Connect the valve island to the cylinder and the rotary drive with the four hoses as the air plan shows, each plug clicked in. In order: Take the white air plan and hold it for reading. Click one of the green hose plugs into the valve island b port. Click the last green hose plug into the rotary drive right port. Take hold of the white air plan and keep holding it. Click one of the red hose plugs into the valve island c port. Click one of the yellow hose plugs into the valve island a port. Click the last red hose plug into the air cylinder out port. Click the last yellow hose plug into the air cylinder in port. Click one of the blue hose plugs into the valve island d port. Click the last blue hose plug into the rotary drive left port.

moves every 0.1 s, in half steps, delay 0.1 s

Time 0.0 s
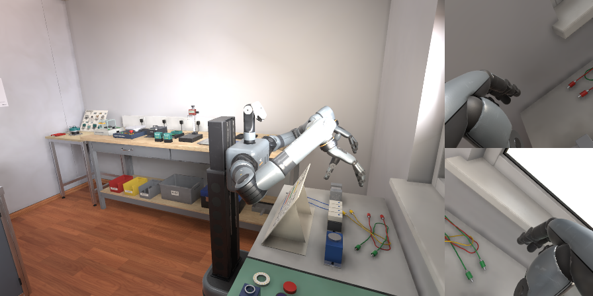C515 R614600471500600500591500458096t517487622i529606624m506607625r482607621e522596448 L663602576500600500409501542096t517513622i529394623m506393625r482393621e624600664

hold
E492498
E472492
E442484
E409475
E380468
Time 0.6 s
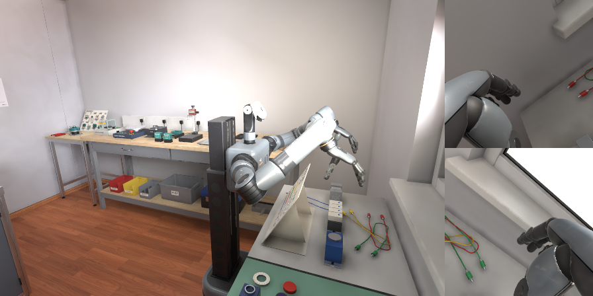C515 R614600471500600500591500458096t517487622i529606624m506607625r482607621e522596448 L663602576500600500409501542096t517513622i529394623m506393625r482393621e624600664

E358462
E346458
E343457
E351460
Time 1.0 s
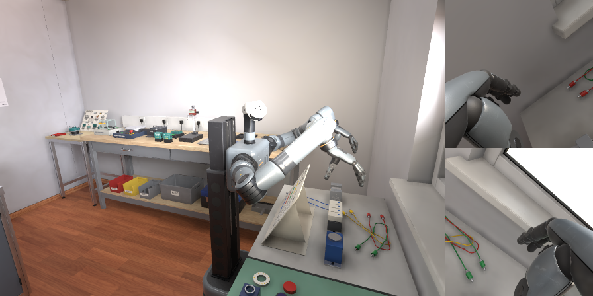C515 R614600471500600500591500458096t517487622i529606624m506607625r482607621e522596448 L663602576500600500409501542096t517513622i529394623m506393625r482393621e624600664

E369465
E395472
E428480
hold
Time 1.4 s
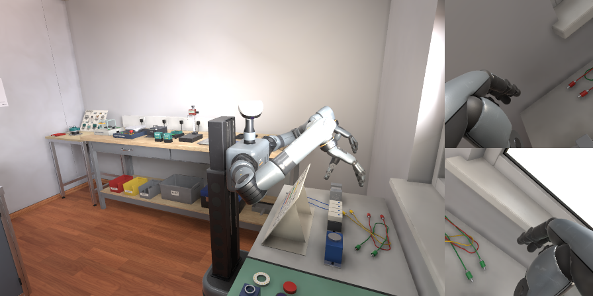C515 R614600471500600500591500458096t517487622i529606624m506607625r482607621e522596448 L663602576501600500409501542096t517513622i529394623m506393625r482393621e624600664

hold
hold
hold
hold
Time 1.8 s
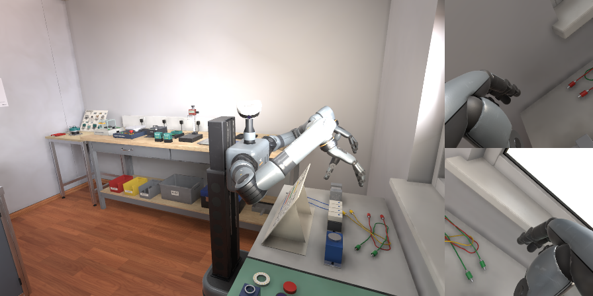C515 R614600471500600500591500458096t517487622i529606624m506607625r482607621e522596448 L663602576501600500409501542096t517513622i529394623m506393625r482393621e624600664

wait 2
Le496494504
Le487474514
Le480458518
Le478460521
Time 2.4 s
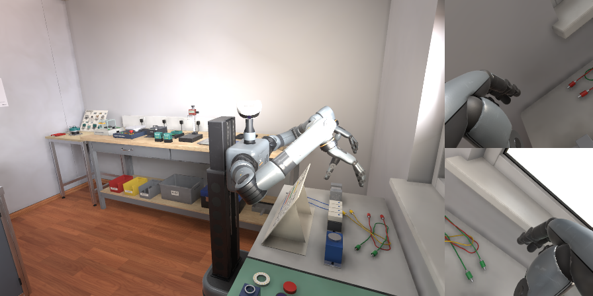C515 R614600471500600500591500458096t517487622i529606624m506607625r482607621e522596448 L663602576500600500409500542096t517513622i529394623m506393625r482393621e622595666

hold
hold
hold
hold
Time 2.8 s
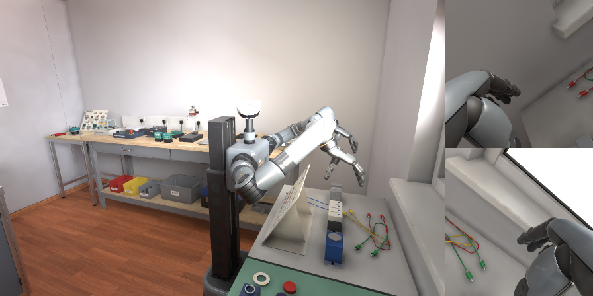C515 R614600471500600500591500458096t517487622i529606624m506607625r482607621e522596448 L663602576500600500409501542096t517513622i529394623m506393625r482393621e620593667

hold
B498500500
B491500500
B478500500
B464500500
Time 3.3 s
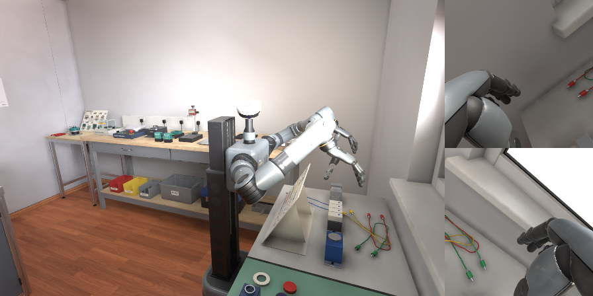C515 R613600472500600500591500458096t517487622i529606623m506607625r482607621e518596450 L661602577500600500409500542096t517513622i529394623m506393625r482393621e616593669

B453500500
B444500500
B439500500
B438500500
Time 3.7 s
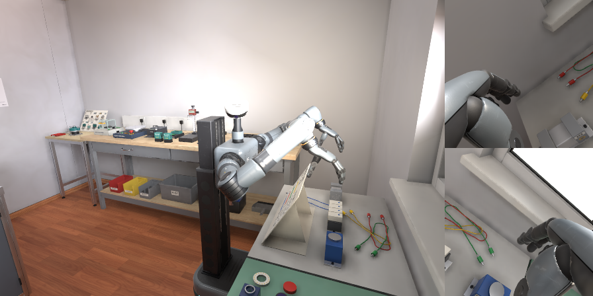C515 R596600479500600500591500458096t517487622i529606623m506607625r482607621e504596457 L644602584500600500409500542096t517513622i529394623m506393625r482393621e602593676

B440500500
B445500499
B454500499
B466500500
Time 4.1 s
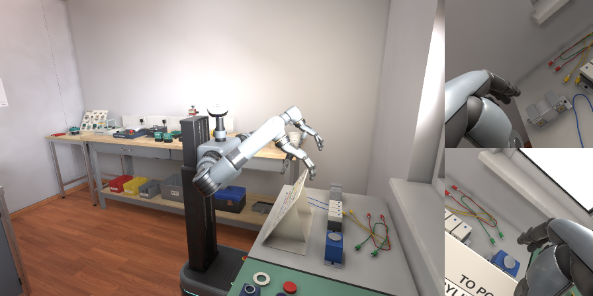C515 R572599490500600499591499458096t517487622i529606623m506607625r482607621e480596467 L620601595501600500409501542096t517513622i529394623m506393625r482393621e579593686

B479500500
B492500498
B499500488
B501500472
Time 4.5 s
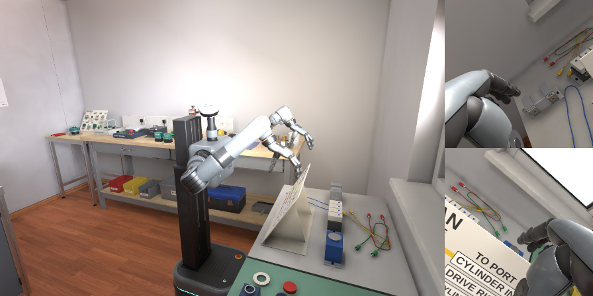C515 R562599494501600499591499458096t517487622i529606623m506607625r482607621e471596472 L611601599501600500409501542096t517513622i529394623m506393625r482393621e569593690

R498500498 L499500496 B501500453
R491498497 B500500439
B500500432
B500500432
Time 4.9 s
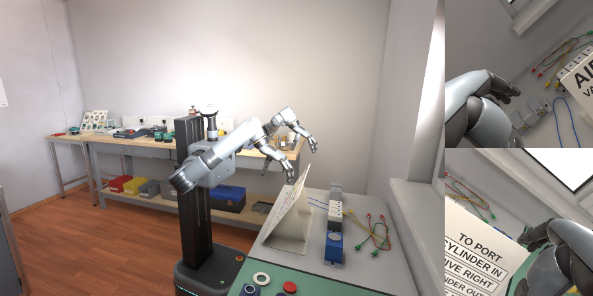C515 R546600482500600499584500445096t517487622i529606623m506607625r482607621e448596474 L610602578500600500416500555096t517513622i529394623m506393625r482393621e583593672

L500500500 B500500436
B500500446
B500500460
L501498502 B500500477
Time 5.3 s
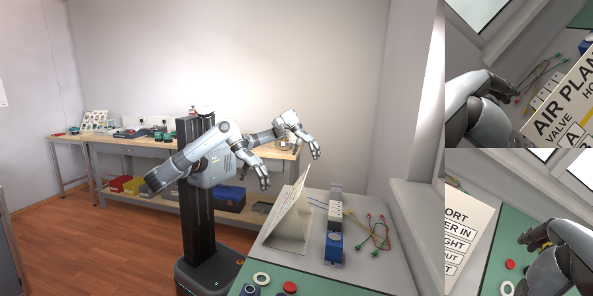C515 R523600470500600500573500431096t517487622i529606623m506607625r482607621e427596479 L603602554500600500428500569096t517513622i529394623m506393625r482393621e593593653

R504500503
R505498502 L504500504
hold
R500500500
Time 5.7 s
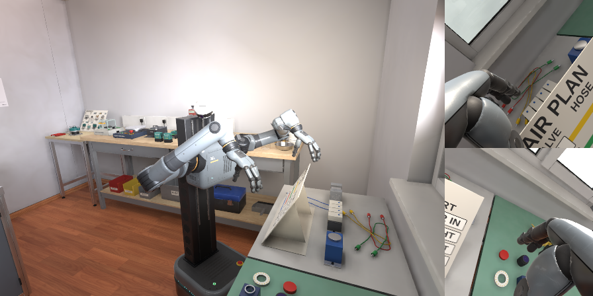C515 R520600469500600500571500429096t517487622i529606623m506607625r482607621e426596480 L602601551500600500429501571096t517513622i529394623m506393625r482393621e594593651

hold
hold
hold
E501501
E513502
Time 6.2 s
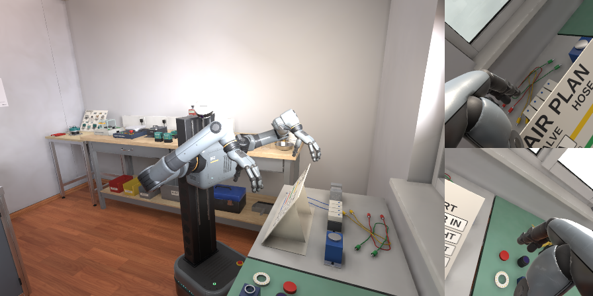C515 R520600469500600499571500430096t517487622i529606623m506607625r482607621e426596480 L602601551500600500429501571096t517513622i529394623m506393625r482393621e594593652

E537505
E568509
E600514
E627517
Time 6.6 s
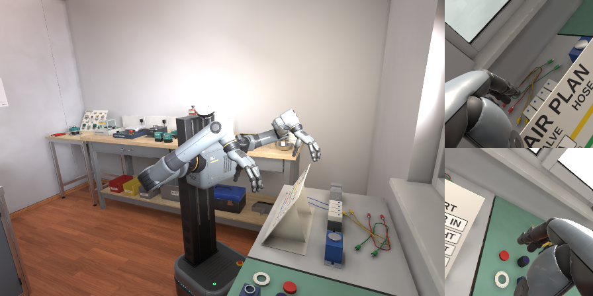C515 R520600469500600499571500430096t517487622i529606623m506607625r482607621e426596480 L602601551500600500429501571096t517513622i529394623m506393625r482393621e594593652

E646520
E656521
E655521
E644519
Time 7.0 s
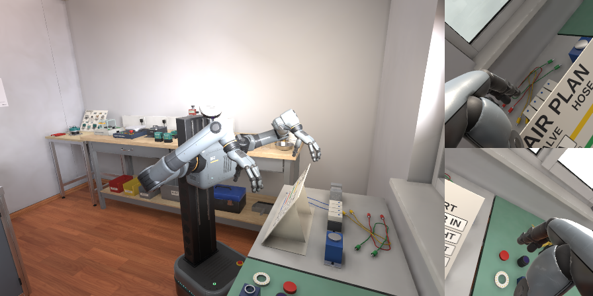C515 R520600469500600499571500430096t517487622i529606623m506607625r482607621e426596480 L602601551500600500429501571096t517513622i529394623m506393625r482393621e594593652

E624517
E596513
E561508
hold
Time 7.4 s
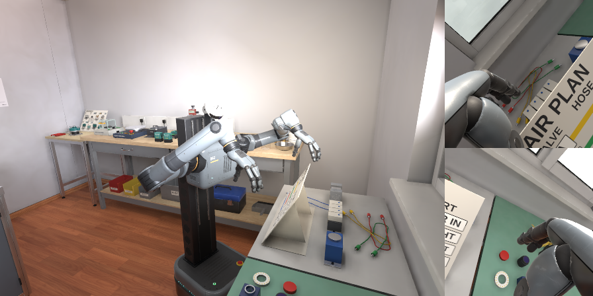C515 R520600469500600499571500430096t517487622i529606623m506607625r482607621e426596480 L602601551500600500429501571096t517513622i529394623m506393625r482393621e594593652

hold
hold
hold
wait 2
Rt500501500i500499500m500499500r500499500 L517492512498488494500
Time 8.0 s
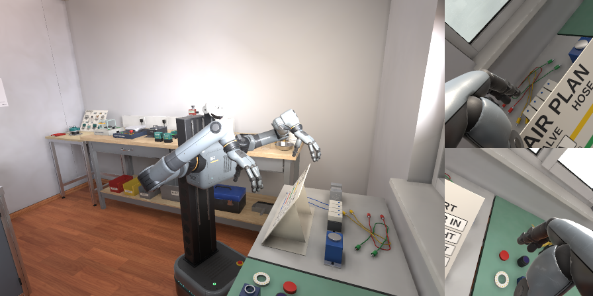C515 R520600469500600499571500430096t517487622i529606623m506607625r482607621e426596480 L602601551500600500429501571096t517513622i529394623m506393625r482393621e594593652

Rt500506502i499494501m500493500r501493500 L541480527493474485500
Rt500511502i499489501m500488500r501488500 L565466548489458476500
Rt500514501i499486501m500488500r501489500 L579454563484446469500
Rt500513500i499487500m500488500r501489500 L579444570482442463500
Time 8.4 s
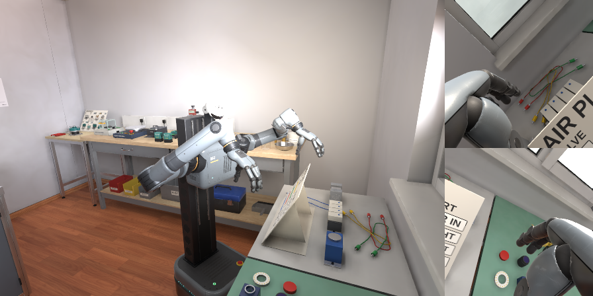C515 R520600469500600500571500430091t517492623i528600625m506601625r483600621e426596480 L611597556511599496418511557096t517513622i529394623m506393625r482393621e591590656

Rt500510499i499488500m500488500r501488500 L569442570484446462500
Rt500510500i499489500m500488500r501488500 L548454556487460470500
Rt500513500i499488500m500488500r501488500 L528468536491474479500
Rt500513500i499488500m500488500r501488500 L515484519496488488500
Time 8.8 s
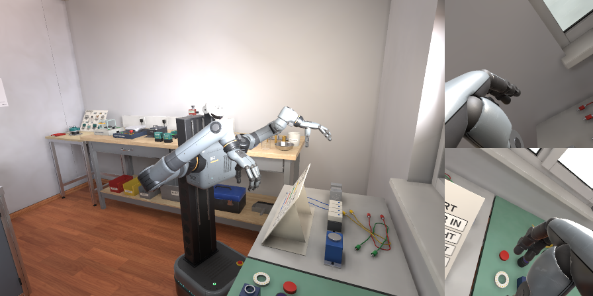C515 R520600469500600500571500430057t517509624i527582625m506584625r484584621e426596480 L627585571538592493410539518096t517513622i529394623m506393625r482393621e585585665

Rt500511500i499490500m500488500r501488500 L505496506499496496500
Rt500508500i499495500m500495500r500495500
Rt500502500i500497500m500496500r500496500
Rt500502500m500498500
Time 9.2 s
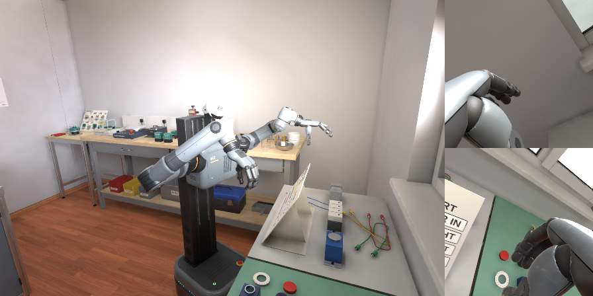C515 R520600469500600499571500430033t517522624i526571625m506572625r485572621e426596480 L628584573542591493411542515096t517513622i529394623m506393625r482393621e584584666

R500494500t500504499i500495499m500497499
R500482500t500501500i500499500m500499500
R500466500t500501500i500501500
R500450500
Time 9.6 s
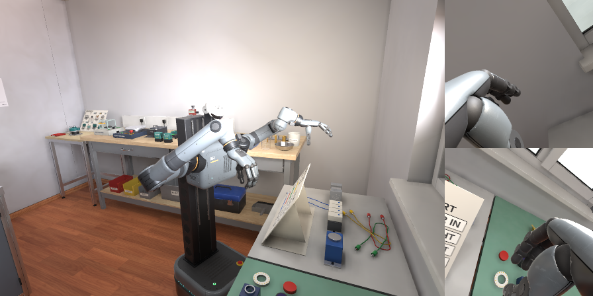C515 R520597469500600499571500430029t517524623i525568624m506570624r485571621e428595480 L628584573542591493411542515096t517513622i529394623m506393625r482393621e584584666

R501446502
R501456502
R500472500
hold
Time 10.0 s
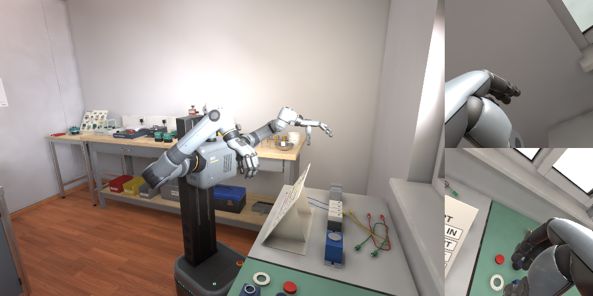C515 R520588470500600500571500430030t517524623i526570625m506570625r485571621e432592479 L628584573542591493411542515096t517513622i529394623m506393625r482393621e584585666

hold
R500500500
hold
hold
R501500504
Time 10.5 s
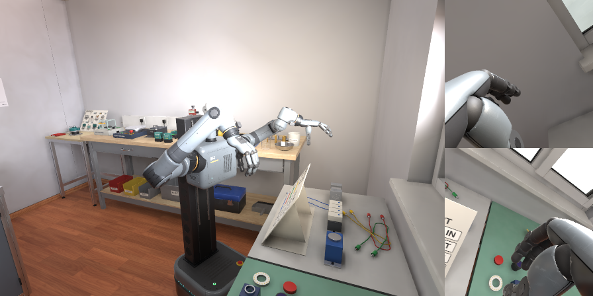C515 R520586469500600500571500430030t517524623i526570625m506570625r485571621e432592479 L628584573542591493411542515096t517513622i529394623m506393625r482393621e584585666

R505502509503498498500
R509504515506496498500
R513504523510496497500e500498500
R518504529512496496500e500496500
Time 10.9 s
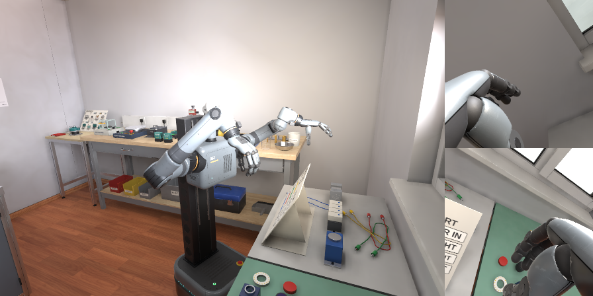C515 R522587473502600504573501431030t517524623i526570625m506570625r485571621e433592479 L628584573542591493411542515096t517513622i529394623m506393625r482393621e584585666

R520506535516494495500e503494500
R521506544521492494500e504498499
R523506550522492493500e504498499
R525506559525492493500e507494500
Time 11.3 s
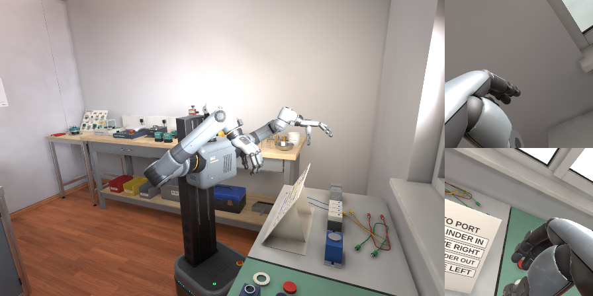C515 R526588481505599515576507435030t517524623i526570625m506570625r485571621e434591478 L628584573542591493411542515096t517513622i529394623m506393625r482393621e584585666

R524504565531494494500e507494500
R525502572536494495500e507494500
R523498576541494494500e507496500
R522494581545496496500e504496499
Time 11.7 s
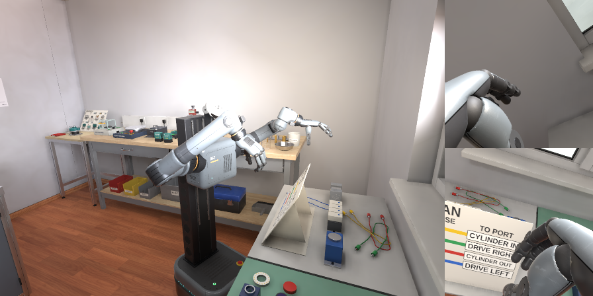C515 R533588498508591542580520443030t517524623i526570625m506570625r485571621e436589478 L628584573542591493411542515096t517513622i529394623m506393625r482393621e584584666

R519490584550498499500e507494500
R519482587554498501500e510492500
R517476585559500505500e512496499
R518470582563504510500e512494499
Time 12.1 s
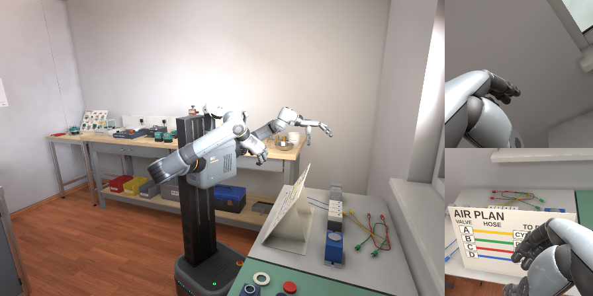C515 R537584518506568573580541456030t517524623i526570625m506570625r485571621e438588478 L628584573542591493411542515096t517513622i529394623m506393625r482393621e584585666

R516462576568508513500e510494500
R518454569572512518500e508490501
R522448559574514524500e508490501
R528444546578516529500e511488501
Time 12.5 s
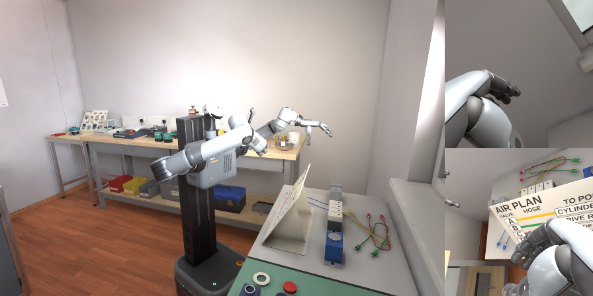C515 R541573534507524597570568478030t517524623i526570625m506570625r485571621e441586478 L628584573542591493411542515096t517513622i529394623m506393625r482393621e584585666

R534444532580518535500e511490501
R544446514583522542500e511488501
R552450498583524549500e508490501
R561460481584526554500e510486503
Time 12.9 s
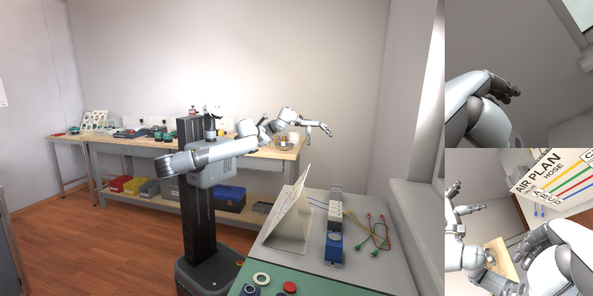C515 R550560537523470593545588517030t517524623i526570625m506570625r485571621e443583479 L628584573542591493411542515096t517513622i529394623m506393625r482393621e584584666

R570472464586528560500e510488503
R580488446587532564500e510488503
R589506432590534567500e510488503
R594524422592538570500e515486503
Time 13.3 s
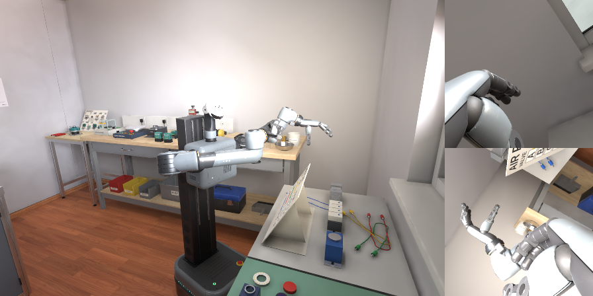C515 R566555528556442559518578559030t517524623i526570625m506570625r485571621e445581479 L628584573542591493411542515096t517513622i529394623m506393625r482393621e584585666

R601542418593544575500e520488503
R601552425589548576500e530490502
R591552445579546570500
R576540471565544561500
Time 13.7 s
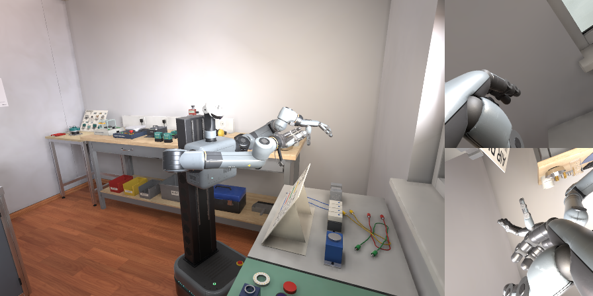C515 R590566508595469495514527595030t517524623i526570625m506570625r485570621e453578480 L628584573542591493411542515096t517513622i529394623m506393625r482393621e584585666

R560524492552540551500
R545512509543538545500
R531506517539536541500
R520500523536532538500e550512507
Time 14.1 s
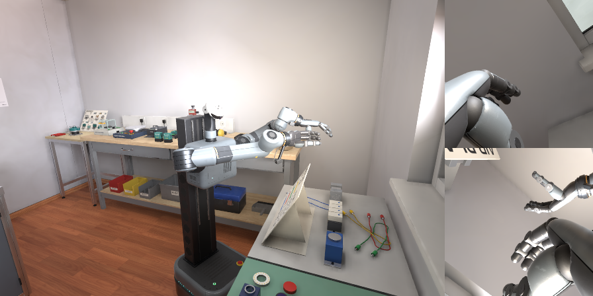C515 R601571507593509464536502593030t517524623i526570625m506570625r485570621e463579481 L628584573542591493411542515096t517513622i529394623m506393625r482393621e584585666

R507502525536532538500e552514508
R495506529536530540500e550514509
R484508532536530540500e549514511
R473510534533528540500e545512513
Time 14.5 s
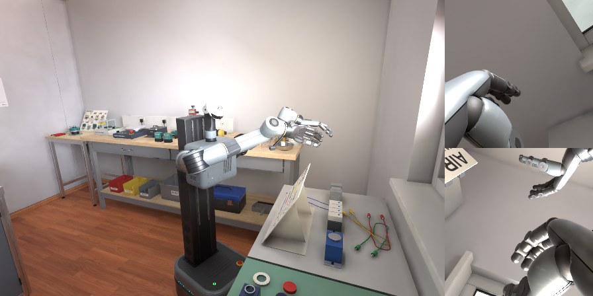C515 R600574513575546453556491582030t517524623i526570625m506570625r485570621e474581483 L628584573542591493411542515096t517513622i529394623m506393625r482393621e584584666

R464512532532528541500e544514514
R459512529532528541500e546512517
R457510526531530544500e546510520
R456508521530532545500e550506525
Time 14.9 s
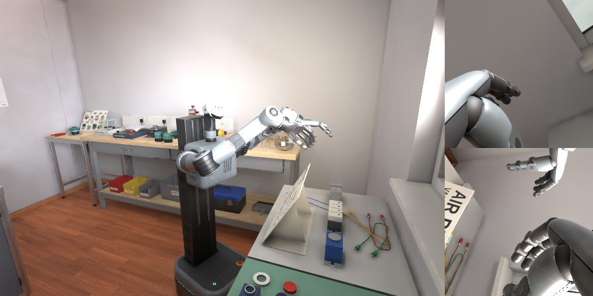C515 R591578519547577455574493567030t517524623i526570625m506570625r485570621e483584486 L628584573542591493411542515096t517513622i529394623m506393625r482393621e585585666

R464504512531536547500e552500531
R478502501534542547500e556488540
R496500495532546541500e554484544
R513502490527546535500
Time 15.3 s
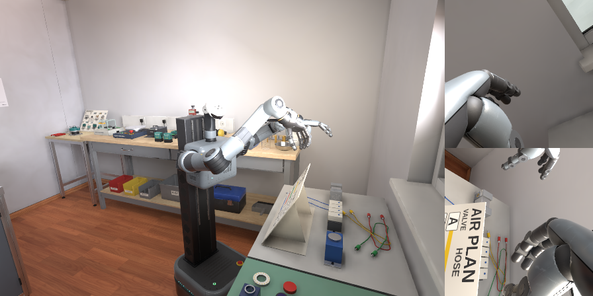C515 R584580521506595469591507542030t517524623i526570625m506570625r485570621e494583494 L628584573542591493411542515096t517513622i529394623m506393625r482393621e584585666

R520502490522542529500
R519502488515540523500
R517502489513538520500
R515502491512538519500
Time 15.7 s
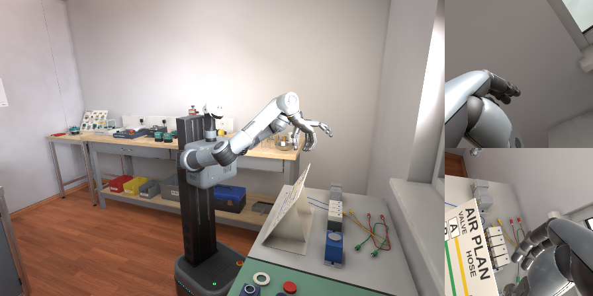C515 R587580519483597484596520518030t517524623i526570625m506570625r485570621e500579501 L628584573542591493411542515096t517513622i529394623m506393625r482393621e584584666

R511502491511536517500
R508502494509534515500
R505502494507532515500
R502502496505530514500
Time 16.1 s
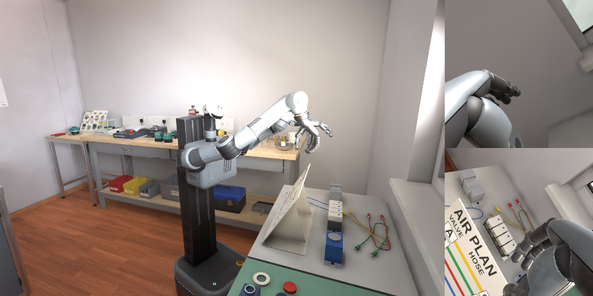C515 R589581518466594500594534493030t517524623i526570625m506570625r485570621e506574511 L628584573542591493411542515096t517513622i529394623m506393625r482393621e584584666

R500502497505528514500
R500502497504526512500
R499500498505522509500
R497500500503520508500
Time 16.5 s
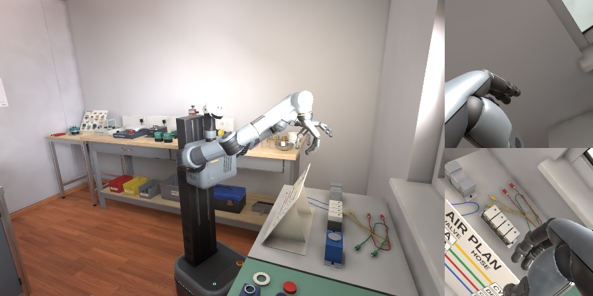C515 R589581518459590511587543477030t517524623i526570625m506570625r485570621e509572517 L628584573542591493411542515096t517513622i529394623m506393625r482393621e584584666

R497498500503518508500
R497498500500516507500
R497500500500514507500
R497500500501510504500
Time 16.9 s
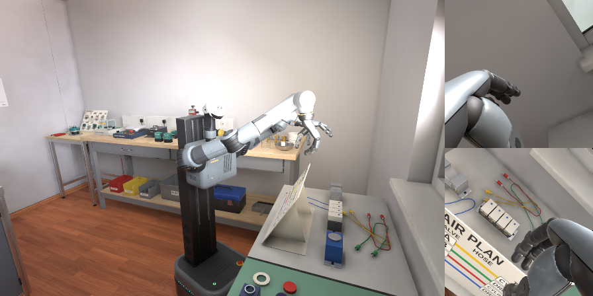C515 R588581518456588518581548467030t517524623i526570625m506570625r485570621e510570521 L628584573542591493411542515096t517513622i529394623m506393625r482393621e584584666

R497500500502508503500
R499500498501506502500
hold
hold
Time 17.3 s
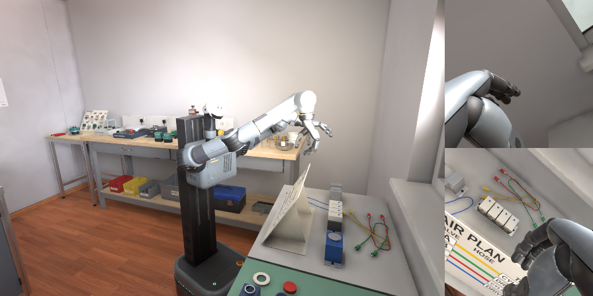C515 R588581518455587521579549464030t517524623i526570625m506570625r485570621e511570522 L628584573542591493411542515096t517513622i529394623m506393625r482393621e584584666

R502512499e496502488
R505526496e493506480
R508546491e495520471
R511560489500502500500e498532464
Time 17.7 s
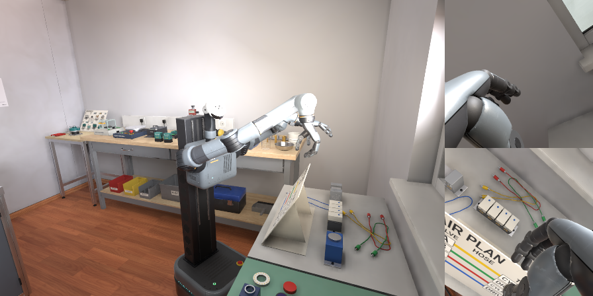C515 R589585518455587520579549464030t517524623i526570625m506570625r485570621e510570520 L628584573542591493411542515096t517513622i529394623m506393625r482393621e584585666

R514568489
R514568489
R513566490
R508564491
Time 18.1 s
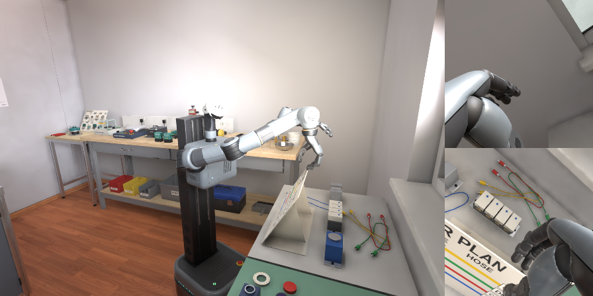C515 R592601515455587521579549463030t517524623i526570625m506570625r485570621e510580513 L628584573542591493411542515096t517513622i529394623m506393625r482393621e584585666

R497562500
R484558505500502500500
R476554508
R475550510t500502500i500497500m500497500r500497500e477530460
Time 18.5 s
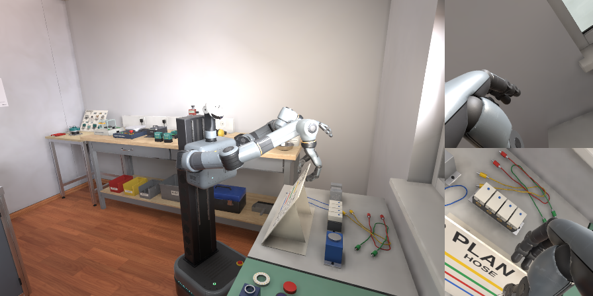C515 R590614516456587521578549462030t517524623i526570625m506570625r485570621e506589504 L628584573542591493411542515096t517513622i529394623m506393625r482393621e584585666

R480540510t500504500i500495500m500495500r500495500
R486526508t500504500m500495500r500494500
R492512506t500504500i500495500m500495500r500494500
R496504501t500504500i500495500m500501500r501494500
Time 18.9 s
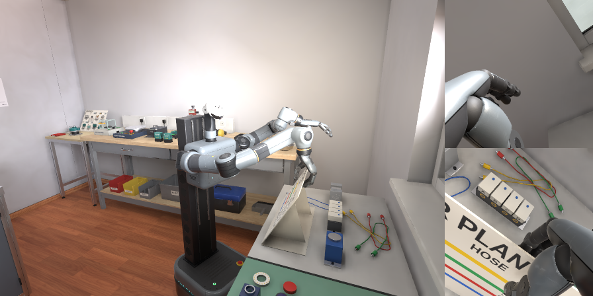C515 R587620517456587521578549462021t517528623i525565625m506565625r486565621e503592499 L628584573542591493411542515096t517513622i529394623m506393625r482393621e584585666

Ri500495500m500502500r500500499
Rt500504500i499495500
Rt500504500i500499500r500502500
Rt500504500
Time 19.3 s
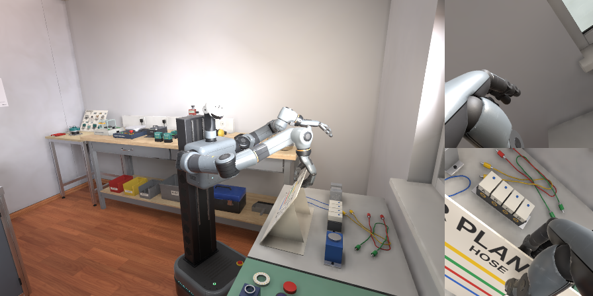C515 R586620517456587521578549462015t517532623i525561625m506567625r486565621e503592499 L628584573542591493411542515096t517513622i529394623m506393625r482393621e584585666

Rt500504500
Rt499504500
Rt499504500
Rt500504500
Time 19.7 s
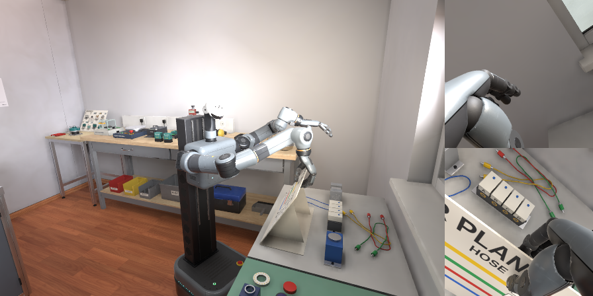C515 R586620517455587521578549462011t517537624i525562625m506567625r486565621e503592499 L628584573542591493411542515096t517513622i529394623m506393625r482393621e584585666

Rt500504500
Rt500504500
Rt500500499i500498500m500499500r500499500
Rt501509497i499492498m500496499r500498499
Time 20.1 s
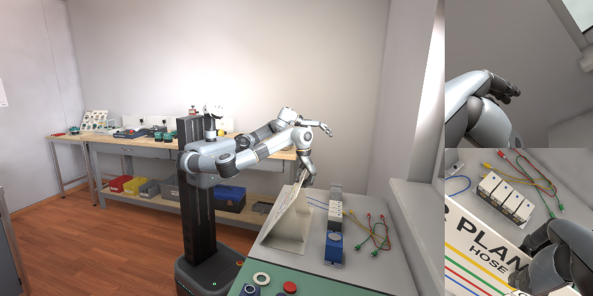C515 R586620517455587521578549462007t517541623i525562625m506567625r486565621e503592499 L628584573542591493411542515096t517513622i529394623m506393625r482393621e584585666

Rt503522489i499484494m500492497r500496499
Rt505534480i498478489m500489495r500494498
Rt506532480i498477489m500490496
Ri498476489r500495499
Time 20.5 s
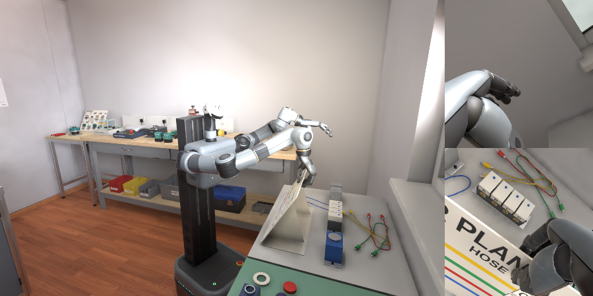C515 R586620517456587521578549462000t516547621i525560624m506561623r486562620e503593499 L628584573542591493411542515096t517513622i529394623m506393625r482393621e584585666

hold
hold
Ri498475488r500495498
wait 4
R500496500
hold
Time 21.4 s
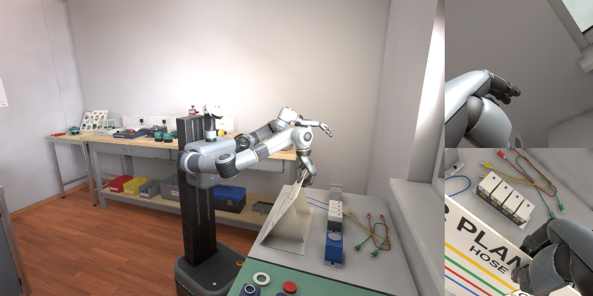C515 R586620517456587521578549462000t517547621i525559624m506561623r486561620e503592499 L628584573542591493411542515096t517513622i529394623m506393625r482393621e584585666

hold
hold
R491492505498500497500
R482488509497500492500
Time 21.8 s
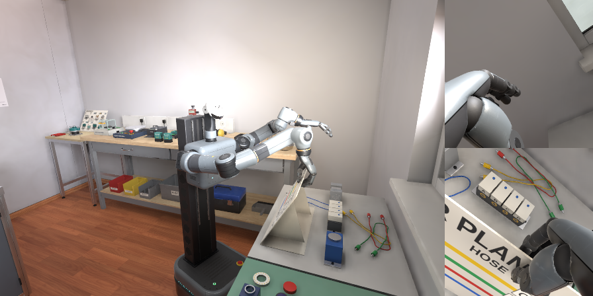C515 R586620517457588521579548462000t517547621i525559624m506561623r486561620e502592498 L628584573542591493411542515096t517513622i529394623m506393625r482393621e584585666

R468480514495500486500
R457474520492500483500
R453470521490500480500
R454470523491498482500
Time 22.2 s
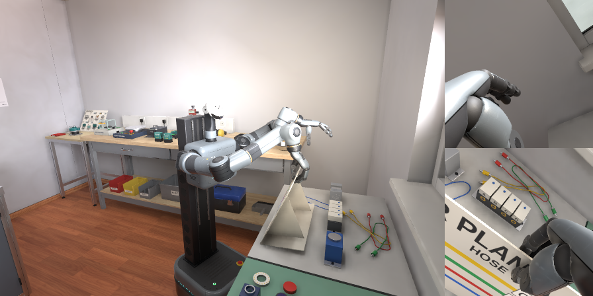C515 R578615521468594515584535459000t517547621i525559624m506561623r486561620e494593491 L628584573542591493411542515096t517513622i529394623m506393625r482393621e584585666

R462464519492500483500
R469456516493500488500e475478487
R477446510494500492500e475450494
R481438505496500495500e479446499
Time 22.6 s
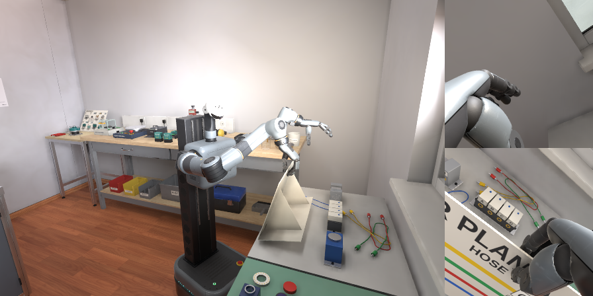C515 R572607524478597510588524458000t517547621i525559624m506561623r486561620e487588487 L628584573542591493411542515096t517513622i529394623m506393625r482393621e584585666

R471436492499506496500e472452496
R458440475500512497500e458452492
R445442454500518500500e435444487
R435442442500522500500t507529482r500495498e426446489
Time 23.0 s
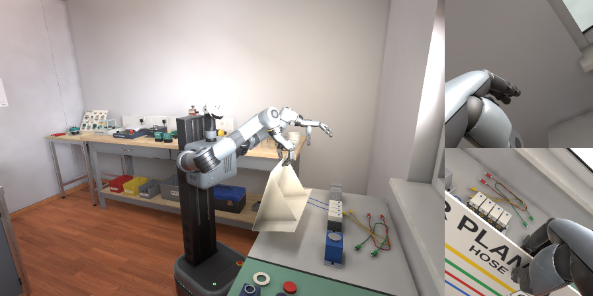C515 R564594519481598511584522451000t517547621i525559624m506561623r486561620e478578486 L628584573542591493411542515096t517513622i529394623m506393625r482393621e584584666

R428442436500526500500e421450493
R427442438498526501500e422456497
R430442438498524501500e430464501
R430442438500524503500e429466506
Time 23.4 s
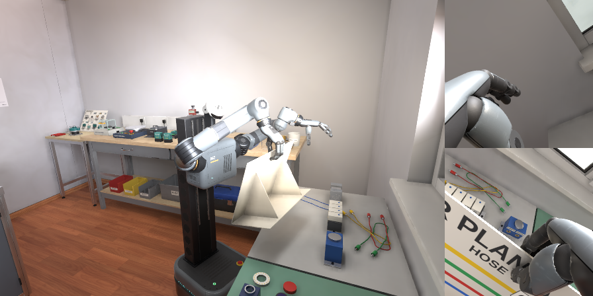C515 R550584508484598513575521438000t517547621i525559624m506561623r486561620e464570484 L628584573542591493411542515096t517513622i529394623m506393625r482393621e584584666

R430442438501526502500e433468511
R430442438500526500500e434468516
R430444438498524501500e441474515
R430442438498524501500e446474519
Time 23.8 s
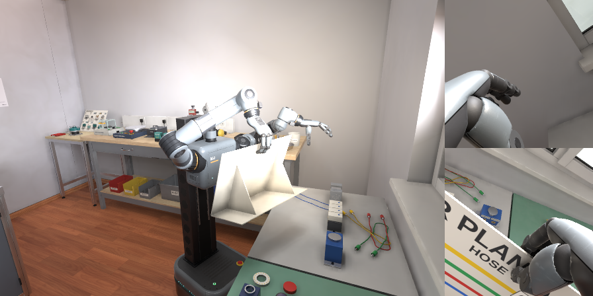C515 R533570493487598517561522423000t517547621i525559624m506560623r486561620e446562487 L628584573542591493411542515096t517513622i529394623m506393625r482393621e584585666

R430444438498526501500e449474522
R430442438500526500500e454478523
R430442438500524500500e461480522
R430444438498524501500e469480522
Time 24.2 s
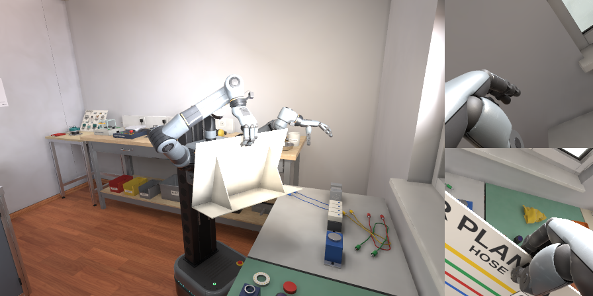C515 R518558479490598520545522414000t517547621i525559624m506560623r486561620e436558492 L628584573542591493411542515096t517513622i529394623m506393625r482393621e584585666

R428444439498526501500e473478524
R428442439498526501500e478474527
R431442440498524501500e481466535
R431444440498524501500e486462538
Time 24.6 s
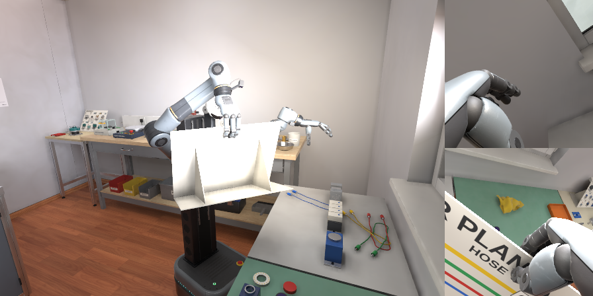C515 R503547466494598521528522407000t517547621i525559624m506560623r486561620e431552497 L628584573542591493411542515096t517513622i529394623m506393625r482393621e584584666

R431444440498524501500e495460539
R433446443498524501500e505462536
R447456455498520501500e510470530
R464468470498514501500e511482521
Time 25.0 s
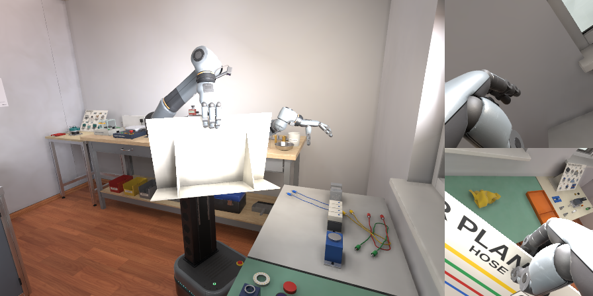C515 R490537455497597522514523404000t517547621i525559624m506560623r486561620e430546503 L628584573542591493411542515096t517513622i529394623m506393625r482393621e584584666

R483482485e509492511
Rt507528483m500492496e504498505
R500498500498500501500
hold
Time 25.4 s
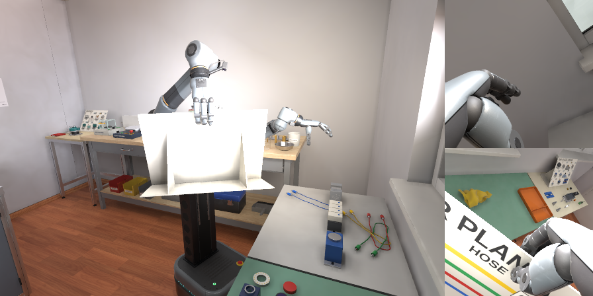C515 R487534452498598522510522403000t517547621i525559624m506560623r486560620e432543506 L628584573542591493411542515096t517513622i529394623m506393625r482393621e584585666

hold
R501498502
R504500502
hold
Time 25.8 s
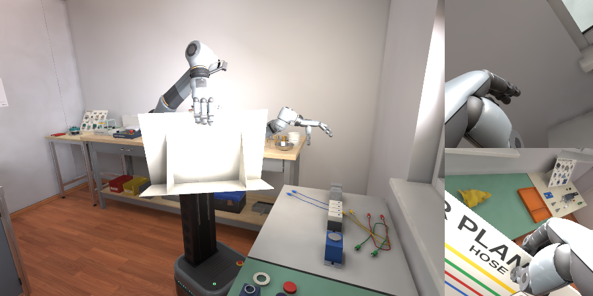C515 R487535452498598522510522403000t517547621i525559624m506560623r486560620e432543506 L628584573542591493411542515096t517513622i529394623m506393625r482393621e584585666

hold
hold
hold
R500500500 L500496500
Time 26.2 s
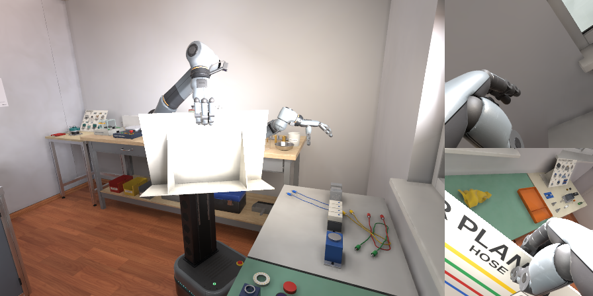C515 R487535452498598522510522403000t517547621i525559624m506560623r486560620e432543506 L628584573542591493411542515096t517513622i529394623m506393625r482393621e584585666

L500494500e498492501
Re492494499 L500490500e497484502
Re488490497 L498486501e497482502
Re485490497 L498482501e498482501
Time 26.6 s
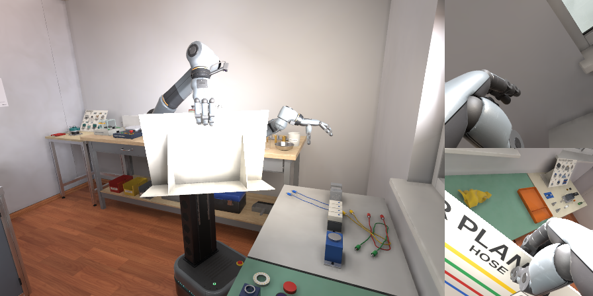C515 R487535452498598522510522403000t517547621i525559624m506560623r486560620e431543506 L628582572542591493411542515096t517513622i529394623m506393625r482393621e584583666

Re484488495 L498478501e500478500
Re482488493 L501474502e500476500
Re480486493 L501472502e500472500
R500500500t506528484r500495498e480484493 L500468500e500468500
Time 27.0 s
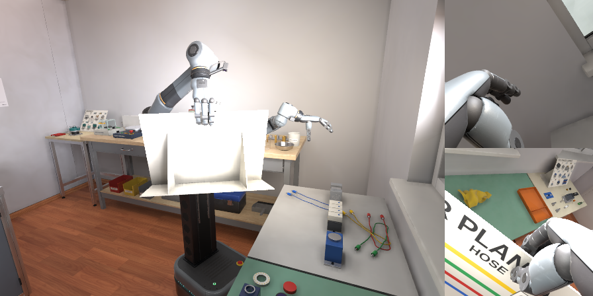C515 R487535452498598521510522403000t517547621i525559624m506560623r486560620e426540504 L628577573542591493411542515096t517513622i529394623m506393625r482393621e584577666

Re480482493 L498464501e498464501
R498500501e478482491 L498462501e498462501
Re477480493 L500462500e500460500
Re477478493 L500460500e500458500
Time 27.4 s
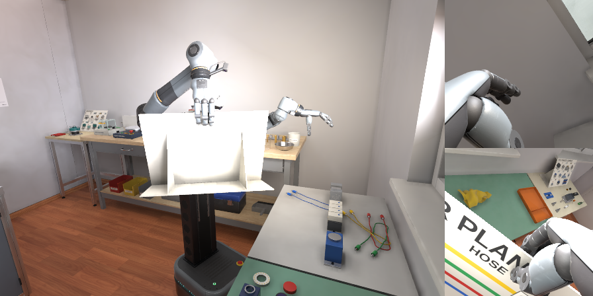C515 R487535452498598521510522403000t517546621i525559624m506560623r486560620e422536502 L628568573542591493411542515096t517513622i529394623m506393625r482393621e584569666

Re480478493 L500456500e498456501
Re481480492 L498454501e500458500
Re482480493 L500454503e502460499
Re482478493 L501454502e502460499
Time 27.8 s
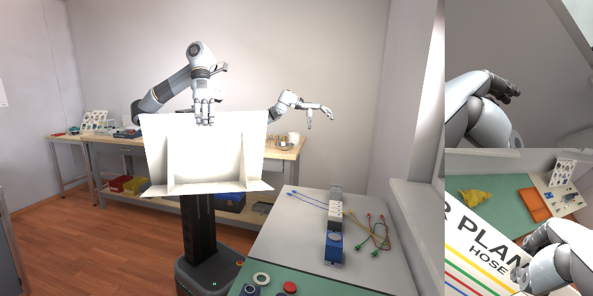C515 R487535452498598521510522403000t517546621i525559624m506560623r486560620e417532501 L628559573542591493411542515096t517513622i529394623m506393625r482393621e584560666

Re484478495 L500454500e502458499
Re484478495 L500454500e502458499
Re484478495 L498454501e500458500
Re485478497 L498456501e500456500
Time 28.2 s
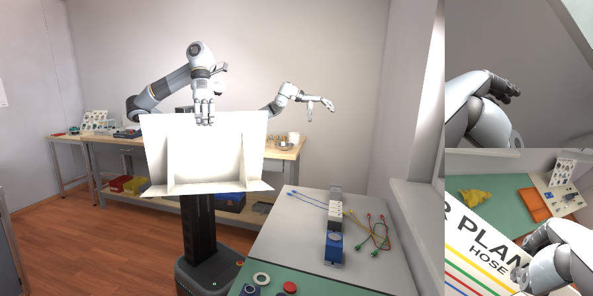C515 R487535452498598521510521403000t517546621i525559624m506560623r486560620e413527500 L628549573542591493411542515096t517513622i529394623m506393625r482393621e585551665

Re486480495 L500458500e500458500
Re488480497 L500458500e500460500
Re488480497 L501460502e500462500
Re488478497 L501464502e500460503
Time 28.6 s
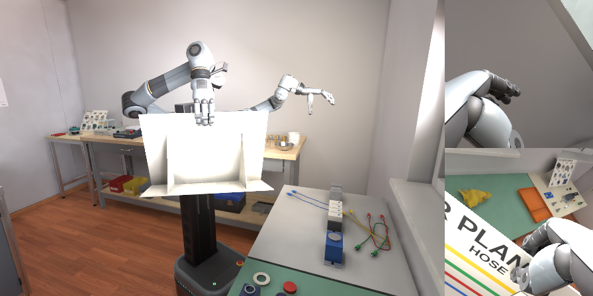C515 R487535452498598521510521403000t517546621i525559624m506560623r486560620e410523499 L628540572542591493411542515096t517513622i529394623m506393625r482393621e585542665

Re488476497 L498468501e496456505
Re489478499 L498468501e496458505
Re492482499 L498472501e497468502
R498496501e494486499 L501476502e500476500
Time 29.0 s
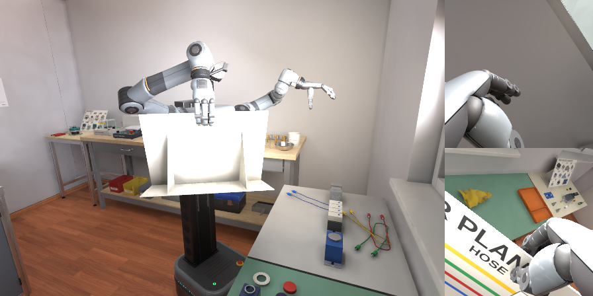C515 R487535452498598522509522403000t517546621i525559624m506560623r486560620e408519499 L628533573542591493411542515096t517513622i529394623m506393625r482393621e584534666

Re494488499 L501478502e500480500
R501496502 L501482502e500482500
L500488500e500488500
L498492501e500492500
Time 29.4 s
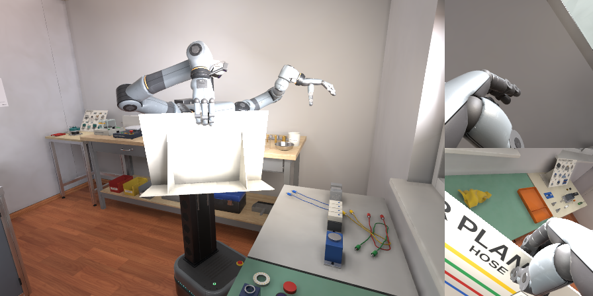C515 R487535452498598521510521403000t517546621i525559624m506560623r486560620e407517498 L628530572542591493411542515096t517513622i529394623m506393625r482393621e584530666

L498494501
hold
hold
L501498502
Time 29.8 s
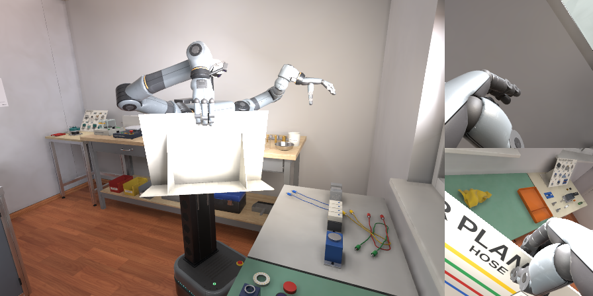C515 R487535452498598521509522403000t517546621i525559624m506560623r486560620e407516498 L628529572542591493411542515096t517513622i529394623m506393625r482393621e584530666

hold
hold
B500500497
Rt505527484 B500500490
B500500480
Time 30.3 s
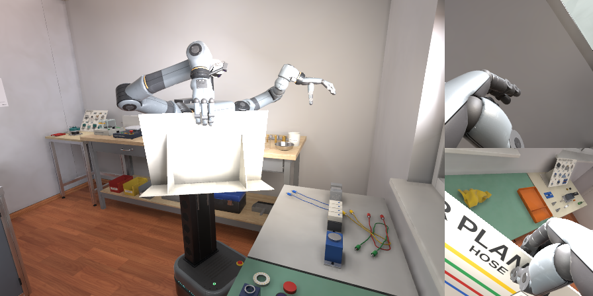C515 R486535452498598521509521403000t517546621i525559624m506560623r486560620e406516499 L628529571542591493411542516096t517513622i529394623m506393625r482393621e585529665

R497498500 L499500498 B500500469
B500500459
R496498498 L497498497 B500500451
B500500444
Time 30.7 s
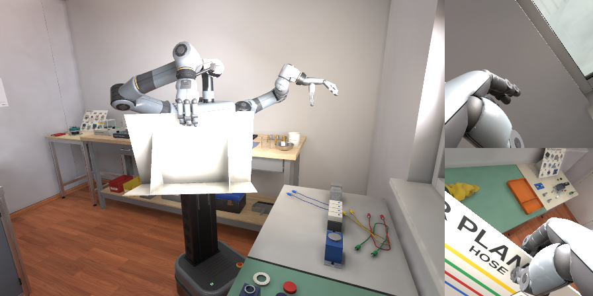C515 R469535452500598522498522402000t517546621i525559624m506560623r486560620e395517507 L623529554540591488413542526096t517513622i529394623m506393625r482393621e591530651

R497498500 L497498500 B500500438
R497498503 B500500432
B500500427
B500500422
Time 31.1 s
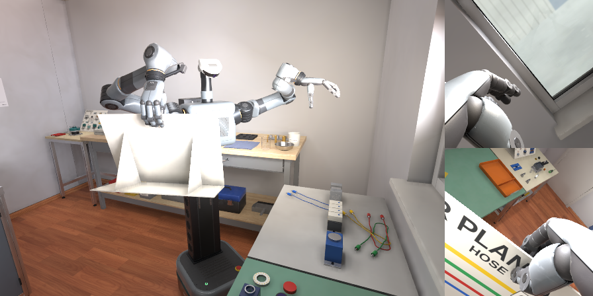C515 R439535455505598521479522405000t517546621i525559624m506560623r486560620e377517524 L610529525537591480420542542096t517513622i529394623m506393625r482393621e599530627

L498500499 B500500419
B500500417
R499496502 B500500416
R499496502 B500500416
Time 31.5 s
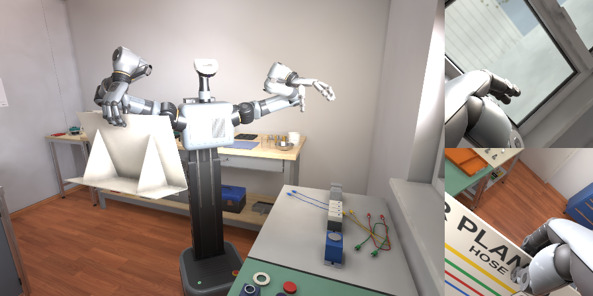C515 R404535468510598519456522413000t517546621i525559624m506560623r486560620e361517549 L587529494532591472432542560096t517513622i529394623m506393625r482393621e601530595

B500500418
B500500421
B500500426
B500500430
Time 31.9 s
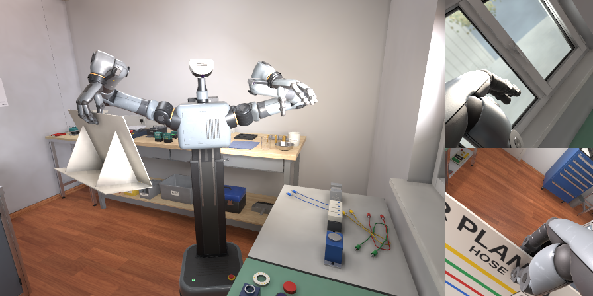C515 R374535487514598517437522425000t517546621i525559624m506560623r486560620e352517577 L558529470524591465448542574096t517513622i529394623m506393625r482393621e595530565

B500500436
B500500443
R502498500 L502498502 B500500452
L504498502 B500500460
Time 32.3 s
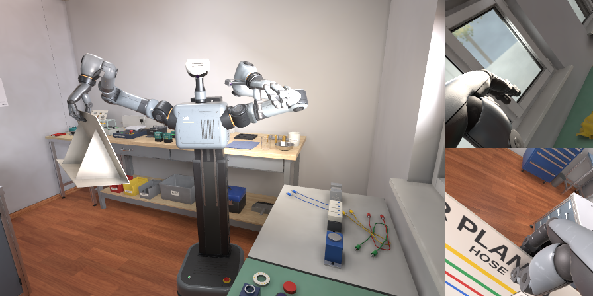C515 R356535506517598514425522437000t517546621i525559624m506560622r486560620e349517598 L534529457518591462462542582096t517513622i529394623m506393625r482393621e587530545

B500500468
R504496500 B500500477
L504500502 B500500487
R504498498 B503500496
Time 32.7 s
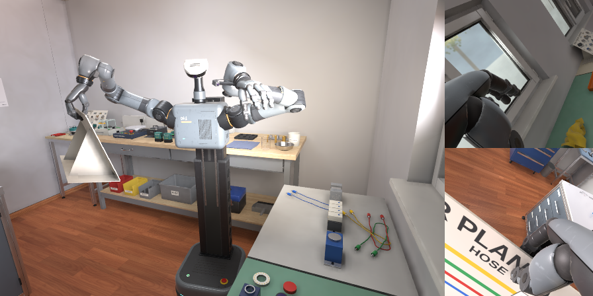C515 R349535514517598513421522443000t517546621i525559624m506560622r486560620e349517606 L524529453515591461468542585096t517513622i529394623m506393625r482393621e583530537

L504500501 B514500501
B529500501
B541500501
B545500500
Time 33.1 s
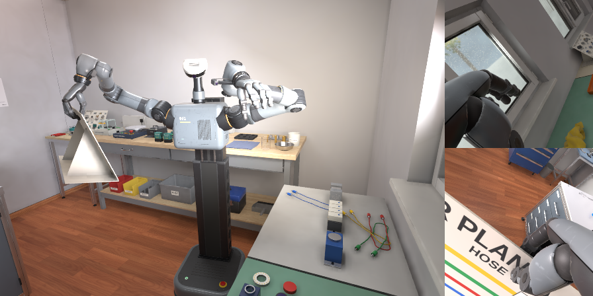C515 R347534506517598512421521443000t517546621i525559624m506560622r486560620e346517597 L522528445515590460468543585096t517513622i529394623m506393625r482393621e580529527

B539500500
B525500500
hold
hold
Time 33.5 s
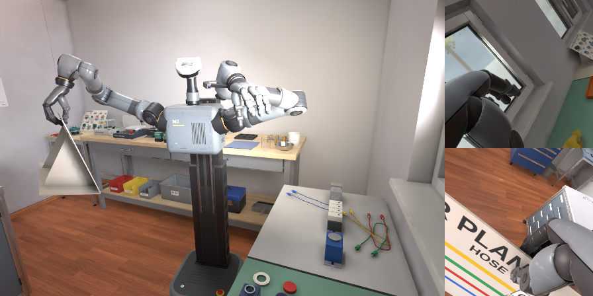C515 R343536490518597514421522443000t517546621i525559624m506560622r486560620e343517585 L518530429515591462468541585096t517513622i529394623m506393625r482393621e577529516

Rt506527485i498475487r500495498
hold
hold
L495510480
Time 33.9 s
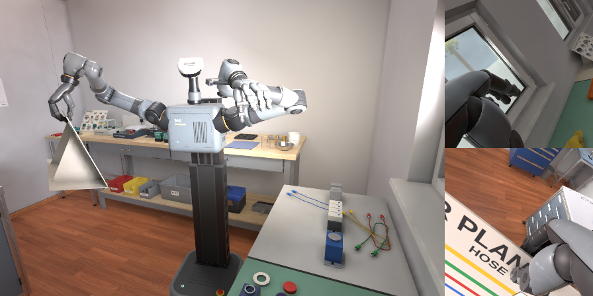C515 R345534495517598512421521443000t517546621i525559624m506560622r486560620e343516586 L519528434515590460468543584096t517513622i529394623m506393625r482393621e577529517

hold
hold
hold
hold
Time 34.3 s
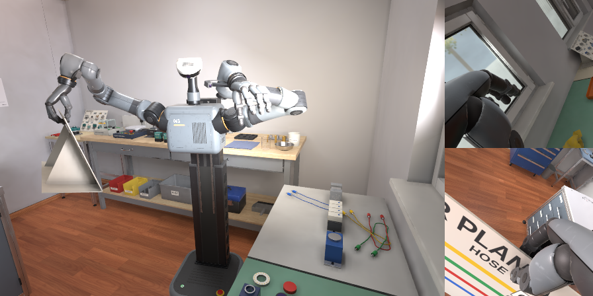C515 R344535493517598513421521443000t517546621i525559624m506560622r486560620e343516586 L519529432515591460468542585096t517513622i529394623m506393625r482393621e577530516

E506501
E524502
E553504
E586506
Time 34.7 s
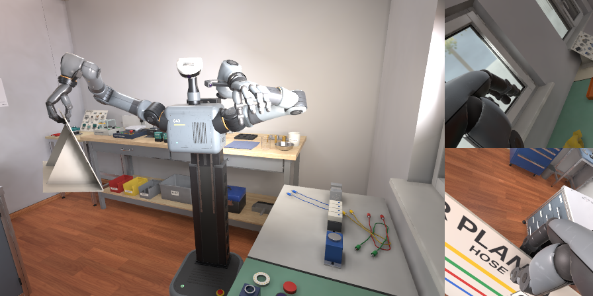C515 R344535493518598513421522443000t517546621i525559624m506560622r486560620e343517586 L518529432515591461468542585096t517513622i529394623m506393625r482393621e577530516

E616508
E638509
E651510
E652510
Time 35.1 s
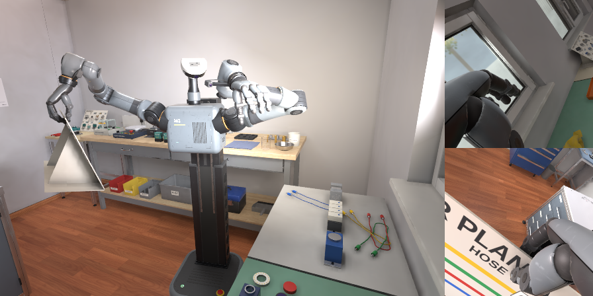C515 R344535493517598513421522443000t517546621i525559624m506560622r486560620e343516586 L519529432515591460468542585096t517513622i529394623m506393625r482393621e577530516

E641509
L502500501 E620508
E591506
E556504
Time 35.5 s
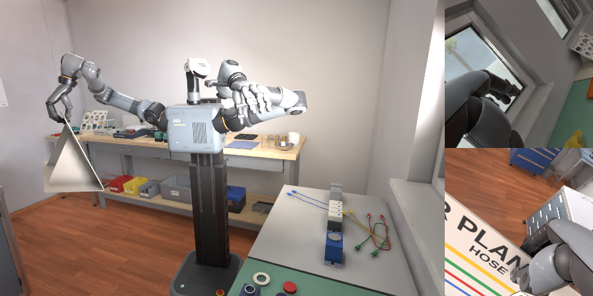C515 R344535493517598513421522443000t517546621i525559624m506560622r486560620e343516586 L519529432515591461468542585096t517513622i529394623m506393625r482393621e577530516

hold
hold
hold
hold
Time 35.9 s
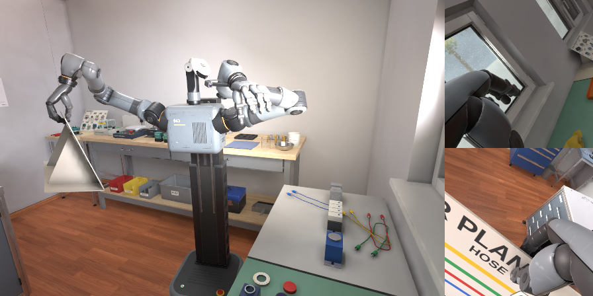C515 R344535493517598513421522443000t517546621i525559624m506560622r486560620e343516586 L519529432515591461468542585096t517513622i529394623m506393625r482393621e577530516

hold
hold
hold
Lm500505500r500501500
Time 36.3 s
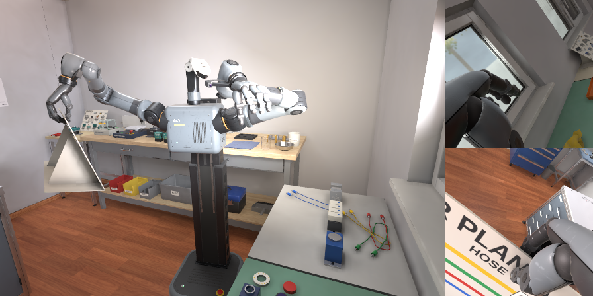C515 R344535493517598513421522443000t517546621i525559624m506560622r486560620e343516586 L519529432515591461468542585096t517513622i529394623m506393625r482393621e577530516

Lm500529496r502518501
Lm500553478r504547491
Li500501500m500554461r505563462
Lm500534456r503547446
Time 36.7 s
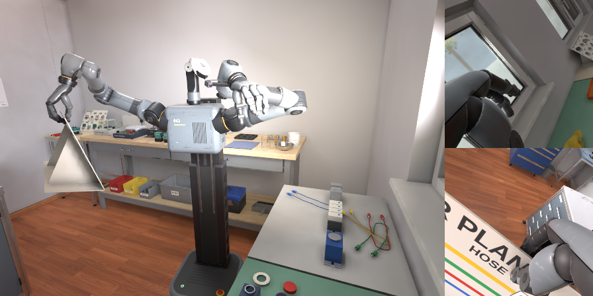C515 R344535493517598513421522443000t517546621i525559624m506560622r486560620e343516586 L519529432515591461468542585077t517513622i529394624m506444605r486440611e577530516

hold
Lm500501488
Lm500500496
L501500497t500498501i499506502r500500498
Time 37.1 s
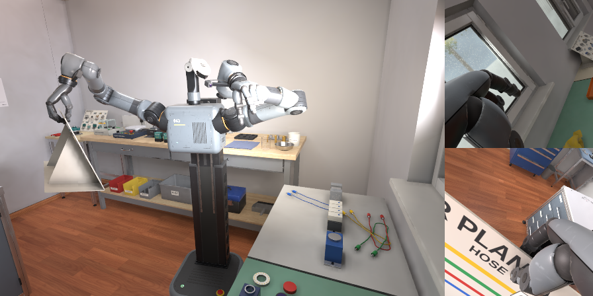C515 R344535493517598513421522443000t517546621i525559624m506560622r486560620e343516586 L519529432515591461468542585071t517513622i529395624m506455576r487460568e577530516

L502506479502506505500t500493502i499513502m500501499
L506516455504514514500t500489502i499516499
L522532427506518524500t500490501i499511497
L539548407510520531500t500489499i499509491
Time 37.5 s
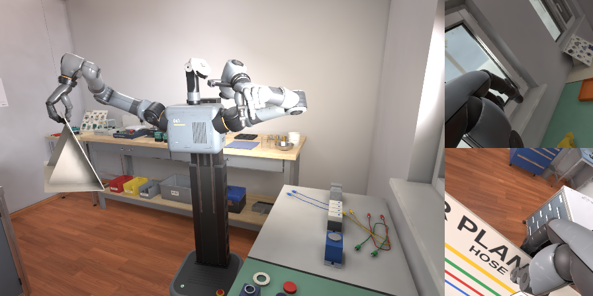C515 R344535493518598513421522443000t517546621i525559624m506560622r486560620e343516586 L519532426507592462471538588055t517505624i527410625m506456575r487460567e578530517

L561564406509518533500t500490493i499511485
R502498499 L581574417506510532500t500489488i499511487
L595580437504502529500t500488485i499510492
L601584456503496525500t500489489i499510498
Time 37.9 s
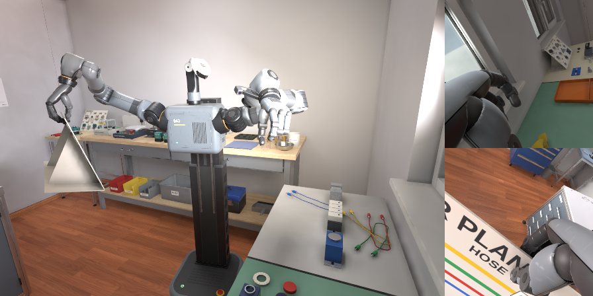C515 R344535493517598513421522443000t517546621i525559624m506560622r486560620e343517586 L534548406480593469472524593032t517489613i527425609m506456575r487460567e580529523

L603588471504492523500t500489494i500505500
L605590479505490520500t500490498i500505500
L603594490503488516500t500496499i499505498m500500499
L602596502504486514500t500502500i500501500m500500499
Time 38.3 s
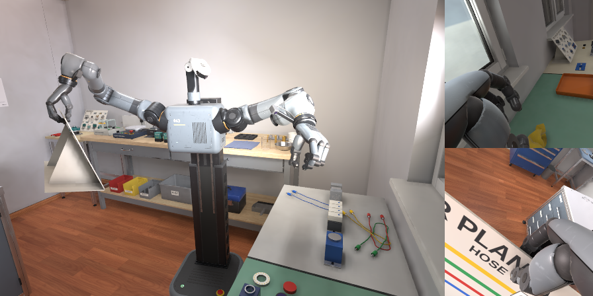C515 R344535493518598513421522443000t517546621i525559624m506560622r486560620e343517586 L553564401469590471464517592017t517478607i526431609m506456575r487460567e580527526

L602596511503486512500t500499500i500501500m500500499
L599594514503486512500i500499501m500500501
L598594522504484509500t500496500m500500501
L595594529506484508500t500494499i499507498m500500499r500499499
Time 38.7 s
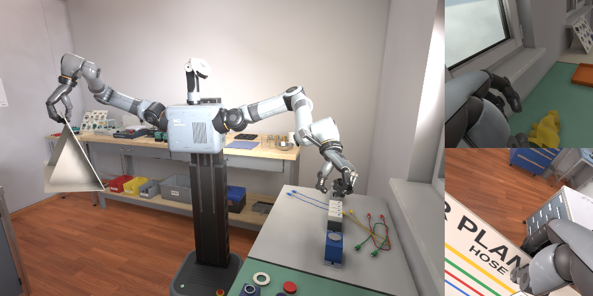C515 R344535493518598513421522443000t517546621i525559624m506560622r486560620e343517586 L576588403463588470452510587015t517476607i526433609m506456575r487460567e581527528

L590594543506484508500t500499500i500500501m500500499r500499500
L585594552507484506500m500501500
L586592558506484504500i500496501m500500501r500500501
L584592559506484504500
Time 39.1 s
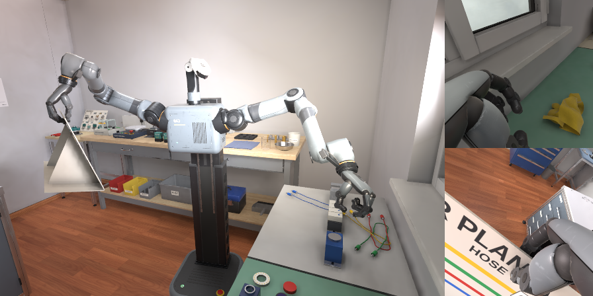C515 R344535493517598513421522443000t517546621i525559624m506560622r486560620e343517586 L595608413462588469442504582013t517475607i526433609m506457575r487459567e581529528

L583590561507484506500
L582588564507484506500
L577576573508484503500
L569564585510484502500
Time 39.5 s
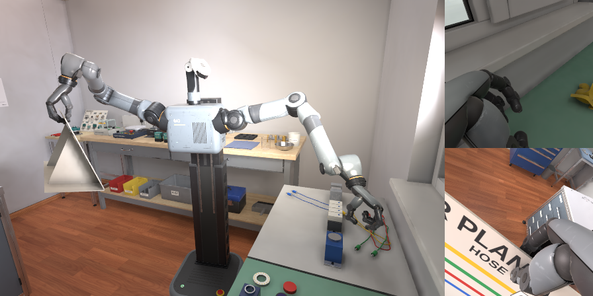C515 R344535493517598513421522443000t517546621i525559624m506560622r486560620e343517586 L612627427463588469433498574014t517475607i526433609m506456575r487459567e583534528

L566550597509484500500
Re500500500 L559544601509484500500e502494505
L543530575505490502500e499504507
L522518543503494503500e499504507
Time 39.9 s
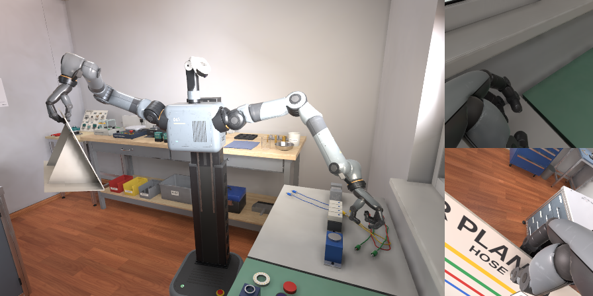C515 R344535493518598513421522443000t517546621i525559624m506560622r486560620e343517586 L623637446466589470425494566014t517475607i526433609m506456575r487459567e583534529

L513504523e499498507
L506506519503498501500e502502510
L508508523e502504510
L510506522503498501500e502502510
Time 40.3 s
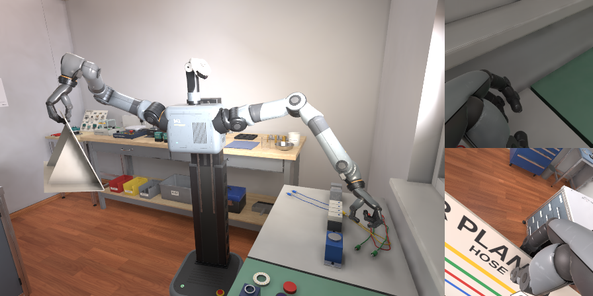C515 R344535493517598513421522443000t517546621i525559624m506560622r486560620e343517586 L626638450466590471424492564014t517475607i526433609m506456575r487459567e584534531

L511506519503496501500e503502507
L511508519
L510510517500498500500
L511508519502498499500
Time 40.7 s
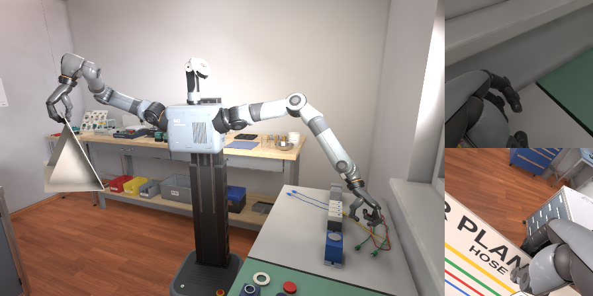C515 R344535493517598513421522443000t517546621i525559624m506560622r486560620e343517586 L628640454467590471422491563014t517475607i526433609m506456575r487459567e584535533

L511508519503496501500
L518514534503494501500
L536530569505490502500e512516536
L551544593507486501500e518528553
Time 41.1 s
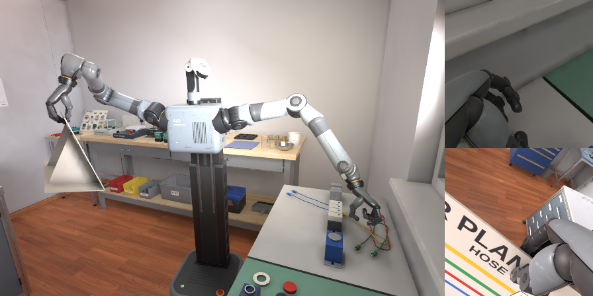C515 R344535493518598513421522443000t517546621i525559624m506560622r486560620e343517586 L633644462468590472420489559014t517475607i526433609m506456575r487459567e586536537

L551552589507486501500e518540553
L539564566505488502500
L521580537
L508582512
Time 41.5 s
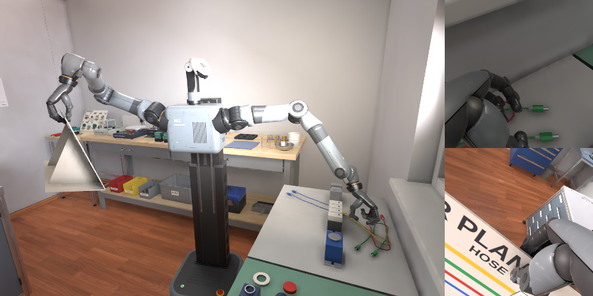C515 R344535493517598513421521443000t517546621i525559624m506560622r486560620e343517586 L641657477468591473415486551014t517475607i526433609m506456575r487459567e589548545

L501566502
L498540501
L499516503
hold
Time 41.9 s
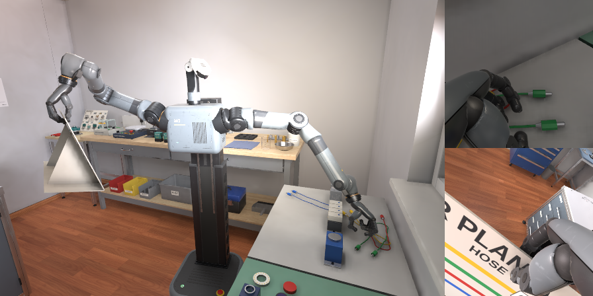C515 R344535493517598513421522443000t517546621i525559624m506560622r486560620e343517586 L641667477468591473415486552014t517475607i526433609m506456575r487459567e589557545

hold
hold
L494506487
L487514475500502500500
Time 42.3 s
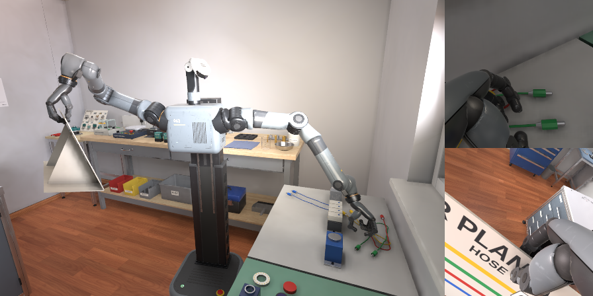C515 R344535493517598513421522443000t517546621i525559624m506560622r486560620e343517586 L640668477469591473415486551014t517475607i526433609m506456575r487459567e589557544

L479524468
L477534469502502499500
L482538475
L492534488t500497500i500503500
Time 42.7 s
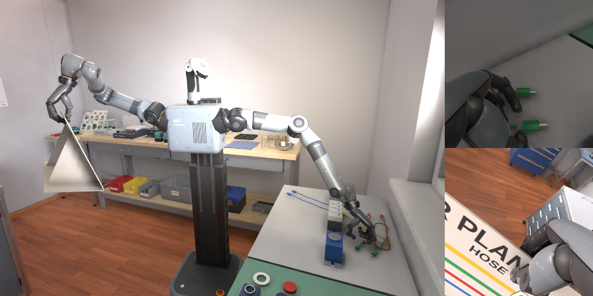C515 R344535493517598513421522443000t517546621i525559624m506560622r486560620e343517586 L636674470468591474416486553014t517475607i526433609m506456575r487459567e587562538

Rt506526485 L497524499t500495500i500505500
L501514502
Li500505500
Li500505500
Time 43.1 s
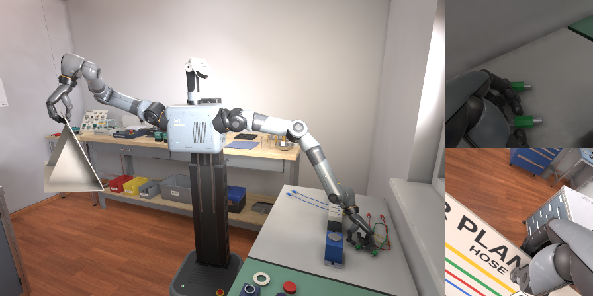C515 R344535493517598513421521443000t517546621i525559624m506560622r486560620e343517586 L636678470469591474416486553007t517470607i525438609m506456575r487459567e586566537

Lt500499500i500505500
Lt500498500i500505500
Lt500497500i500505500
Lt500500499i500501499
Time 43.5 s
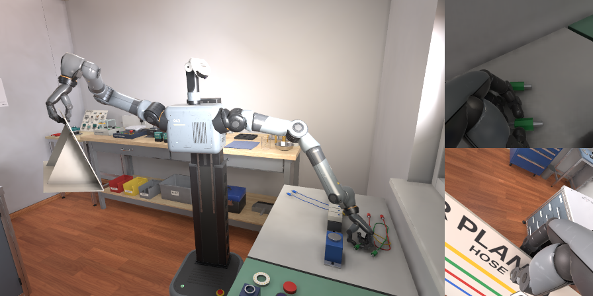C515 R344535493517598513421522443000t517546621i525559624m506560622r486559620e343517586 L636678470469591474416486553004t517470608i525442609m506456575r487459567e586566537

Lt501496498i500504497m500500498r500500498
Lt501493496i499507495m500500497r500500497
Lt501491496
Lt501495498i500505497r500500499
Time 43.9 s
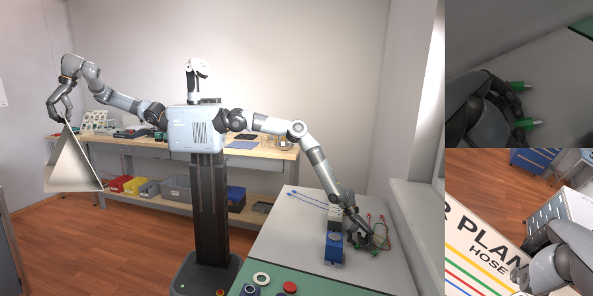C515 R344535493517598513421522443000t517546621i525559624m506560622r486559620e343517586 L636678470469591474416486553003t518469607i525443609m506456573r487459564e586566537

Lt500499500i500501500m500500502r500500502
Lt500501500i500499500
Lt500502500i500498500
Lt500503500i500497500
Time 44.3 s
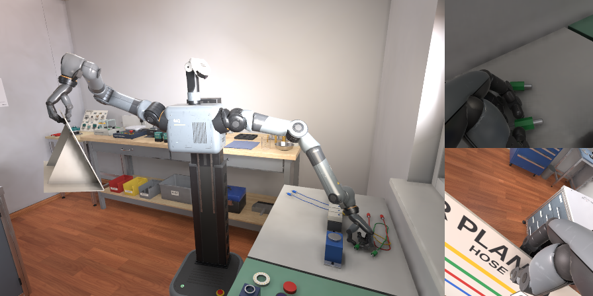C515 R344535493517598513421522443000t517546621i525559624m506560622r486559620e343517586 L636678470469591474416486553004t517470607i525442609m506456574r487459566e586566537

Lt500504500i500496500
Lt500506501i501492500
Lt500503500
Lt500496500i500505500
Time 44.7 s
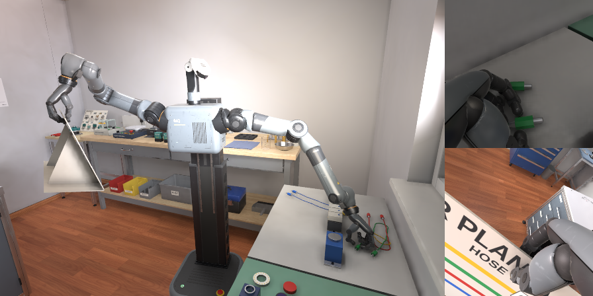C515 R344535493517598513421522443000t517546621i525559624m506560622r486559620e343517586 L636678470469591474416486553013t517475608i526435609m506456574r487459566e586566537

Lt500495500i500505500
L501500502
Lt500497500i500505500
hold
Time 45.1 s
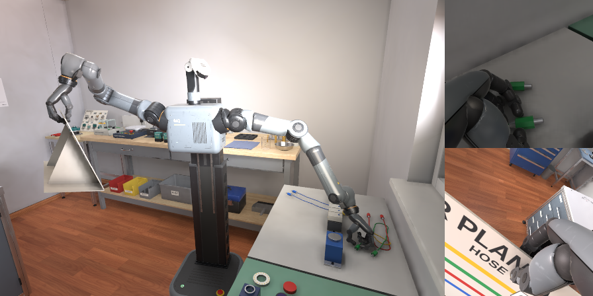C515 R344535493517598513421522443000t517546621i525559624m506560622r486559620e343517586 L636678470469591474416486553006t517470608i525440609m506456574r487459566e586566537

Lt500498500i500503500
Lt500501499i500501499
Lt501497498i500504497m500500499r500500499
Lt501494497i500507496m500500497r500500497
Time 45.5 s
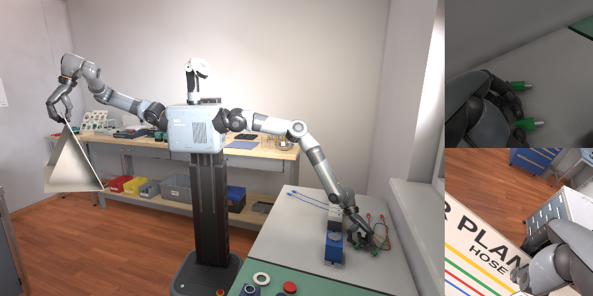C515 R344535493517598513421522443000t517546621i525559624m506560622r486559620e343517586 L636678470469591474416486553004t517470608i525443609m506456574r487459566e586566537

Lt501492497i499508496
L500500500t501491496i499509495m500500497r500500497
Lt501494498i500506497m500500499r500500499
Lt500499499i500501499m500500501r500500501
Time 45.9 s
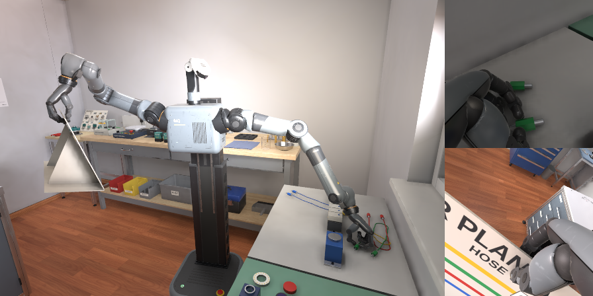C515 R344535493517598513421522443000t517546621i525559624m506560622r486559620e343517586 L636678470469591474416486553003t518470607i525443609m506456571r487459563e586566537

Lt500501500i500499500m500500502r500500502
Lt500502500i500498500
Lt500503500i500497500
Lt500503500i500496500
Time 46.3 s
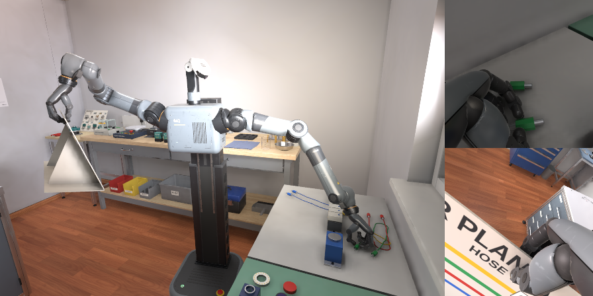C515 R344535493517598513421522443000t517546621i525559624m506560622r486559620e343517586 L636678470469591474416486553006t518471607i525442609m506456573r487459565e586566537

Lt500505500i501491500m500500501r500500501
Lt500503500m500500502r500500502
Lt500501500
hold
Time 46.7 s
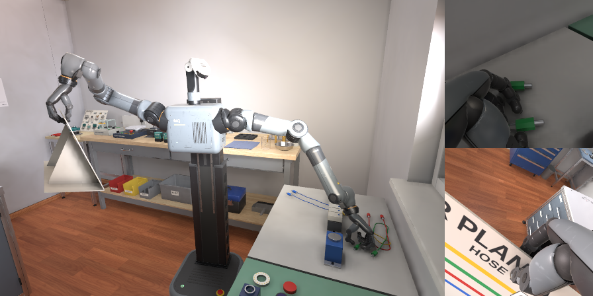C515 R344535493517598513421522443000t517546621i525559624m506560622r486559620e343517586 L636678470469591474416486553014t517475607i526433609m506456574r487459566e586566537

L499500498
L496498495498494501500
L499498498498490501500
L503500501
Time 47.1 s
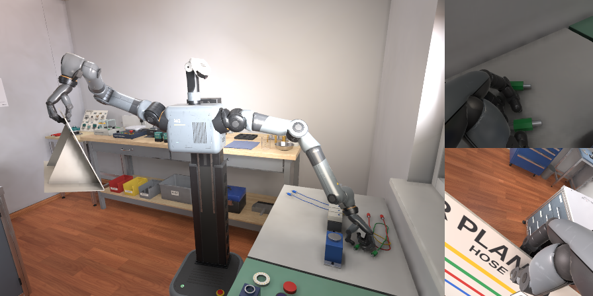C515 R344535493517598513421521443000t517546621i525559624m506560622r486559620e343517586 L635678469469591473414486550014t518475607i526433609m506456575r487459567e586564535

L501506502
L501510502
L500510500t500496500i500504500
Lt500495500i500505500
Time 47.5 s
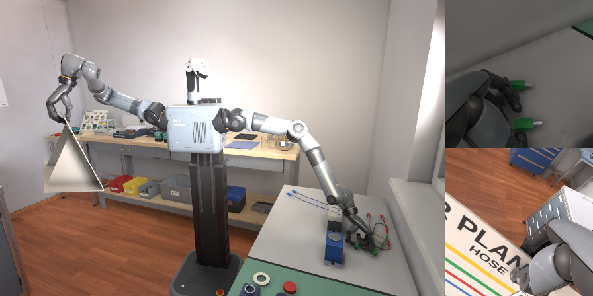C515 R344535493517598513421522443000t517546621i525559624m506560622r486559620e343517586 L636679469469591472414486549013t518474607i526433609m506456575r487459567e586566535

L500504500
Li500505500
Li500504500
Lt500499500i500504500
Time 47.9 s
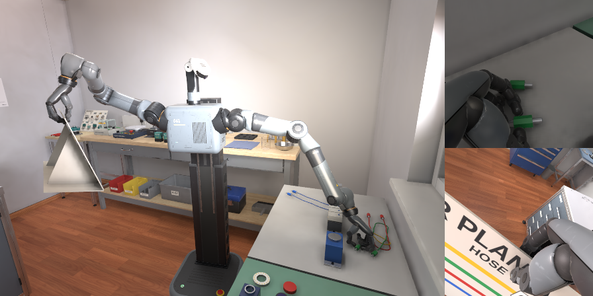C515 R344535493517598513421522443000t517546621i525559624m506560622r486559620e343517586 L636679469470591472414486549005t518470607i525440608m506456575r487459567e586566535

Lt500498500i500504500
Lt500501500i500501500
Lt500496498i499504498m500500498r500500498
Lt501492497i500507497m500500497r500500497
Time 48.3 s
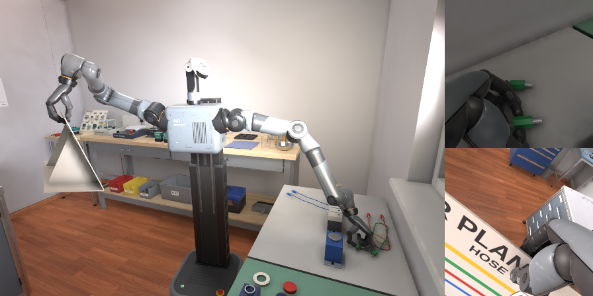C515 R344535493517598513421522443000t517546621i525559624m506560622r486559620e343517586 L636679469470591472414486549005t517470607i525441608m506456574r487459566e586566535

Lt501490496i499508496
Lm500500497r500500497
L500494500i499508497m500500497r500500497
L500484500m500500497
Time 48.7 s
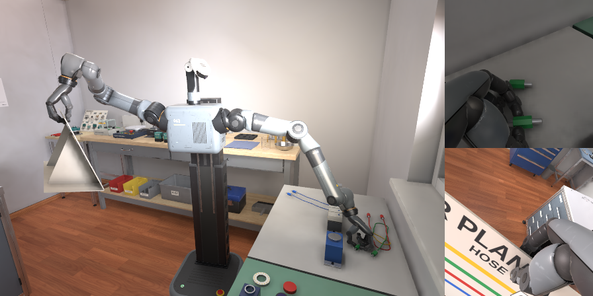C515 R344535493517598513421522443000t517546621i525559624m506560622r486559620e343517586 L635679469469591473414486549002t517468607i525443608m506456570r487459562e586565535

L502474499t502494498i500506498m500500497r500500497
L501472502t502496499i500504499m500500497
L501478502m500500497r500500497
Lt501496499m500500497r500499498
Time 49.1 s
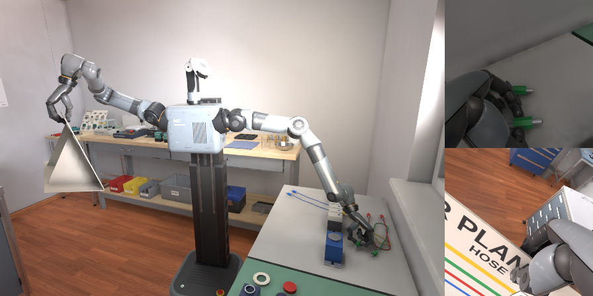C515 R344535493517598513421522443000t517546621i525559624m506560622r486559620e343517586 L636674469470591472414486549002t517468607i525443609m506456567r487459559e587560534

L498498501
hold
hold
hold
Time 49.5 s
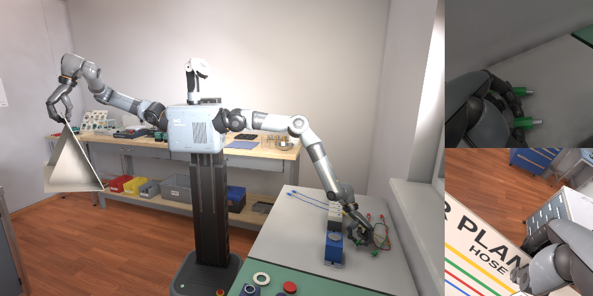C515 R344535493517598513421522443000t517546621i525559624m506560622r486559620e343517586 L635674469469591472414486549002t516468608i525443609m506456565r487458558e587559534

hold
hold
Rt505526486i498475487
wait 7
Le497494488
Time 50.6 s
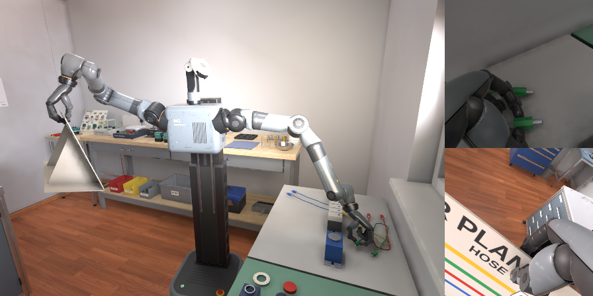C515 R344535493517598513421522443000t517546621i525559624m506560622r486559620e343517586 L635674469469591472414486549002t516468608i525443609m506456565r487458558e587559534

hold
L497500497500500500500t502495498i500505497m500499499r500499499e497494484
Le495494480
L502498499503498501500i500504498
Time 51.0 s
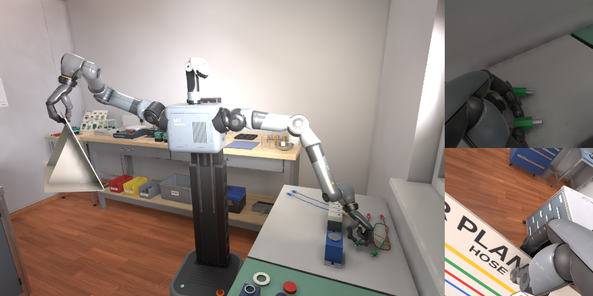C515 R344535493517598513421522443000t517546621i525559624m506560622r486559620e343517586 L635674469470591473414486549003t516468608i525443609m506455564r487458557e586558531

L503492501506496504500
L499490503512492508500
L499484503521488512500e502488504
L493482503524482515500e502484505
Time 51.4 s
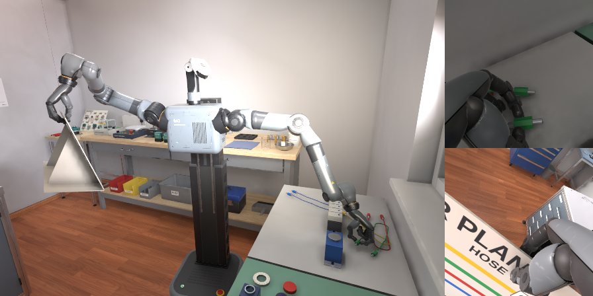C515 R344535493517598513421521443000t517546621i525559624m506560622r486559620e343517586 L635672470467592478412479544003t517468607i525443609m506455564r486457557e586555530

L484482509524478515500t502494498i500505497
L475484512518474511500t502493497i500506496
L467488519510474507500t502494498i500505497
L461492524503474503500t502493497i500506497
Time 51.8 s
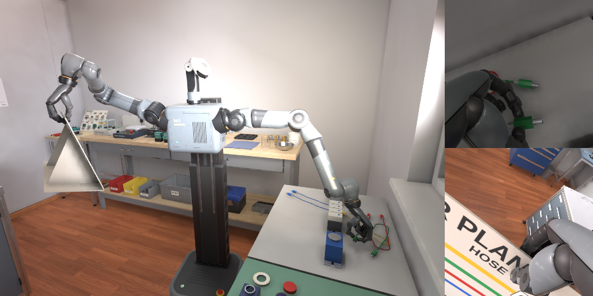C515 R344535493517598513421522443000t517546621i525559624m506560622r486559620e343516586 L631669472461591485409465524003t517468607i525443609m506455564r486457557e586548529

L455496527501476502500t502492497i500507497
L452498524499482503500t502491496i499508496
L449498523498488501500t502490496i499509495
L453498521497492499500r500500499
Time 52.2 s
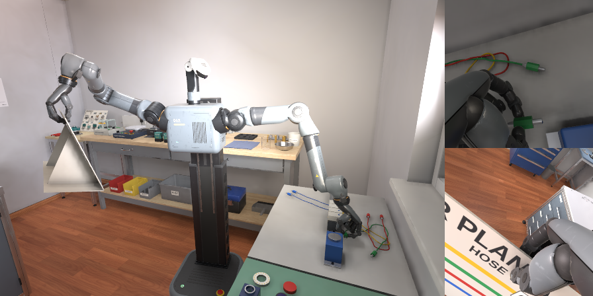C515 R344535493517598513421522443000t517546621i525559624m506560622r486559620e343516586 L623668477463591481407465511002t517468607i525443609m506455564r486457557e586543532

L459500521497494499500
L462500517
L463500515496498502500t502492497i499507496
L464500517496498500500t502495498i500504498m500500499
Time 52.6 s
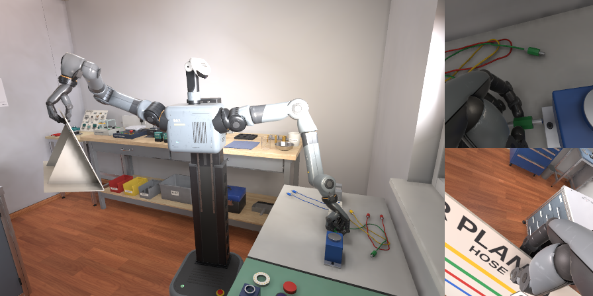C515 R344535493517598513421522443000t517546621i525559624m506560622r486559620e343516586 L613668481465591478406466507002t516468607i525443609m506455564r486457556e586539536

L463500521t502496498
L454498525497496497500r500500501
L442500526497494497500m500500501e512516569
L441498534495490494500t502495498e514548623
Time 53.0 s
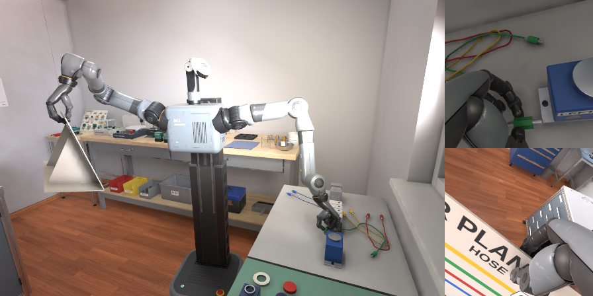C515 R344535493517598513421522443000t517546621i525559624m506560622r486559620e343517586 L604668486467591475406468505003t516468607i525443609m506455563r486457556e588540546

L447494542494480492500e505570647
L452492553493472490500i500505497e489574635
L456494562492458488500t502494498i499506497e472578627
L463492569493444485500t502493497i499507496m500500499e452596623
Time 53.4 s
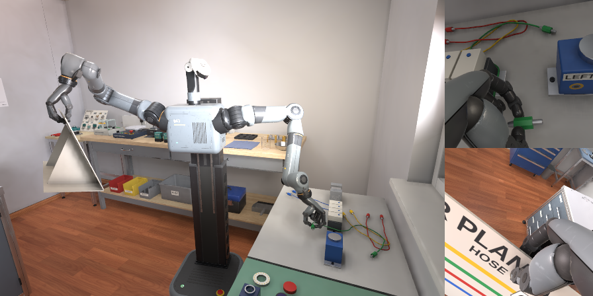C515 R344535493517598513421522443000t517546621i525559624m506560622r486559620e343517586 L595666494476592469404473494003t516468607i525443609m506455564r486457557e588551569

L478492572495438485500t502492497i499508496r500500499e436602615
L493494567496436486500t502491496e424602594
L503498565497436488500t503490496i499509495e415602574
L508500562500436491500e405602556
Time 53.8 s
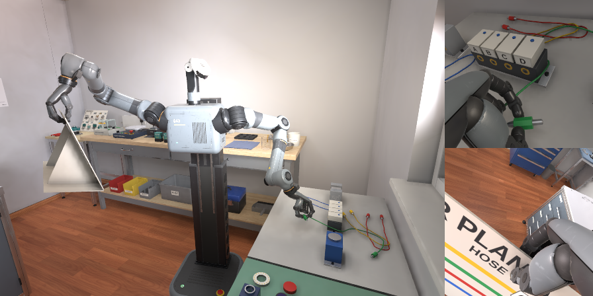C515 R344535493517598513421522443000t517546621i525559624m506560622r486559620e343517586 L592664510505592460416483449002t516468607i525443609m506455563r486457556e571575596

L514502560501436493500e400602537
L519506557500436496500e397600516
L524510553502438499500e399596495
L527512549501440502500e405590475
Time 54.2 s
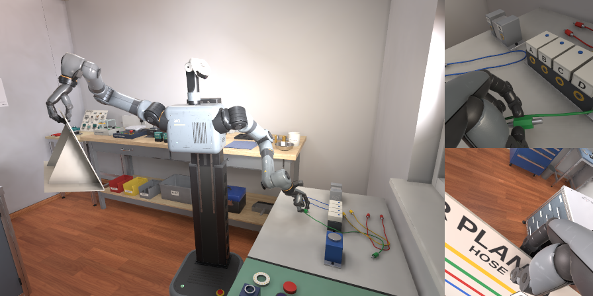C515 R344535493517598513421522443000t517546621i525559624m506560622r486559620e343517586 L597664524526591468447486416002t517468607i525443609m506455563r486457556e550595601

L531520545496442506500e426576463
L537528538493446508500
L533524524493460508500
L526518514494474505500
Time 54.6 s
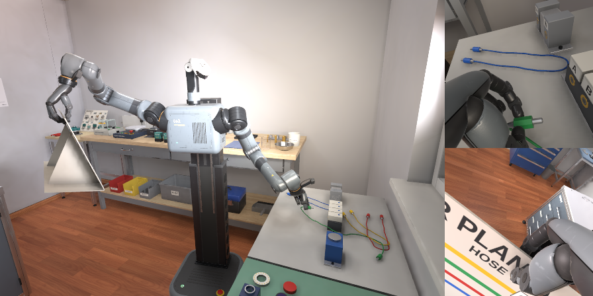C515 R344535493518598513421522443000t517546621i525559624m506560622r486559620e343517586 L605667534533592477485482403002t517468607i525443609m506455563r486457556e540607595

L514510507495486502500t502492497i499507496
Lt502493497
L499500498500500500500t502496498i500504498
hold
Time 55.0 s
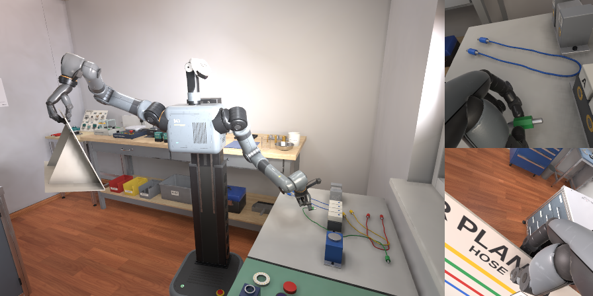C515 R344535493517598513421522443000t517546621i525559624m506560622r486559620e343517586 L607669535533592478494478403002t517468607i525443609m506455563r486457556e539608593

Lm500500501r500500501
hold
hold
L502500499
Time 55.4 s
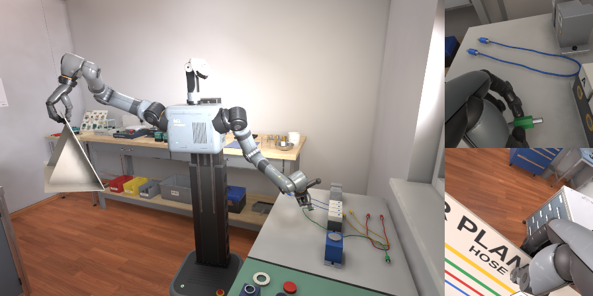C515 R344535493517598513421522443000t517546621i525559624m506560622r486559620e343517586 L607669535533592478494479402003t517468607i525443609m506455564r486457557e540608593

hold
hold
hold
L510502498502504499500
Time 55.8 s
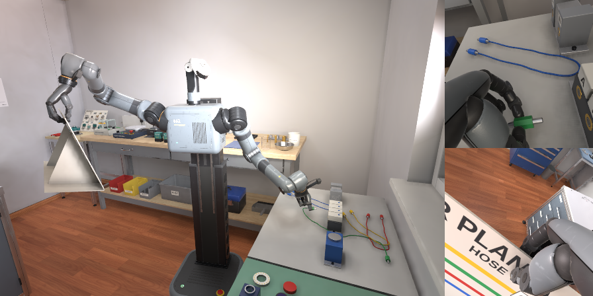C515 R344535493517598513421522443000t517546621i525559624m506560622r486559620e343517586 L607669535533592478494479402003t517468607i525443609m506455564r486457557e540608593

L521504493504508498500
L535508486504510498500e515506480
L545510482503512497500e511514471
L542508481503510497500e505518467
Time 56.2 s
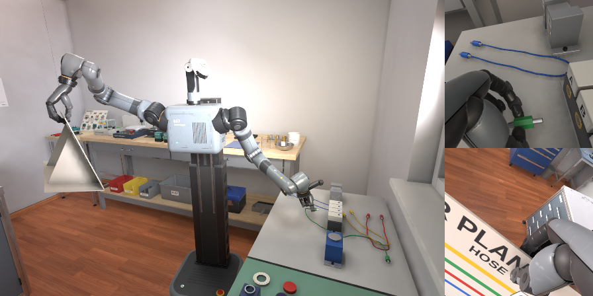C515 R344535493517598513421522443000t517546621i525559624m506560622r486559620e343517586 L611670533533592478489481402003t517468607i525443609m506455564r486457557e542608591

L533506485504506498500t501494498i499505498e500518467
L524504489t501493497i499506497e502512475
L516502493t501495498i500504498
L511500495
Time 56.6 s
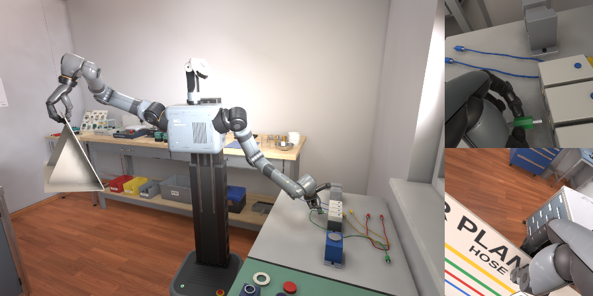C515 R344535493517598513421522443000t517546621i525559624m506560622r486559620e343517586 L619672530533592478484483403003t517468607i525443609m506455564r486457557e543612584

L511500495
L509500496
L509500496t502495498i499505497
Lt503494498i500506497
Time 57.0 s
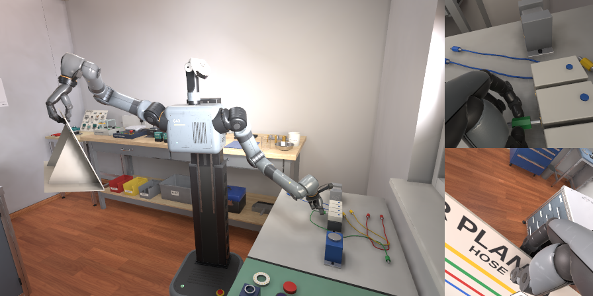C515 R344535493518598513421522443000t517546621i525559624m506560622r486559620e343517586 L621672529533592478484483403003t516468607i525443609m506455564r486457557e544612583

Lt503493497i499507496
Lt503492497m500500499
Lt503491497i499508496r500500499
L503500501t503490496i499509495
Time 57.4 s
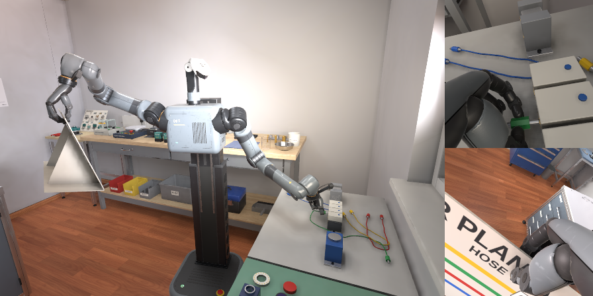C515 R344535493518598513421522443000t517546621i525559624m506560622r486559620e343517586 L621672529533592478484483403002t516468607i525443609m506455564r486457557e545612583

L497500503
L488500508
L472498515t503492497i499508496
L460494518t503495498i500505497
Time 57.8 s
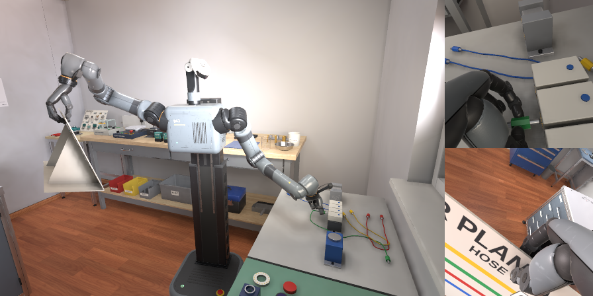C515 R344535493517598513421522443000t517546621i525559624m506560622r486559620e343517586 L619672530533592478484483403002t516468607i525443609m506455563r486457556e542612585

L460494518t503496499i500504498
L471496513m500500501r500500501
L487500506
Lt501495498
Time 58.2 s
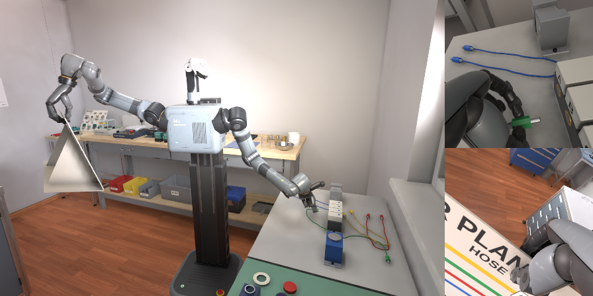C515 R344535493517598513421522443000t517546621i525559624m506560622r486559620e343517586 L612670533533592478484483403003t518468608i525442609m506455563r486457556e538612588

hold
L500500500
hold
hold
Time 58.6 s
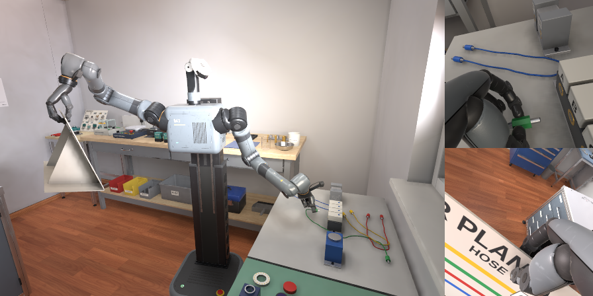C515 R344535493517598513421522443000t517546621i525559624m506560622r486559620e343517586 L612671533533592478484483403003t518468607i525442609m506455564r486457557e537612588

hold
L499500503
hold
hold
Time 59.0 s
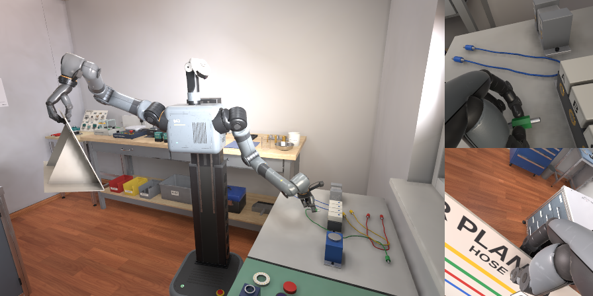C515 R344535493517598513421522443000t517546621i525559624m506560622r486559620e343517586 L612671534533592478484483403003t518468607i525442609m506455564r486457557e537612589

hold
L509498496500504500500t501494498i500506497
L518498492502508499500e518494501
L527498488503510497500t501493497e526492495
L533500485503508497500m500500499
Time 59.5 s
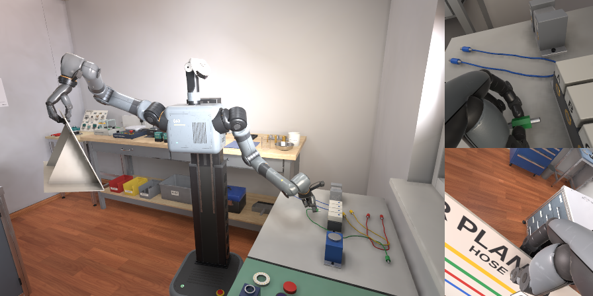C515 R344535493517598513421522443000t517546621i525559624m506560622r486559620e343517586 L614670532533592478480484403003t517468607i525443609m506455564r486457557e540611588

L528502485
L522504490500502500500
L515502493
L511500495
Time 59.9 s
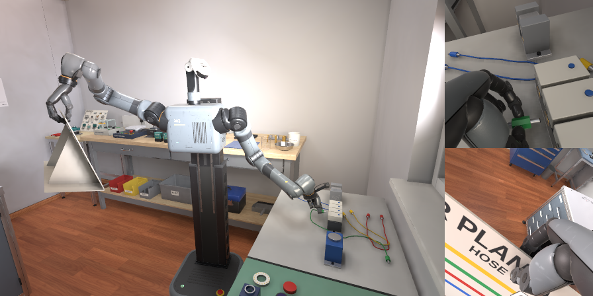C515 R344535493517598513421522443000t517546621i525559624m506560622r486559620e343517586 L620671530533592478477485404002t517468607i525442609m506455563r486457557e543611585

L511498495
L509500496
L507500497
L507500497
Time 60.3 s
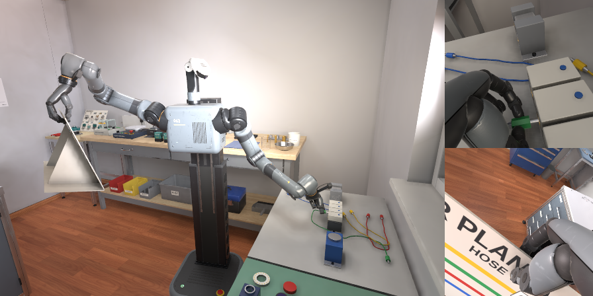C515 R344535493517598513421522443000t517546621i525559624m506560622r486559620e343517586 L621671529533592478477485404002t517468607i525442609m506455563r486457557e545611584

Lt502493497i499508496r500500499
Lt502491497i499509495
Lt503490496i499510494
Lt503488495i499512493
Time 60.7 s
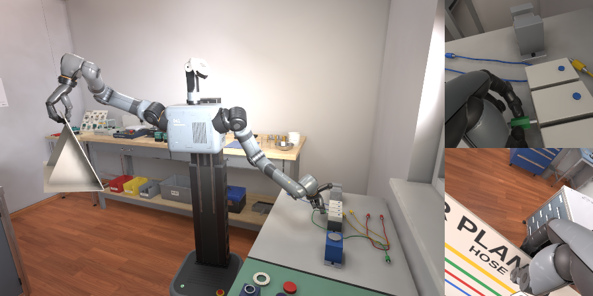C515 R344535493518598513421522443000t517546621i525559624m506560622r486559620e343517586 L622671529533592478477485404002t516468607i525442609m506455563r486457556e545611584

Lt504485493i499515491m500500501
L503502497500494500500t505478488i498521485r500500501
L504502494500486500500t505477487i498522484
L506502493501482502500t506476486i498523483
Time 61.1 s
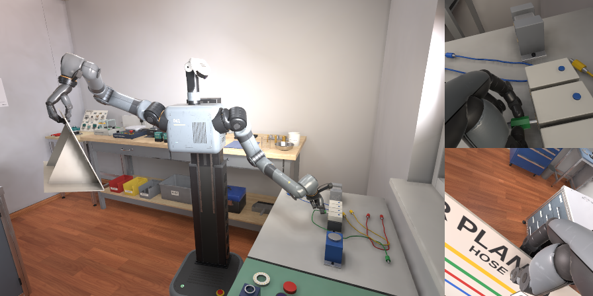C515 R344535493518598513421522443000t517546621i525559624m506560622r486559620e343517586 L622671529534592479480485403002t516467607i525442610m506455564r486457556e545612582

L508500490501480502500m500500499
L512498488500480500500t507477487r500500499
L514500487500482500500
L517500488500484500500e504512461
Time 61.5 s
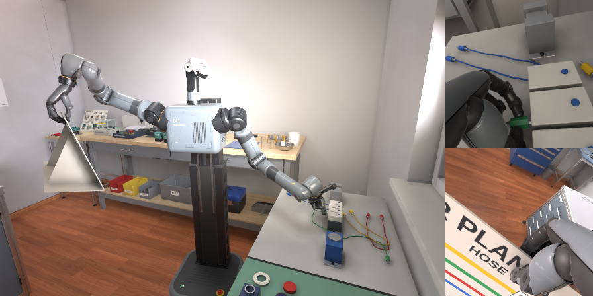C515 R344535493518598513421522443000t517546621i525559624m506560622r486559620e343517586 L623671528535592484494485401001t514466607i525442610m506455563r486457557e546614576

L518498487500486500500e502512460
L520498486e506506469
L522500486e511500480
L522500486e514498487
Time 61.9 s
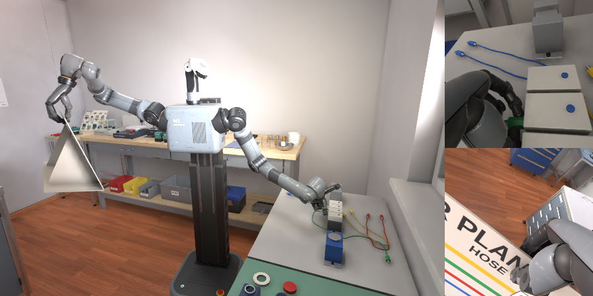C515 R343535493518598513421522443000t517546621i525559624m506560622r486559620e343517586 L624671527536593488503486401000t511464606i525442610m506455563r486457556e546616570

L518500487
hold
hold
hold
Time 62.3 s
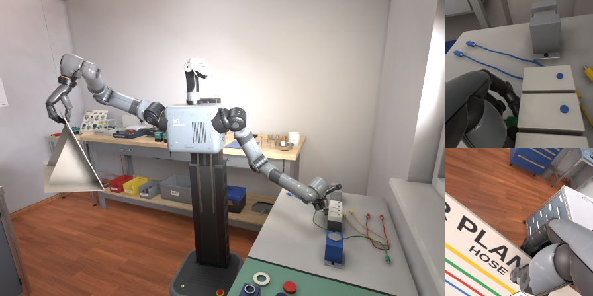C515 R343535494518598513421522443000t517546621i525559624m506560622r486559620e343517586 L625671527536593488503486401000t510463606i525442610m506455563r486457556e547615570

L513500490499506498500
L510500493499512498500
L504500498497520499500
L499500503499526498500
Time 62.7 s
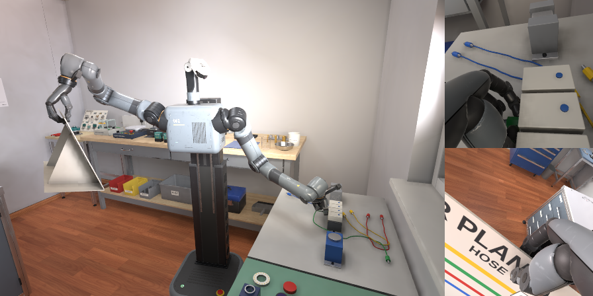C515 R344535493518598513421522443000t517546621i525559624m506560622r486559620e343517586 L625671527536592486498485401000t511464606i525442610m506455563r486457556e546615573

L497500503499522498500t510478487i498524482
L495500504500516500500
L495500502500510500500
hold
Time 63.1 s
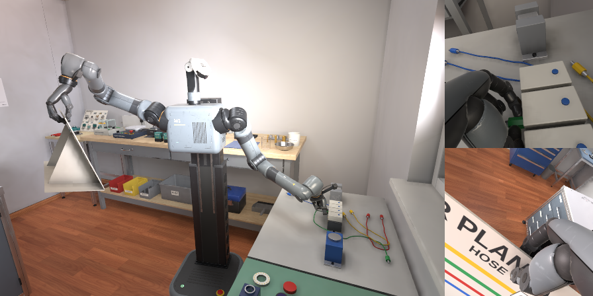C515 R344535493517598513421521443000t517546621i525559624m506560622r486559620e343517586 L625671527534592480485485402000t513464607i525442610m506455563r486457556e544614578

hold
L497502499t506482490i498520487
L500502500500504500500t502494497i499507496
Lt500501500i500499500
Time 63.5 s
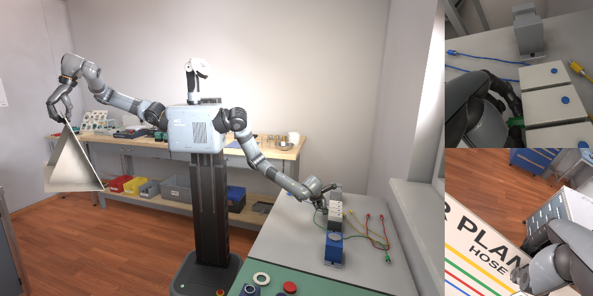C515 R344535493517598513421522443000t517546621i525559624m506560622r486559620e343517586 L625671527534592480483485403000t513465607i525442610m506455563r486457556e544614578

L500502500500504500500t500501500
Lt500502500i500498500
L498502501500504500500t500502500i500498500
Lt501505500i501494499m500500502r500501502
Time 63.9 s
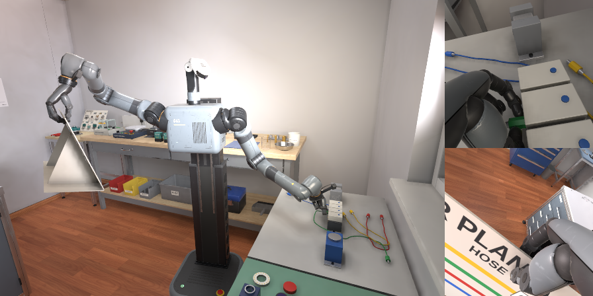C515 R344535493517598513421522443000t517546621i525559624m506560622r486559620e343517586 L624671527534592479480485403003t513467607i525440610m506455563r486457556e544614579

L496500502500504500500t503508502i501493499m500501506r500501505
L495498504500504500500t503505500i500495499m500500506r500502508
L494496505500506500500t503502500i500499500m500500506r500502506
L494484505500510500500i500501500m500500506r500501505
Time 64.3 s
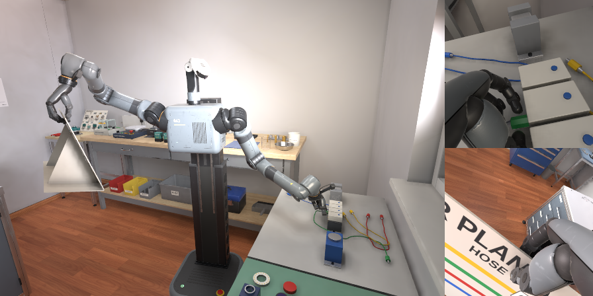C515 R344535493517598513421522443000t517546621i525559624m506560622r486559620e343517586 L623671528533592478477485404012t515474608i526433609m506456569r487459562e543613581

L492470506500514500500r500500503
L481460511500522500500m500501504
L470456516500528500500e483472560
L470464516500528500500m500500501r500500501
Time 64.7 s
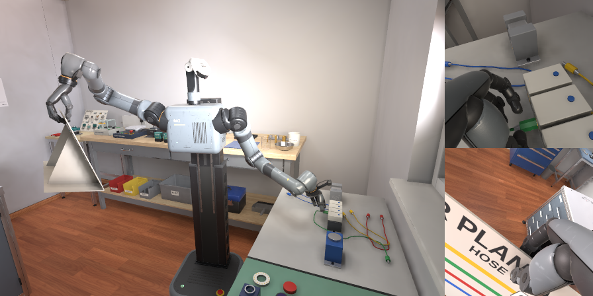C515 R344535493517598513421522443000t517546621i525559624m506560622r486559620e343517586 L620664529530592474465485408011t517473608i526434609m506456574r487460566e540609590

L477478513501524502500
L489490505
L498498501498504501500
hold
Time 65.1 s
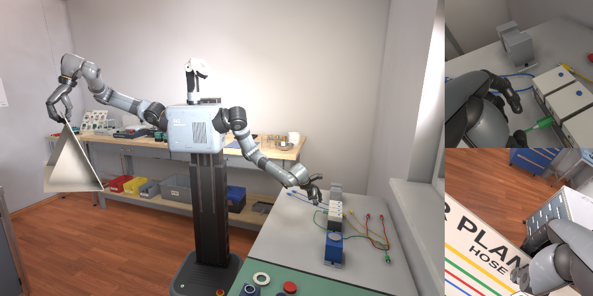C515 R344535493517598513421522443000t517546621i525559624m506560622r486559620e343517586 L616660531526592470452485413011t517473608i526434609m506456575r487460567e538606596

L501500502500500500500
L501496502t500502500i500498500
L502478499
L506458493500504500500t501501500i500499500
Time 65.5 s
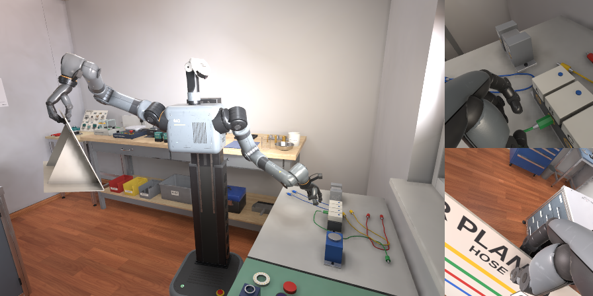C515 R344535493517598513421522443000t517546621i525559624m506560622r486559620e343517586 L616659531526592470452485413012t517474607i526434609m506456575r487460567e538606596

L516440473500514500500e531486501
L530432451500526500500
L548446426500540500500
L559470407500548500500
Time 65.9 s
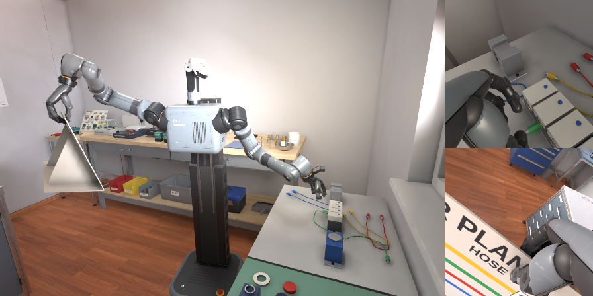C515 R344535493518598513421522443000t517546621i525559624m506560622r486559620e343517586 L620646524521592467441485421013t518474607i526433609m506456575r487460567e547603594

L564486399500552500500e574478460
L564494394499556498500e572474456
L560498396499558498500e566474452
L554498396497558499500
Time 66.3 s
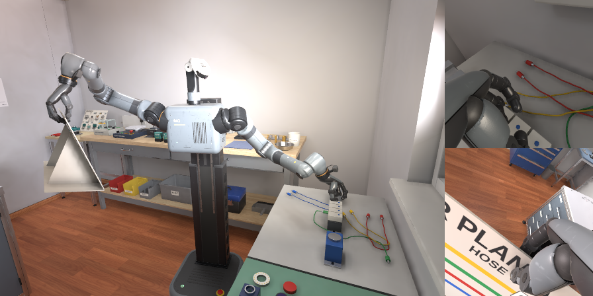C515 R344535493517598513421522443000t517546621i525559624m506560622r486559620e343517586 L633643502507592461415486450013t518474607i526433609m506456575r487460567e563598584

L546500398497560499500
L538506399497560499500
L530518403497558499500
L530528407497550499500
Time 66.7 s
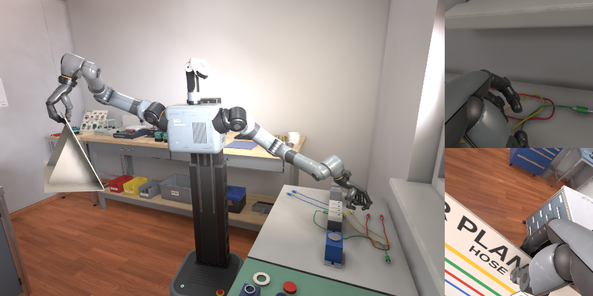C515 R344535493518598513421522443000t517546621i525559624m506560622r486559620e343517586 L641644482492592461402485486013t518474607i526433609m506456575r487460567e571594575

L541542420497534499500e529486414
L551552433499518498500
L557554452499506498500
L556548468
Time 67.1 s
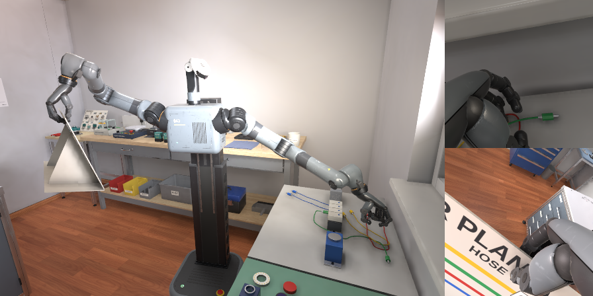C515 R344535493517598513421522443000t517546621i525559624m506560622r486559620e343517586 L649652465482591464402485513013t518474607i526433609m506456575r487460567e577591557

L542536481
L528524489
L516514497
L506506499
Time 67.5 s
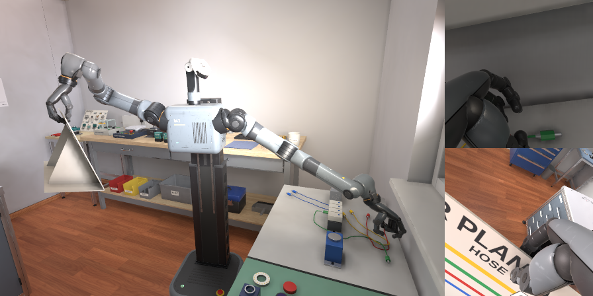C515 R344535493517598513421522443000t517546621i525559624m506560622r486559620e343517586 L658660459481591463402485514013t518474607i526433609m506456575r487460567e577590538

hold
hold
hold
hold
R500502500 L498506501
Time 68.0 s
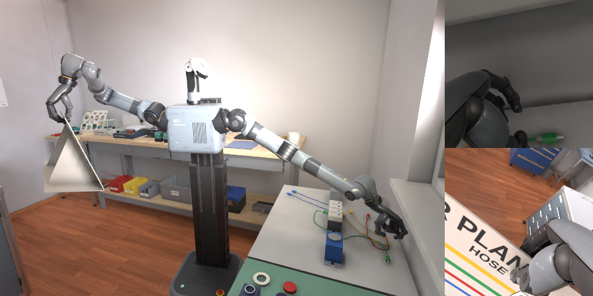C515 R344535493517598513421522443000t517546621i525559624m506560622r486559620e343517586 L659660459482591463402486513013t518474607i526433609m506456575r487460567e576591538

R500516500e500516500 L500518500e501518502
R500532500e502532499 L500532500e502534504
R500538500e502542499 L500540500e502542504
R500530500e500534500 L502534499e501536502
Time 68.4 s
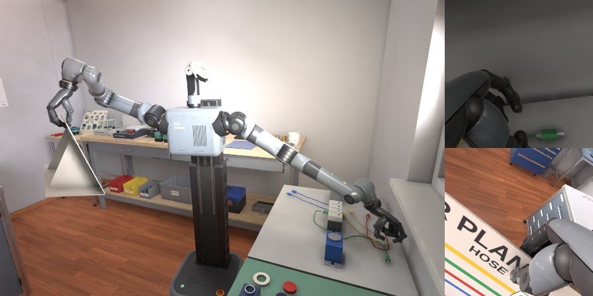C515 R344541493517598513421522443000t517546621i525559624m506560622r486559620e343522586 L658666459482591463402486513013t518474607i526433609m506456575r487460567e577597538

R501518502e500522500 L501520502e500522500
R501504502 L501506502e500506500
hold
hold
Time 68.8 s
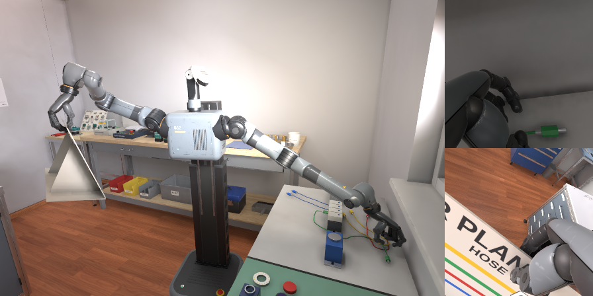C515 R344544493517598513421522443000t517546621i525559624m506560622r486559620e343525586 L659669459482591463402486513013t518474607i526433609m506456575r487460567e577599538

hold
L499502498
L495506489
L490514478
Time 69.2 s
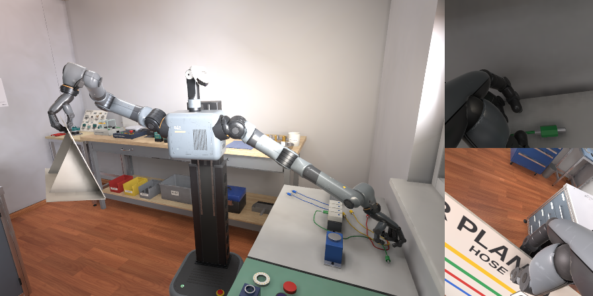C515 R344544493517598513421522443000t517546621i525559624m506560622r486559620e343525586 L658669458482591463402486513013t518474607i526433609m506456575r487460567e576599537

L485526467
L484534465500498500500
L488536475
L494534487t500497500i500503500
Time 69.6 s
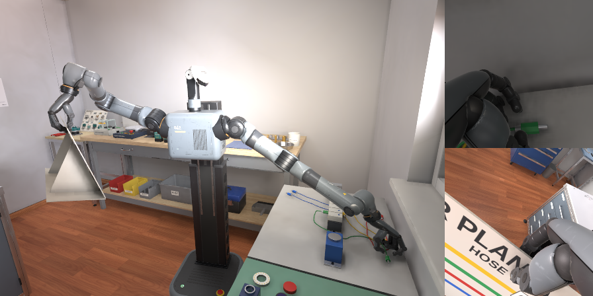C515 R344544493517598513421522443000t517546621i525559624m506560622r486559620e343525586 L655676452482591463402486512013t518474607i526433609m506456575r487460567e572600527

L498524496t500495500i500505500
L500512500i500505500
L501504502i500505500
Li500505500
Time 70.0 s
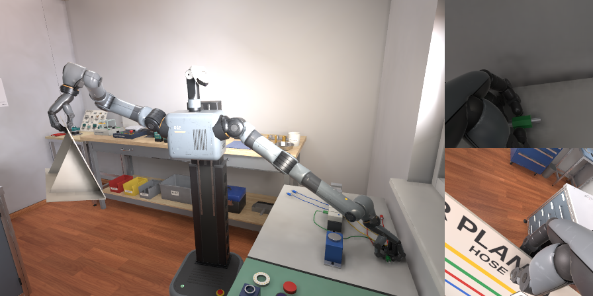C515 R344544493517598513421522443000t517546621i525559624m506560622r486559620e343525586 L655679451482591463402486512006t518470608i525438609m506456575r487460567e570599520

Lt500499500i500505500
Lt500503500i500501500
Lt500497499i500504498m500500499r500500499
Lt501493497i500507496m500500497r500500497
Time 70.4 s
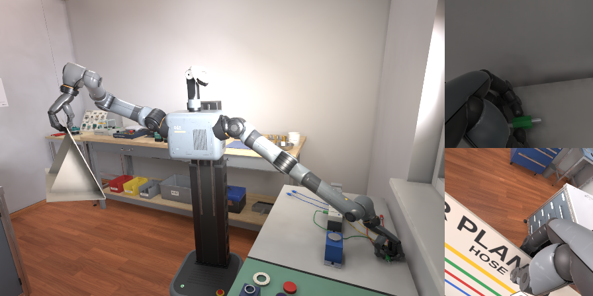C515 R344544493517598513421522443000t517546621i525559624m506560622r486559620e343525586 L655679451482591463402486512005t517471608i525441609m506456575r487460567e570599520

L500502500t501490496i499509495
Lt501492497i499507497m500500497r500500497
Lt501496499i500504499m500500497r500500497
Lm500500497
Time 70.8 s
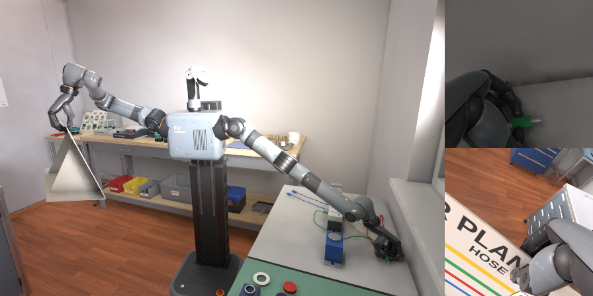C515 R344544493517598513421522443000t517546621i525559624m506560622r486559620e343525586 L655679451482591463402486512003t517469607i525443608m506456571r487460563e570599520

Lm500500497r500500497
Lm500500497r500500497
Lm500500497
hold
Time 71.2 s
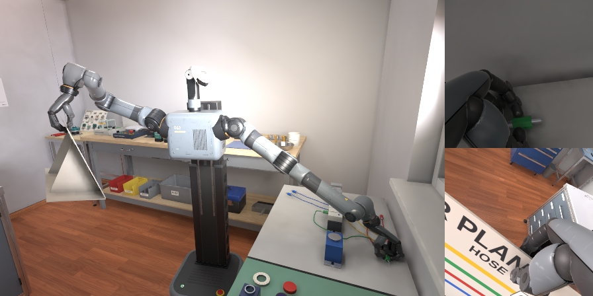C515 R344544493517598513421522443000t517546621i525559624m506560622r486559620e343525586 L655679451482591463402486512003t517469608i525443609m506456568r487460560e570599520

Lm500500497r500499498
hold
hold
hold
hold
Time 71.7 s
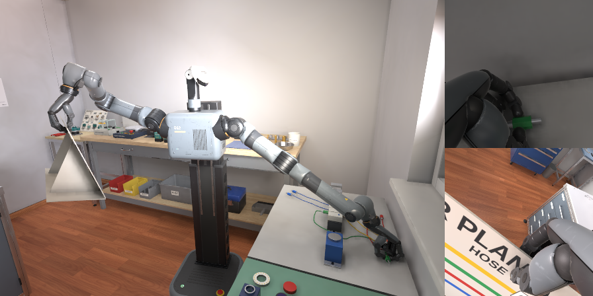C515 R344544493517598513421522443000t517546621i525559624m506560622r486559620e343525586 L655679451482591463402486512003t517469608i525443609m506456564r487459558e570599520

hold
L500492500
L496480502
L485468511t501495498i500505498m500499500r500499500
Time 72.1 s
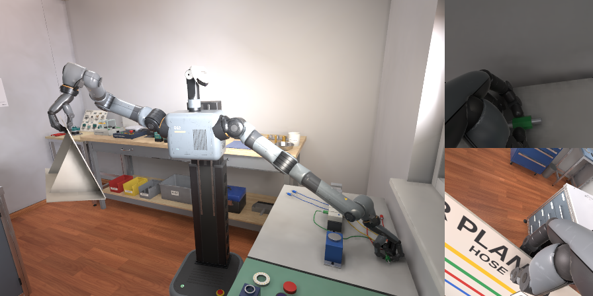C515 R344544493517598513421522443000t517546621i525559624m506560622r486559620e343525586 L654678451482591463402486512003t517469608i525443609m506456564r487459557e571601525

L472460526t501494497i500506497r500499499e517528609
L455460542t501493497i499507497
L443466552498498501500t501492497i499508496m500500499r500499499
R500498500 L432478557t501491497
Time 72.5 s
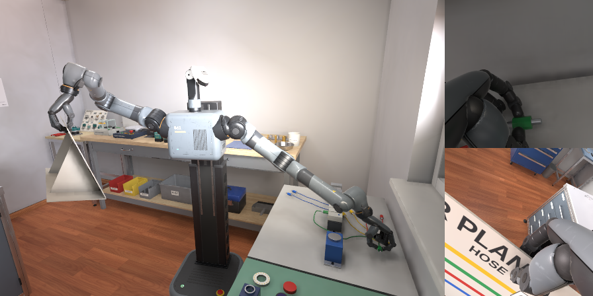C515 R344544493517598513421522443000t517546621i525559624m506560622r486559620e343525586 L646670459483591463402487511003t516469607i525443609m506455564r486457557e573606550

L427488557t502490496i499509495
L425494556
L424498554
L422500551e467508577
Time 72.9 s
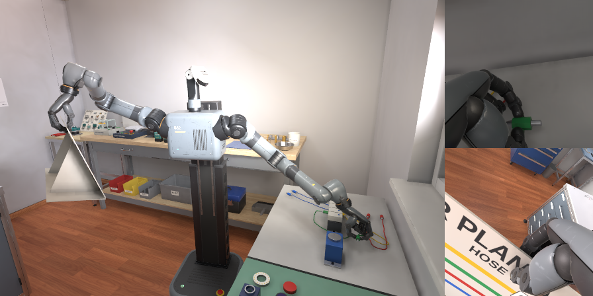C515 R344544493517598513421522443000t517546621i525559624m506560622r486559620e343525586 L632667470484591463401487511002t516468607i525443609m506455563r486457556e569609566

L418500546501498502500e463506569
L413502542e458508563
L414502539499498503500e453508556
L414502539499498503500e450508554
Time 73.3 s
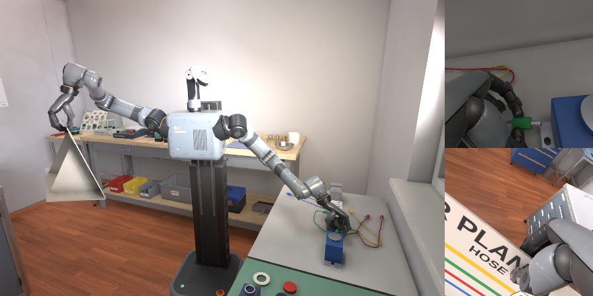C515 R344544493517598513421522443000t517546621i525559624m506560622r486559620e343525586 L613667481484591462401487509002t516468607i525443609m506455563r486457556e558611584

L415500536501494502500e446508546
L420500527500480500500e443520528
L427500518500466500500
L433500508501452502500e438542484
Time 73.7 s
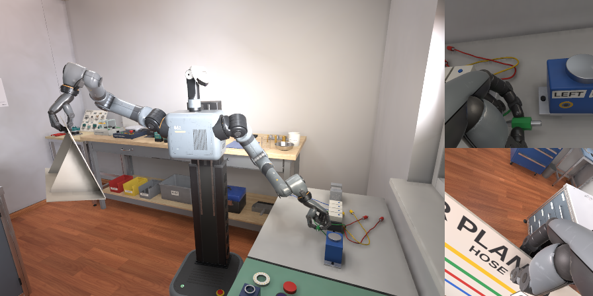C515 R344544493517598513421522443000t517546621i525559624m506560622r486559620e343525586 L596666487490591460401487495002t515468607i525443609m506455563r486457556e546615591

L437498498501442502500e466534469
L446500487500438500500e487532451
L456500480500438500500e485540432
L463502471501438502500e492540416
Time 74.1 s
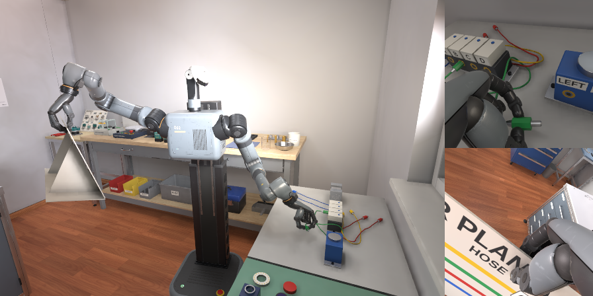C515 R344544493517598513421522443000t517546621i525559624m506560622r486559620e343525586 L585666486508591459413486453002t515468607i525443609m506455563r486457556e540623582

L466502465501438502500e489538404
L469502461503438501500e474538393
L470502459501438502500
L476506456499440503500
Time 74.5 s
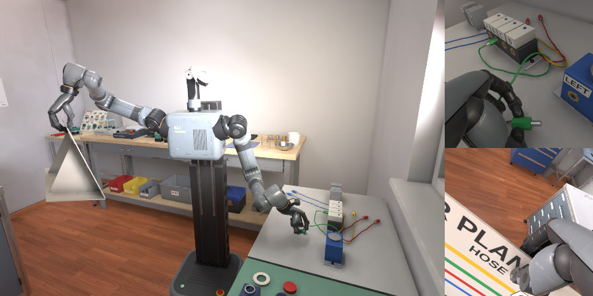C515 R344544493517598513421521443000t517546621i525559624m506560622r486559620e343525586 L579666479524591466443485420002t515468607i525443609m506455563r486457556e534630561

L479510453498442505500
L487512451494444507500e450504389
L487514453493448508500t503491497e440496391
L488512464494460507500e450492415
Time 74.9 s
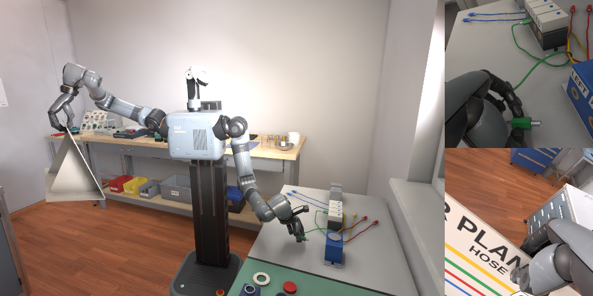C515 R344544493517598513421521443000t517546621i525559624m506560622r486559620e343525586 L576668469532591475481480404002t515468607i525443609m506455563r486457556e524632538

L491506475497472503500t503490496e470490443
L497502488498486501500t503492497i499508496
Lt503495498i500506497
Lt503496499i500505498
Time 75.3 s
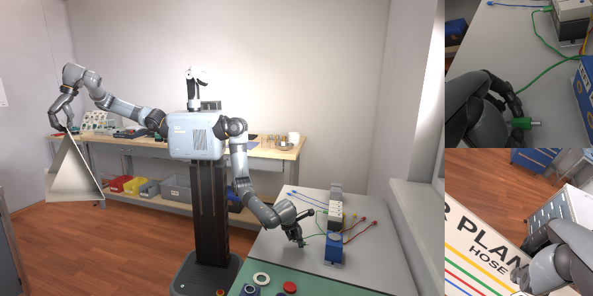C515 R344544493517598513421522443000t517546621i525559624m506560622r486559620e343525586 L574669465533592478494479403002t515468607i525443609m506455563r486457556e520630530

Rr499496498 Lm500500501
Lr500500501
hold
Rr499497499 L502500499
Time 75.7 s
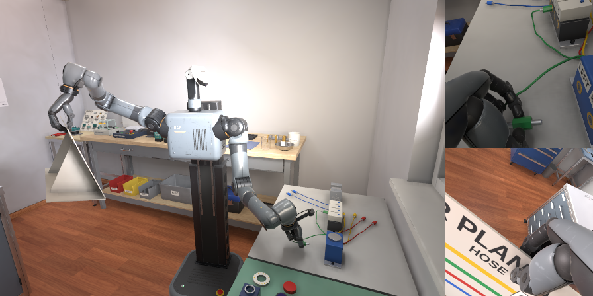C515 R344544493517598513421522443000t517546621i525559624m506560622r486560619e343525586 L575669465533592477493478403003t517469608i525443609m506455564r486457557e520630530

hold
hold
Rr499496498 L503500501
hold
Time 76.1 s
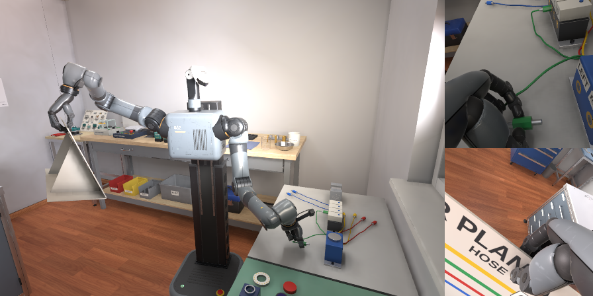C515 R344544493517598513421522443000t517546621i525558624m506560622r486560620e343525586 L575669465533592477493478403003t517469608i525443609m506455564r486457557e520630530

hold
Rr499497499 L509500496
L523500492
L536502488503502501500t501494498
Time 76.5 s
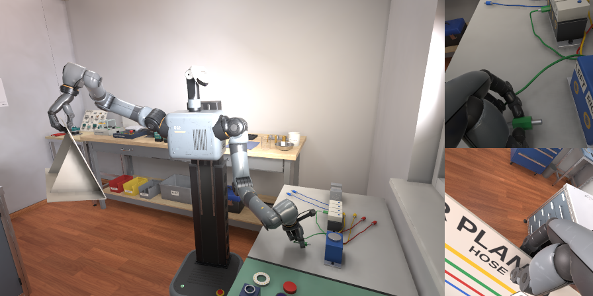C515 R344544493517598513421522443000t517546621i525558624m506560622r486560619e343525586 L576669465533592477493478403003t517469608i525443609m506455564r486457557e520630530

L545506484
L545506482500502500500
L536506483
L525504488t501493497i499506497
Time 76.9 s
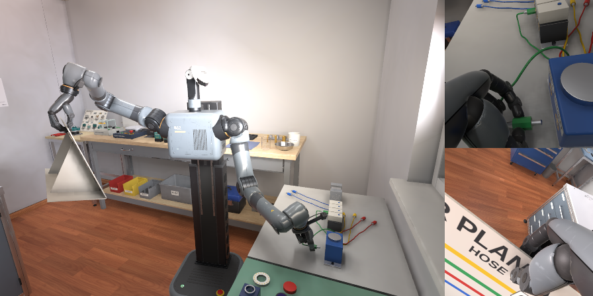C515 R344544493517598513421522443000t517546621i525558624m506560622r486560620e343525586 L586671461532592478492480402003t516469608i525443609m506455564r486457557e527628524

L519500494t501495498i499505498
L514500496
L511500495
L509500496e494496487
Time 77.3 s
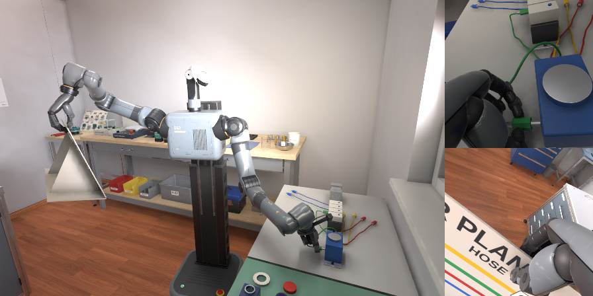C515 R344544493517598513421522443000t517546621i525558624m506560622r486560620e343525586 L589671460532592478492480402003t515469608i525443610m506455564r486457557e528627523

L509498496t503494498i500506497e490496487
Lt503493497i500507496r500500499
Lt503492497m500500499
Lt503492497i500508495
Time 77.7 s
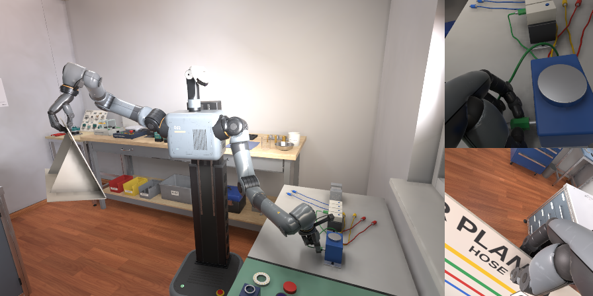C515 R344544493517598513421522443000t517546621i525558624m506560622r486560620e343525586 L590671459532592478492479403002t515468607i525443609m506455564r486457557e527626521

Lt503491497i500509495
Lt503488495i499512493
L503498497502496499500t505481490i499518488m500500501r500501501
L502498495502492499500t505477487i498521484
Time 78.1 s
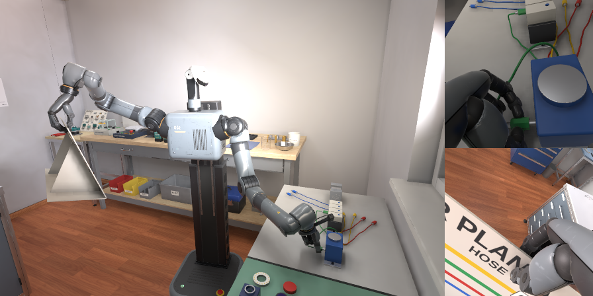C515 R344544493517598513421522443000t517546621i525558624m506560622r486560620e343525586 L590671459533592479493480402001t515467607i525443609m506455563r486457556e527626520

L506498493500488500500t506477487
L507498492500486500500i498522483r500499500e497488473
L509496491500488500500m500500499r500499499e495486469
L512498488498490501500e498484470
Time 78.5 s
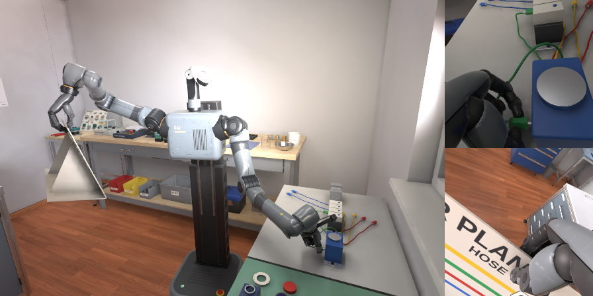C515 R344544493518598513421522443000t517546621i525558624m506560622r486560620e343525586 L590671459534592482502480402000t513466607i525443609m506455564r486457557e527624515

L514498487498490501500e503484472
L517496488500492500500e505484472
L520498486e506484475
L522498486499498498500e506486480
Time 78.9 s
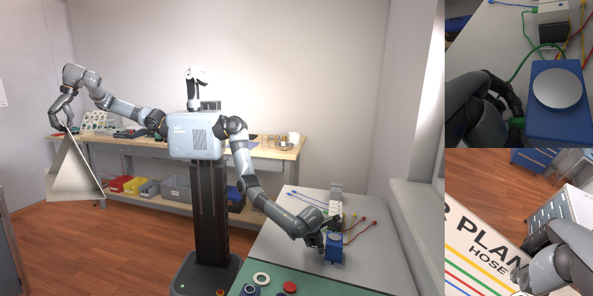C515 R343544494518598512421522443000t517546621i525558624m506560622r486560620e343525586 L592671458534593485508481402000t512464606i525443609m506455563r486457556e526621511

L522498486e505488482
L522498486e503490483
hold
hold
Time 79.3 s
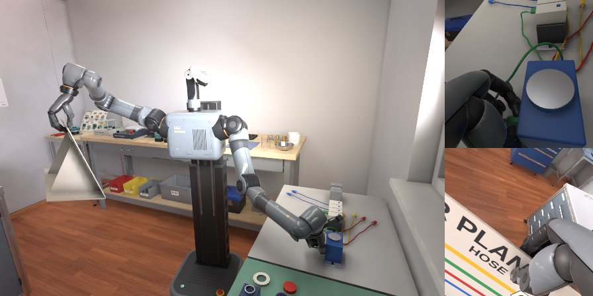C515 R343544494518598512421522443000t517546621i525558624m506560622r486560620e343525586 L593671457535593485509480402000t510463605i525443609m506455563r486457556e526620509

hold
hold
L511498491499504498500
L507498492499508498500e494500501
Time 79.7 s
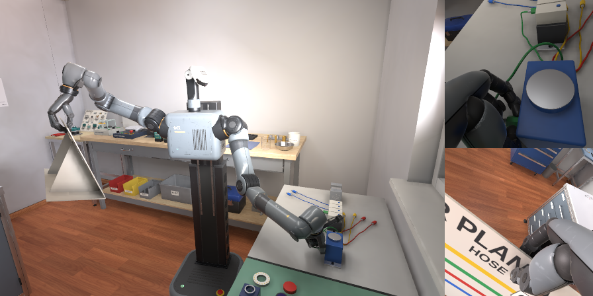C515 R343544494518598512421522443000t517546621i525558624m506560622r486560620e343525586 L593671457535592484508480402000t511463605i525443609m506455563r486457556e526620509

L503500497499514498500t510480489i498524483e483506506
L498500501499516498500
L495500504500514500500
L494500505500512500500
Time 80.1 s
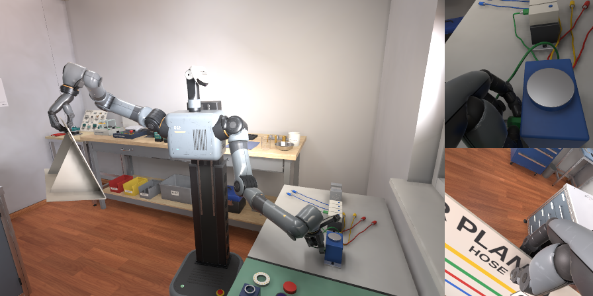C515 R344544493517598513421522443000t517546621i525558624m506560622r486560620e343525586 L593671458534592480499480402000t512464607i525443610m506455563r486457556e522623512

hold
Lt509477487i498524482
hold
hold
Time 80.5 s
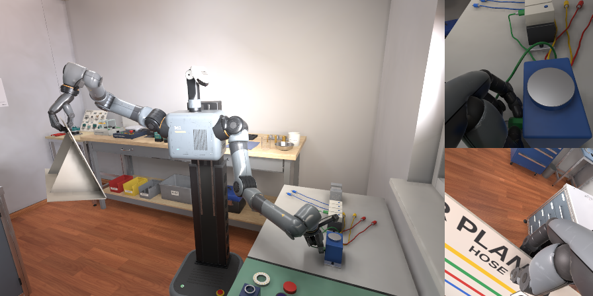C515 R344544493517598513421522443000t517546621i525558624m506560622r486560620e343525586 L593671458534592479496479402000t512465607i525444610m506455563r486457556e522623513

L496500500500502500500i498523482
L497502499500504500500t508484491i499517488m500500503r500501502
L499502498500506500500t506497497i500503495m500500506r500503506
Lt504506501i501493499m500501510r500501506
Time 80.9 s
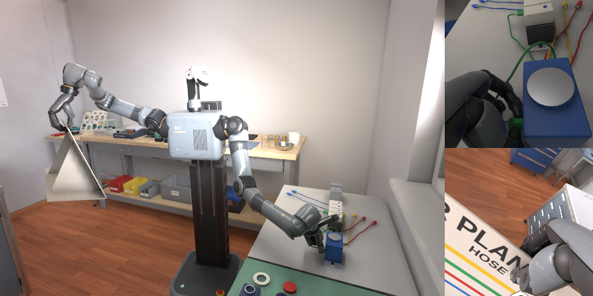C515 R344544493517598513421522443000t517546621i525558624m506560622r486560620e343525586 L592671458533592479494480402000t513466607i525443610m506455566r487458558e522623513

L497500499500504500500t504507501i501491499r500502507
Lt504507501i501491500m500500506r500500506
L499500503500502500500i500495500r500501504
L497500503500504500500t501501500i500499500
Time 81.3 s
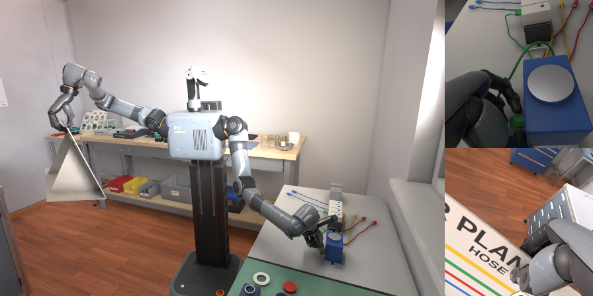C515 R344544493517598513421522443000t517546621i525558624m506560622r486560620e343525586 L592671458532592478492480402012t518473608i526433609m506456575r487460566e521624514

L495498504500506500500
L493496503500506500500t499499500i500501500
L494484505500508500500
L492470506500514500500
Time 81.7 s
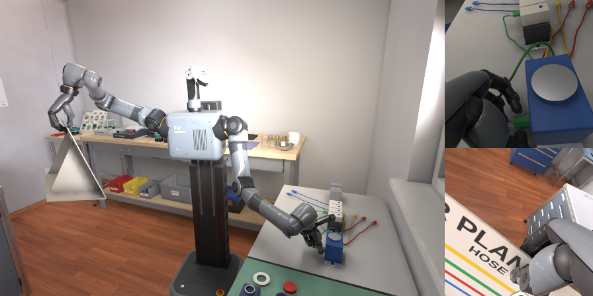C515 R344544493517598513421522443000t517546621i525558624m506560622r486560620e343525586 L590669458531592477487480403011t517473608i526434608m506456575r487460567e520625516

L481458511500522500500
L470456516500528500500
L470466516500528500500
L476478511500524500500
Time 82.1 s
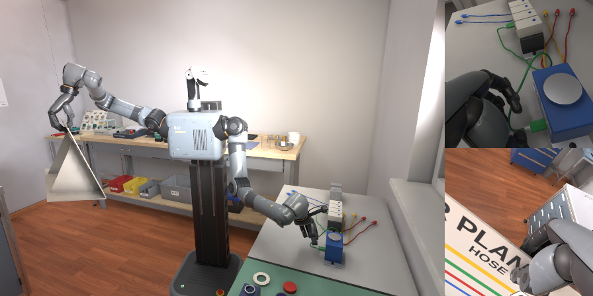C515 R344544493517598513421522443000t517546621i525558624m506560622r486560620e343525586 L585661461527592471470479407011t517472608i526434608m506456575r487460567e515628523

L489490505
L498496501502504499500
hold
hold
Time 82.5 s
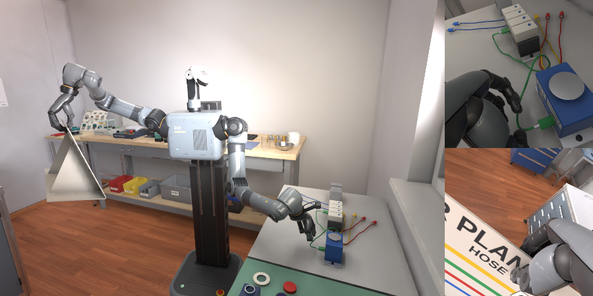C515 R344544493517598513421522443000t517546621i525558624m506560622r486560620e343525586 L584659462525592470464480409011t517472608i526434608m506456575r487460567e514629526

L494484487498512501500
L484462470498528501500
L474438448497546499500
L465422432497560499500
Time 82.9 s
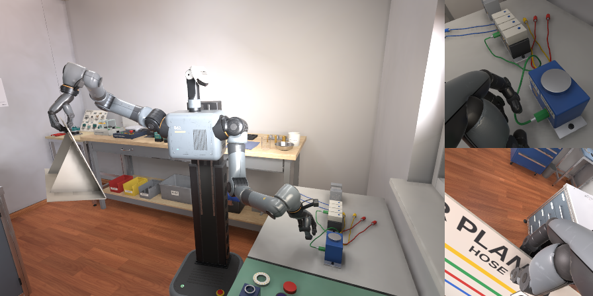C515 R344544493517598513421522443000t517546621i525558624m506560622r486560620e343525586 L580652455519592465447479418011t517472608i526434608m506456575r487460567e515629525

L454418428498568496500
L450422433499570494500
L447426441500570491500
L443428447501568488500
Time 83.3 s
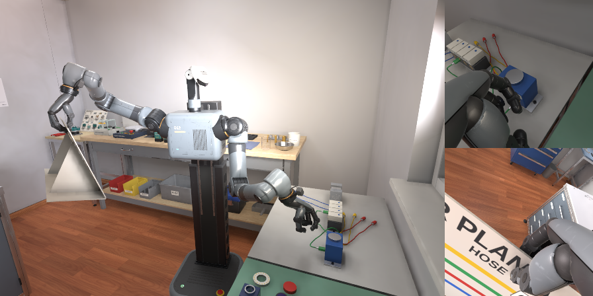C515 R344544493517598513421522443000t517546621i525558624m506560622r486560620e343525586 L569635441503591459413482455011t517472608i526434608m506456575r487460567e516628523

L437428454502566486500e519498498
L436426461501566484500e523496496
L436428470502566481500e521496497
L434430475503564479500e522496495
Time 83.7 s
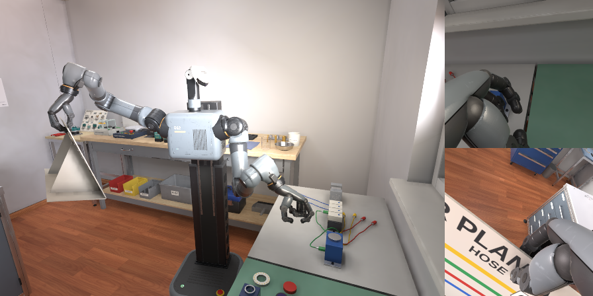C515 R344544493517598513421522443000t517546621i525558624m506560622r486560620e343525586 L557621433495592461400493495011t517472608i526434608m506456575r487460567e519628523

L432430480503562477500e535494495
Rt506527485r499497499 L432432485502562475500e539492493
L432436491502560471500e534492493
L430436497501558469500e529492491
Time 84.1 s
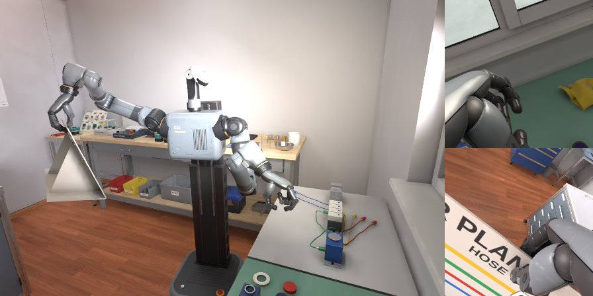C515 R344544493517598513421522443000t517546621i525558624m506560622r486560620e343525586 L540605429498594466412514545011t517472608i526434608m506456575r487460567e528626521

L431438503500558467500
L431440507500556467500
L432444511500554465500
L437448511498550466500
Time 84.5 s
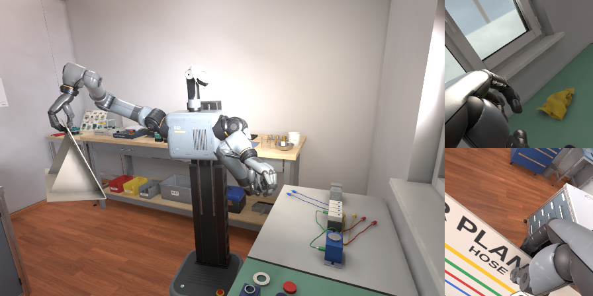C515 R344544493517598513421522443000t517546621i525558624m506560622r486560620e343525586 L526592430508593465444533576011t517472608i526434608m506456575r487460567e533624519

L452460511497540473500
L467474509496528482500
L485486505498514490500
L496496502
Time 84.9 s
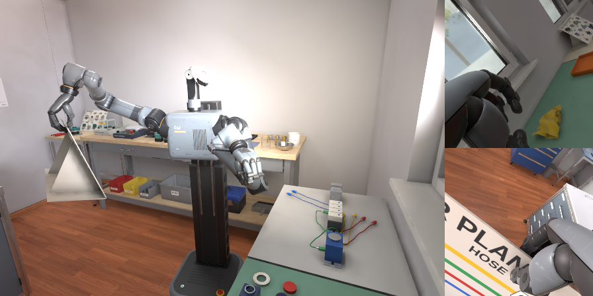C515 R344544493517598513421522443000t517546621i525558624m506560622r486560620e343525586 L518586432515591461468542585011t517472608i526434608m506456575r487460567e537622517

hold
hold
hold
B492500500
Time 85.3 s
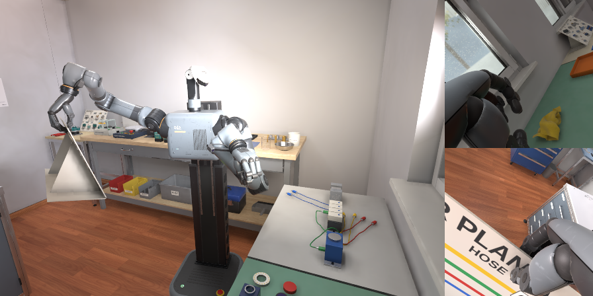C515 R344544493517598513421522443000t517546621i525558624m506560622r486560620e343525586 L518586432515591460468542585011t517472608i526434608m506456575r487460567e537622517

B479500500
B472500501
B478500501
B491500502
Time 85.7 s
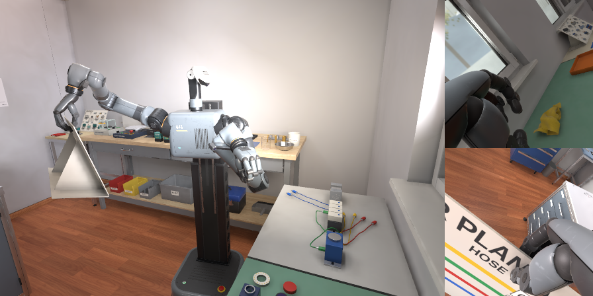C515 R347543504517598512421521443000t517546621i525558624m506560622r486560620e346525595 L520585442515590460468543585011t517472608i526434608m506456575r487460567e539622526

B499500507
B501500516
B501500527
L506496508 B500500536
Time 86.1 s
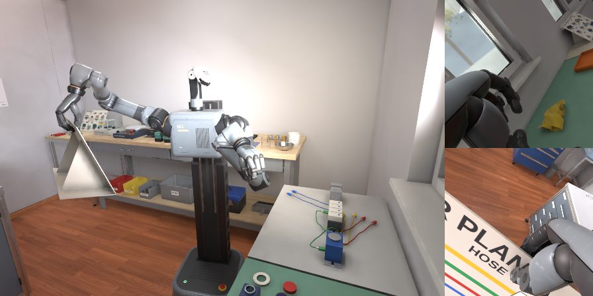C515 R349545495517598514423522440000t517546621i525558624m506560622r486560620e346525589 L526586442517591462464542584011t517472608i526434608m506456575r487460567e542622529

R509490511 B500500544
B500500552
L503502495 B500500559
R500502492 B500500565
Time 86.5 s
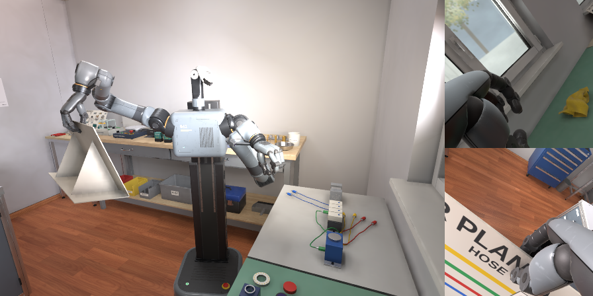C515 R366544481515598516433522429000t517546621i525558624m506560622r486560620e347525571 L548586453522591464452542577011t517472608i526434608m506456575r487460567e550622541

B500500571
L503498506 B500500576
B500500580
B500500582
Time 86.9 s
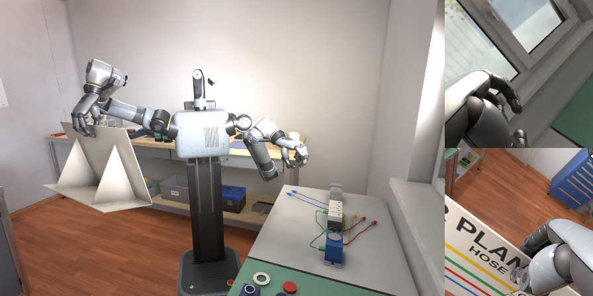C515 R392544460511598519450521416000t517546621i525558624m506560622r486560620e355525545 L577585474529591470437542565011t517472608i526434608m506456575r487460567e559622560

R502498498 B499500584
B500500584
B500500583
B500500580
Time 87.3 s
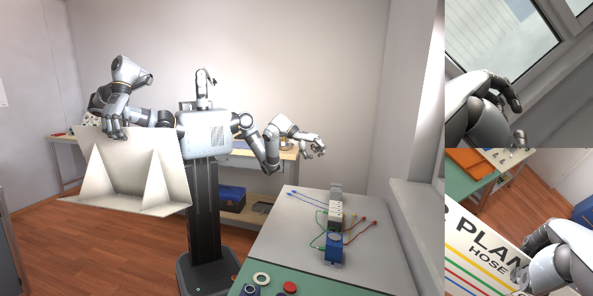C515 R422544447507598521469522407000t517546621i525558624m506560622r486560620e365525524 L599586500535591477424542550011t517472608i526434608m506456575r487460567e563622577

R500498502 B500500576
B500500572
B500500566
B500500560
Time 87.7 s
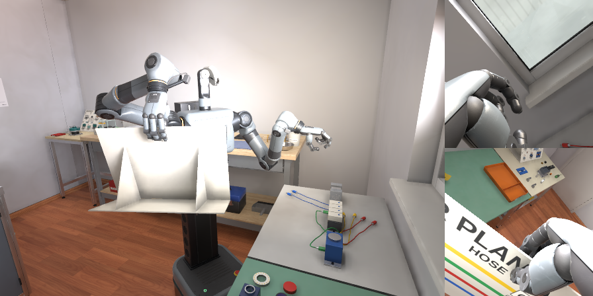C515 R459544440501598522493522403000t517546621i525558624m506560622r486560620e387525499 L618586535540591486414542530011t517472608i526434608m506456575r487460567e564622604

B500500553
R497498501 L498500499 B500500545
B500500536
B500500526
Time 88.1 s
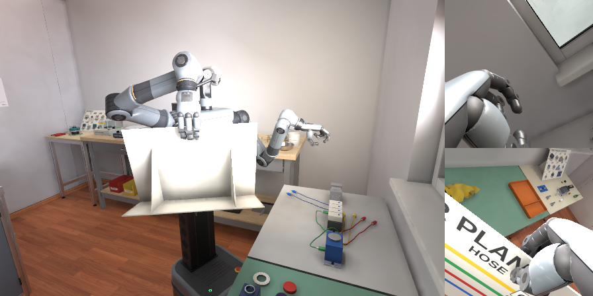C515 R479544440499598522505522403000t517546621i525558624m506560622r486560620e398525490 L624586554541591491411542518011t517472608i526434608m506456575r487460567e561622614

R497498501 L498498499 B500500517
R494498501 L497498498 B500500508
L498498499
hold
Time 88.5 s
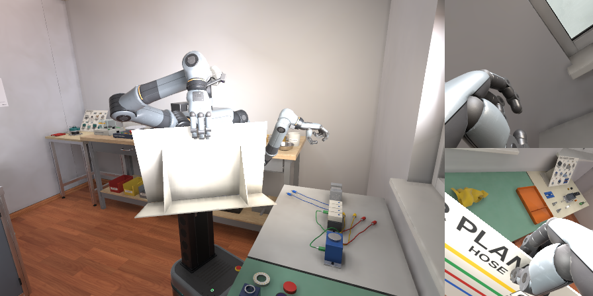C515 R485544440498598521510522403000t517546621i525558624m506560622r486560620e404525486 L625586560542591493410542514011t517472608i526434608m506456575r487460567e560622619

hold
hold
E499500
E488501
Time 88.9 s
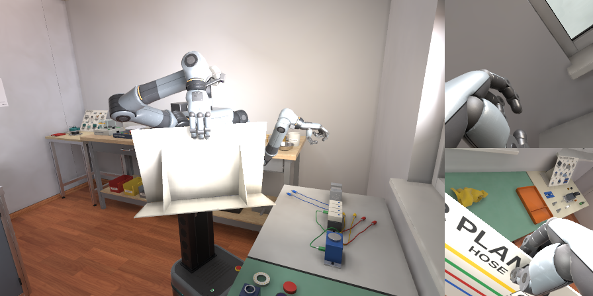C515 R484544440498598521510522403000t517546621i525558624m506560622r486560620e404525486 L625586560542591493411542514011t517472608i526434608m506456575r487460567e560622619

E464503
E432505
E400508
E373510
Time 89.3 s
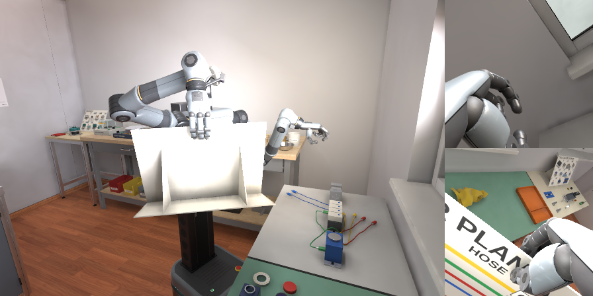C515 R484544440498598521510522403000t517546621i525558624m506560622r486560620e404525486 L625586560542591493411542514011t517472608i526434608m506456575r487460567e560622619

E356512
E351513
E358512
E376511
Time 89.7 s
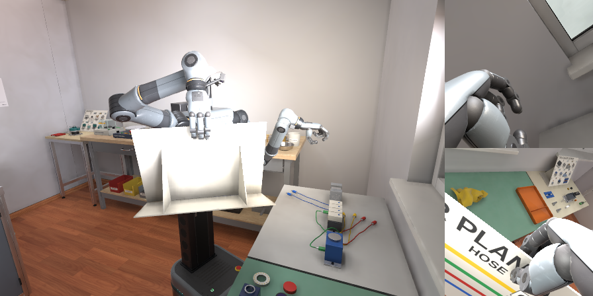C515 R484544440498598521510522403000t517546621i525558624m506560622r486560620e404525486 L625586560542591493411542514011t517472608i526434608m506456575r487460567e560622619

L500500502 E405508
E440505
R501498502
hold
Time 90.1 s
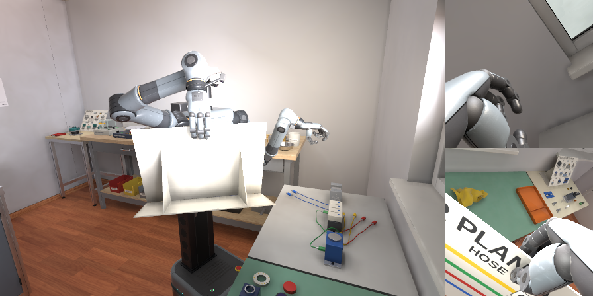C515 R484544440498598521510522403000t517546621i525558624m506560622r486560620e404525486 L625586560542591493411542514011t517472608i526434608m506456575r487460567e560622619

hold
R498498501
hold
hold
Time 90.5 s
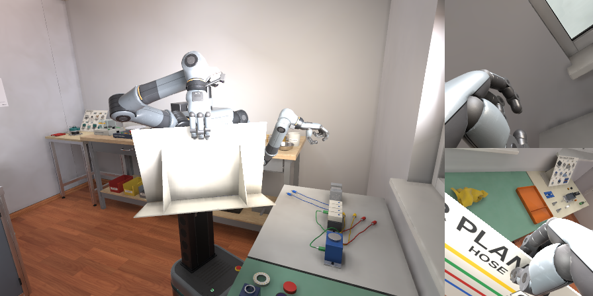C515 R484544440498598521510522403000t517546621i525558624m506560622r486560620e404525486 L625586560542591493411542514011t517472608i526434608m506456575r487460567e560622619

R513506513500496500500
R527516528500490500500 L500500500
R548528548500484500500 L500500500
R564536561500480500500
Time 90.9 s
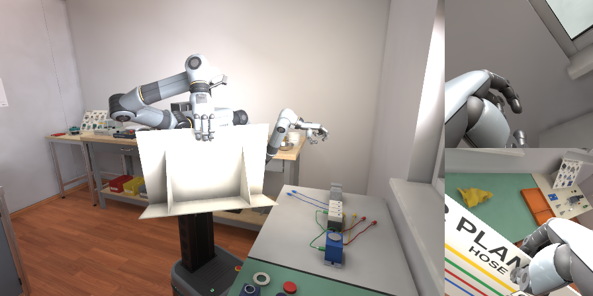C515 R488546444497598521514521403000t517546621i525558624m506560622r486560620e404525486 L625586560542591493411542515011t517472608i526434608m506456575r487460567e560622619

R571542568500476500500
R572544570500476500500
R572546570502476499500
R571544569502476499500
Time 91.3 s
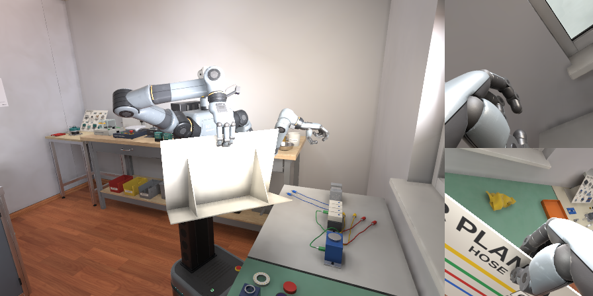C515 R505557460492598520533522408000t517546621i525558624m506560622r486560620e410520484 L625586560542591493411542514011t517472608i526434608m506456575r487460567e560622619

R572544570502476499500
R572544570500476500500
R572544570499474498500
R572544570501474497500e563464497
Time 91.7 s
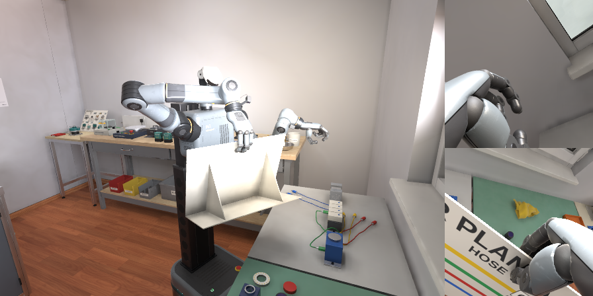C515 R518566473488598519547522414000t517546621i525558624m506560622r486560620e418514483 L625586560542591493411542514011t517472608i526434608m506456575r487460567e560622619

R572544570502476499500e569464500
R572544570502476499500e577470500
R574544569501476497500e582478502
R574542569501476497500e586482504
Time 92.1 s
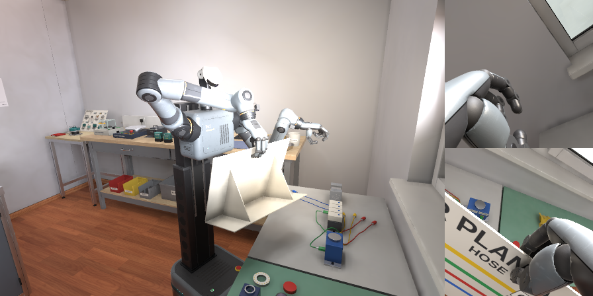C515 R534576488485597517562522425000t517546621i525558624m506560622r486560620e434507483 L625586560542591493411542514011t517472608i526434608m506456575r487460567e560622619

R572544567499476498500e590488506
R572544567499476498500e593494507
R572544570502476499500e593500511
R572544570502476499500e594506516
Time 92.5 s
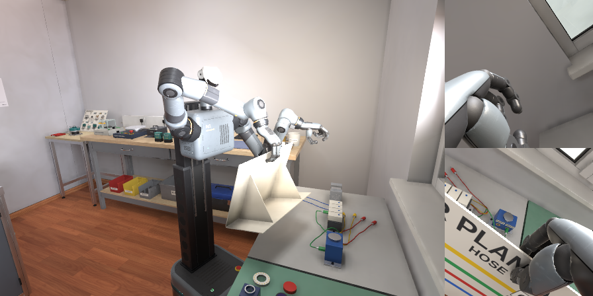C515 R551587505482597514576523439000t517546621i525558624m506560622r486560620e458504484 L625586560542591493411542514011t517472608i526434608m506456575r487460567e560622619

R574544569501476497500e593514518
R572542567501476497500e590520520
R566544562499478498500e582524523
R557546554499480498500e572528522
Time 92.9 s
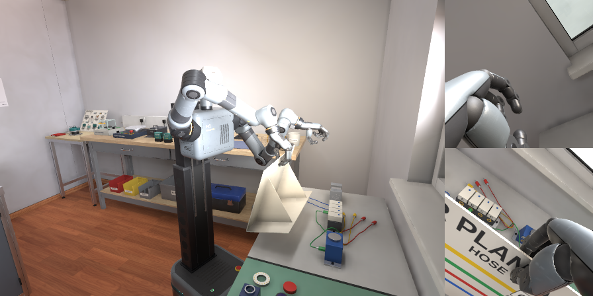C515 R566597519480597510585523453000t517546621i525558624m506560622r486560620e478508489 L625586560542591493411542514011t517472608i526434608m506456575r487460567e560622619

R539548534501486497500e552526514
R520550516
R510544501502498499500r499497499
R507538496501500502500r499497499
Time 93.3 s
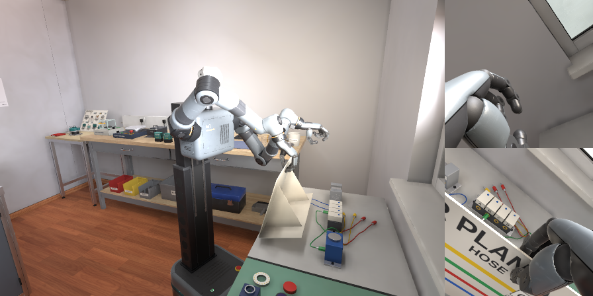C515 R571608524479597510588523459000t517546621i525558624m506560622r486560620e487514491 L625586560542591493411542514011t517472608i526434608m506456575r487460567e560622619

R510530493502500503500r499497499
R515524493502500503500r499497499
R522520490503500508500r499497499
R531518485506500513500r499497499
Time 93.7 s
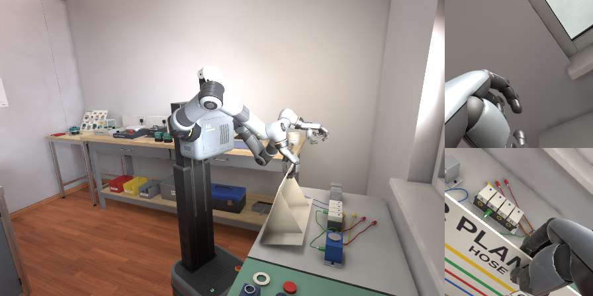C515 R574614522475596511587527459000t517546621i525558624m506560622r486560620e491519491 L625586560542591493411542514011t517472608i526434608m506456575r487460567e560622619

R537518483508500516500r499497499
R540516481506500517500r499497499
R541516483506500517500r499497499e541544519
R540514484508500516500r499497499e539546520
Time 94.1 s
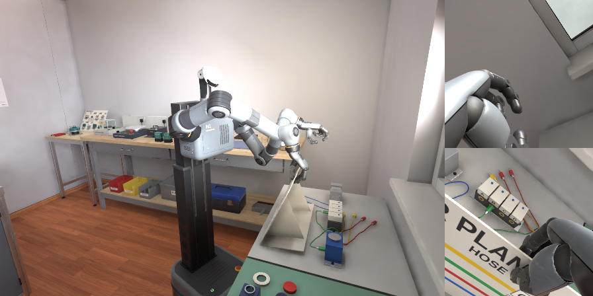C515 R582618518463591517583541461000t517546621i525558624m506560622r486560620e499529493 L625586560542591493411542514011t517472608i526434608m506456575r487460567e560622619

R530512488506500513500r499497499e531538518
R520508490504500509500r499497499
R508502495r499497499
R503498498r499497499
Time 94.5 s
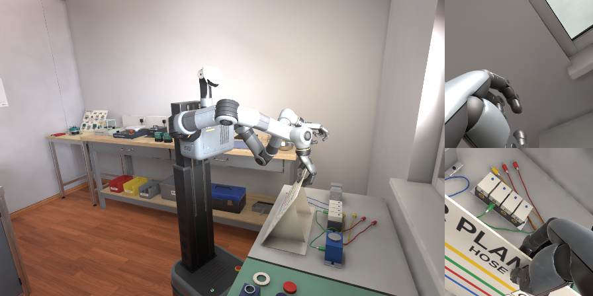C515 R587620516456588520579548463000t517546621i525558624m506560622r486560620e504535496 L625586560542591493411542514011t517472608i526434608m506456575r487460567e560622619

R500498500r499497499
Rr499497499
Rr499497499
Rr499497499
R497498499r499497499
Rr499497499
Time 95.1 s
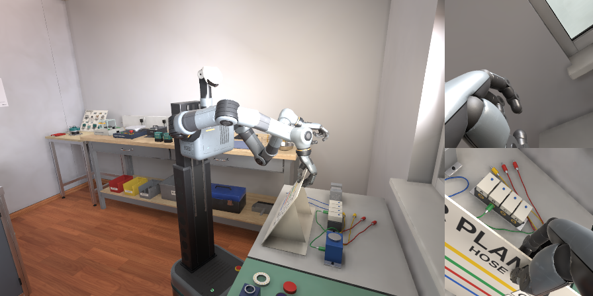C515 R587620516457588520580548463000t517546621i525558624m506560622r486560620e504535496 L625586560542591493411542514011t517472608i526434608m506456575r487460567e560622619

Rr499497499
Rr499497499
Rr499497499
Rr499497499
R500502500501500502500t503514494i499487495m500496498r499498499
R503504498502500503500t499500500i500499500m500499500r500499500
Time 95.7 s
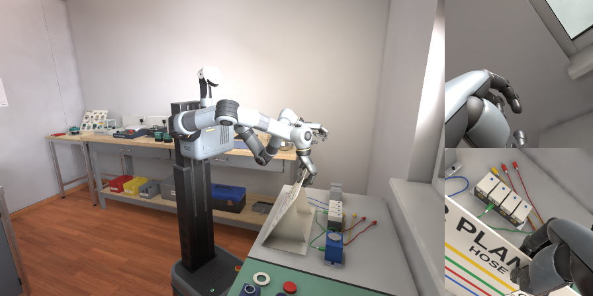C515 R587620516456588520579548463000t517545621i525558624m506560622r486560620e504535496 L625586560542591493411542514011t517472608i526434608m506456575r487460567e560622619

R503506498t500499500i500501500m500501500r500501500
R503502498t500499500i500502500m500502500r500502500
Rt500499500i500502500m500503500r500503500
Rt500499499i500503500m500503500r500504500
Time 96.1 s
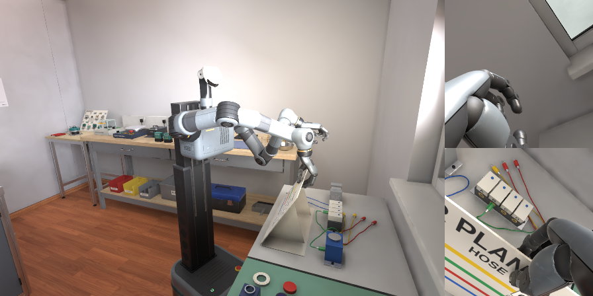C515 R587620516455587521579549463002t517542622i525561624m506562623r486562620e505537496 L625586560542591493411542514011t517472608i526434608m506456575r487460567e560622619

R502498499t500486500i501508500m500510501r499509501
R503496498t501479500i501509500m500510501r499510501
R506488498t500483501i501506500m500508501r499507501
R509478496t500492501m500502501r500502500
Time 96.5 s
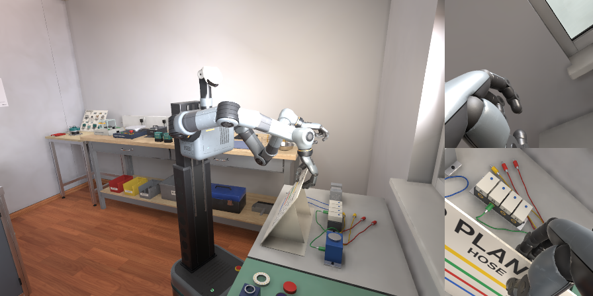C515 R588619515455587521579549463029t517525622i526569624m506572624r485572621e505537496 L625586560542591493411542514011t517472608i526434608m506456575r487460567e560622619

R517466494i500501500m500498501r500498500
R524454489r500498500
R526450488
R526450488
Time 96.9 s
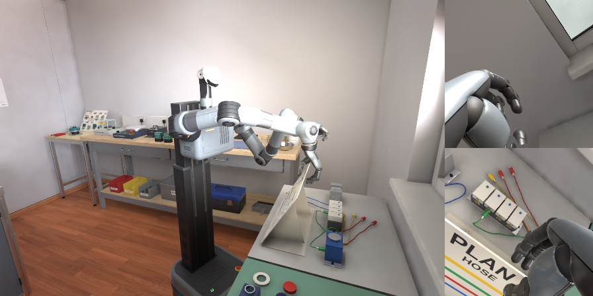C515 R592612514456587521579549463030t517524623i526570624m506570625r485570621e506536498 L625586560542591493411542514011t517472608i526434608m506456575r487460567e560622619

R521460491
R513474494
R505486497
hold
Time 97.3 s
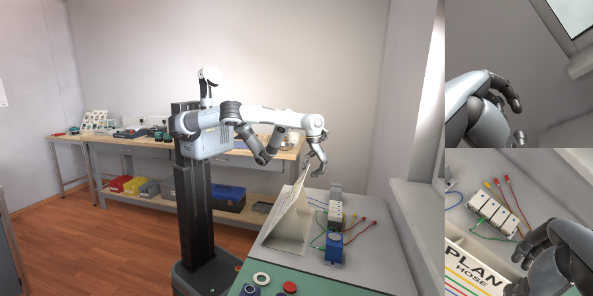C515 R596604512455587521579549463030t517524623i526570624m506570625r485570621e508536501 L625586560542591493411542514011t517472608i526434608m506456575r487460567e560622619

hold
R500500500
hold
Lt500501501i500499503m500500501
Lt500506508i501491511m500499512r500501505
Lt499521515i502476516m500490531r500497526
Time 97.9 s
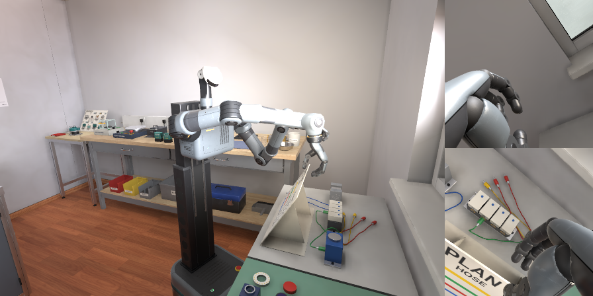C515 R596604512455587521579549463030t517524623i526570624m506570625r485570621e508536501 L625586560542591493411542514013t517474610i526432613m506456578r487460567e560622619

Lt500530514i503467512m500462546r498471550
Lt500532506i502472504m500441536r496443549
Lt501522500m500455519r495442529
Li501493498m500474502r497464507
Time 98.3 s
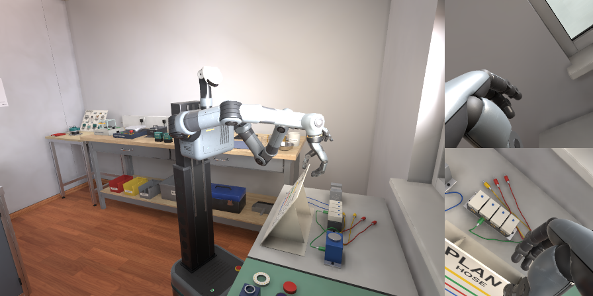C515 R596604512455587521579549463030t517524623i526570624m506570625r485570621e508536501 L625586560542591493411542514090t517508623i529397624m506405625r484413623e560622619

Lt500505499m500488499r498482498
Lr499490498
hold
Lm500498500
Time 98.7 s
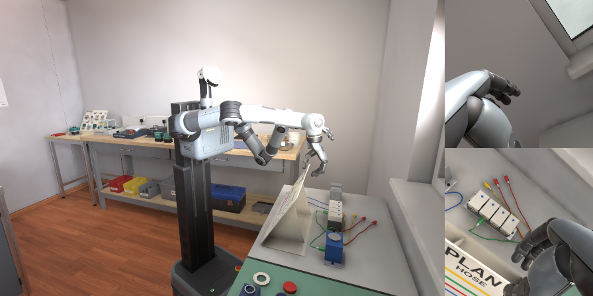C515 R596604512455587521579549463030t517524623i526570624m506570625r485570621e508536501 L625586560542591493411542514096t517513622i529394623m506393624r482393621e560622619

hold
hold
Le517488527
Le535470554
Le543460565
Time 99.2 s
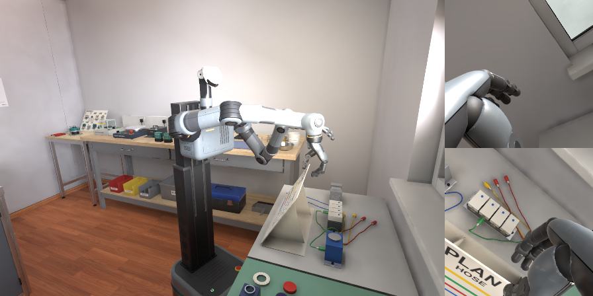C515 R596604512455587521579549463030t517524623i526570624m506570625r485570621e508536501 L625585560542591493411542514096t517513622i529394623m506393624r482393621e562621621

Le543454565
Le540448562
Le536442560
Le533438558
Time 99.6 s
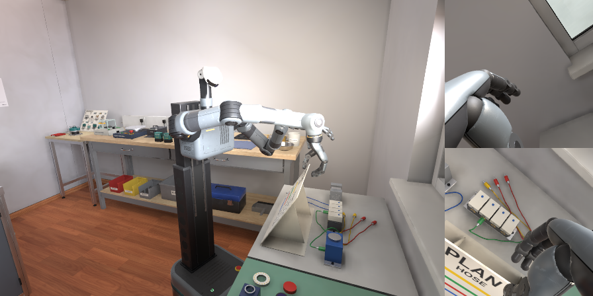C515 R596604512455587521579549463030t517524623i526570624m506570625r485570621e508536501 L625586560542591493411542514096t517513622i529394623m506393624r482393621e572608638

Le530434554
Le528430551
Re502494506 Le523424547
Le519420545
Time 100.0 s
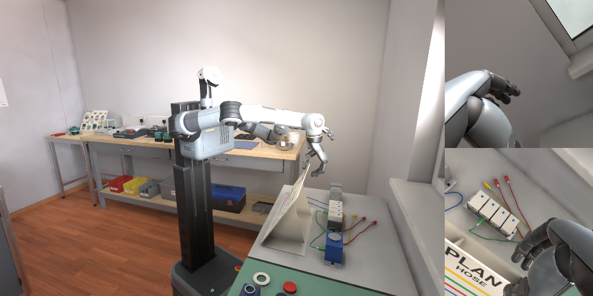C515 R596604512455587521579549463030t517524623i526570624m506570625r485570621e508536502 L625586560542591493411542514096t517513622i529394623m506393624r482393621e578593649

Le516416540
Le513414535
R499498506500498500500 L499500498t500490502i499508502m500504500r500503500e509422525
R496496527502486499500 L498502489499504503500t500484502i499514502m500510500r501509500e507454507
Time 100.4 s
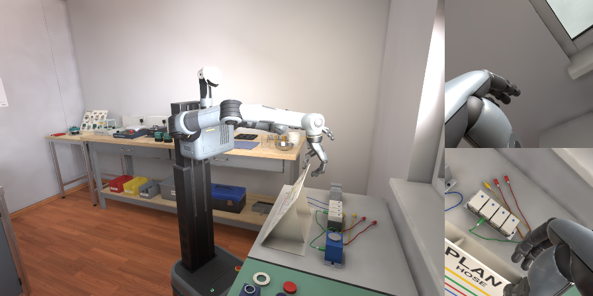C515 R596604512455587521579549463030t517524623i526570624m506570625r485570621e508535502 L625586560542591493411543514096t517513622i529394623m506393624r482393621e581579655

R490492554501472494500 L495502477499506506500t500482501i498516501m500513500r501511500
R489488581499456484500 L490502463499510506500t500487500i499512500m500513500r501511500
R490486590499450472500 L487506454498514508500t500488500i499510500m500513500r501511500
R496484560498460456500 L485506448498516508500t500487500i499511500m500512500r501511500
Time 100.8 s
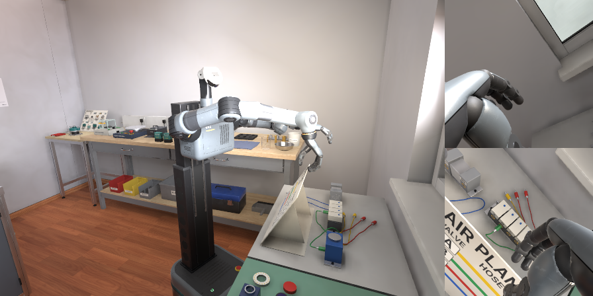C515 R594602527461592508591539488030t517524623i526570624m506570625r485570621e505531500 L623587553537592490410538520064t517492623i527413625m506410624r483408621e584576652

R500478512499478443500e438450449 L486506445498516508500t500484500i499511500m500512500r501511500
R492472458501500442500 L489504443497514509500i499511500m500512500r501512500
R478468419498516442500 L490506444498512516500t500498500m500512500r501512500
R468456392495528448500 L486506445500512519500t500499500i499506500m500505500r501512500
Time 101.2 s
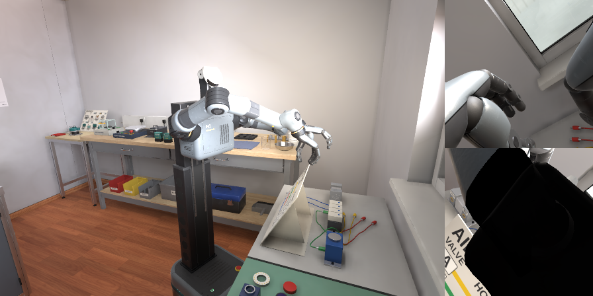C515 R595597524494600505600507493029t517524623i526570624m506570625r485570621e495523492 L620588543533593485412536530037t517478623i526425625m506423624r484420621e586578646

R457450382495534460500 L481508448502512518500t500499500i500504500m500505500r500505500
R449454378495536470500 L479512449503512515500r500504500
R443464380494538476500 L477514450503514515500t500497499i500504499m500502500
R431476383494540483500e407512463 L477514453503514515500t501486497i499509498m500505499
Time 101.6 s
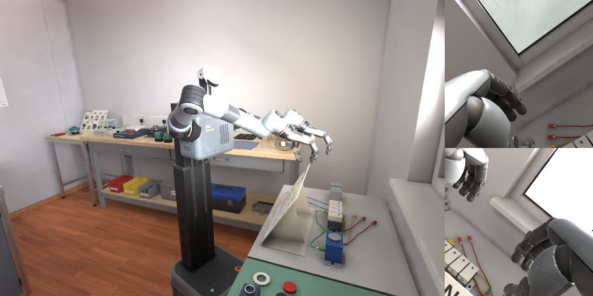C515 R586587499522598499593479470029t517524623i526570624m506570625r485570621e473520478 L616591531521597484411525539031t517477623i526430625m506429624r485429621e589581636

R420484388494542487500e406508473 L477512453503514512500t500497500i500502500m500501500
R414486389494542487500e409510481 L475514454504512514500t501490498i500504499m500503499
R412488390493540490500e410512487 L472516454505512516500t499507502i500495501m500498501e508498457
R410494399493540493500e417512494 L471520455506512517500e509488458
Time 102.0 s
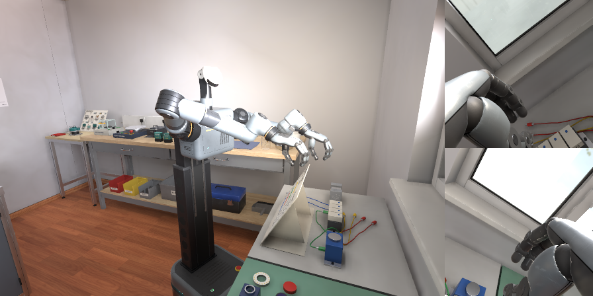C515 R569583476530594487577467446029t517524623i526570624m506570625r485570621e453523472 L610594521509599486413514548019t518469622i525435624m506432624r485430621e591583626

R409498411494538494500e423512500 L472520456509510518500e507492455
R409500430493536497500 L471520459510508520500i500498500e502500448
R407504446494534502500 L470522465514508522500
R406508454495532503500 L470522472517506522500
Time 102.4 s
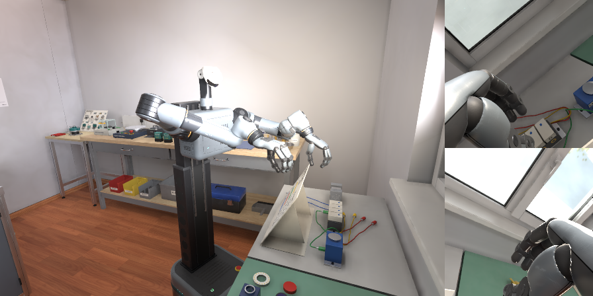C515 R548582457528592474557462428029t517524623i526570624m506570625r485570621e432526472 L602599511492600496417495555029t516476624i526430625m506430625r485430621e592582613

R407508456497532502500 L472518475517502522500
R407506456497532502500 L476510482517498522500
R406508454495532503500 L481506489520496523500
R406508454495532503500 L485506495519494521500
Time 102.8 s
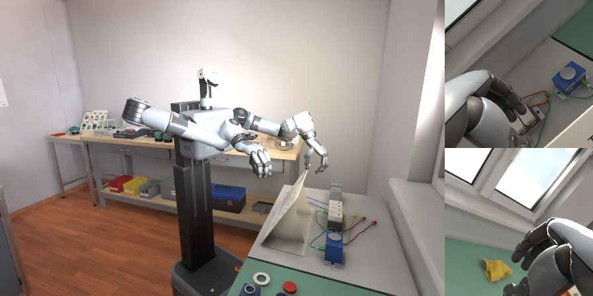C515 R530583449522592467542460419029t517524623i526570624m506570625r485570621e422529474 L597602508477597507419477554030t516476624i526430624m506430625r485430621e591582605

R406508454496532505500 L488508500519492521500e503478475
R410508456498530504500 L492512505518488520500e507468486
R414506460498528504500 L498514508516488518500e506470491
R433506470498524504500 L498514508513490513500e505478492
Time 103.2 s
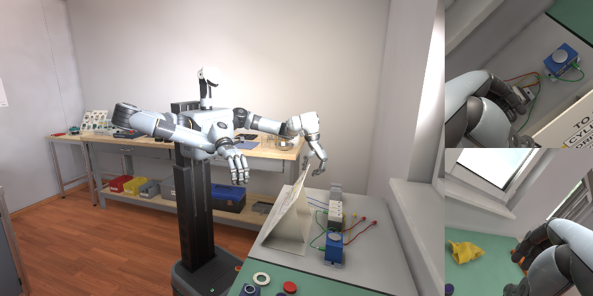C515 R508585439512591460522458412029t517524623i526570624m506570625r485570621e407533480 L594604509460590519421456542030t516476624i526430624m506430625r485430621e592576599

R455504479498516504500 L499510506508492509500e504482495
R478502488498508501500 L501504504505496504500e502492499
hold
L500500500
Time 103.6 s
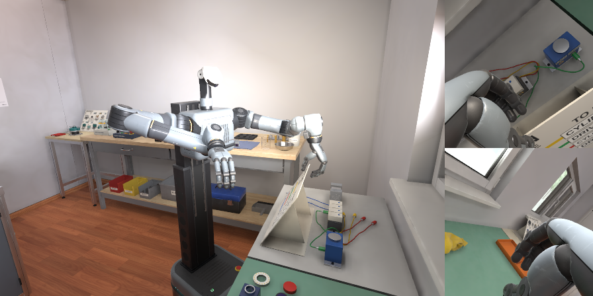C515 R502586436508591458516458411029t517524623i526570624m506570625r485570621e404535482 L594606510455587521421451537030t516476624i526430624m506430625r485430621e592574598

hold
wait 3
R502500499
hold
hold
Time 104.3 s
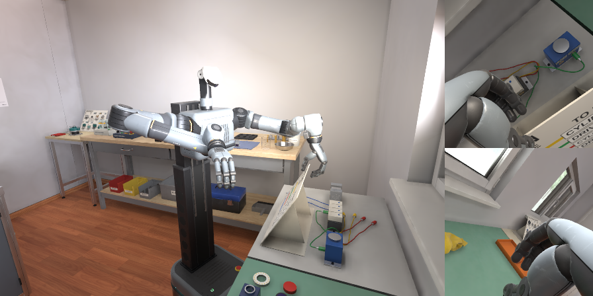C515 R502586436508591458516458411029t517524623i526570624m506570625r485570621e405534481 L594606509456587521421451537030t516476624i526430624m506430625r485430621e592574598

L500502500
L496510501
L488522500498498501500
L482536505
L477548508
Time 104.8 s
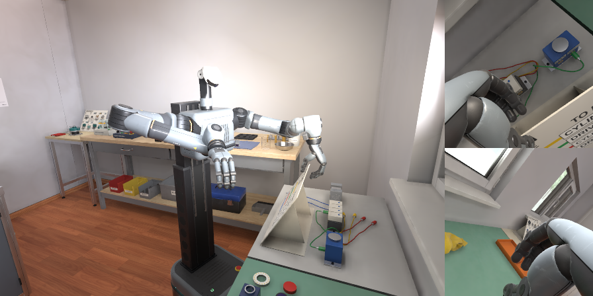C515 R502586436508591458516458411029t517524623i526570624m506570625r485570621e405534481 L592609509455587520421451537030t516476624i526430624m506430625r485430621e592577599

L473552510
L473548510t500496500i500502500m500503500r500503500
L479538509t500493500i500504500m500506500r501506500
L485526507
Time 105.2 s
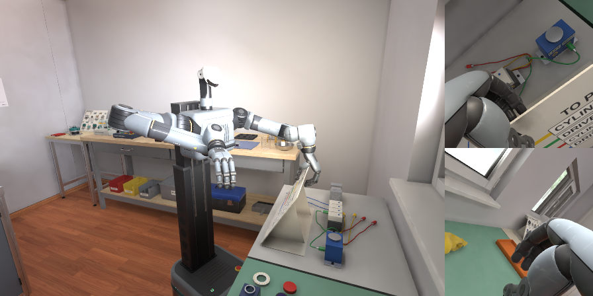C515 R502586436508591458516458411029t517524623i526570624m506570625r485570621e405534481 L587619511455587520421451537027t517475624i526431624m506431625r485431621e591582602

L493514504t500494500i500504500m500506500r501506500
Lt500495500i500504500m500506500r501506500
Lt500495500i500504500m500506500r501506500
Lt500495499i500505500m500506499r501506500
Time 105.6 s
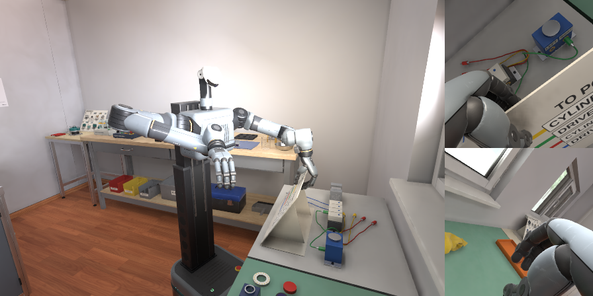C515 R502586436508591458516458411029t517524623i526570624m506570625r485570621e405534481 L585622512455587520421451537015t517468624i525435625m506438625r486438621e591583603

Lt500494499i500505500m500506499r501506500
Lt500495500i500505500m500505500r501506500
Li500505500m500505500r500505499
Lt500502500i500505500m500499500r500501499
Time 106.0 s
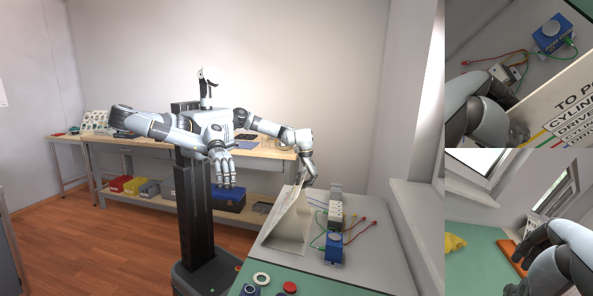C515 R502586436508591458516458411029t517524623i526570624m506570625r485570621e405534481 L586622512455587520421451537002t516462624i525442625m506445625r487445622e591583603

Li500505500
Lt501497499i500502500m500501499r500501499
Lt502481494i499508497m500507498r500503499
Lt505467485i499516492m500511495r500504498
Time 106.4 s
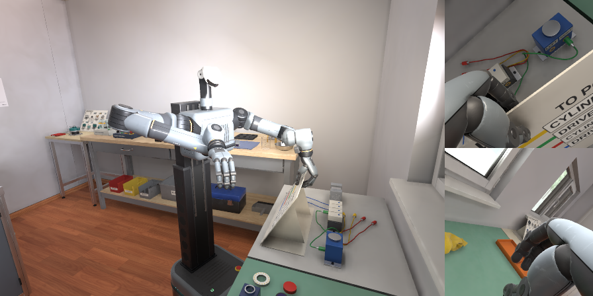C515 R502586436508591458516458411029t517524623i526570624m506570625r485570621e405534481 L586622512455587520421451537002t517464624i524446625m506444625r487445621e591583603

Lt507459476i498522487m500514493r501506497
Lr501507497
L498498501t507461477i498521488r500506497
L492494503499498496500
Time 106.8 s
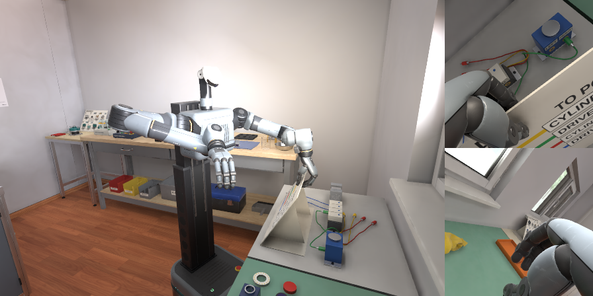C515 R502586436508591458516458411029t517524623i526570624m506570625r485570621e405534481 L585622512455587520421451537000t516459623i524446624m506446624r487446621e591583603

L484490508497498492500
L469482515494500487500
L458476520491500482500
R499498503 L454472521491500479500
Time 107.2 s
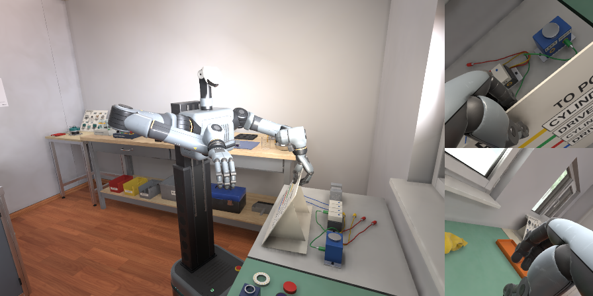C515 R502586436508591458516458411029t517524623i526570624m506570625r485570621e405534481 L580619515463592516417460539000t516459623i524446624m506446624r487446620e591583606

L456470521492500481500e505488511
L462464518494500483500e510472508
L468456514494500487500e514456503
L476448511496500491500e516440499
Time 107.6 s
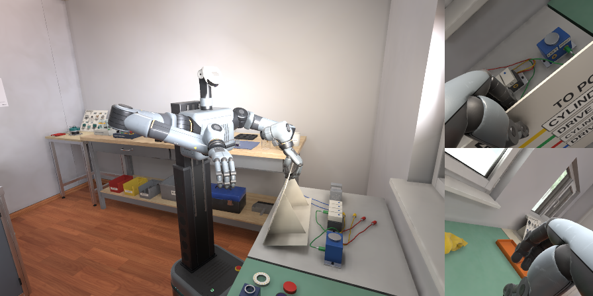C515 R502586436508591458516458411029t517524623i526570624m506570625r485570621e405534481 L572612518476596510412474540000t516459623i524446624m506446624r487447620e593578608

L485442510498500494500e516428499
L499436517499498496500e513428508
L514434529499496498500e509448528
L534432545499494498500e506442553
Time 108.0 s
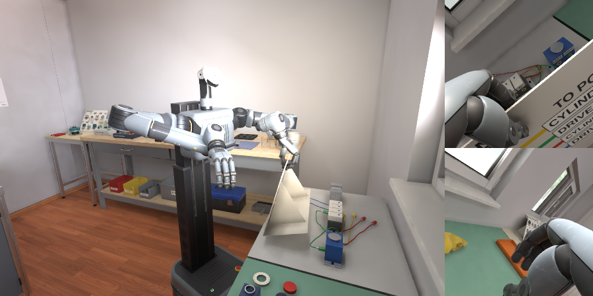C515 R502586436508591458516458411029t517524623i526570624m506570625r485570621e405534481 L571599522480598508411478539000t516459623i524446624m506446624r487447620e596564611

Re500500500 L547432558500492500500e501432568
R501498502 L553430563500490500500e494438575
L554430565503488501500
L554430561503490501500m500514492r500504499
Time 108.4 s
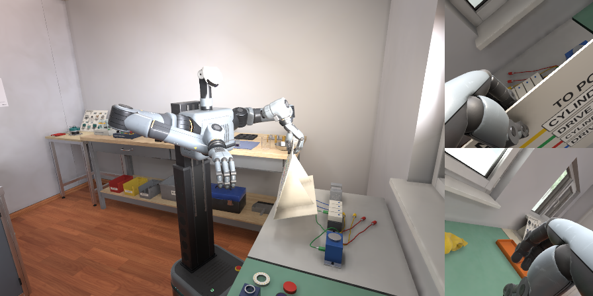C515 R502586436508591458516458411029t517524623i526570624m506570625r485570621e405534481 L581587533479598507408478534000t516459623i524446624m506446624r487447620e595554623

R497500499 L554430561500490500500
L555430562500490500500
L553430563502488499500
L553430563502488499500
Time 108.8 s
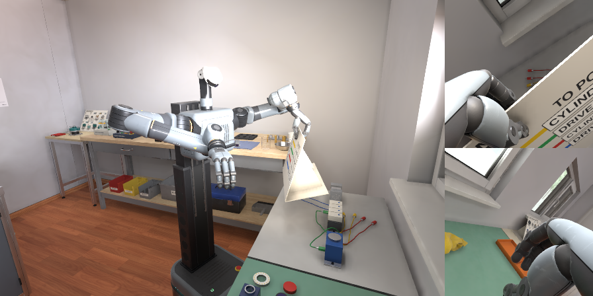C515 R502586436508591458516458411029t517524623i526570624m506570625r485570621e405535481 L592572547479598505406478527000t516459623i524446624m506446624r487447621e591546638

R500500500 L554432561501490502500r500505498
L554432561501490502500
L555432562502490499500
L553430563502490499500
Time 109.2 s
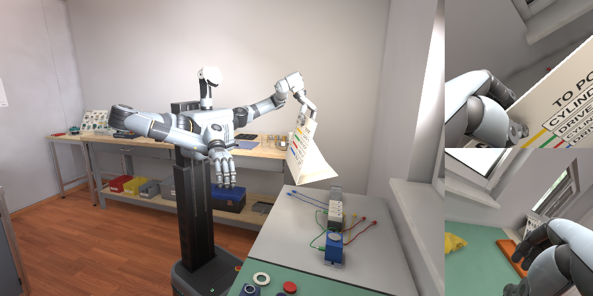C515 R502586436508591458516458411029t517524623i526570624m506570625r485570621e405535481 L605556561478598504404478518000t516459623i524446624m506446624r487447621e584538649

L553430563500490500500
L552432562500488500500
L550436558502490499500
L539448546502492499500
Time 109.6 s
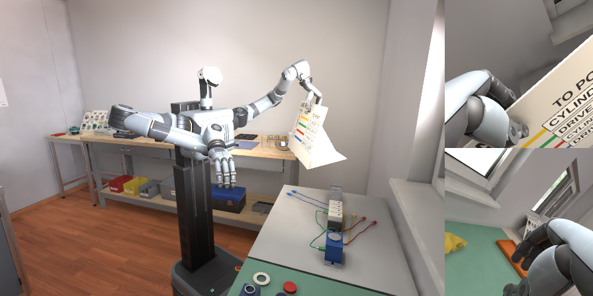C515 R502586436508591458516458411029t517524623i526570624m506570625r485570621e405535481 L615543573478597502403477511000t516459623i524445624m506446624r487447621e581535653

L527464530502494499500
L513482516
hold
L500498500
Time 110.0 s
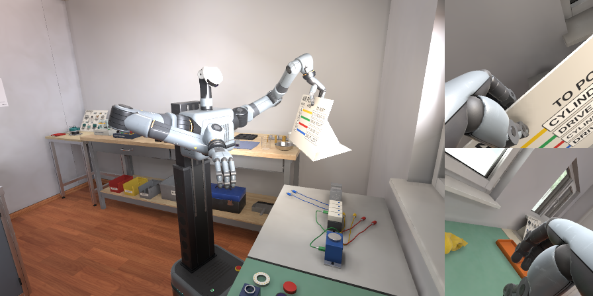C515 R502586436508591458516458411029t517524623i526570624m506570625r485570621e405535481 L620537579478598502403478508000t516459623i524445624m506446624r487447620e581535652

hold
B499500500
B491500501
B478500501
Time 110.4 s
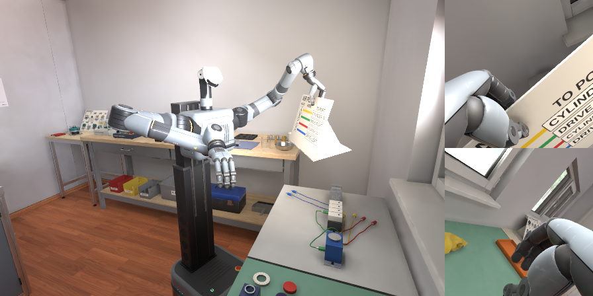C515 R502586436507591459516458411029t517524623i526570624m506570625r485570621e404535482 L620538579478597502403478508000t516459623i524445624m506446624r487447620e580535653

B470500500
B473500500
B486500501
B497500503
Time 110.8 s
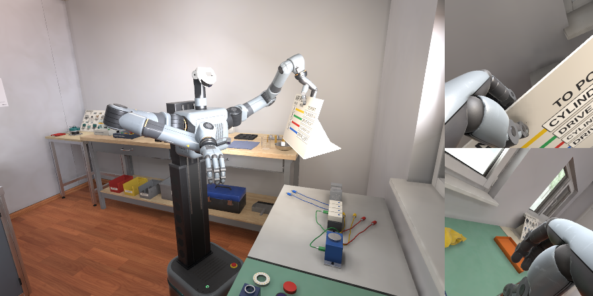C515 R492584446508590458516457411029t517524623i526570624m506570625r485570621e397535489 L610536589479598501403479508000t516459623i524445624m506447624r487447620e573535661

L515508483501500502500 B501500508
B501500515
L498496504 B501500522
B500500528
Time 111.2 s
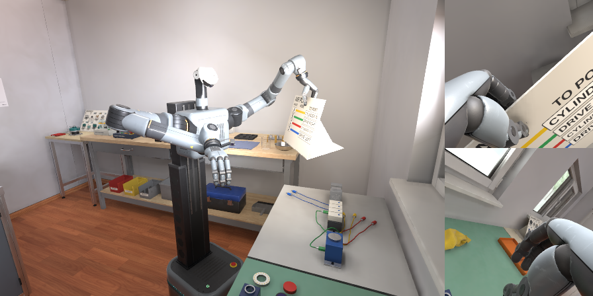C515 R501586444509591459520458411029t517524623i526570624m506570625r485570621e401535487 L614538591478597501403478504000t516459623i524445624m506446624r487447621e571535664

R495494508 L494494510 B499500533
L501500502 B500500538
B500500543
R505502497 B500500548
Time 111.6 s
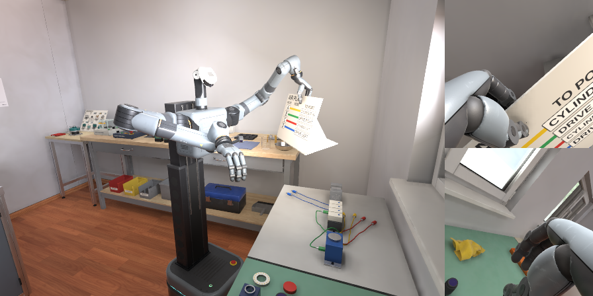C515 R517586450514591460529458414029t517524623i526570624m506570625r485570621e414535481 L613537609478598499403478493000t516459623i524445624m506446624r487448620e562535676

B500500553
B500500558
Lt508462478m500515492r500505498 B500500563
B500500567
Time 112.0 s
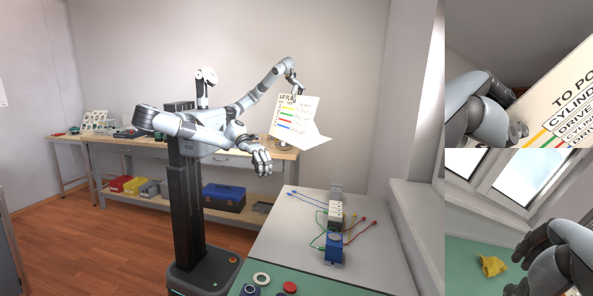C515 R541585462520591463543458420029t517524623i526570624m506570625r485570621e435534474 L608537635479598495405478477000t517459623i524445624m506447624r487448620e548535692

L500498500 B500500571
R500500500 B500500574
B500500578
R498498502 B500500580
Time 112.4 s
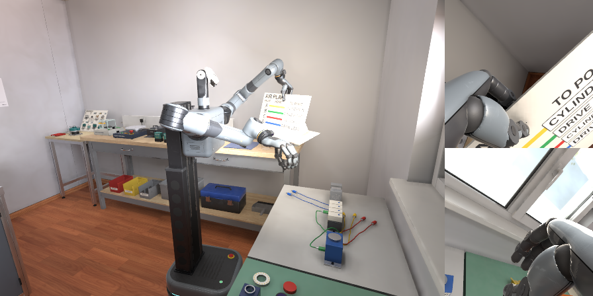C515 R569586483528591468560458432029t517524623i526570624m506570625r485570621e462534472 L597537666480598490412478457000t517459623i524445624m506447624r487448620e525534709

L498498502 B500500583
B500500585
B500500586
B500500587
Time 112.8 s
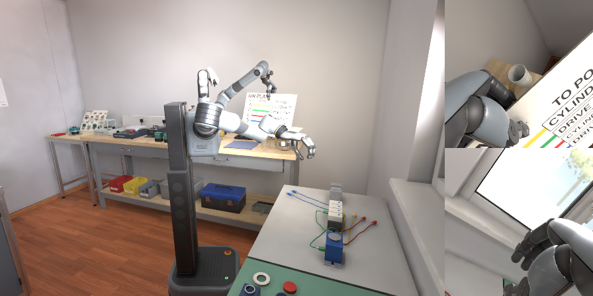C515 R594586513535591476575458448029t517524623i526570624m506570625r485570621e494534476 L576537698483598486426478437000t517459623i524445624m506447624r487448620e496534721

B500500588
B500500589
B500500588
B500500587
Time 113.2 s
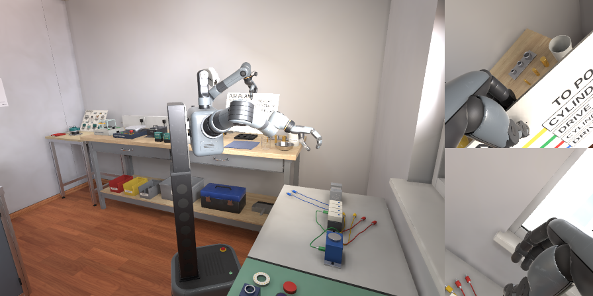C515 R612586550540591486585458469029t517524623i526570624m506570625r485570621e524534488 L547537724488598482444478420000t517459623i524445624m506447624r487448620e463534726

B500500586
B500500585
B500500584
B500500581
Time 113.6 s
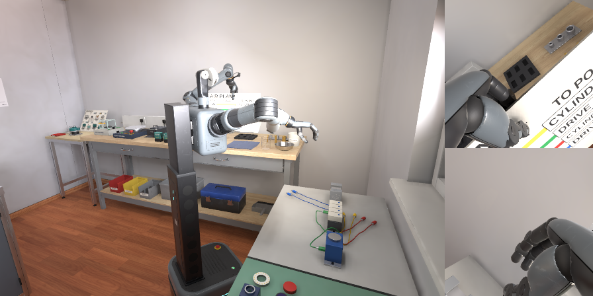C515 R619586590542591496590458492029t517524623i526570624m506570625r485570621e550534508 L513537741492598479466478409000t517459623i524445624m506447624r487448620e431534723

Lt506462478m500515491 B500500578
B500500575
B500500571
B500500567
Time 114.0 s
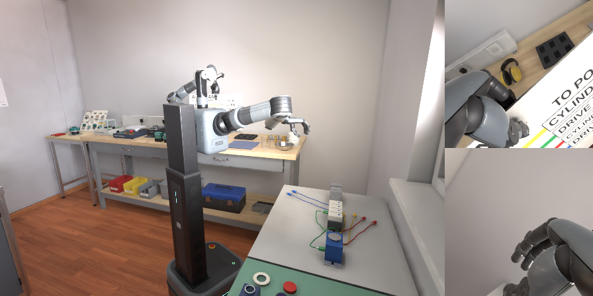C515 R617586625542591506590458512029t517524623i526570624m506570625r485570621e568534530 L480537749497598478487478403000t517459623i524445624m506447624r487448620e404534713

B500500563
B500500559
R501500497 L502498499 B500500554
B500500549
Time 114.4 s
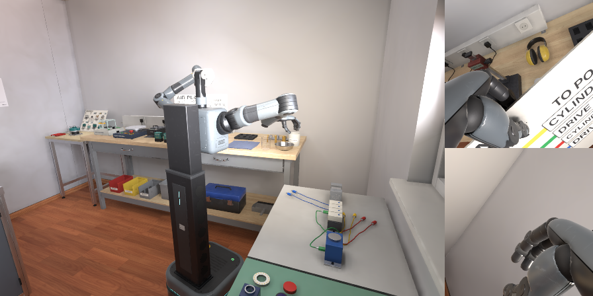C515 R611586649540591512587458526029t517524623i526570624m506570625r485570621e576534545 L455537750501598478503478402000t517459623i524445624m506447624r487448620e389534704

B500500544
L501496497 B500500538
B500500533
R501500497 B500500527
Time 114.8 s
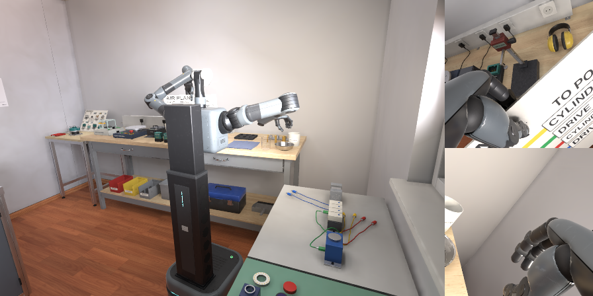C515 R604586668539591517583458537029t517524623i526570624m506570625r485570621e582534561 L437537749504598478515478404000t517459623i524445624m506447624r487448620e376535693

L502498499 B500500521
R501500497 B500500515
R501500498 L504498499 B500500509
R501500498
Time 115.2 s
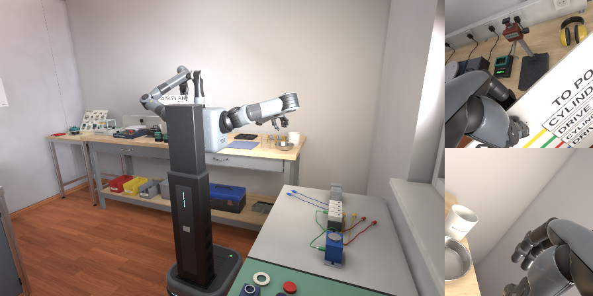C515 R599586676538591519580458542029t517524623i526570624m506570625r485570621e585535570 L428537747505598479521478405000t517459623i524445624m506447624r487448620e369535687

hold
hold
hold
hold
E498500
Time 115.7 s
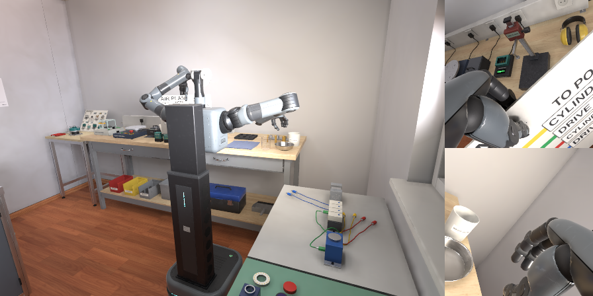C515 R599586676537591520580458542029t517524623i526570624m506570625r485570621e585535570 L428537747505598479521478405000t517459623i524445624m506447624r487448620e369535687

E485499
Lt506463478i498522489m500516490 E460496
E429493
E399489
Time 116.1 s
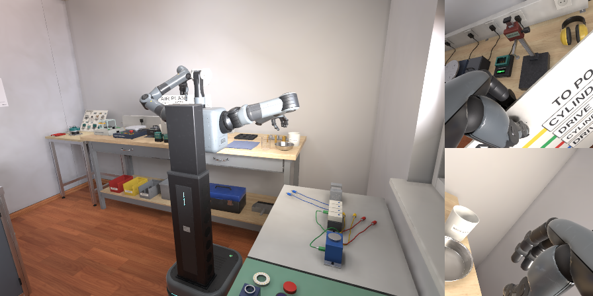C515 R599586676537591519580458542029t517524623i526570624m506570625r485570621e585535569 L428537747505598479521478405000t517459623i524445624m506447624r487448620e369535687

E372486
E352484
R500500500 L499498498 E340483
E336483
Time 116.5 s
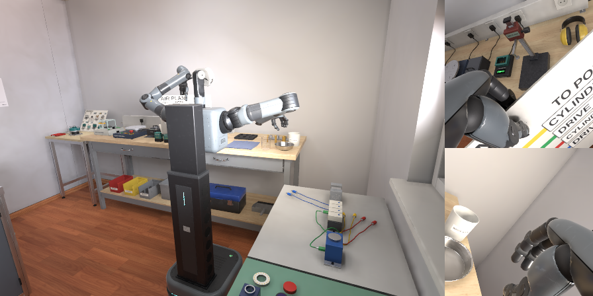C515 R599586676537591519580458542029t517524623i526570624m506570625r485570621e585535569 L428537747505598479521478405000t517459623i524445624m506447624r487449620e369535687

E341484
E354485
E375487
E403490
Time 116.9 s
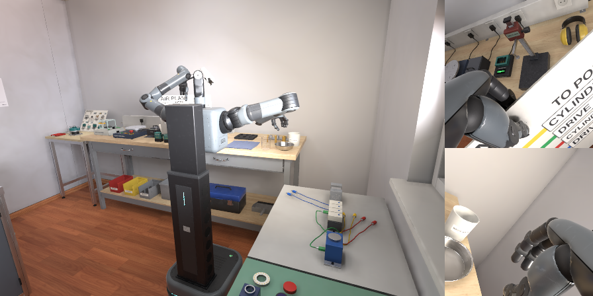C515 R599586676538591519580458542029t517524623i526570624m506570625r485570621e585535570 L428537747505598479521478405000t517459623i524445624m506447624r487449620e369535687

E436493
hold
hold
hold
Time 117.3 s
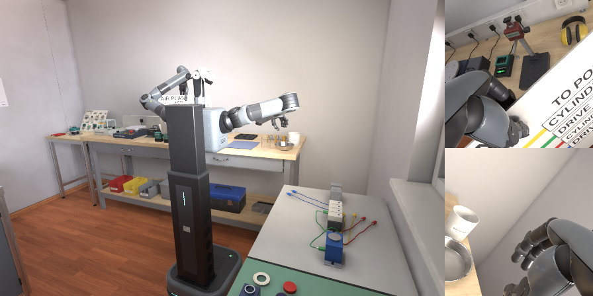C515 R599586676537591519580458542029t517524623i526570624m506570625r485570621e585535570 L428537747505598479521478405000t517459623i524445624m506447624r487449620e369535687

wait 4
Rt500499501i500502501
Rt500491502i501510503m500491494r500495498 L502498499
Rt500478502i502523502m500479478r502479486
Rt500469499i503527499m500477463r502473468
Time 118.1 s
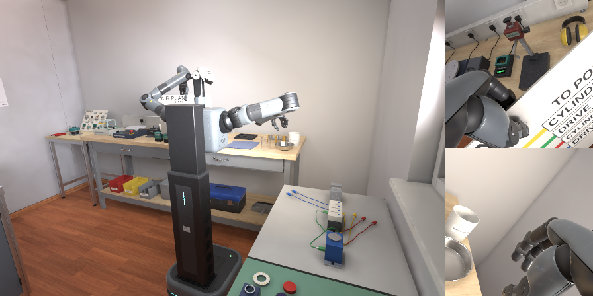C515 R599586676537591519580458542038t517515625i527581627m506560617r486563617e585535570 L428537747505598479521478405000t517459623i524445624m506447624r487449620e369535687

Rt500472497i502524497m500485463r501476454
Ri501514497m500496475r500491463
Rm500498489r500497481 L497498499
Rm500498494r500499494
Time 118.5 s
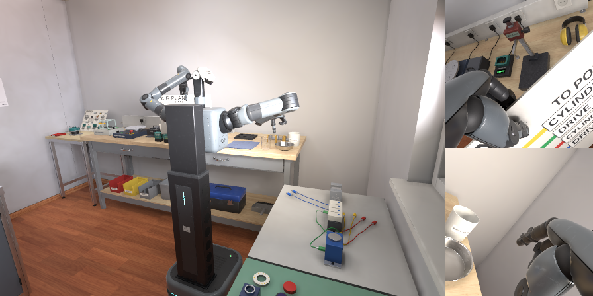C515 R599586676538591519580458542069t517489622i529604624m506545580r487540572e585535570 L428537747505598479521478405000t517459623i524445624m506447624r487449620e369535687

Rm500499496r500500496
hold
hold
hold
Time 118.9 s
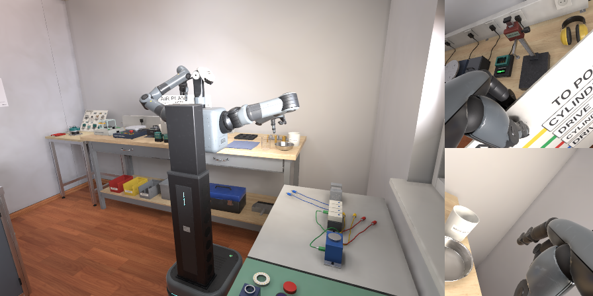C515 R599586676538591519580458542070t517488622i529605624m506544575r487540567e585535570 L428537747505598479521478405000t517459623i524445624m506447624r487449620e369535687

hold
hold
Re504510499
hold
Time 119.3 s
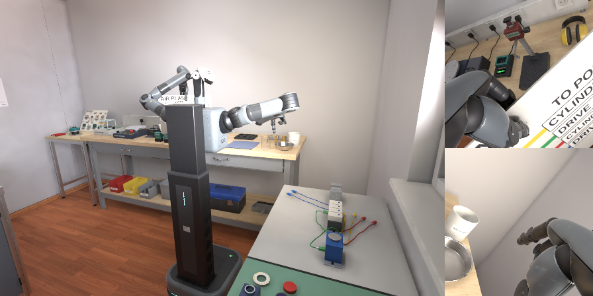C515 R599585676538591520580457542070t517488622i529605624m506544575r487540567e585535570 L428537747505598479521478405000t517459623i524445624m506447624r487449620e369535687

hold
Re503512497
hold
R499502498
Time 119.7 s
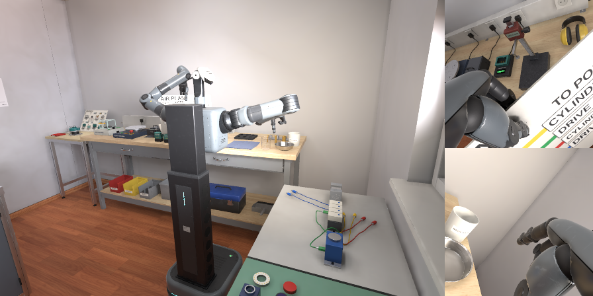C515 R599586676538591519580458542070t517488622i529605624m506544575r487540567e585537569 L428537747505598479521478405000t517459623i524445624m506447624r487449620e369535687

Re503510501
hold
Re503514497
hold
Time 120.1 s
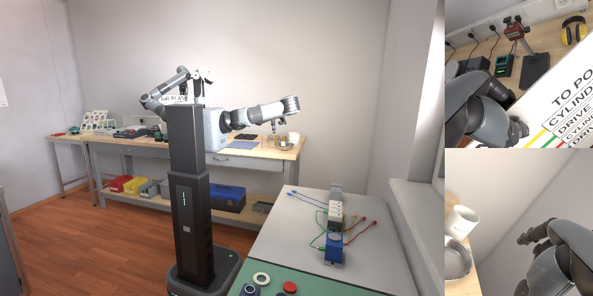C515 R599586676538591519580458542070t517488622i529605624m506544575r487540567e586538569 L428537747505598479521478405000t517459623i524445624m506447624r487449620e369535687

Re503514497
hold
Re504520499
Re506526498
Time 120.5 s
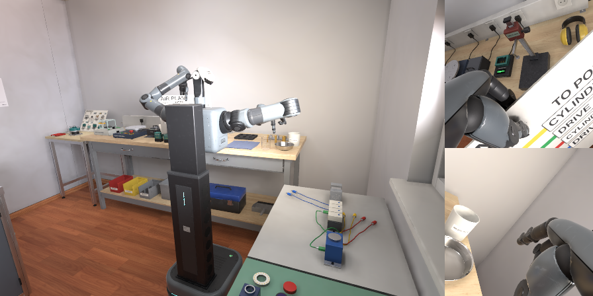C515 R599586676538591519580458542070t517488622i529605624m506544575r487540567e586541569 L428537747505598479521478405000t517459623i524445624m506447624r487449620e369535687

Re506530498 Lt505463479m500517489r500503499
Re506534500
Re508546500 L502498499
Re508554500
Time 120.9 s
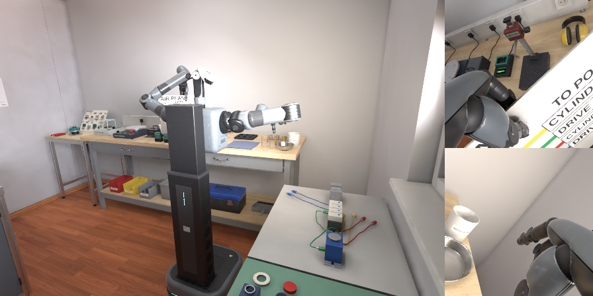C515 R599585676538591519580458542070t517488622i529605624m506544575r487540567e588550568 L428537747505598479521478405000t517459623i524445624m506447624r487448621e369535687

Re509570501
Re504584507
Re500598515
Re495600516
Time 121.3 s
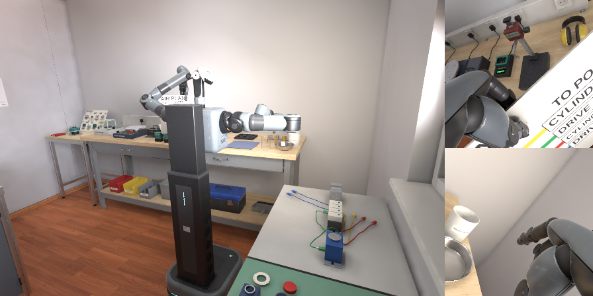C515 R599586676537591519580458542070t517488622i529605624m506544575r487540567e589567570 L428537747505598479521478405000t517459623i524445624m506447624r487448621e369535687

R498500501t500503501e488600523 L497498499
R505504490501504502500t500512501i499495501e486574509 L497498499
R518510469501510504500t500516500i499489501e485538484
R535520439502518508500t500515497i499488501
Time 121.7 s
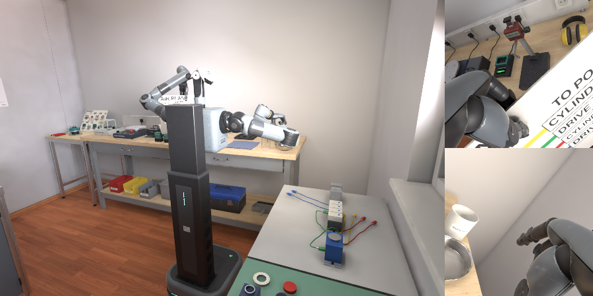C515 R600586674537591519582459540062t517495623i529602625m506544575r487540567e587581572 L428537747505598478521478405000t517459623i524445624m506447624r487448621e369535687

R554528410504526511500t500512490i499488496 L501496497
R563534392502532514500t500513485i499489491
R566536389502534514500t500511488i499488486
R566538389504536513500t500510493i499489488
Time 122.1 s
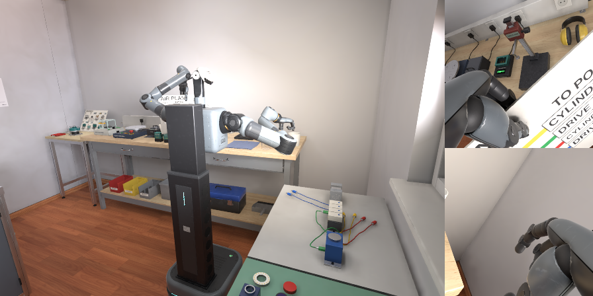C515 R613593652531594514592467519032t517515610i527582617m506544575r487540567e577590555 L428537747505598479521478405000t517459623i524445624m506447624r487448621e369535687

R567538391505536511500t500510498i499489493e442534443
R566538389505534511500t500506499i499490497e442528449
R565538387508534512500i499494499e443528457 L499498498
R559540385510536512500i499495500e443528463
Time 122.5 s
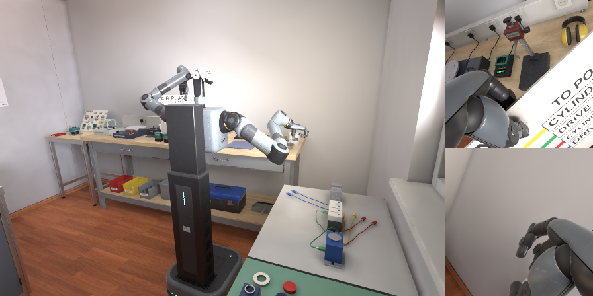C515 R627602628525596512597476494017t517523608i526570609m506544575r487540567e564597544 L428537747505598478521478405000t517459623i524445624m506447624r487448621e369535687

R552544383509536510500i500497500e444524467
R547548383509534510500t500501500e442522470
R543550382509534510500t500498500e444520475
R539550383511534507500t501503499i500495498m500500498r500500499e448520483
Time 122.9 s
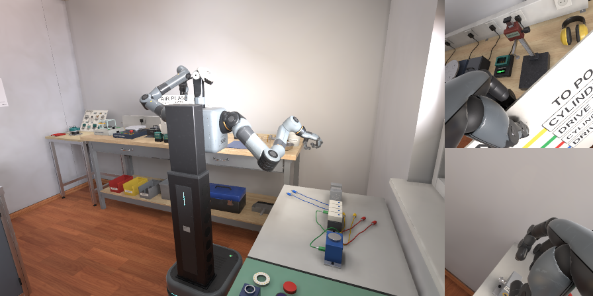C515 R637612603520597514593485468015t517524608i526567609m506544575r487540567e551602537 L428537747505598479521478405000t517459623i524445624m506447624r487448621e369535687

R538550381511536507500t500502500i500500499m500500499r500500499e454518487
R538550381513536507500t500503500i500497499e462516491
R540552381513534507500t500500501i500503501m500500501r500500501e469512495
R540552381512534505500r500500501e477512499
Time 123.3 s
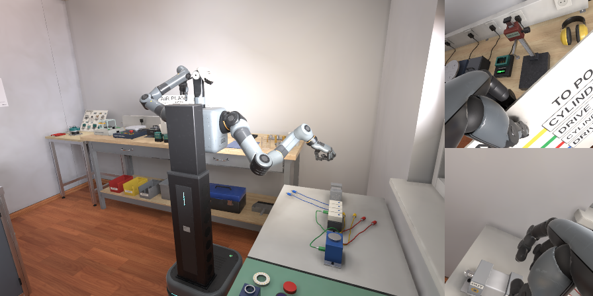C515 R645621581519597517584493447012t517526607i526565608m506544574r487540566e544605536 L428537747505598479521478405000t517459623i524445624m506447624r487448621e369535687

R538550381513534502500i500502501e484510503
R537552382513534502500e491510505
R537552382513534502500e500508506
R533556383515534500500e505508509
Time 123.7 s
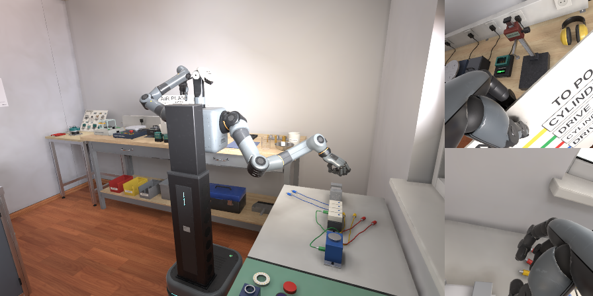C515 R653632555521595522569502427014t518525608i526567609m506544575r487540567e540607536 L428537747505598479521478405000t517459623i524445624m506447624r487448621e369535687

R529560384515534500500e507508510
R524562388512534498500e512506513
R522564390511534496500e519504513
R518568411510526497500
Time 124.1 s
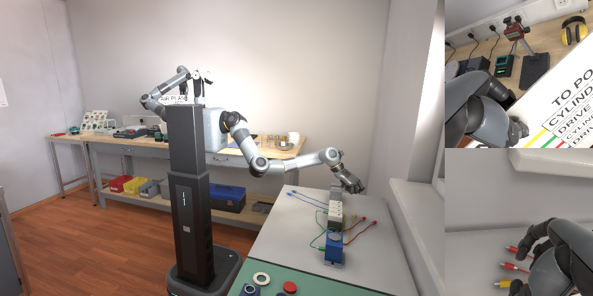C515 R659647527528592527546512412014t518525608i526567609m506544575r487540567e543608538 L428537747505598479521478405000t517459623i524445624m506447624r487448621e369535687

R516572438506518498500
R514574464501510497500
R511574482
R508564491499500498500
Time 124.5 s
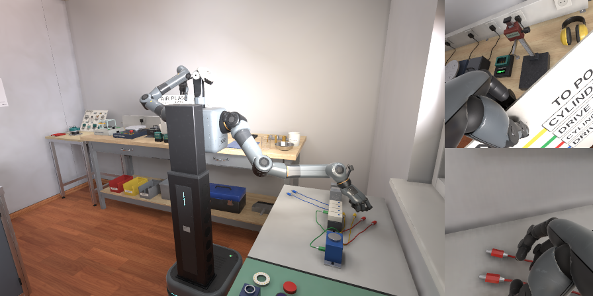C515 R662663517531591527538514409014t518525608i526567609m506544575r487540567e547610543 L428537747505598479521478405000t517459623i524445624m506447624r487448621e369535687

R507546496
R506526498
hold
hold
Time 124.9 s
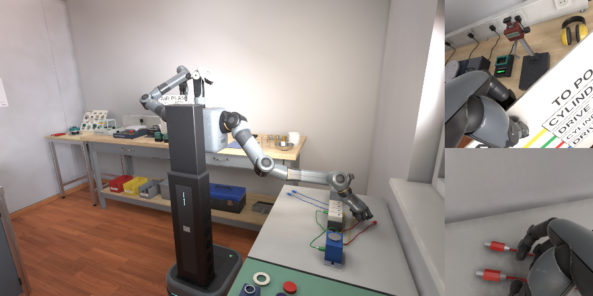C515 R663669516531591527539514409014t518525608i526567609m506544575r487540567e550611545 L428537747505598479521478405000t517459623i524445624m506447624r487448621e369535687

R500500500
hold
R507504502500502500500
R517508507500506500500
R528518514500508500500
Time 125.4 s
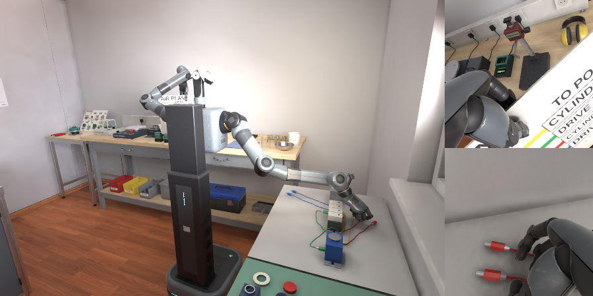C515 R664670517531591527538514408014t518525608i526567609m506544575r487540567e552611547 L428537747505598479521478405000t517459623i524445624m506447624r487448621e369535687

R531528518498510501500
R525532513498508501500
R515532508t500501500i500499500
R504526501t500505500i500495500 L499498498
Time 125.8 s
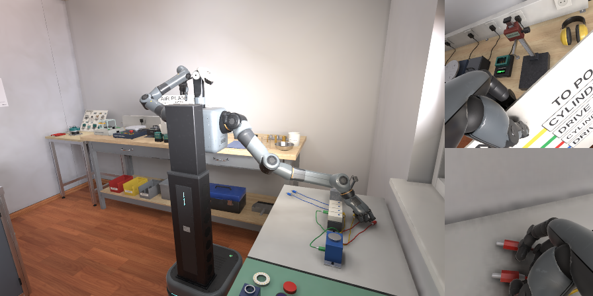C515 R669676520532591525532514406014t518525608i526567609m506544575r487540567e560610554 L428537747505598479521478405000t517459623i524445624m506447624r487448621e369535687

R500516500
R497514499i499495500
R498514501i500495500
Rt498502500i499495500
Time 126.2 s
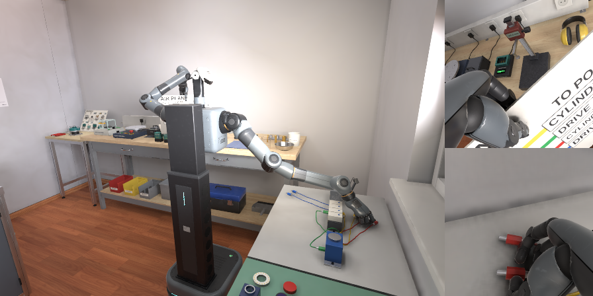C515 R670677520533591525532514406008t519528608i525562609m506544575r487540567e561609555 L427537747505598479521478405000t517459623i524445624m506447624r487448621e369535687

Rt498503500i499495500
Rt498503500i499495500
Rt498500499i500498499
Rt499504497i500496497m500500498r500500498
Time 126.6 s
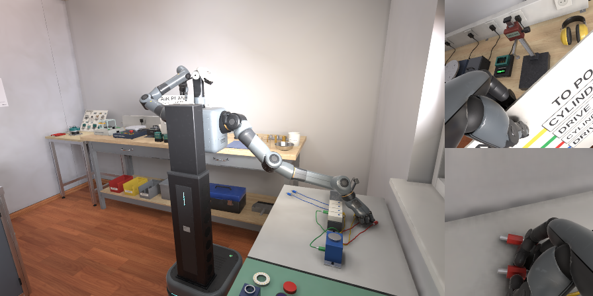C515 R670678520533591525532514406004t519530609i525557610m506544575r487540567e561609555 L428537747505598479521478405000t517459623i524445624m506447624r487448621e369535687

Rt499508496i499493495m500500497r500500497
Rt499509496i499492495
Rt499510496i499490495m500500497r500500497
Rm500500497r500500497
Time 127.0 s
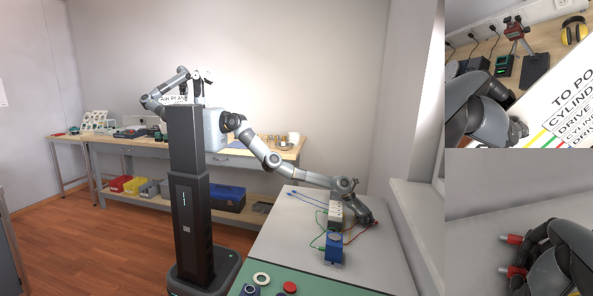C515 R670678520533591525532514406004t519530607i525557609m506544572r487540564e561609555 L428537747505598479521478405000t517459623i524445624m506447624r487448621e369535687

R497506499m500500497r500500497
R498500494m500500497r500500497
R492500488
R485500484m500500497r500500497
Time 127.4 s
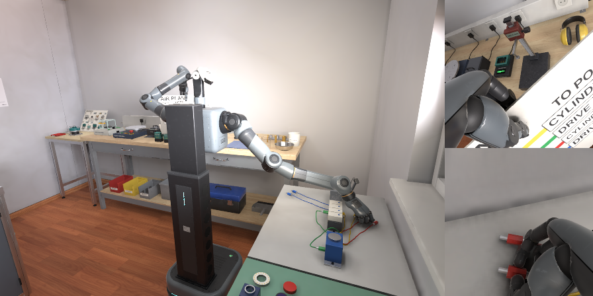C515 R670678520532591525532514406003t518530608i525556609m506544568r487540560e560610554 L428537747505598479521478405000t517459623i524445624m506447624r487448621e369535687

R482500483i499492495m500500497
R485500484t501506498i499494497m500500498
R491502490t501502499i500498499m500500501r500500501
Rt500499500i500501500m500500502
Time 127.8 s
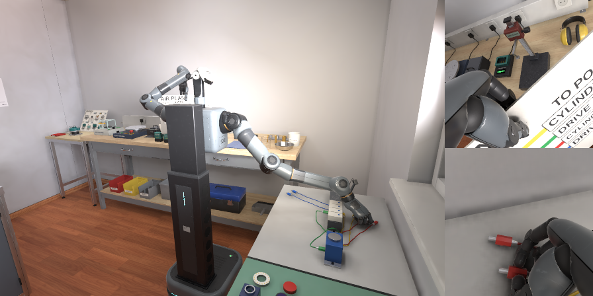C515 R667677517533591525532514406003t517530607i525556609m506544566r487540558e558610552 L428537747505598479521478405000t517459623i524445624m506447624r487448621e369535687

Rt500498500
Rt500498500i500502500
Rt500497500i500503500
Rt500495500i501507500m500500501r500500501
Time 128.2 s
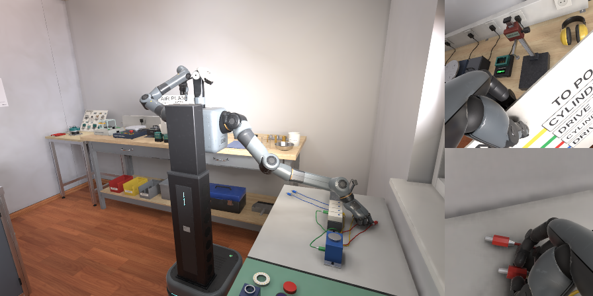C515 R666678516533591525532514406006t517528607i525558609m506544568r487540559e557610552 L428537747505598479521478405000t517459623i524445624m506447624r487448621e369535687

R503500501t500494501i501509500m500500504r500500504
Rt500494501m500500505r500500505
Rt500496500m500500505r500500505
Rm500500504
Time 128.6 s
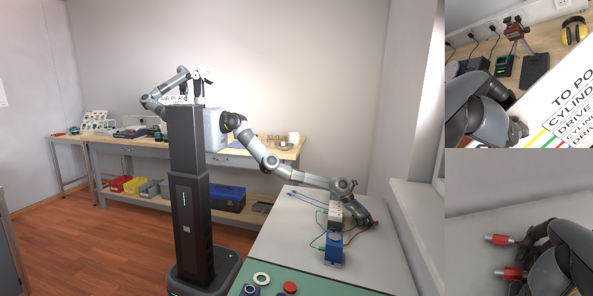C515 R667678516533591525532514406017t517522608i526566609m506544572r487540564e557610552 L428537747505598479521478405000t517459623i524445624m506447624r487448621e369535687

Rr500500502
R499498498t500501500
R495494497r500500501
R489490493t500502500 Lt506463479i498521489m500518488r500504498
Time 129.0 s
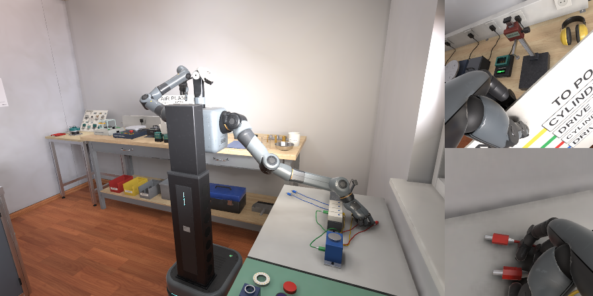C515 R667678516533591525532514406018t517521608i526567609m506544575r487540566e557610552 L428537747505598479521478405000t517459623i524445624m506447624r487448621e369535687

R486490488t500503500
R485492486t500504500
R489496491t500503500
R494500494
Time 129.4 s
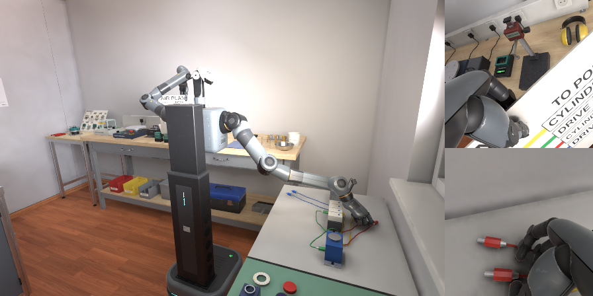C515 R664675514533591525532514406015t517524608i526567609m506544575r487540566e553611549 L428537747505598479521478405000t517459623i524445624m506447624r487449620e369535687

hold
hold
hold
hold
R506500505
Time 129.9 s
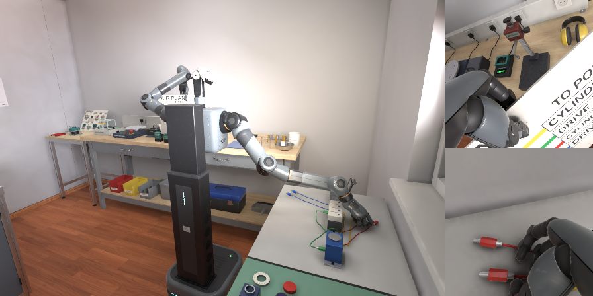C515 R663676514533591525532514406014t517525608i526567609m506544575r487540566e553611549 L428537747505598479521478405000t517459623i524445624m506447624r487449620e369535687

R511502509
R515504514
R517510516
R514512512
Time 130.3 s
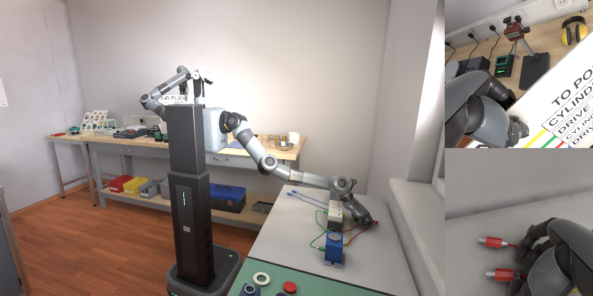C515 R666676516533591525532514406014t517525608i526567609m506544575r487540566e556611551 L428537747505598479521478405000t517459623i524445624m506447624r487449620e369535687

R508514506t500502500i500497500
R503514501t500504500i500494500
R500512500
Rt500503500i500495500
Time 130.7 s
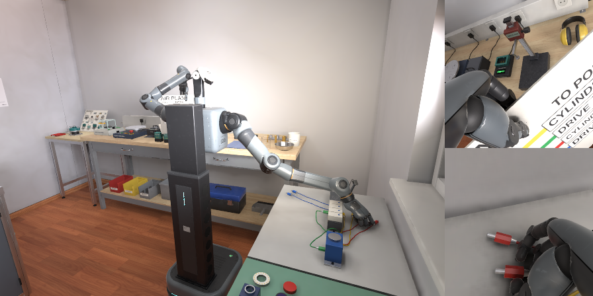C515 R667678517533591525532514406009t517528608i525563609m506544575r487540566e559610553 L428537747505598479521478405000t517459623i524445624m506447624r487449620e369535687

Rt500502500i500495500
Rt500502500i500495500
Rt500502500i500495500
Rt500501499i500498499
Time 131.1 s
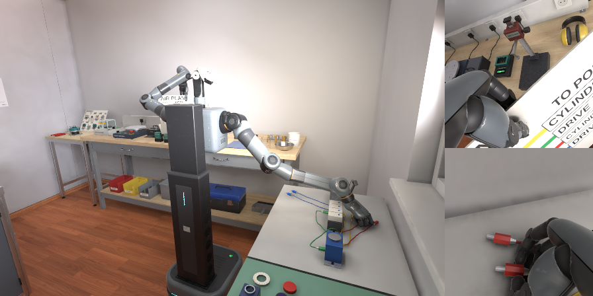C515 R667679517533591524532513406005t517530608i525559609m506544575r487540566e559610553 L428537747505598479521478405000t517459623i524445624m506447624r487449620e369535687

Rt501506497i500495497m500500497r500500498
Rt501510496i499491495r500500497
R498506501m500500497
Rm500500497r500500497
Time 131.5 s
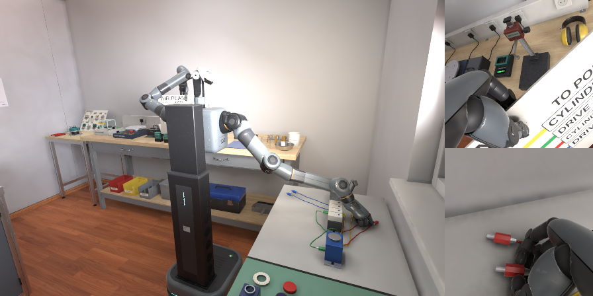C515 R667679517533591524532513406003t517531607i525557608m506544572r487540564e559610553 L428537747505598479521478405000t517459623i524445624m506447624r487449620e369535687

R497504499m500500497r500500497
R497494497m500500497
R497480497m500500497r500500497
R494456495t502508497i499492497m500500497e478494471
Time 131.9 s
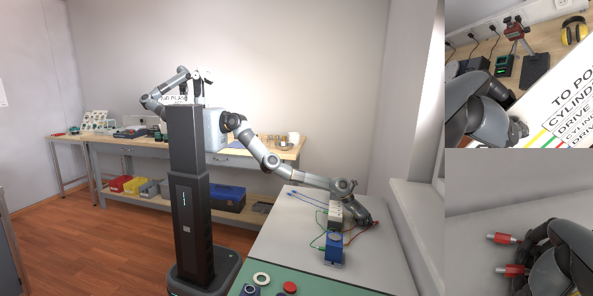C515 R667678517533591525532514406003t516531607i525557608m506544569r487540561e558610552 L428537747505598479521478405000t517459623i524445624m506447624r487449620e369535687

R486436488t502505498i500495498m500500497r500501497e469492460
R473420475i500495498m500500497
R463414461502504499500t502506498m500500497r500501498
R446424448500512500500t502507497i500494497m500501498r500501498 Lr500503499
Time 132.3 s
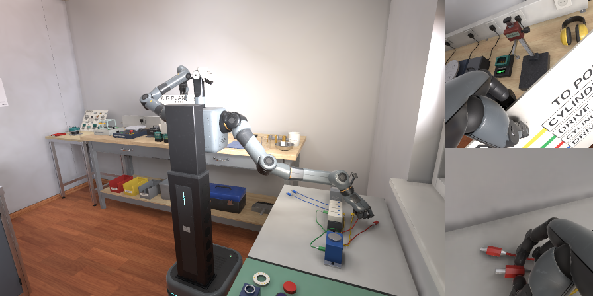C515 R663663513533591524532513406003t516531608i525557609m506544565r487541558e549609543 L428537747505598479521478405000t517459623i524445624m506447624r487449620e369535687

R432438437501518502500t502508497i499493497
R422450432501522502500t502509496i499492496r500501499
R418456431502526499500t502510496i499491495
R409468436500528500500e434502477
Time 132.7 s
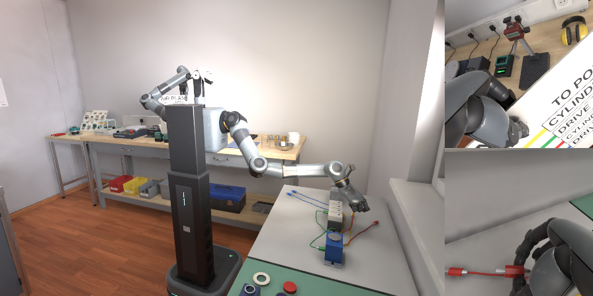C515 R649650500536591519518513403003t516531608i525556609m506545563r486542556e536609536 L428537747505598479521478405000t517459623i524445624m506447624r487449620e369535687

R403478444501530502500e432504483
R398488454501530502500t503510496e429510495
R396494468500530500500e426514504
R395504493500530500500e421520516
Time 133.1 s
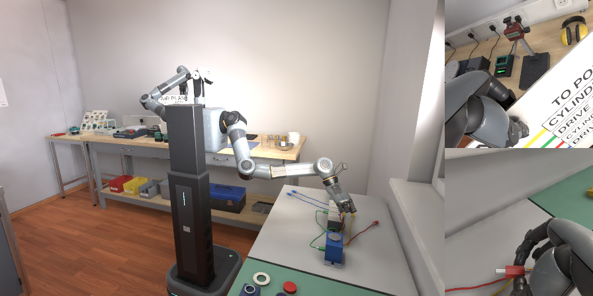C515 R631646490539591513500514401003t516531608i525556608m506545563r486543556e524610534 L428537747505598479521478405000t517459623i524445624m506447624r487449620e369535687

R396510522501528502500
R401518546501528502500
R408524562501530502500
R421534577503534501500e448532560
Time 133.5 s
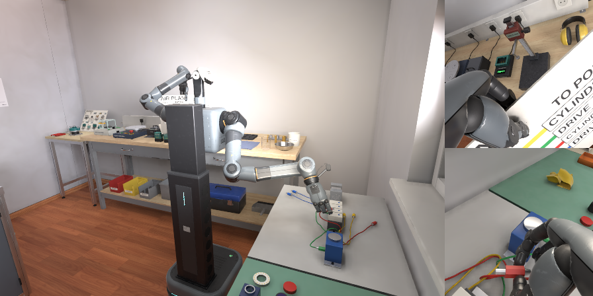C515 R606648494541591502476513404003t516531608i525556608m506545563r486543556e504617543 L428537747505598479521478405000t517459623i524445624m506447624r487449620e369535687

R440542584504536501500e463522549
R466544578509536501500e487516531
R490544568515532502500e515520527
R512546557523530499500e535526531
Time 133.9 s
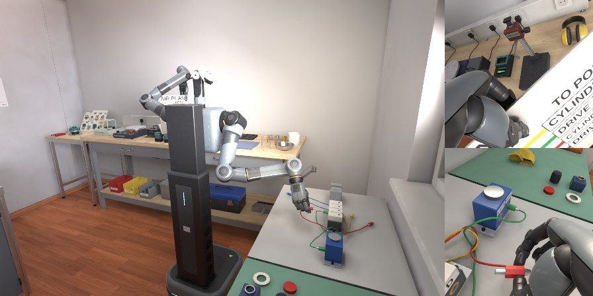C515 R595656510541591496453518414003t516531608i525556608m506545563r486543556e500622552 L428537747505598479521478405000t517459623i524445624m506447624r487449620e369535687

R524546551529528497500e544528533
R529542547528526495500t503507497i500494497e544524533
R526540544525524494500t503505498i500496498e537520532
R520532536521520493500
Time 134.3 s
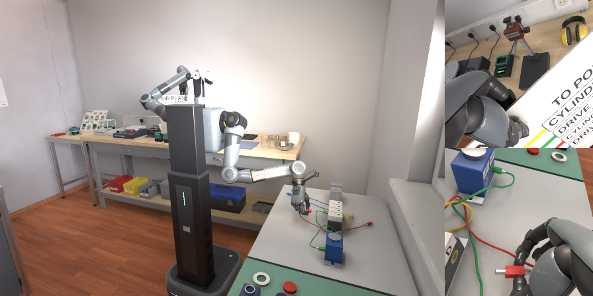C515 R599664520544590504439533428003t516531608i525556608m506545563r486543556e507626557 L428537747505598479521478405000t517459623i524445624m506447624r487449620e369535687

R514522525515514495500r500500501
R508510512508508498500
hold
hold
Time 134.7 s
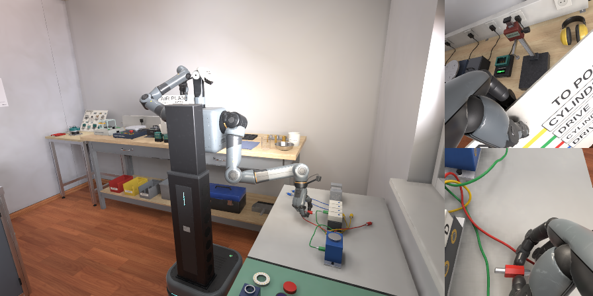C515 R603669526548588509433543440004t517531608i525556609m506545563r486543557e511628562 L428537747505598479521478405000t517459623i524445624m506447624r487449620e369535687

hold
R509500495500498500500
R522500489499496498500
R534502481497496499500
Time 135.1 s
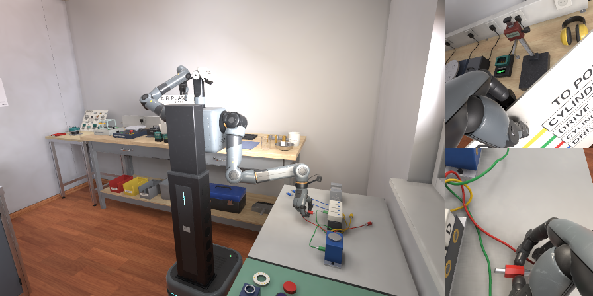C515 R605669525548587509434543439004t517531608i525556609m506545563r486543557e513628561 L428537747505598479521478405000t517459623i524445624m506447624r487449620e369535687

R543504476497496499500
R543504478
R536504482t501506498m500500501
R526504488t501505498
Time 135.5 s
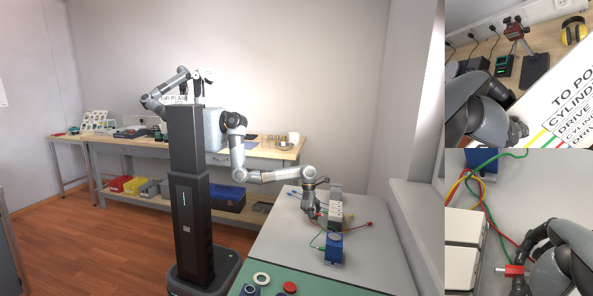C515 R614670521548587509435542437004t517531608i525556609m506545564r486543557e521627558 L428537747505598479521478405000t517459623i524445624m506447624r487449620e369535687

R519502492498498501500
R513500494
R511498495e507496489
R508500493
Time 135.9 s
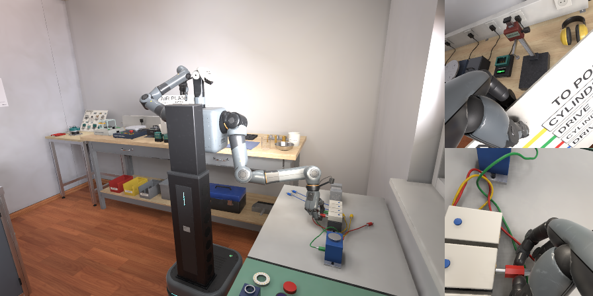C515 R617670519547588509435542436004t516531608i525556609m506545564r486543557e524626557 L428537747505598479521478405000t517459623i524445624m506447624r487449620e369535687

R507500496
R506500498t502506498
Rt503507497i500494497m500500499
Rt503508497i500493497r500500499
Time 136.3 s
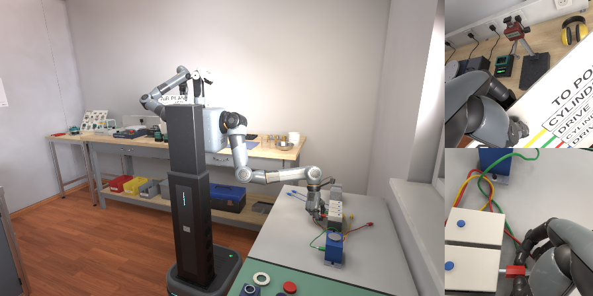C515 R617670519547588509435542436003t516531607i525556609m506545564r486543557e525626556 L428537747505598479521478405000t517459623i524445624m506447624r487449620e369535687

Rt503509497i499492496
Rt503512495i499489494
R506500500500504500500t505519491i499483489m500499501r500500501
R507500502503510501500t506523487i499479485
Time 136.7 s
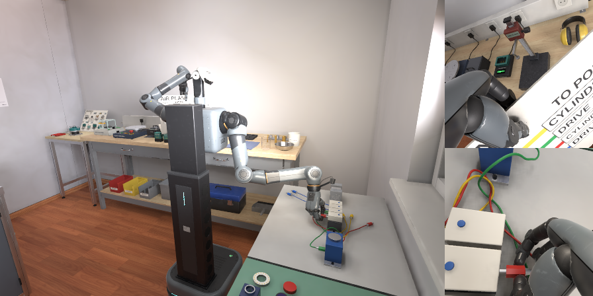C515 R617670519548588508434542437002t515532607i525556608m506545564r486543556e525626556 L428537747505598479521478405000t517459623i524445624m506447624r487449620e369535687

R509500501503512503500
R513498500501512504500t506523487m500500499
R516498499501512504500i498478485r500500499
R518498498501510502500
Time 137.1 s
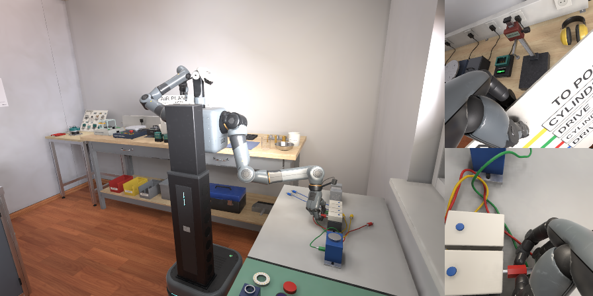C515 R618670519546589506429541443000t514534606i525556608m506544564r486543557e528626557 L428537747505598479521478405000t517459623i524445624m506447624r487449620e369535687

R520498498501510502500
R522496497501508502500
R526498496
R528498495t510520489i498478484
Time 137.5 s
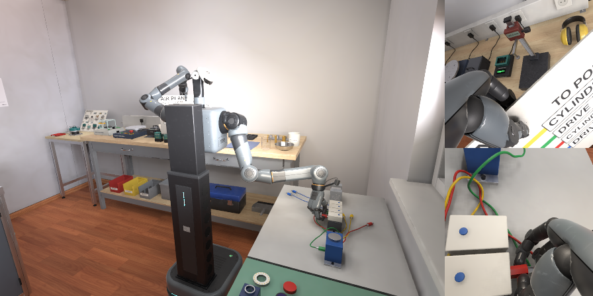C515 R619670518544590503424540449000t511536606i525557609m506544563r486543556e533626558 L427537747505598479521478405000t517459623i524445624m506447624r487449620e369535687

R528498495t509520489 L505496496
Rt510521489i498476484
R520496498 L504498499
hold
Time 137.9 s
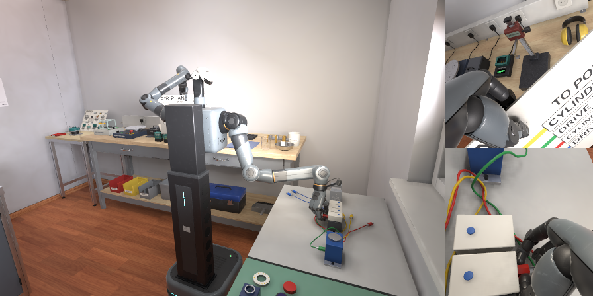C515 R621670518544590503423540449000t510537606i525557609m506544563r486543556e535625558 L427537747505598479521478405000t517459623i524445624m506447624r487449620e369535687

hold
hold
R516500497499496498500
R510500499499492496500
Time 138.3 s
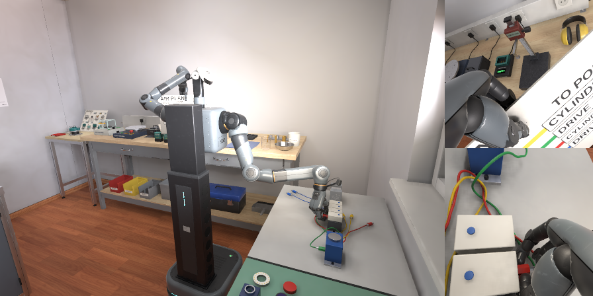C515 R621670518544590503424540449000t510537606i525557610m506544563r486543556e535625558 L427537747505598479521478405000t517459623i524445624m506447624r487449620e369535687

R504500501498486494500
R499502503498482494500
R497502503499484496500
R494502502499490498500 L502498499
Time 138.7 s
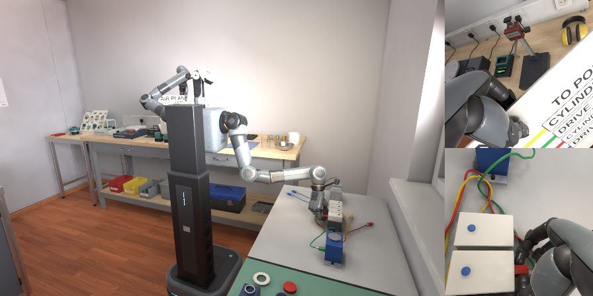C515 R620670518547588506430541442000t512536607i525557610m506544563r486543556e531626557 L428537747505598479521478405000t517459623i524445624m506447624r487449620e369535687

R494502502500494500500
Rt508522486i498477482
hold
L500498500
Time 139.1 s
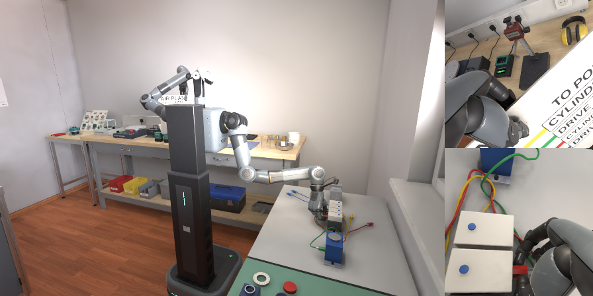C515 R620670518547588507432542440000t512535607i525556610m506544563r486543556e529626557 L428537747505598479521478405000t517459623i524445624m506447624r487449620e369535687

Rt507517490i499482487
R499502503500496500500t502506497i499493496
Rt500499500i500500501
R501502502500496500500t500499500i500501500
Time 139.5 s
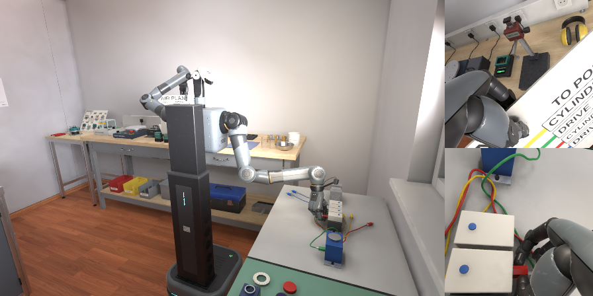C515 R620670518547588508433542439001t512533607i525557610m506544563r486543556e529626557 L428537747505598479521478405000t517459623i524445624m506447624r487449620e369535687

R501502502500496500500t500499500i500502500
R501502502500496500500t500499499i500502499
Rt502495500i501507500m500500502r500499502
R498500501500498500500t504492501i501509499m500500506r500499505
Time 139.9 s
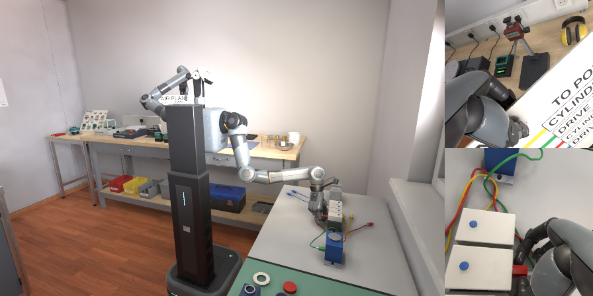C515 R620670518547588509434541437005t512531607i525560610m506544564r486542557e528626556 L428537747505598479521478405000t517459623i524445624m506447624r487449620e369535687

R496500501500496500500t505494501i501507499m500500507r500499505
R494498502500494500500t503499500i500502499m500500506r500499505
R492496502500494500500t502502500i500499500m500500505r500499505
R492484500500492500500i500498500m500499504r500499505
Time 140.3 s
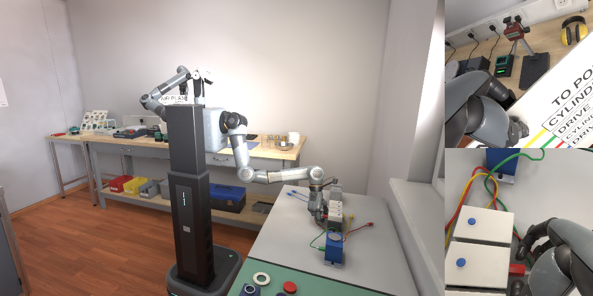C515 R619670519546588510436541435012t516527608i526566609m506544571r487541563e527626556 L428537747505598479521478405000t517459623i524445624m506447624r487449620e369535687

R490470501500486500500t501501500m500500503e481494485
R479460507502478499500m500500502e467492481
R468458512502472499500
R468464512500472500500
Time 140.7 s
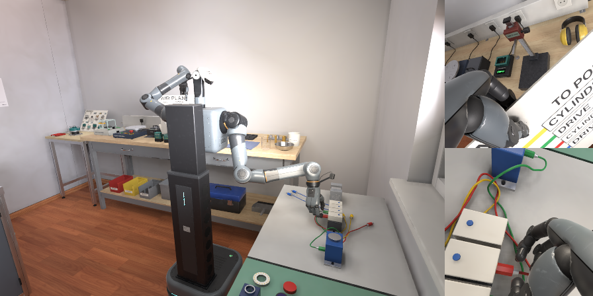C515 R615662521545588518447542426010t517528608i526565609m506544575r487540566e520625553 L428537747505598479521478405000t517459623i524445624m506447624r487449620e369535687

R476476510500476500500
R489490505501486502500
R499498503 L500498500
hold
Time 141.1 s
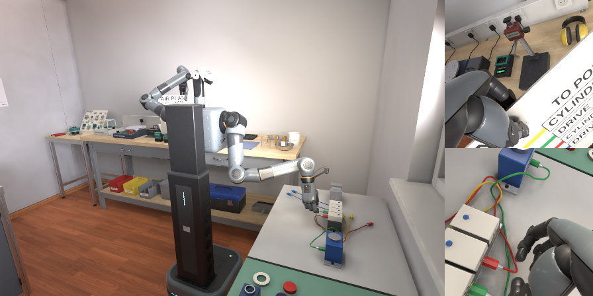C515 R611659522542588522455541421010t517528608i526565609m506544575r487540567e516624552 L428537747505598479521478405000t517459623i524445624m506447624r487449620e369535687

hold
hold
hold
hold
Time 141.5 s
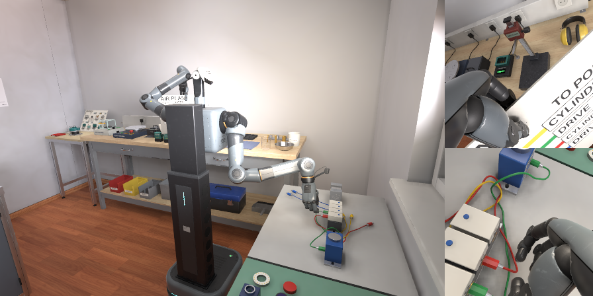C515 R611659522542588522455541421010t517528608i526565609m506544575r487540567e516624552 L428537747505598479521478405000t517459623i524445624m506447624r487449620e369535687

R501500497
hold
hold
hold
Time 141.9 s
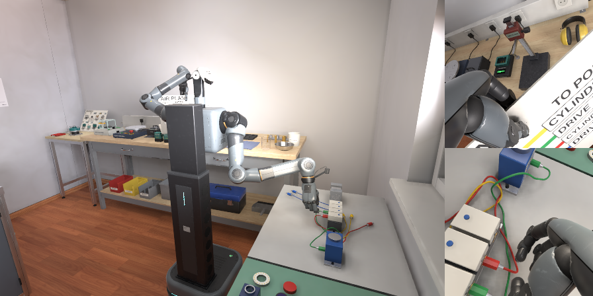C515 R611659522542588522455541421010t517528608i526565609m506544575r487540567e516624552 L428537747505598479521478405000t517459623i524445624m506447624r487449620e369535687

R502478499500498500500t500498500i500502500
R508454498499494498500
R526436496496480499500
R545432496492466500500t500499500e535474458
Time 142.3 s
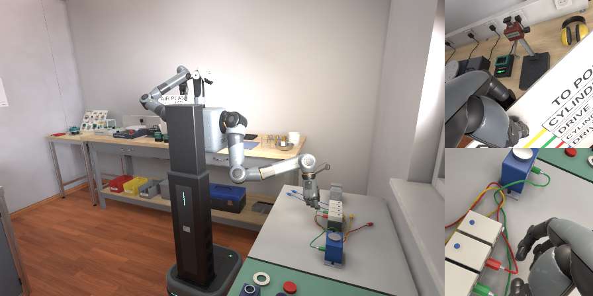C515 R614651522541588524461540417013t517526608i526567609m506544575r487540567e518623549 L428537747505598479521478405000t517459623i524445624m506447624r487449620e369535687

R566448496487454500500e540466452
R578472495484446497500
R582488495484440495500 Li498520490m500518487
R582496495485440492500
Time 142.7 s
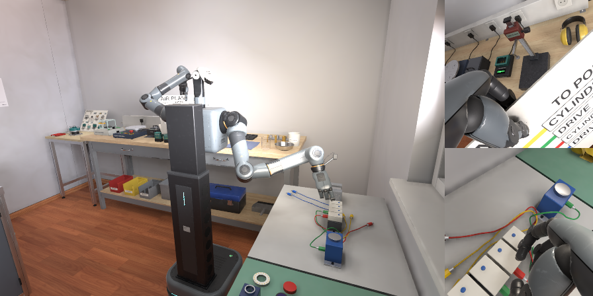C515 R627643521533590527490532406013t517526608i526567609m506544575r487540567e525617542 L428537747505598479521478405000t517459623i524445624m506447624r487449620e369535687

R582500495486440490500
R582504495488440487500
R582512495490440487500
R582526495490444487500e538474486
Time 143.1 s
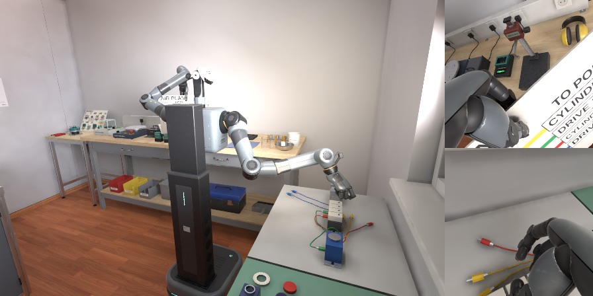C515 R646644521524592532540521411013t517526608i526567609m506544575r487540567e535609536 L428537747505598479521478405000t517459623i524445624m506447623r487449620e369535687

R572552494492456488500
R557576495496472489500
R535588498500486492500
R516586499499496496500
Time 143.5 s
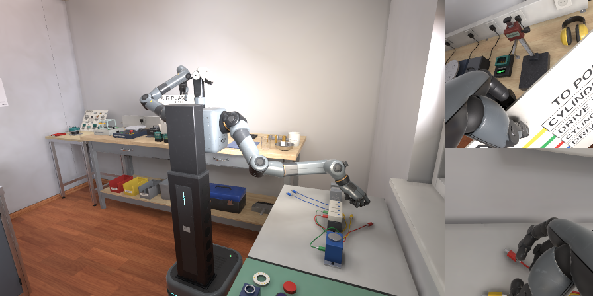C515 R659658520522591534561515422013t517526608i526567609m506544575r487540567e543608538 L428537747505598479521478405000t517459623i524445624m506447623r487449620e369535687

R504568501
R501546502
R498524501
L499498498
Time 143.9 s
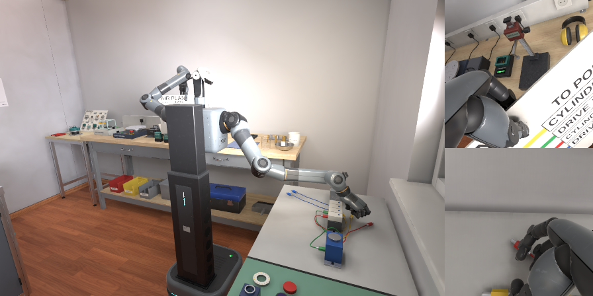C515 R660668520523591534561514422013t517526608i526567609m506544575r487540567e545610541 L428537747505598479521478405000t517459623i524445624m506447623r487449620e369535687

hold
hold
R499504504504494507500
R499510511509486516500
R501520516514480525500
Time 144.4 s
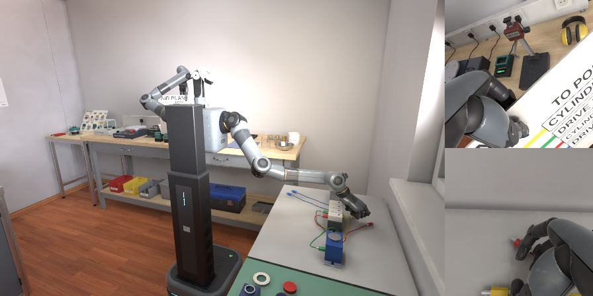C515 R659669520521591535562516423013t517526608i526567609m506544575r487540567e546610541 L428537747505598479521478405000t517459623i524445624m506447623r487449620e369535687

R500526521515478527500
R500528521510482520500
R500528513
R503522503
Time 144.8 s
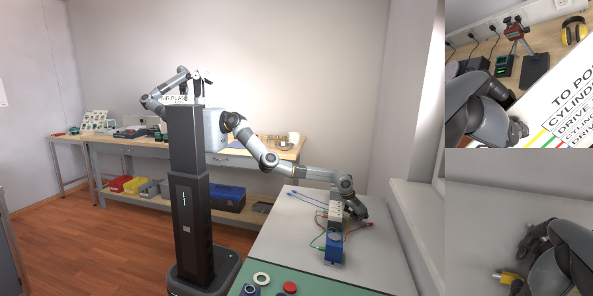C515 R659675525499589545568534435013t517526608i526567609m506544575r487540567e557605544 L428537747505598479521478405000t517459623i524445624m506447623r487449620e369535687

R508512498499502496500
R515504493495506489500
R519504492493510483500
R516502491490514482500
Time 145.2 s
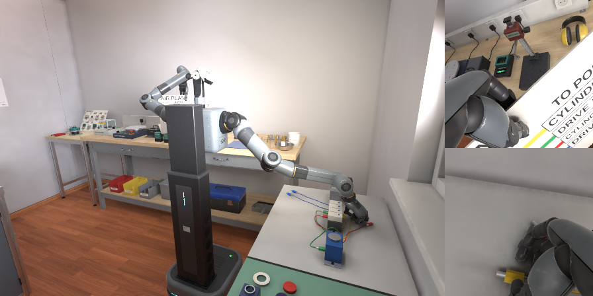C515 R661677524504590543568529433013t517526608i526567609m506544575r487540567e557606546 L428537747505598479521478405000t517459623i524445624m506447623r487449620e369535687

R509502489490516482500
R498498488491514484500
R488492487494510487500
R484490488496506493500
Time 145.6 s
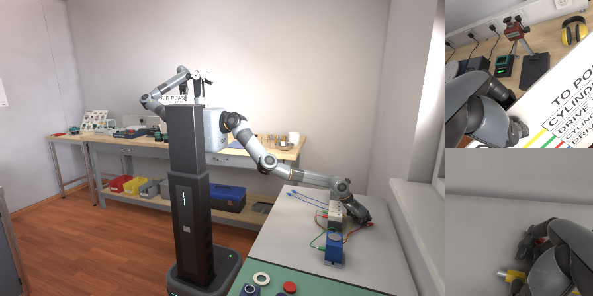C515 R663677522518591537564518425013t517526608i526567609m506544575r487540567e553609546 L428537747505598479521478405000t517459623i524445624m506447623r487449620e369535687

R488492487
hold
R500500500
hold
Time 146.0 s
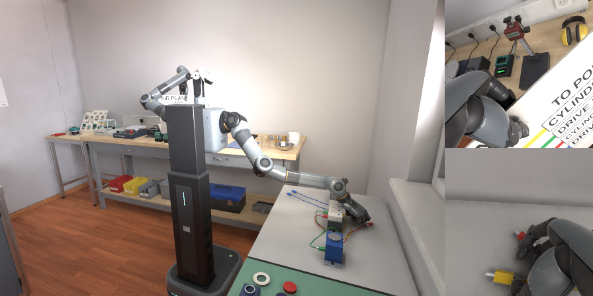C515 R660675520522591534562514423013t517526608i526567609m506544575r487540567e548611544 L428537747505598479521478405000t517459623i524445624m506447623r487449620e369535687

hold
R502502506499506498500
R505504509499512498500
R506510513500514500500
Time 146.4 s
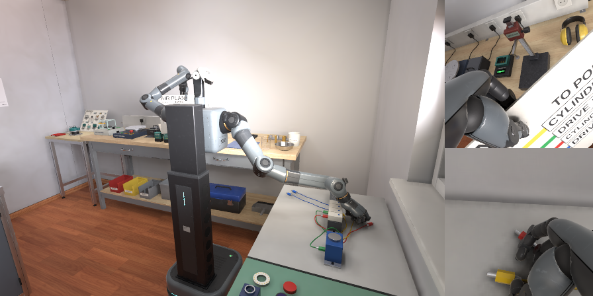C515 R661676521523591534560514421013t517526608i526567609m506544575r487540567e548612545 L428537747505598479521478405000t517459623i524445624m506447623r487449620e369535687

R504516511500512500500t500503500i500497500
R502516508t500505500i499495500
R501512502
R499506498i499495500
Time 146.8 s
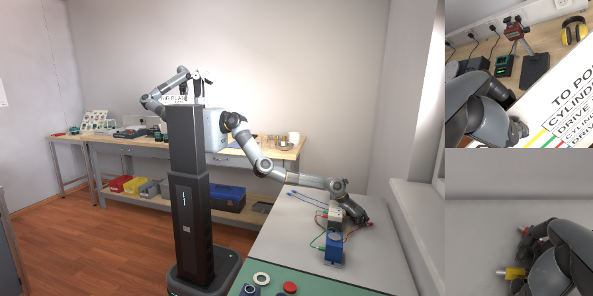C515 R662678523525591532555514418008t517529608i525564609m506544575r487540567e549613548 L428537747505598479521478405000t517459623i524445624m506447623r487449620e369535687

Ri499495500 L502498499
R500504500t500501500i499495500 L502498499
R499504498t500499500i500497500
R499504498502500499500t501502498i500496498m500500499
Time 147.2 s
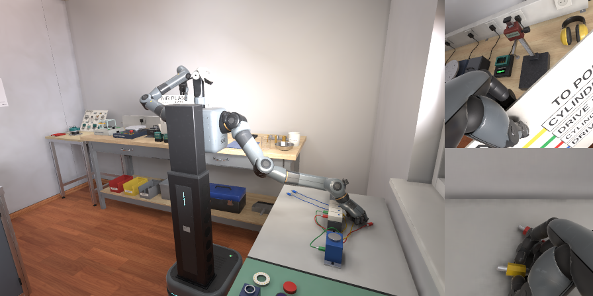C515 R662678523525591532555514418005t517530608i525559609m506544575r487540567e549613548 L428537747505598479521478405000t517459623i524445624m506447623r487449620e369535687

Rt501507497i499493496m500500497r500500497
R500504500t501510496i499491495 Lm500517488r500504498
Rm500500497r500500497
R498502501m500500497r500500497
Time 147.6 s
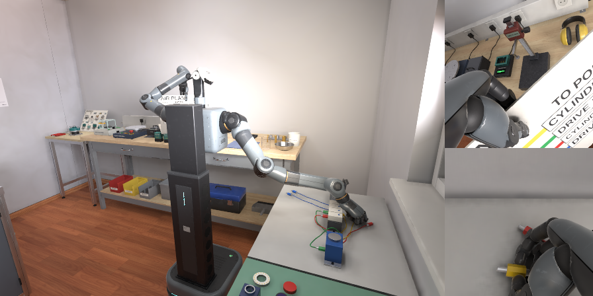C515 R662679523525591532555514418003t517531607i525556608m506544572r487540564e550613548 L428537747505598479521478405000t517459623i524445624m506447623r487449620e369535687

R498492501499502498500t502509497i499492496m500500497r500500497
R498480501499504498500m500500497r500500497
R495460497499504498500t502508497i499493497m500500497r500500497e483494480
R493440490502504499500t502506498i500495498m500500497
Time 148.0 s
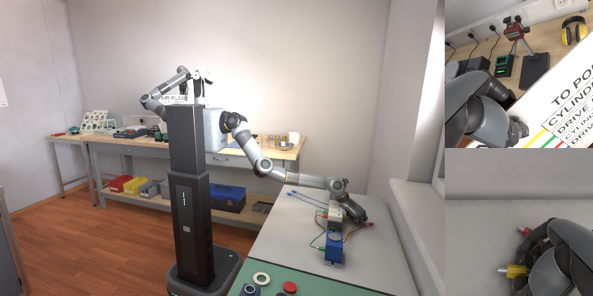C515 R661676523526591532554514417002t516531607i525556608m506544568r487540561e547613546 L428537747505598479521478405000t517459623i524445624m506447623r487449620e369535687

R489424472500504500500t502505499i500496499m500500497r500501497 L497498499
R484418455500506500500t502506498i500495498m500500497
R471426440500510500500t502507498i499494497
R457438430500518500500t502508497i499493496m500501498r500501499 L502498499
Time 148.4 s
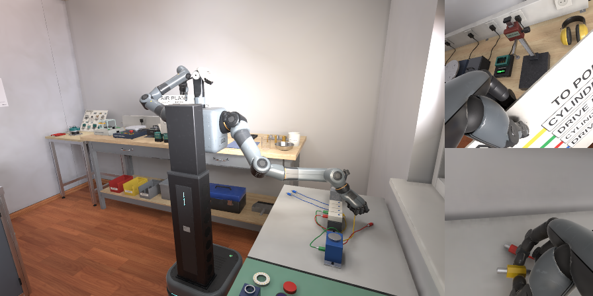C515 R658660516527591530550513414003t516531608i525557609m506544565r487541557e542609539 L428537747505598479521478405000t517459623i524445624m506447623r487449620e369535687

R447450422502524499500t502507497
R442458420503526501500t502507497r500501499
R433466427501530502500t502508497i499492496 L497498499
R425474435500532500500t502509496i499491495e447498483
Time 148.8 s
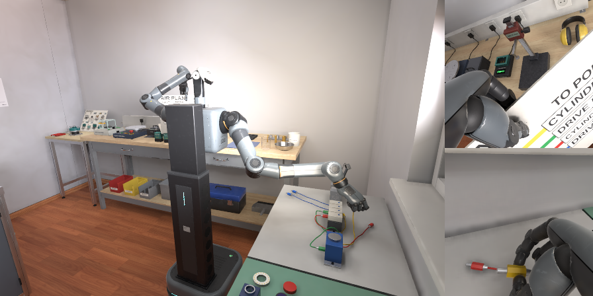C515 R647649499533591526534514407003t516531608i525557609m506545563r486542556e533608534 L428537747505598479521478405000t517459623i524445624m506447623r487449620e369535687

R412484448500534500500t502510496
R402490461500536500500t503510496
R400498483501534502500
R401504504501532502500
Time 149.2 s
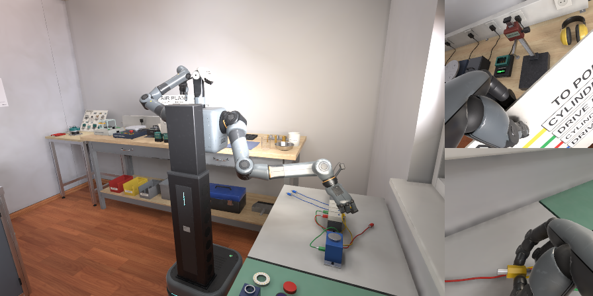C515 R630646490538591518512514402002t515532608i525556609m506545563r486542556e522610533 L428537747505598479521478405000t517459623i524445624m506447623r487449620e369535687

R404512528501532502500
R408518548501530502500
R420524565501532502500e439530553
R434530577500534500500e453530559
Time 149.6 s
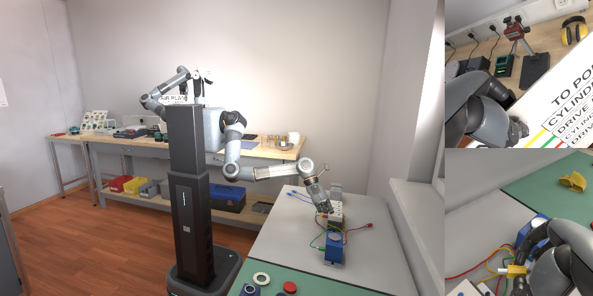C515 R607648495541591507486514402003t516532608i525556609m506545563r486542556e503617544 L428537747505598479521478405000t517459623i524445624m506447623r487449620e369535687

R451534591500536500500e469526549
R466536601501538502500e485512526
R488534604501540502500e514514517
R507530603501538502500e542528533
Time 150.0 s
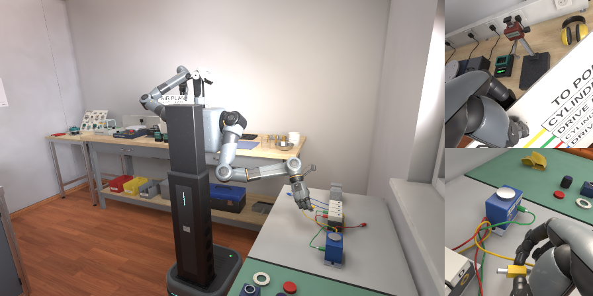C515 R597654514542591495460514410003t516532608i525556609m506545563r486542556e499621551 L428537747505598479521478405000t517459623i524445624m506447623r487449620e369535687

R523530600499534503500e560538546
R532530590493530504500e572536551
R539530572486524509500e575530552 L503498501
R543532556480518510500t503507497i500494496
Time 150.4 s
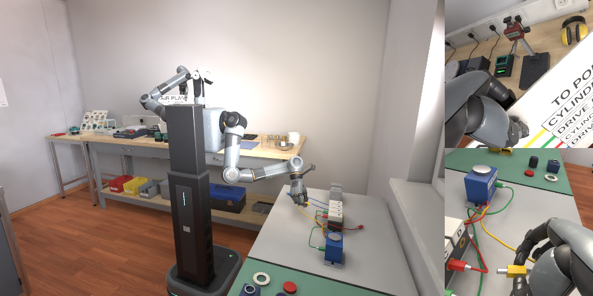C515 R602661533538591482438510422003t516532608i525556609m506545563r486542556e513628561 L428537747505598479521478405000t517459623i524445624m506447623r487449620e369535687

R543534550478514511500t503504498i500496498
R539532544478512511500
R532524536483510507500m500500501r500500501
R522516524489506505500t502505498 L497498499
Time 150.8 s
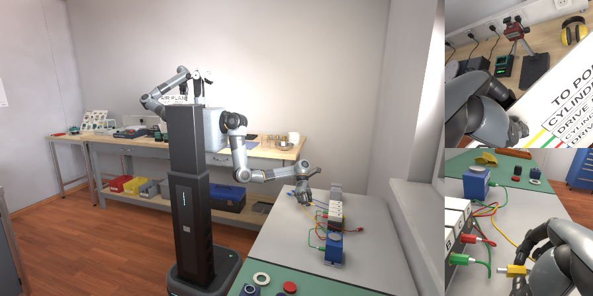C515 R610667542528589464430493429004t516531608i525557609m506545563r486542556e528630569 L428537747505598479521478405000t517459623i524445624m506447623r487449620e369535687

R510508512 L497498499
R503502501 L499498498
hold
R500500500 L499498498t506463478i498521490m500517489r500503499
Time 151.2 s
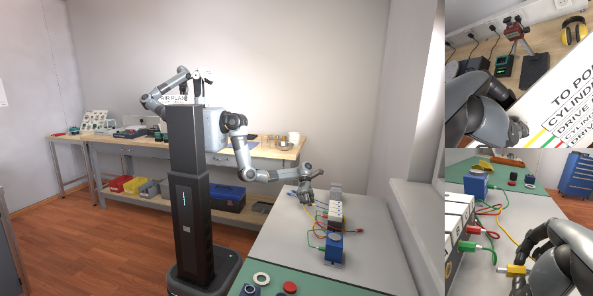C515 R612669544525588461429489430004t517531608i525557609m506545564r486542557e530630571 L428537747505598479521478405000t517459623i524445624m506447623r487449620e369535687

hold
hold
hold
hold
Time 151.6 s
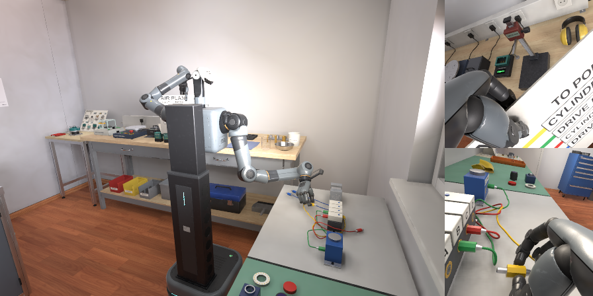C515 R612669544526588461429490430004t517531608i525557609m506545564r486542557e530630571 L428537747505598479521478405000t517459623i524445624m506447623r487449620e369535687

R501500497
R508502493498500501500
R519502488
R534504481498498501500
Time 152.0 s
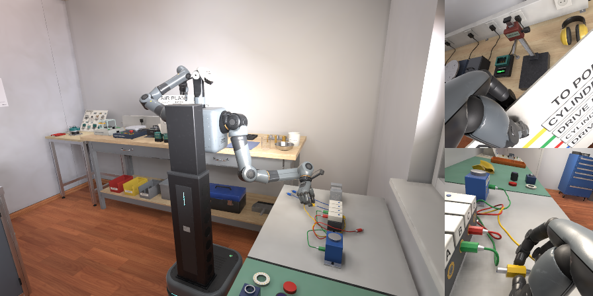C515 R613669544525588460429489430004t517531608i525557609m506545564r486542557e531630571 L428537747505598479521478405000t517459623i524445624m506447623r487449620e369535687

R543506476e538496513
R543506476498498501500e537496524
R536506480t501506498i499494497e531496524
R525502486500498500500t501507497i499493496e522496518
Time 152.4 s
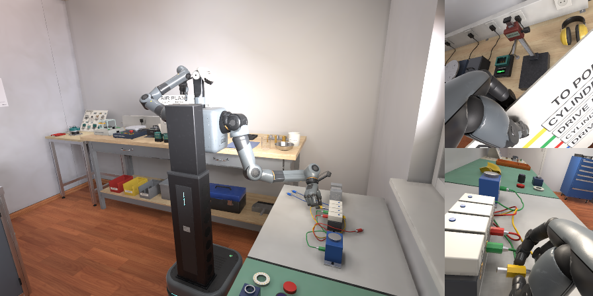C515 R623670538525588460430488430003t516531608i525557609m506545564r486542557e540629574 L428537747505598479521478405000t517459623i524445624m506447623r487449620e369535687

R516502491t501508497i499492496m500500499r500500499e515498514
R513500494i499493497e512500513
R511500495t502505498i500496498e512500511
R509500495
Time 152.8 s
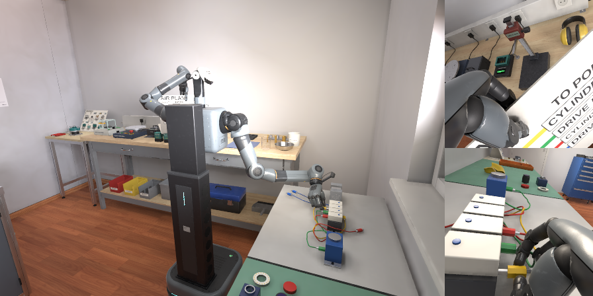C515 R625671537525588460431488429003t515531607i525556609m506545563r486542556e542628576 L428537747505598479521478405000t517459623i524445624m506447623r487449620e369535687

R508500498m500500501r500500501
R506500498t503505498i500495497
Rt503506498i499493497
R505500496t503507498i499493496
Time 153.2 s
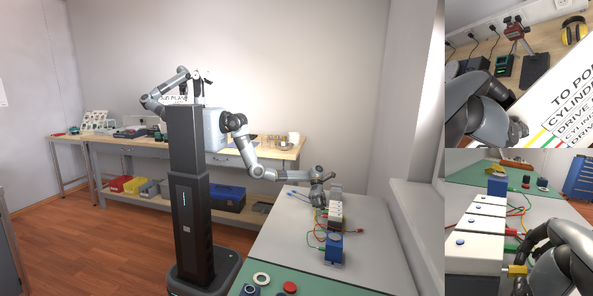C515 R626671537525588460431488429003t515532607i525557609m506545564r486542557e543628577 L428537747505598479521478405000t517459623i524445624m506447623r487449620e369535687

Rt503508498i499492496m500500499r500500499
Rt504511496i499489494
R504500499499506498500t505518491i499483489m500500501r500500501
R506502500499510498500t506523488i498479485m500500501r500500501e516496518
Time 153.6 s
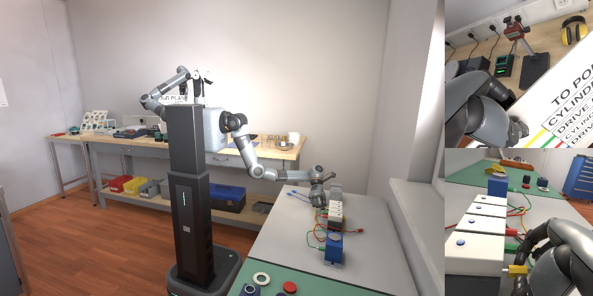C515 R626671537525588460430488429002t515532607i525556609m506545563r486542556e543628577 L428537747505598479521478405000t517459623i524445624m506447623r487449620e369535687

R510502499499512498500t506523487
R512500498499512496500i498478484m500500499r500500499e526492521
R515500500499512496500t508522488e526492523
R519502500499510496500e530490522
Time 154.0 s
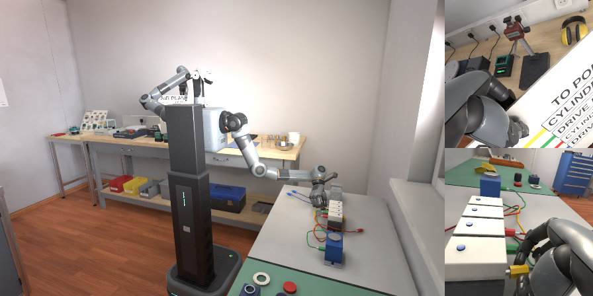C515 R627671536523587457423489437000t513534606i525556609m506545564r486542557e548627582 L428537747505598479521478405000t517459623i524445624m506447623r487449620e369535687

R520502498497508497500e531488518
R524500497497508497500e531486513
R527500494499504498500e530486508
R529500493
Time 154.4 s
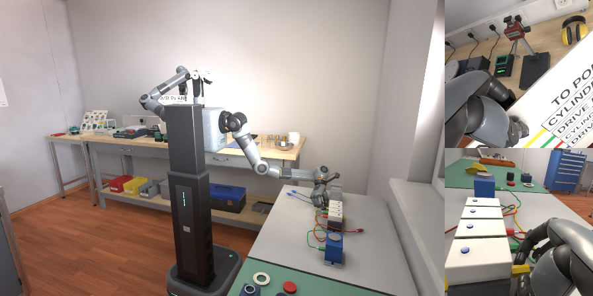C515 R628671536521586454419489442000t511536606i525557609m506545563r486542556e552625585 L427537747505598478521478405000t517459623i524445624m506447623r487449620e369535687

R527500494
R525502492
L506496498
hold
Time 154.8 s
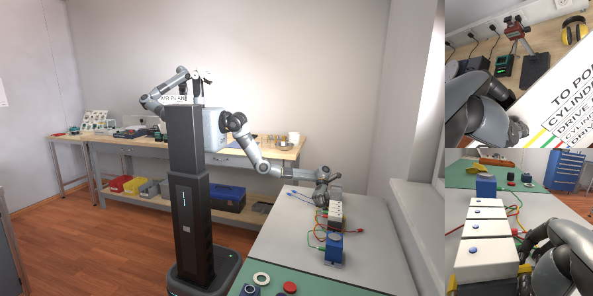C515 R630671536521586454419489442000t510537605i525557609m506545563r486542556e554624585 L427537747505598478521478405000t517459623i524445624m506447623r487449620e369535687

Li498522489m500516490
hold
hold
R515502495502496499500 L511496496
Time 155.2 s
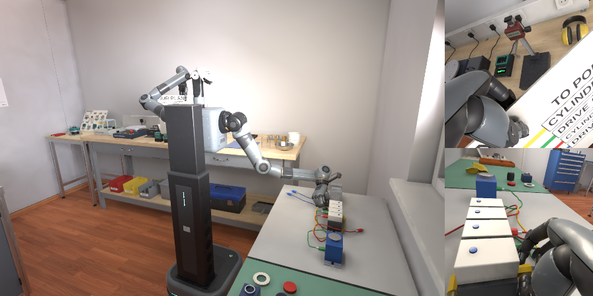C515 R630671536521586454419489442000t510537605i525557609m506545563r486542556e554624585 L427537747505598478521478405000t517459623i524445624m506447624r487449620e369535687

R511502495503492501500
R503504497501486504500
R497504499501484504500
R494502500503486503500
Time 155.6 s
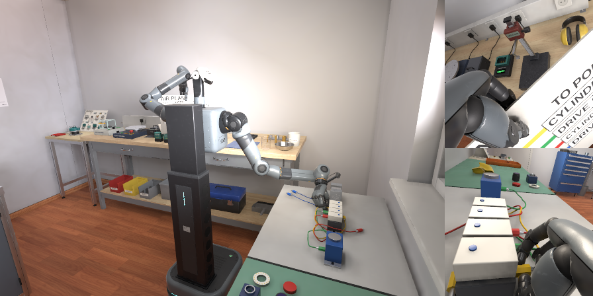C515 R629671536524587457424489436000t511536606i525557609m506545563r486542556e549626584 L428537747505598479521478405000t517459623i524445624m506447624r487449620e369535687

R494502500501490504500
R494504500501494504500 L500498500
hold
hold
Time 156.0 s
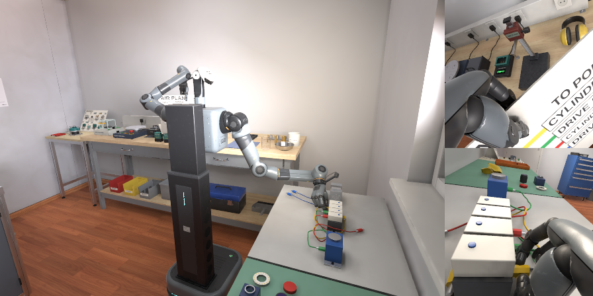C515 R629671536525588459427488432000t513535607i525556609m506545563r486542556e547627583 L428537747505598479521478405000t517459623i524445624m506447624r487449620e369535687

Rt507521488i498478484
Rt506516492i499483489
R496504501500498500500t502506498i499494497
R498504501t500499500i500501500
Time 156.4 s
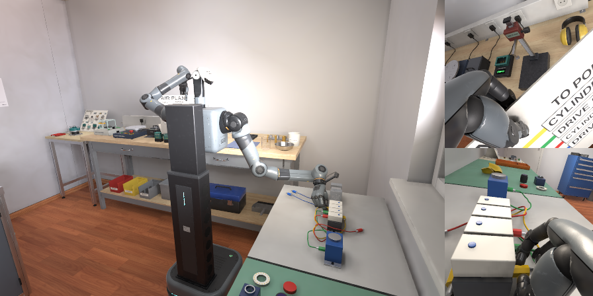C515 R629671536525588459428488432000t512534607i525557609m506545563r486542556e547627583 L428537747505598479521478405000t517459623i524445624m506447624r487449620e369535687

R499504498500496500500t500499500
Rt501499500i500502500
R498504501500496500500t501498500i500502500 L499498498
Rt502495500i501507500m500500502r500499502
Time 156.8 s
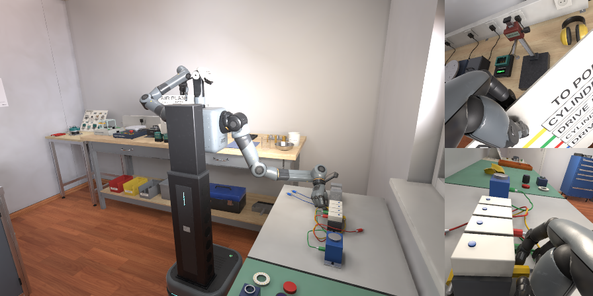C515 R629671536526588459429488430004t512532607i525559609m506545563r486542556e546628583 L428537747505598479521478405000t517459623i524445624m506447624r487449620e369535687

R498502501500496500500t503492501i501508499m500499505r500499505
R496500501t504495500i501508499m500498507r500499505
R492500500500496500500t503499501m500499508r500499506
R489496499500494500500i500505501m500500506r500499505
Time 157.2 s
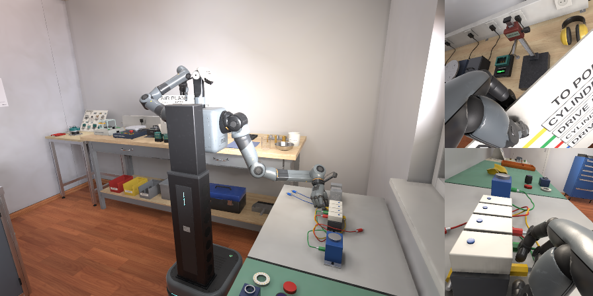C515 R628671536526587459431488429012t516526607i526566608m506543569r487541561e545628583 L428537747505598479521478405000t517459623i524445624m506447624r487449620e369535687

R489484499500490500500i500503501r500499504 L501496497
R490470503502486499500t501501500m500500502r500500503
R480460508500480500500i500498500
R468458512500472500500i500497500m500500501
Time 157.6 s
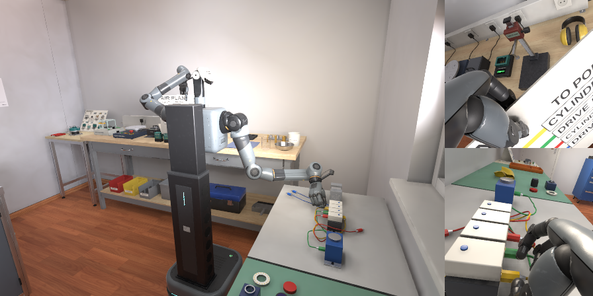C515 R626666537530588462437488423012t517527608i526569609m506544574r487540566e540630582 L428537747505598479521478405000t517459623i524445624m506447624r487449620e369535687

R469466514500472500500 L496500501
R476476512500476500500i500498500 L496498499
R489490504500486500500
R498498501
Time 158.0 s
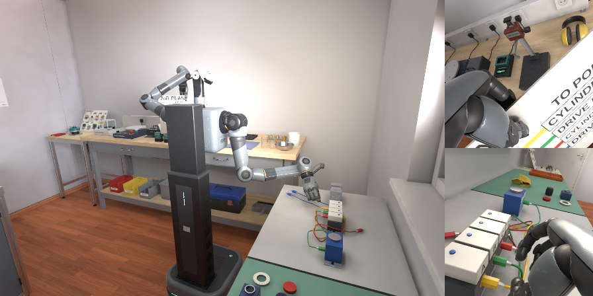C515 R620660540537588469454488412010t517528608i526566609m506544575r487540567e526632579 L428537747505598479521478405000t517459623i524445624m506447624r487449620e369535687

hold
hold
R501480497t500498500i500502500
R503454491502498499500
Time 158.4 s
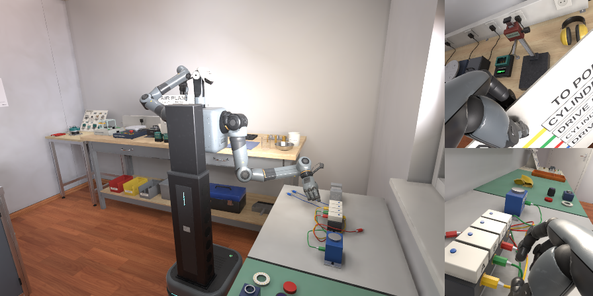C515 R620658540537588469454488412011t517528608i526566609m506544575r487540567e526632579 L428537747505598479521478405000t517459623i524445624m506447624r487449620e369535687

R516434470504492501500e519494473
R531428446509486501500t500499500e531488457
R547446416515480500500e536482447 L503498497
R558470396518476498500e538478440
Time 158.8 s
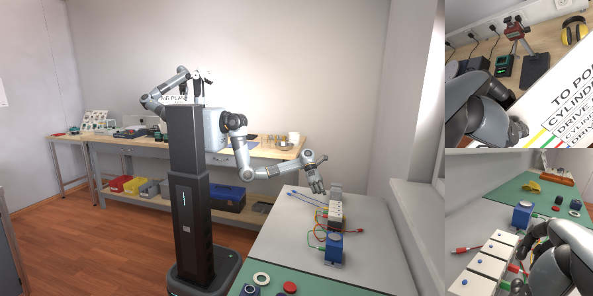C515 R625646532539589476460492408013t517526608i526567609m506544575r487540567e529631574 L428537747505598479521478405000t517459623i524445624m506447624r487449620e369535687

R565488386519472500500
R567498385519470500500
R563512386519472500500
R562528395517474501500 L498498501
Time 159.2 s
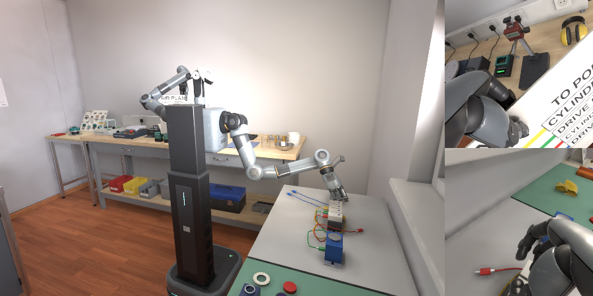C515 R640644506540591500482507402013t517526608i526567609m506544575r487540567e542623558 L428537747505598479521478405000t517459623i524445624m506447624r487449620e369535687

R550554413513482500500
R535578437508490500500
R518590463
R507584483
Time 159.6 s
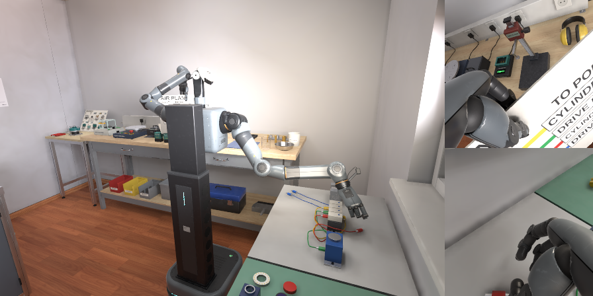C515 R649658492539591510492515401013t517526608i526567609m506544575r487540567e550616552 L428537747505598479521478405000t517459623i524445624m506447624r487449620e369535687

R501566496497500499500
R500544500
R498524501
R497510499
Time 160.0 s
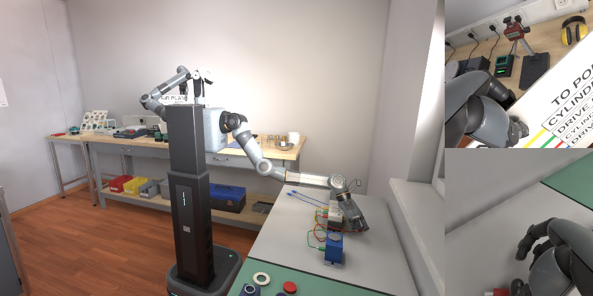C515 R649668492540591509492514401013t517526608i526567609m506544575r487540567e551616554 L428537747505598479521478405000t517459623i524445624m506447624r487449620e369535687

hold
L502498499
R499500498
R500500500
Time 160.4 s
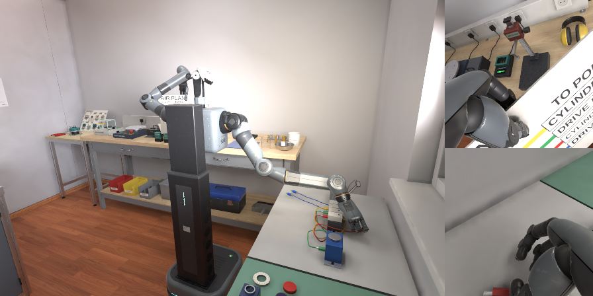C515 R649669492540591509492514401013t517526608i526567609m506544575r487540567e551616554 L428537747505598479521478405000t517459623i524445624m506447624r487449620e369535688

R505506509
R510516518
R511528522502498499500
R511536522 L497498499
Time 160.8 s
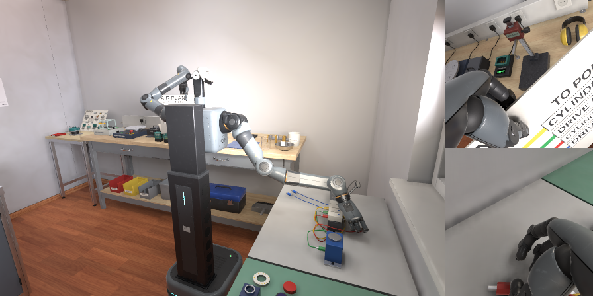C515 R650672495540591510492514401013t517526608i526567609m506544575r487540567e552616555 L428537747505598479521478405000t517459623i524445624m506447624r487449620e370535688

R507536515 L497498499
R502532506t500503500i500498500
R500522500t500505500i500495500
R499512496 L502498499
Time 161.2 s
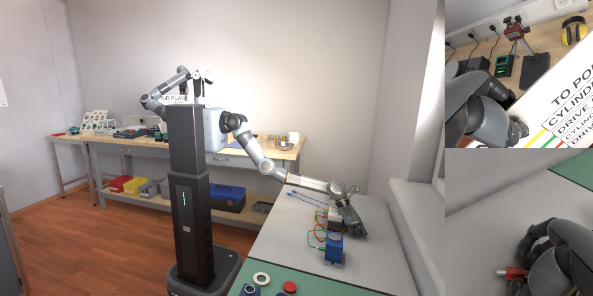C515 R651678497540591510493514401010t517528608i526566609m506544575r487540567e554616557 L428537747505598479521478405000t517459623i524445624m506447624r487449620e369535687

Ri500495500
R499508498i500495500
Rt500501500i500495500
Rt500502500i500495500
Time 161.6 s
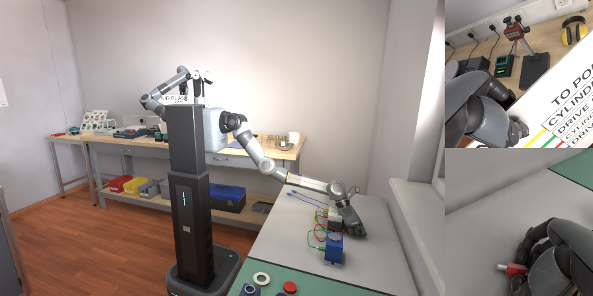C515 R651678497539591510493514401004t517531608i525560609m506544575r487540567e555615557 L428537747505598478521478405000t517459623i524445624m506447624r487449620e369535688

Rt500500499i500498499
Rt501505497i500495497m500500498r500500498
Rt501509496i499491495m500500497r500500497
Rt501510496
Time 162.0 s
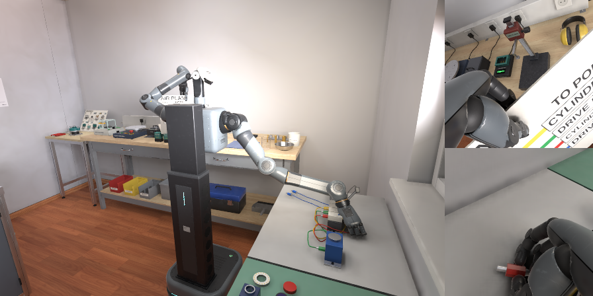C515 R651678497539591510493514401003t517531607i525557608m506544573r487541565e555615557 L428537747505598479521478405000t517459623i524445624m506447624r487449620e369535688

Rm500500497r500500497
R499504498i499492496m500500497r500500497
R499496498m500500497
R501482497m500500497r500500497
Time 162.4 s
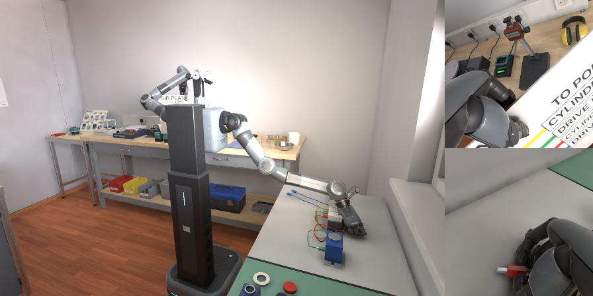C515 R651678497539591510492514401002t516532607i525557608m506544570r487541562e555616557 L428537747505598479521478405000t517459623i524445624m506447624r487449620e369535688

R500458494e483502486
R497434490i499491496m500500497r500500497 L497498499
R488416481500502500500
R478406471500504500500m500500497r500501498
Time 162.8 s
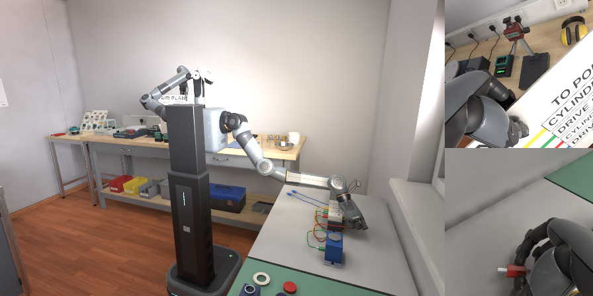C515 R650665494540591510492514401002t516532607i525557609m506544566r487541559e551616554 L428537747505598479521478405000t517459623i524445624m506447624r487449620e369535687

R461410462500512500500
R445422458500520500500
R425442467500524500500t503509496m500501498r500501499
R407460479501524502500
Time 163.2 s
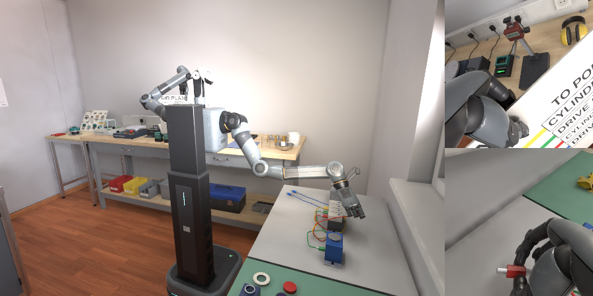C515 R639648487541591504480514403002t516532607i525557609m506544564r487542557e544617550 L428537747505598479521478405000t517459623i524445624m506447624r487449620e369535687

R396482495501524502500
R392494511500524500500e425534521
R392506529500520500500
R396514543503518501500
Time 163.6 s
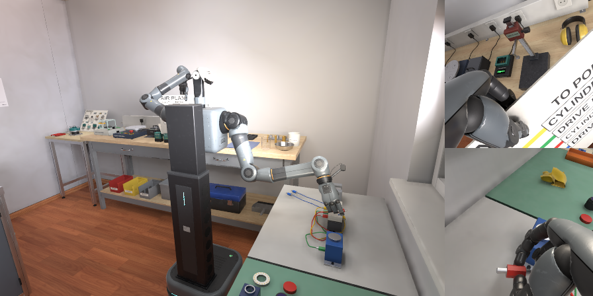C515 R619646487542591498466514407002t516532607i525557609m506545563r486542557e533623553 L428537747505598479521478405000t517459623i524445624m506447624r487449620e369535687

R407522558503518501500
R418524572501518502500
R431528587501520502500e440522569
R446530594501520502500e447516567
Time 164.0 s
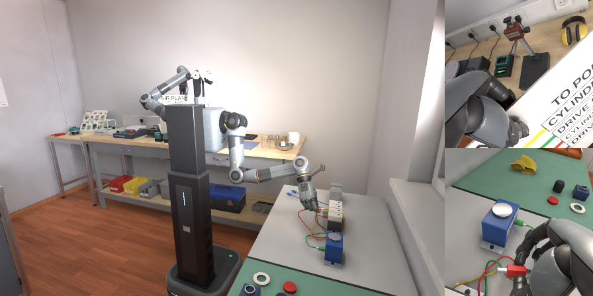C515 R598650503541591492452514413002t516532607i525557609m506545563r486542557e514631569 L428537747505598479521478405000t517459623i524445624m506447624r487449620e369535687

R466528601501516502500e451506545
R485522607503512501500e457496517
R501518611503510501500e470494497
R512514612503508501500e487496485
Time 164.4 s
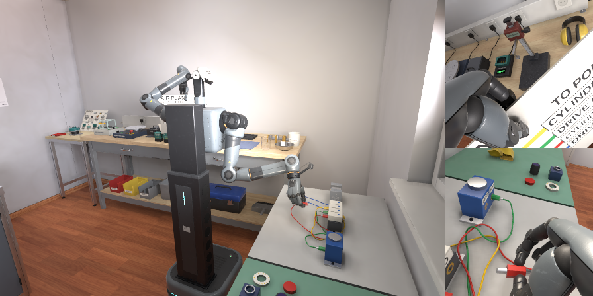C515 R594654522540591488444514418002t516532607i525557609m506545563r486542557e506631575 L428537747505598479521478405000t517459623i524445624m506447624r487449620e369535687

R526512611501506502500e510498478
R535508604501504502500e530500476
R532506582501504502500e535500479
R524504556e531500484
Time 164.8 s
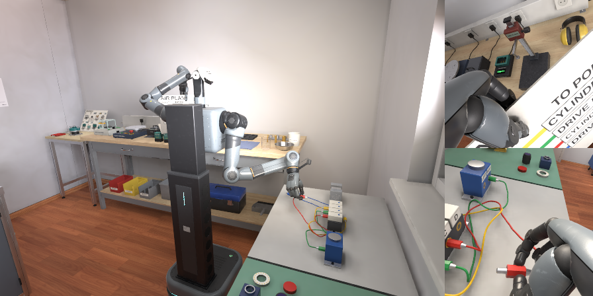C515 R599656544539591487441514421002t516532607i525557609m506545563r486542557e508630571 L428537747505598479521478405000t517459623i524445624m506447624r487449620e369535687

R513502529502502499500e518500490
Lt505464479m500515491r500504498
L500498500
hold
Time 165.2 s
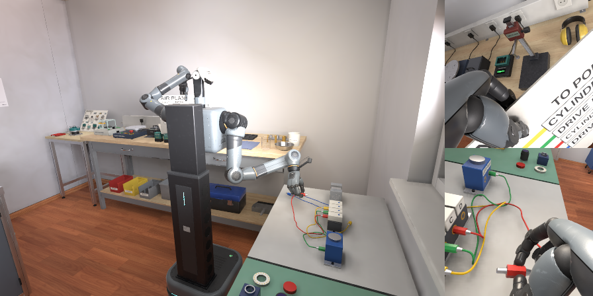C515 R601656549539591486440514422002t516532607i525557609m506545563r486542557e512631569 L428537747505598479521478405000t517459623i524445624m506447624r487449620e369535687

L500498500
hold
R505500509
R512502526
R524506549500502500500
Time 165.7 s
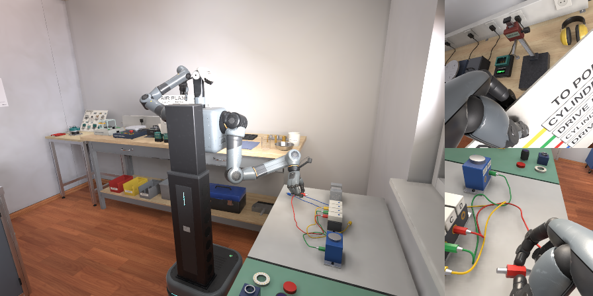C515 R602656550539591487440514422002t516532607i525557609m506545563r486542557e512631569 L428537747505598479521478405000t517459623i524445624m506447624r487449620e369535687

R536508575500504500500e544514560
R545508591500504500500e551514591
R547508596500504500500e552506599 L500498500
R545508597500504500500e549498591
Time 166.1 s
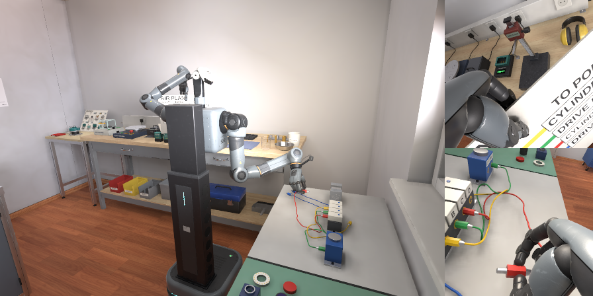C515 R609658564539591486438514423002t516532607i525557609m506545563r486542557e521633581 L428537747505598479521478405000t517459623i524445624m506447624r487449620e369535687

R546508593500506500500e550492581
R547512584502506499500e548488575 L499498498
R549516571504506499500e547482569
R550520554506506498500e546480553 L502498499
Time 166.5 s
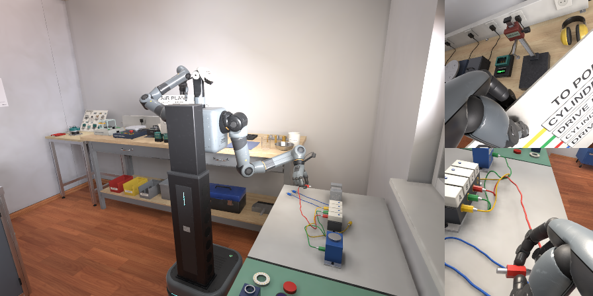C515 R620661586538591485434515426002t516532607i525557609m506545563r486542557e534631603 L428537747505598479521478405000t517459623i524445624m506447624r487449620e369535687

R552522540506506498500
R552524532508506498500
R552526532510506497500
R544522528508504498500
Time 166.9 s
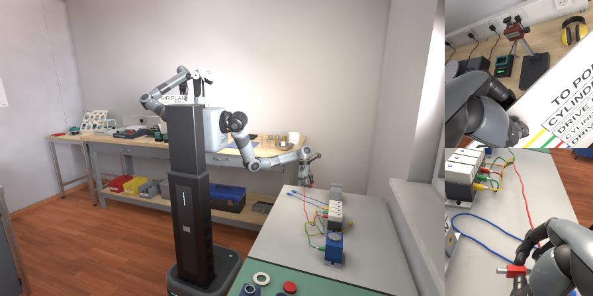C515 R630665594538592486431518429002t516532607i525557609m506545563r486542557e542627608 L428537747505598479521478405000t517459623i524445624m506447624r487449620e369535687

R532516523506502498500
R519508515504502499500
R508502506 L497498499
hold
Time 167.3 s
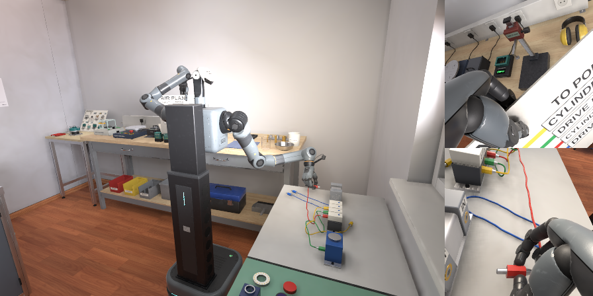C515 R637669599538592489430521432002t516532607i525557609m506545563r486542557e549623611 L428537747505598479521478405000t517459623i524445624m506447624r487449620e369535687

hold
hold
R509502495
R522504489e518490505
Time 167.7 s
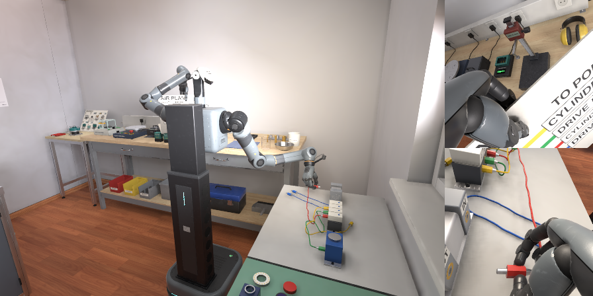C515 R637669599539592490430522432002t516532607i525557609m506545563r486542557e550623611 L428537747505598479521478405000t517459623i524445624m506447624r487449620e369535687

R534506483e531482507
R542508481e538478501
R542506479
R536506482
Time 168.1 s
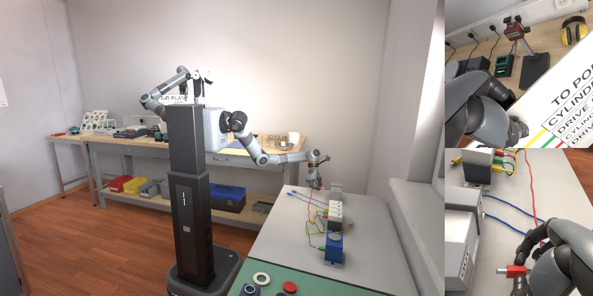C515 R644670596538592490430522432002t516532607i525557609m506545563r486542557e556620611 L428537747505598479521478405000t517459623i524445624m506447624r487449620e369535687

R525504486 L500498500
R516502491
R511500495
R511498496
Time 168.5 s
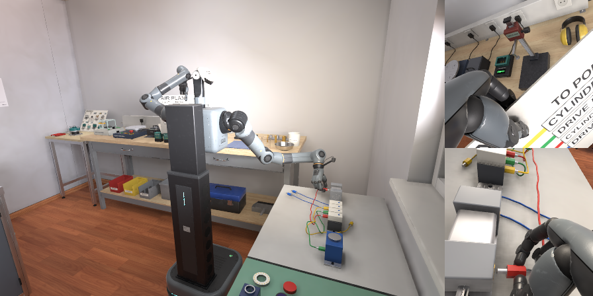C515 R650671593538592490430522432002t516532607i525557609m506545563r486542557e562616610 L428537747505598479521478405000t517459623i524445624m506447624r487449620e369535687

R510498497
R507500496
hold
R505500496
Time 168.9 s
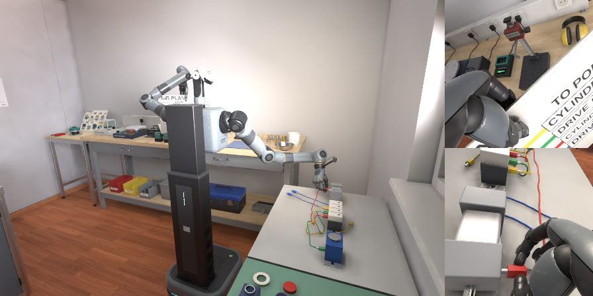C515 R651671593538592490430522432002t515532607i525557609m506545563r486542557e563615610 L428537747505598479521478405000t517459623i524445624m506447624r487449620e369535687

hold
hold
hold
R506500498498504501500t505515494i499486491m500500501
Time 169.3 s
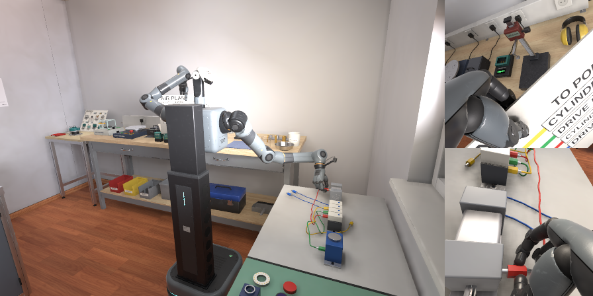C515 R651671592538592490430522432002t515532607i525557609m506545563r486542557e563615610 L428537747505598479521478405000t517459623i524445624m506447624r487449620e369535687

R508500500498508501500t506522488i499480485
R510498499500510500500t506523488i498479485
R512498498502512499500i498478484
R516498497500510500500
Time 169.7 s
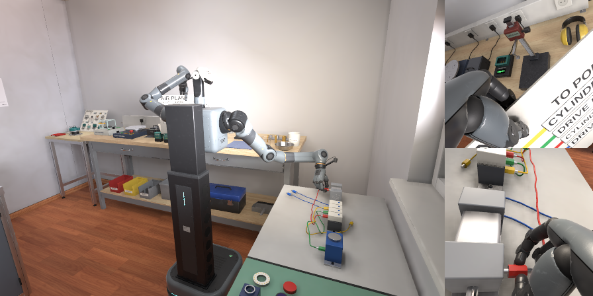C515 R652671592537592487426521436000t514534607i525557609m506545564r486542557e566613610 L428537747505598479521478405000t517459623i524445624m506447624r487449620e369535687

R518498497500510500500
R520498498500508500500
R524498497500508500500
R527496494 Li498523488r500503499
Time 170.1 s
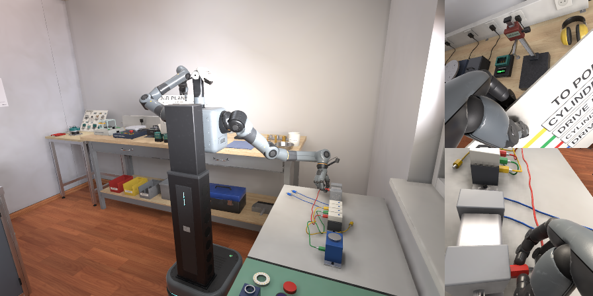C515 R653671592536592485421521442000t512535606i525557609m506545564r486542557e570609610 L427537747505598479521478405000t517459623i524445624m506447624r487449620e369535687

R527496492
R527498492
R523500493
hold
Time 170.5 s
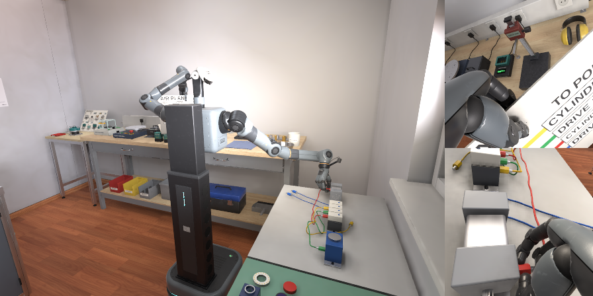C515 R655671592535592484420520444000t510537605i525558609m506545564r486542557e574605610 L427537747505598479521478405000t517459623i524445624m506447624r487449621e369535687

hold
L510496497
R519500494
hold
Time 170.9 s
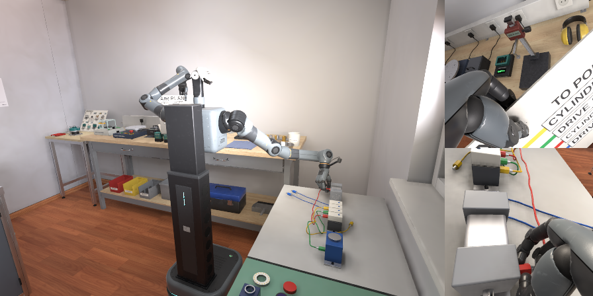C515 R655671591535592484420520444000t510537605i525558609m506545564r486542557e574605610 L427537747505598479521478405000t517459623i524445624m506447624r487449621e369535687

R515500495501496497500
R511500496501492497500
R506502498499488498500
R500502500497484499500
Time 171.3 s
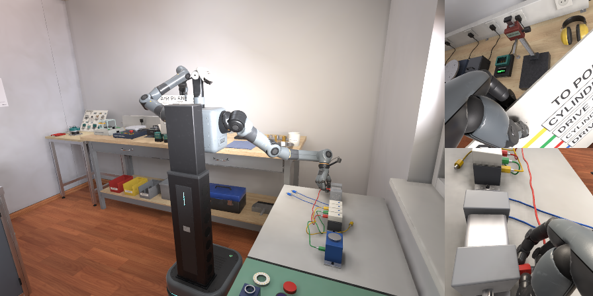C515 R655671591536592485422522441000t510537605i525557609m506545564r486542557e571608610 L427537747505598479521478405000t517459623i524445624m506447624r487449621e369535687

R496502501500486500500
R494502502500490500500
R495502504
L497498499
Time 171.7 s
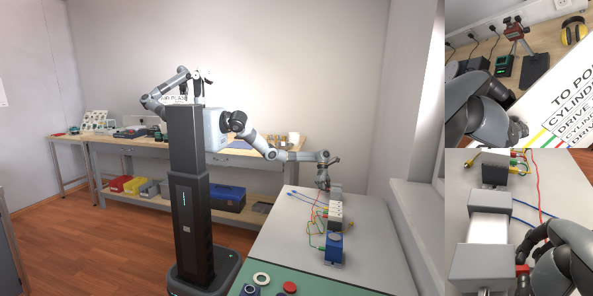C515 R654671591538592488427522435000t512536606i525557609m506545564r486542557e567612610 L428537747505598479521478405000t517459623i524445624m506447624r487449621e369535688

hold
hold
R499500503501496502500t506516492i499483489
R501502502t502506498i499493497
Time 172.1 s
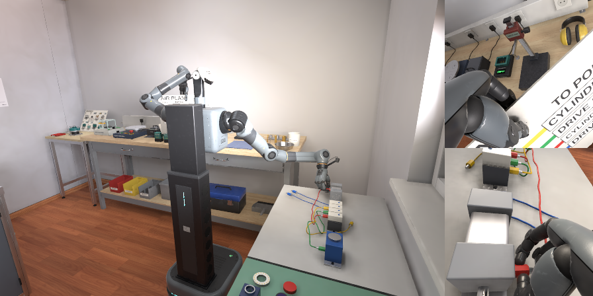C515 R654671591538592488427522435000t512536606i525557609m506545564r486542557e567612610 L428537746505598479521478405000t517459623i524445624m506447624r487449621e369535687

R501502502500496500500t500499500i500499500
R501502502500496500500t500499500i500501500
R501502502500496500500t500498499i500501499
R499502503t500498499i500502499
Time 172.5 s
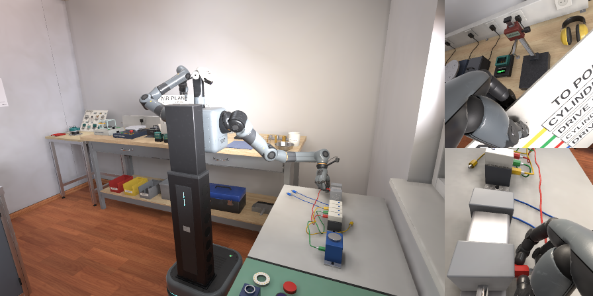C515 R654671592538592489429521433002t512534607i525559610m506545564r486542557e567612609 L428537746505598479521478405000t517459623i524445624m506447624r487449621e369535687

R496502501500496500500t501494501i500505499m500500502r500499502
R494502502500496500500t503494501i500507499m500499505r500499505
R494500500500496500500t504496501m500500506r500498506 L503498501
R494494500500494500500t504499500i500502500m500500506r500499506 L502498499
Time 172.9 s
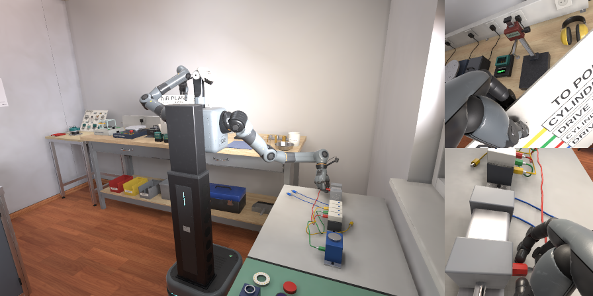C515 R654671592538592490431521431010t513528607i526565609m506544567r487541560e565614609 L428537747505598479521478405000t517459623i524445624m506447624r487449621e369535687

R492484502500490500500m500500506r500499505
R489470504500486500500
R479460507500480500500i500499500r500500502
R468456512500472500500m500500501
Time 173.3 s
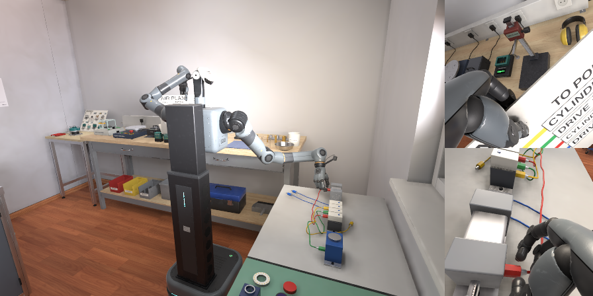C515 R652668593539592493436522426011t516528607i526566609m506544573r487540565e561617609 L428537747505598479521478405000t517459623i524445624m506447624r487449621e369535687

R468466512500472500500m500500501
R476478510500476500500
R489490505500486500500
L502498499
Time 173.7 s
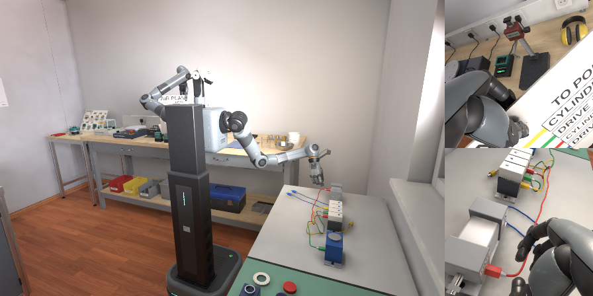C515 R645660595540592501452522415010t517528607i526565609m506544575r487540566e551624608 L428537747505598479521478405000t517459623i524445624m506447624r487449621e369535687

hold
hold
L497498499
L497498499r500504498
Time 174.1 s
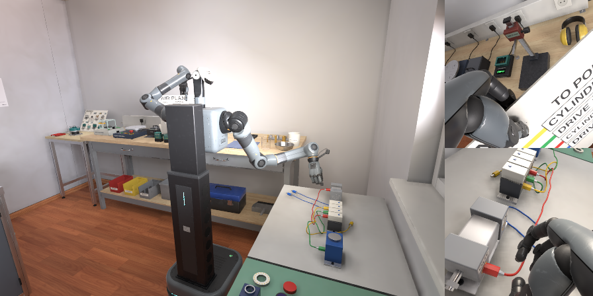C515 R646660596540592501453522415010t517528607i526565609m506544575r487540566e551624608 L428537747505598479521478405000t517459623i524445624m506447624r487449621e369535687

R488494495498498501500t501501500i500499500
R471486486t501504499i500496498m500500498r500500499
R447480464498496501500t501501500i500498500m500499500r500500501
R424476438497492499500t501505499i500495498m500500498r500500498
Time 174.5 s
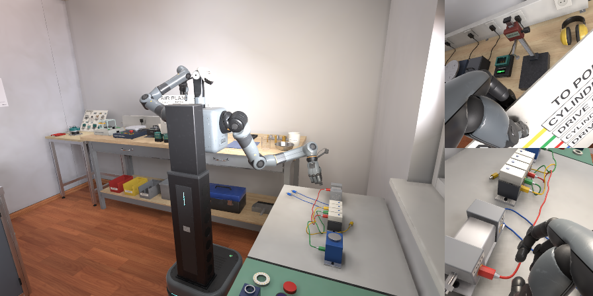C515 R643659594540592501454521414009t517529607i526564608m506544574r487540566e548625607 L428537747505598479521478405000t517459623i524445624m506447624r487449620e369535687

R411478415496490499500t500498501i500502501m500500501r500500501
R412486398496490501500i500502501
R419494387496490501500e416520419
R426500383496490499500e417512381
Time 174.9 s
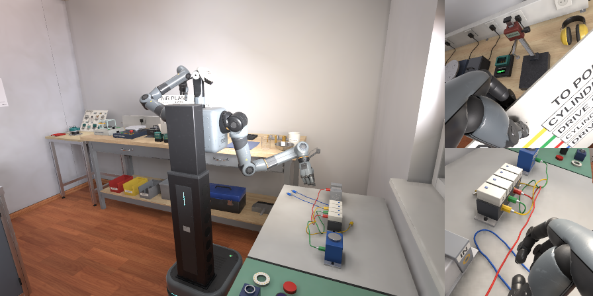C515 R623654575540592502461519410008t517529607i525564608m506544574r487540567e526633594 L428537747505598479521478405000t517459623i524445624m506447624r487449620e369535687

R431502379496490499500e417496356
R434504376496490501500e416474350
R439504377496490501500e414454353
R439506377497490499500e414440372
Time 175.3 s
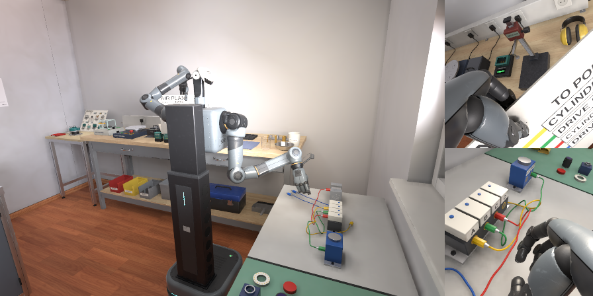C515 R608654549540591501468516407009t517528607i526564609m506544575r487540567e508628563 L428537747505598479521478405000t517459623i524445624m506447624r487449620e369535687

R442506382497492499500e417428388
R448508393498494501500e426426412
R454512405498496501500e441430432
R460518418e452442454
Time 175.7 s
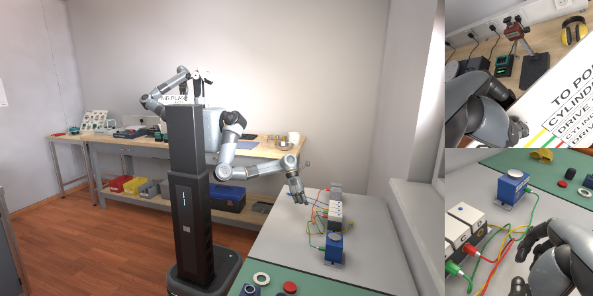C515 R597656525541591502473514405009t517528607i526564609m506544575r487540567e492613543 L428537747505598479521478405000t517459623i524445624m506447624r487449620e369535687

R462518426e461444462
R463518428e466454473
R468514437e473462479
R477512453e483472484
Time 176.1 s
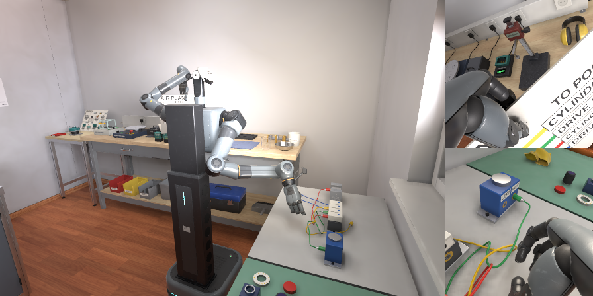C515 R589660509541591502474514404009t517528607i526564609m506544575r487540567e485603537 L428537747505598479521478405000t517459623i524445624m506447624r487449620e369535687

R487506473e489482491
R495504489
hold
hold
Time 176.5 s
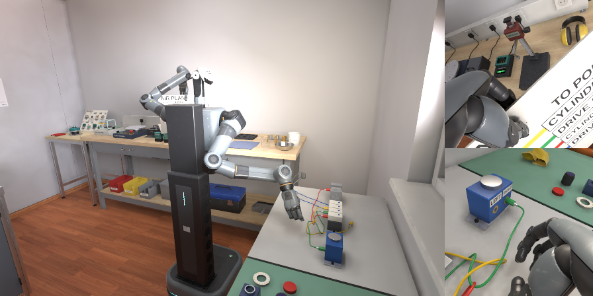C515 R586661505541591502474514404009t517528607i526564609m506544575r487540567e484601536 L428537747505598479521478405000t517459623i524445624m506447624r487449620e369535687

R499500498
R503492497503494501500t500494501i501506500
R511480496503482503500t500489500i501511500 L502498499
R523462493505466509500t500486504i501516504e505488488
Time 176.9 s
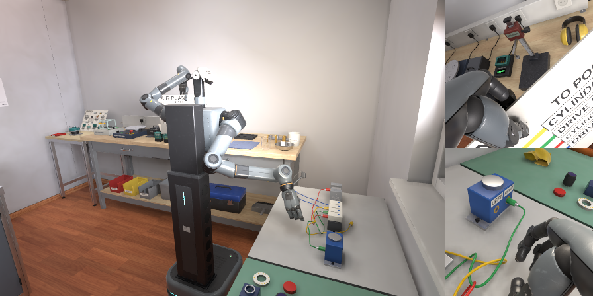C515 R587659504540592505479515403017t517523608i526569609m506544575r487540567e484599534 L428537747505598479521478405000t517459623i524445624m506447624r487449620e369535687

R536446489506448513500t499483511i501517512e513496488
R550442486507438517500t500483515i501515515e530500482
R564450484503434518500t500482512i501516511e555504475
R577462484502432518500t500482504i501516504e576510474 L499496498
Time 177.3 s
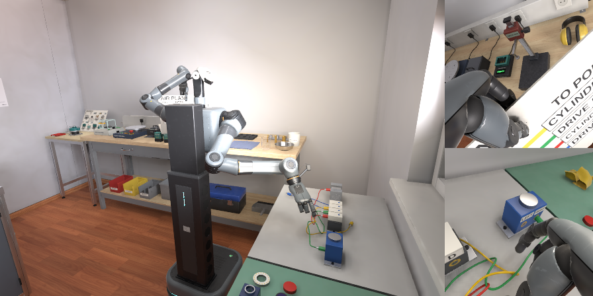C515 R597648502523595522519518404049t517502623i528591624m506544575r487540567e491599530 L428537747505598479521478405000t517459623i524445624m506447624r487449620e369535688

R583472485500432519500t500485500i501514500e593514477
R586480488497432518500i501509499e604516484
R588488494495432518500e609512493
R589496502493432517500e607492488
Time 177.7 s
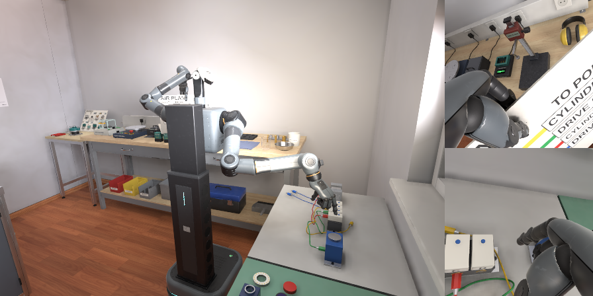C515 R614644500496596526560523424070t517488622i529605624m506544575r487540567e512602527 L428537747505598479521478405000t517459623i524445624m506447624r487449620e369535687

R588504508492432515500
R585514509492440513500
R582518508490452509500
R577524505491470505500
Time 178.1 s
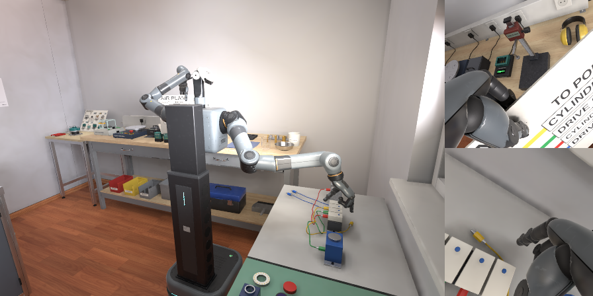C515 R632646502476596515585528455070t517488622i529604624m506544575r487540567e534595525 L428537747505598479521478405000t517459623i524445624m506447624r487449620e369535687

R574530502494486502500
R560530498 L500500500
R543522497
R527514498
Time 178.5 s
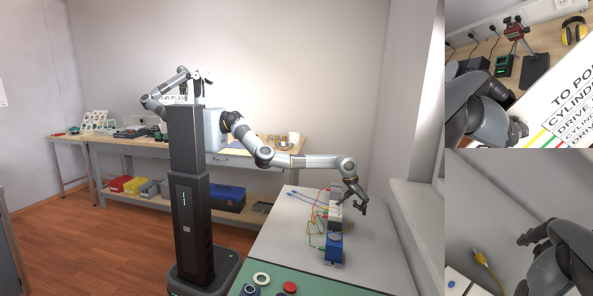C515 R645651502474596512587528460070t517488622i529604624m506544575r487540567e550593530 L428537747505598479521478405000t517459623i524445624m506447624r487449620e369535687

hold
hold
hold
hold
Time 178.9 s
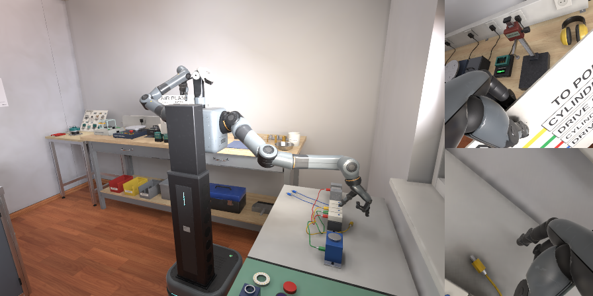C515 R647652502475596511587528460070t517488622i529604624m506544575r487540567e551593531 L428537747505598479521478405000t517459623i524445624m506447624r487449620e369535687

hold
R501504502
hold
hold
hold
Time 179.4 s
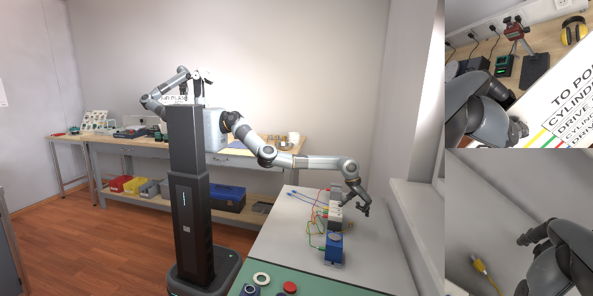C515 R647652502475596511587528460070t517488622i529604624m506544575r487540567e551594531 L428537747505598479521478405000t517459623i524445624m506447624r487449620e369535687

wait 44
R507502502505508494500t500507502i500496501
R514502504508518487500i499495501
R519504507510530478500
R526504509512538471500t500505501
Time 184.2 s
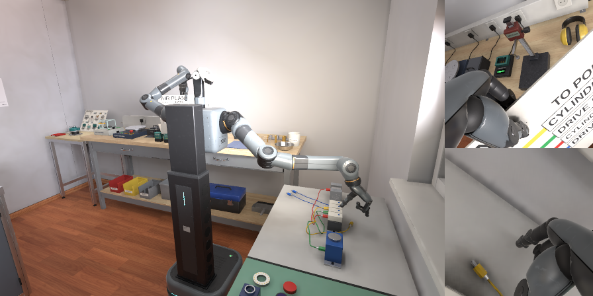C515 R649652503482597517585524453061t517493624i528597626m506544575r487540567e549596532 L428537747505598479521478405000t517459623i524445624m506447624r487449620e369535687

R524514509511540469500t500515502i499492501m500500498r500500498
R522528510508534470500t500501500i500503499m500500501r500500499
R513552508501522477500t500510502i500495501m500500499r500500499
R506572505495510483500t500492498i501511497m500500501r500500501 Lt506464480
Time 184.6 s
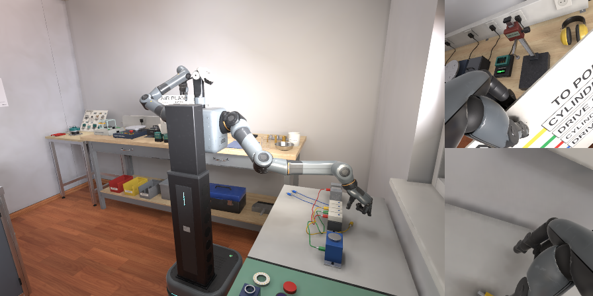C515 R655657505509596525574510433049t517501625i527589628m506544574r487540566e545605536 L428537747505598479521478405000t517459623i524445624m506447624r487449620e369535687

R501576502492502488500t500501500i501505499
R499568503493500490500t501512500i500492501m500500498r500500498
R500550500494500494500t501528500i498477501m500500497r500500497
R503534497t500495499i501509498m500500501r500500501
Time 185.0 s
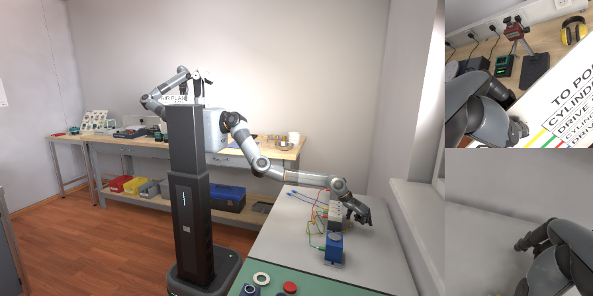C515 R655672506518596520572501431043t517506625i527588628m506544573r487540565e544611541 L428537747505598479521478405000t517459623i524445624m506447624r487449620e369535687

R511516488t499486498i501511496
R518506484i501511496
R519502481i500498497
R518494484i500493492
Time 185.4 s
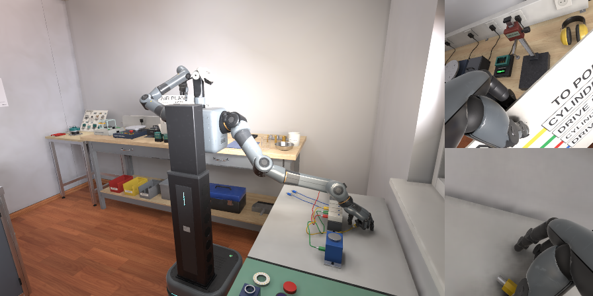C515 R658675503518596519572500431053t517498624i528591625m506544575r487540567e550609543 L428537747505598479521478405000t517459623i524445624m506447624r487449620e369535687

R512482490500502500500i499489485
R502474493503504501500i499489486
R493478498506508500500i499490491
R487490500509512501500i499490497
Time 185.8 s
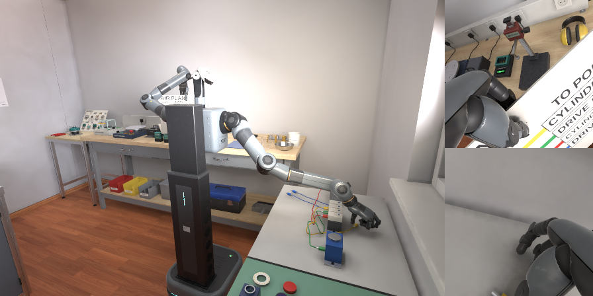C515 R660671501518596520572501430048t517497624i527579612m506544575r487540567e552607542 L428537747505598479521478405000t517459623i524445624m506447624r487449620e369535687

R485500500511514501500t500503501i500498500
R485504500510516499500t501520501i500494497m500500498r500500498
R484508501510518499500t500502500i500497500m500500499r500500499
R485508500512516498500t500502498i500495500m500500501r500500501
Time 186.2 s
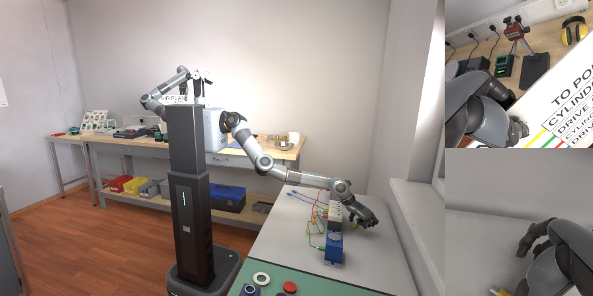C515 R657671502520595525564506423040t517501624i526572609m506544575r487540567e548609542 L428537747505598479521478405000t517459623i524445624m506447624r487449620e369535687

R485508500512516498500t500500493m500500501r500500501
R485506500511516496500t500511485
R488506502508514498500t500512485
R492504500506508498500t500510489
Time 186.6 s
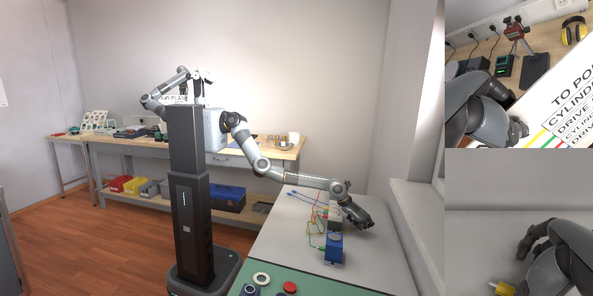C515 R654672502525592530554512417030t517509618i526567609m506544575r487540567e545611543 L428537747505598479521478405000t517459623i524445624m506447624r487449620e369535687

R496502499504504501500t500509496
Rt500506499
Rt500504500
Rt500503500
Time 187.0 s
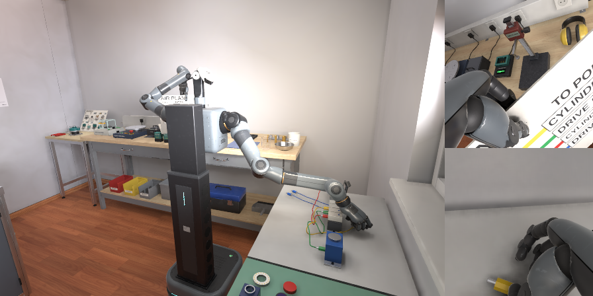C515 R653672502527591532551515415018t517521608i526567609m506544575r487540567e545612543 L428537747505598479521478405000t517459623i524445624m506447624r487449620e369535687

Rt500502499i500497499
Rt501510496i499489495m500500497r500500497
Rt500501499i500499499m500499500r500500499
Ri500504501m500500501r500500501
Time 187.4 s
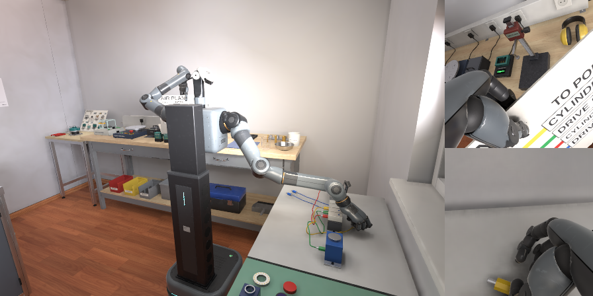C515 R653672502527591532551515415007t518529606i525560606m506544573r487540565e545612543 L428537747505598479521478405000t517459623i524445624m506447624r487449620e369535687

Rt500497502r500500502
Rt500499501
hold
hold
R499500503501504502500
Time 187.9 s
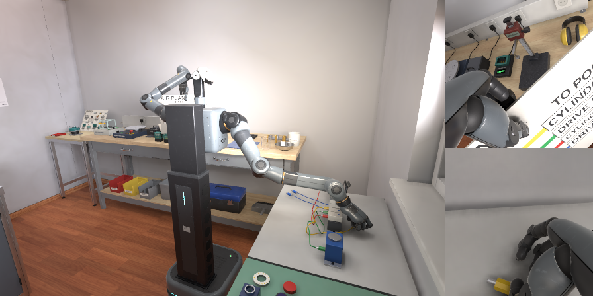C515 R653672502527591532551515415013t518526607i526567609m506544575r487540567e545612543 L428537747505598479521478405000t517459623i524445624m506447624r487449620e369535687

R499500504504510505500
R498502507507516508500
R499502509509520510500
R497506511511522509500
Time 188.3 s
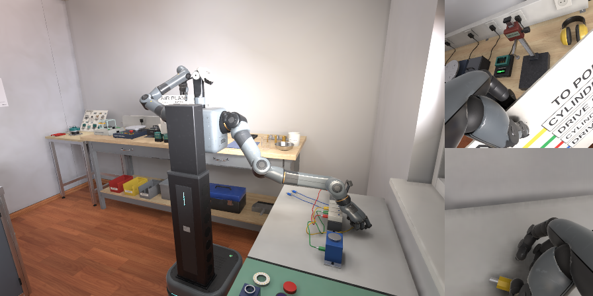C515 R652673504526591533541521411013t518526607i526567609m506544575r487540567e547612545 L428537747505598479521478405000t517459623i524445624m506447624r487449620e369535687

R497508511511522509500
R500512508506516506500
R504518505501508504500
R506520498495504497500
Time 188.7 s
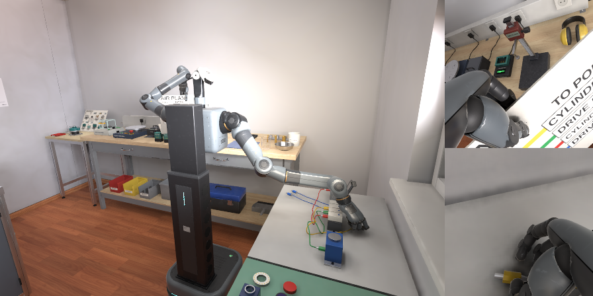C515 R652675506526590535529527408013t518526607i526567609m506544575r487540567e550613547 L428537747505598479521478405000t517459623i524445624m506447624r487449620e369535687

R506516494489500493500
R506512494486500490500
R505508494486500490500t500502500i500498500
R503508497491500490500t500500501i500495500
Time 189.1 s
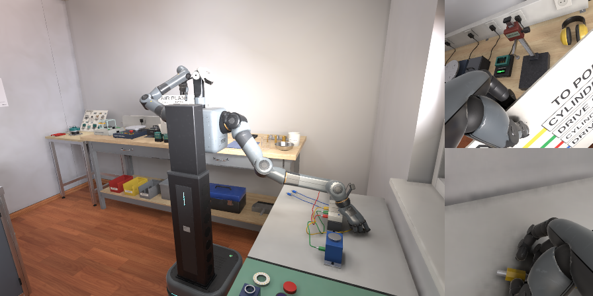C515 R654678504531591527530517406013t518526607i526567609m506544575r487540567e549614549 L428537747505598479521478405000t517459623i524445624m506447624r487449620e369535687

R501508497494500495500
R500506500497500499500t500499500i500495500
Ri500495500
Ri500495500
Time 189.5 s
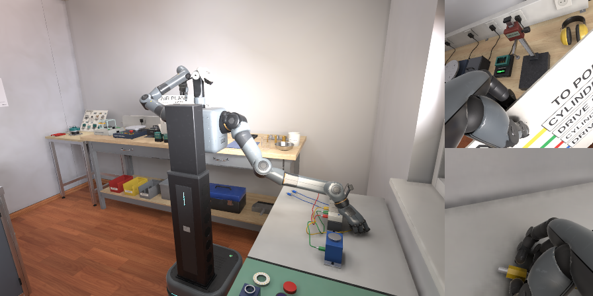C515 R654678504533591524530514406010t517526608i525561609m506544575r487540567e548615549 L428537747505598479521478405000t517459623i524445624m506447624r487449620e369535687

Ri500495500
Ri500495500
Ri500495500
Ri500495500
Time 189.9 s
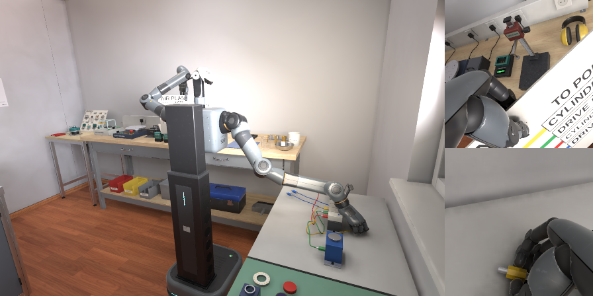C515 R654678504532591524530514406007t517526608i525555609m506544575r487540567e548615549 L428537747505598479521478405000t517459623i524445624m506447624r487449620e369535687

Rt500502500i500499500
Rt501506498i500497497m500500498r500500498
Rt501509497i500495495m500500497r500500497
Rt501509497i500492495
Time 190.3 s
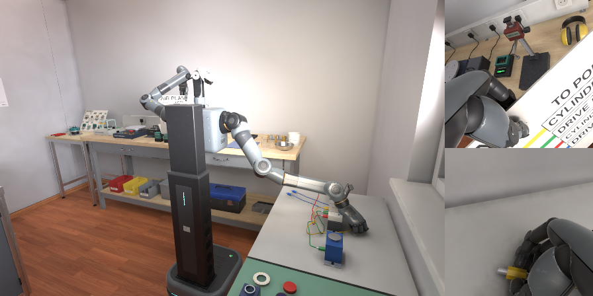C515 R654678504532591524530514406005t518528607i525554609m506544574r487540566e548615549 L428537747505598479521478405000t517459623i524445624m506447624r487449620e369535687

Rt501508497i499490495m500500497r500500497
Rm500500497r500500497
Rm500500497
Rm500500497r500500497
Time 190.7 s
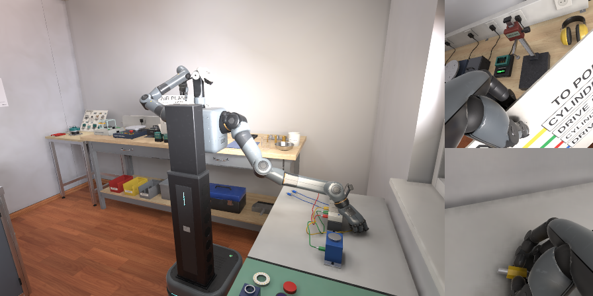C515 R654678504533591524530514406003t517530608i525555609m506544570r487540562e548615549 L428537747505598479521478405000t517459623i524445624m506447624r487449620e369535687

hold
Rm500500497r500500497
R500506500
R499500498m500500497r500501498
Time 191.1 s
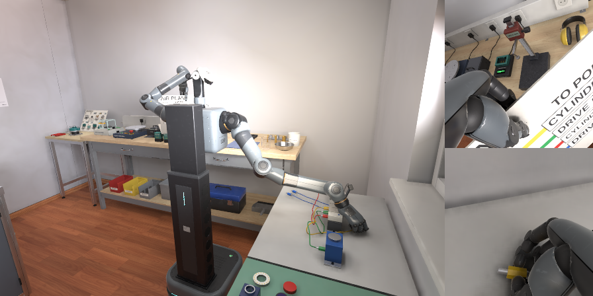C515 R654678504533591524530514406003t517530608i525555609m506544567r487540559e548615549 L428537747505598479521478405000t517459623i524445624m506447624r487449620e369535687

R499490496
R498476494i499490494m500500497r500501499
R498464492e486494483
R498466494m500501499r500501499e489492485
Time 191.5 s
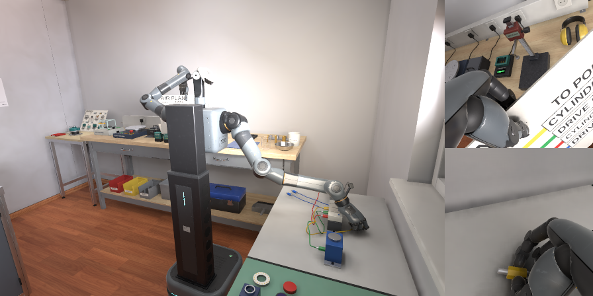C515 R654674503533591524530514406003t517530608i525555609m506544564r487541557e546615547 L428537747505598479521478405000t517459623i524445624m506447624r487449620e369535687

R499476496
R499490498
L502498499
hold
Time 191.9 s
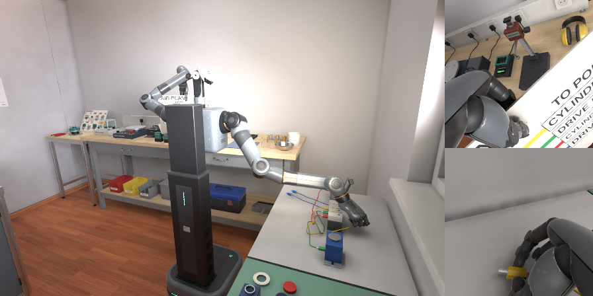C515 R654671502533591524530514406004t517530608i525555609m506545564r486542557e545614546 L428537747505598479521478405000t517459623i524445624m506447624r487449620e369535687

hold
R498484494
R494466487
R488444476
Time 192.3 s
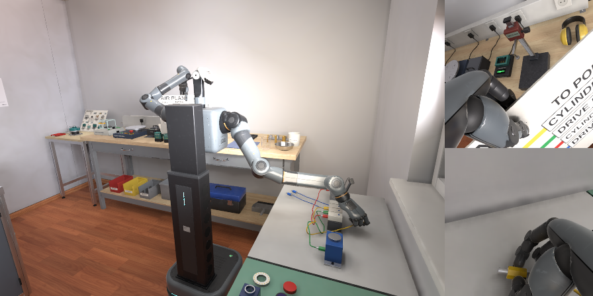C515 R653668502533591524530514406004t517530608i525555609m506545564r486542557e545614546 L428537747505598479521478405000t517459623i524445624m506447624r487449620e369535687

R482430468500504500500
R469426455500516500500
R452432448500526500500
R433446454500532500500
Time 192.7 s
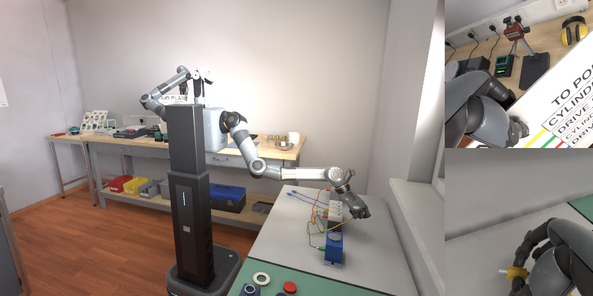C515 R646652492536591520520514403004t517530608i525555609m506545564r486542557e539612540 L428537747505598479521478405000t517459623i524445624m506447624r487449620e369535687

R417460463500536500500
R402476476500536500500e434520502
R393490492500534500500e424524511
R390502511501532502500e420530525
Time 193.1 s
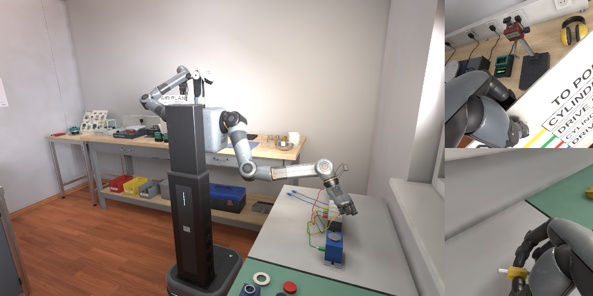C515 R627646487541591510495513401004t517530608i525555609m506545564r486542557e525616541 L428537747505598479521478405000t517459623i524445624m506447624r487449620e369535687

R394510531503530501500e422534539
R402518547503528501500e423532549 L500498500
R407522558500526500500
R415526570501530502500
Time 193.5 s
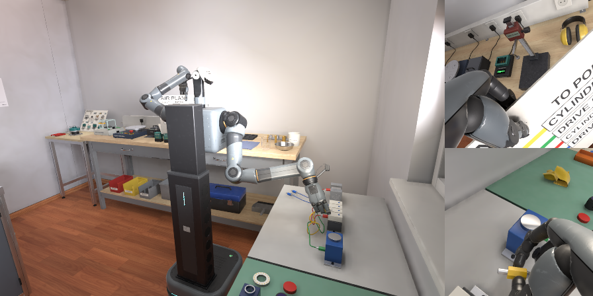C515 R605649495542591501474514404004t517530608i525555609m506545564r486542557e508623551 L428537747505598479521478405000t517459623i524445624m506447624r487449620e369535687

R428530583503532501500e441514546
R448530596503532501500e447498519
R464526601501530502500e463490501
R485520607501526502500e489492493
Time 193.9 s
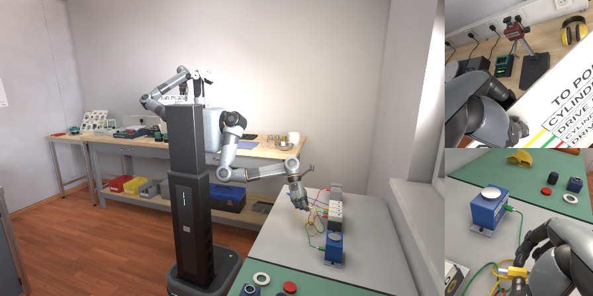C515 R593654514542591492453514413004t517530608i525555609m506545564r486542557e498623557 L428537747505598479521478405000t517459623i524445624m506447624r487449620e369535687

R503518612503522501500e514498485
R520512611503516501500e536508493 L502498499
R528508604501510502500e548518514
R529506585501506502500e546520526
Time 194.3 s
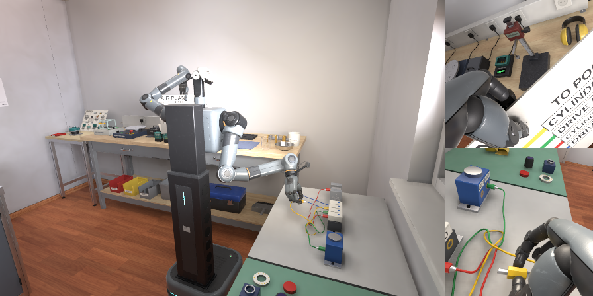C515 R595656536540591487442514420004t517530608i525555609m506545564r486542557e503625556 L428537747505598479521478405000t517459623i524445624m506447624r487449620e369535687

R522504558e534516523
R511502530502502499500e518510511
Re506504505
hold
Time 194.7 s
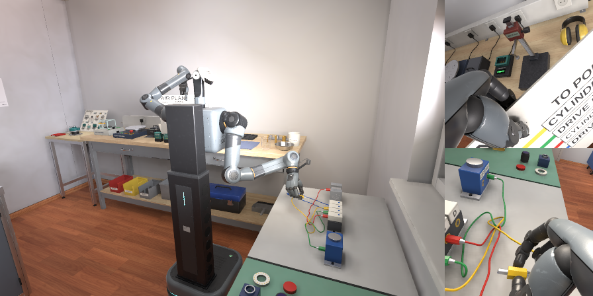C515 R598657544540591486440514421004t517530608i525555609m506545564r486542557e508627560 L428537747505598479521478405000t517459623i524445624m506447624r487449620e369535688

hold
hold
R501500502
R501500502
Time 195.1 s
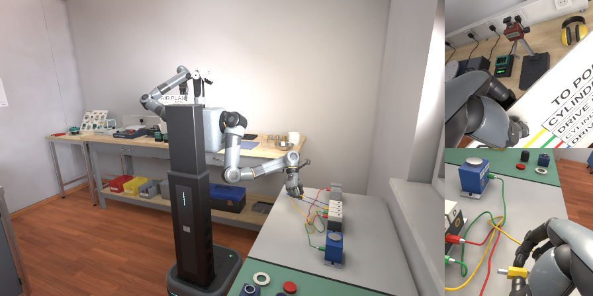C515 R598657544540591487440514421004t517530608i525555609m506545564r486542557e508627560 L428537747505598479521478405000t517459623i524445624m506447624r487449620e369535687

R501500502 L497498499
hold
hold
hold
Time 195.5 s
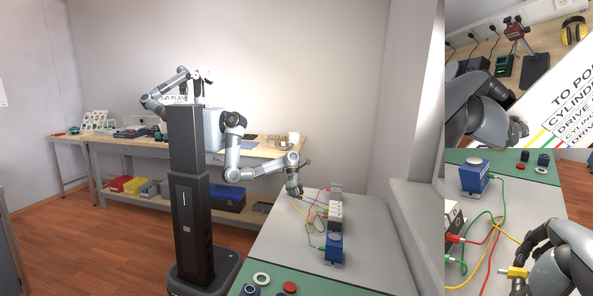C515 R598657544540591487440514421004t517530608i525555609m506545564r486542557e508627560 L428537747505598479521478405000t517459623i524445624m506447624r487449620e369535687

R509504514
R518508530500502500500
R530512549500504500500t503507497i499489493r500501500
R539514563498506501500
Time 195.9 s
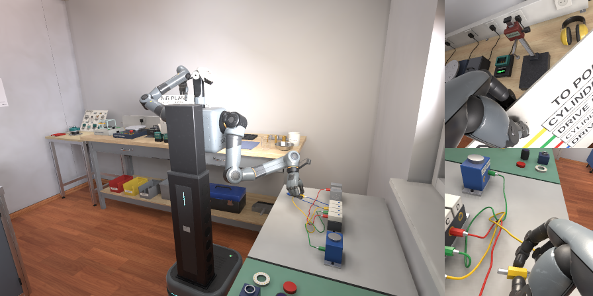C515 R602658550540591486439514422004t517530608i525555609m506545564r486542557e512629563 L428537747505598479521478405000t517459623i524445624m506447624r487449620e369535687

R543516572500506500500e553522569
R545518572500506500500e551520585
R544518568502508499500e550512574
R546518559504508499500e551502555
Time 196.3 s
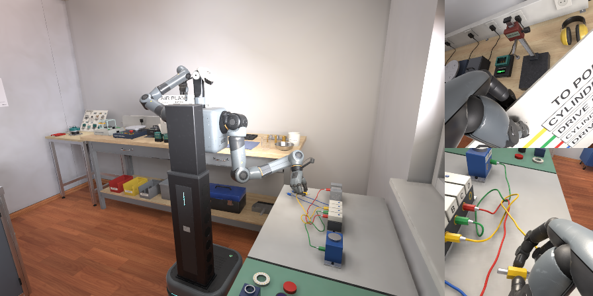C515 R610662564538591484436514424004t517530608i525554609m506545564r486543557e521632575 L428537747505598479521478405000t517459623i524445624m506447624r487449620e369535687

R548520548506506500500
R549520537508506500500 L501498497
R550520533508506498500
R547518531508506498500
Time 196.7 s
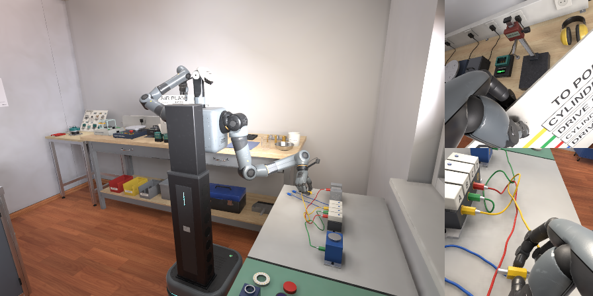C515 R622667574538592487432518429004t517530608i525554609m506545564r486543557e534632586 L428537747505598479521478405000t517459623i524445624m506447624r487449620e369535687

R538514528506504498500
R525510519506504498500
R513504508
hold
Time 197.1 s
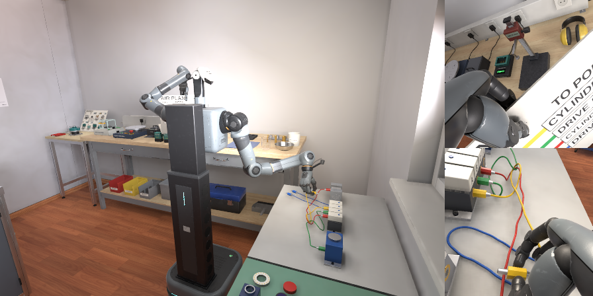C515 R628669579538592489430521432004t517530608i525554609m506545564r486543557e540630590 L428537747505598479521478405000t517459623i524445624m506447624r487449620e369535687

hold
hold
hold
hold
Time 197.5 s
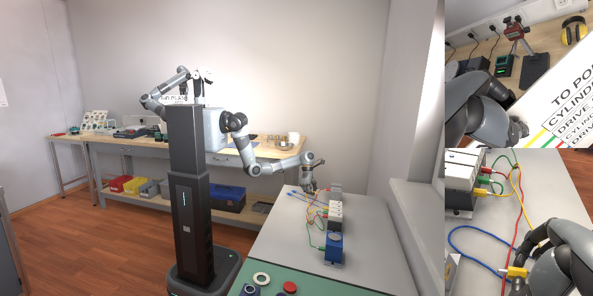C515 R628669579539592489430522432004t517530608i525554609m506545564r486543557e540630590 L428537747505598479521478405000t517459623i524445624m506447624r487449620e369535687

hold
R499500498
hold
hold
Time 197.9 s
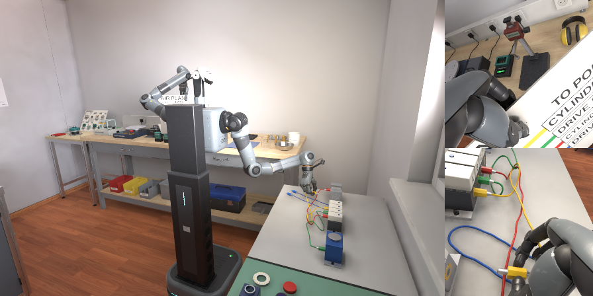C515 R628669579539592489430522432004t517530608i525554609m506545564r486543557e540630590 L428537747505598479521478405000t517459623i524445624m506447624r487449620e369535687

hold
hold
R509502495498498501500
R522502489498496501500
R536504482496492501500
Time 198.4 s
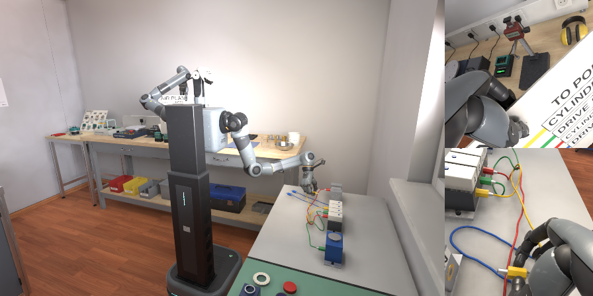C515 R629669578539592489431521431004t517530608i525554609m506545564r486543557e541630590 L428537747505598479521478405000t517459623i524445624m506447624r487449620e369535687

R545504477496490501500e531490505
R543506478497492499500e528490516
R534506483497496499500e525488519
R526502488e520490517
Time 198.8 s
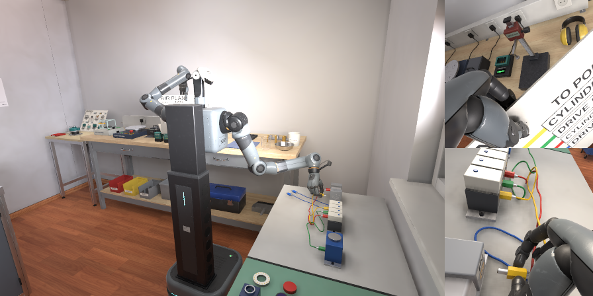C515 R639671573539592489435519427004t517530608i525554609m506545564r486543557e548627592 L428537747505598479521478405000t517459623i524445624m506447624r487449620e369535687

R519500492e515494514
R513500494t501510496i499488494e512496511
R511500495e509494510
R509500495e506494506 Lt505464480m500515492r500503499
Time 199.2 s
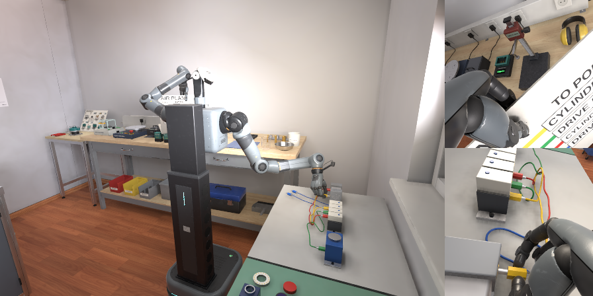C515 R642671572539591489435519427003t516530608i525554610m506545564r486543557e551626594 L428537747505598479521478405000t517459623i524445624m506447624r487449620e369535687

R507500496
hold
hold
hold
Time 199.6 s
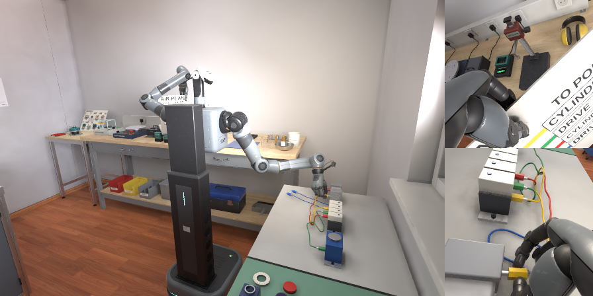C515 R642671571539591489435519427003t515530608i525554610m506545564r486543557e551625595 L428537747505598479521478405000t517459623i524445624m506447624r487449621e369535687

R506500498500504500500t504511495i499487492
R508500500500508500500t504512495
R510500499500508500500
R512500498500506500500
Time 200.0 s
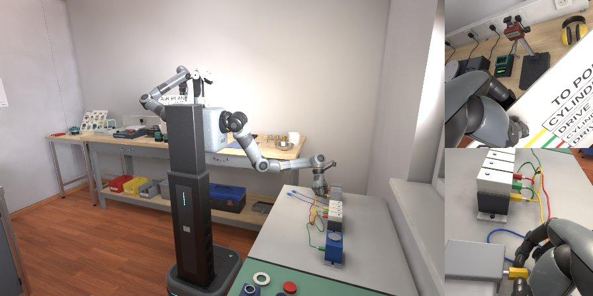C515 R642671571538591487432518429003t514530608i525554610m506545564r486543557e553625595 L428537747505598479521478405000t517459623i524445624m506447624r487449621e369535687

R511500496500504500500 L504496499
R510498497500504500500
hold
hold
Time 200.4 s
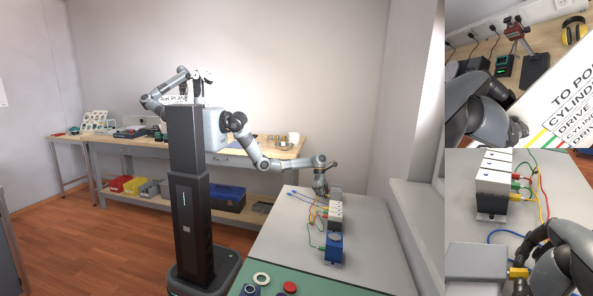C515 R643671571538592486430518431003t514530608i525554610m506545564r486543557e555624596 L428537747505598479521478405000t517459623i524445624m506447624r487449621e369535687

hold
R510500499502502499500t506518491i498481486r500499500
R510500499502506499500t507523487i498477481
R514498498500512500500
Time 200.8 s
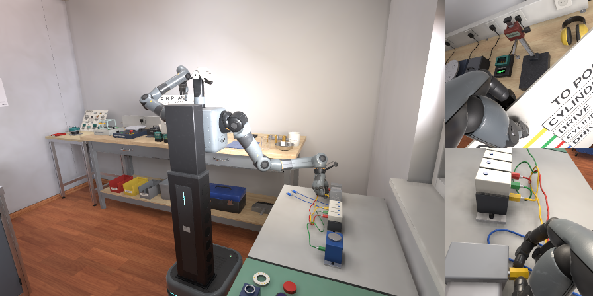C515 R643671571537592486428519433002t513531607i525554610m506545564r486543557e556623596 L428537747505598479521478405000t517459623i524445624m506447624r487449621e369535687

R516498499500514500500e528482516
R521498500500514500500e531478520
R522498497500510500500e530478516
R524498495500506500500
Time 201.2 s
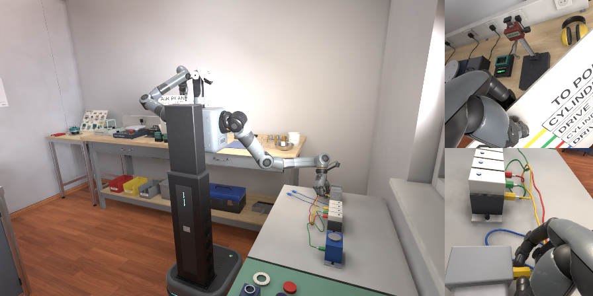C515 R644671571535592482422518440000t511533606i525554610m506545564r486542557e560620600 L427537747505598479521478405000t517459623i524445624m506447624r487449621e369535688

R527498494
R527498494 L505498496
R522498495t510522488i498474480r500501500
L506496498
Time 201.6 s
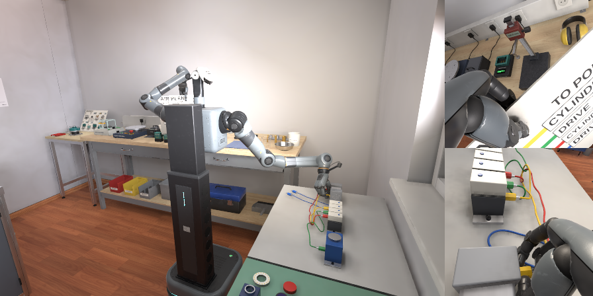C515 R646671571534592482421517441000t510534606i525554610m506545564r486542557e562618600 L427537747505598479521478405000t517459623i524445624m506447624r487449621e369535687

R522500497
hold
R520500496
hold
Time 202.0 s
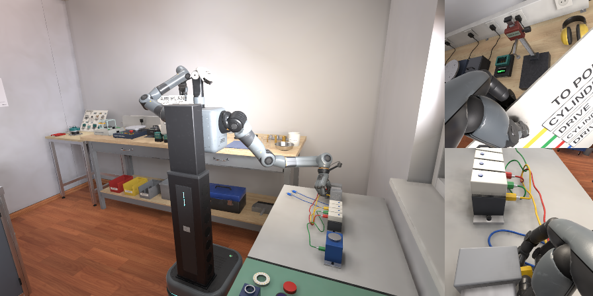C515 R646670571534592482421518441000t509535606i525555611m506545564r486543557e562618600 L427537747505598479521478405000t517459623i524445624m506447624r487449621e369535687

R516500497499494498500
R512500498499490498500
R506502498499484498500
R498502501499480498500
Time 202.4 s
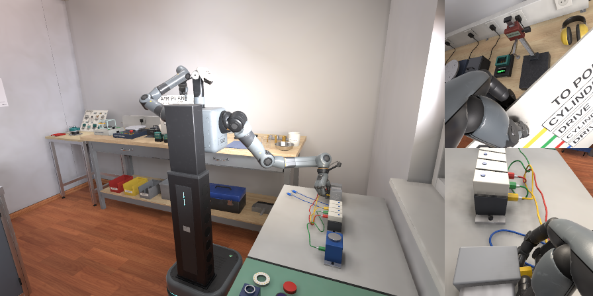C515 R646670571535592483424518438000t510534606i525555611m506545564r486543557e561619599 L427537747505598479521478405000t517459623i524445624m506447624r487449621e369535687

R496502501499482498500 L504498499
R495502504500488500500
Rt510524487i498474478
R497502503500496500500
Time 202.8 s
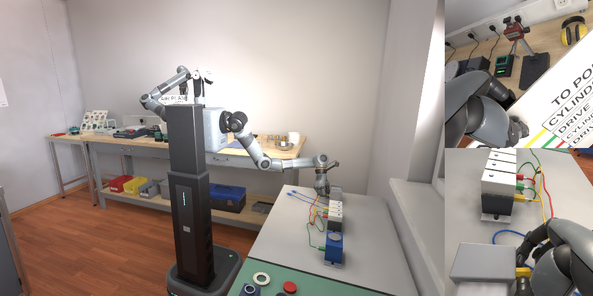C515 R645670570538592486430519431000t511533607i525554611m506545564r486543557e556623598 L428537747505598479521478405000t517459623i524445624m506447624r487449621e369535687

hold
L498498501
Ri498475479
R499502504501498502500t508518491i499482485m500499502r500499502
R501502504501496502500t507506497i500498494m500500506r500497506
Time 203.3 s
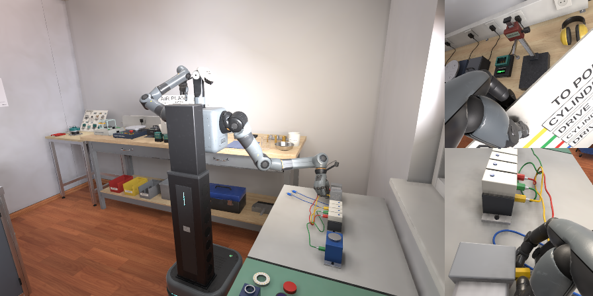C515 R645670570538592487431518430000t512533607i524554611m506545564r486543557e556623598 L428537747505598479521478405000t517459623i524445624m506447624r487449621e369535687

R501502502500494500500t505496501i501510498m500498509r500499506 Lm500515490r500504498
Rt505495501i501511499m500499508r500498507
R499502498500498500500t504494501i501510500m500500506r500499506
R499502496500498500500i500505500r500499505 L502498499
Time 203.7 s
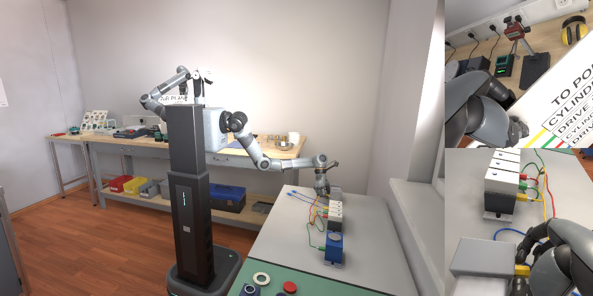C515 R645671571538592488433518428008t517529608i525563609m506543573r487541564e555623598 L428537747505598479521478405000t517459623i524445624m506447624r487449620e369535687

R497500499500496500500t500499500i500501500r500500504
R496500501i500499500
R494498502500496500500
R492496502500494500500r500500499
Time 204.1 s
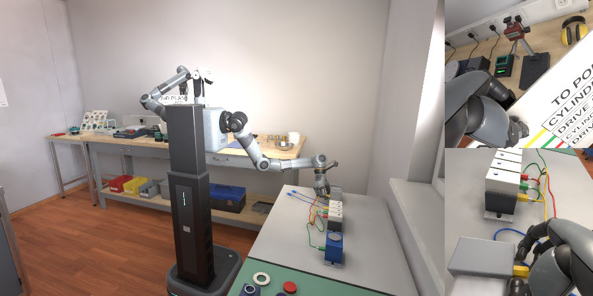C515 R644671571538592489435518426011t517527608i526566609m506544575r487540569e554624597 L428537747505598479521478405000t517459623i524445624m506447624r487449620e369535687

R490484503500490500500r500500498
R489470504500486500500
R479460507500478500500 L499498498
R468458512500472500500 L499498498
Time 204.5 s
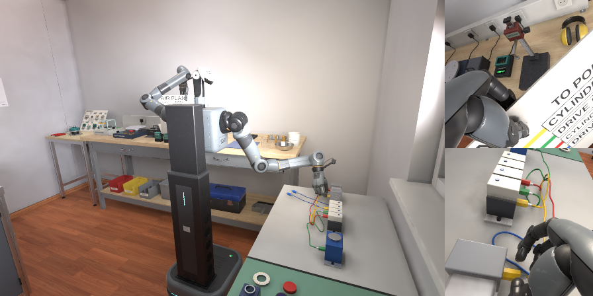C515 R642665572539592493444518419011t517527608i526565609m506544575r487540567e548627596 L428537747505598479521478405000t517459623i524445624m506447624r487449620e369535687

R468466512500472500500
R478476509500476500500
R489490505 L499498498
R499498503500496500500
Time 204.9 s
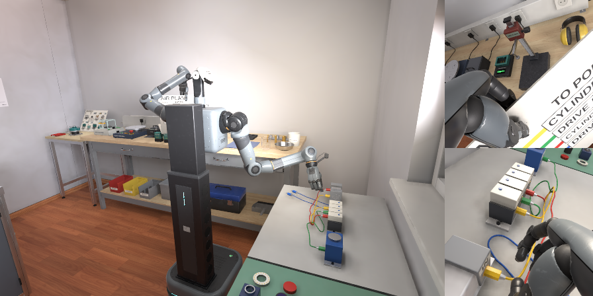C515 R636659575540592500458518411011t517527608i526565609m506544575r487540567e540630594 L428537747505598479521478405000t517459623i524445624m506447624r487449620e369535687

hold
hold
R490496503500488500500t500498500i500502500
R479494507500476500500
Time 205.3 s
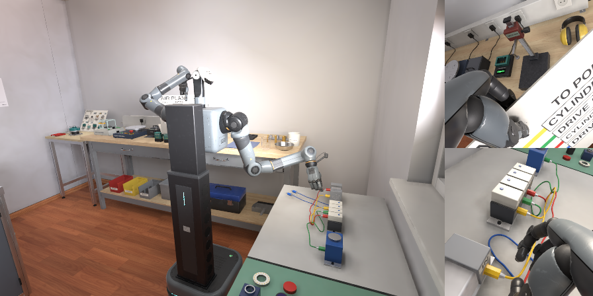C515 R637659575540592500459518411011t517527608i526565609m506544575r487540567e540630594 L428537747505598479521478405000t517459623i524445624m506447624r487449620e369535687

R473492506500460500500
R471490509500444500500
R475490508500438500500e437510446
R478492505500436500500 L502496499
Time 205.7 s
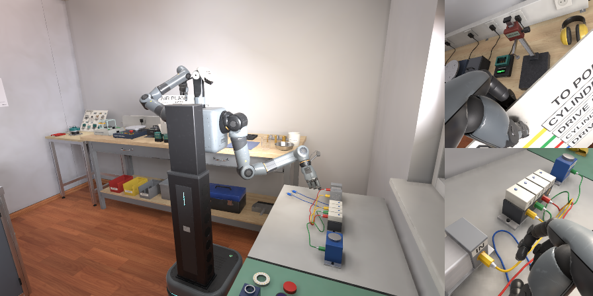C515 R630657577537592515496518402014t517525608i526567609m506544575r487540567e527633586 L428537747505598479521478405000t517459623i524445624m506447624r487449620e369535687

R480496504499436498500e446496427
R479498507499436498500e451484396 L502498499
R477498507500436500500e459470376
R475498508502436499500e461466395
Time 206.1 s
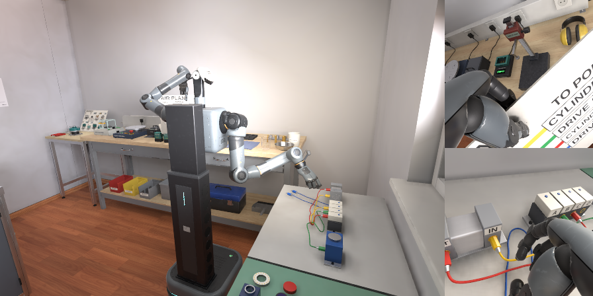C515 R625656580527592529542516411014t517525608i526567609m506544575r487540567e516630566 L428537747505598478521478405000t517459623i524445624m506447624r487449620e369535688

R474500510502436499500e460468420 L497498499
R476500512502436499500e465468434
R476500512501436497500e472464437
R476502512501436497500e480460437
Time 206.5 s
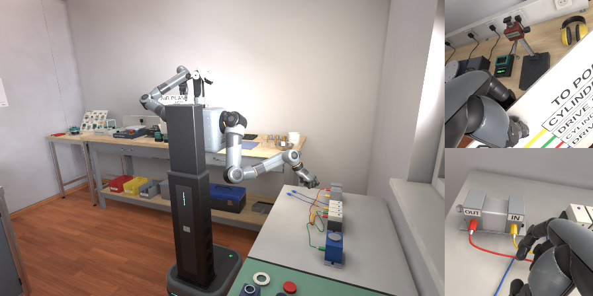C515 R620656582513592537575516435014t517525608i526567609m506544575r487540567e511625554 L428537747505598478521478405000t517459623i524445624m506447624r487449620e369535687

R478504509502436499500
R478504509502436499500
R478506511502436499500
R476512512502436499500
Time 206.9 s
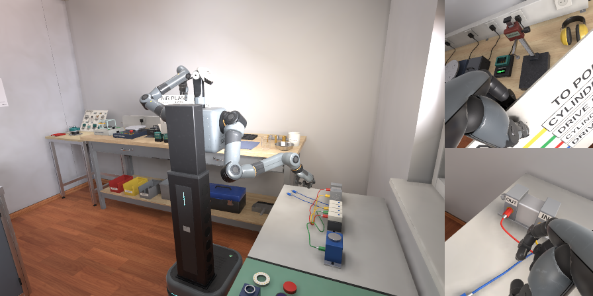C515 R614658585493592539597515483014t517525608i526567609m506544575r487540567e508613537 L428537747505598479521478405000t517459623i524445624m506447624r487449620e369535687

R476518512504436499500
R476522512504440499500
R476532512502450499500
R478538511502464499500
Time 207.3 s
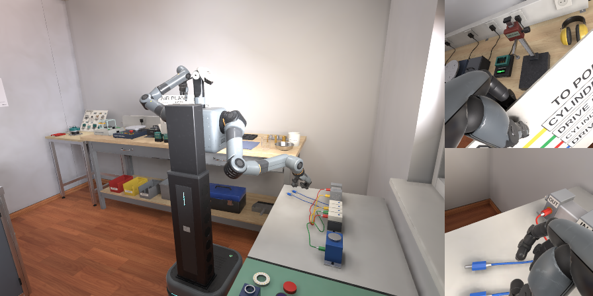C515 R608663588477592533596514526014t517525608i526567609m506544575r487540567e514604528 L428537747505598479521478405000t517459623i524445624m506447624r487449620e369535687

R484538509502480499500
R487532506
R493516504
R498506501
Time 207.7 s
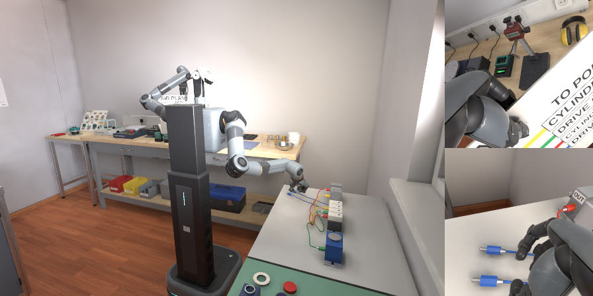C515 R605669590475591532593514534014t517525608i526567609m506544575r487540567e514604529 L428537747505598479521478405000t517459623i524445624m506447624r487449620e369535687

hold
hold
R492506509
R483512518498500501500
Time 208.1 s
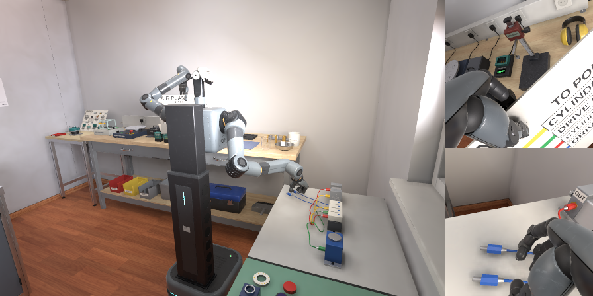C515 R604670590475591532593514534014t517525608i526567609m506544575r487540567e514605529 L428537747505598479521478405000t517459623i524445624m506447624r487449620e369535687

R478522524
R477532526
R485536519
R493534511t500503500i500497500
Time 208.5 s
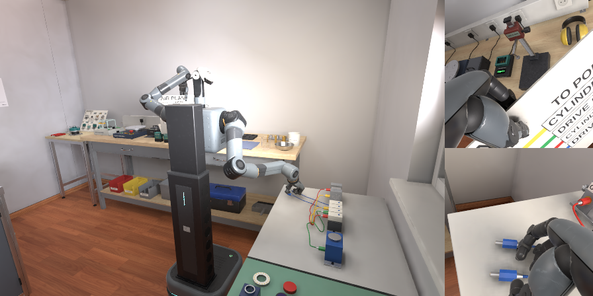C515 R600676595475592531593514534014t517525608i526567609m506544575r487540567e512608532 L428537747505598479521478405000t517459623i524445624m506447624r487449620e369535687

R497524503t500505500i499495500
R498512501
R499506498i499495500
Ri499495500
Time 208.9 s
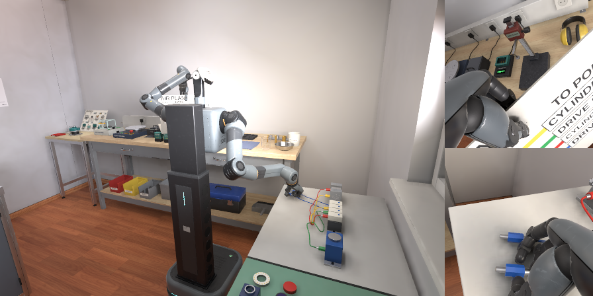C515 R600679596475592531593514534007t517530608i525562609m506544575r487540567e512609533 L428537747505598479521478405000t517459623i524445624m506447624r487449620e369535687

Rt500501499
Rt500502499i499495500
Rt500500499i500498499 L504496499
Rt501505498i500495498m500500497r500500498
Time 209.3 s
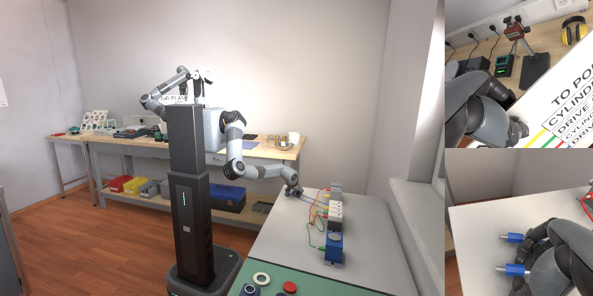C515 R600679596475592531593514534004t517530608i525558609m506544575r487540567e512609533 L428537747505598479521478405000t517459623i524445624m506447624r487449620e369535688

Rt501509497i499492496r500500497
Rt501510496i499492496m500500497r500500497
Rm500500497r500500497 L499498498
Ri500492497m500500497r500500497
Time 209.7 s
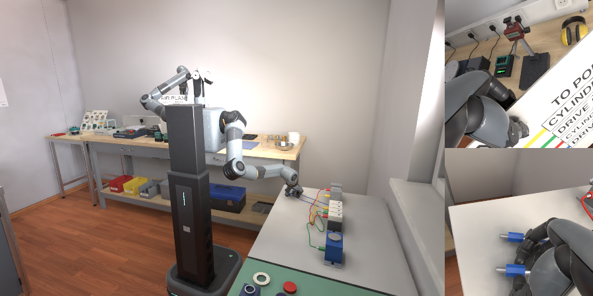C515 R600679596475592531593514534002t516532607i525557608m506544571r487540564e511609533 L428537747505598479521478405000t517459623i524445624m506447624r487449620e370535688

R499500498t502509497m500500497r500500497
R499490498m500500497r500500497
R499478498500502500500
R501456491500508500500t502507498i499493497m500500497r500500497
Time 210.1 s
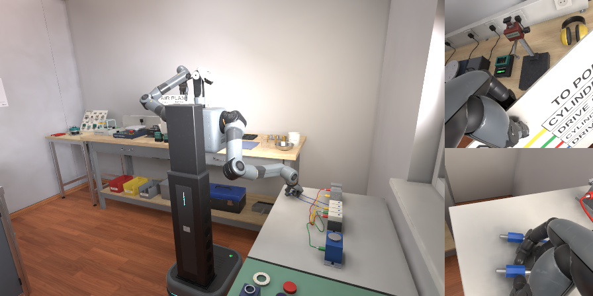C515 R599678595475592531593514534002t516532607i525557609m506544568r487540560e511609533 L428537747505598479521478405000t517459623i524445624m506447624r487449620e369535688

R501438483498518501500t502505498i500495498m500500497r500501497
R500432466497534503500m500500497r500501498
R500434452497548505500r500501499
R500448446498556507500t502507498i500494497m500501499r500502499
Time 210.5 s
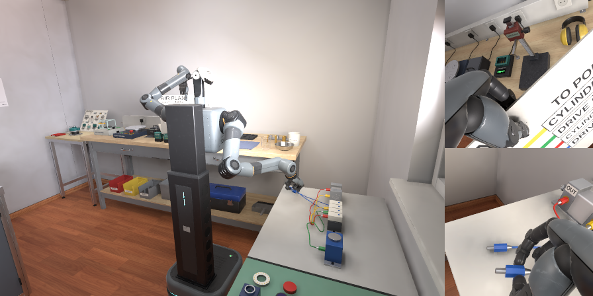C515 R600663589481592535598516511003t516531608i525557609m506544564r487541557e502607532 L428537747505598479521478405000t517459623i524445624m506447624r487449620e369535688

R499464444496558508500t502508497i500493496
R499474444496558508500t502509497i499492496
R499480444498560507500t502509496i499491495m500500499
R499488444500560508500t502510496
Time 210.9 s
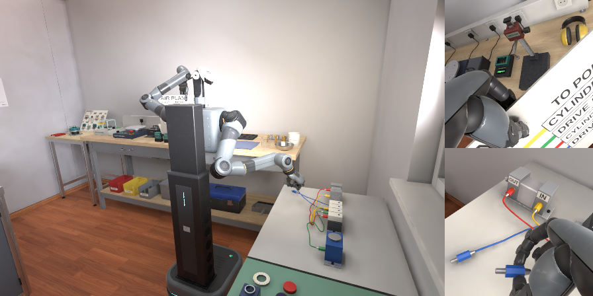C515 R600657578491592539594520473003t516532608i525557609m506545564r486543557e495609537 L428537747505598479521478405000t517459623i524445624m506447624r487449620e369535688

R499494444500558508500e483516526
R498498446500558508500t503510496e494500506
R497498444500558508500e497498499 L499498498
R499500444502558508500e503494491
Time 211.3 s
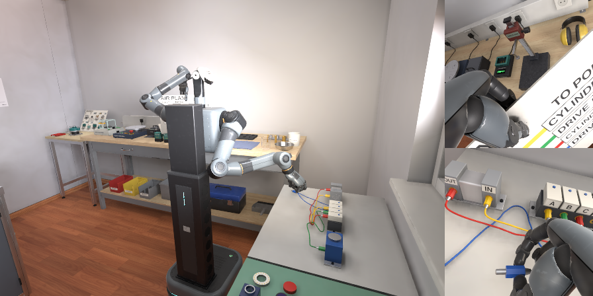C515 R599655565505591541569526432002t516532608i525557609m506545563r486543557e490611542 L428537747505598479521478405000t517459623i524445624m506447624r487449620e369535687

R499500444502558506500e508502498
R499500444502558506500e508514512
R498502446504560505500e511522522
R498504446506560506500e514512506
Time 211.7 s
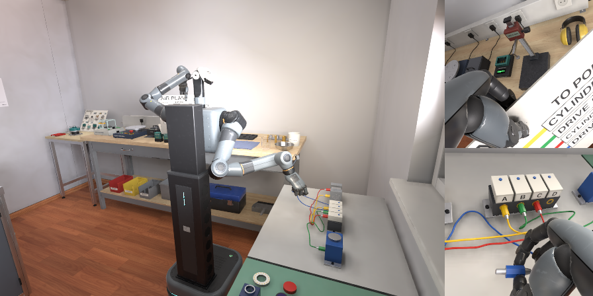C515 R599655553519590538533531411002t516532608i525557609m506545563r486543557e492613544 L428537747505598479521478405000t517459623i524445624m506447624r487449620e369535687

R498504446506558505500e519502494
R497504444506558505500e519508500 L502498499
R497504444506558505500e521518514
R497508449505558503500e523522520
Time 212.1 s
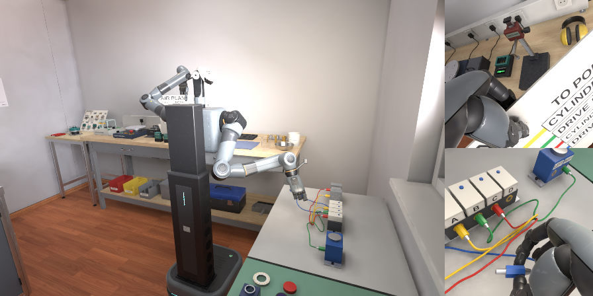C515 R599656541532589532491536407002t516532608i525557609m506545563r486543557e496615544 L428537747505598479521478405000t517459623i524445624m506447624r487449620e369535688

R495510451504558501500e523522520 L500498500
R493514450506558500500e521522521 L497498499
R493516450506558500500e524520522
R493520450506556500500e525518519
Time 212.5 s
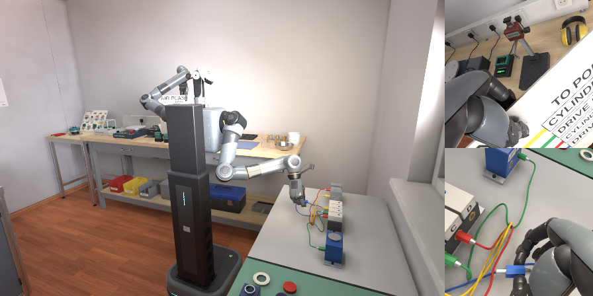C515 R598659530543588519453541422002t516532608i525557609m506545563r486543557e500620549 L428537747505598479521478405000t517459623i524445624m506447624r487449620e369535687

R495522451504550499500e525516513
R501526449502534499500e522510504
R508530451502520499500e520502496
R508526460
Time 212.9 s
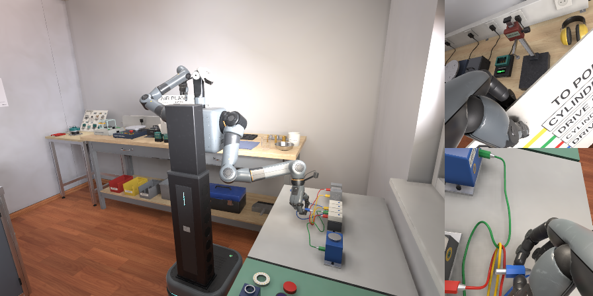C515 R599664519548587510434543438002t516532608i525557609m506545563r486543557e505622550 L428537747505598479521478405000t517459623i524445624m506447624r487449620e369535687

R506520473
R504508486498500501500t503509496i499492496
R503502495t503506498i500495498
Rt503505498i500496498
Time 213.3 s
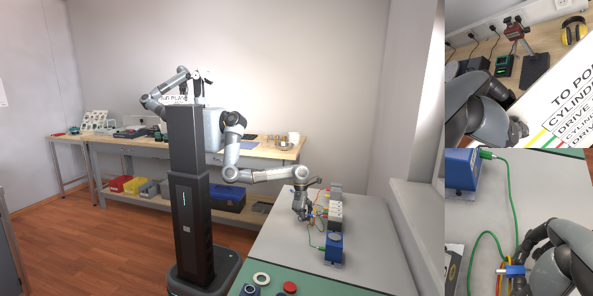C515 R600667515548587509433543439003t516532608i525557609m506545563r486543557e506622549 L428537747505598479521478405000t517459623i524445624m506447624r487449620e369535687

Rm500500501
hold
hold
R506502498i500494497
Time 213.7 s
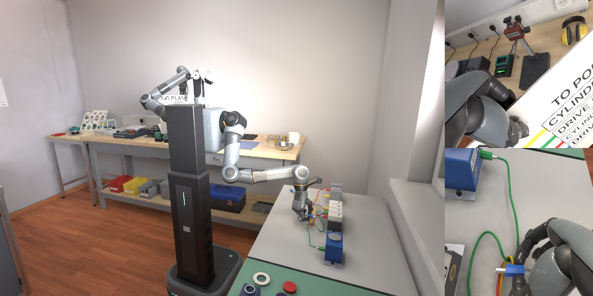C515 R600667515548587509433543439003t517531608i525557609m506545564r486543557e506622549 L428537747505598479521478405000t517459623i524445624m506447624r487449620e369535687

R515504495502502499500
R529508491502504499500
R540512486502504499500t501506498m500500499
R543514484
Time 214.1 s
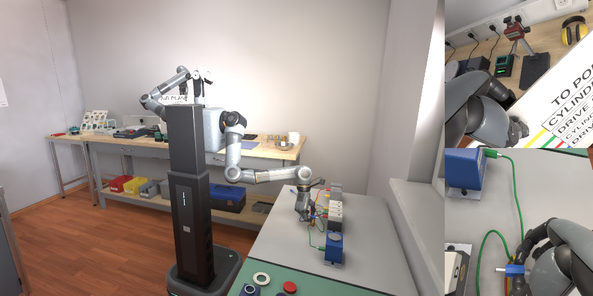C515 R605669513548587509432544441003t517531608i525557609m506545564r486543557e512622549 L428537747505598479521478405000t517459623i524445624m506447624r487449620e369535687

R538512486500502500500
R528506489
R519502492
R512500492
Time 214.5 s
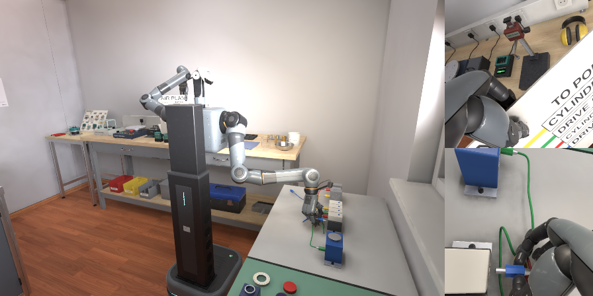C515 R611670511548587509432544442003t516531608i525557609m506545563r486543557e518622548 L428537747505598479521478405000t517459623i524445624m506447624r487449620e369535687

R510500493
R509500495
R508500498
R508500498
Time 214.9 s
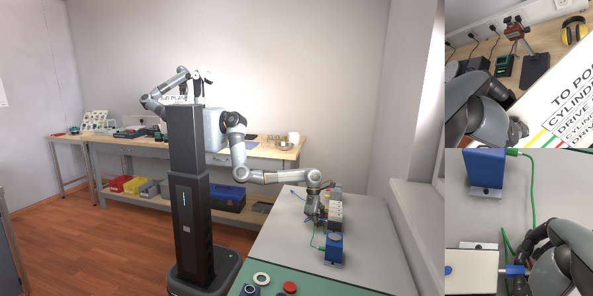C515 R613670510548587509432544441003t516531608i525557609m506545563r486543557e521621547 L428537747505598479521478405000t517459623i524445624m506447624r487449620e369535687

R505500496t502508497i499493496 L504498499
Rt502509497i499492496 L503498497
Rt503510496i499491495 L501498497
Rt503511495i499490494
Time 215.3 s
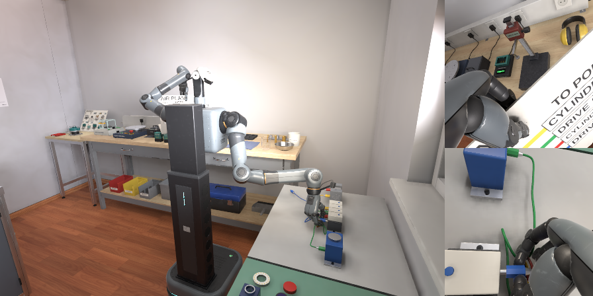C515 R613670510548587508432544442002t515532608i525557609m506545563r486543557e521621547 L428537747505598479521478405000t517459623i524445624m506447624r487449620e369535687

Rt504513494i499487493m500500501
R504500501503502501500t505520490i499481488
R507500502503506501500t506523487i498479485
R509500501501508502500t506524486i498479484
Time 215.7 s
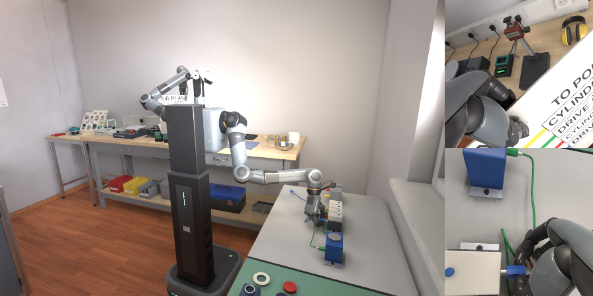C515 R613670510548587508430544444001t514533607i525556609m506545564r486543557e522621547 L428537747505598479521478405000t517459623i524445624m506447624r487449620e369535687

R513500502501510502500i498478484
R517498501501510502500t507523487m500500499
R519496500501508502500
R520498498501506502500
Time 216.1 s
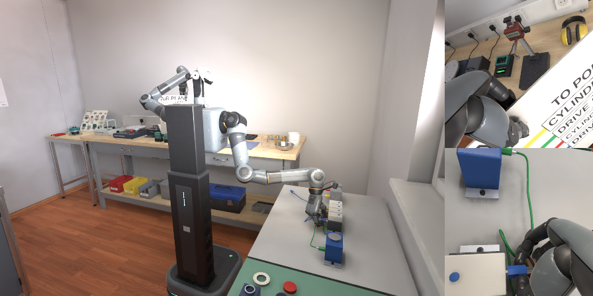C515 R614670509546588505425542449000t513535607i525557609m506545563r486543557e526621548 L428537747505598479521478405000t517459623i524445624m506447624r487449620e369535687

R522498497501504502500e525492494
R526496496500502500500e523490493
R528498495
R528498495 L506496498
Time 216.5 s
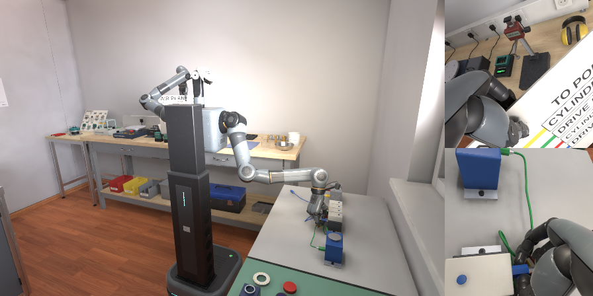C515 R616670509546589504423542452000t511536606i525557609m506545563r486543557e529620547 L427537747505598479521478405000t517459623i524445624m506447624r487449620e369535687

R524498497
hold
hold
R520498498
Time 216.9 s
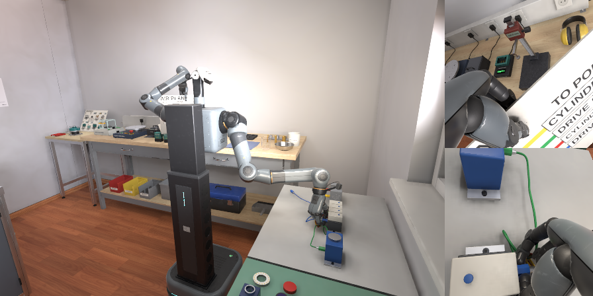C515 R617670508545589504423542452000t510537606i525557609m506545563r486543557e530620547 L427537747505598478521478405000t517459623i524445624m506447624r487449620e369535687

hold
hold
R516498499499496498500
R513498500499492496500
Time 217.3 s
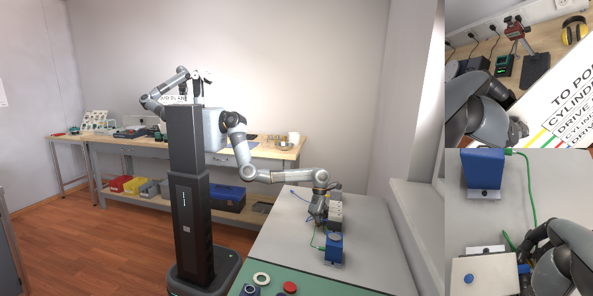C515 R617670508546589504423542452000t510537606i525557609m506545563r486543557e530620547 L427537747505598479521478405000t517459623i524445624m506447624r487449620e369535687

R507500502499488496500
R499500504499486496500
R495500506499488496500 L504498499
R495502504499492498500t509522488i498476483
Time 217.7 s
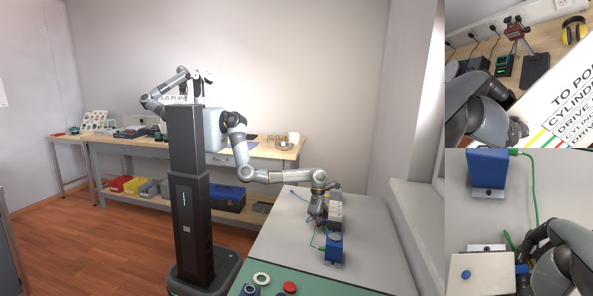C515 R616670509548588507428543446000t512536607i525557609m506545563r486543557e526621547 L428537746505598479521478405000t517459623i524445624m506447624r487449620e369535687

R495502504
R495500504500496500500
hold
hold
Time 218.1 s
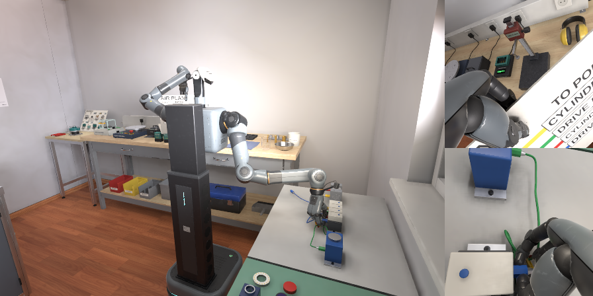C515 R616670509548587508429544444000t512535607i525557610m506545563r486543557e525620547 L428537746505598479521478405000t517459623i524445624m506447624r487449620e369535687

R499502504t509523486i498476482
R499502503500496500500t508518489i498481486m500500502r500499501
Rt506506497i499494494m500499507r500499505
R501502502500496500500t505495500i501506499m500500508r500498509
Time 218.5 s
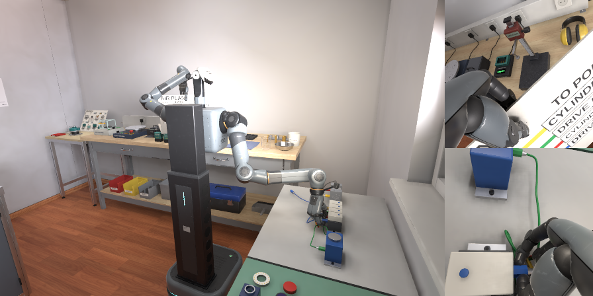C515 R616670508548587508430544443000t512534607i525557610m506545565r487542558e525620547 L428537747505598479521478405000t517459623i524445624m506447624r487449620e369535687

R501502502500496500500t504493500i501509499m500498508r500498508
R498500501500496500500t505492501i501509500m500500506r500499507
R496500501500496500500i501507500r500500505
R496500501500496500500t502496501
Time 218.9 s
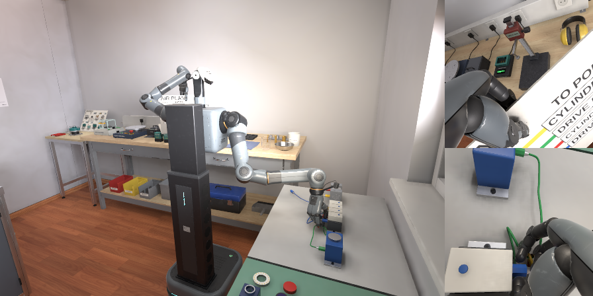C515 R616670509547587510432544441011t517527608i526566609m506544574r487540567e524620546 L428537747505598479521478405000t517459623i524445624m506447624r487449620e369535687

R496500501500496500500r500500502
R494496502500494500500r500501500 L502498499
R492484502500490500500t499501500i500500501r500500498
R489470504500486500500t499502500
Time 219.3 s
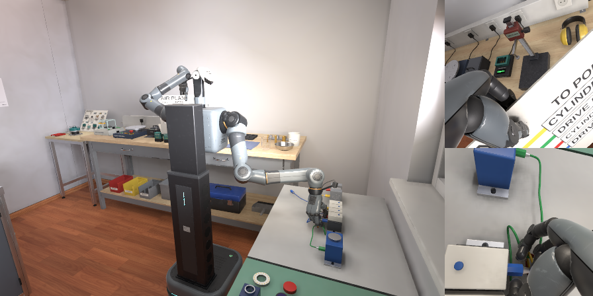C515 R614669510547588512435543438014t518525608i526568609m506544575r487541568e522620546 L428537747505598479521478405000t517459623i524445624m506447624r487449620e369535687

R479460507500478500500i500498501
R468458512500472500500i500498500
R469464510500472500500e455486483
R475476508502476499500e464486484
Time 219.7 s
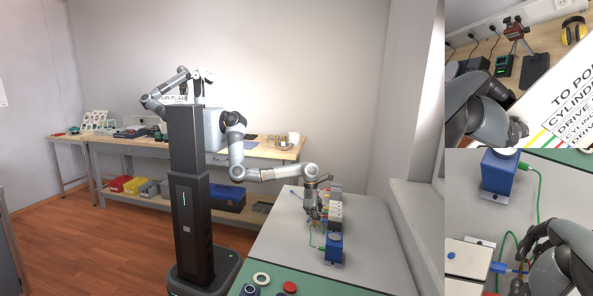C515 R609660512544588519447543427011t517527608i526566609m506544575r487540567e513618543 L428537747505598479521478405000t517459623i524445624m506447624r487449620e369535687

R489490505503486501500i500499500 L499498498
R499498503
R503500501500498500500
hold
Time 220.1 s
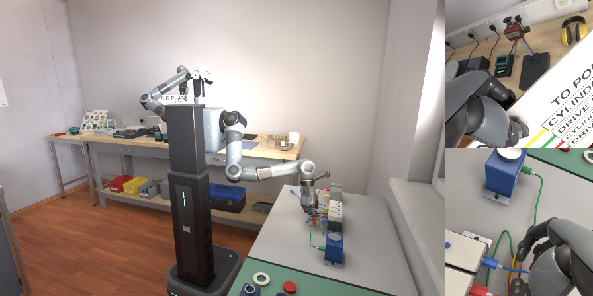C515 R607659513542588523452543424011t518527608i526565609m506544575r487540567e511617542 L428537747505598479521478405000t517459623i524445624m506447624r487449620e369535687

hold
R496496514498490501500t500498500i500502500
R494494533496476499500
R496492554494460500500
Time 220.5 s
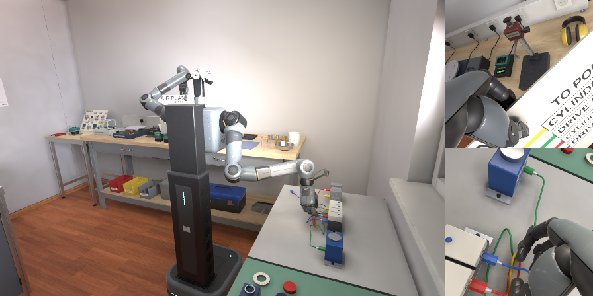C515 R607658515541588524456542421012t517527608i526566609m506544575r487540567e510617542 L428537747505598479521478405000t517459623i524445624m506447624r487449620e369535687

R499492570492446500500
R504492574491440499500
R509494575491438497500e476484484
R509496577492438494500e478480482
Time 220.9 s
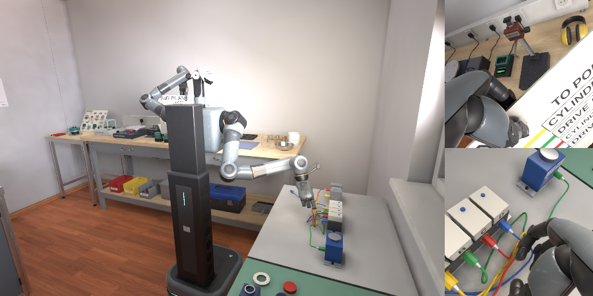C515 R607657532529590533496536407013t517526608i526567609m506544575r487540567e503615540 L428537747505598479521478405000t517459623i524445624m506447624r487449620e369535687

R505496578492438494500
R501498577494438494500
R502500579496436493500 L500498500
R502500579495436491500
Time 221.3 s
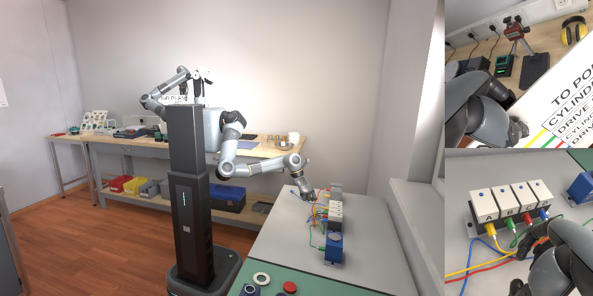C515 R607656547517591538535530411014t517525608i526567609m506544575r487540567e500612538 L428537747505598479521478405000t517459623i524445624m506447624r487449620e369535687

R503500579495438489500e494480481
R503502579496438489500e502478479
R502504579499438490500
R502508581501438489500
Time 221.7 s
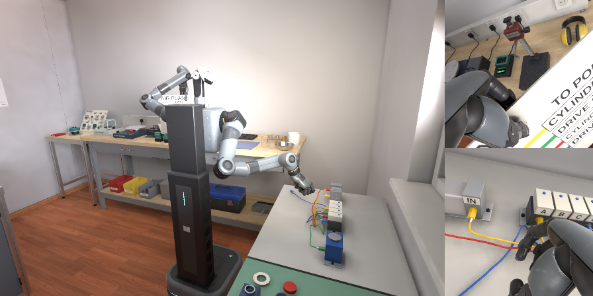C515 R607657567504592539578522441014t517526608i526567609m506544575r487540567e499607534 L428537747505598479521478405000t517459623i524445624m506447624r487449620e369535687

R502514581501438489500
R504520580503440489500
R503528579503444491500
R501536571504456492500
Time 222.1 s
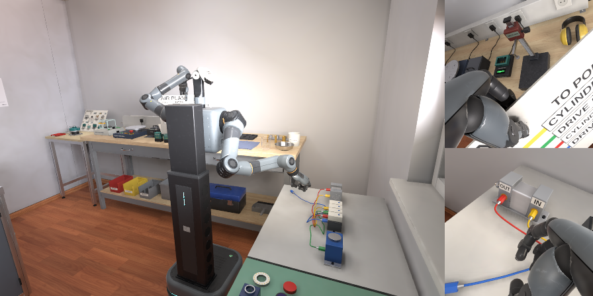C515 R607661584493592539597515480014t517525608i526567609m506544575r487540567e506605530 L428537747505598479521478405000t517459623i524445624m506447624r487449620e369535687

R503540562503472495500
R502536546502488499500
R501526529
R500514513
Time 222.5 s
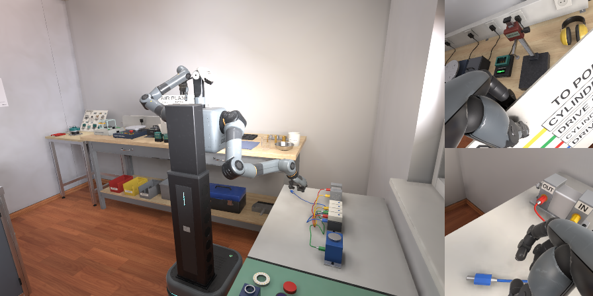C515 R607668594489592538599514494014t517526608i526567609m506544575r487540567e510608532 L428537747505598479521478405000t517459623i524445624m506447624r487449620e369535687

hold
hold
hold
R497504511
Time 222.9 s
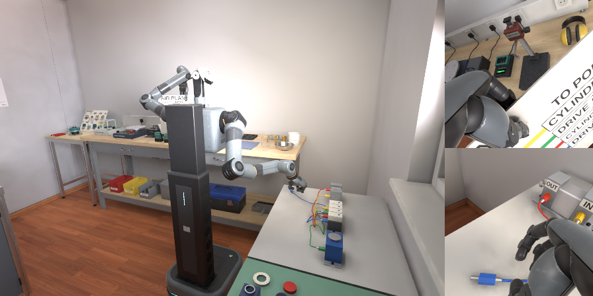C515 R608669595490592539599514493014t517526608i526567609m506544575r487540567e510609533 L428537747505598479521478405000t517459623i524445624m506447624r487449620e369535687

R493512525
R490524535500502500500e496520522
R490532536e496524526
R492536528e495522525
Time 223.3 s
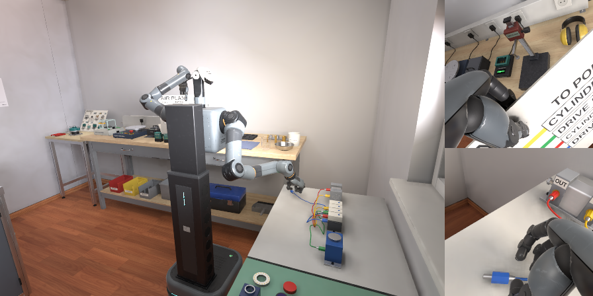C515 R606674601490592539599514492014t517525608i526567609m506544575r487540567e510613538 L428537747505598479521478405000t517459623i524445624m506447624r487449620e369535687

R497534516t500503500i500497500e497516518
R499524504t500505500i500495500e497508509
R500514500i500495500e497504505
Ri500494500e498502501
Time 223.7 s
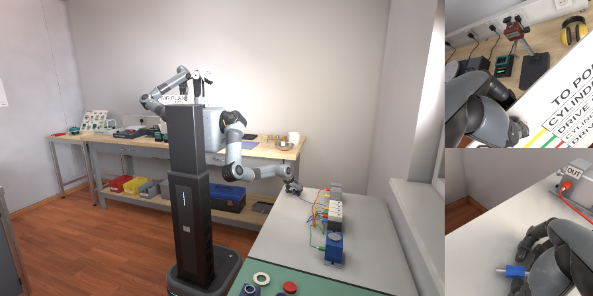C515 R605679604490592539599514492008t518529608i525563609m506544575r487540567e510616540 L428537747505598479521478405000t517459623i524445624m506447624r487449620e369535687

Ri500495500
R499504498500500500500t500501499i500495500
Rt500498499i500499500
Rt500503498i500496498m500500499r500500499
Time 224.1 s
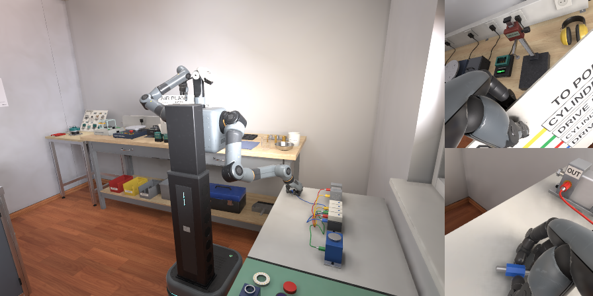C515 R606679604491592539599513492005t517530608i525559609m506544575r487540567e509616540 L428537747505598479521478405000t517459623i524445624m506447624r487449620e369535687

R497502499t501507497i500493496m500500497r500500497
Rt501510497i499491496
Rt501507497i499493497m500500497r500500497
Rt501505499i500496499m500500497r500500497
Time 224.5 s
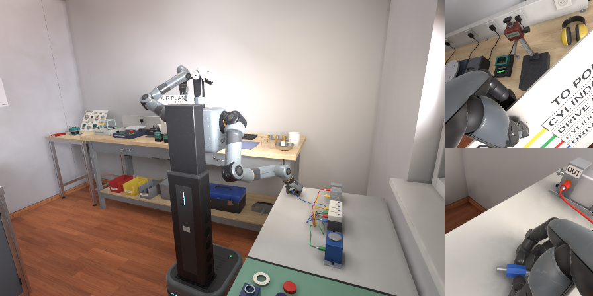C515 R605679603490592539599514492003t517531607i525557608m506544572r487540564e509616540 L428537747505598479521478405000t517459623i524445624m506447624r487449620e369535687

Rt501504499m500500497r500500497
R500490500m500500497r500500497
R499478498500502500500m500500497r500500497
R498456488500508500500t501505498m500500497
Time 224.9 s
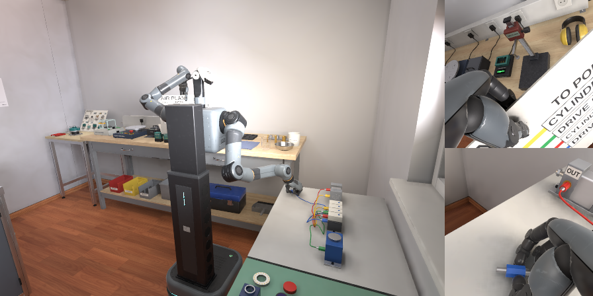C515 R605678604490592539599514492004t517531608i525557609m506544568r487540561e509616540 L428537747505598479521478405000t517459623i524445624m506447624r487449620e369535687

R495440470500516500500e478480482
R489432445501530497500m500500497r500501498e468462466
R482436422501542497500i499495498e458448459
R479446404500552500500t502506498i500494498m500501498e437460480
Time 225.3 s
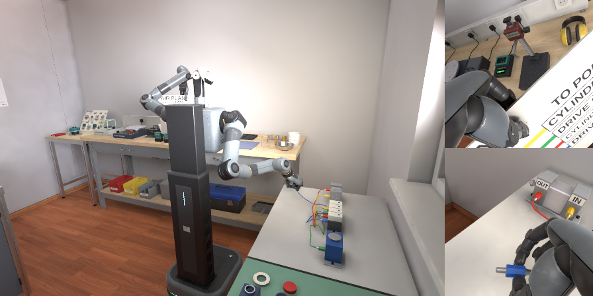C515 R603664593500592540595512472003t516531608i525557609m506544565r487541558e502608534 L428537747505598479521478405000t517459623i524445624m506447624r487449620e369535687

R478458396500558500500t502507497i500493497r500501499e422480512
R476472395499560498500t502508497i500492496e420494531
R475482393499562498500t502509496r500501499e434488525
R476492390497564499500t502510496i499491495r500501499e454482512
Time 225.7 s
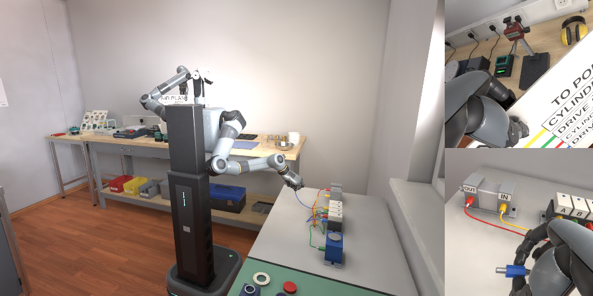C515 R598656570518591536574512434003t516531607i525556609m506545564r487542557e486604537 L428537747505598479521478405000t517459623i524445624m506447624r487449620e369535687

R476496390497564499500e471472494
R476500390497562499500e482474489
R478500389497562499500e491478486
R479502391497564499500e498490492
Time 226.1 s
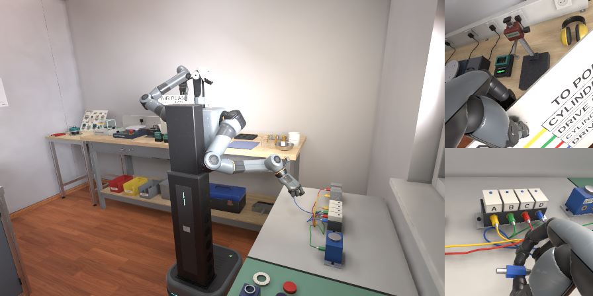C515 R594655546534591523536510407003t516531607i525556609m506545564r486543556e481599536 L428537747505598479521478405000t517459623i524445624m506447624r487449620e369535687

R477504392498564501500e504500499
R477504392496562501500e508512506 L500498500
R479506393496562501500e515522508
R479510393496562501500e524530509
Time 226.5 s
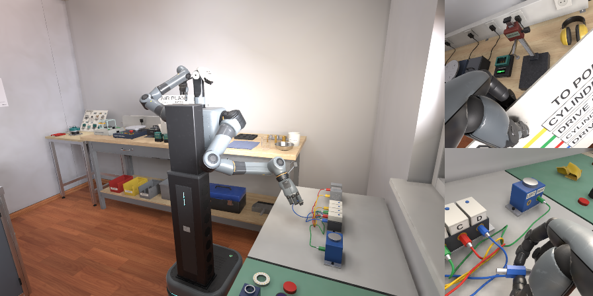C515 R590656525541591506497509400003t516531607i525556609m506545564r486543556e482599536 L428537747505598479521478405000t517459623i524445624m506447624r487449620e369535687

R479512393496564501500
R477518394496564501500
R478524396496562501500
R480526402498554501500
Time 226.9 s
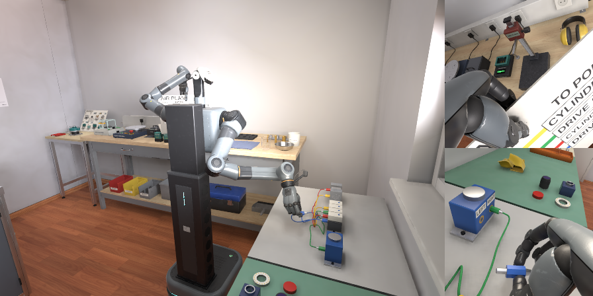C515 R584659499538591483447507415003t516531607i525556609m506545564r486543556e490607538 L428537747505598479521478405000t517459623i524445624m506447624r487449620e369535687

R484528407499546503500
R487530418499530503500
R492530433
R496526453
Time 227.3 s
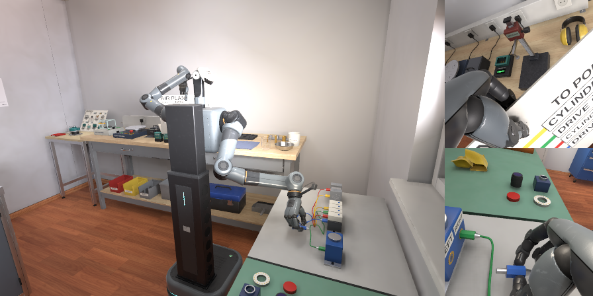C515 R581665481533591475429506430003t516531607i525556609m506545564r486543556e498610537 L428537747505598479521478405000t517459623i524445624m506447624r487449620e369535687

R499518469500500500500
R500510485
Rt502507498i499494497e501494496
R500500500t502505499i500496498
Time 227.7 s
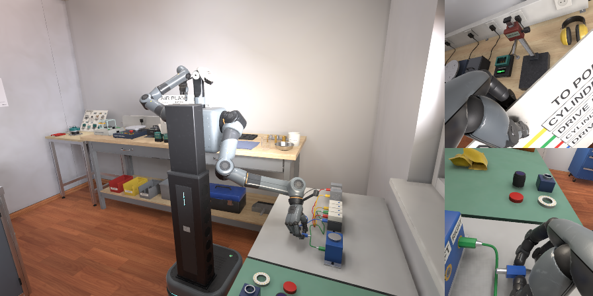C515 R581667477533591475429506430003t516531607i525556609m506545564r486543556e499609536 L428537747505598479521478405000t517459623i524445624m506447624r487449620e369535687

hold
R502500499t502505498
R509502495
R520506490500502500500i500495497
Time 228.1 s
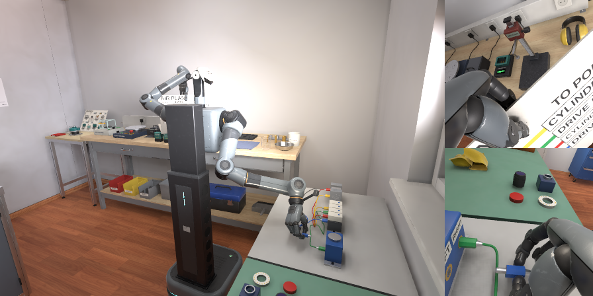C515 R582667476533591475429506430004t516530608i525557609m506545564r486543556e500609536 L428537747505598479521478405000t517459623i524445624m506447624r487449620e369535687

R534510483t502506498
R543512478
R543510478
R536508480t502507497i500494497
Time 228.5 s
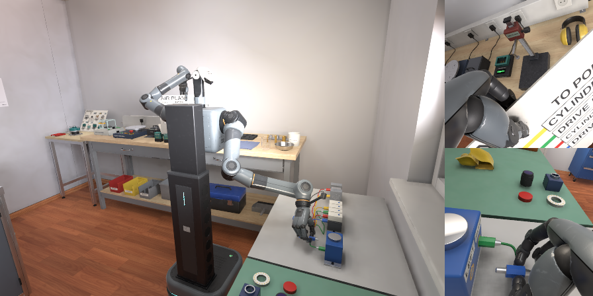C515 R589669473532591475428506430004t517530608i525557609m506545564r486543556e507610535 L428537747505598479521478405000t517459623i524445624m506447624r487449620e369535687

R525504486t502508497i500493497
R518502490t502506498i500495498
R513500494
R511500495
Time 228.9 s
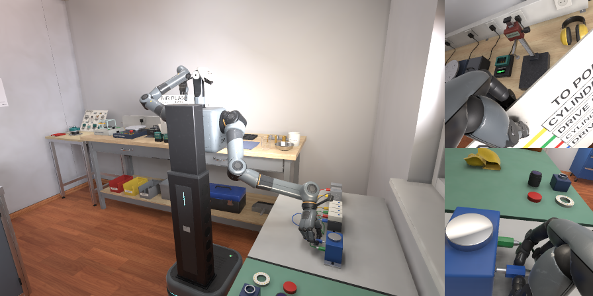C515 R594670470532591475428506430004t517531608i525557609m506545564r486543556e515610534 L428537747505598479521478405000t517459623i524445624m506447624r487449620e369535687

R511498496i500494497
R511500496t502507497i499493496
Rt502508497
Rt503509497i500492495
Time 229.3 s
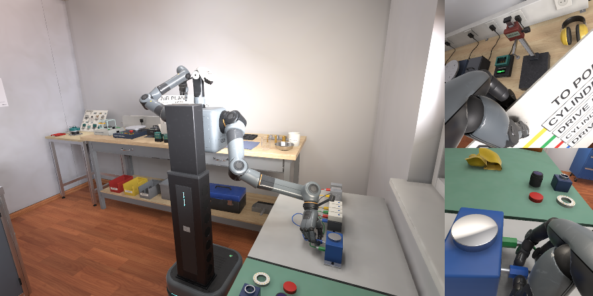C515 R595670469532591475428506431003t516532607i525556609m506545564r486543556e516610534 L428537747505598479521478405000t517459623i524445624m506447624r487449620e369535687

Rt503510496i499491494
Rt504511496i499490494
hold
R498500501498494501500
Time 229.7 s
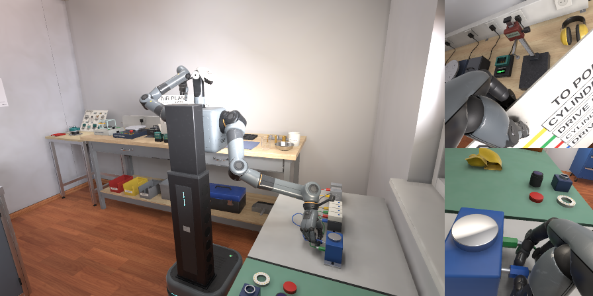C515 R595670469532591475428506431002t515532607i525556609m506545564r486543556e516610534 L428537747505598479521478405000t517459623i524445624m506447624r487449620e369535687

R491500505495488504500e475492493
R473500513495486504500
R459496517497488503500t503507497i500492495
R459494517499492503500t502506498i499493496 Lt504464479i498522489m500515491r500503499
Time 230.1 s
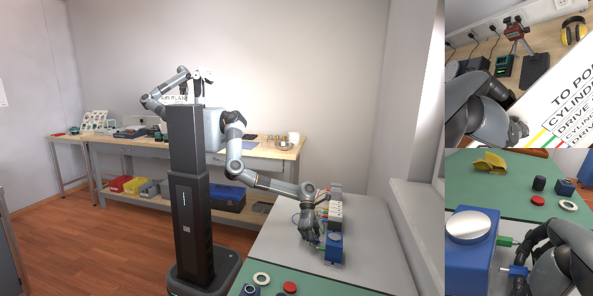C515 R590670472533591474435502424002t516532607i525556609m506545564r486543556e507609533 L428537747505598479521478405000t517459623i524445624m506447624r487449620e369535687

R470496511t502505498i499494496m500500499
R485500505500500500500t502504498i500495497 L502498499
R496502501
hold
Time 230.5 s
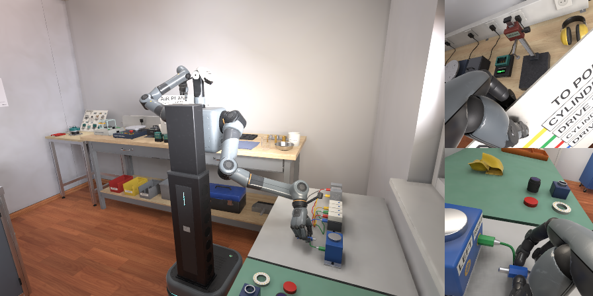C515 R586669473533591474436502423003t517531607i525556609m506545563r486543556e503609534 L428537747505598479521478405000t516459623i524445624m506447624r487449621e369535687

hold
hold
R509500495500498500500t502506498i500494497
R520500492499496503500
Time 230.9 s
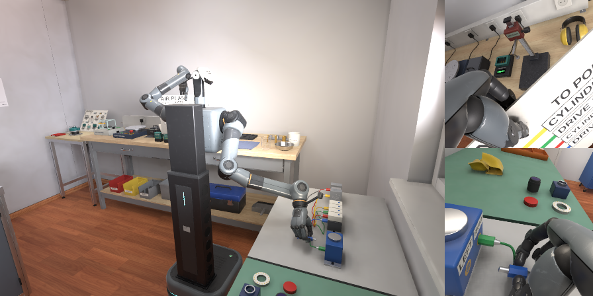C515 R587669473533591475436502423003t517531607i525556609m506545563r486543556e503609534 L428537747505598479521478405000t516459623i524445624m506447624r487449621e369535687

R531502486499496503500i500494496
R534504483498496501500
R529502487
R520502492
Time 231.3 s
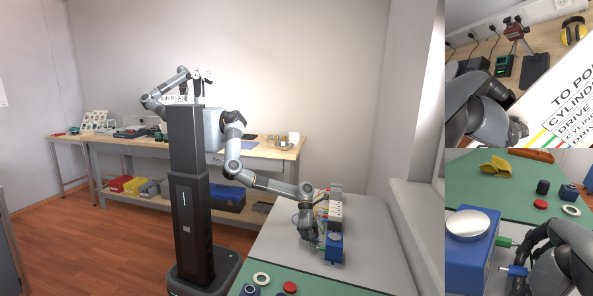C515 R593670470533591475438500422003t517531607i525556609m506545563r486543556e509609533 L428537747505598479521478405000t516459623i524445624m506447624r487449621e369535687

R515500493
R513500494
R509500495
R507500496t502507498i500493496
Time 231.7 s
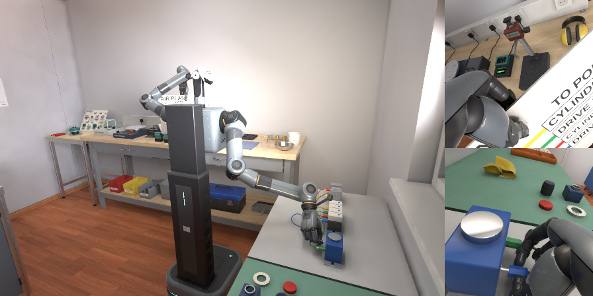C515 R595670469533591475438500422003t517531607i525556609m506545563r486543556e513609533 L428537747505598479521478405000t516459623i524445624m506447624r487449621e369535687

Rt502509497i499492495m500500501
R506500498t502510496i499491494
Rt503511496i499489494e504494492
Rt504513495i499488493
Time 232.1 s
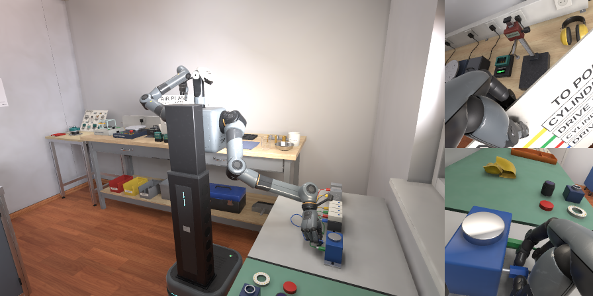C515 R596670469533591474438500422003t515532607i525556609m506545564r486543556e513608532 L428537747505598479521478405000t516459623i524445624m506447624r487449621e369535687

Rt504514495i499487492
Rt505516493i499485490
R506502500500506500500t506522488i499479484
R506502500500512500500t506523487i498479483
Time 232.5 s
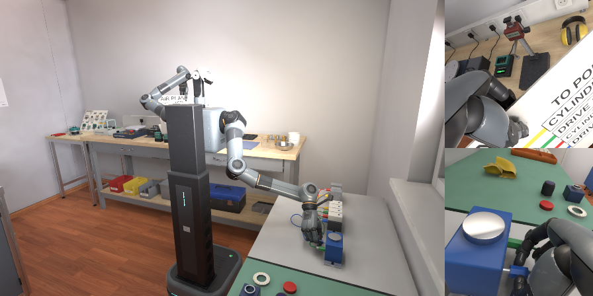C515 R596670469532591474437500423002t515532607i525557609m506545564r486543556e514608532 L428537747505598479521478405000t516459623i524445624m506447624r487449621e369535688

R511502501499516498500t506524487i498477483
R513502500499518498500
R516500499499516498500
R520498498499514498500
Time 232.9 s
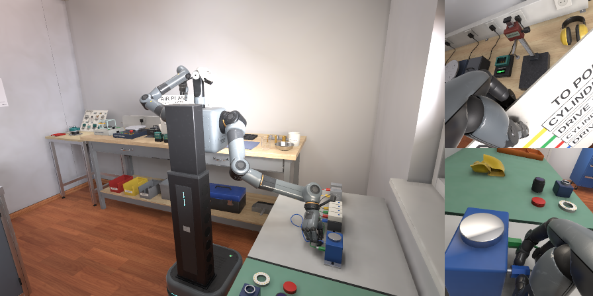C515 R596671469529591470428501431000t513534607i525557610m506545564r486543556e519610533 L428537747505598479521478405000t516459623i524445624m506447624r487449621e369535688

R524498497499514498500
R526500496499512498500
R528500495 L503496497
R530500495
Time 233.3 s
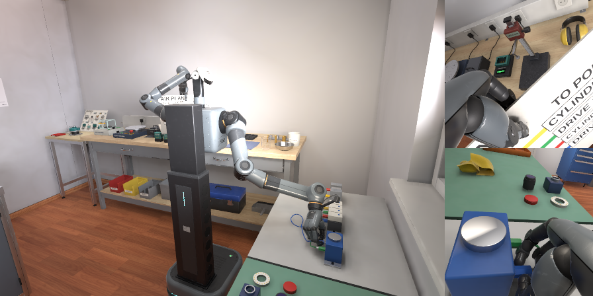C515 R598670468527590467422501438000t510536606i525557610m506545564r486543556e524611534 L427537747505598478521478405000t516459623i524445624m506447624r487449621e369535687

R529500493
R531500492
R530500495 L507496496
hold
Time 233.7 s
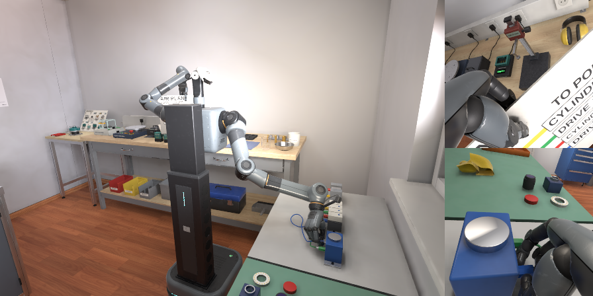C515 R598670468527590467421501438000t508537605i525557609m506545564r486543556e525611534 L427537747505597478521478405000t516459623i524445624m506447624r487449621e369535687

hold
hold
R520502498
R513504502
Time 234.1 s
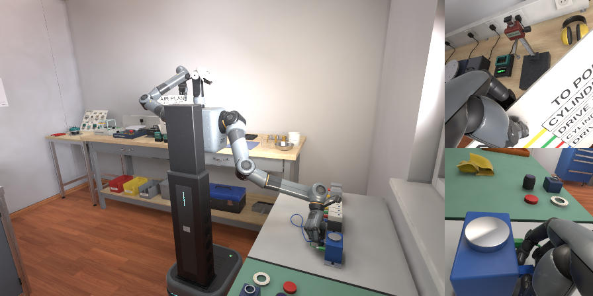C515 R598670468528590467422501438000t508537605i525557610m506545564r486543556e525611534 L427537747505598478521478405000t516459623i524445624m506447624r487449621e369535687

R513506502500498500500
hold
R516506503 Lt506464480r500504498
R518504503
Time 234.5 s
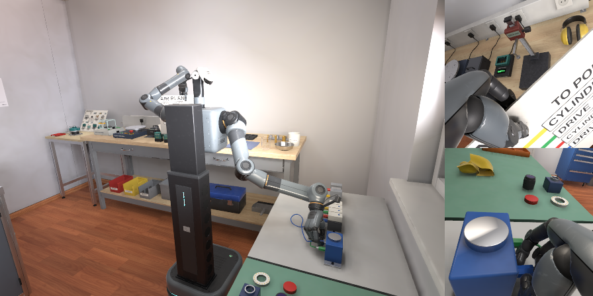C515 R598670468528590467422501438000t509537605i525557610m506545564r486543556e524611535 L427537747505598479521478405000t516459623i524445624m506447624r487449621e369535687

R518502503 L508496498
R517500501500498500500 L510496499
R517498501
L504498499
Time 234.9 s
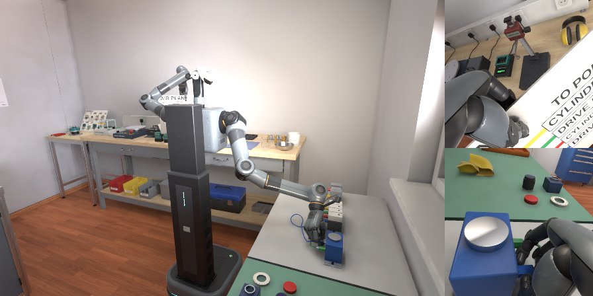C515 R598670468527590467421501438000t509537605i525557610m506545564r486543556e524611535 L427537747505598479521478405000t517459623i524445624m506447624r487449620e369535688

R516498497
R516500497
R516502497
R516504497
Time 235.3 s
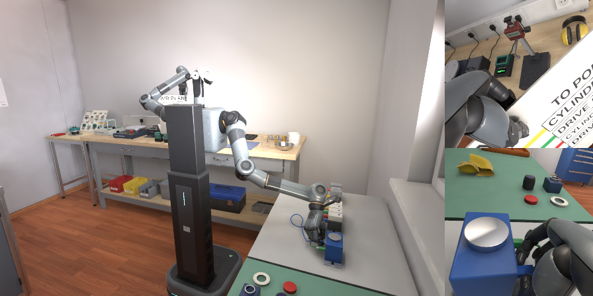C515 R598670468527590467421501438000t508537605i525557610m506545564r486543556e524611535 L427537747505598478521478405000t517459623i524445624m506447624r487449620e369535687

R518504497 L508496498
R520504498
R526504496
R528504496
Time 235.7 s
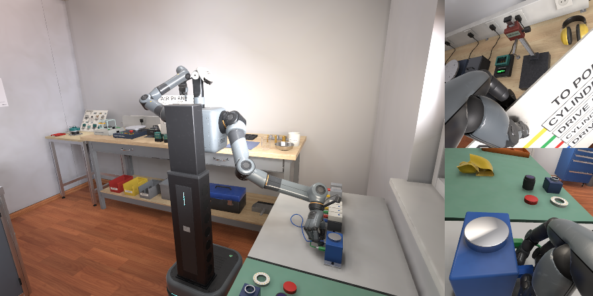C515 R598670468527590466421501438000t508537605i525557610m506545564r486543556e525611535 L427537747505598478521478405000t517459623i524445624m506447624r487449620e369535688

R528502495
hold
R528502495
L507494496
Rt512517491i498478484
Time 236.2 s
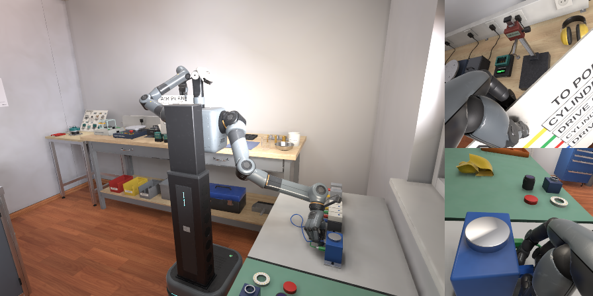C515 R598670468527590466421501439000t508538605i525557609m506545564r486543556e526611535 L427537747505598478521478405000t517459623i524445624m506447624r487449620e369535688

R519502500t512516492i499480486
R510502505t509512495i499484490 L508496493
R508504504t503504498i499494497
R509504503t499500500i500499500
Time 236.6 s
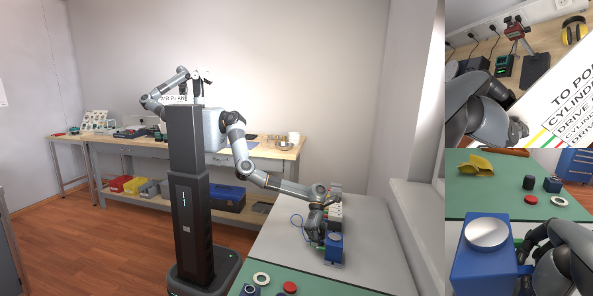C515 R598670468528590466422501438000t509537605i525557610m506545564r486543556e524611535 L428537747505598479521478405000t517459623i524445624m506447624r487449620e369535687

Rt499499500i500501500 L503498501
Rt500498500i500501500
R507506502t500497500i500501499
R503504501t502494501i501504499m500500502r500499502 L506496498
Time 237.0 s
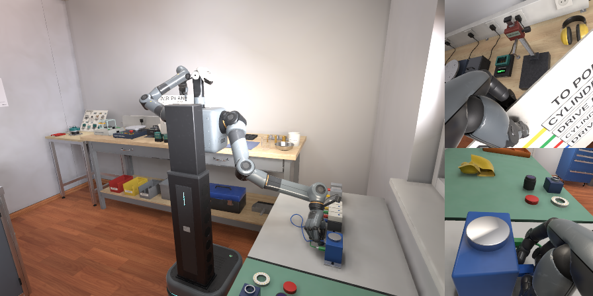C515 R599670468528590466422501438000t507536605i525560611m506545564r486543556e524611535 L427537747505598479521478405000t517459623i524445624m506447624r487449620e369535687

Rt505495501i500504498m500499505r500499505
Rt507496502m500498507r500497507
Rt506498502i500501499m500499508r500498507
R496502499t505499501i500499500m500500506r500499505
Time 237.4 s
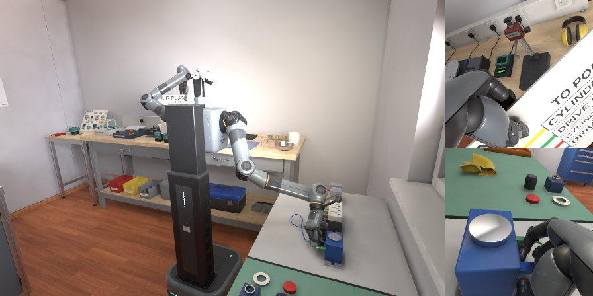C515 R599670469528590467422501437007t513531607i526565609m506543569r487541562e524611535 L428537747505598479521478405000t517459623i524445624m506447624r487449620e369535688

R478504505506492498500t504499501m500501506r500500503 L499498498
R461504510511484496500t504499500m500501505r500500502e432494492
R464504511510486497500i500499500m500500502
R480502508504490499500t501500500
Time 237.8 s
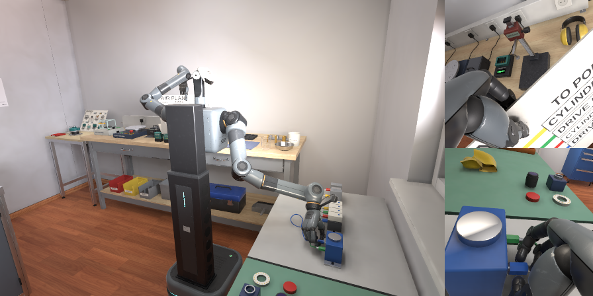C515 R594671470531591473427505432008t518529607i525564609m506544576r487540566e514610534 L428537747505598479521478405000t517459623i524445624m506447624r487449620e369535687

R494506506500494500500t499500500m500500499
R501508502m500500499
hold
R503502501
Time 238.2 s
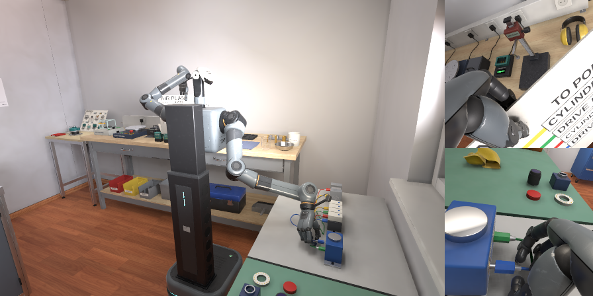C515 R593672472532591474429505430008t517529607i525563609m506544575r487540566e513611534 L428537747505598479521478405000t517459623i524445624m506447624r487449620e369535687

Rt500502500i500498500
Rt500504500i499495500
hold
Rt500503500i499495500
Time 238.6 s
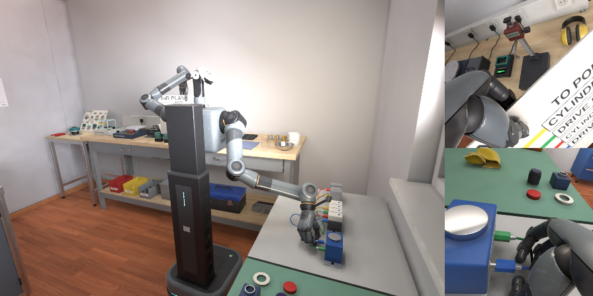C515 R593672472532591474429505430004t517532607i525560609m506544575r487540566e513611534 L428537747505598479521478405000t517459623i524445624m506447624r487449620e369535687

Rt500502500i499495500 L499498498
Rt500502500i499495500
Rt500503500i500501500
Rt500504500i500502500
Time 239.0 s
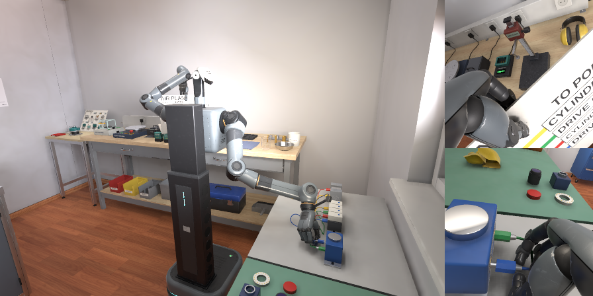C515 R593672472532591474429505430000t517534608i525555609m506544575r487540566e513611534 L428537747505598479521478405000t517459623i524445624m506447624r487449620e369535687

Rt500504500
Rt500504500
Rt500504500
Rt501502498i500496498m500500499
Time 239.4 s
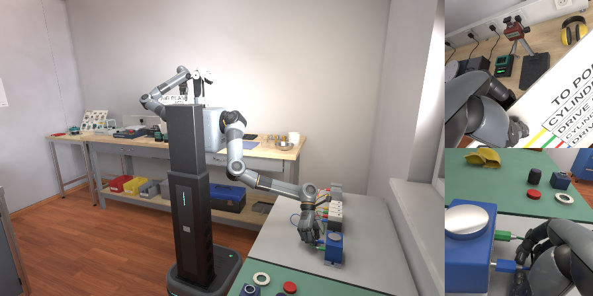C515 R593672472532591474429505430000t517538608i525558609m506544575r487540566e513611534 L428537747505598479521478405000t517459623i524445624m506447624r487449620e369535687

Rt501506496i499492496m500500497r500500497
R497500499t501506496i499491496 L502498499
Rm500500497r500500497
R499500498m500500497r500500497
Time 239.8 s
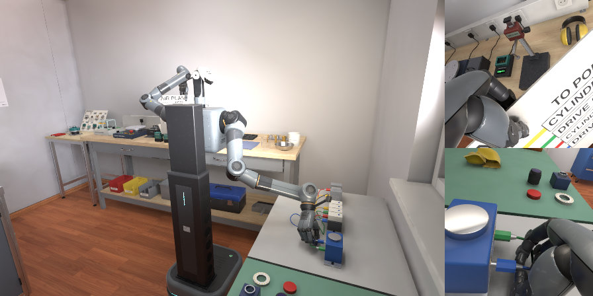C515 R593672472532591475429505430000t517539607i525555608m506544572r487540564e513611534 L428537747505598479521478405000t517459623i524445624m506447624r487449620e369535687

Rt501507497m500500497r500500497
Ri500493496m500500497r500500497
Rt502507497m500500497r500500497
Ri499492496m500500497
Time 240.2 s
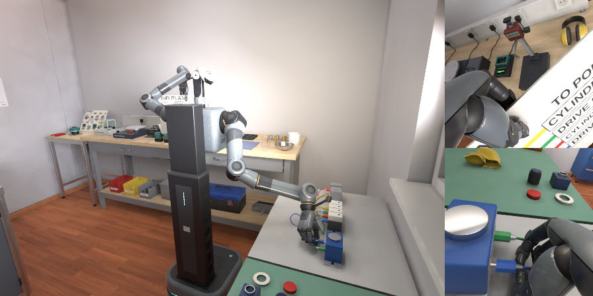C515 R593672472532591475429505430000t516540607i525555608m506544569r487540560e513611534 L428537747505598479521478405000t517459623i524445624m506447624r487449620e369535687

Rt502508497m500500497r500501498
Ri499492496m500500497r500501498
R503498501t502507497i500494497m500500497
Rt502505498i500495498m500501498r500501499
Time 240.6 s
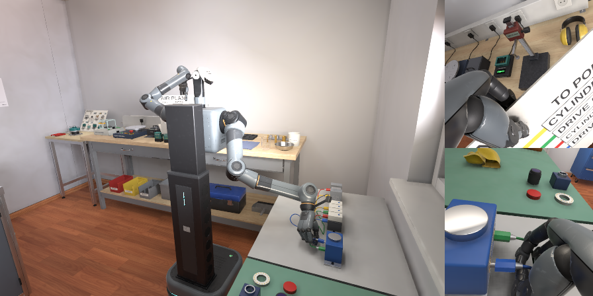C515 R593672472532591475429505430000t517543606i524552607m506544565r487541558e513611534 L428537747505598479521478405000t517459623i524445624m506447624r487449620e369535687

R503498501r500501499
hold
Rt502507497i499494496r500501499
Rt502509496i499491495
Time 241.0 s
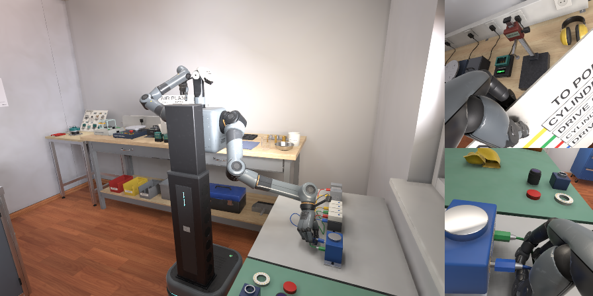C515 R593672472532591474429505430000t516543606i524552608m506545563r486542556e513611534 L428537747505598479521478405000t517459623i524445624m506447624r487449620e369535687

R504500499500502500500t503511494i499490493
R508500498t503512493i499488492
R510500499500504500500t504513492i499487491 L500498500
R514502498499506498500t505513492i499486491
R516502497499506498500t505513492
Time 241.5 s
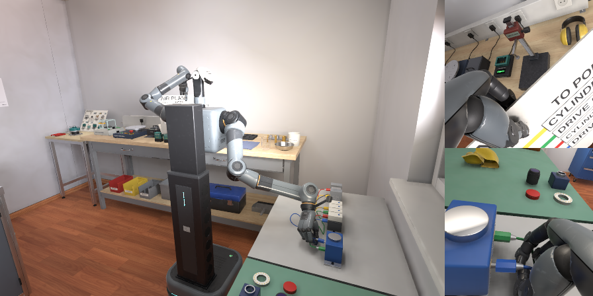C515 R593672472532591474427505432000t515545606i524551607m506545563r486543556e515611535 L428537747505598479521478405000t517459623i524445624m506447624r487449620e369535687

R516502497500506500500
R518500497500506500500 L503496497
R522498495500506500500 L503496497
R525498494499506498500
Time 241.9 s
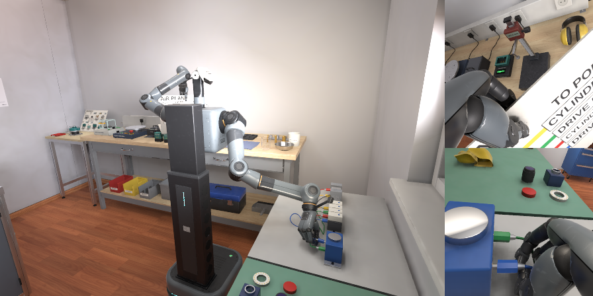C515 R593673471531591472423506436000t515546605i524550607m506545563r486543556e517612535 L427537747505598479521478405000t517459623i524445624m506447624r487449620e369535687

R528496495499506498500
R528496495
R528496495
hold
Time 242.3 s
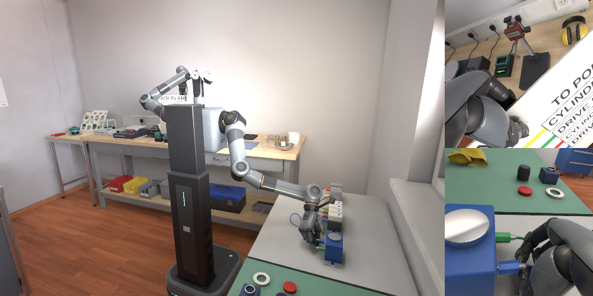C515 R594673471530591470421506440000t515546605i524551607m506545564r486543556e519612536 L427537747505598478521478405000t517459623i524445624m506447624r487449620e369535687

hold
Ri499486491
hold
hold
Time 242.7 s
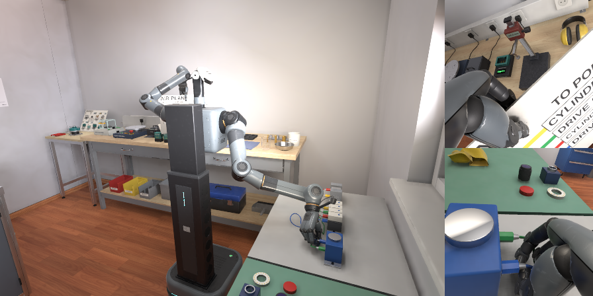C515 R595673470530591470421506439000t515546605i524551608m506545564r486543556e520612536 L427537747505598479521478405000t517459623i524445624m506447624r487449620e369535687

R515494500500494500500
R509494501500490500500
R503494503501488502500t505512493
R497494505501486502500
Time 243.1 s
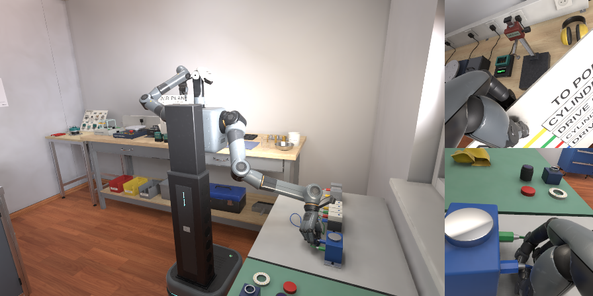C515 R595673471531591472423507436000t515546605i524551608m506545564r486543556e517612535 L428537746505598479521478405000t517459623i524445624m506447624r487449620e369535687

R497496505i499485490 L503500501
R499496503t506513492
hold
Ri499485489
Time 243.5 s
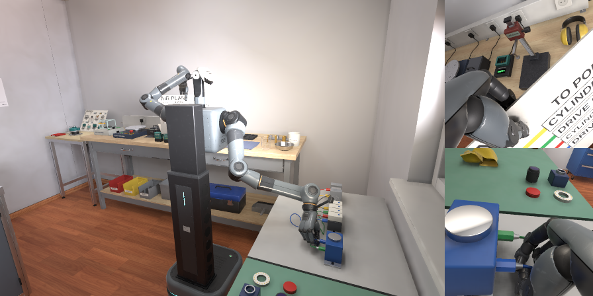C515 R594673471532591474427506432000t514547606i524550608m506545563r486543556e515611535 L428537746505598479521478405000t517459623i524445624m506447624r487449620e369535687

hold
R503498501498498501500t505508495i499490492m500499502r500500502
R504498501498496501500t503495501i500502498m500498506r500499505
R504496501500496500500t501484502i501513500m500499507r500498509
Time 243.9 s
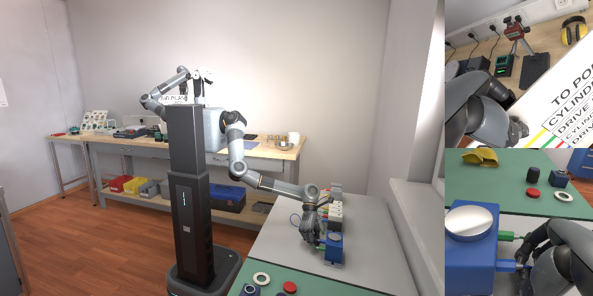C515 R594673471532591474427506432000t515545606i524551608m506544565r487542558e515611535 L428537746505598479521478405000t517459623i524445624m506447624r487449620e369535687

R502496499500496500500t501482503i501514501m500498508r500498508
R499498498t501486502i501512501m500501508
R497502499500498500500t501493500m500501508r500500503
R496502501500496500500i500502500r500500501
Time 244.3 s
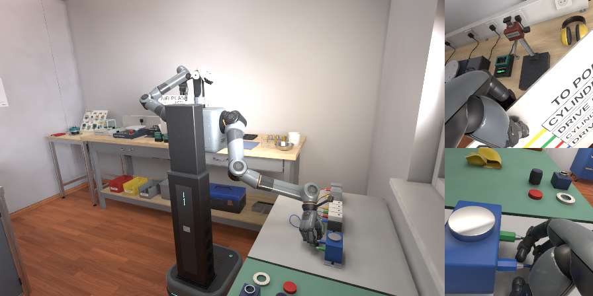C515 R595672471533591474429506430009t516529609i526565609m506543574r487540566e515611535 L428537747505598479521478405000t517459623i524445624m506447624r487449620e369535687

Rt501499499
R494502500500496500500i500499500
R492500502500494500500
R490488503500492500500m500501500
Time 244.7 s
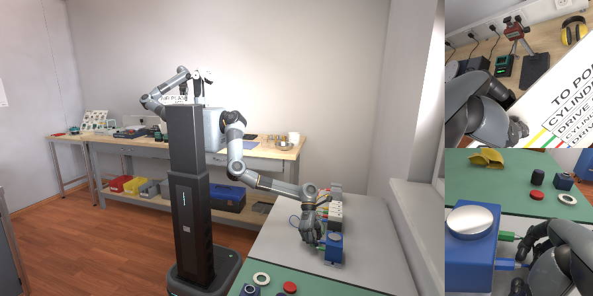C515 R593672472533591475431505428011t517527607i526565609m506544578r487540567e512611535 L428537747505598479521478405000t517459623i524445624m506447624r487449620e369535687

R490472503502488499500m500501499e469484487
R481460506502480499500m500500498
R470456511500472500500m500499498
R468464512500472500500m500499498
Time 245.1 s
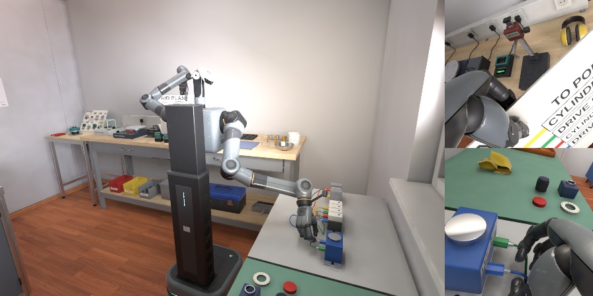C515 R589665473536591480442505419011t517527607i526565609m506544576r487540567e502607532 L428537747505598479521478405000t517459623i524445624m506447624r487449620e369535687

R476474510500474500500 L498498501
R487488506502484499500
R496498501502494499500
hold
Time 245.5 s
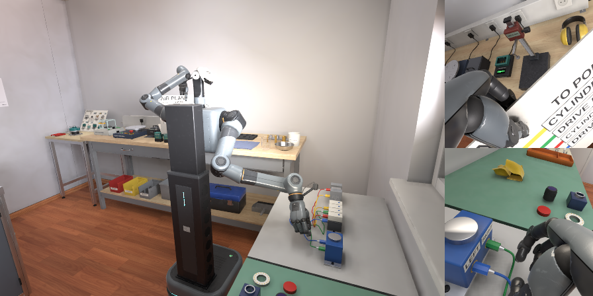C515 R586661475539591485453506412011t517527607i526565609m506544575r487540567e494604533 L428537747505598479521478405000t517459623i524445624m506447624r487449620e369535687

hold
hold
hold
R497500499
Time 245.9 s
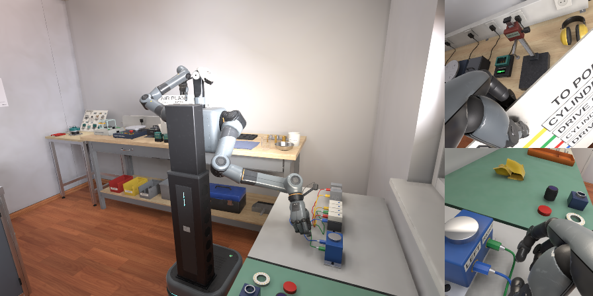C515 R586661475539591485453506412011t517527607i526565609m506544575r487540567e494604533 L428537747505598479521478405000t517459623i524445624m506447624r487449620e369535687

hold
hold
R499500498
L502498499
R497500499
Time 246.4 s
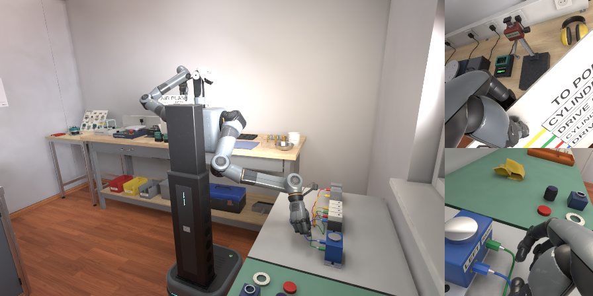C515 R586661475539591485453506412011t517527607i526565609m506544575r487540567e494604533 L428537747505598479521478405000t517459623i524445624m506447624r487449620e369535687

R499494503499496503500t500496500i501505500
R504474511497488505500t500490500i501510500
R508450527498474507500t500489501i501511500
R514422544497460509500t500492500e472496511
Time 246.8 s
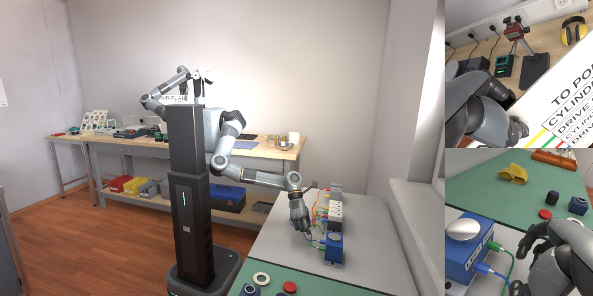C515 R586656478537592488461503408023t517519608i526574609m506544575r487540567e491601532 L428537747505598479521478405000t517459623i524445624m506447624r487449620e370535688

R522404556493450513500e478520530
R530406570490444514500e489530533 L498498501
R540416580488442514500e501528525
R548428586487444512500e508512506
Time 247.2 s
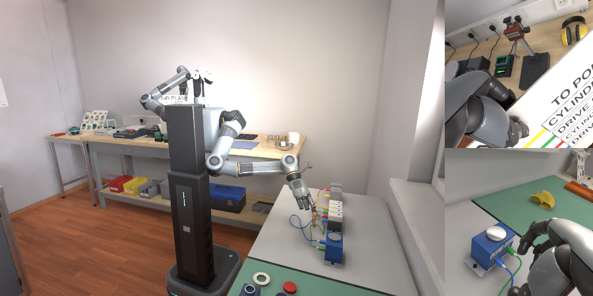C515 R592636492531595495500494400028t517516607i527577609m506544575r487540567e488606537 L428537747505598479521478405000t517459623i524445624m506447624r487449620e369535687

R552434593487444510500e515502495
R553436595486444509500e521504493
R553436595485444507500e524496484
R553436597485444505500e533500484
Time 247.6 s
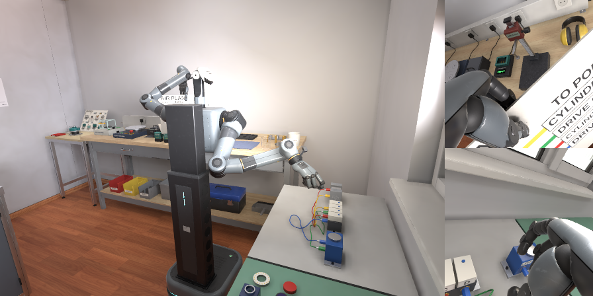C515 R603622513526596495541485410028t517516607i527577609m506544575r487540567e493606535 L428537747505598479521478405000t517459623i524445624m506447624r487449620e369535687

R547438596484444503500e534504487
R538442601485444500500e526494483
R524452591487452500500
R512468559491470499500
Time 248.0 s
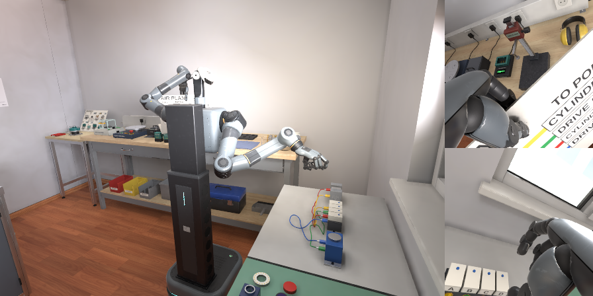C515 R611611531526596494570477432028t517516607i527577609m506544575r487540567e498606533 L428537747505598479521478405000t517459623i524445624m506447624r487449620e369535688

R508480531495482497500e512516511
R507484523497488497500e533582573
R505490524497490499500e562630640
R503492524497490499500e584626677
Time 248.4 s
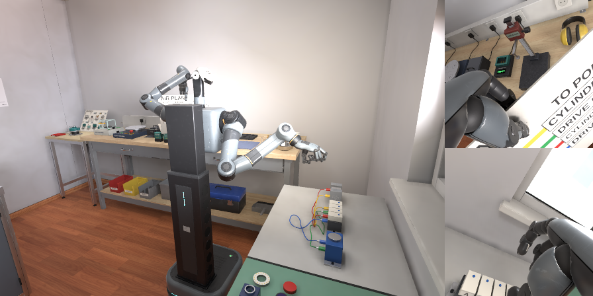C515 R612606539529595494578473444028t517516607i527577609m506544575r487540567e506619546 L428537746505598479521478405000t517459623i524445624m506447624r487449620e369535687

R501496525498490501500e592592681
R501494523496490501500e589554665
R500494521496490501500e582524648
R502492520496490499500e575504634
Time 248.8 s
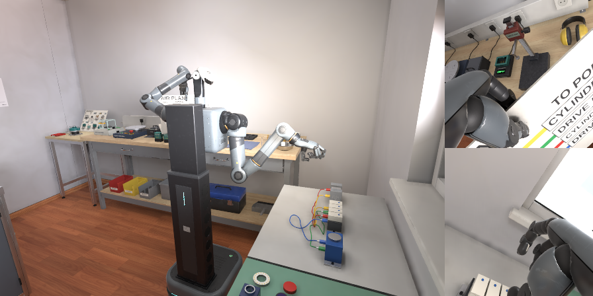C515 R612605545530595495582472451028t517516607i527577609m506544575r487540567e524633581 L428537747505598479521478405000t517459623i524445624m506447624r487449620e369535688

R503492522496490499500e573490628
R503486529496488499500e588466647
R502482535494484500500e594440659
R504482539493482498500e590410662
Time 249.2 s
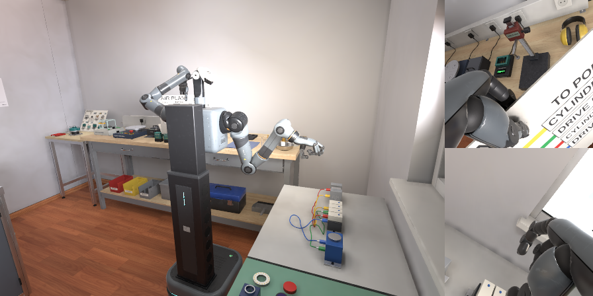C515 R613602551531595495587469460028t517516607i527577609m506544575r487540567e542626612 L428537747505598479521478405000t517459623i524445624m506447624r487449620e369535687

R504482539493482498500e580390649
R502482539493482498500e565376627
R502480539493480498500e550370606
R504478545493478498500e540340601
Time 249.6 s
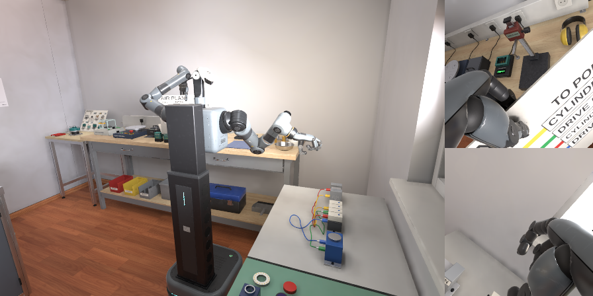C515 R613599559534594495591466475028t517516607i527577609m506544575r487540567e556601640 L428537747505598479521478405000t517459623i524445624m506447624r487449620e369535688

R504474553493476498500e527308594
R503474558495476497500e508300573
R502472560495482497500e479292555
R502472560497488497500e446284536 L499498498
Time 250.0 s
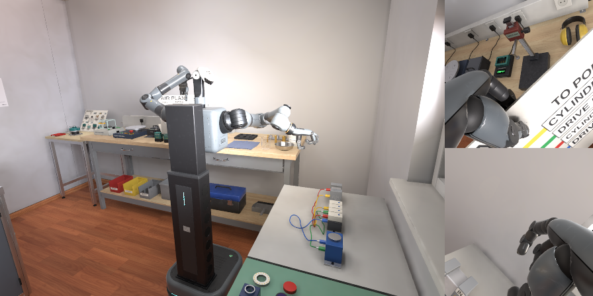C515 R614594572537593497592463491028t517516607i527577609m506544575r487540567e557559656 L428537747505598479521478405000t517459623i524445624m506447624r487449620e369535688

R503472564e416272505
R504472566e397304484
R503470562499498503500e395360478
R502476547e419418481
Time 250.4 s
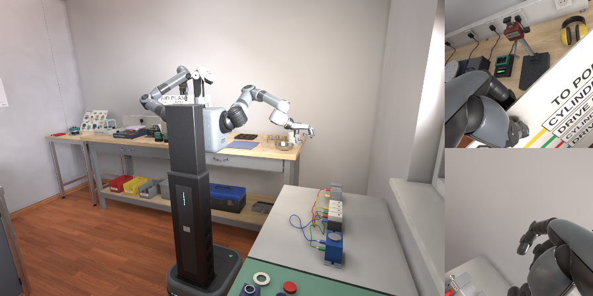C515 R615588585537593498593463494028t517516607i527577609m506544575r487540567e538519655 L428537747505598479521478405000t517459623i524445624m506447624r487449620e369535688

R504484534500500500500e446456488
L502498499
hold
hold
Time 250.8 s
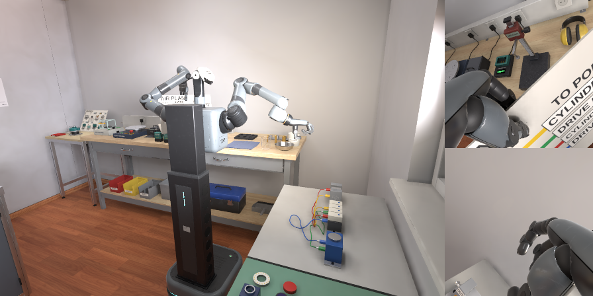C515 R615586590537593497593463495028t517516607i527577609m506544575r487540567e531514653 L428537747505598479521478405000t517459623i524445624m506447624r487449620e369535687

R500500500
R499500498 L500498500
B500500497
B500500491
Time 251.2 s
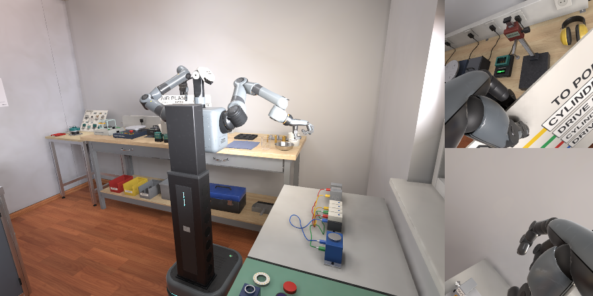C515 R615586590537593498593463494028t517516607i527577609m506544575r487540567e531514653 L428537747505598479521478405000t517459623i524445624m506447624r487449620e370535688

B500500484
B500500477
B500500471
R501500497 L504498499 B500500466
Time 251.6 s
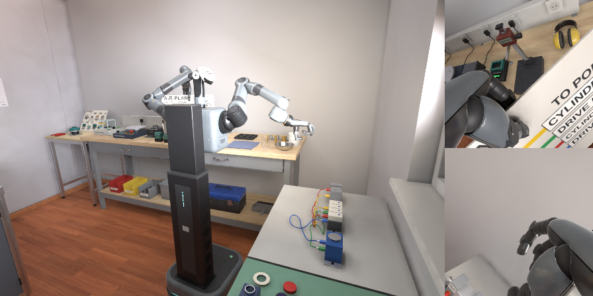C515 R614586580537593495592463489028t517516607i527577609m506544575r487540567e534514649 L437537749504598478515478404000t517459623i524445624m506447624r487449620e375535693

B500500461
B500500456
B500500450
B500500445
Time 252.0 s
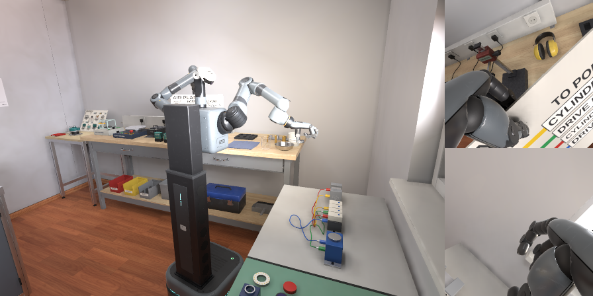C515 R611586561536593490590463477028t517516607i527577609m506544575r487540567e540514639 L457537751501598478503478402000t517459623i524445624m506447624r487449620e388535704

B500500441
R501500497 B500500437
L502496499 B500500433
B500500429
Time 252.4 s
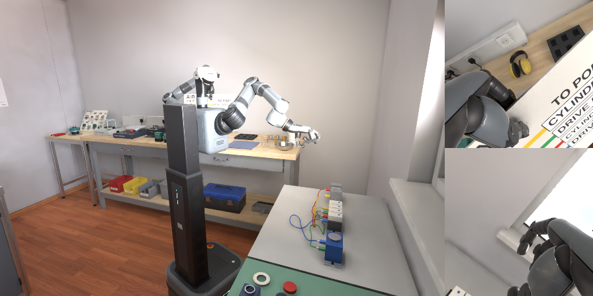C515 R601586533534593484584463461028t517516607i527577609m506544575r487540567e547514624 L485537749497598478484478404000t517459623i524445624m506447624r487449620e409535715

B500500425
L500498497 B500500422
R497500497 B499500419
L500498497 B499500417
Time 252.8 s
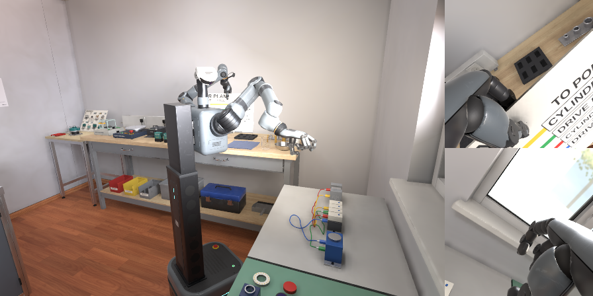C515 R586586507530593478575463445028t517516607i527577609m506544575r487540567e550514609 L515537741492598479466478409000t517459623i524445624m506447624r487449620e430535723

B500500415
R499500497 B500500413
B500500412
B500500412
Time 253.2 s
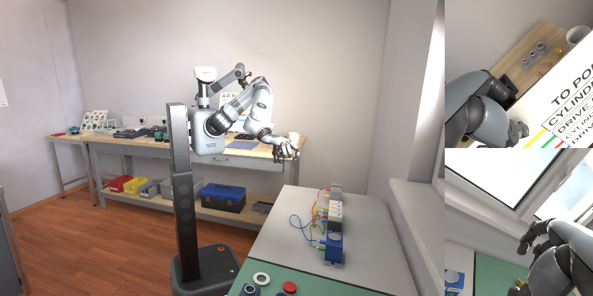C515 R558586479523593471559463428028t517516607i527577609m506544575r487540567e550514586 L548537723487598482444478420000t517459623i524445624m506447624r487449620e461535727

B500500412
B500500412
B500500412
B500500414
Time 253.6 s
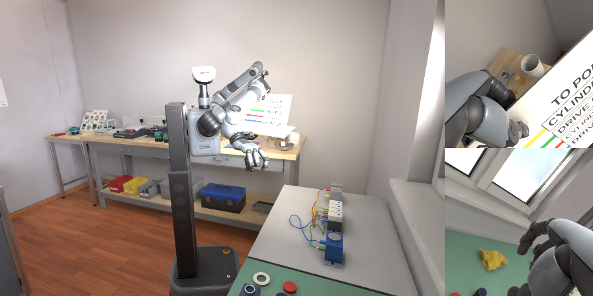C515 R520586456514593465535463414028t517516607i527577609m506544575r487540567e541514559 L581537692483598486423478440000t517459623i524445624m506447624r487449620e502535720

B500500415
B500500417
B500500419
B500500423
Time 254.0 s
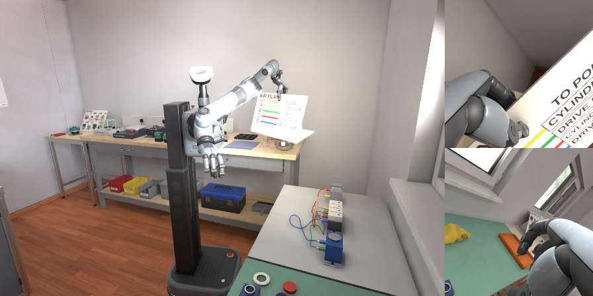C515 R488586446506593463516463409028t517516607i527577609m506544575r487540567e532514545 L598537664480598490412478458000t517459623i524445624m506447624r487449620e524535710

B500500426
B500500429
B499500433
R500500500 B499500437
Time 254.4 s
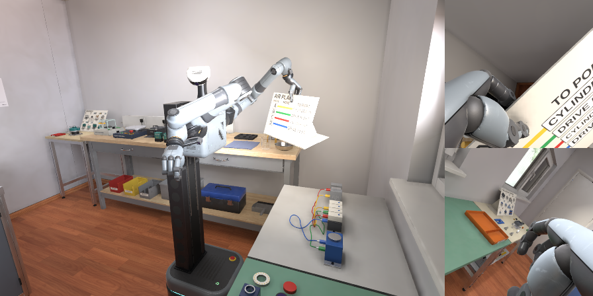C515 R450586445497593463494463407028t517516607i527577609m506544575r487540567e515514527 L610537630478598495405478480000t517459623i524445624m506447624r487449620e552535689

B500500442
B500500446
L501498502 B500500452
L499498503 B500500457
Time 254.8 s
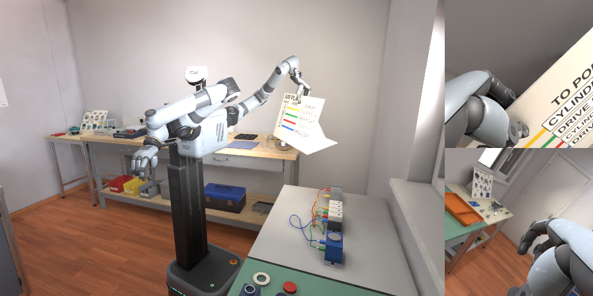C515 R425586448491593464479463410028t517516607i527577609m506544575r487540567e503514520 L613537605478598499403478496000t517459623i524445624m506447624r487449620e565535673

R501500502 B500500463
B500500468
L499498503 B500500474
B500500479
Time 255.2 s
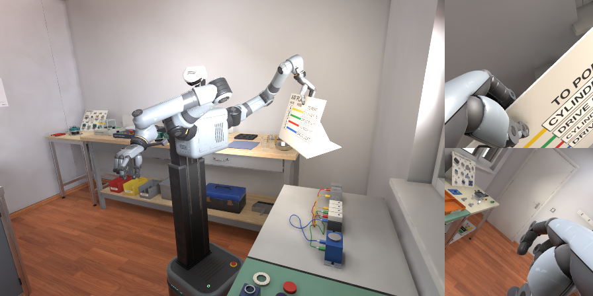C515 R411586453488593465470463412028t517516607i527577609m506544575r487540567e495514516 L613537590478598501403478505000t517459623i524445624m506447624r487449620e572535663

R500500500 B500500485
R502500499 L499498503 B500500491
hold
hold
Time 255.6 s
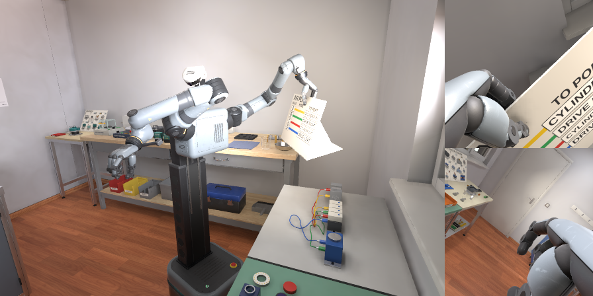C515 R407586454487593465467463413028t517516607i527577609m506544575r487540567e493514516 L612537586478598502403478508000t517459623i524445624m506447624r487449620e573535660

B500500500
E508501
E528502
E557505
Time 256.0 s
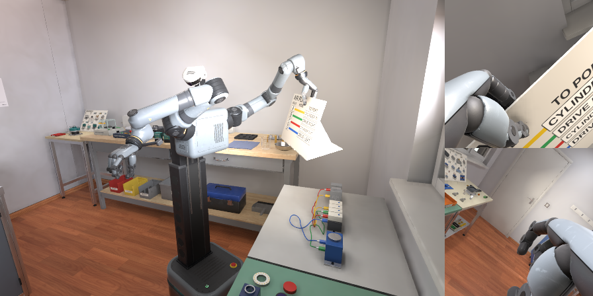C515 R407586454487593465467463413028t517516607i527577609m506544575r487540567e493514516 L612537586478598502403478508000t517459623i524445624m506447624r487449620e573535660

E589507
E617509
E640511
E656512
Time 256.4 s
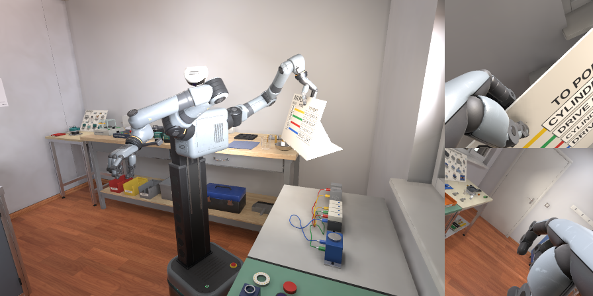C515 R407586454487593465467463413028t517516607i527577609m506544575r487540567e493514516 L612537586478598502403478508000t517459623i524445624m506447624r487449620e573535660

E663513
E662513
E653512
E636511
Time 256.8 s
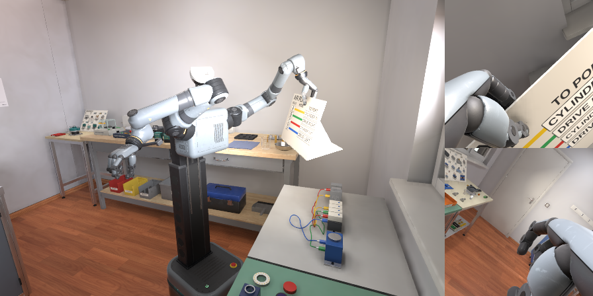C515 R407586454487593465467463413028t517516607i527577609m506544575r487540567e493514516 L612537586478598502403478508000t517459623i524445624m506447624r487449620e573535660

E611509
E581507
E548504
hold
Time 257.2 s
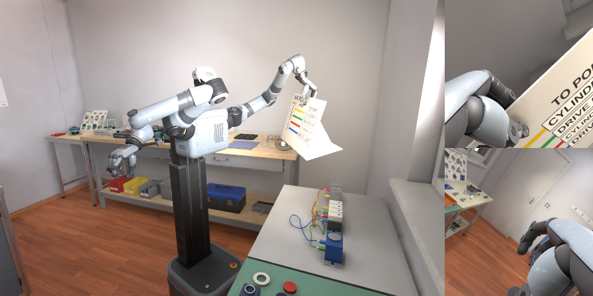C515 R407586454487593465467463413028t517516607i527577609m506544575r487540567e493514516 L612537586478598502403478508000t517459623i524445624m506447624r487449620e573535660

hold
hold
hold
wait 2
L490510488500502500500
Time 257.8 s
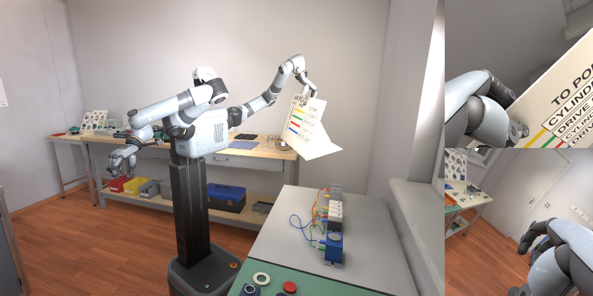C515 R407586454487593465467463413028t517516607i527577609m506544575r487540567e493514516 L612537586478598502403478508000t517459623i524445624m506447624r487449620e573535660

L478524474500506500500
L466544455500510500500
L455558441497514499500
L451564434497516499500
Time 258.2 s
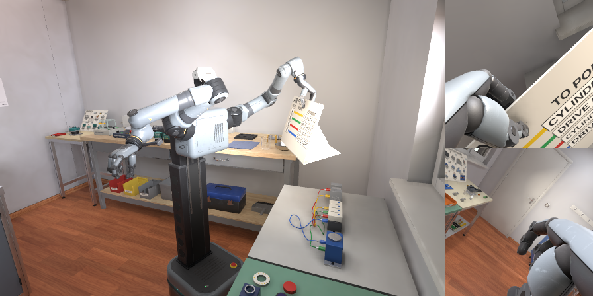C515 R407586454487593465467463413028t517516607i527577609m506544575r487540567e493514516 L608543581478598503403478512000t517459623i524445624m506447624r487449620e574536659

L450564433500514500500
L450566433500514500500
L450568433497516499500
L448566434497516499500
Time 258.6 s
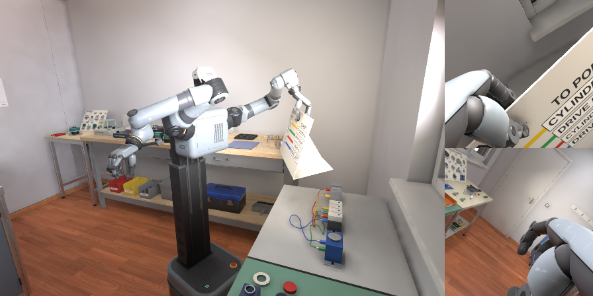C515 R407586454487593465467463413028t517516607i527577609m506544575r487540567e493514516 L598557566479598504405479523000t517459623i524445624m506447624r487449620e578540655

L448564434497514499500
L448566434497514499500
L450566433498516501500e523534447
L450566433498516501500t505464480m500516490r500502499e520532442
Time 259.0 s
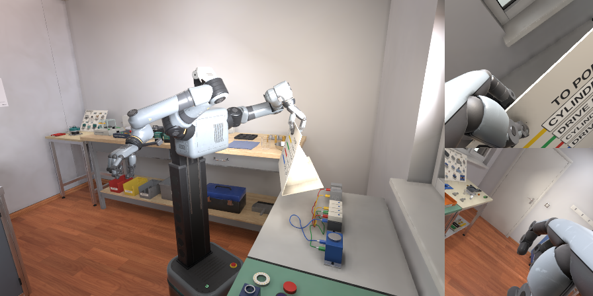C515 R407586454487593465467463413028t517516607i527577609m506544575r487540567e493514516 L586573550480598505409480535000t517459623i524445624m506447624r487449620e585549642

L450566433497514499500
L448566434497514499500
L448566434497516499500
L452566436497514499500
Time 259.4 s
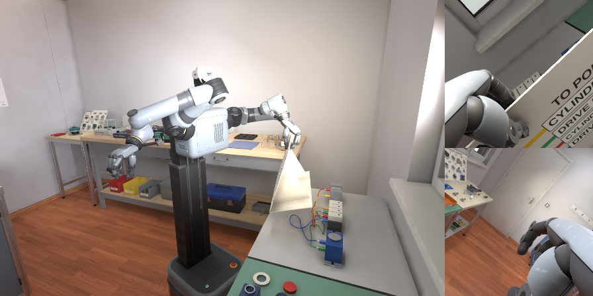C515 R407586454487593465467463413028t517516607i527577609m506544575r487540567e493514515 L575588536481598507413480546000t517459623i524445624m506447624r487449620e588558628

L456564443497512499500
L466562458497510499500
L481560474498506501500
L494552490
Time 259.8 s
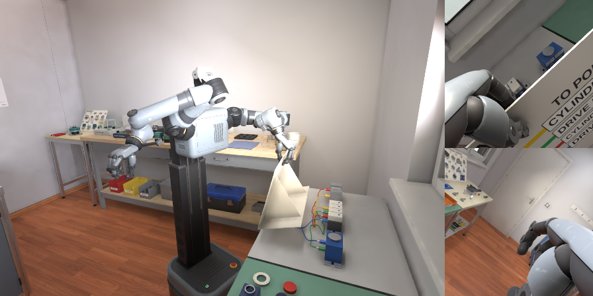C515 R407586454487593465467463413028t517516607i527577609m506544575r487540567e493514515 L566602525482598507417481553000t517459623i524445624m506447624r487449620e588566619

L502544499
L507534500501500502500
L509528499502500503500
L511522495500500504500
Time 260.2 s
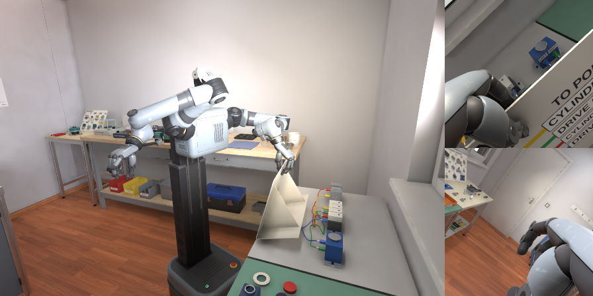C515 R407586454487593465467463413028t517516607i527577609m506544575r487540567e493514515 L567611524481598508418480553000t517459623i524445624m506447624r487449620e587569619

L515518493502500506500
L522516490504500509500
L528512489506500513500e501494494
L532512487506500513500
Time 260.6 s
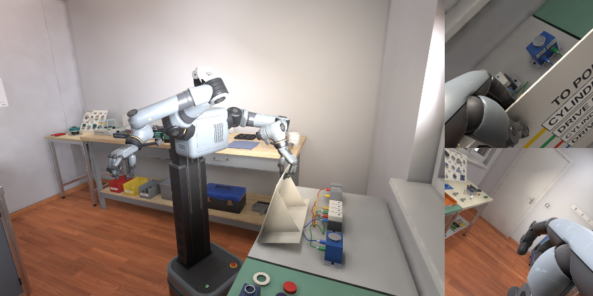C515 R407586454487593465467463413028t517516607i527577609m506544575r487540567e493514515 L571616522475596510419473553000t517459623i524445624m506447624r487449620e587571619

L532510487506500513500
L526508488505500511500
L522506490504500509500
L519506493503500508500
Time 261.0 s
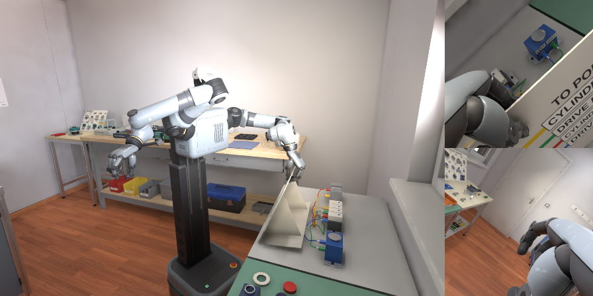C515 R407586454487593465467463413028t517516607i527577609m506544575r487540567e493514516 L576618519466593514422464552000t517459623i524445624m506447624r487449620e587571617

L515506493503500508500
L511504495502500506500
L508502497502500503500
L504500500
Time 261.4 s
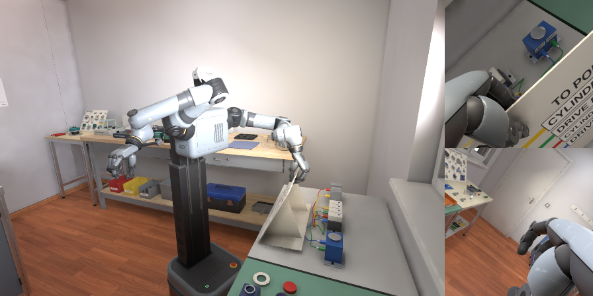C515 R407586454487593465467463413028t517516607i527577609m506544575r487540567e493514516 L579620518461591516424459551000t517459623i524445624m506447624r487449620e587571615

hold
hold
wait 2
L500500500
L502504499501500502500
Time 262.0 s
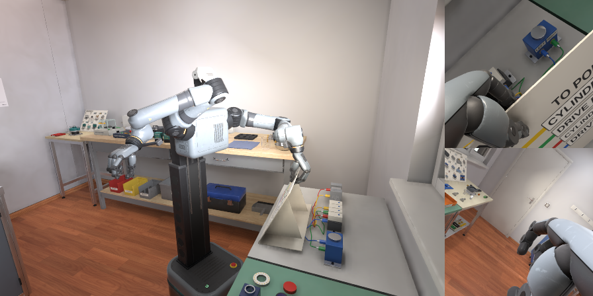C515 R407586454487593465467463413028t517516607i527577609m506544575r487540567e493514516 L580620518461591517424459551000t517459623i524445624m506447624r487449620e587572615

L502506499
L502506499501500502500
L498496501500500500500
hold
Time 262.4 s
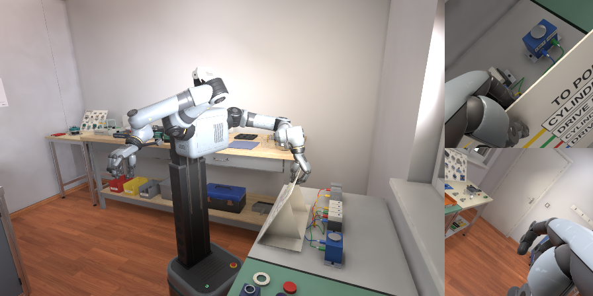C515 R407586454487593465467463413028t517516607i527577609m506544575r487540567e493514516 L580620518460590517425458551000t517459623i524445624m506447624r487449620e586572614

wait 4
L500500500
L500502500
hold
L498502501
hold
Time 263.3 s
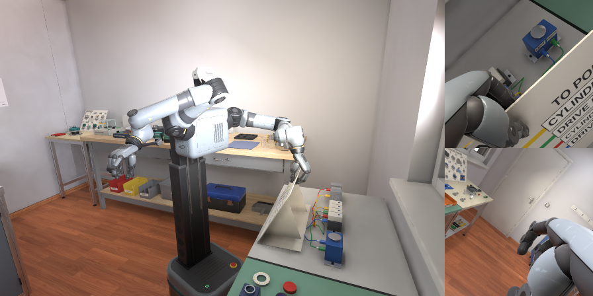C515 R407586454487593465467463413028t517516607i527577609m506544575r487540567e493514516 L580620518461590517425458551000t517459623i524445624m506447624r487449620e586572615

L498502501
hold
hold
L500498500
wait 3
L500500500t503477490i499513495m500510495r500502499
Lt500496499i500502499m500502499r500501500
L498502501t500501500i500499500m500499500r500499500
Lt500501500i500498500m500498500r500498500
Lt500501500i500498500m500498500r500497500
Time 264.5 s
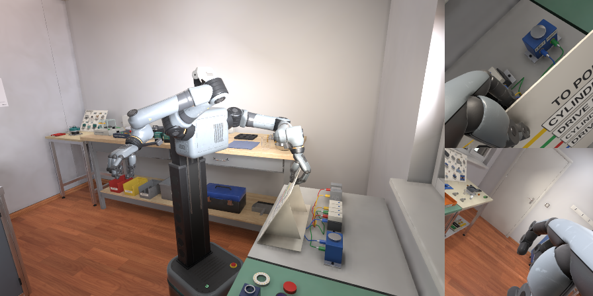C515 R407586454487593465467463413028t517516607i527577609m506544575r487540567e493514516 L580620518461590517425458551001t517461624i524443625m506446624r487448620e586572615

Lt500502500i500498500m500498500r500497500
Lt500508500i501493500m500492500r499491500
Lt500514500i501487500m500487500r499488500
Lt500513500m500487500r499490500
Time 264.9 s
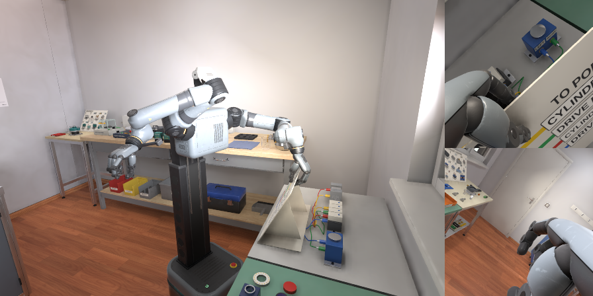C515 R406586454487593465467463413028t517516607i527577609m506544575r487540567e493514516 L580621518461590517425458551014t517468624i525436625m506438624r486440620e586572615

Li501494500r499490501
hold
hold
hold
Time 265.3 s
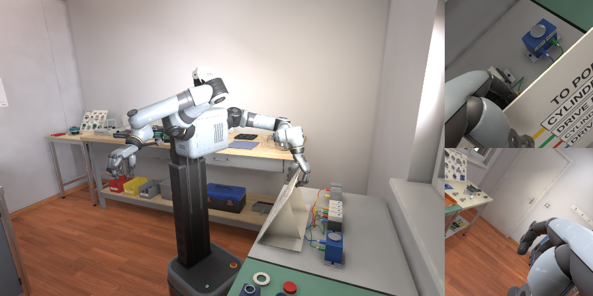C515 R407586454487593465467463413028t517516607i527577609m506544575r487540567e493514516 L580621518461590517425458551030t517476623i526430625m506430624r485430621e586572615

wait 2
L500498500
L502496499
L502496499
L503492498
L509482496
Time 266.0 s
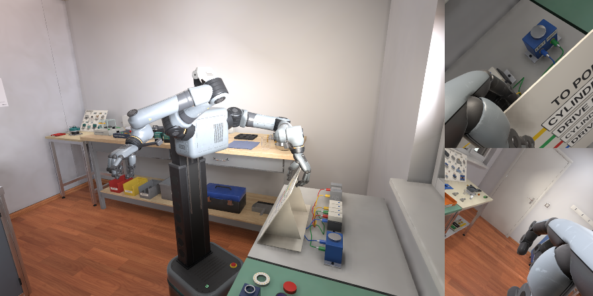C515 R407586454487593465467463413028t517516607i527577609m506544575r487540567e493514516 L580620518461590517425458551030t517476623i526430625m506430624r485430621e586572614

L515468493
L521454491
L522448490
L524450489
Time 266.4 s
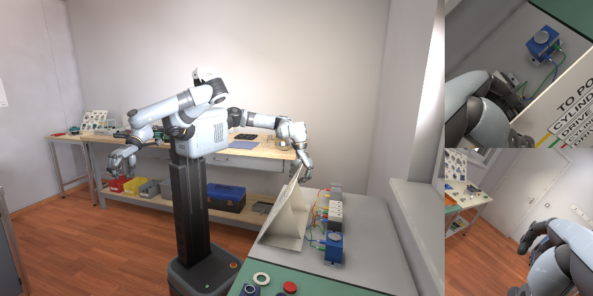C515 R407586454487593465467463413028t517516607i527577609m506544575r487540567e493514516 L583614516461590517425458551030t517476623i526430625m506430624r485430621e587569613

L516448492t500504500i500496500m500496500r500496500
L503442498t500508500i501493500m500493500r499492500
L485438507m500493500
L465438515
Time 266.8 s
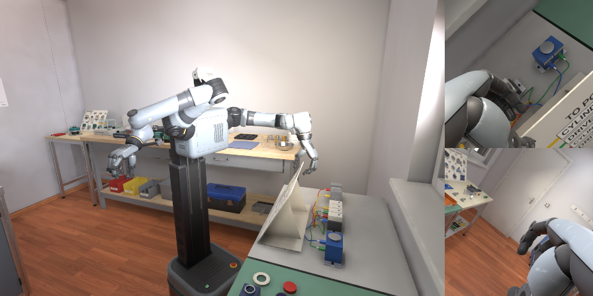C515 R407586454487593465467463413028t517516607i527577609m506544575r487540567e493514516 L586602515461590517425458551036t517479624i526427625m506427624r485426621e587565611

L452442521
L452454521e503476508
L463468517
L481486507
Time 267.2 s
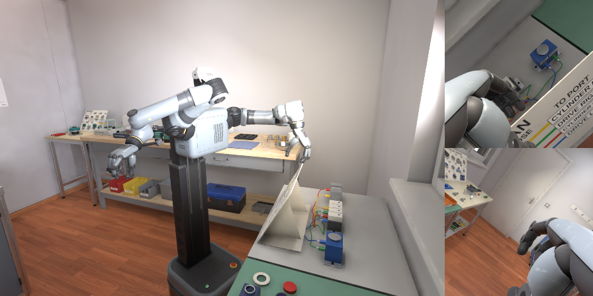C515 R406586454487593465467463413028t517516607i527577609m506544575r487540567e493514516 L576590519461591517425458551045t517484623i526423625m506422624r485422621e588559613

L495496503
hold
hold
hold
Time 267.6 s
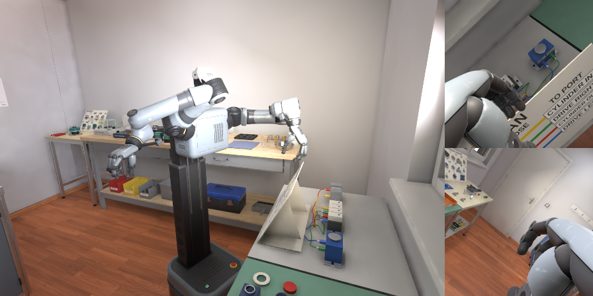C515 R407586454487593465467463413028t517516607i527577609m506544575r487540567e493514516 L575589520461590517425458551045t517484623i526423625m506422624r485422621e588559613

hold
hold
hold
hold
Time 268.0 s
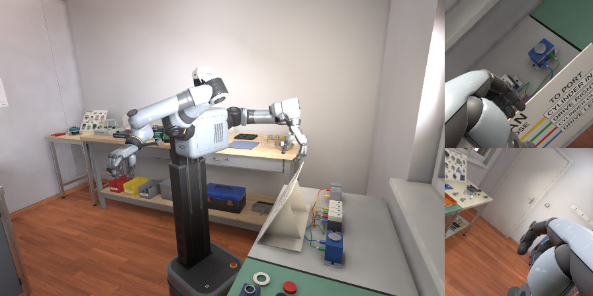C515 R407586454487593465467463413028t517516607i527577609m506544575r487540567e493514516 L575589520461590517425458551045t517484623i526423625m506422624r485422621e588559613

hold
hold
hold
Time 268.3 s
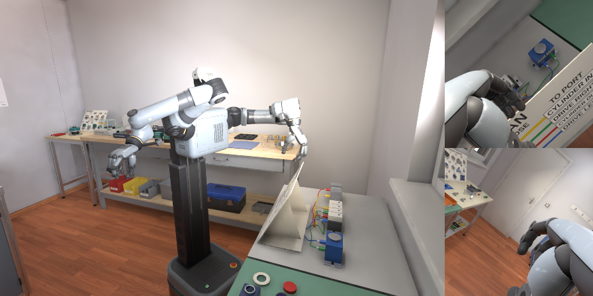C515 R407586454487593465467463413028t517516607i527577609m506544575r487540567e493514516 L575589520461590517425458551045t517484623i526423625m506422624r485422621e588559613

hold
hold
hold
L500500500
done
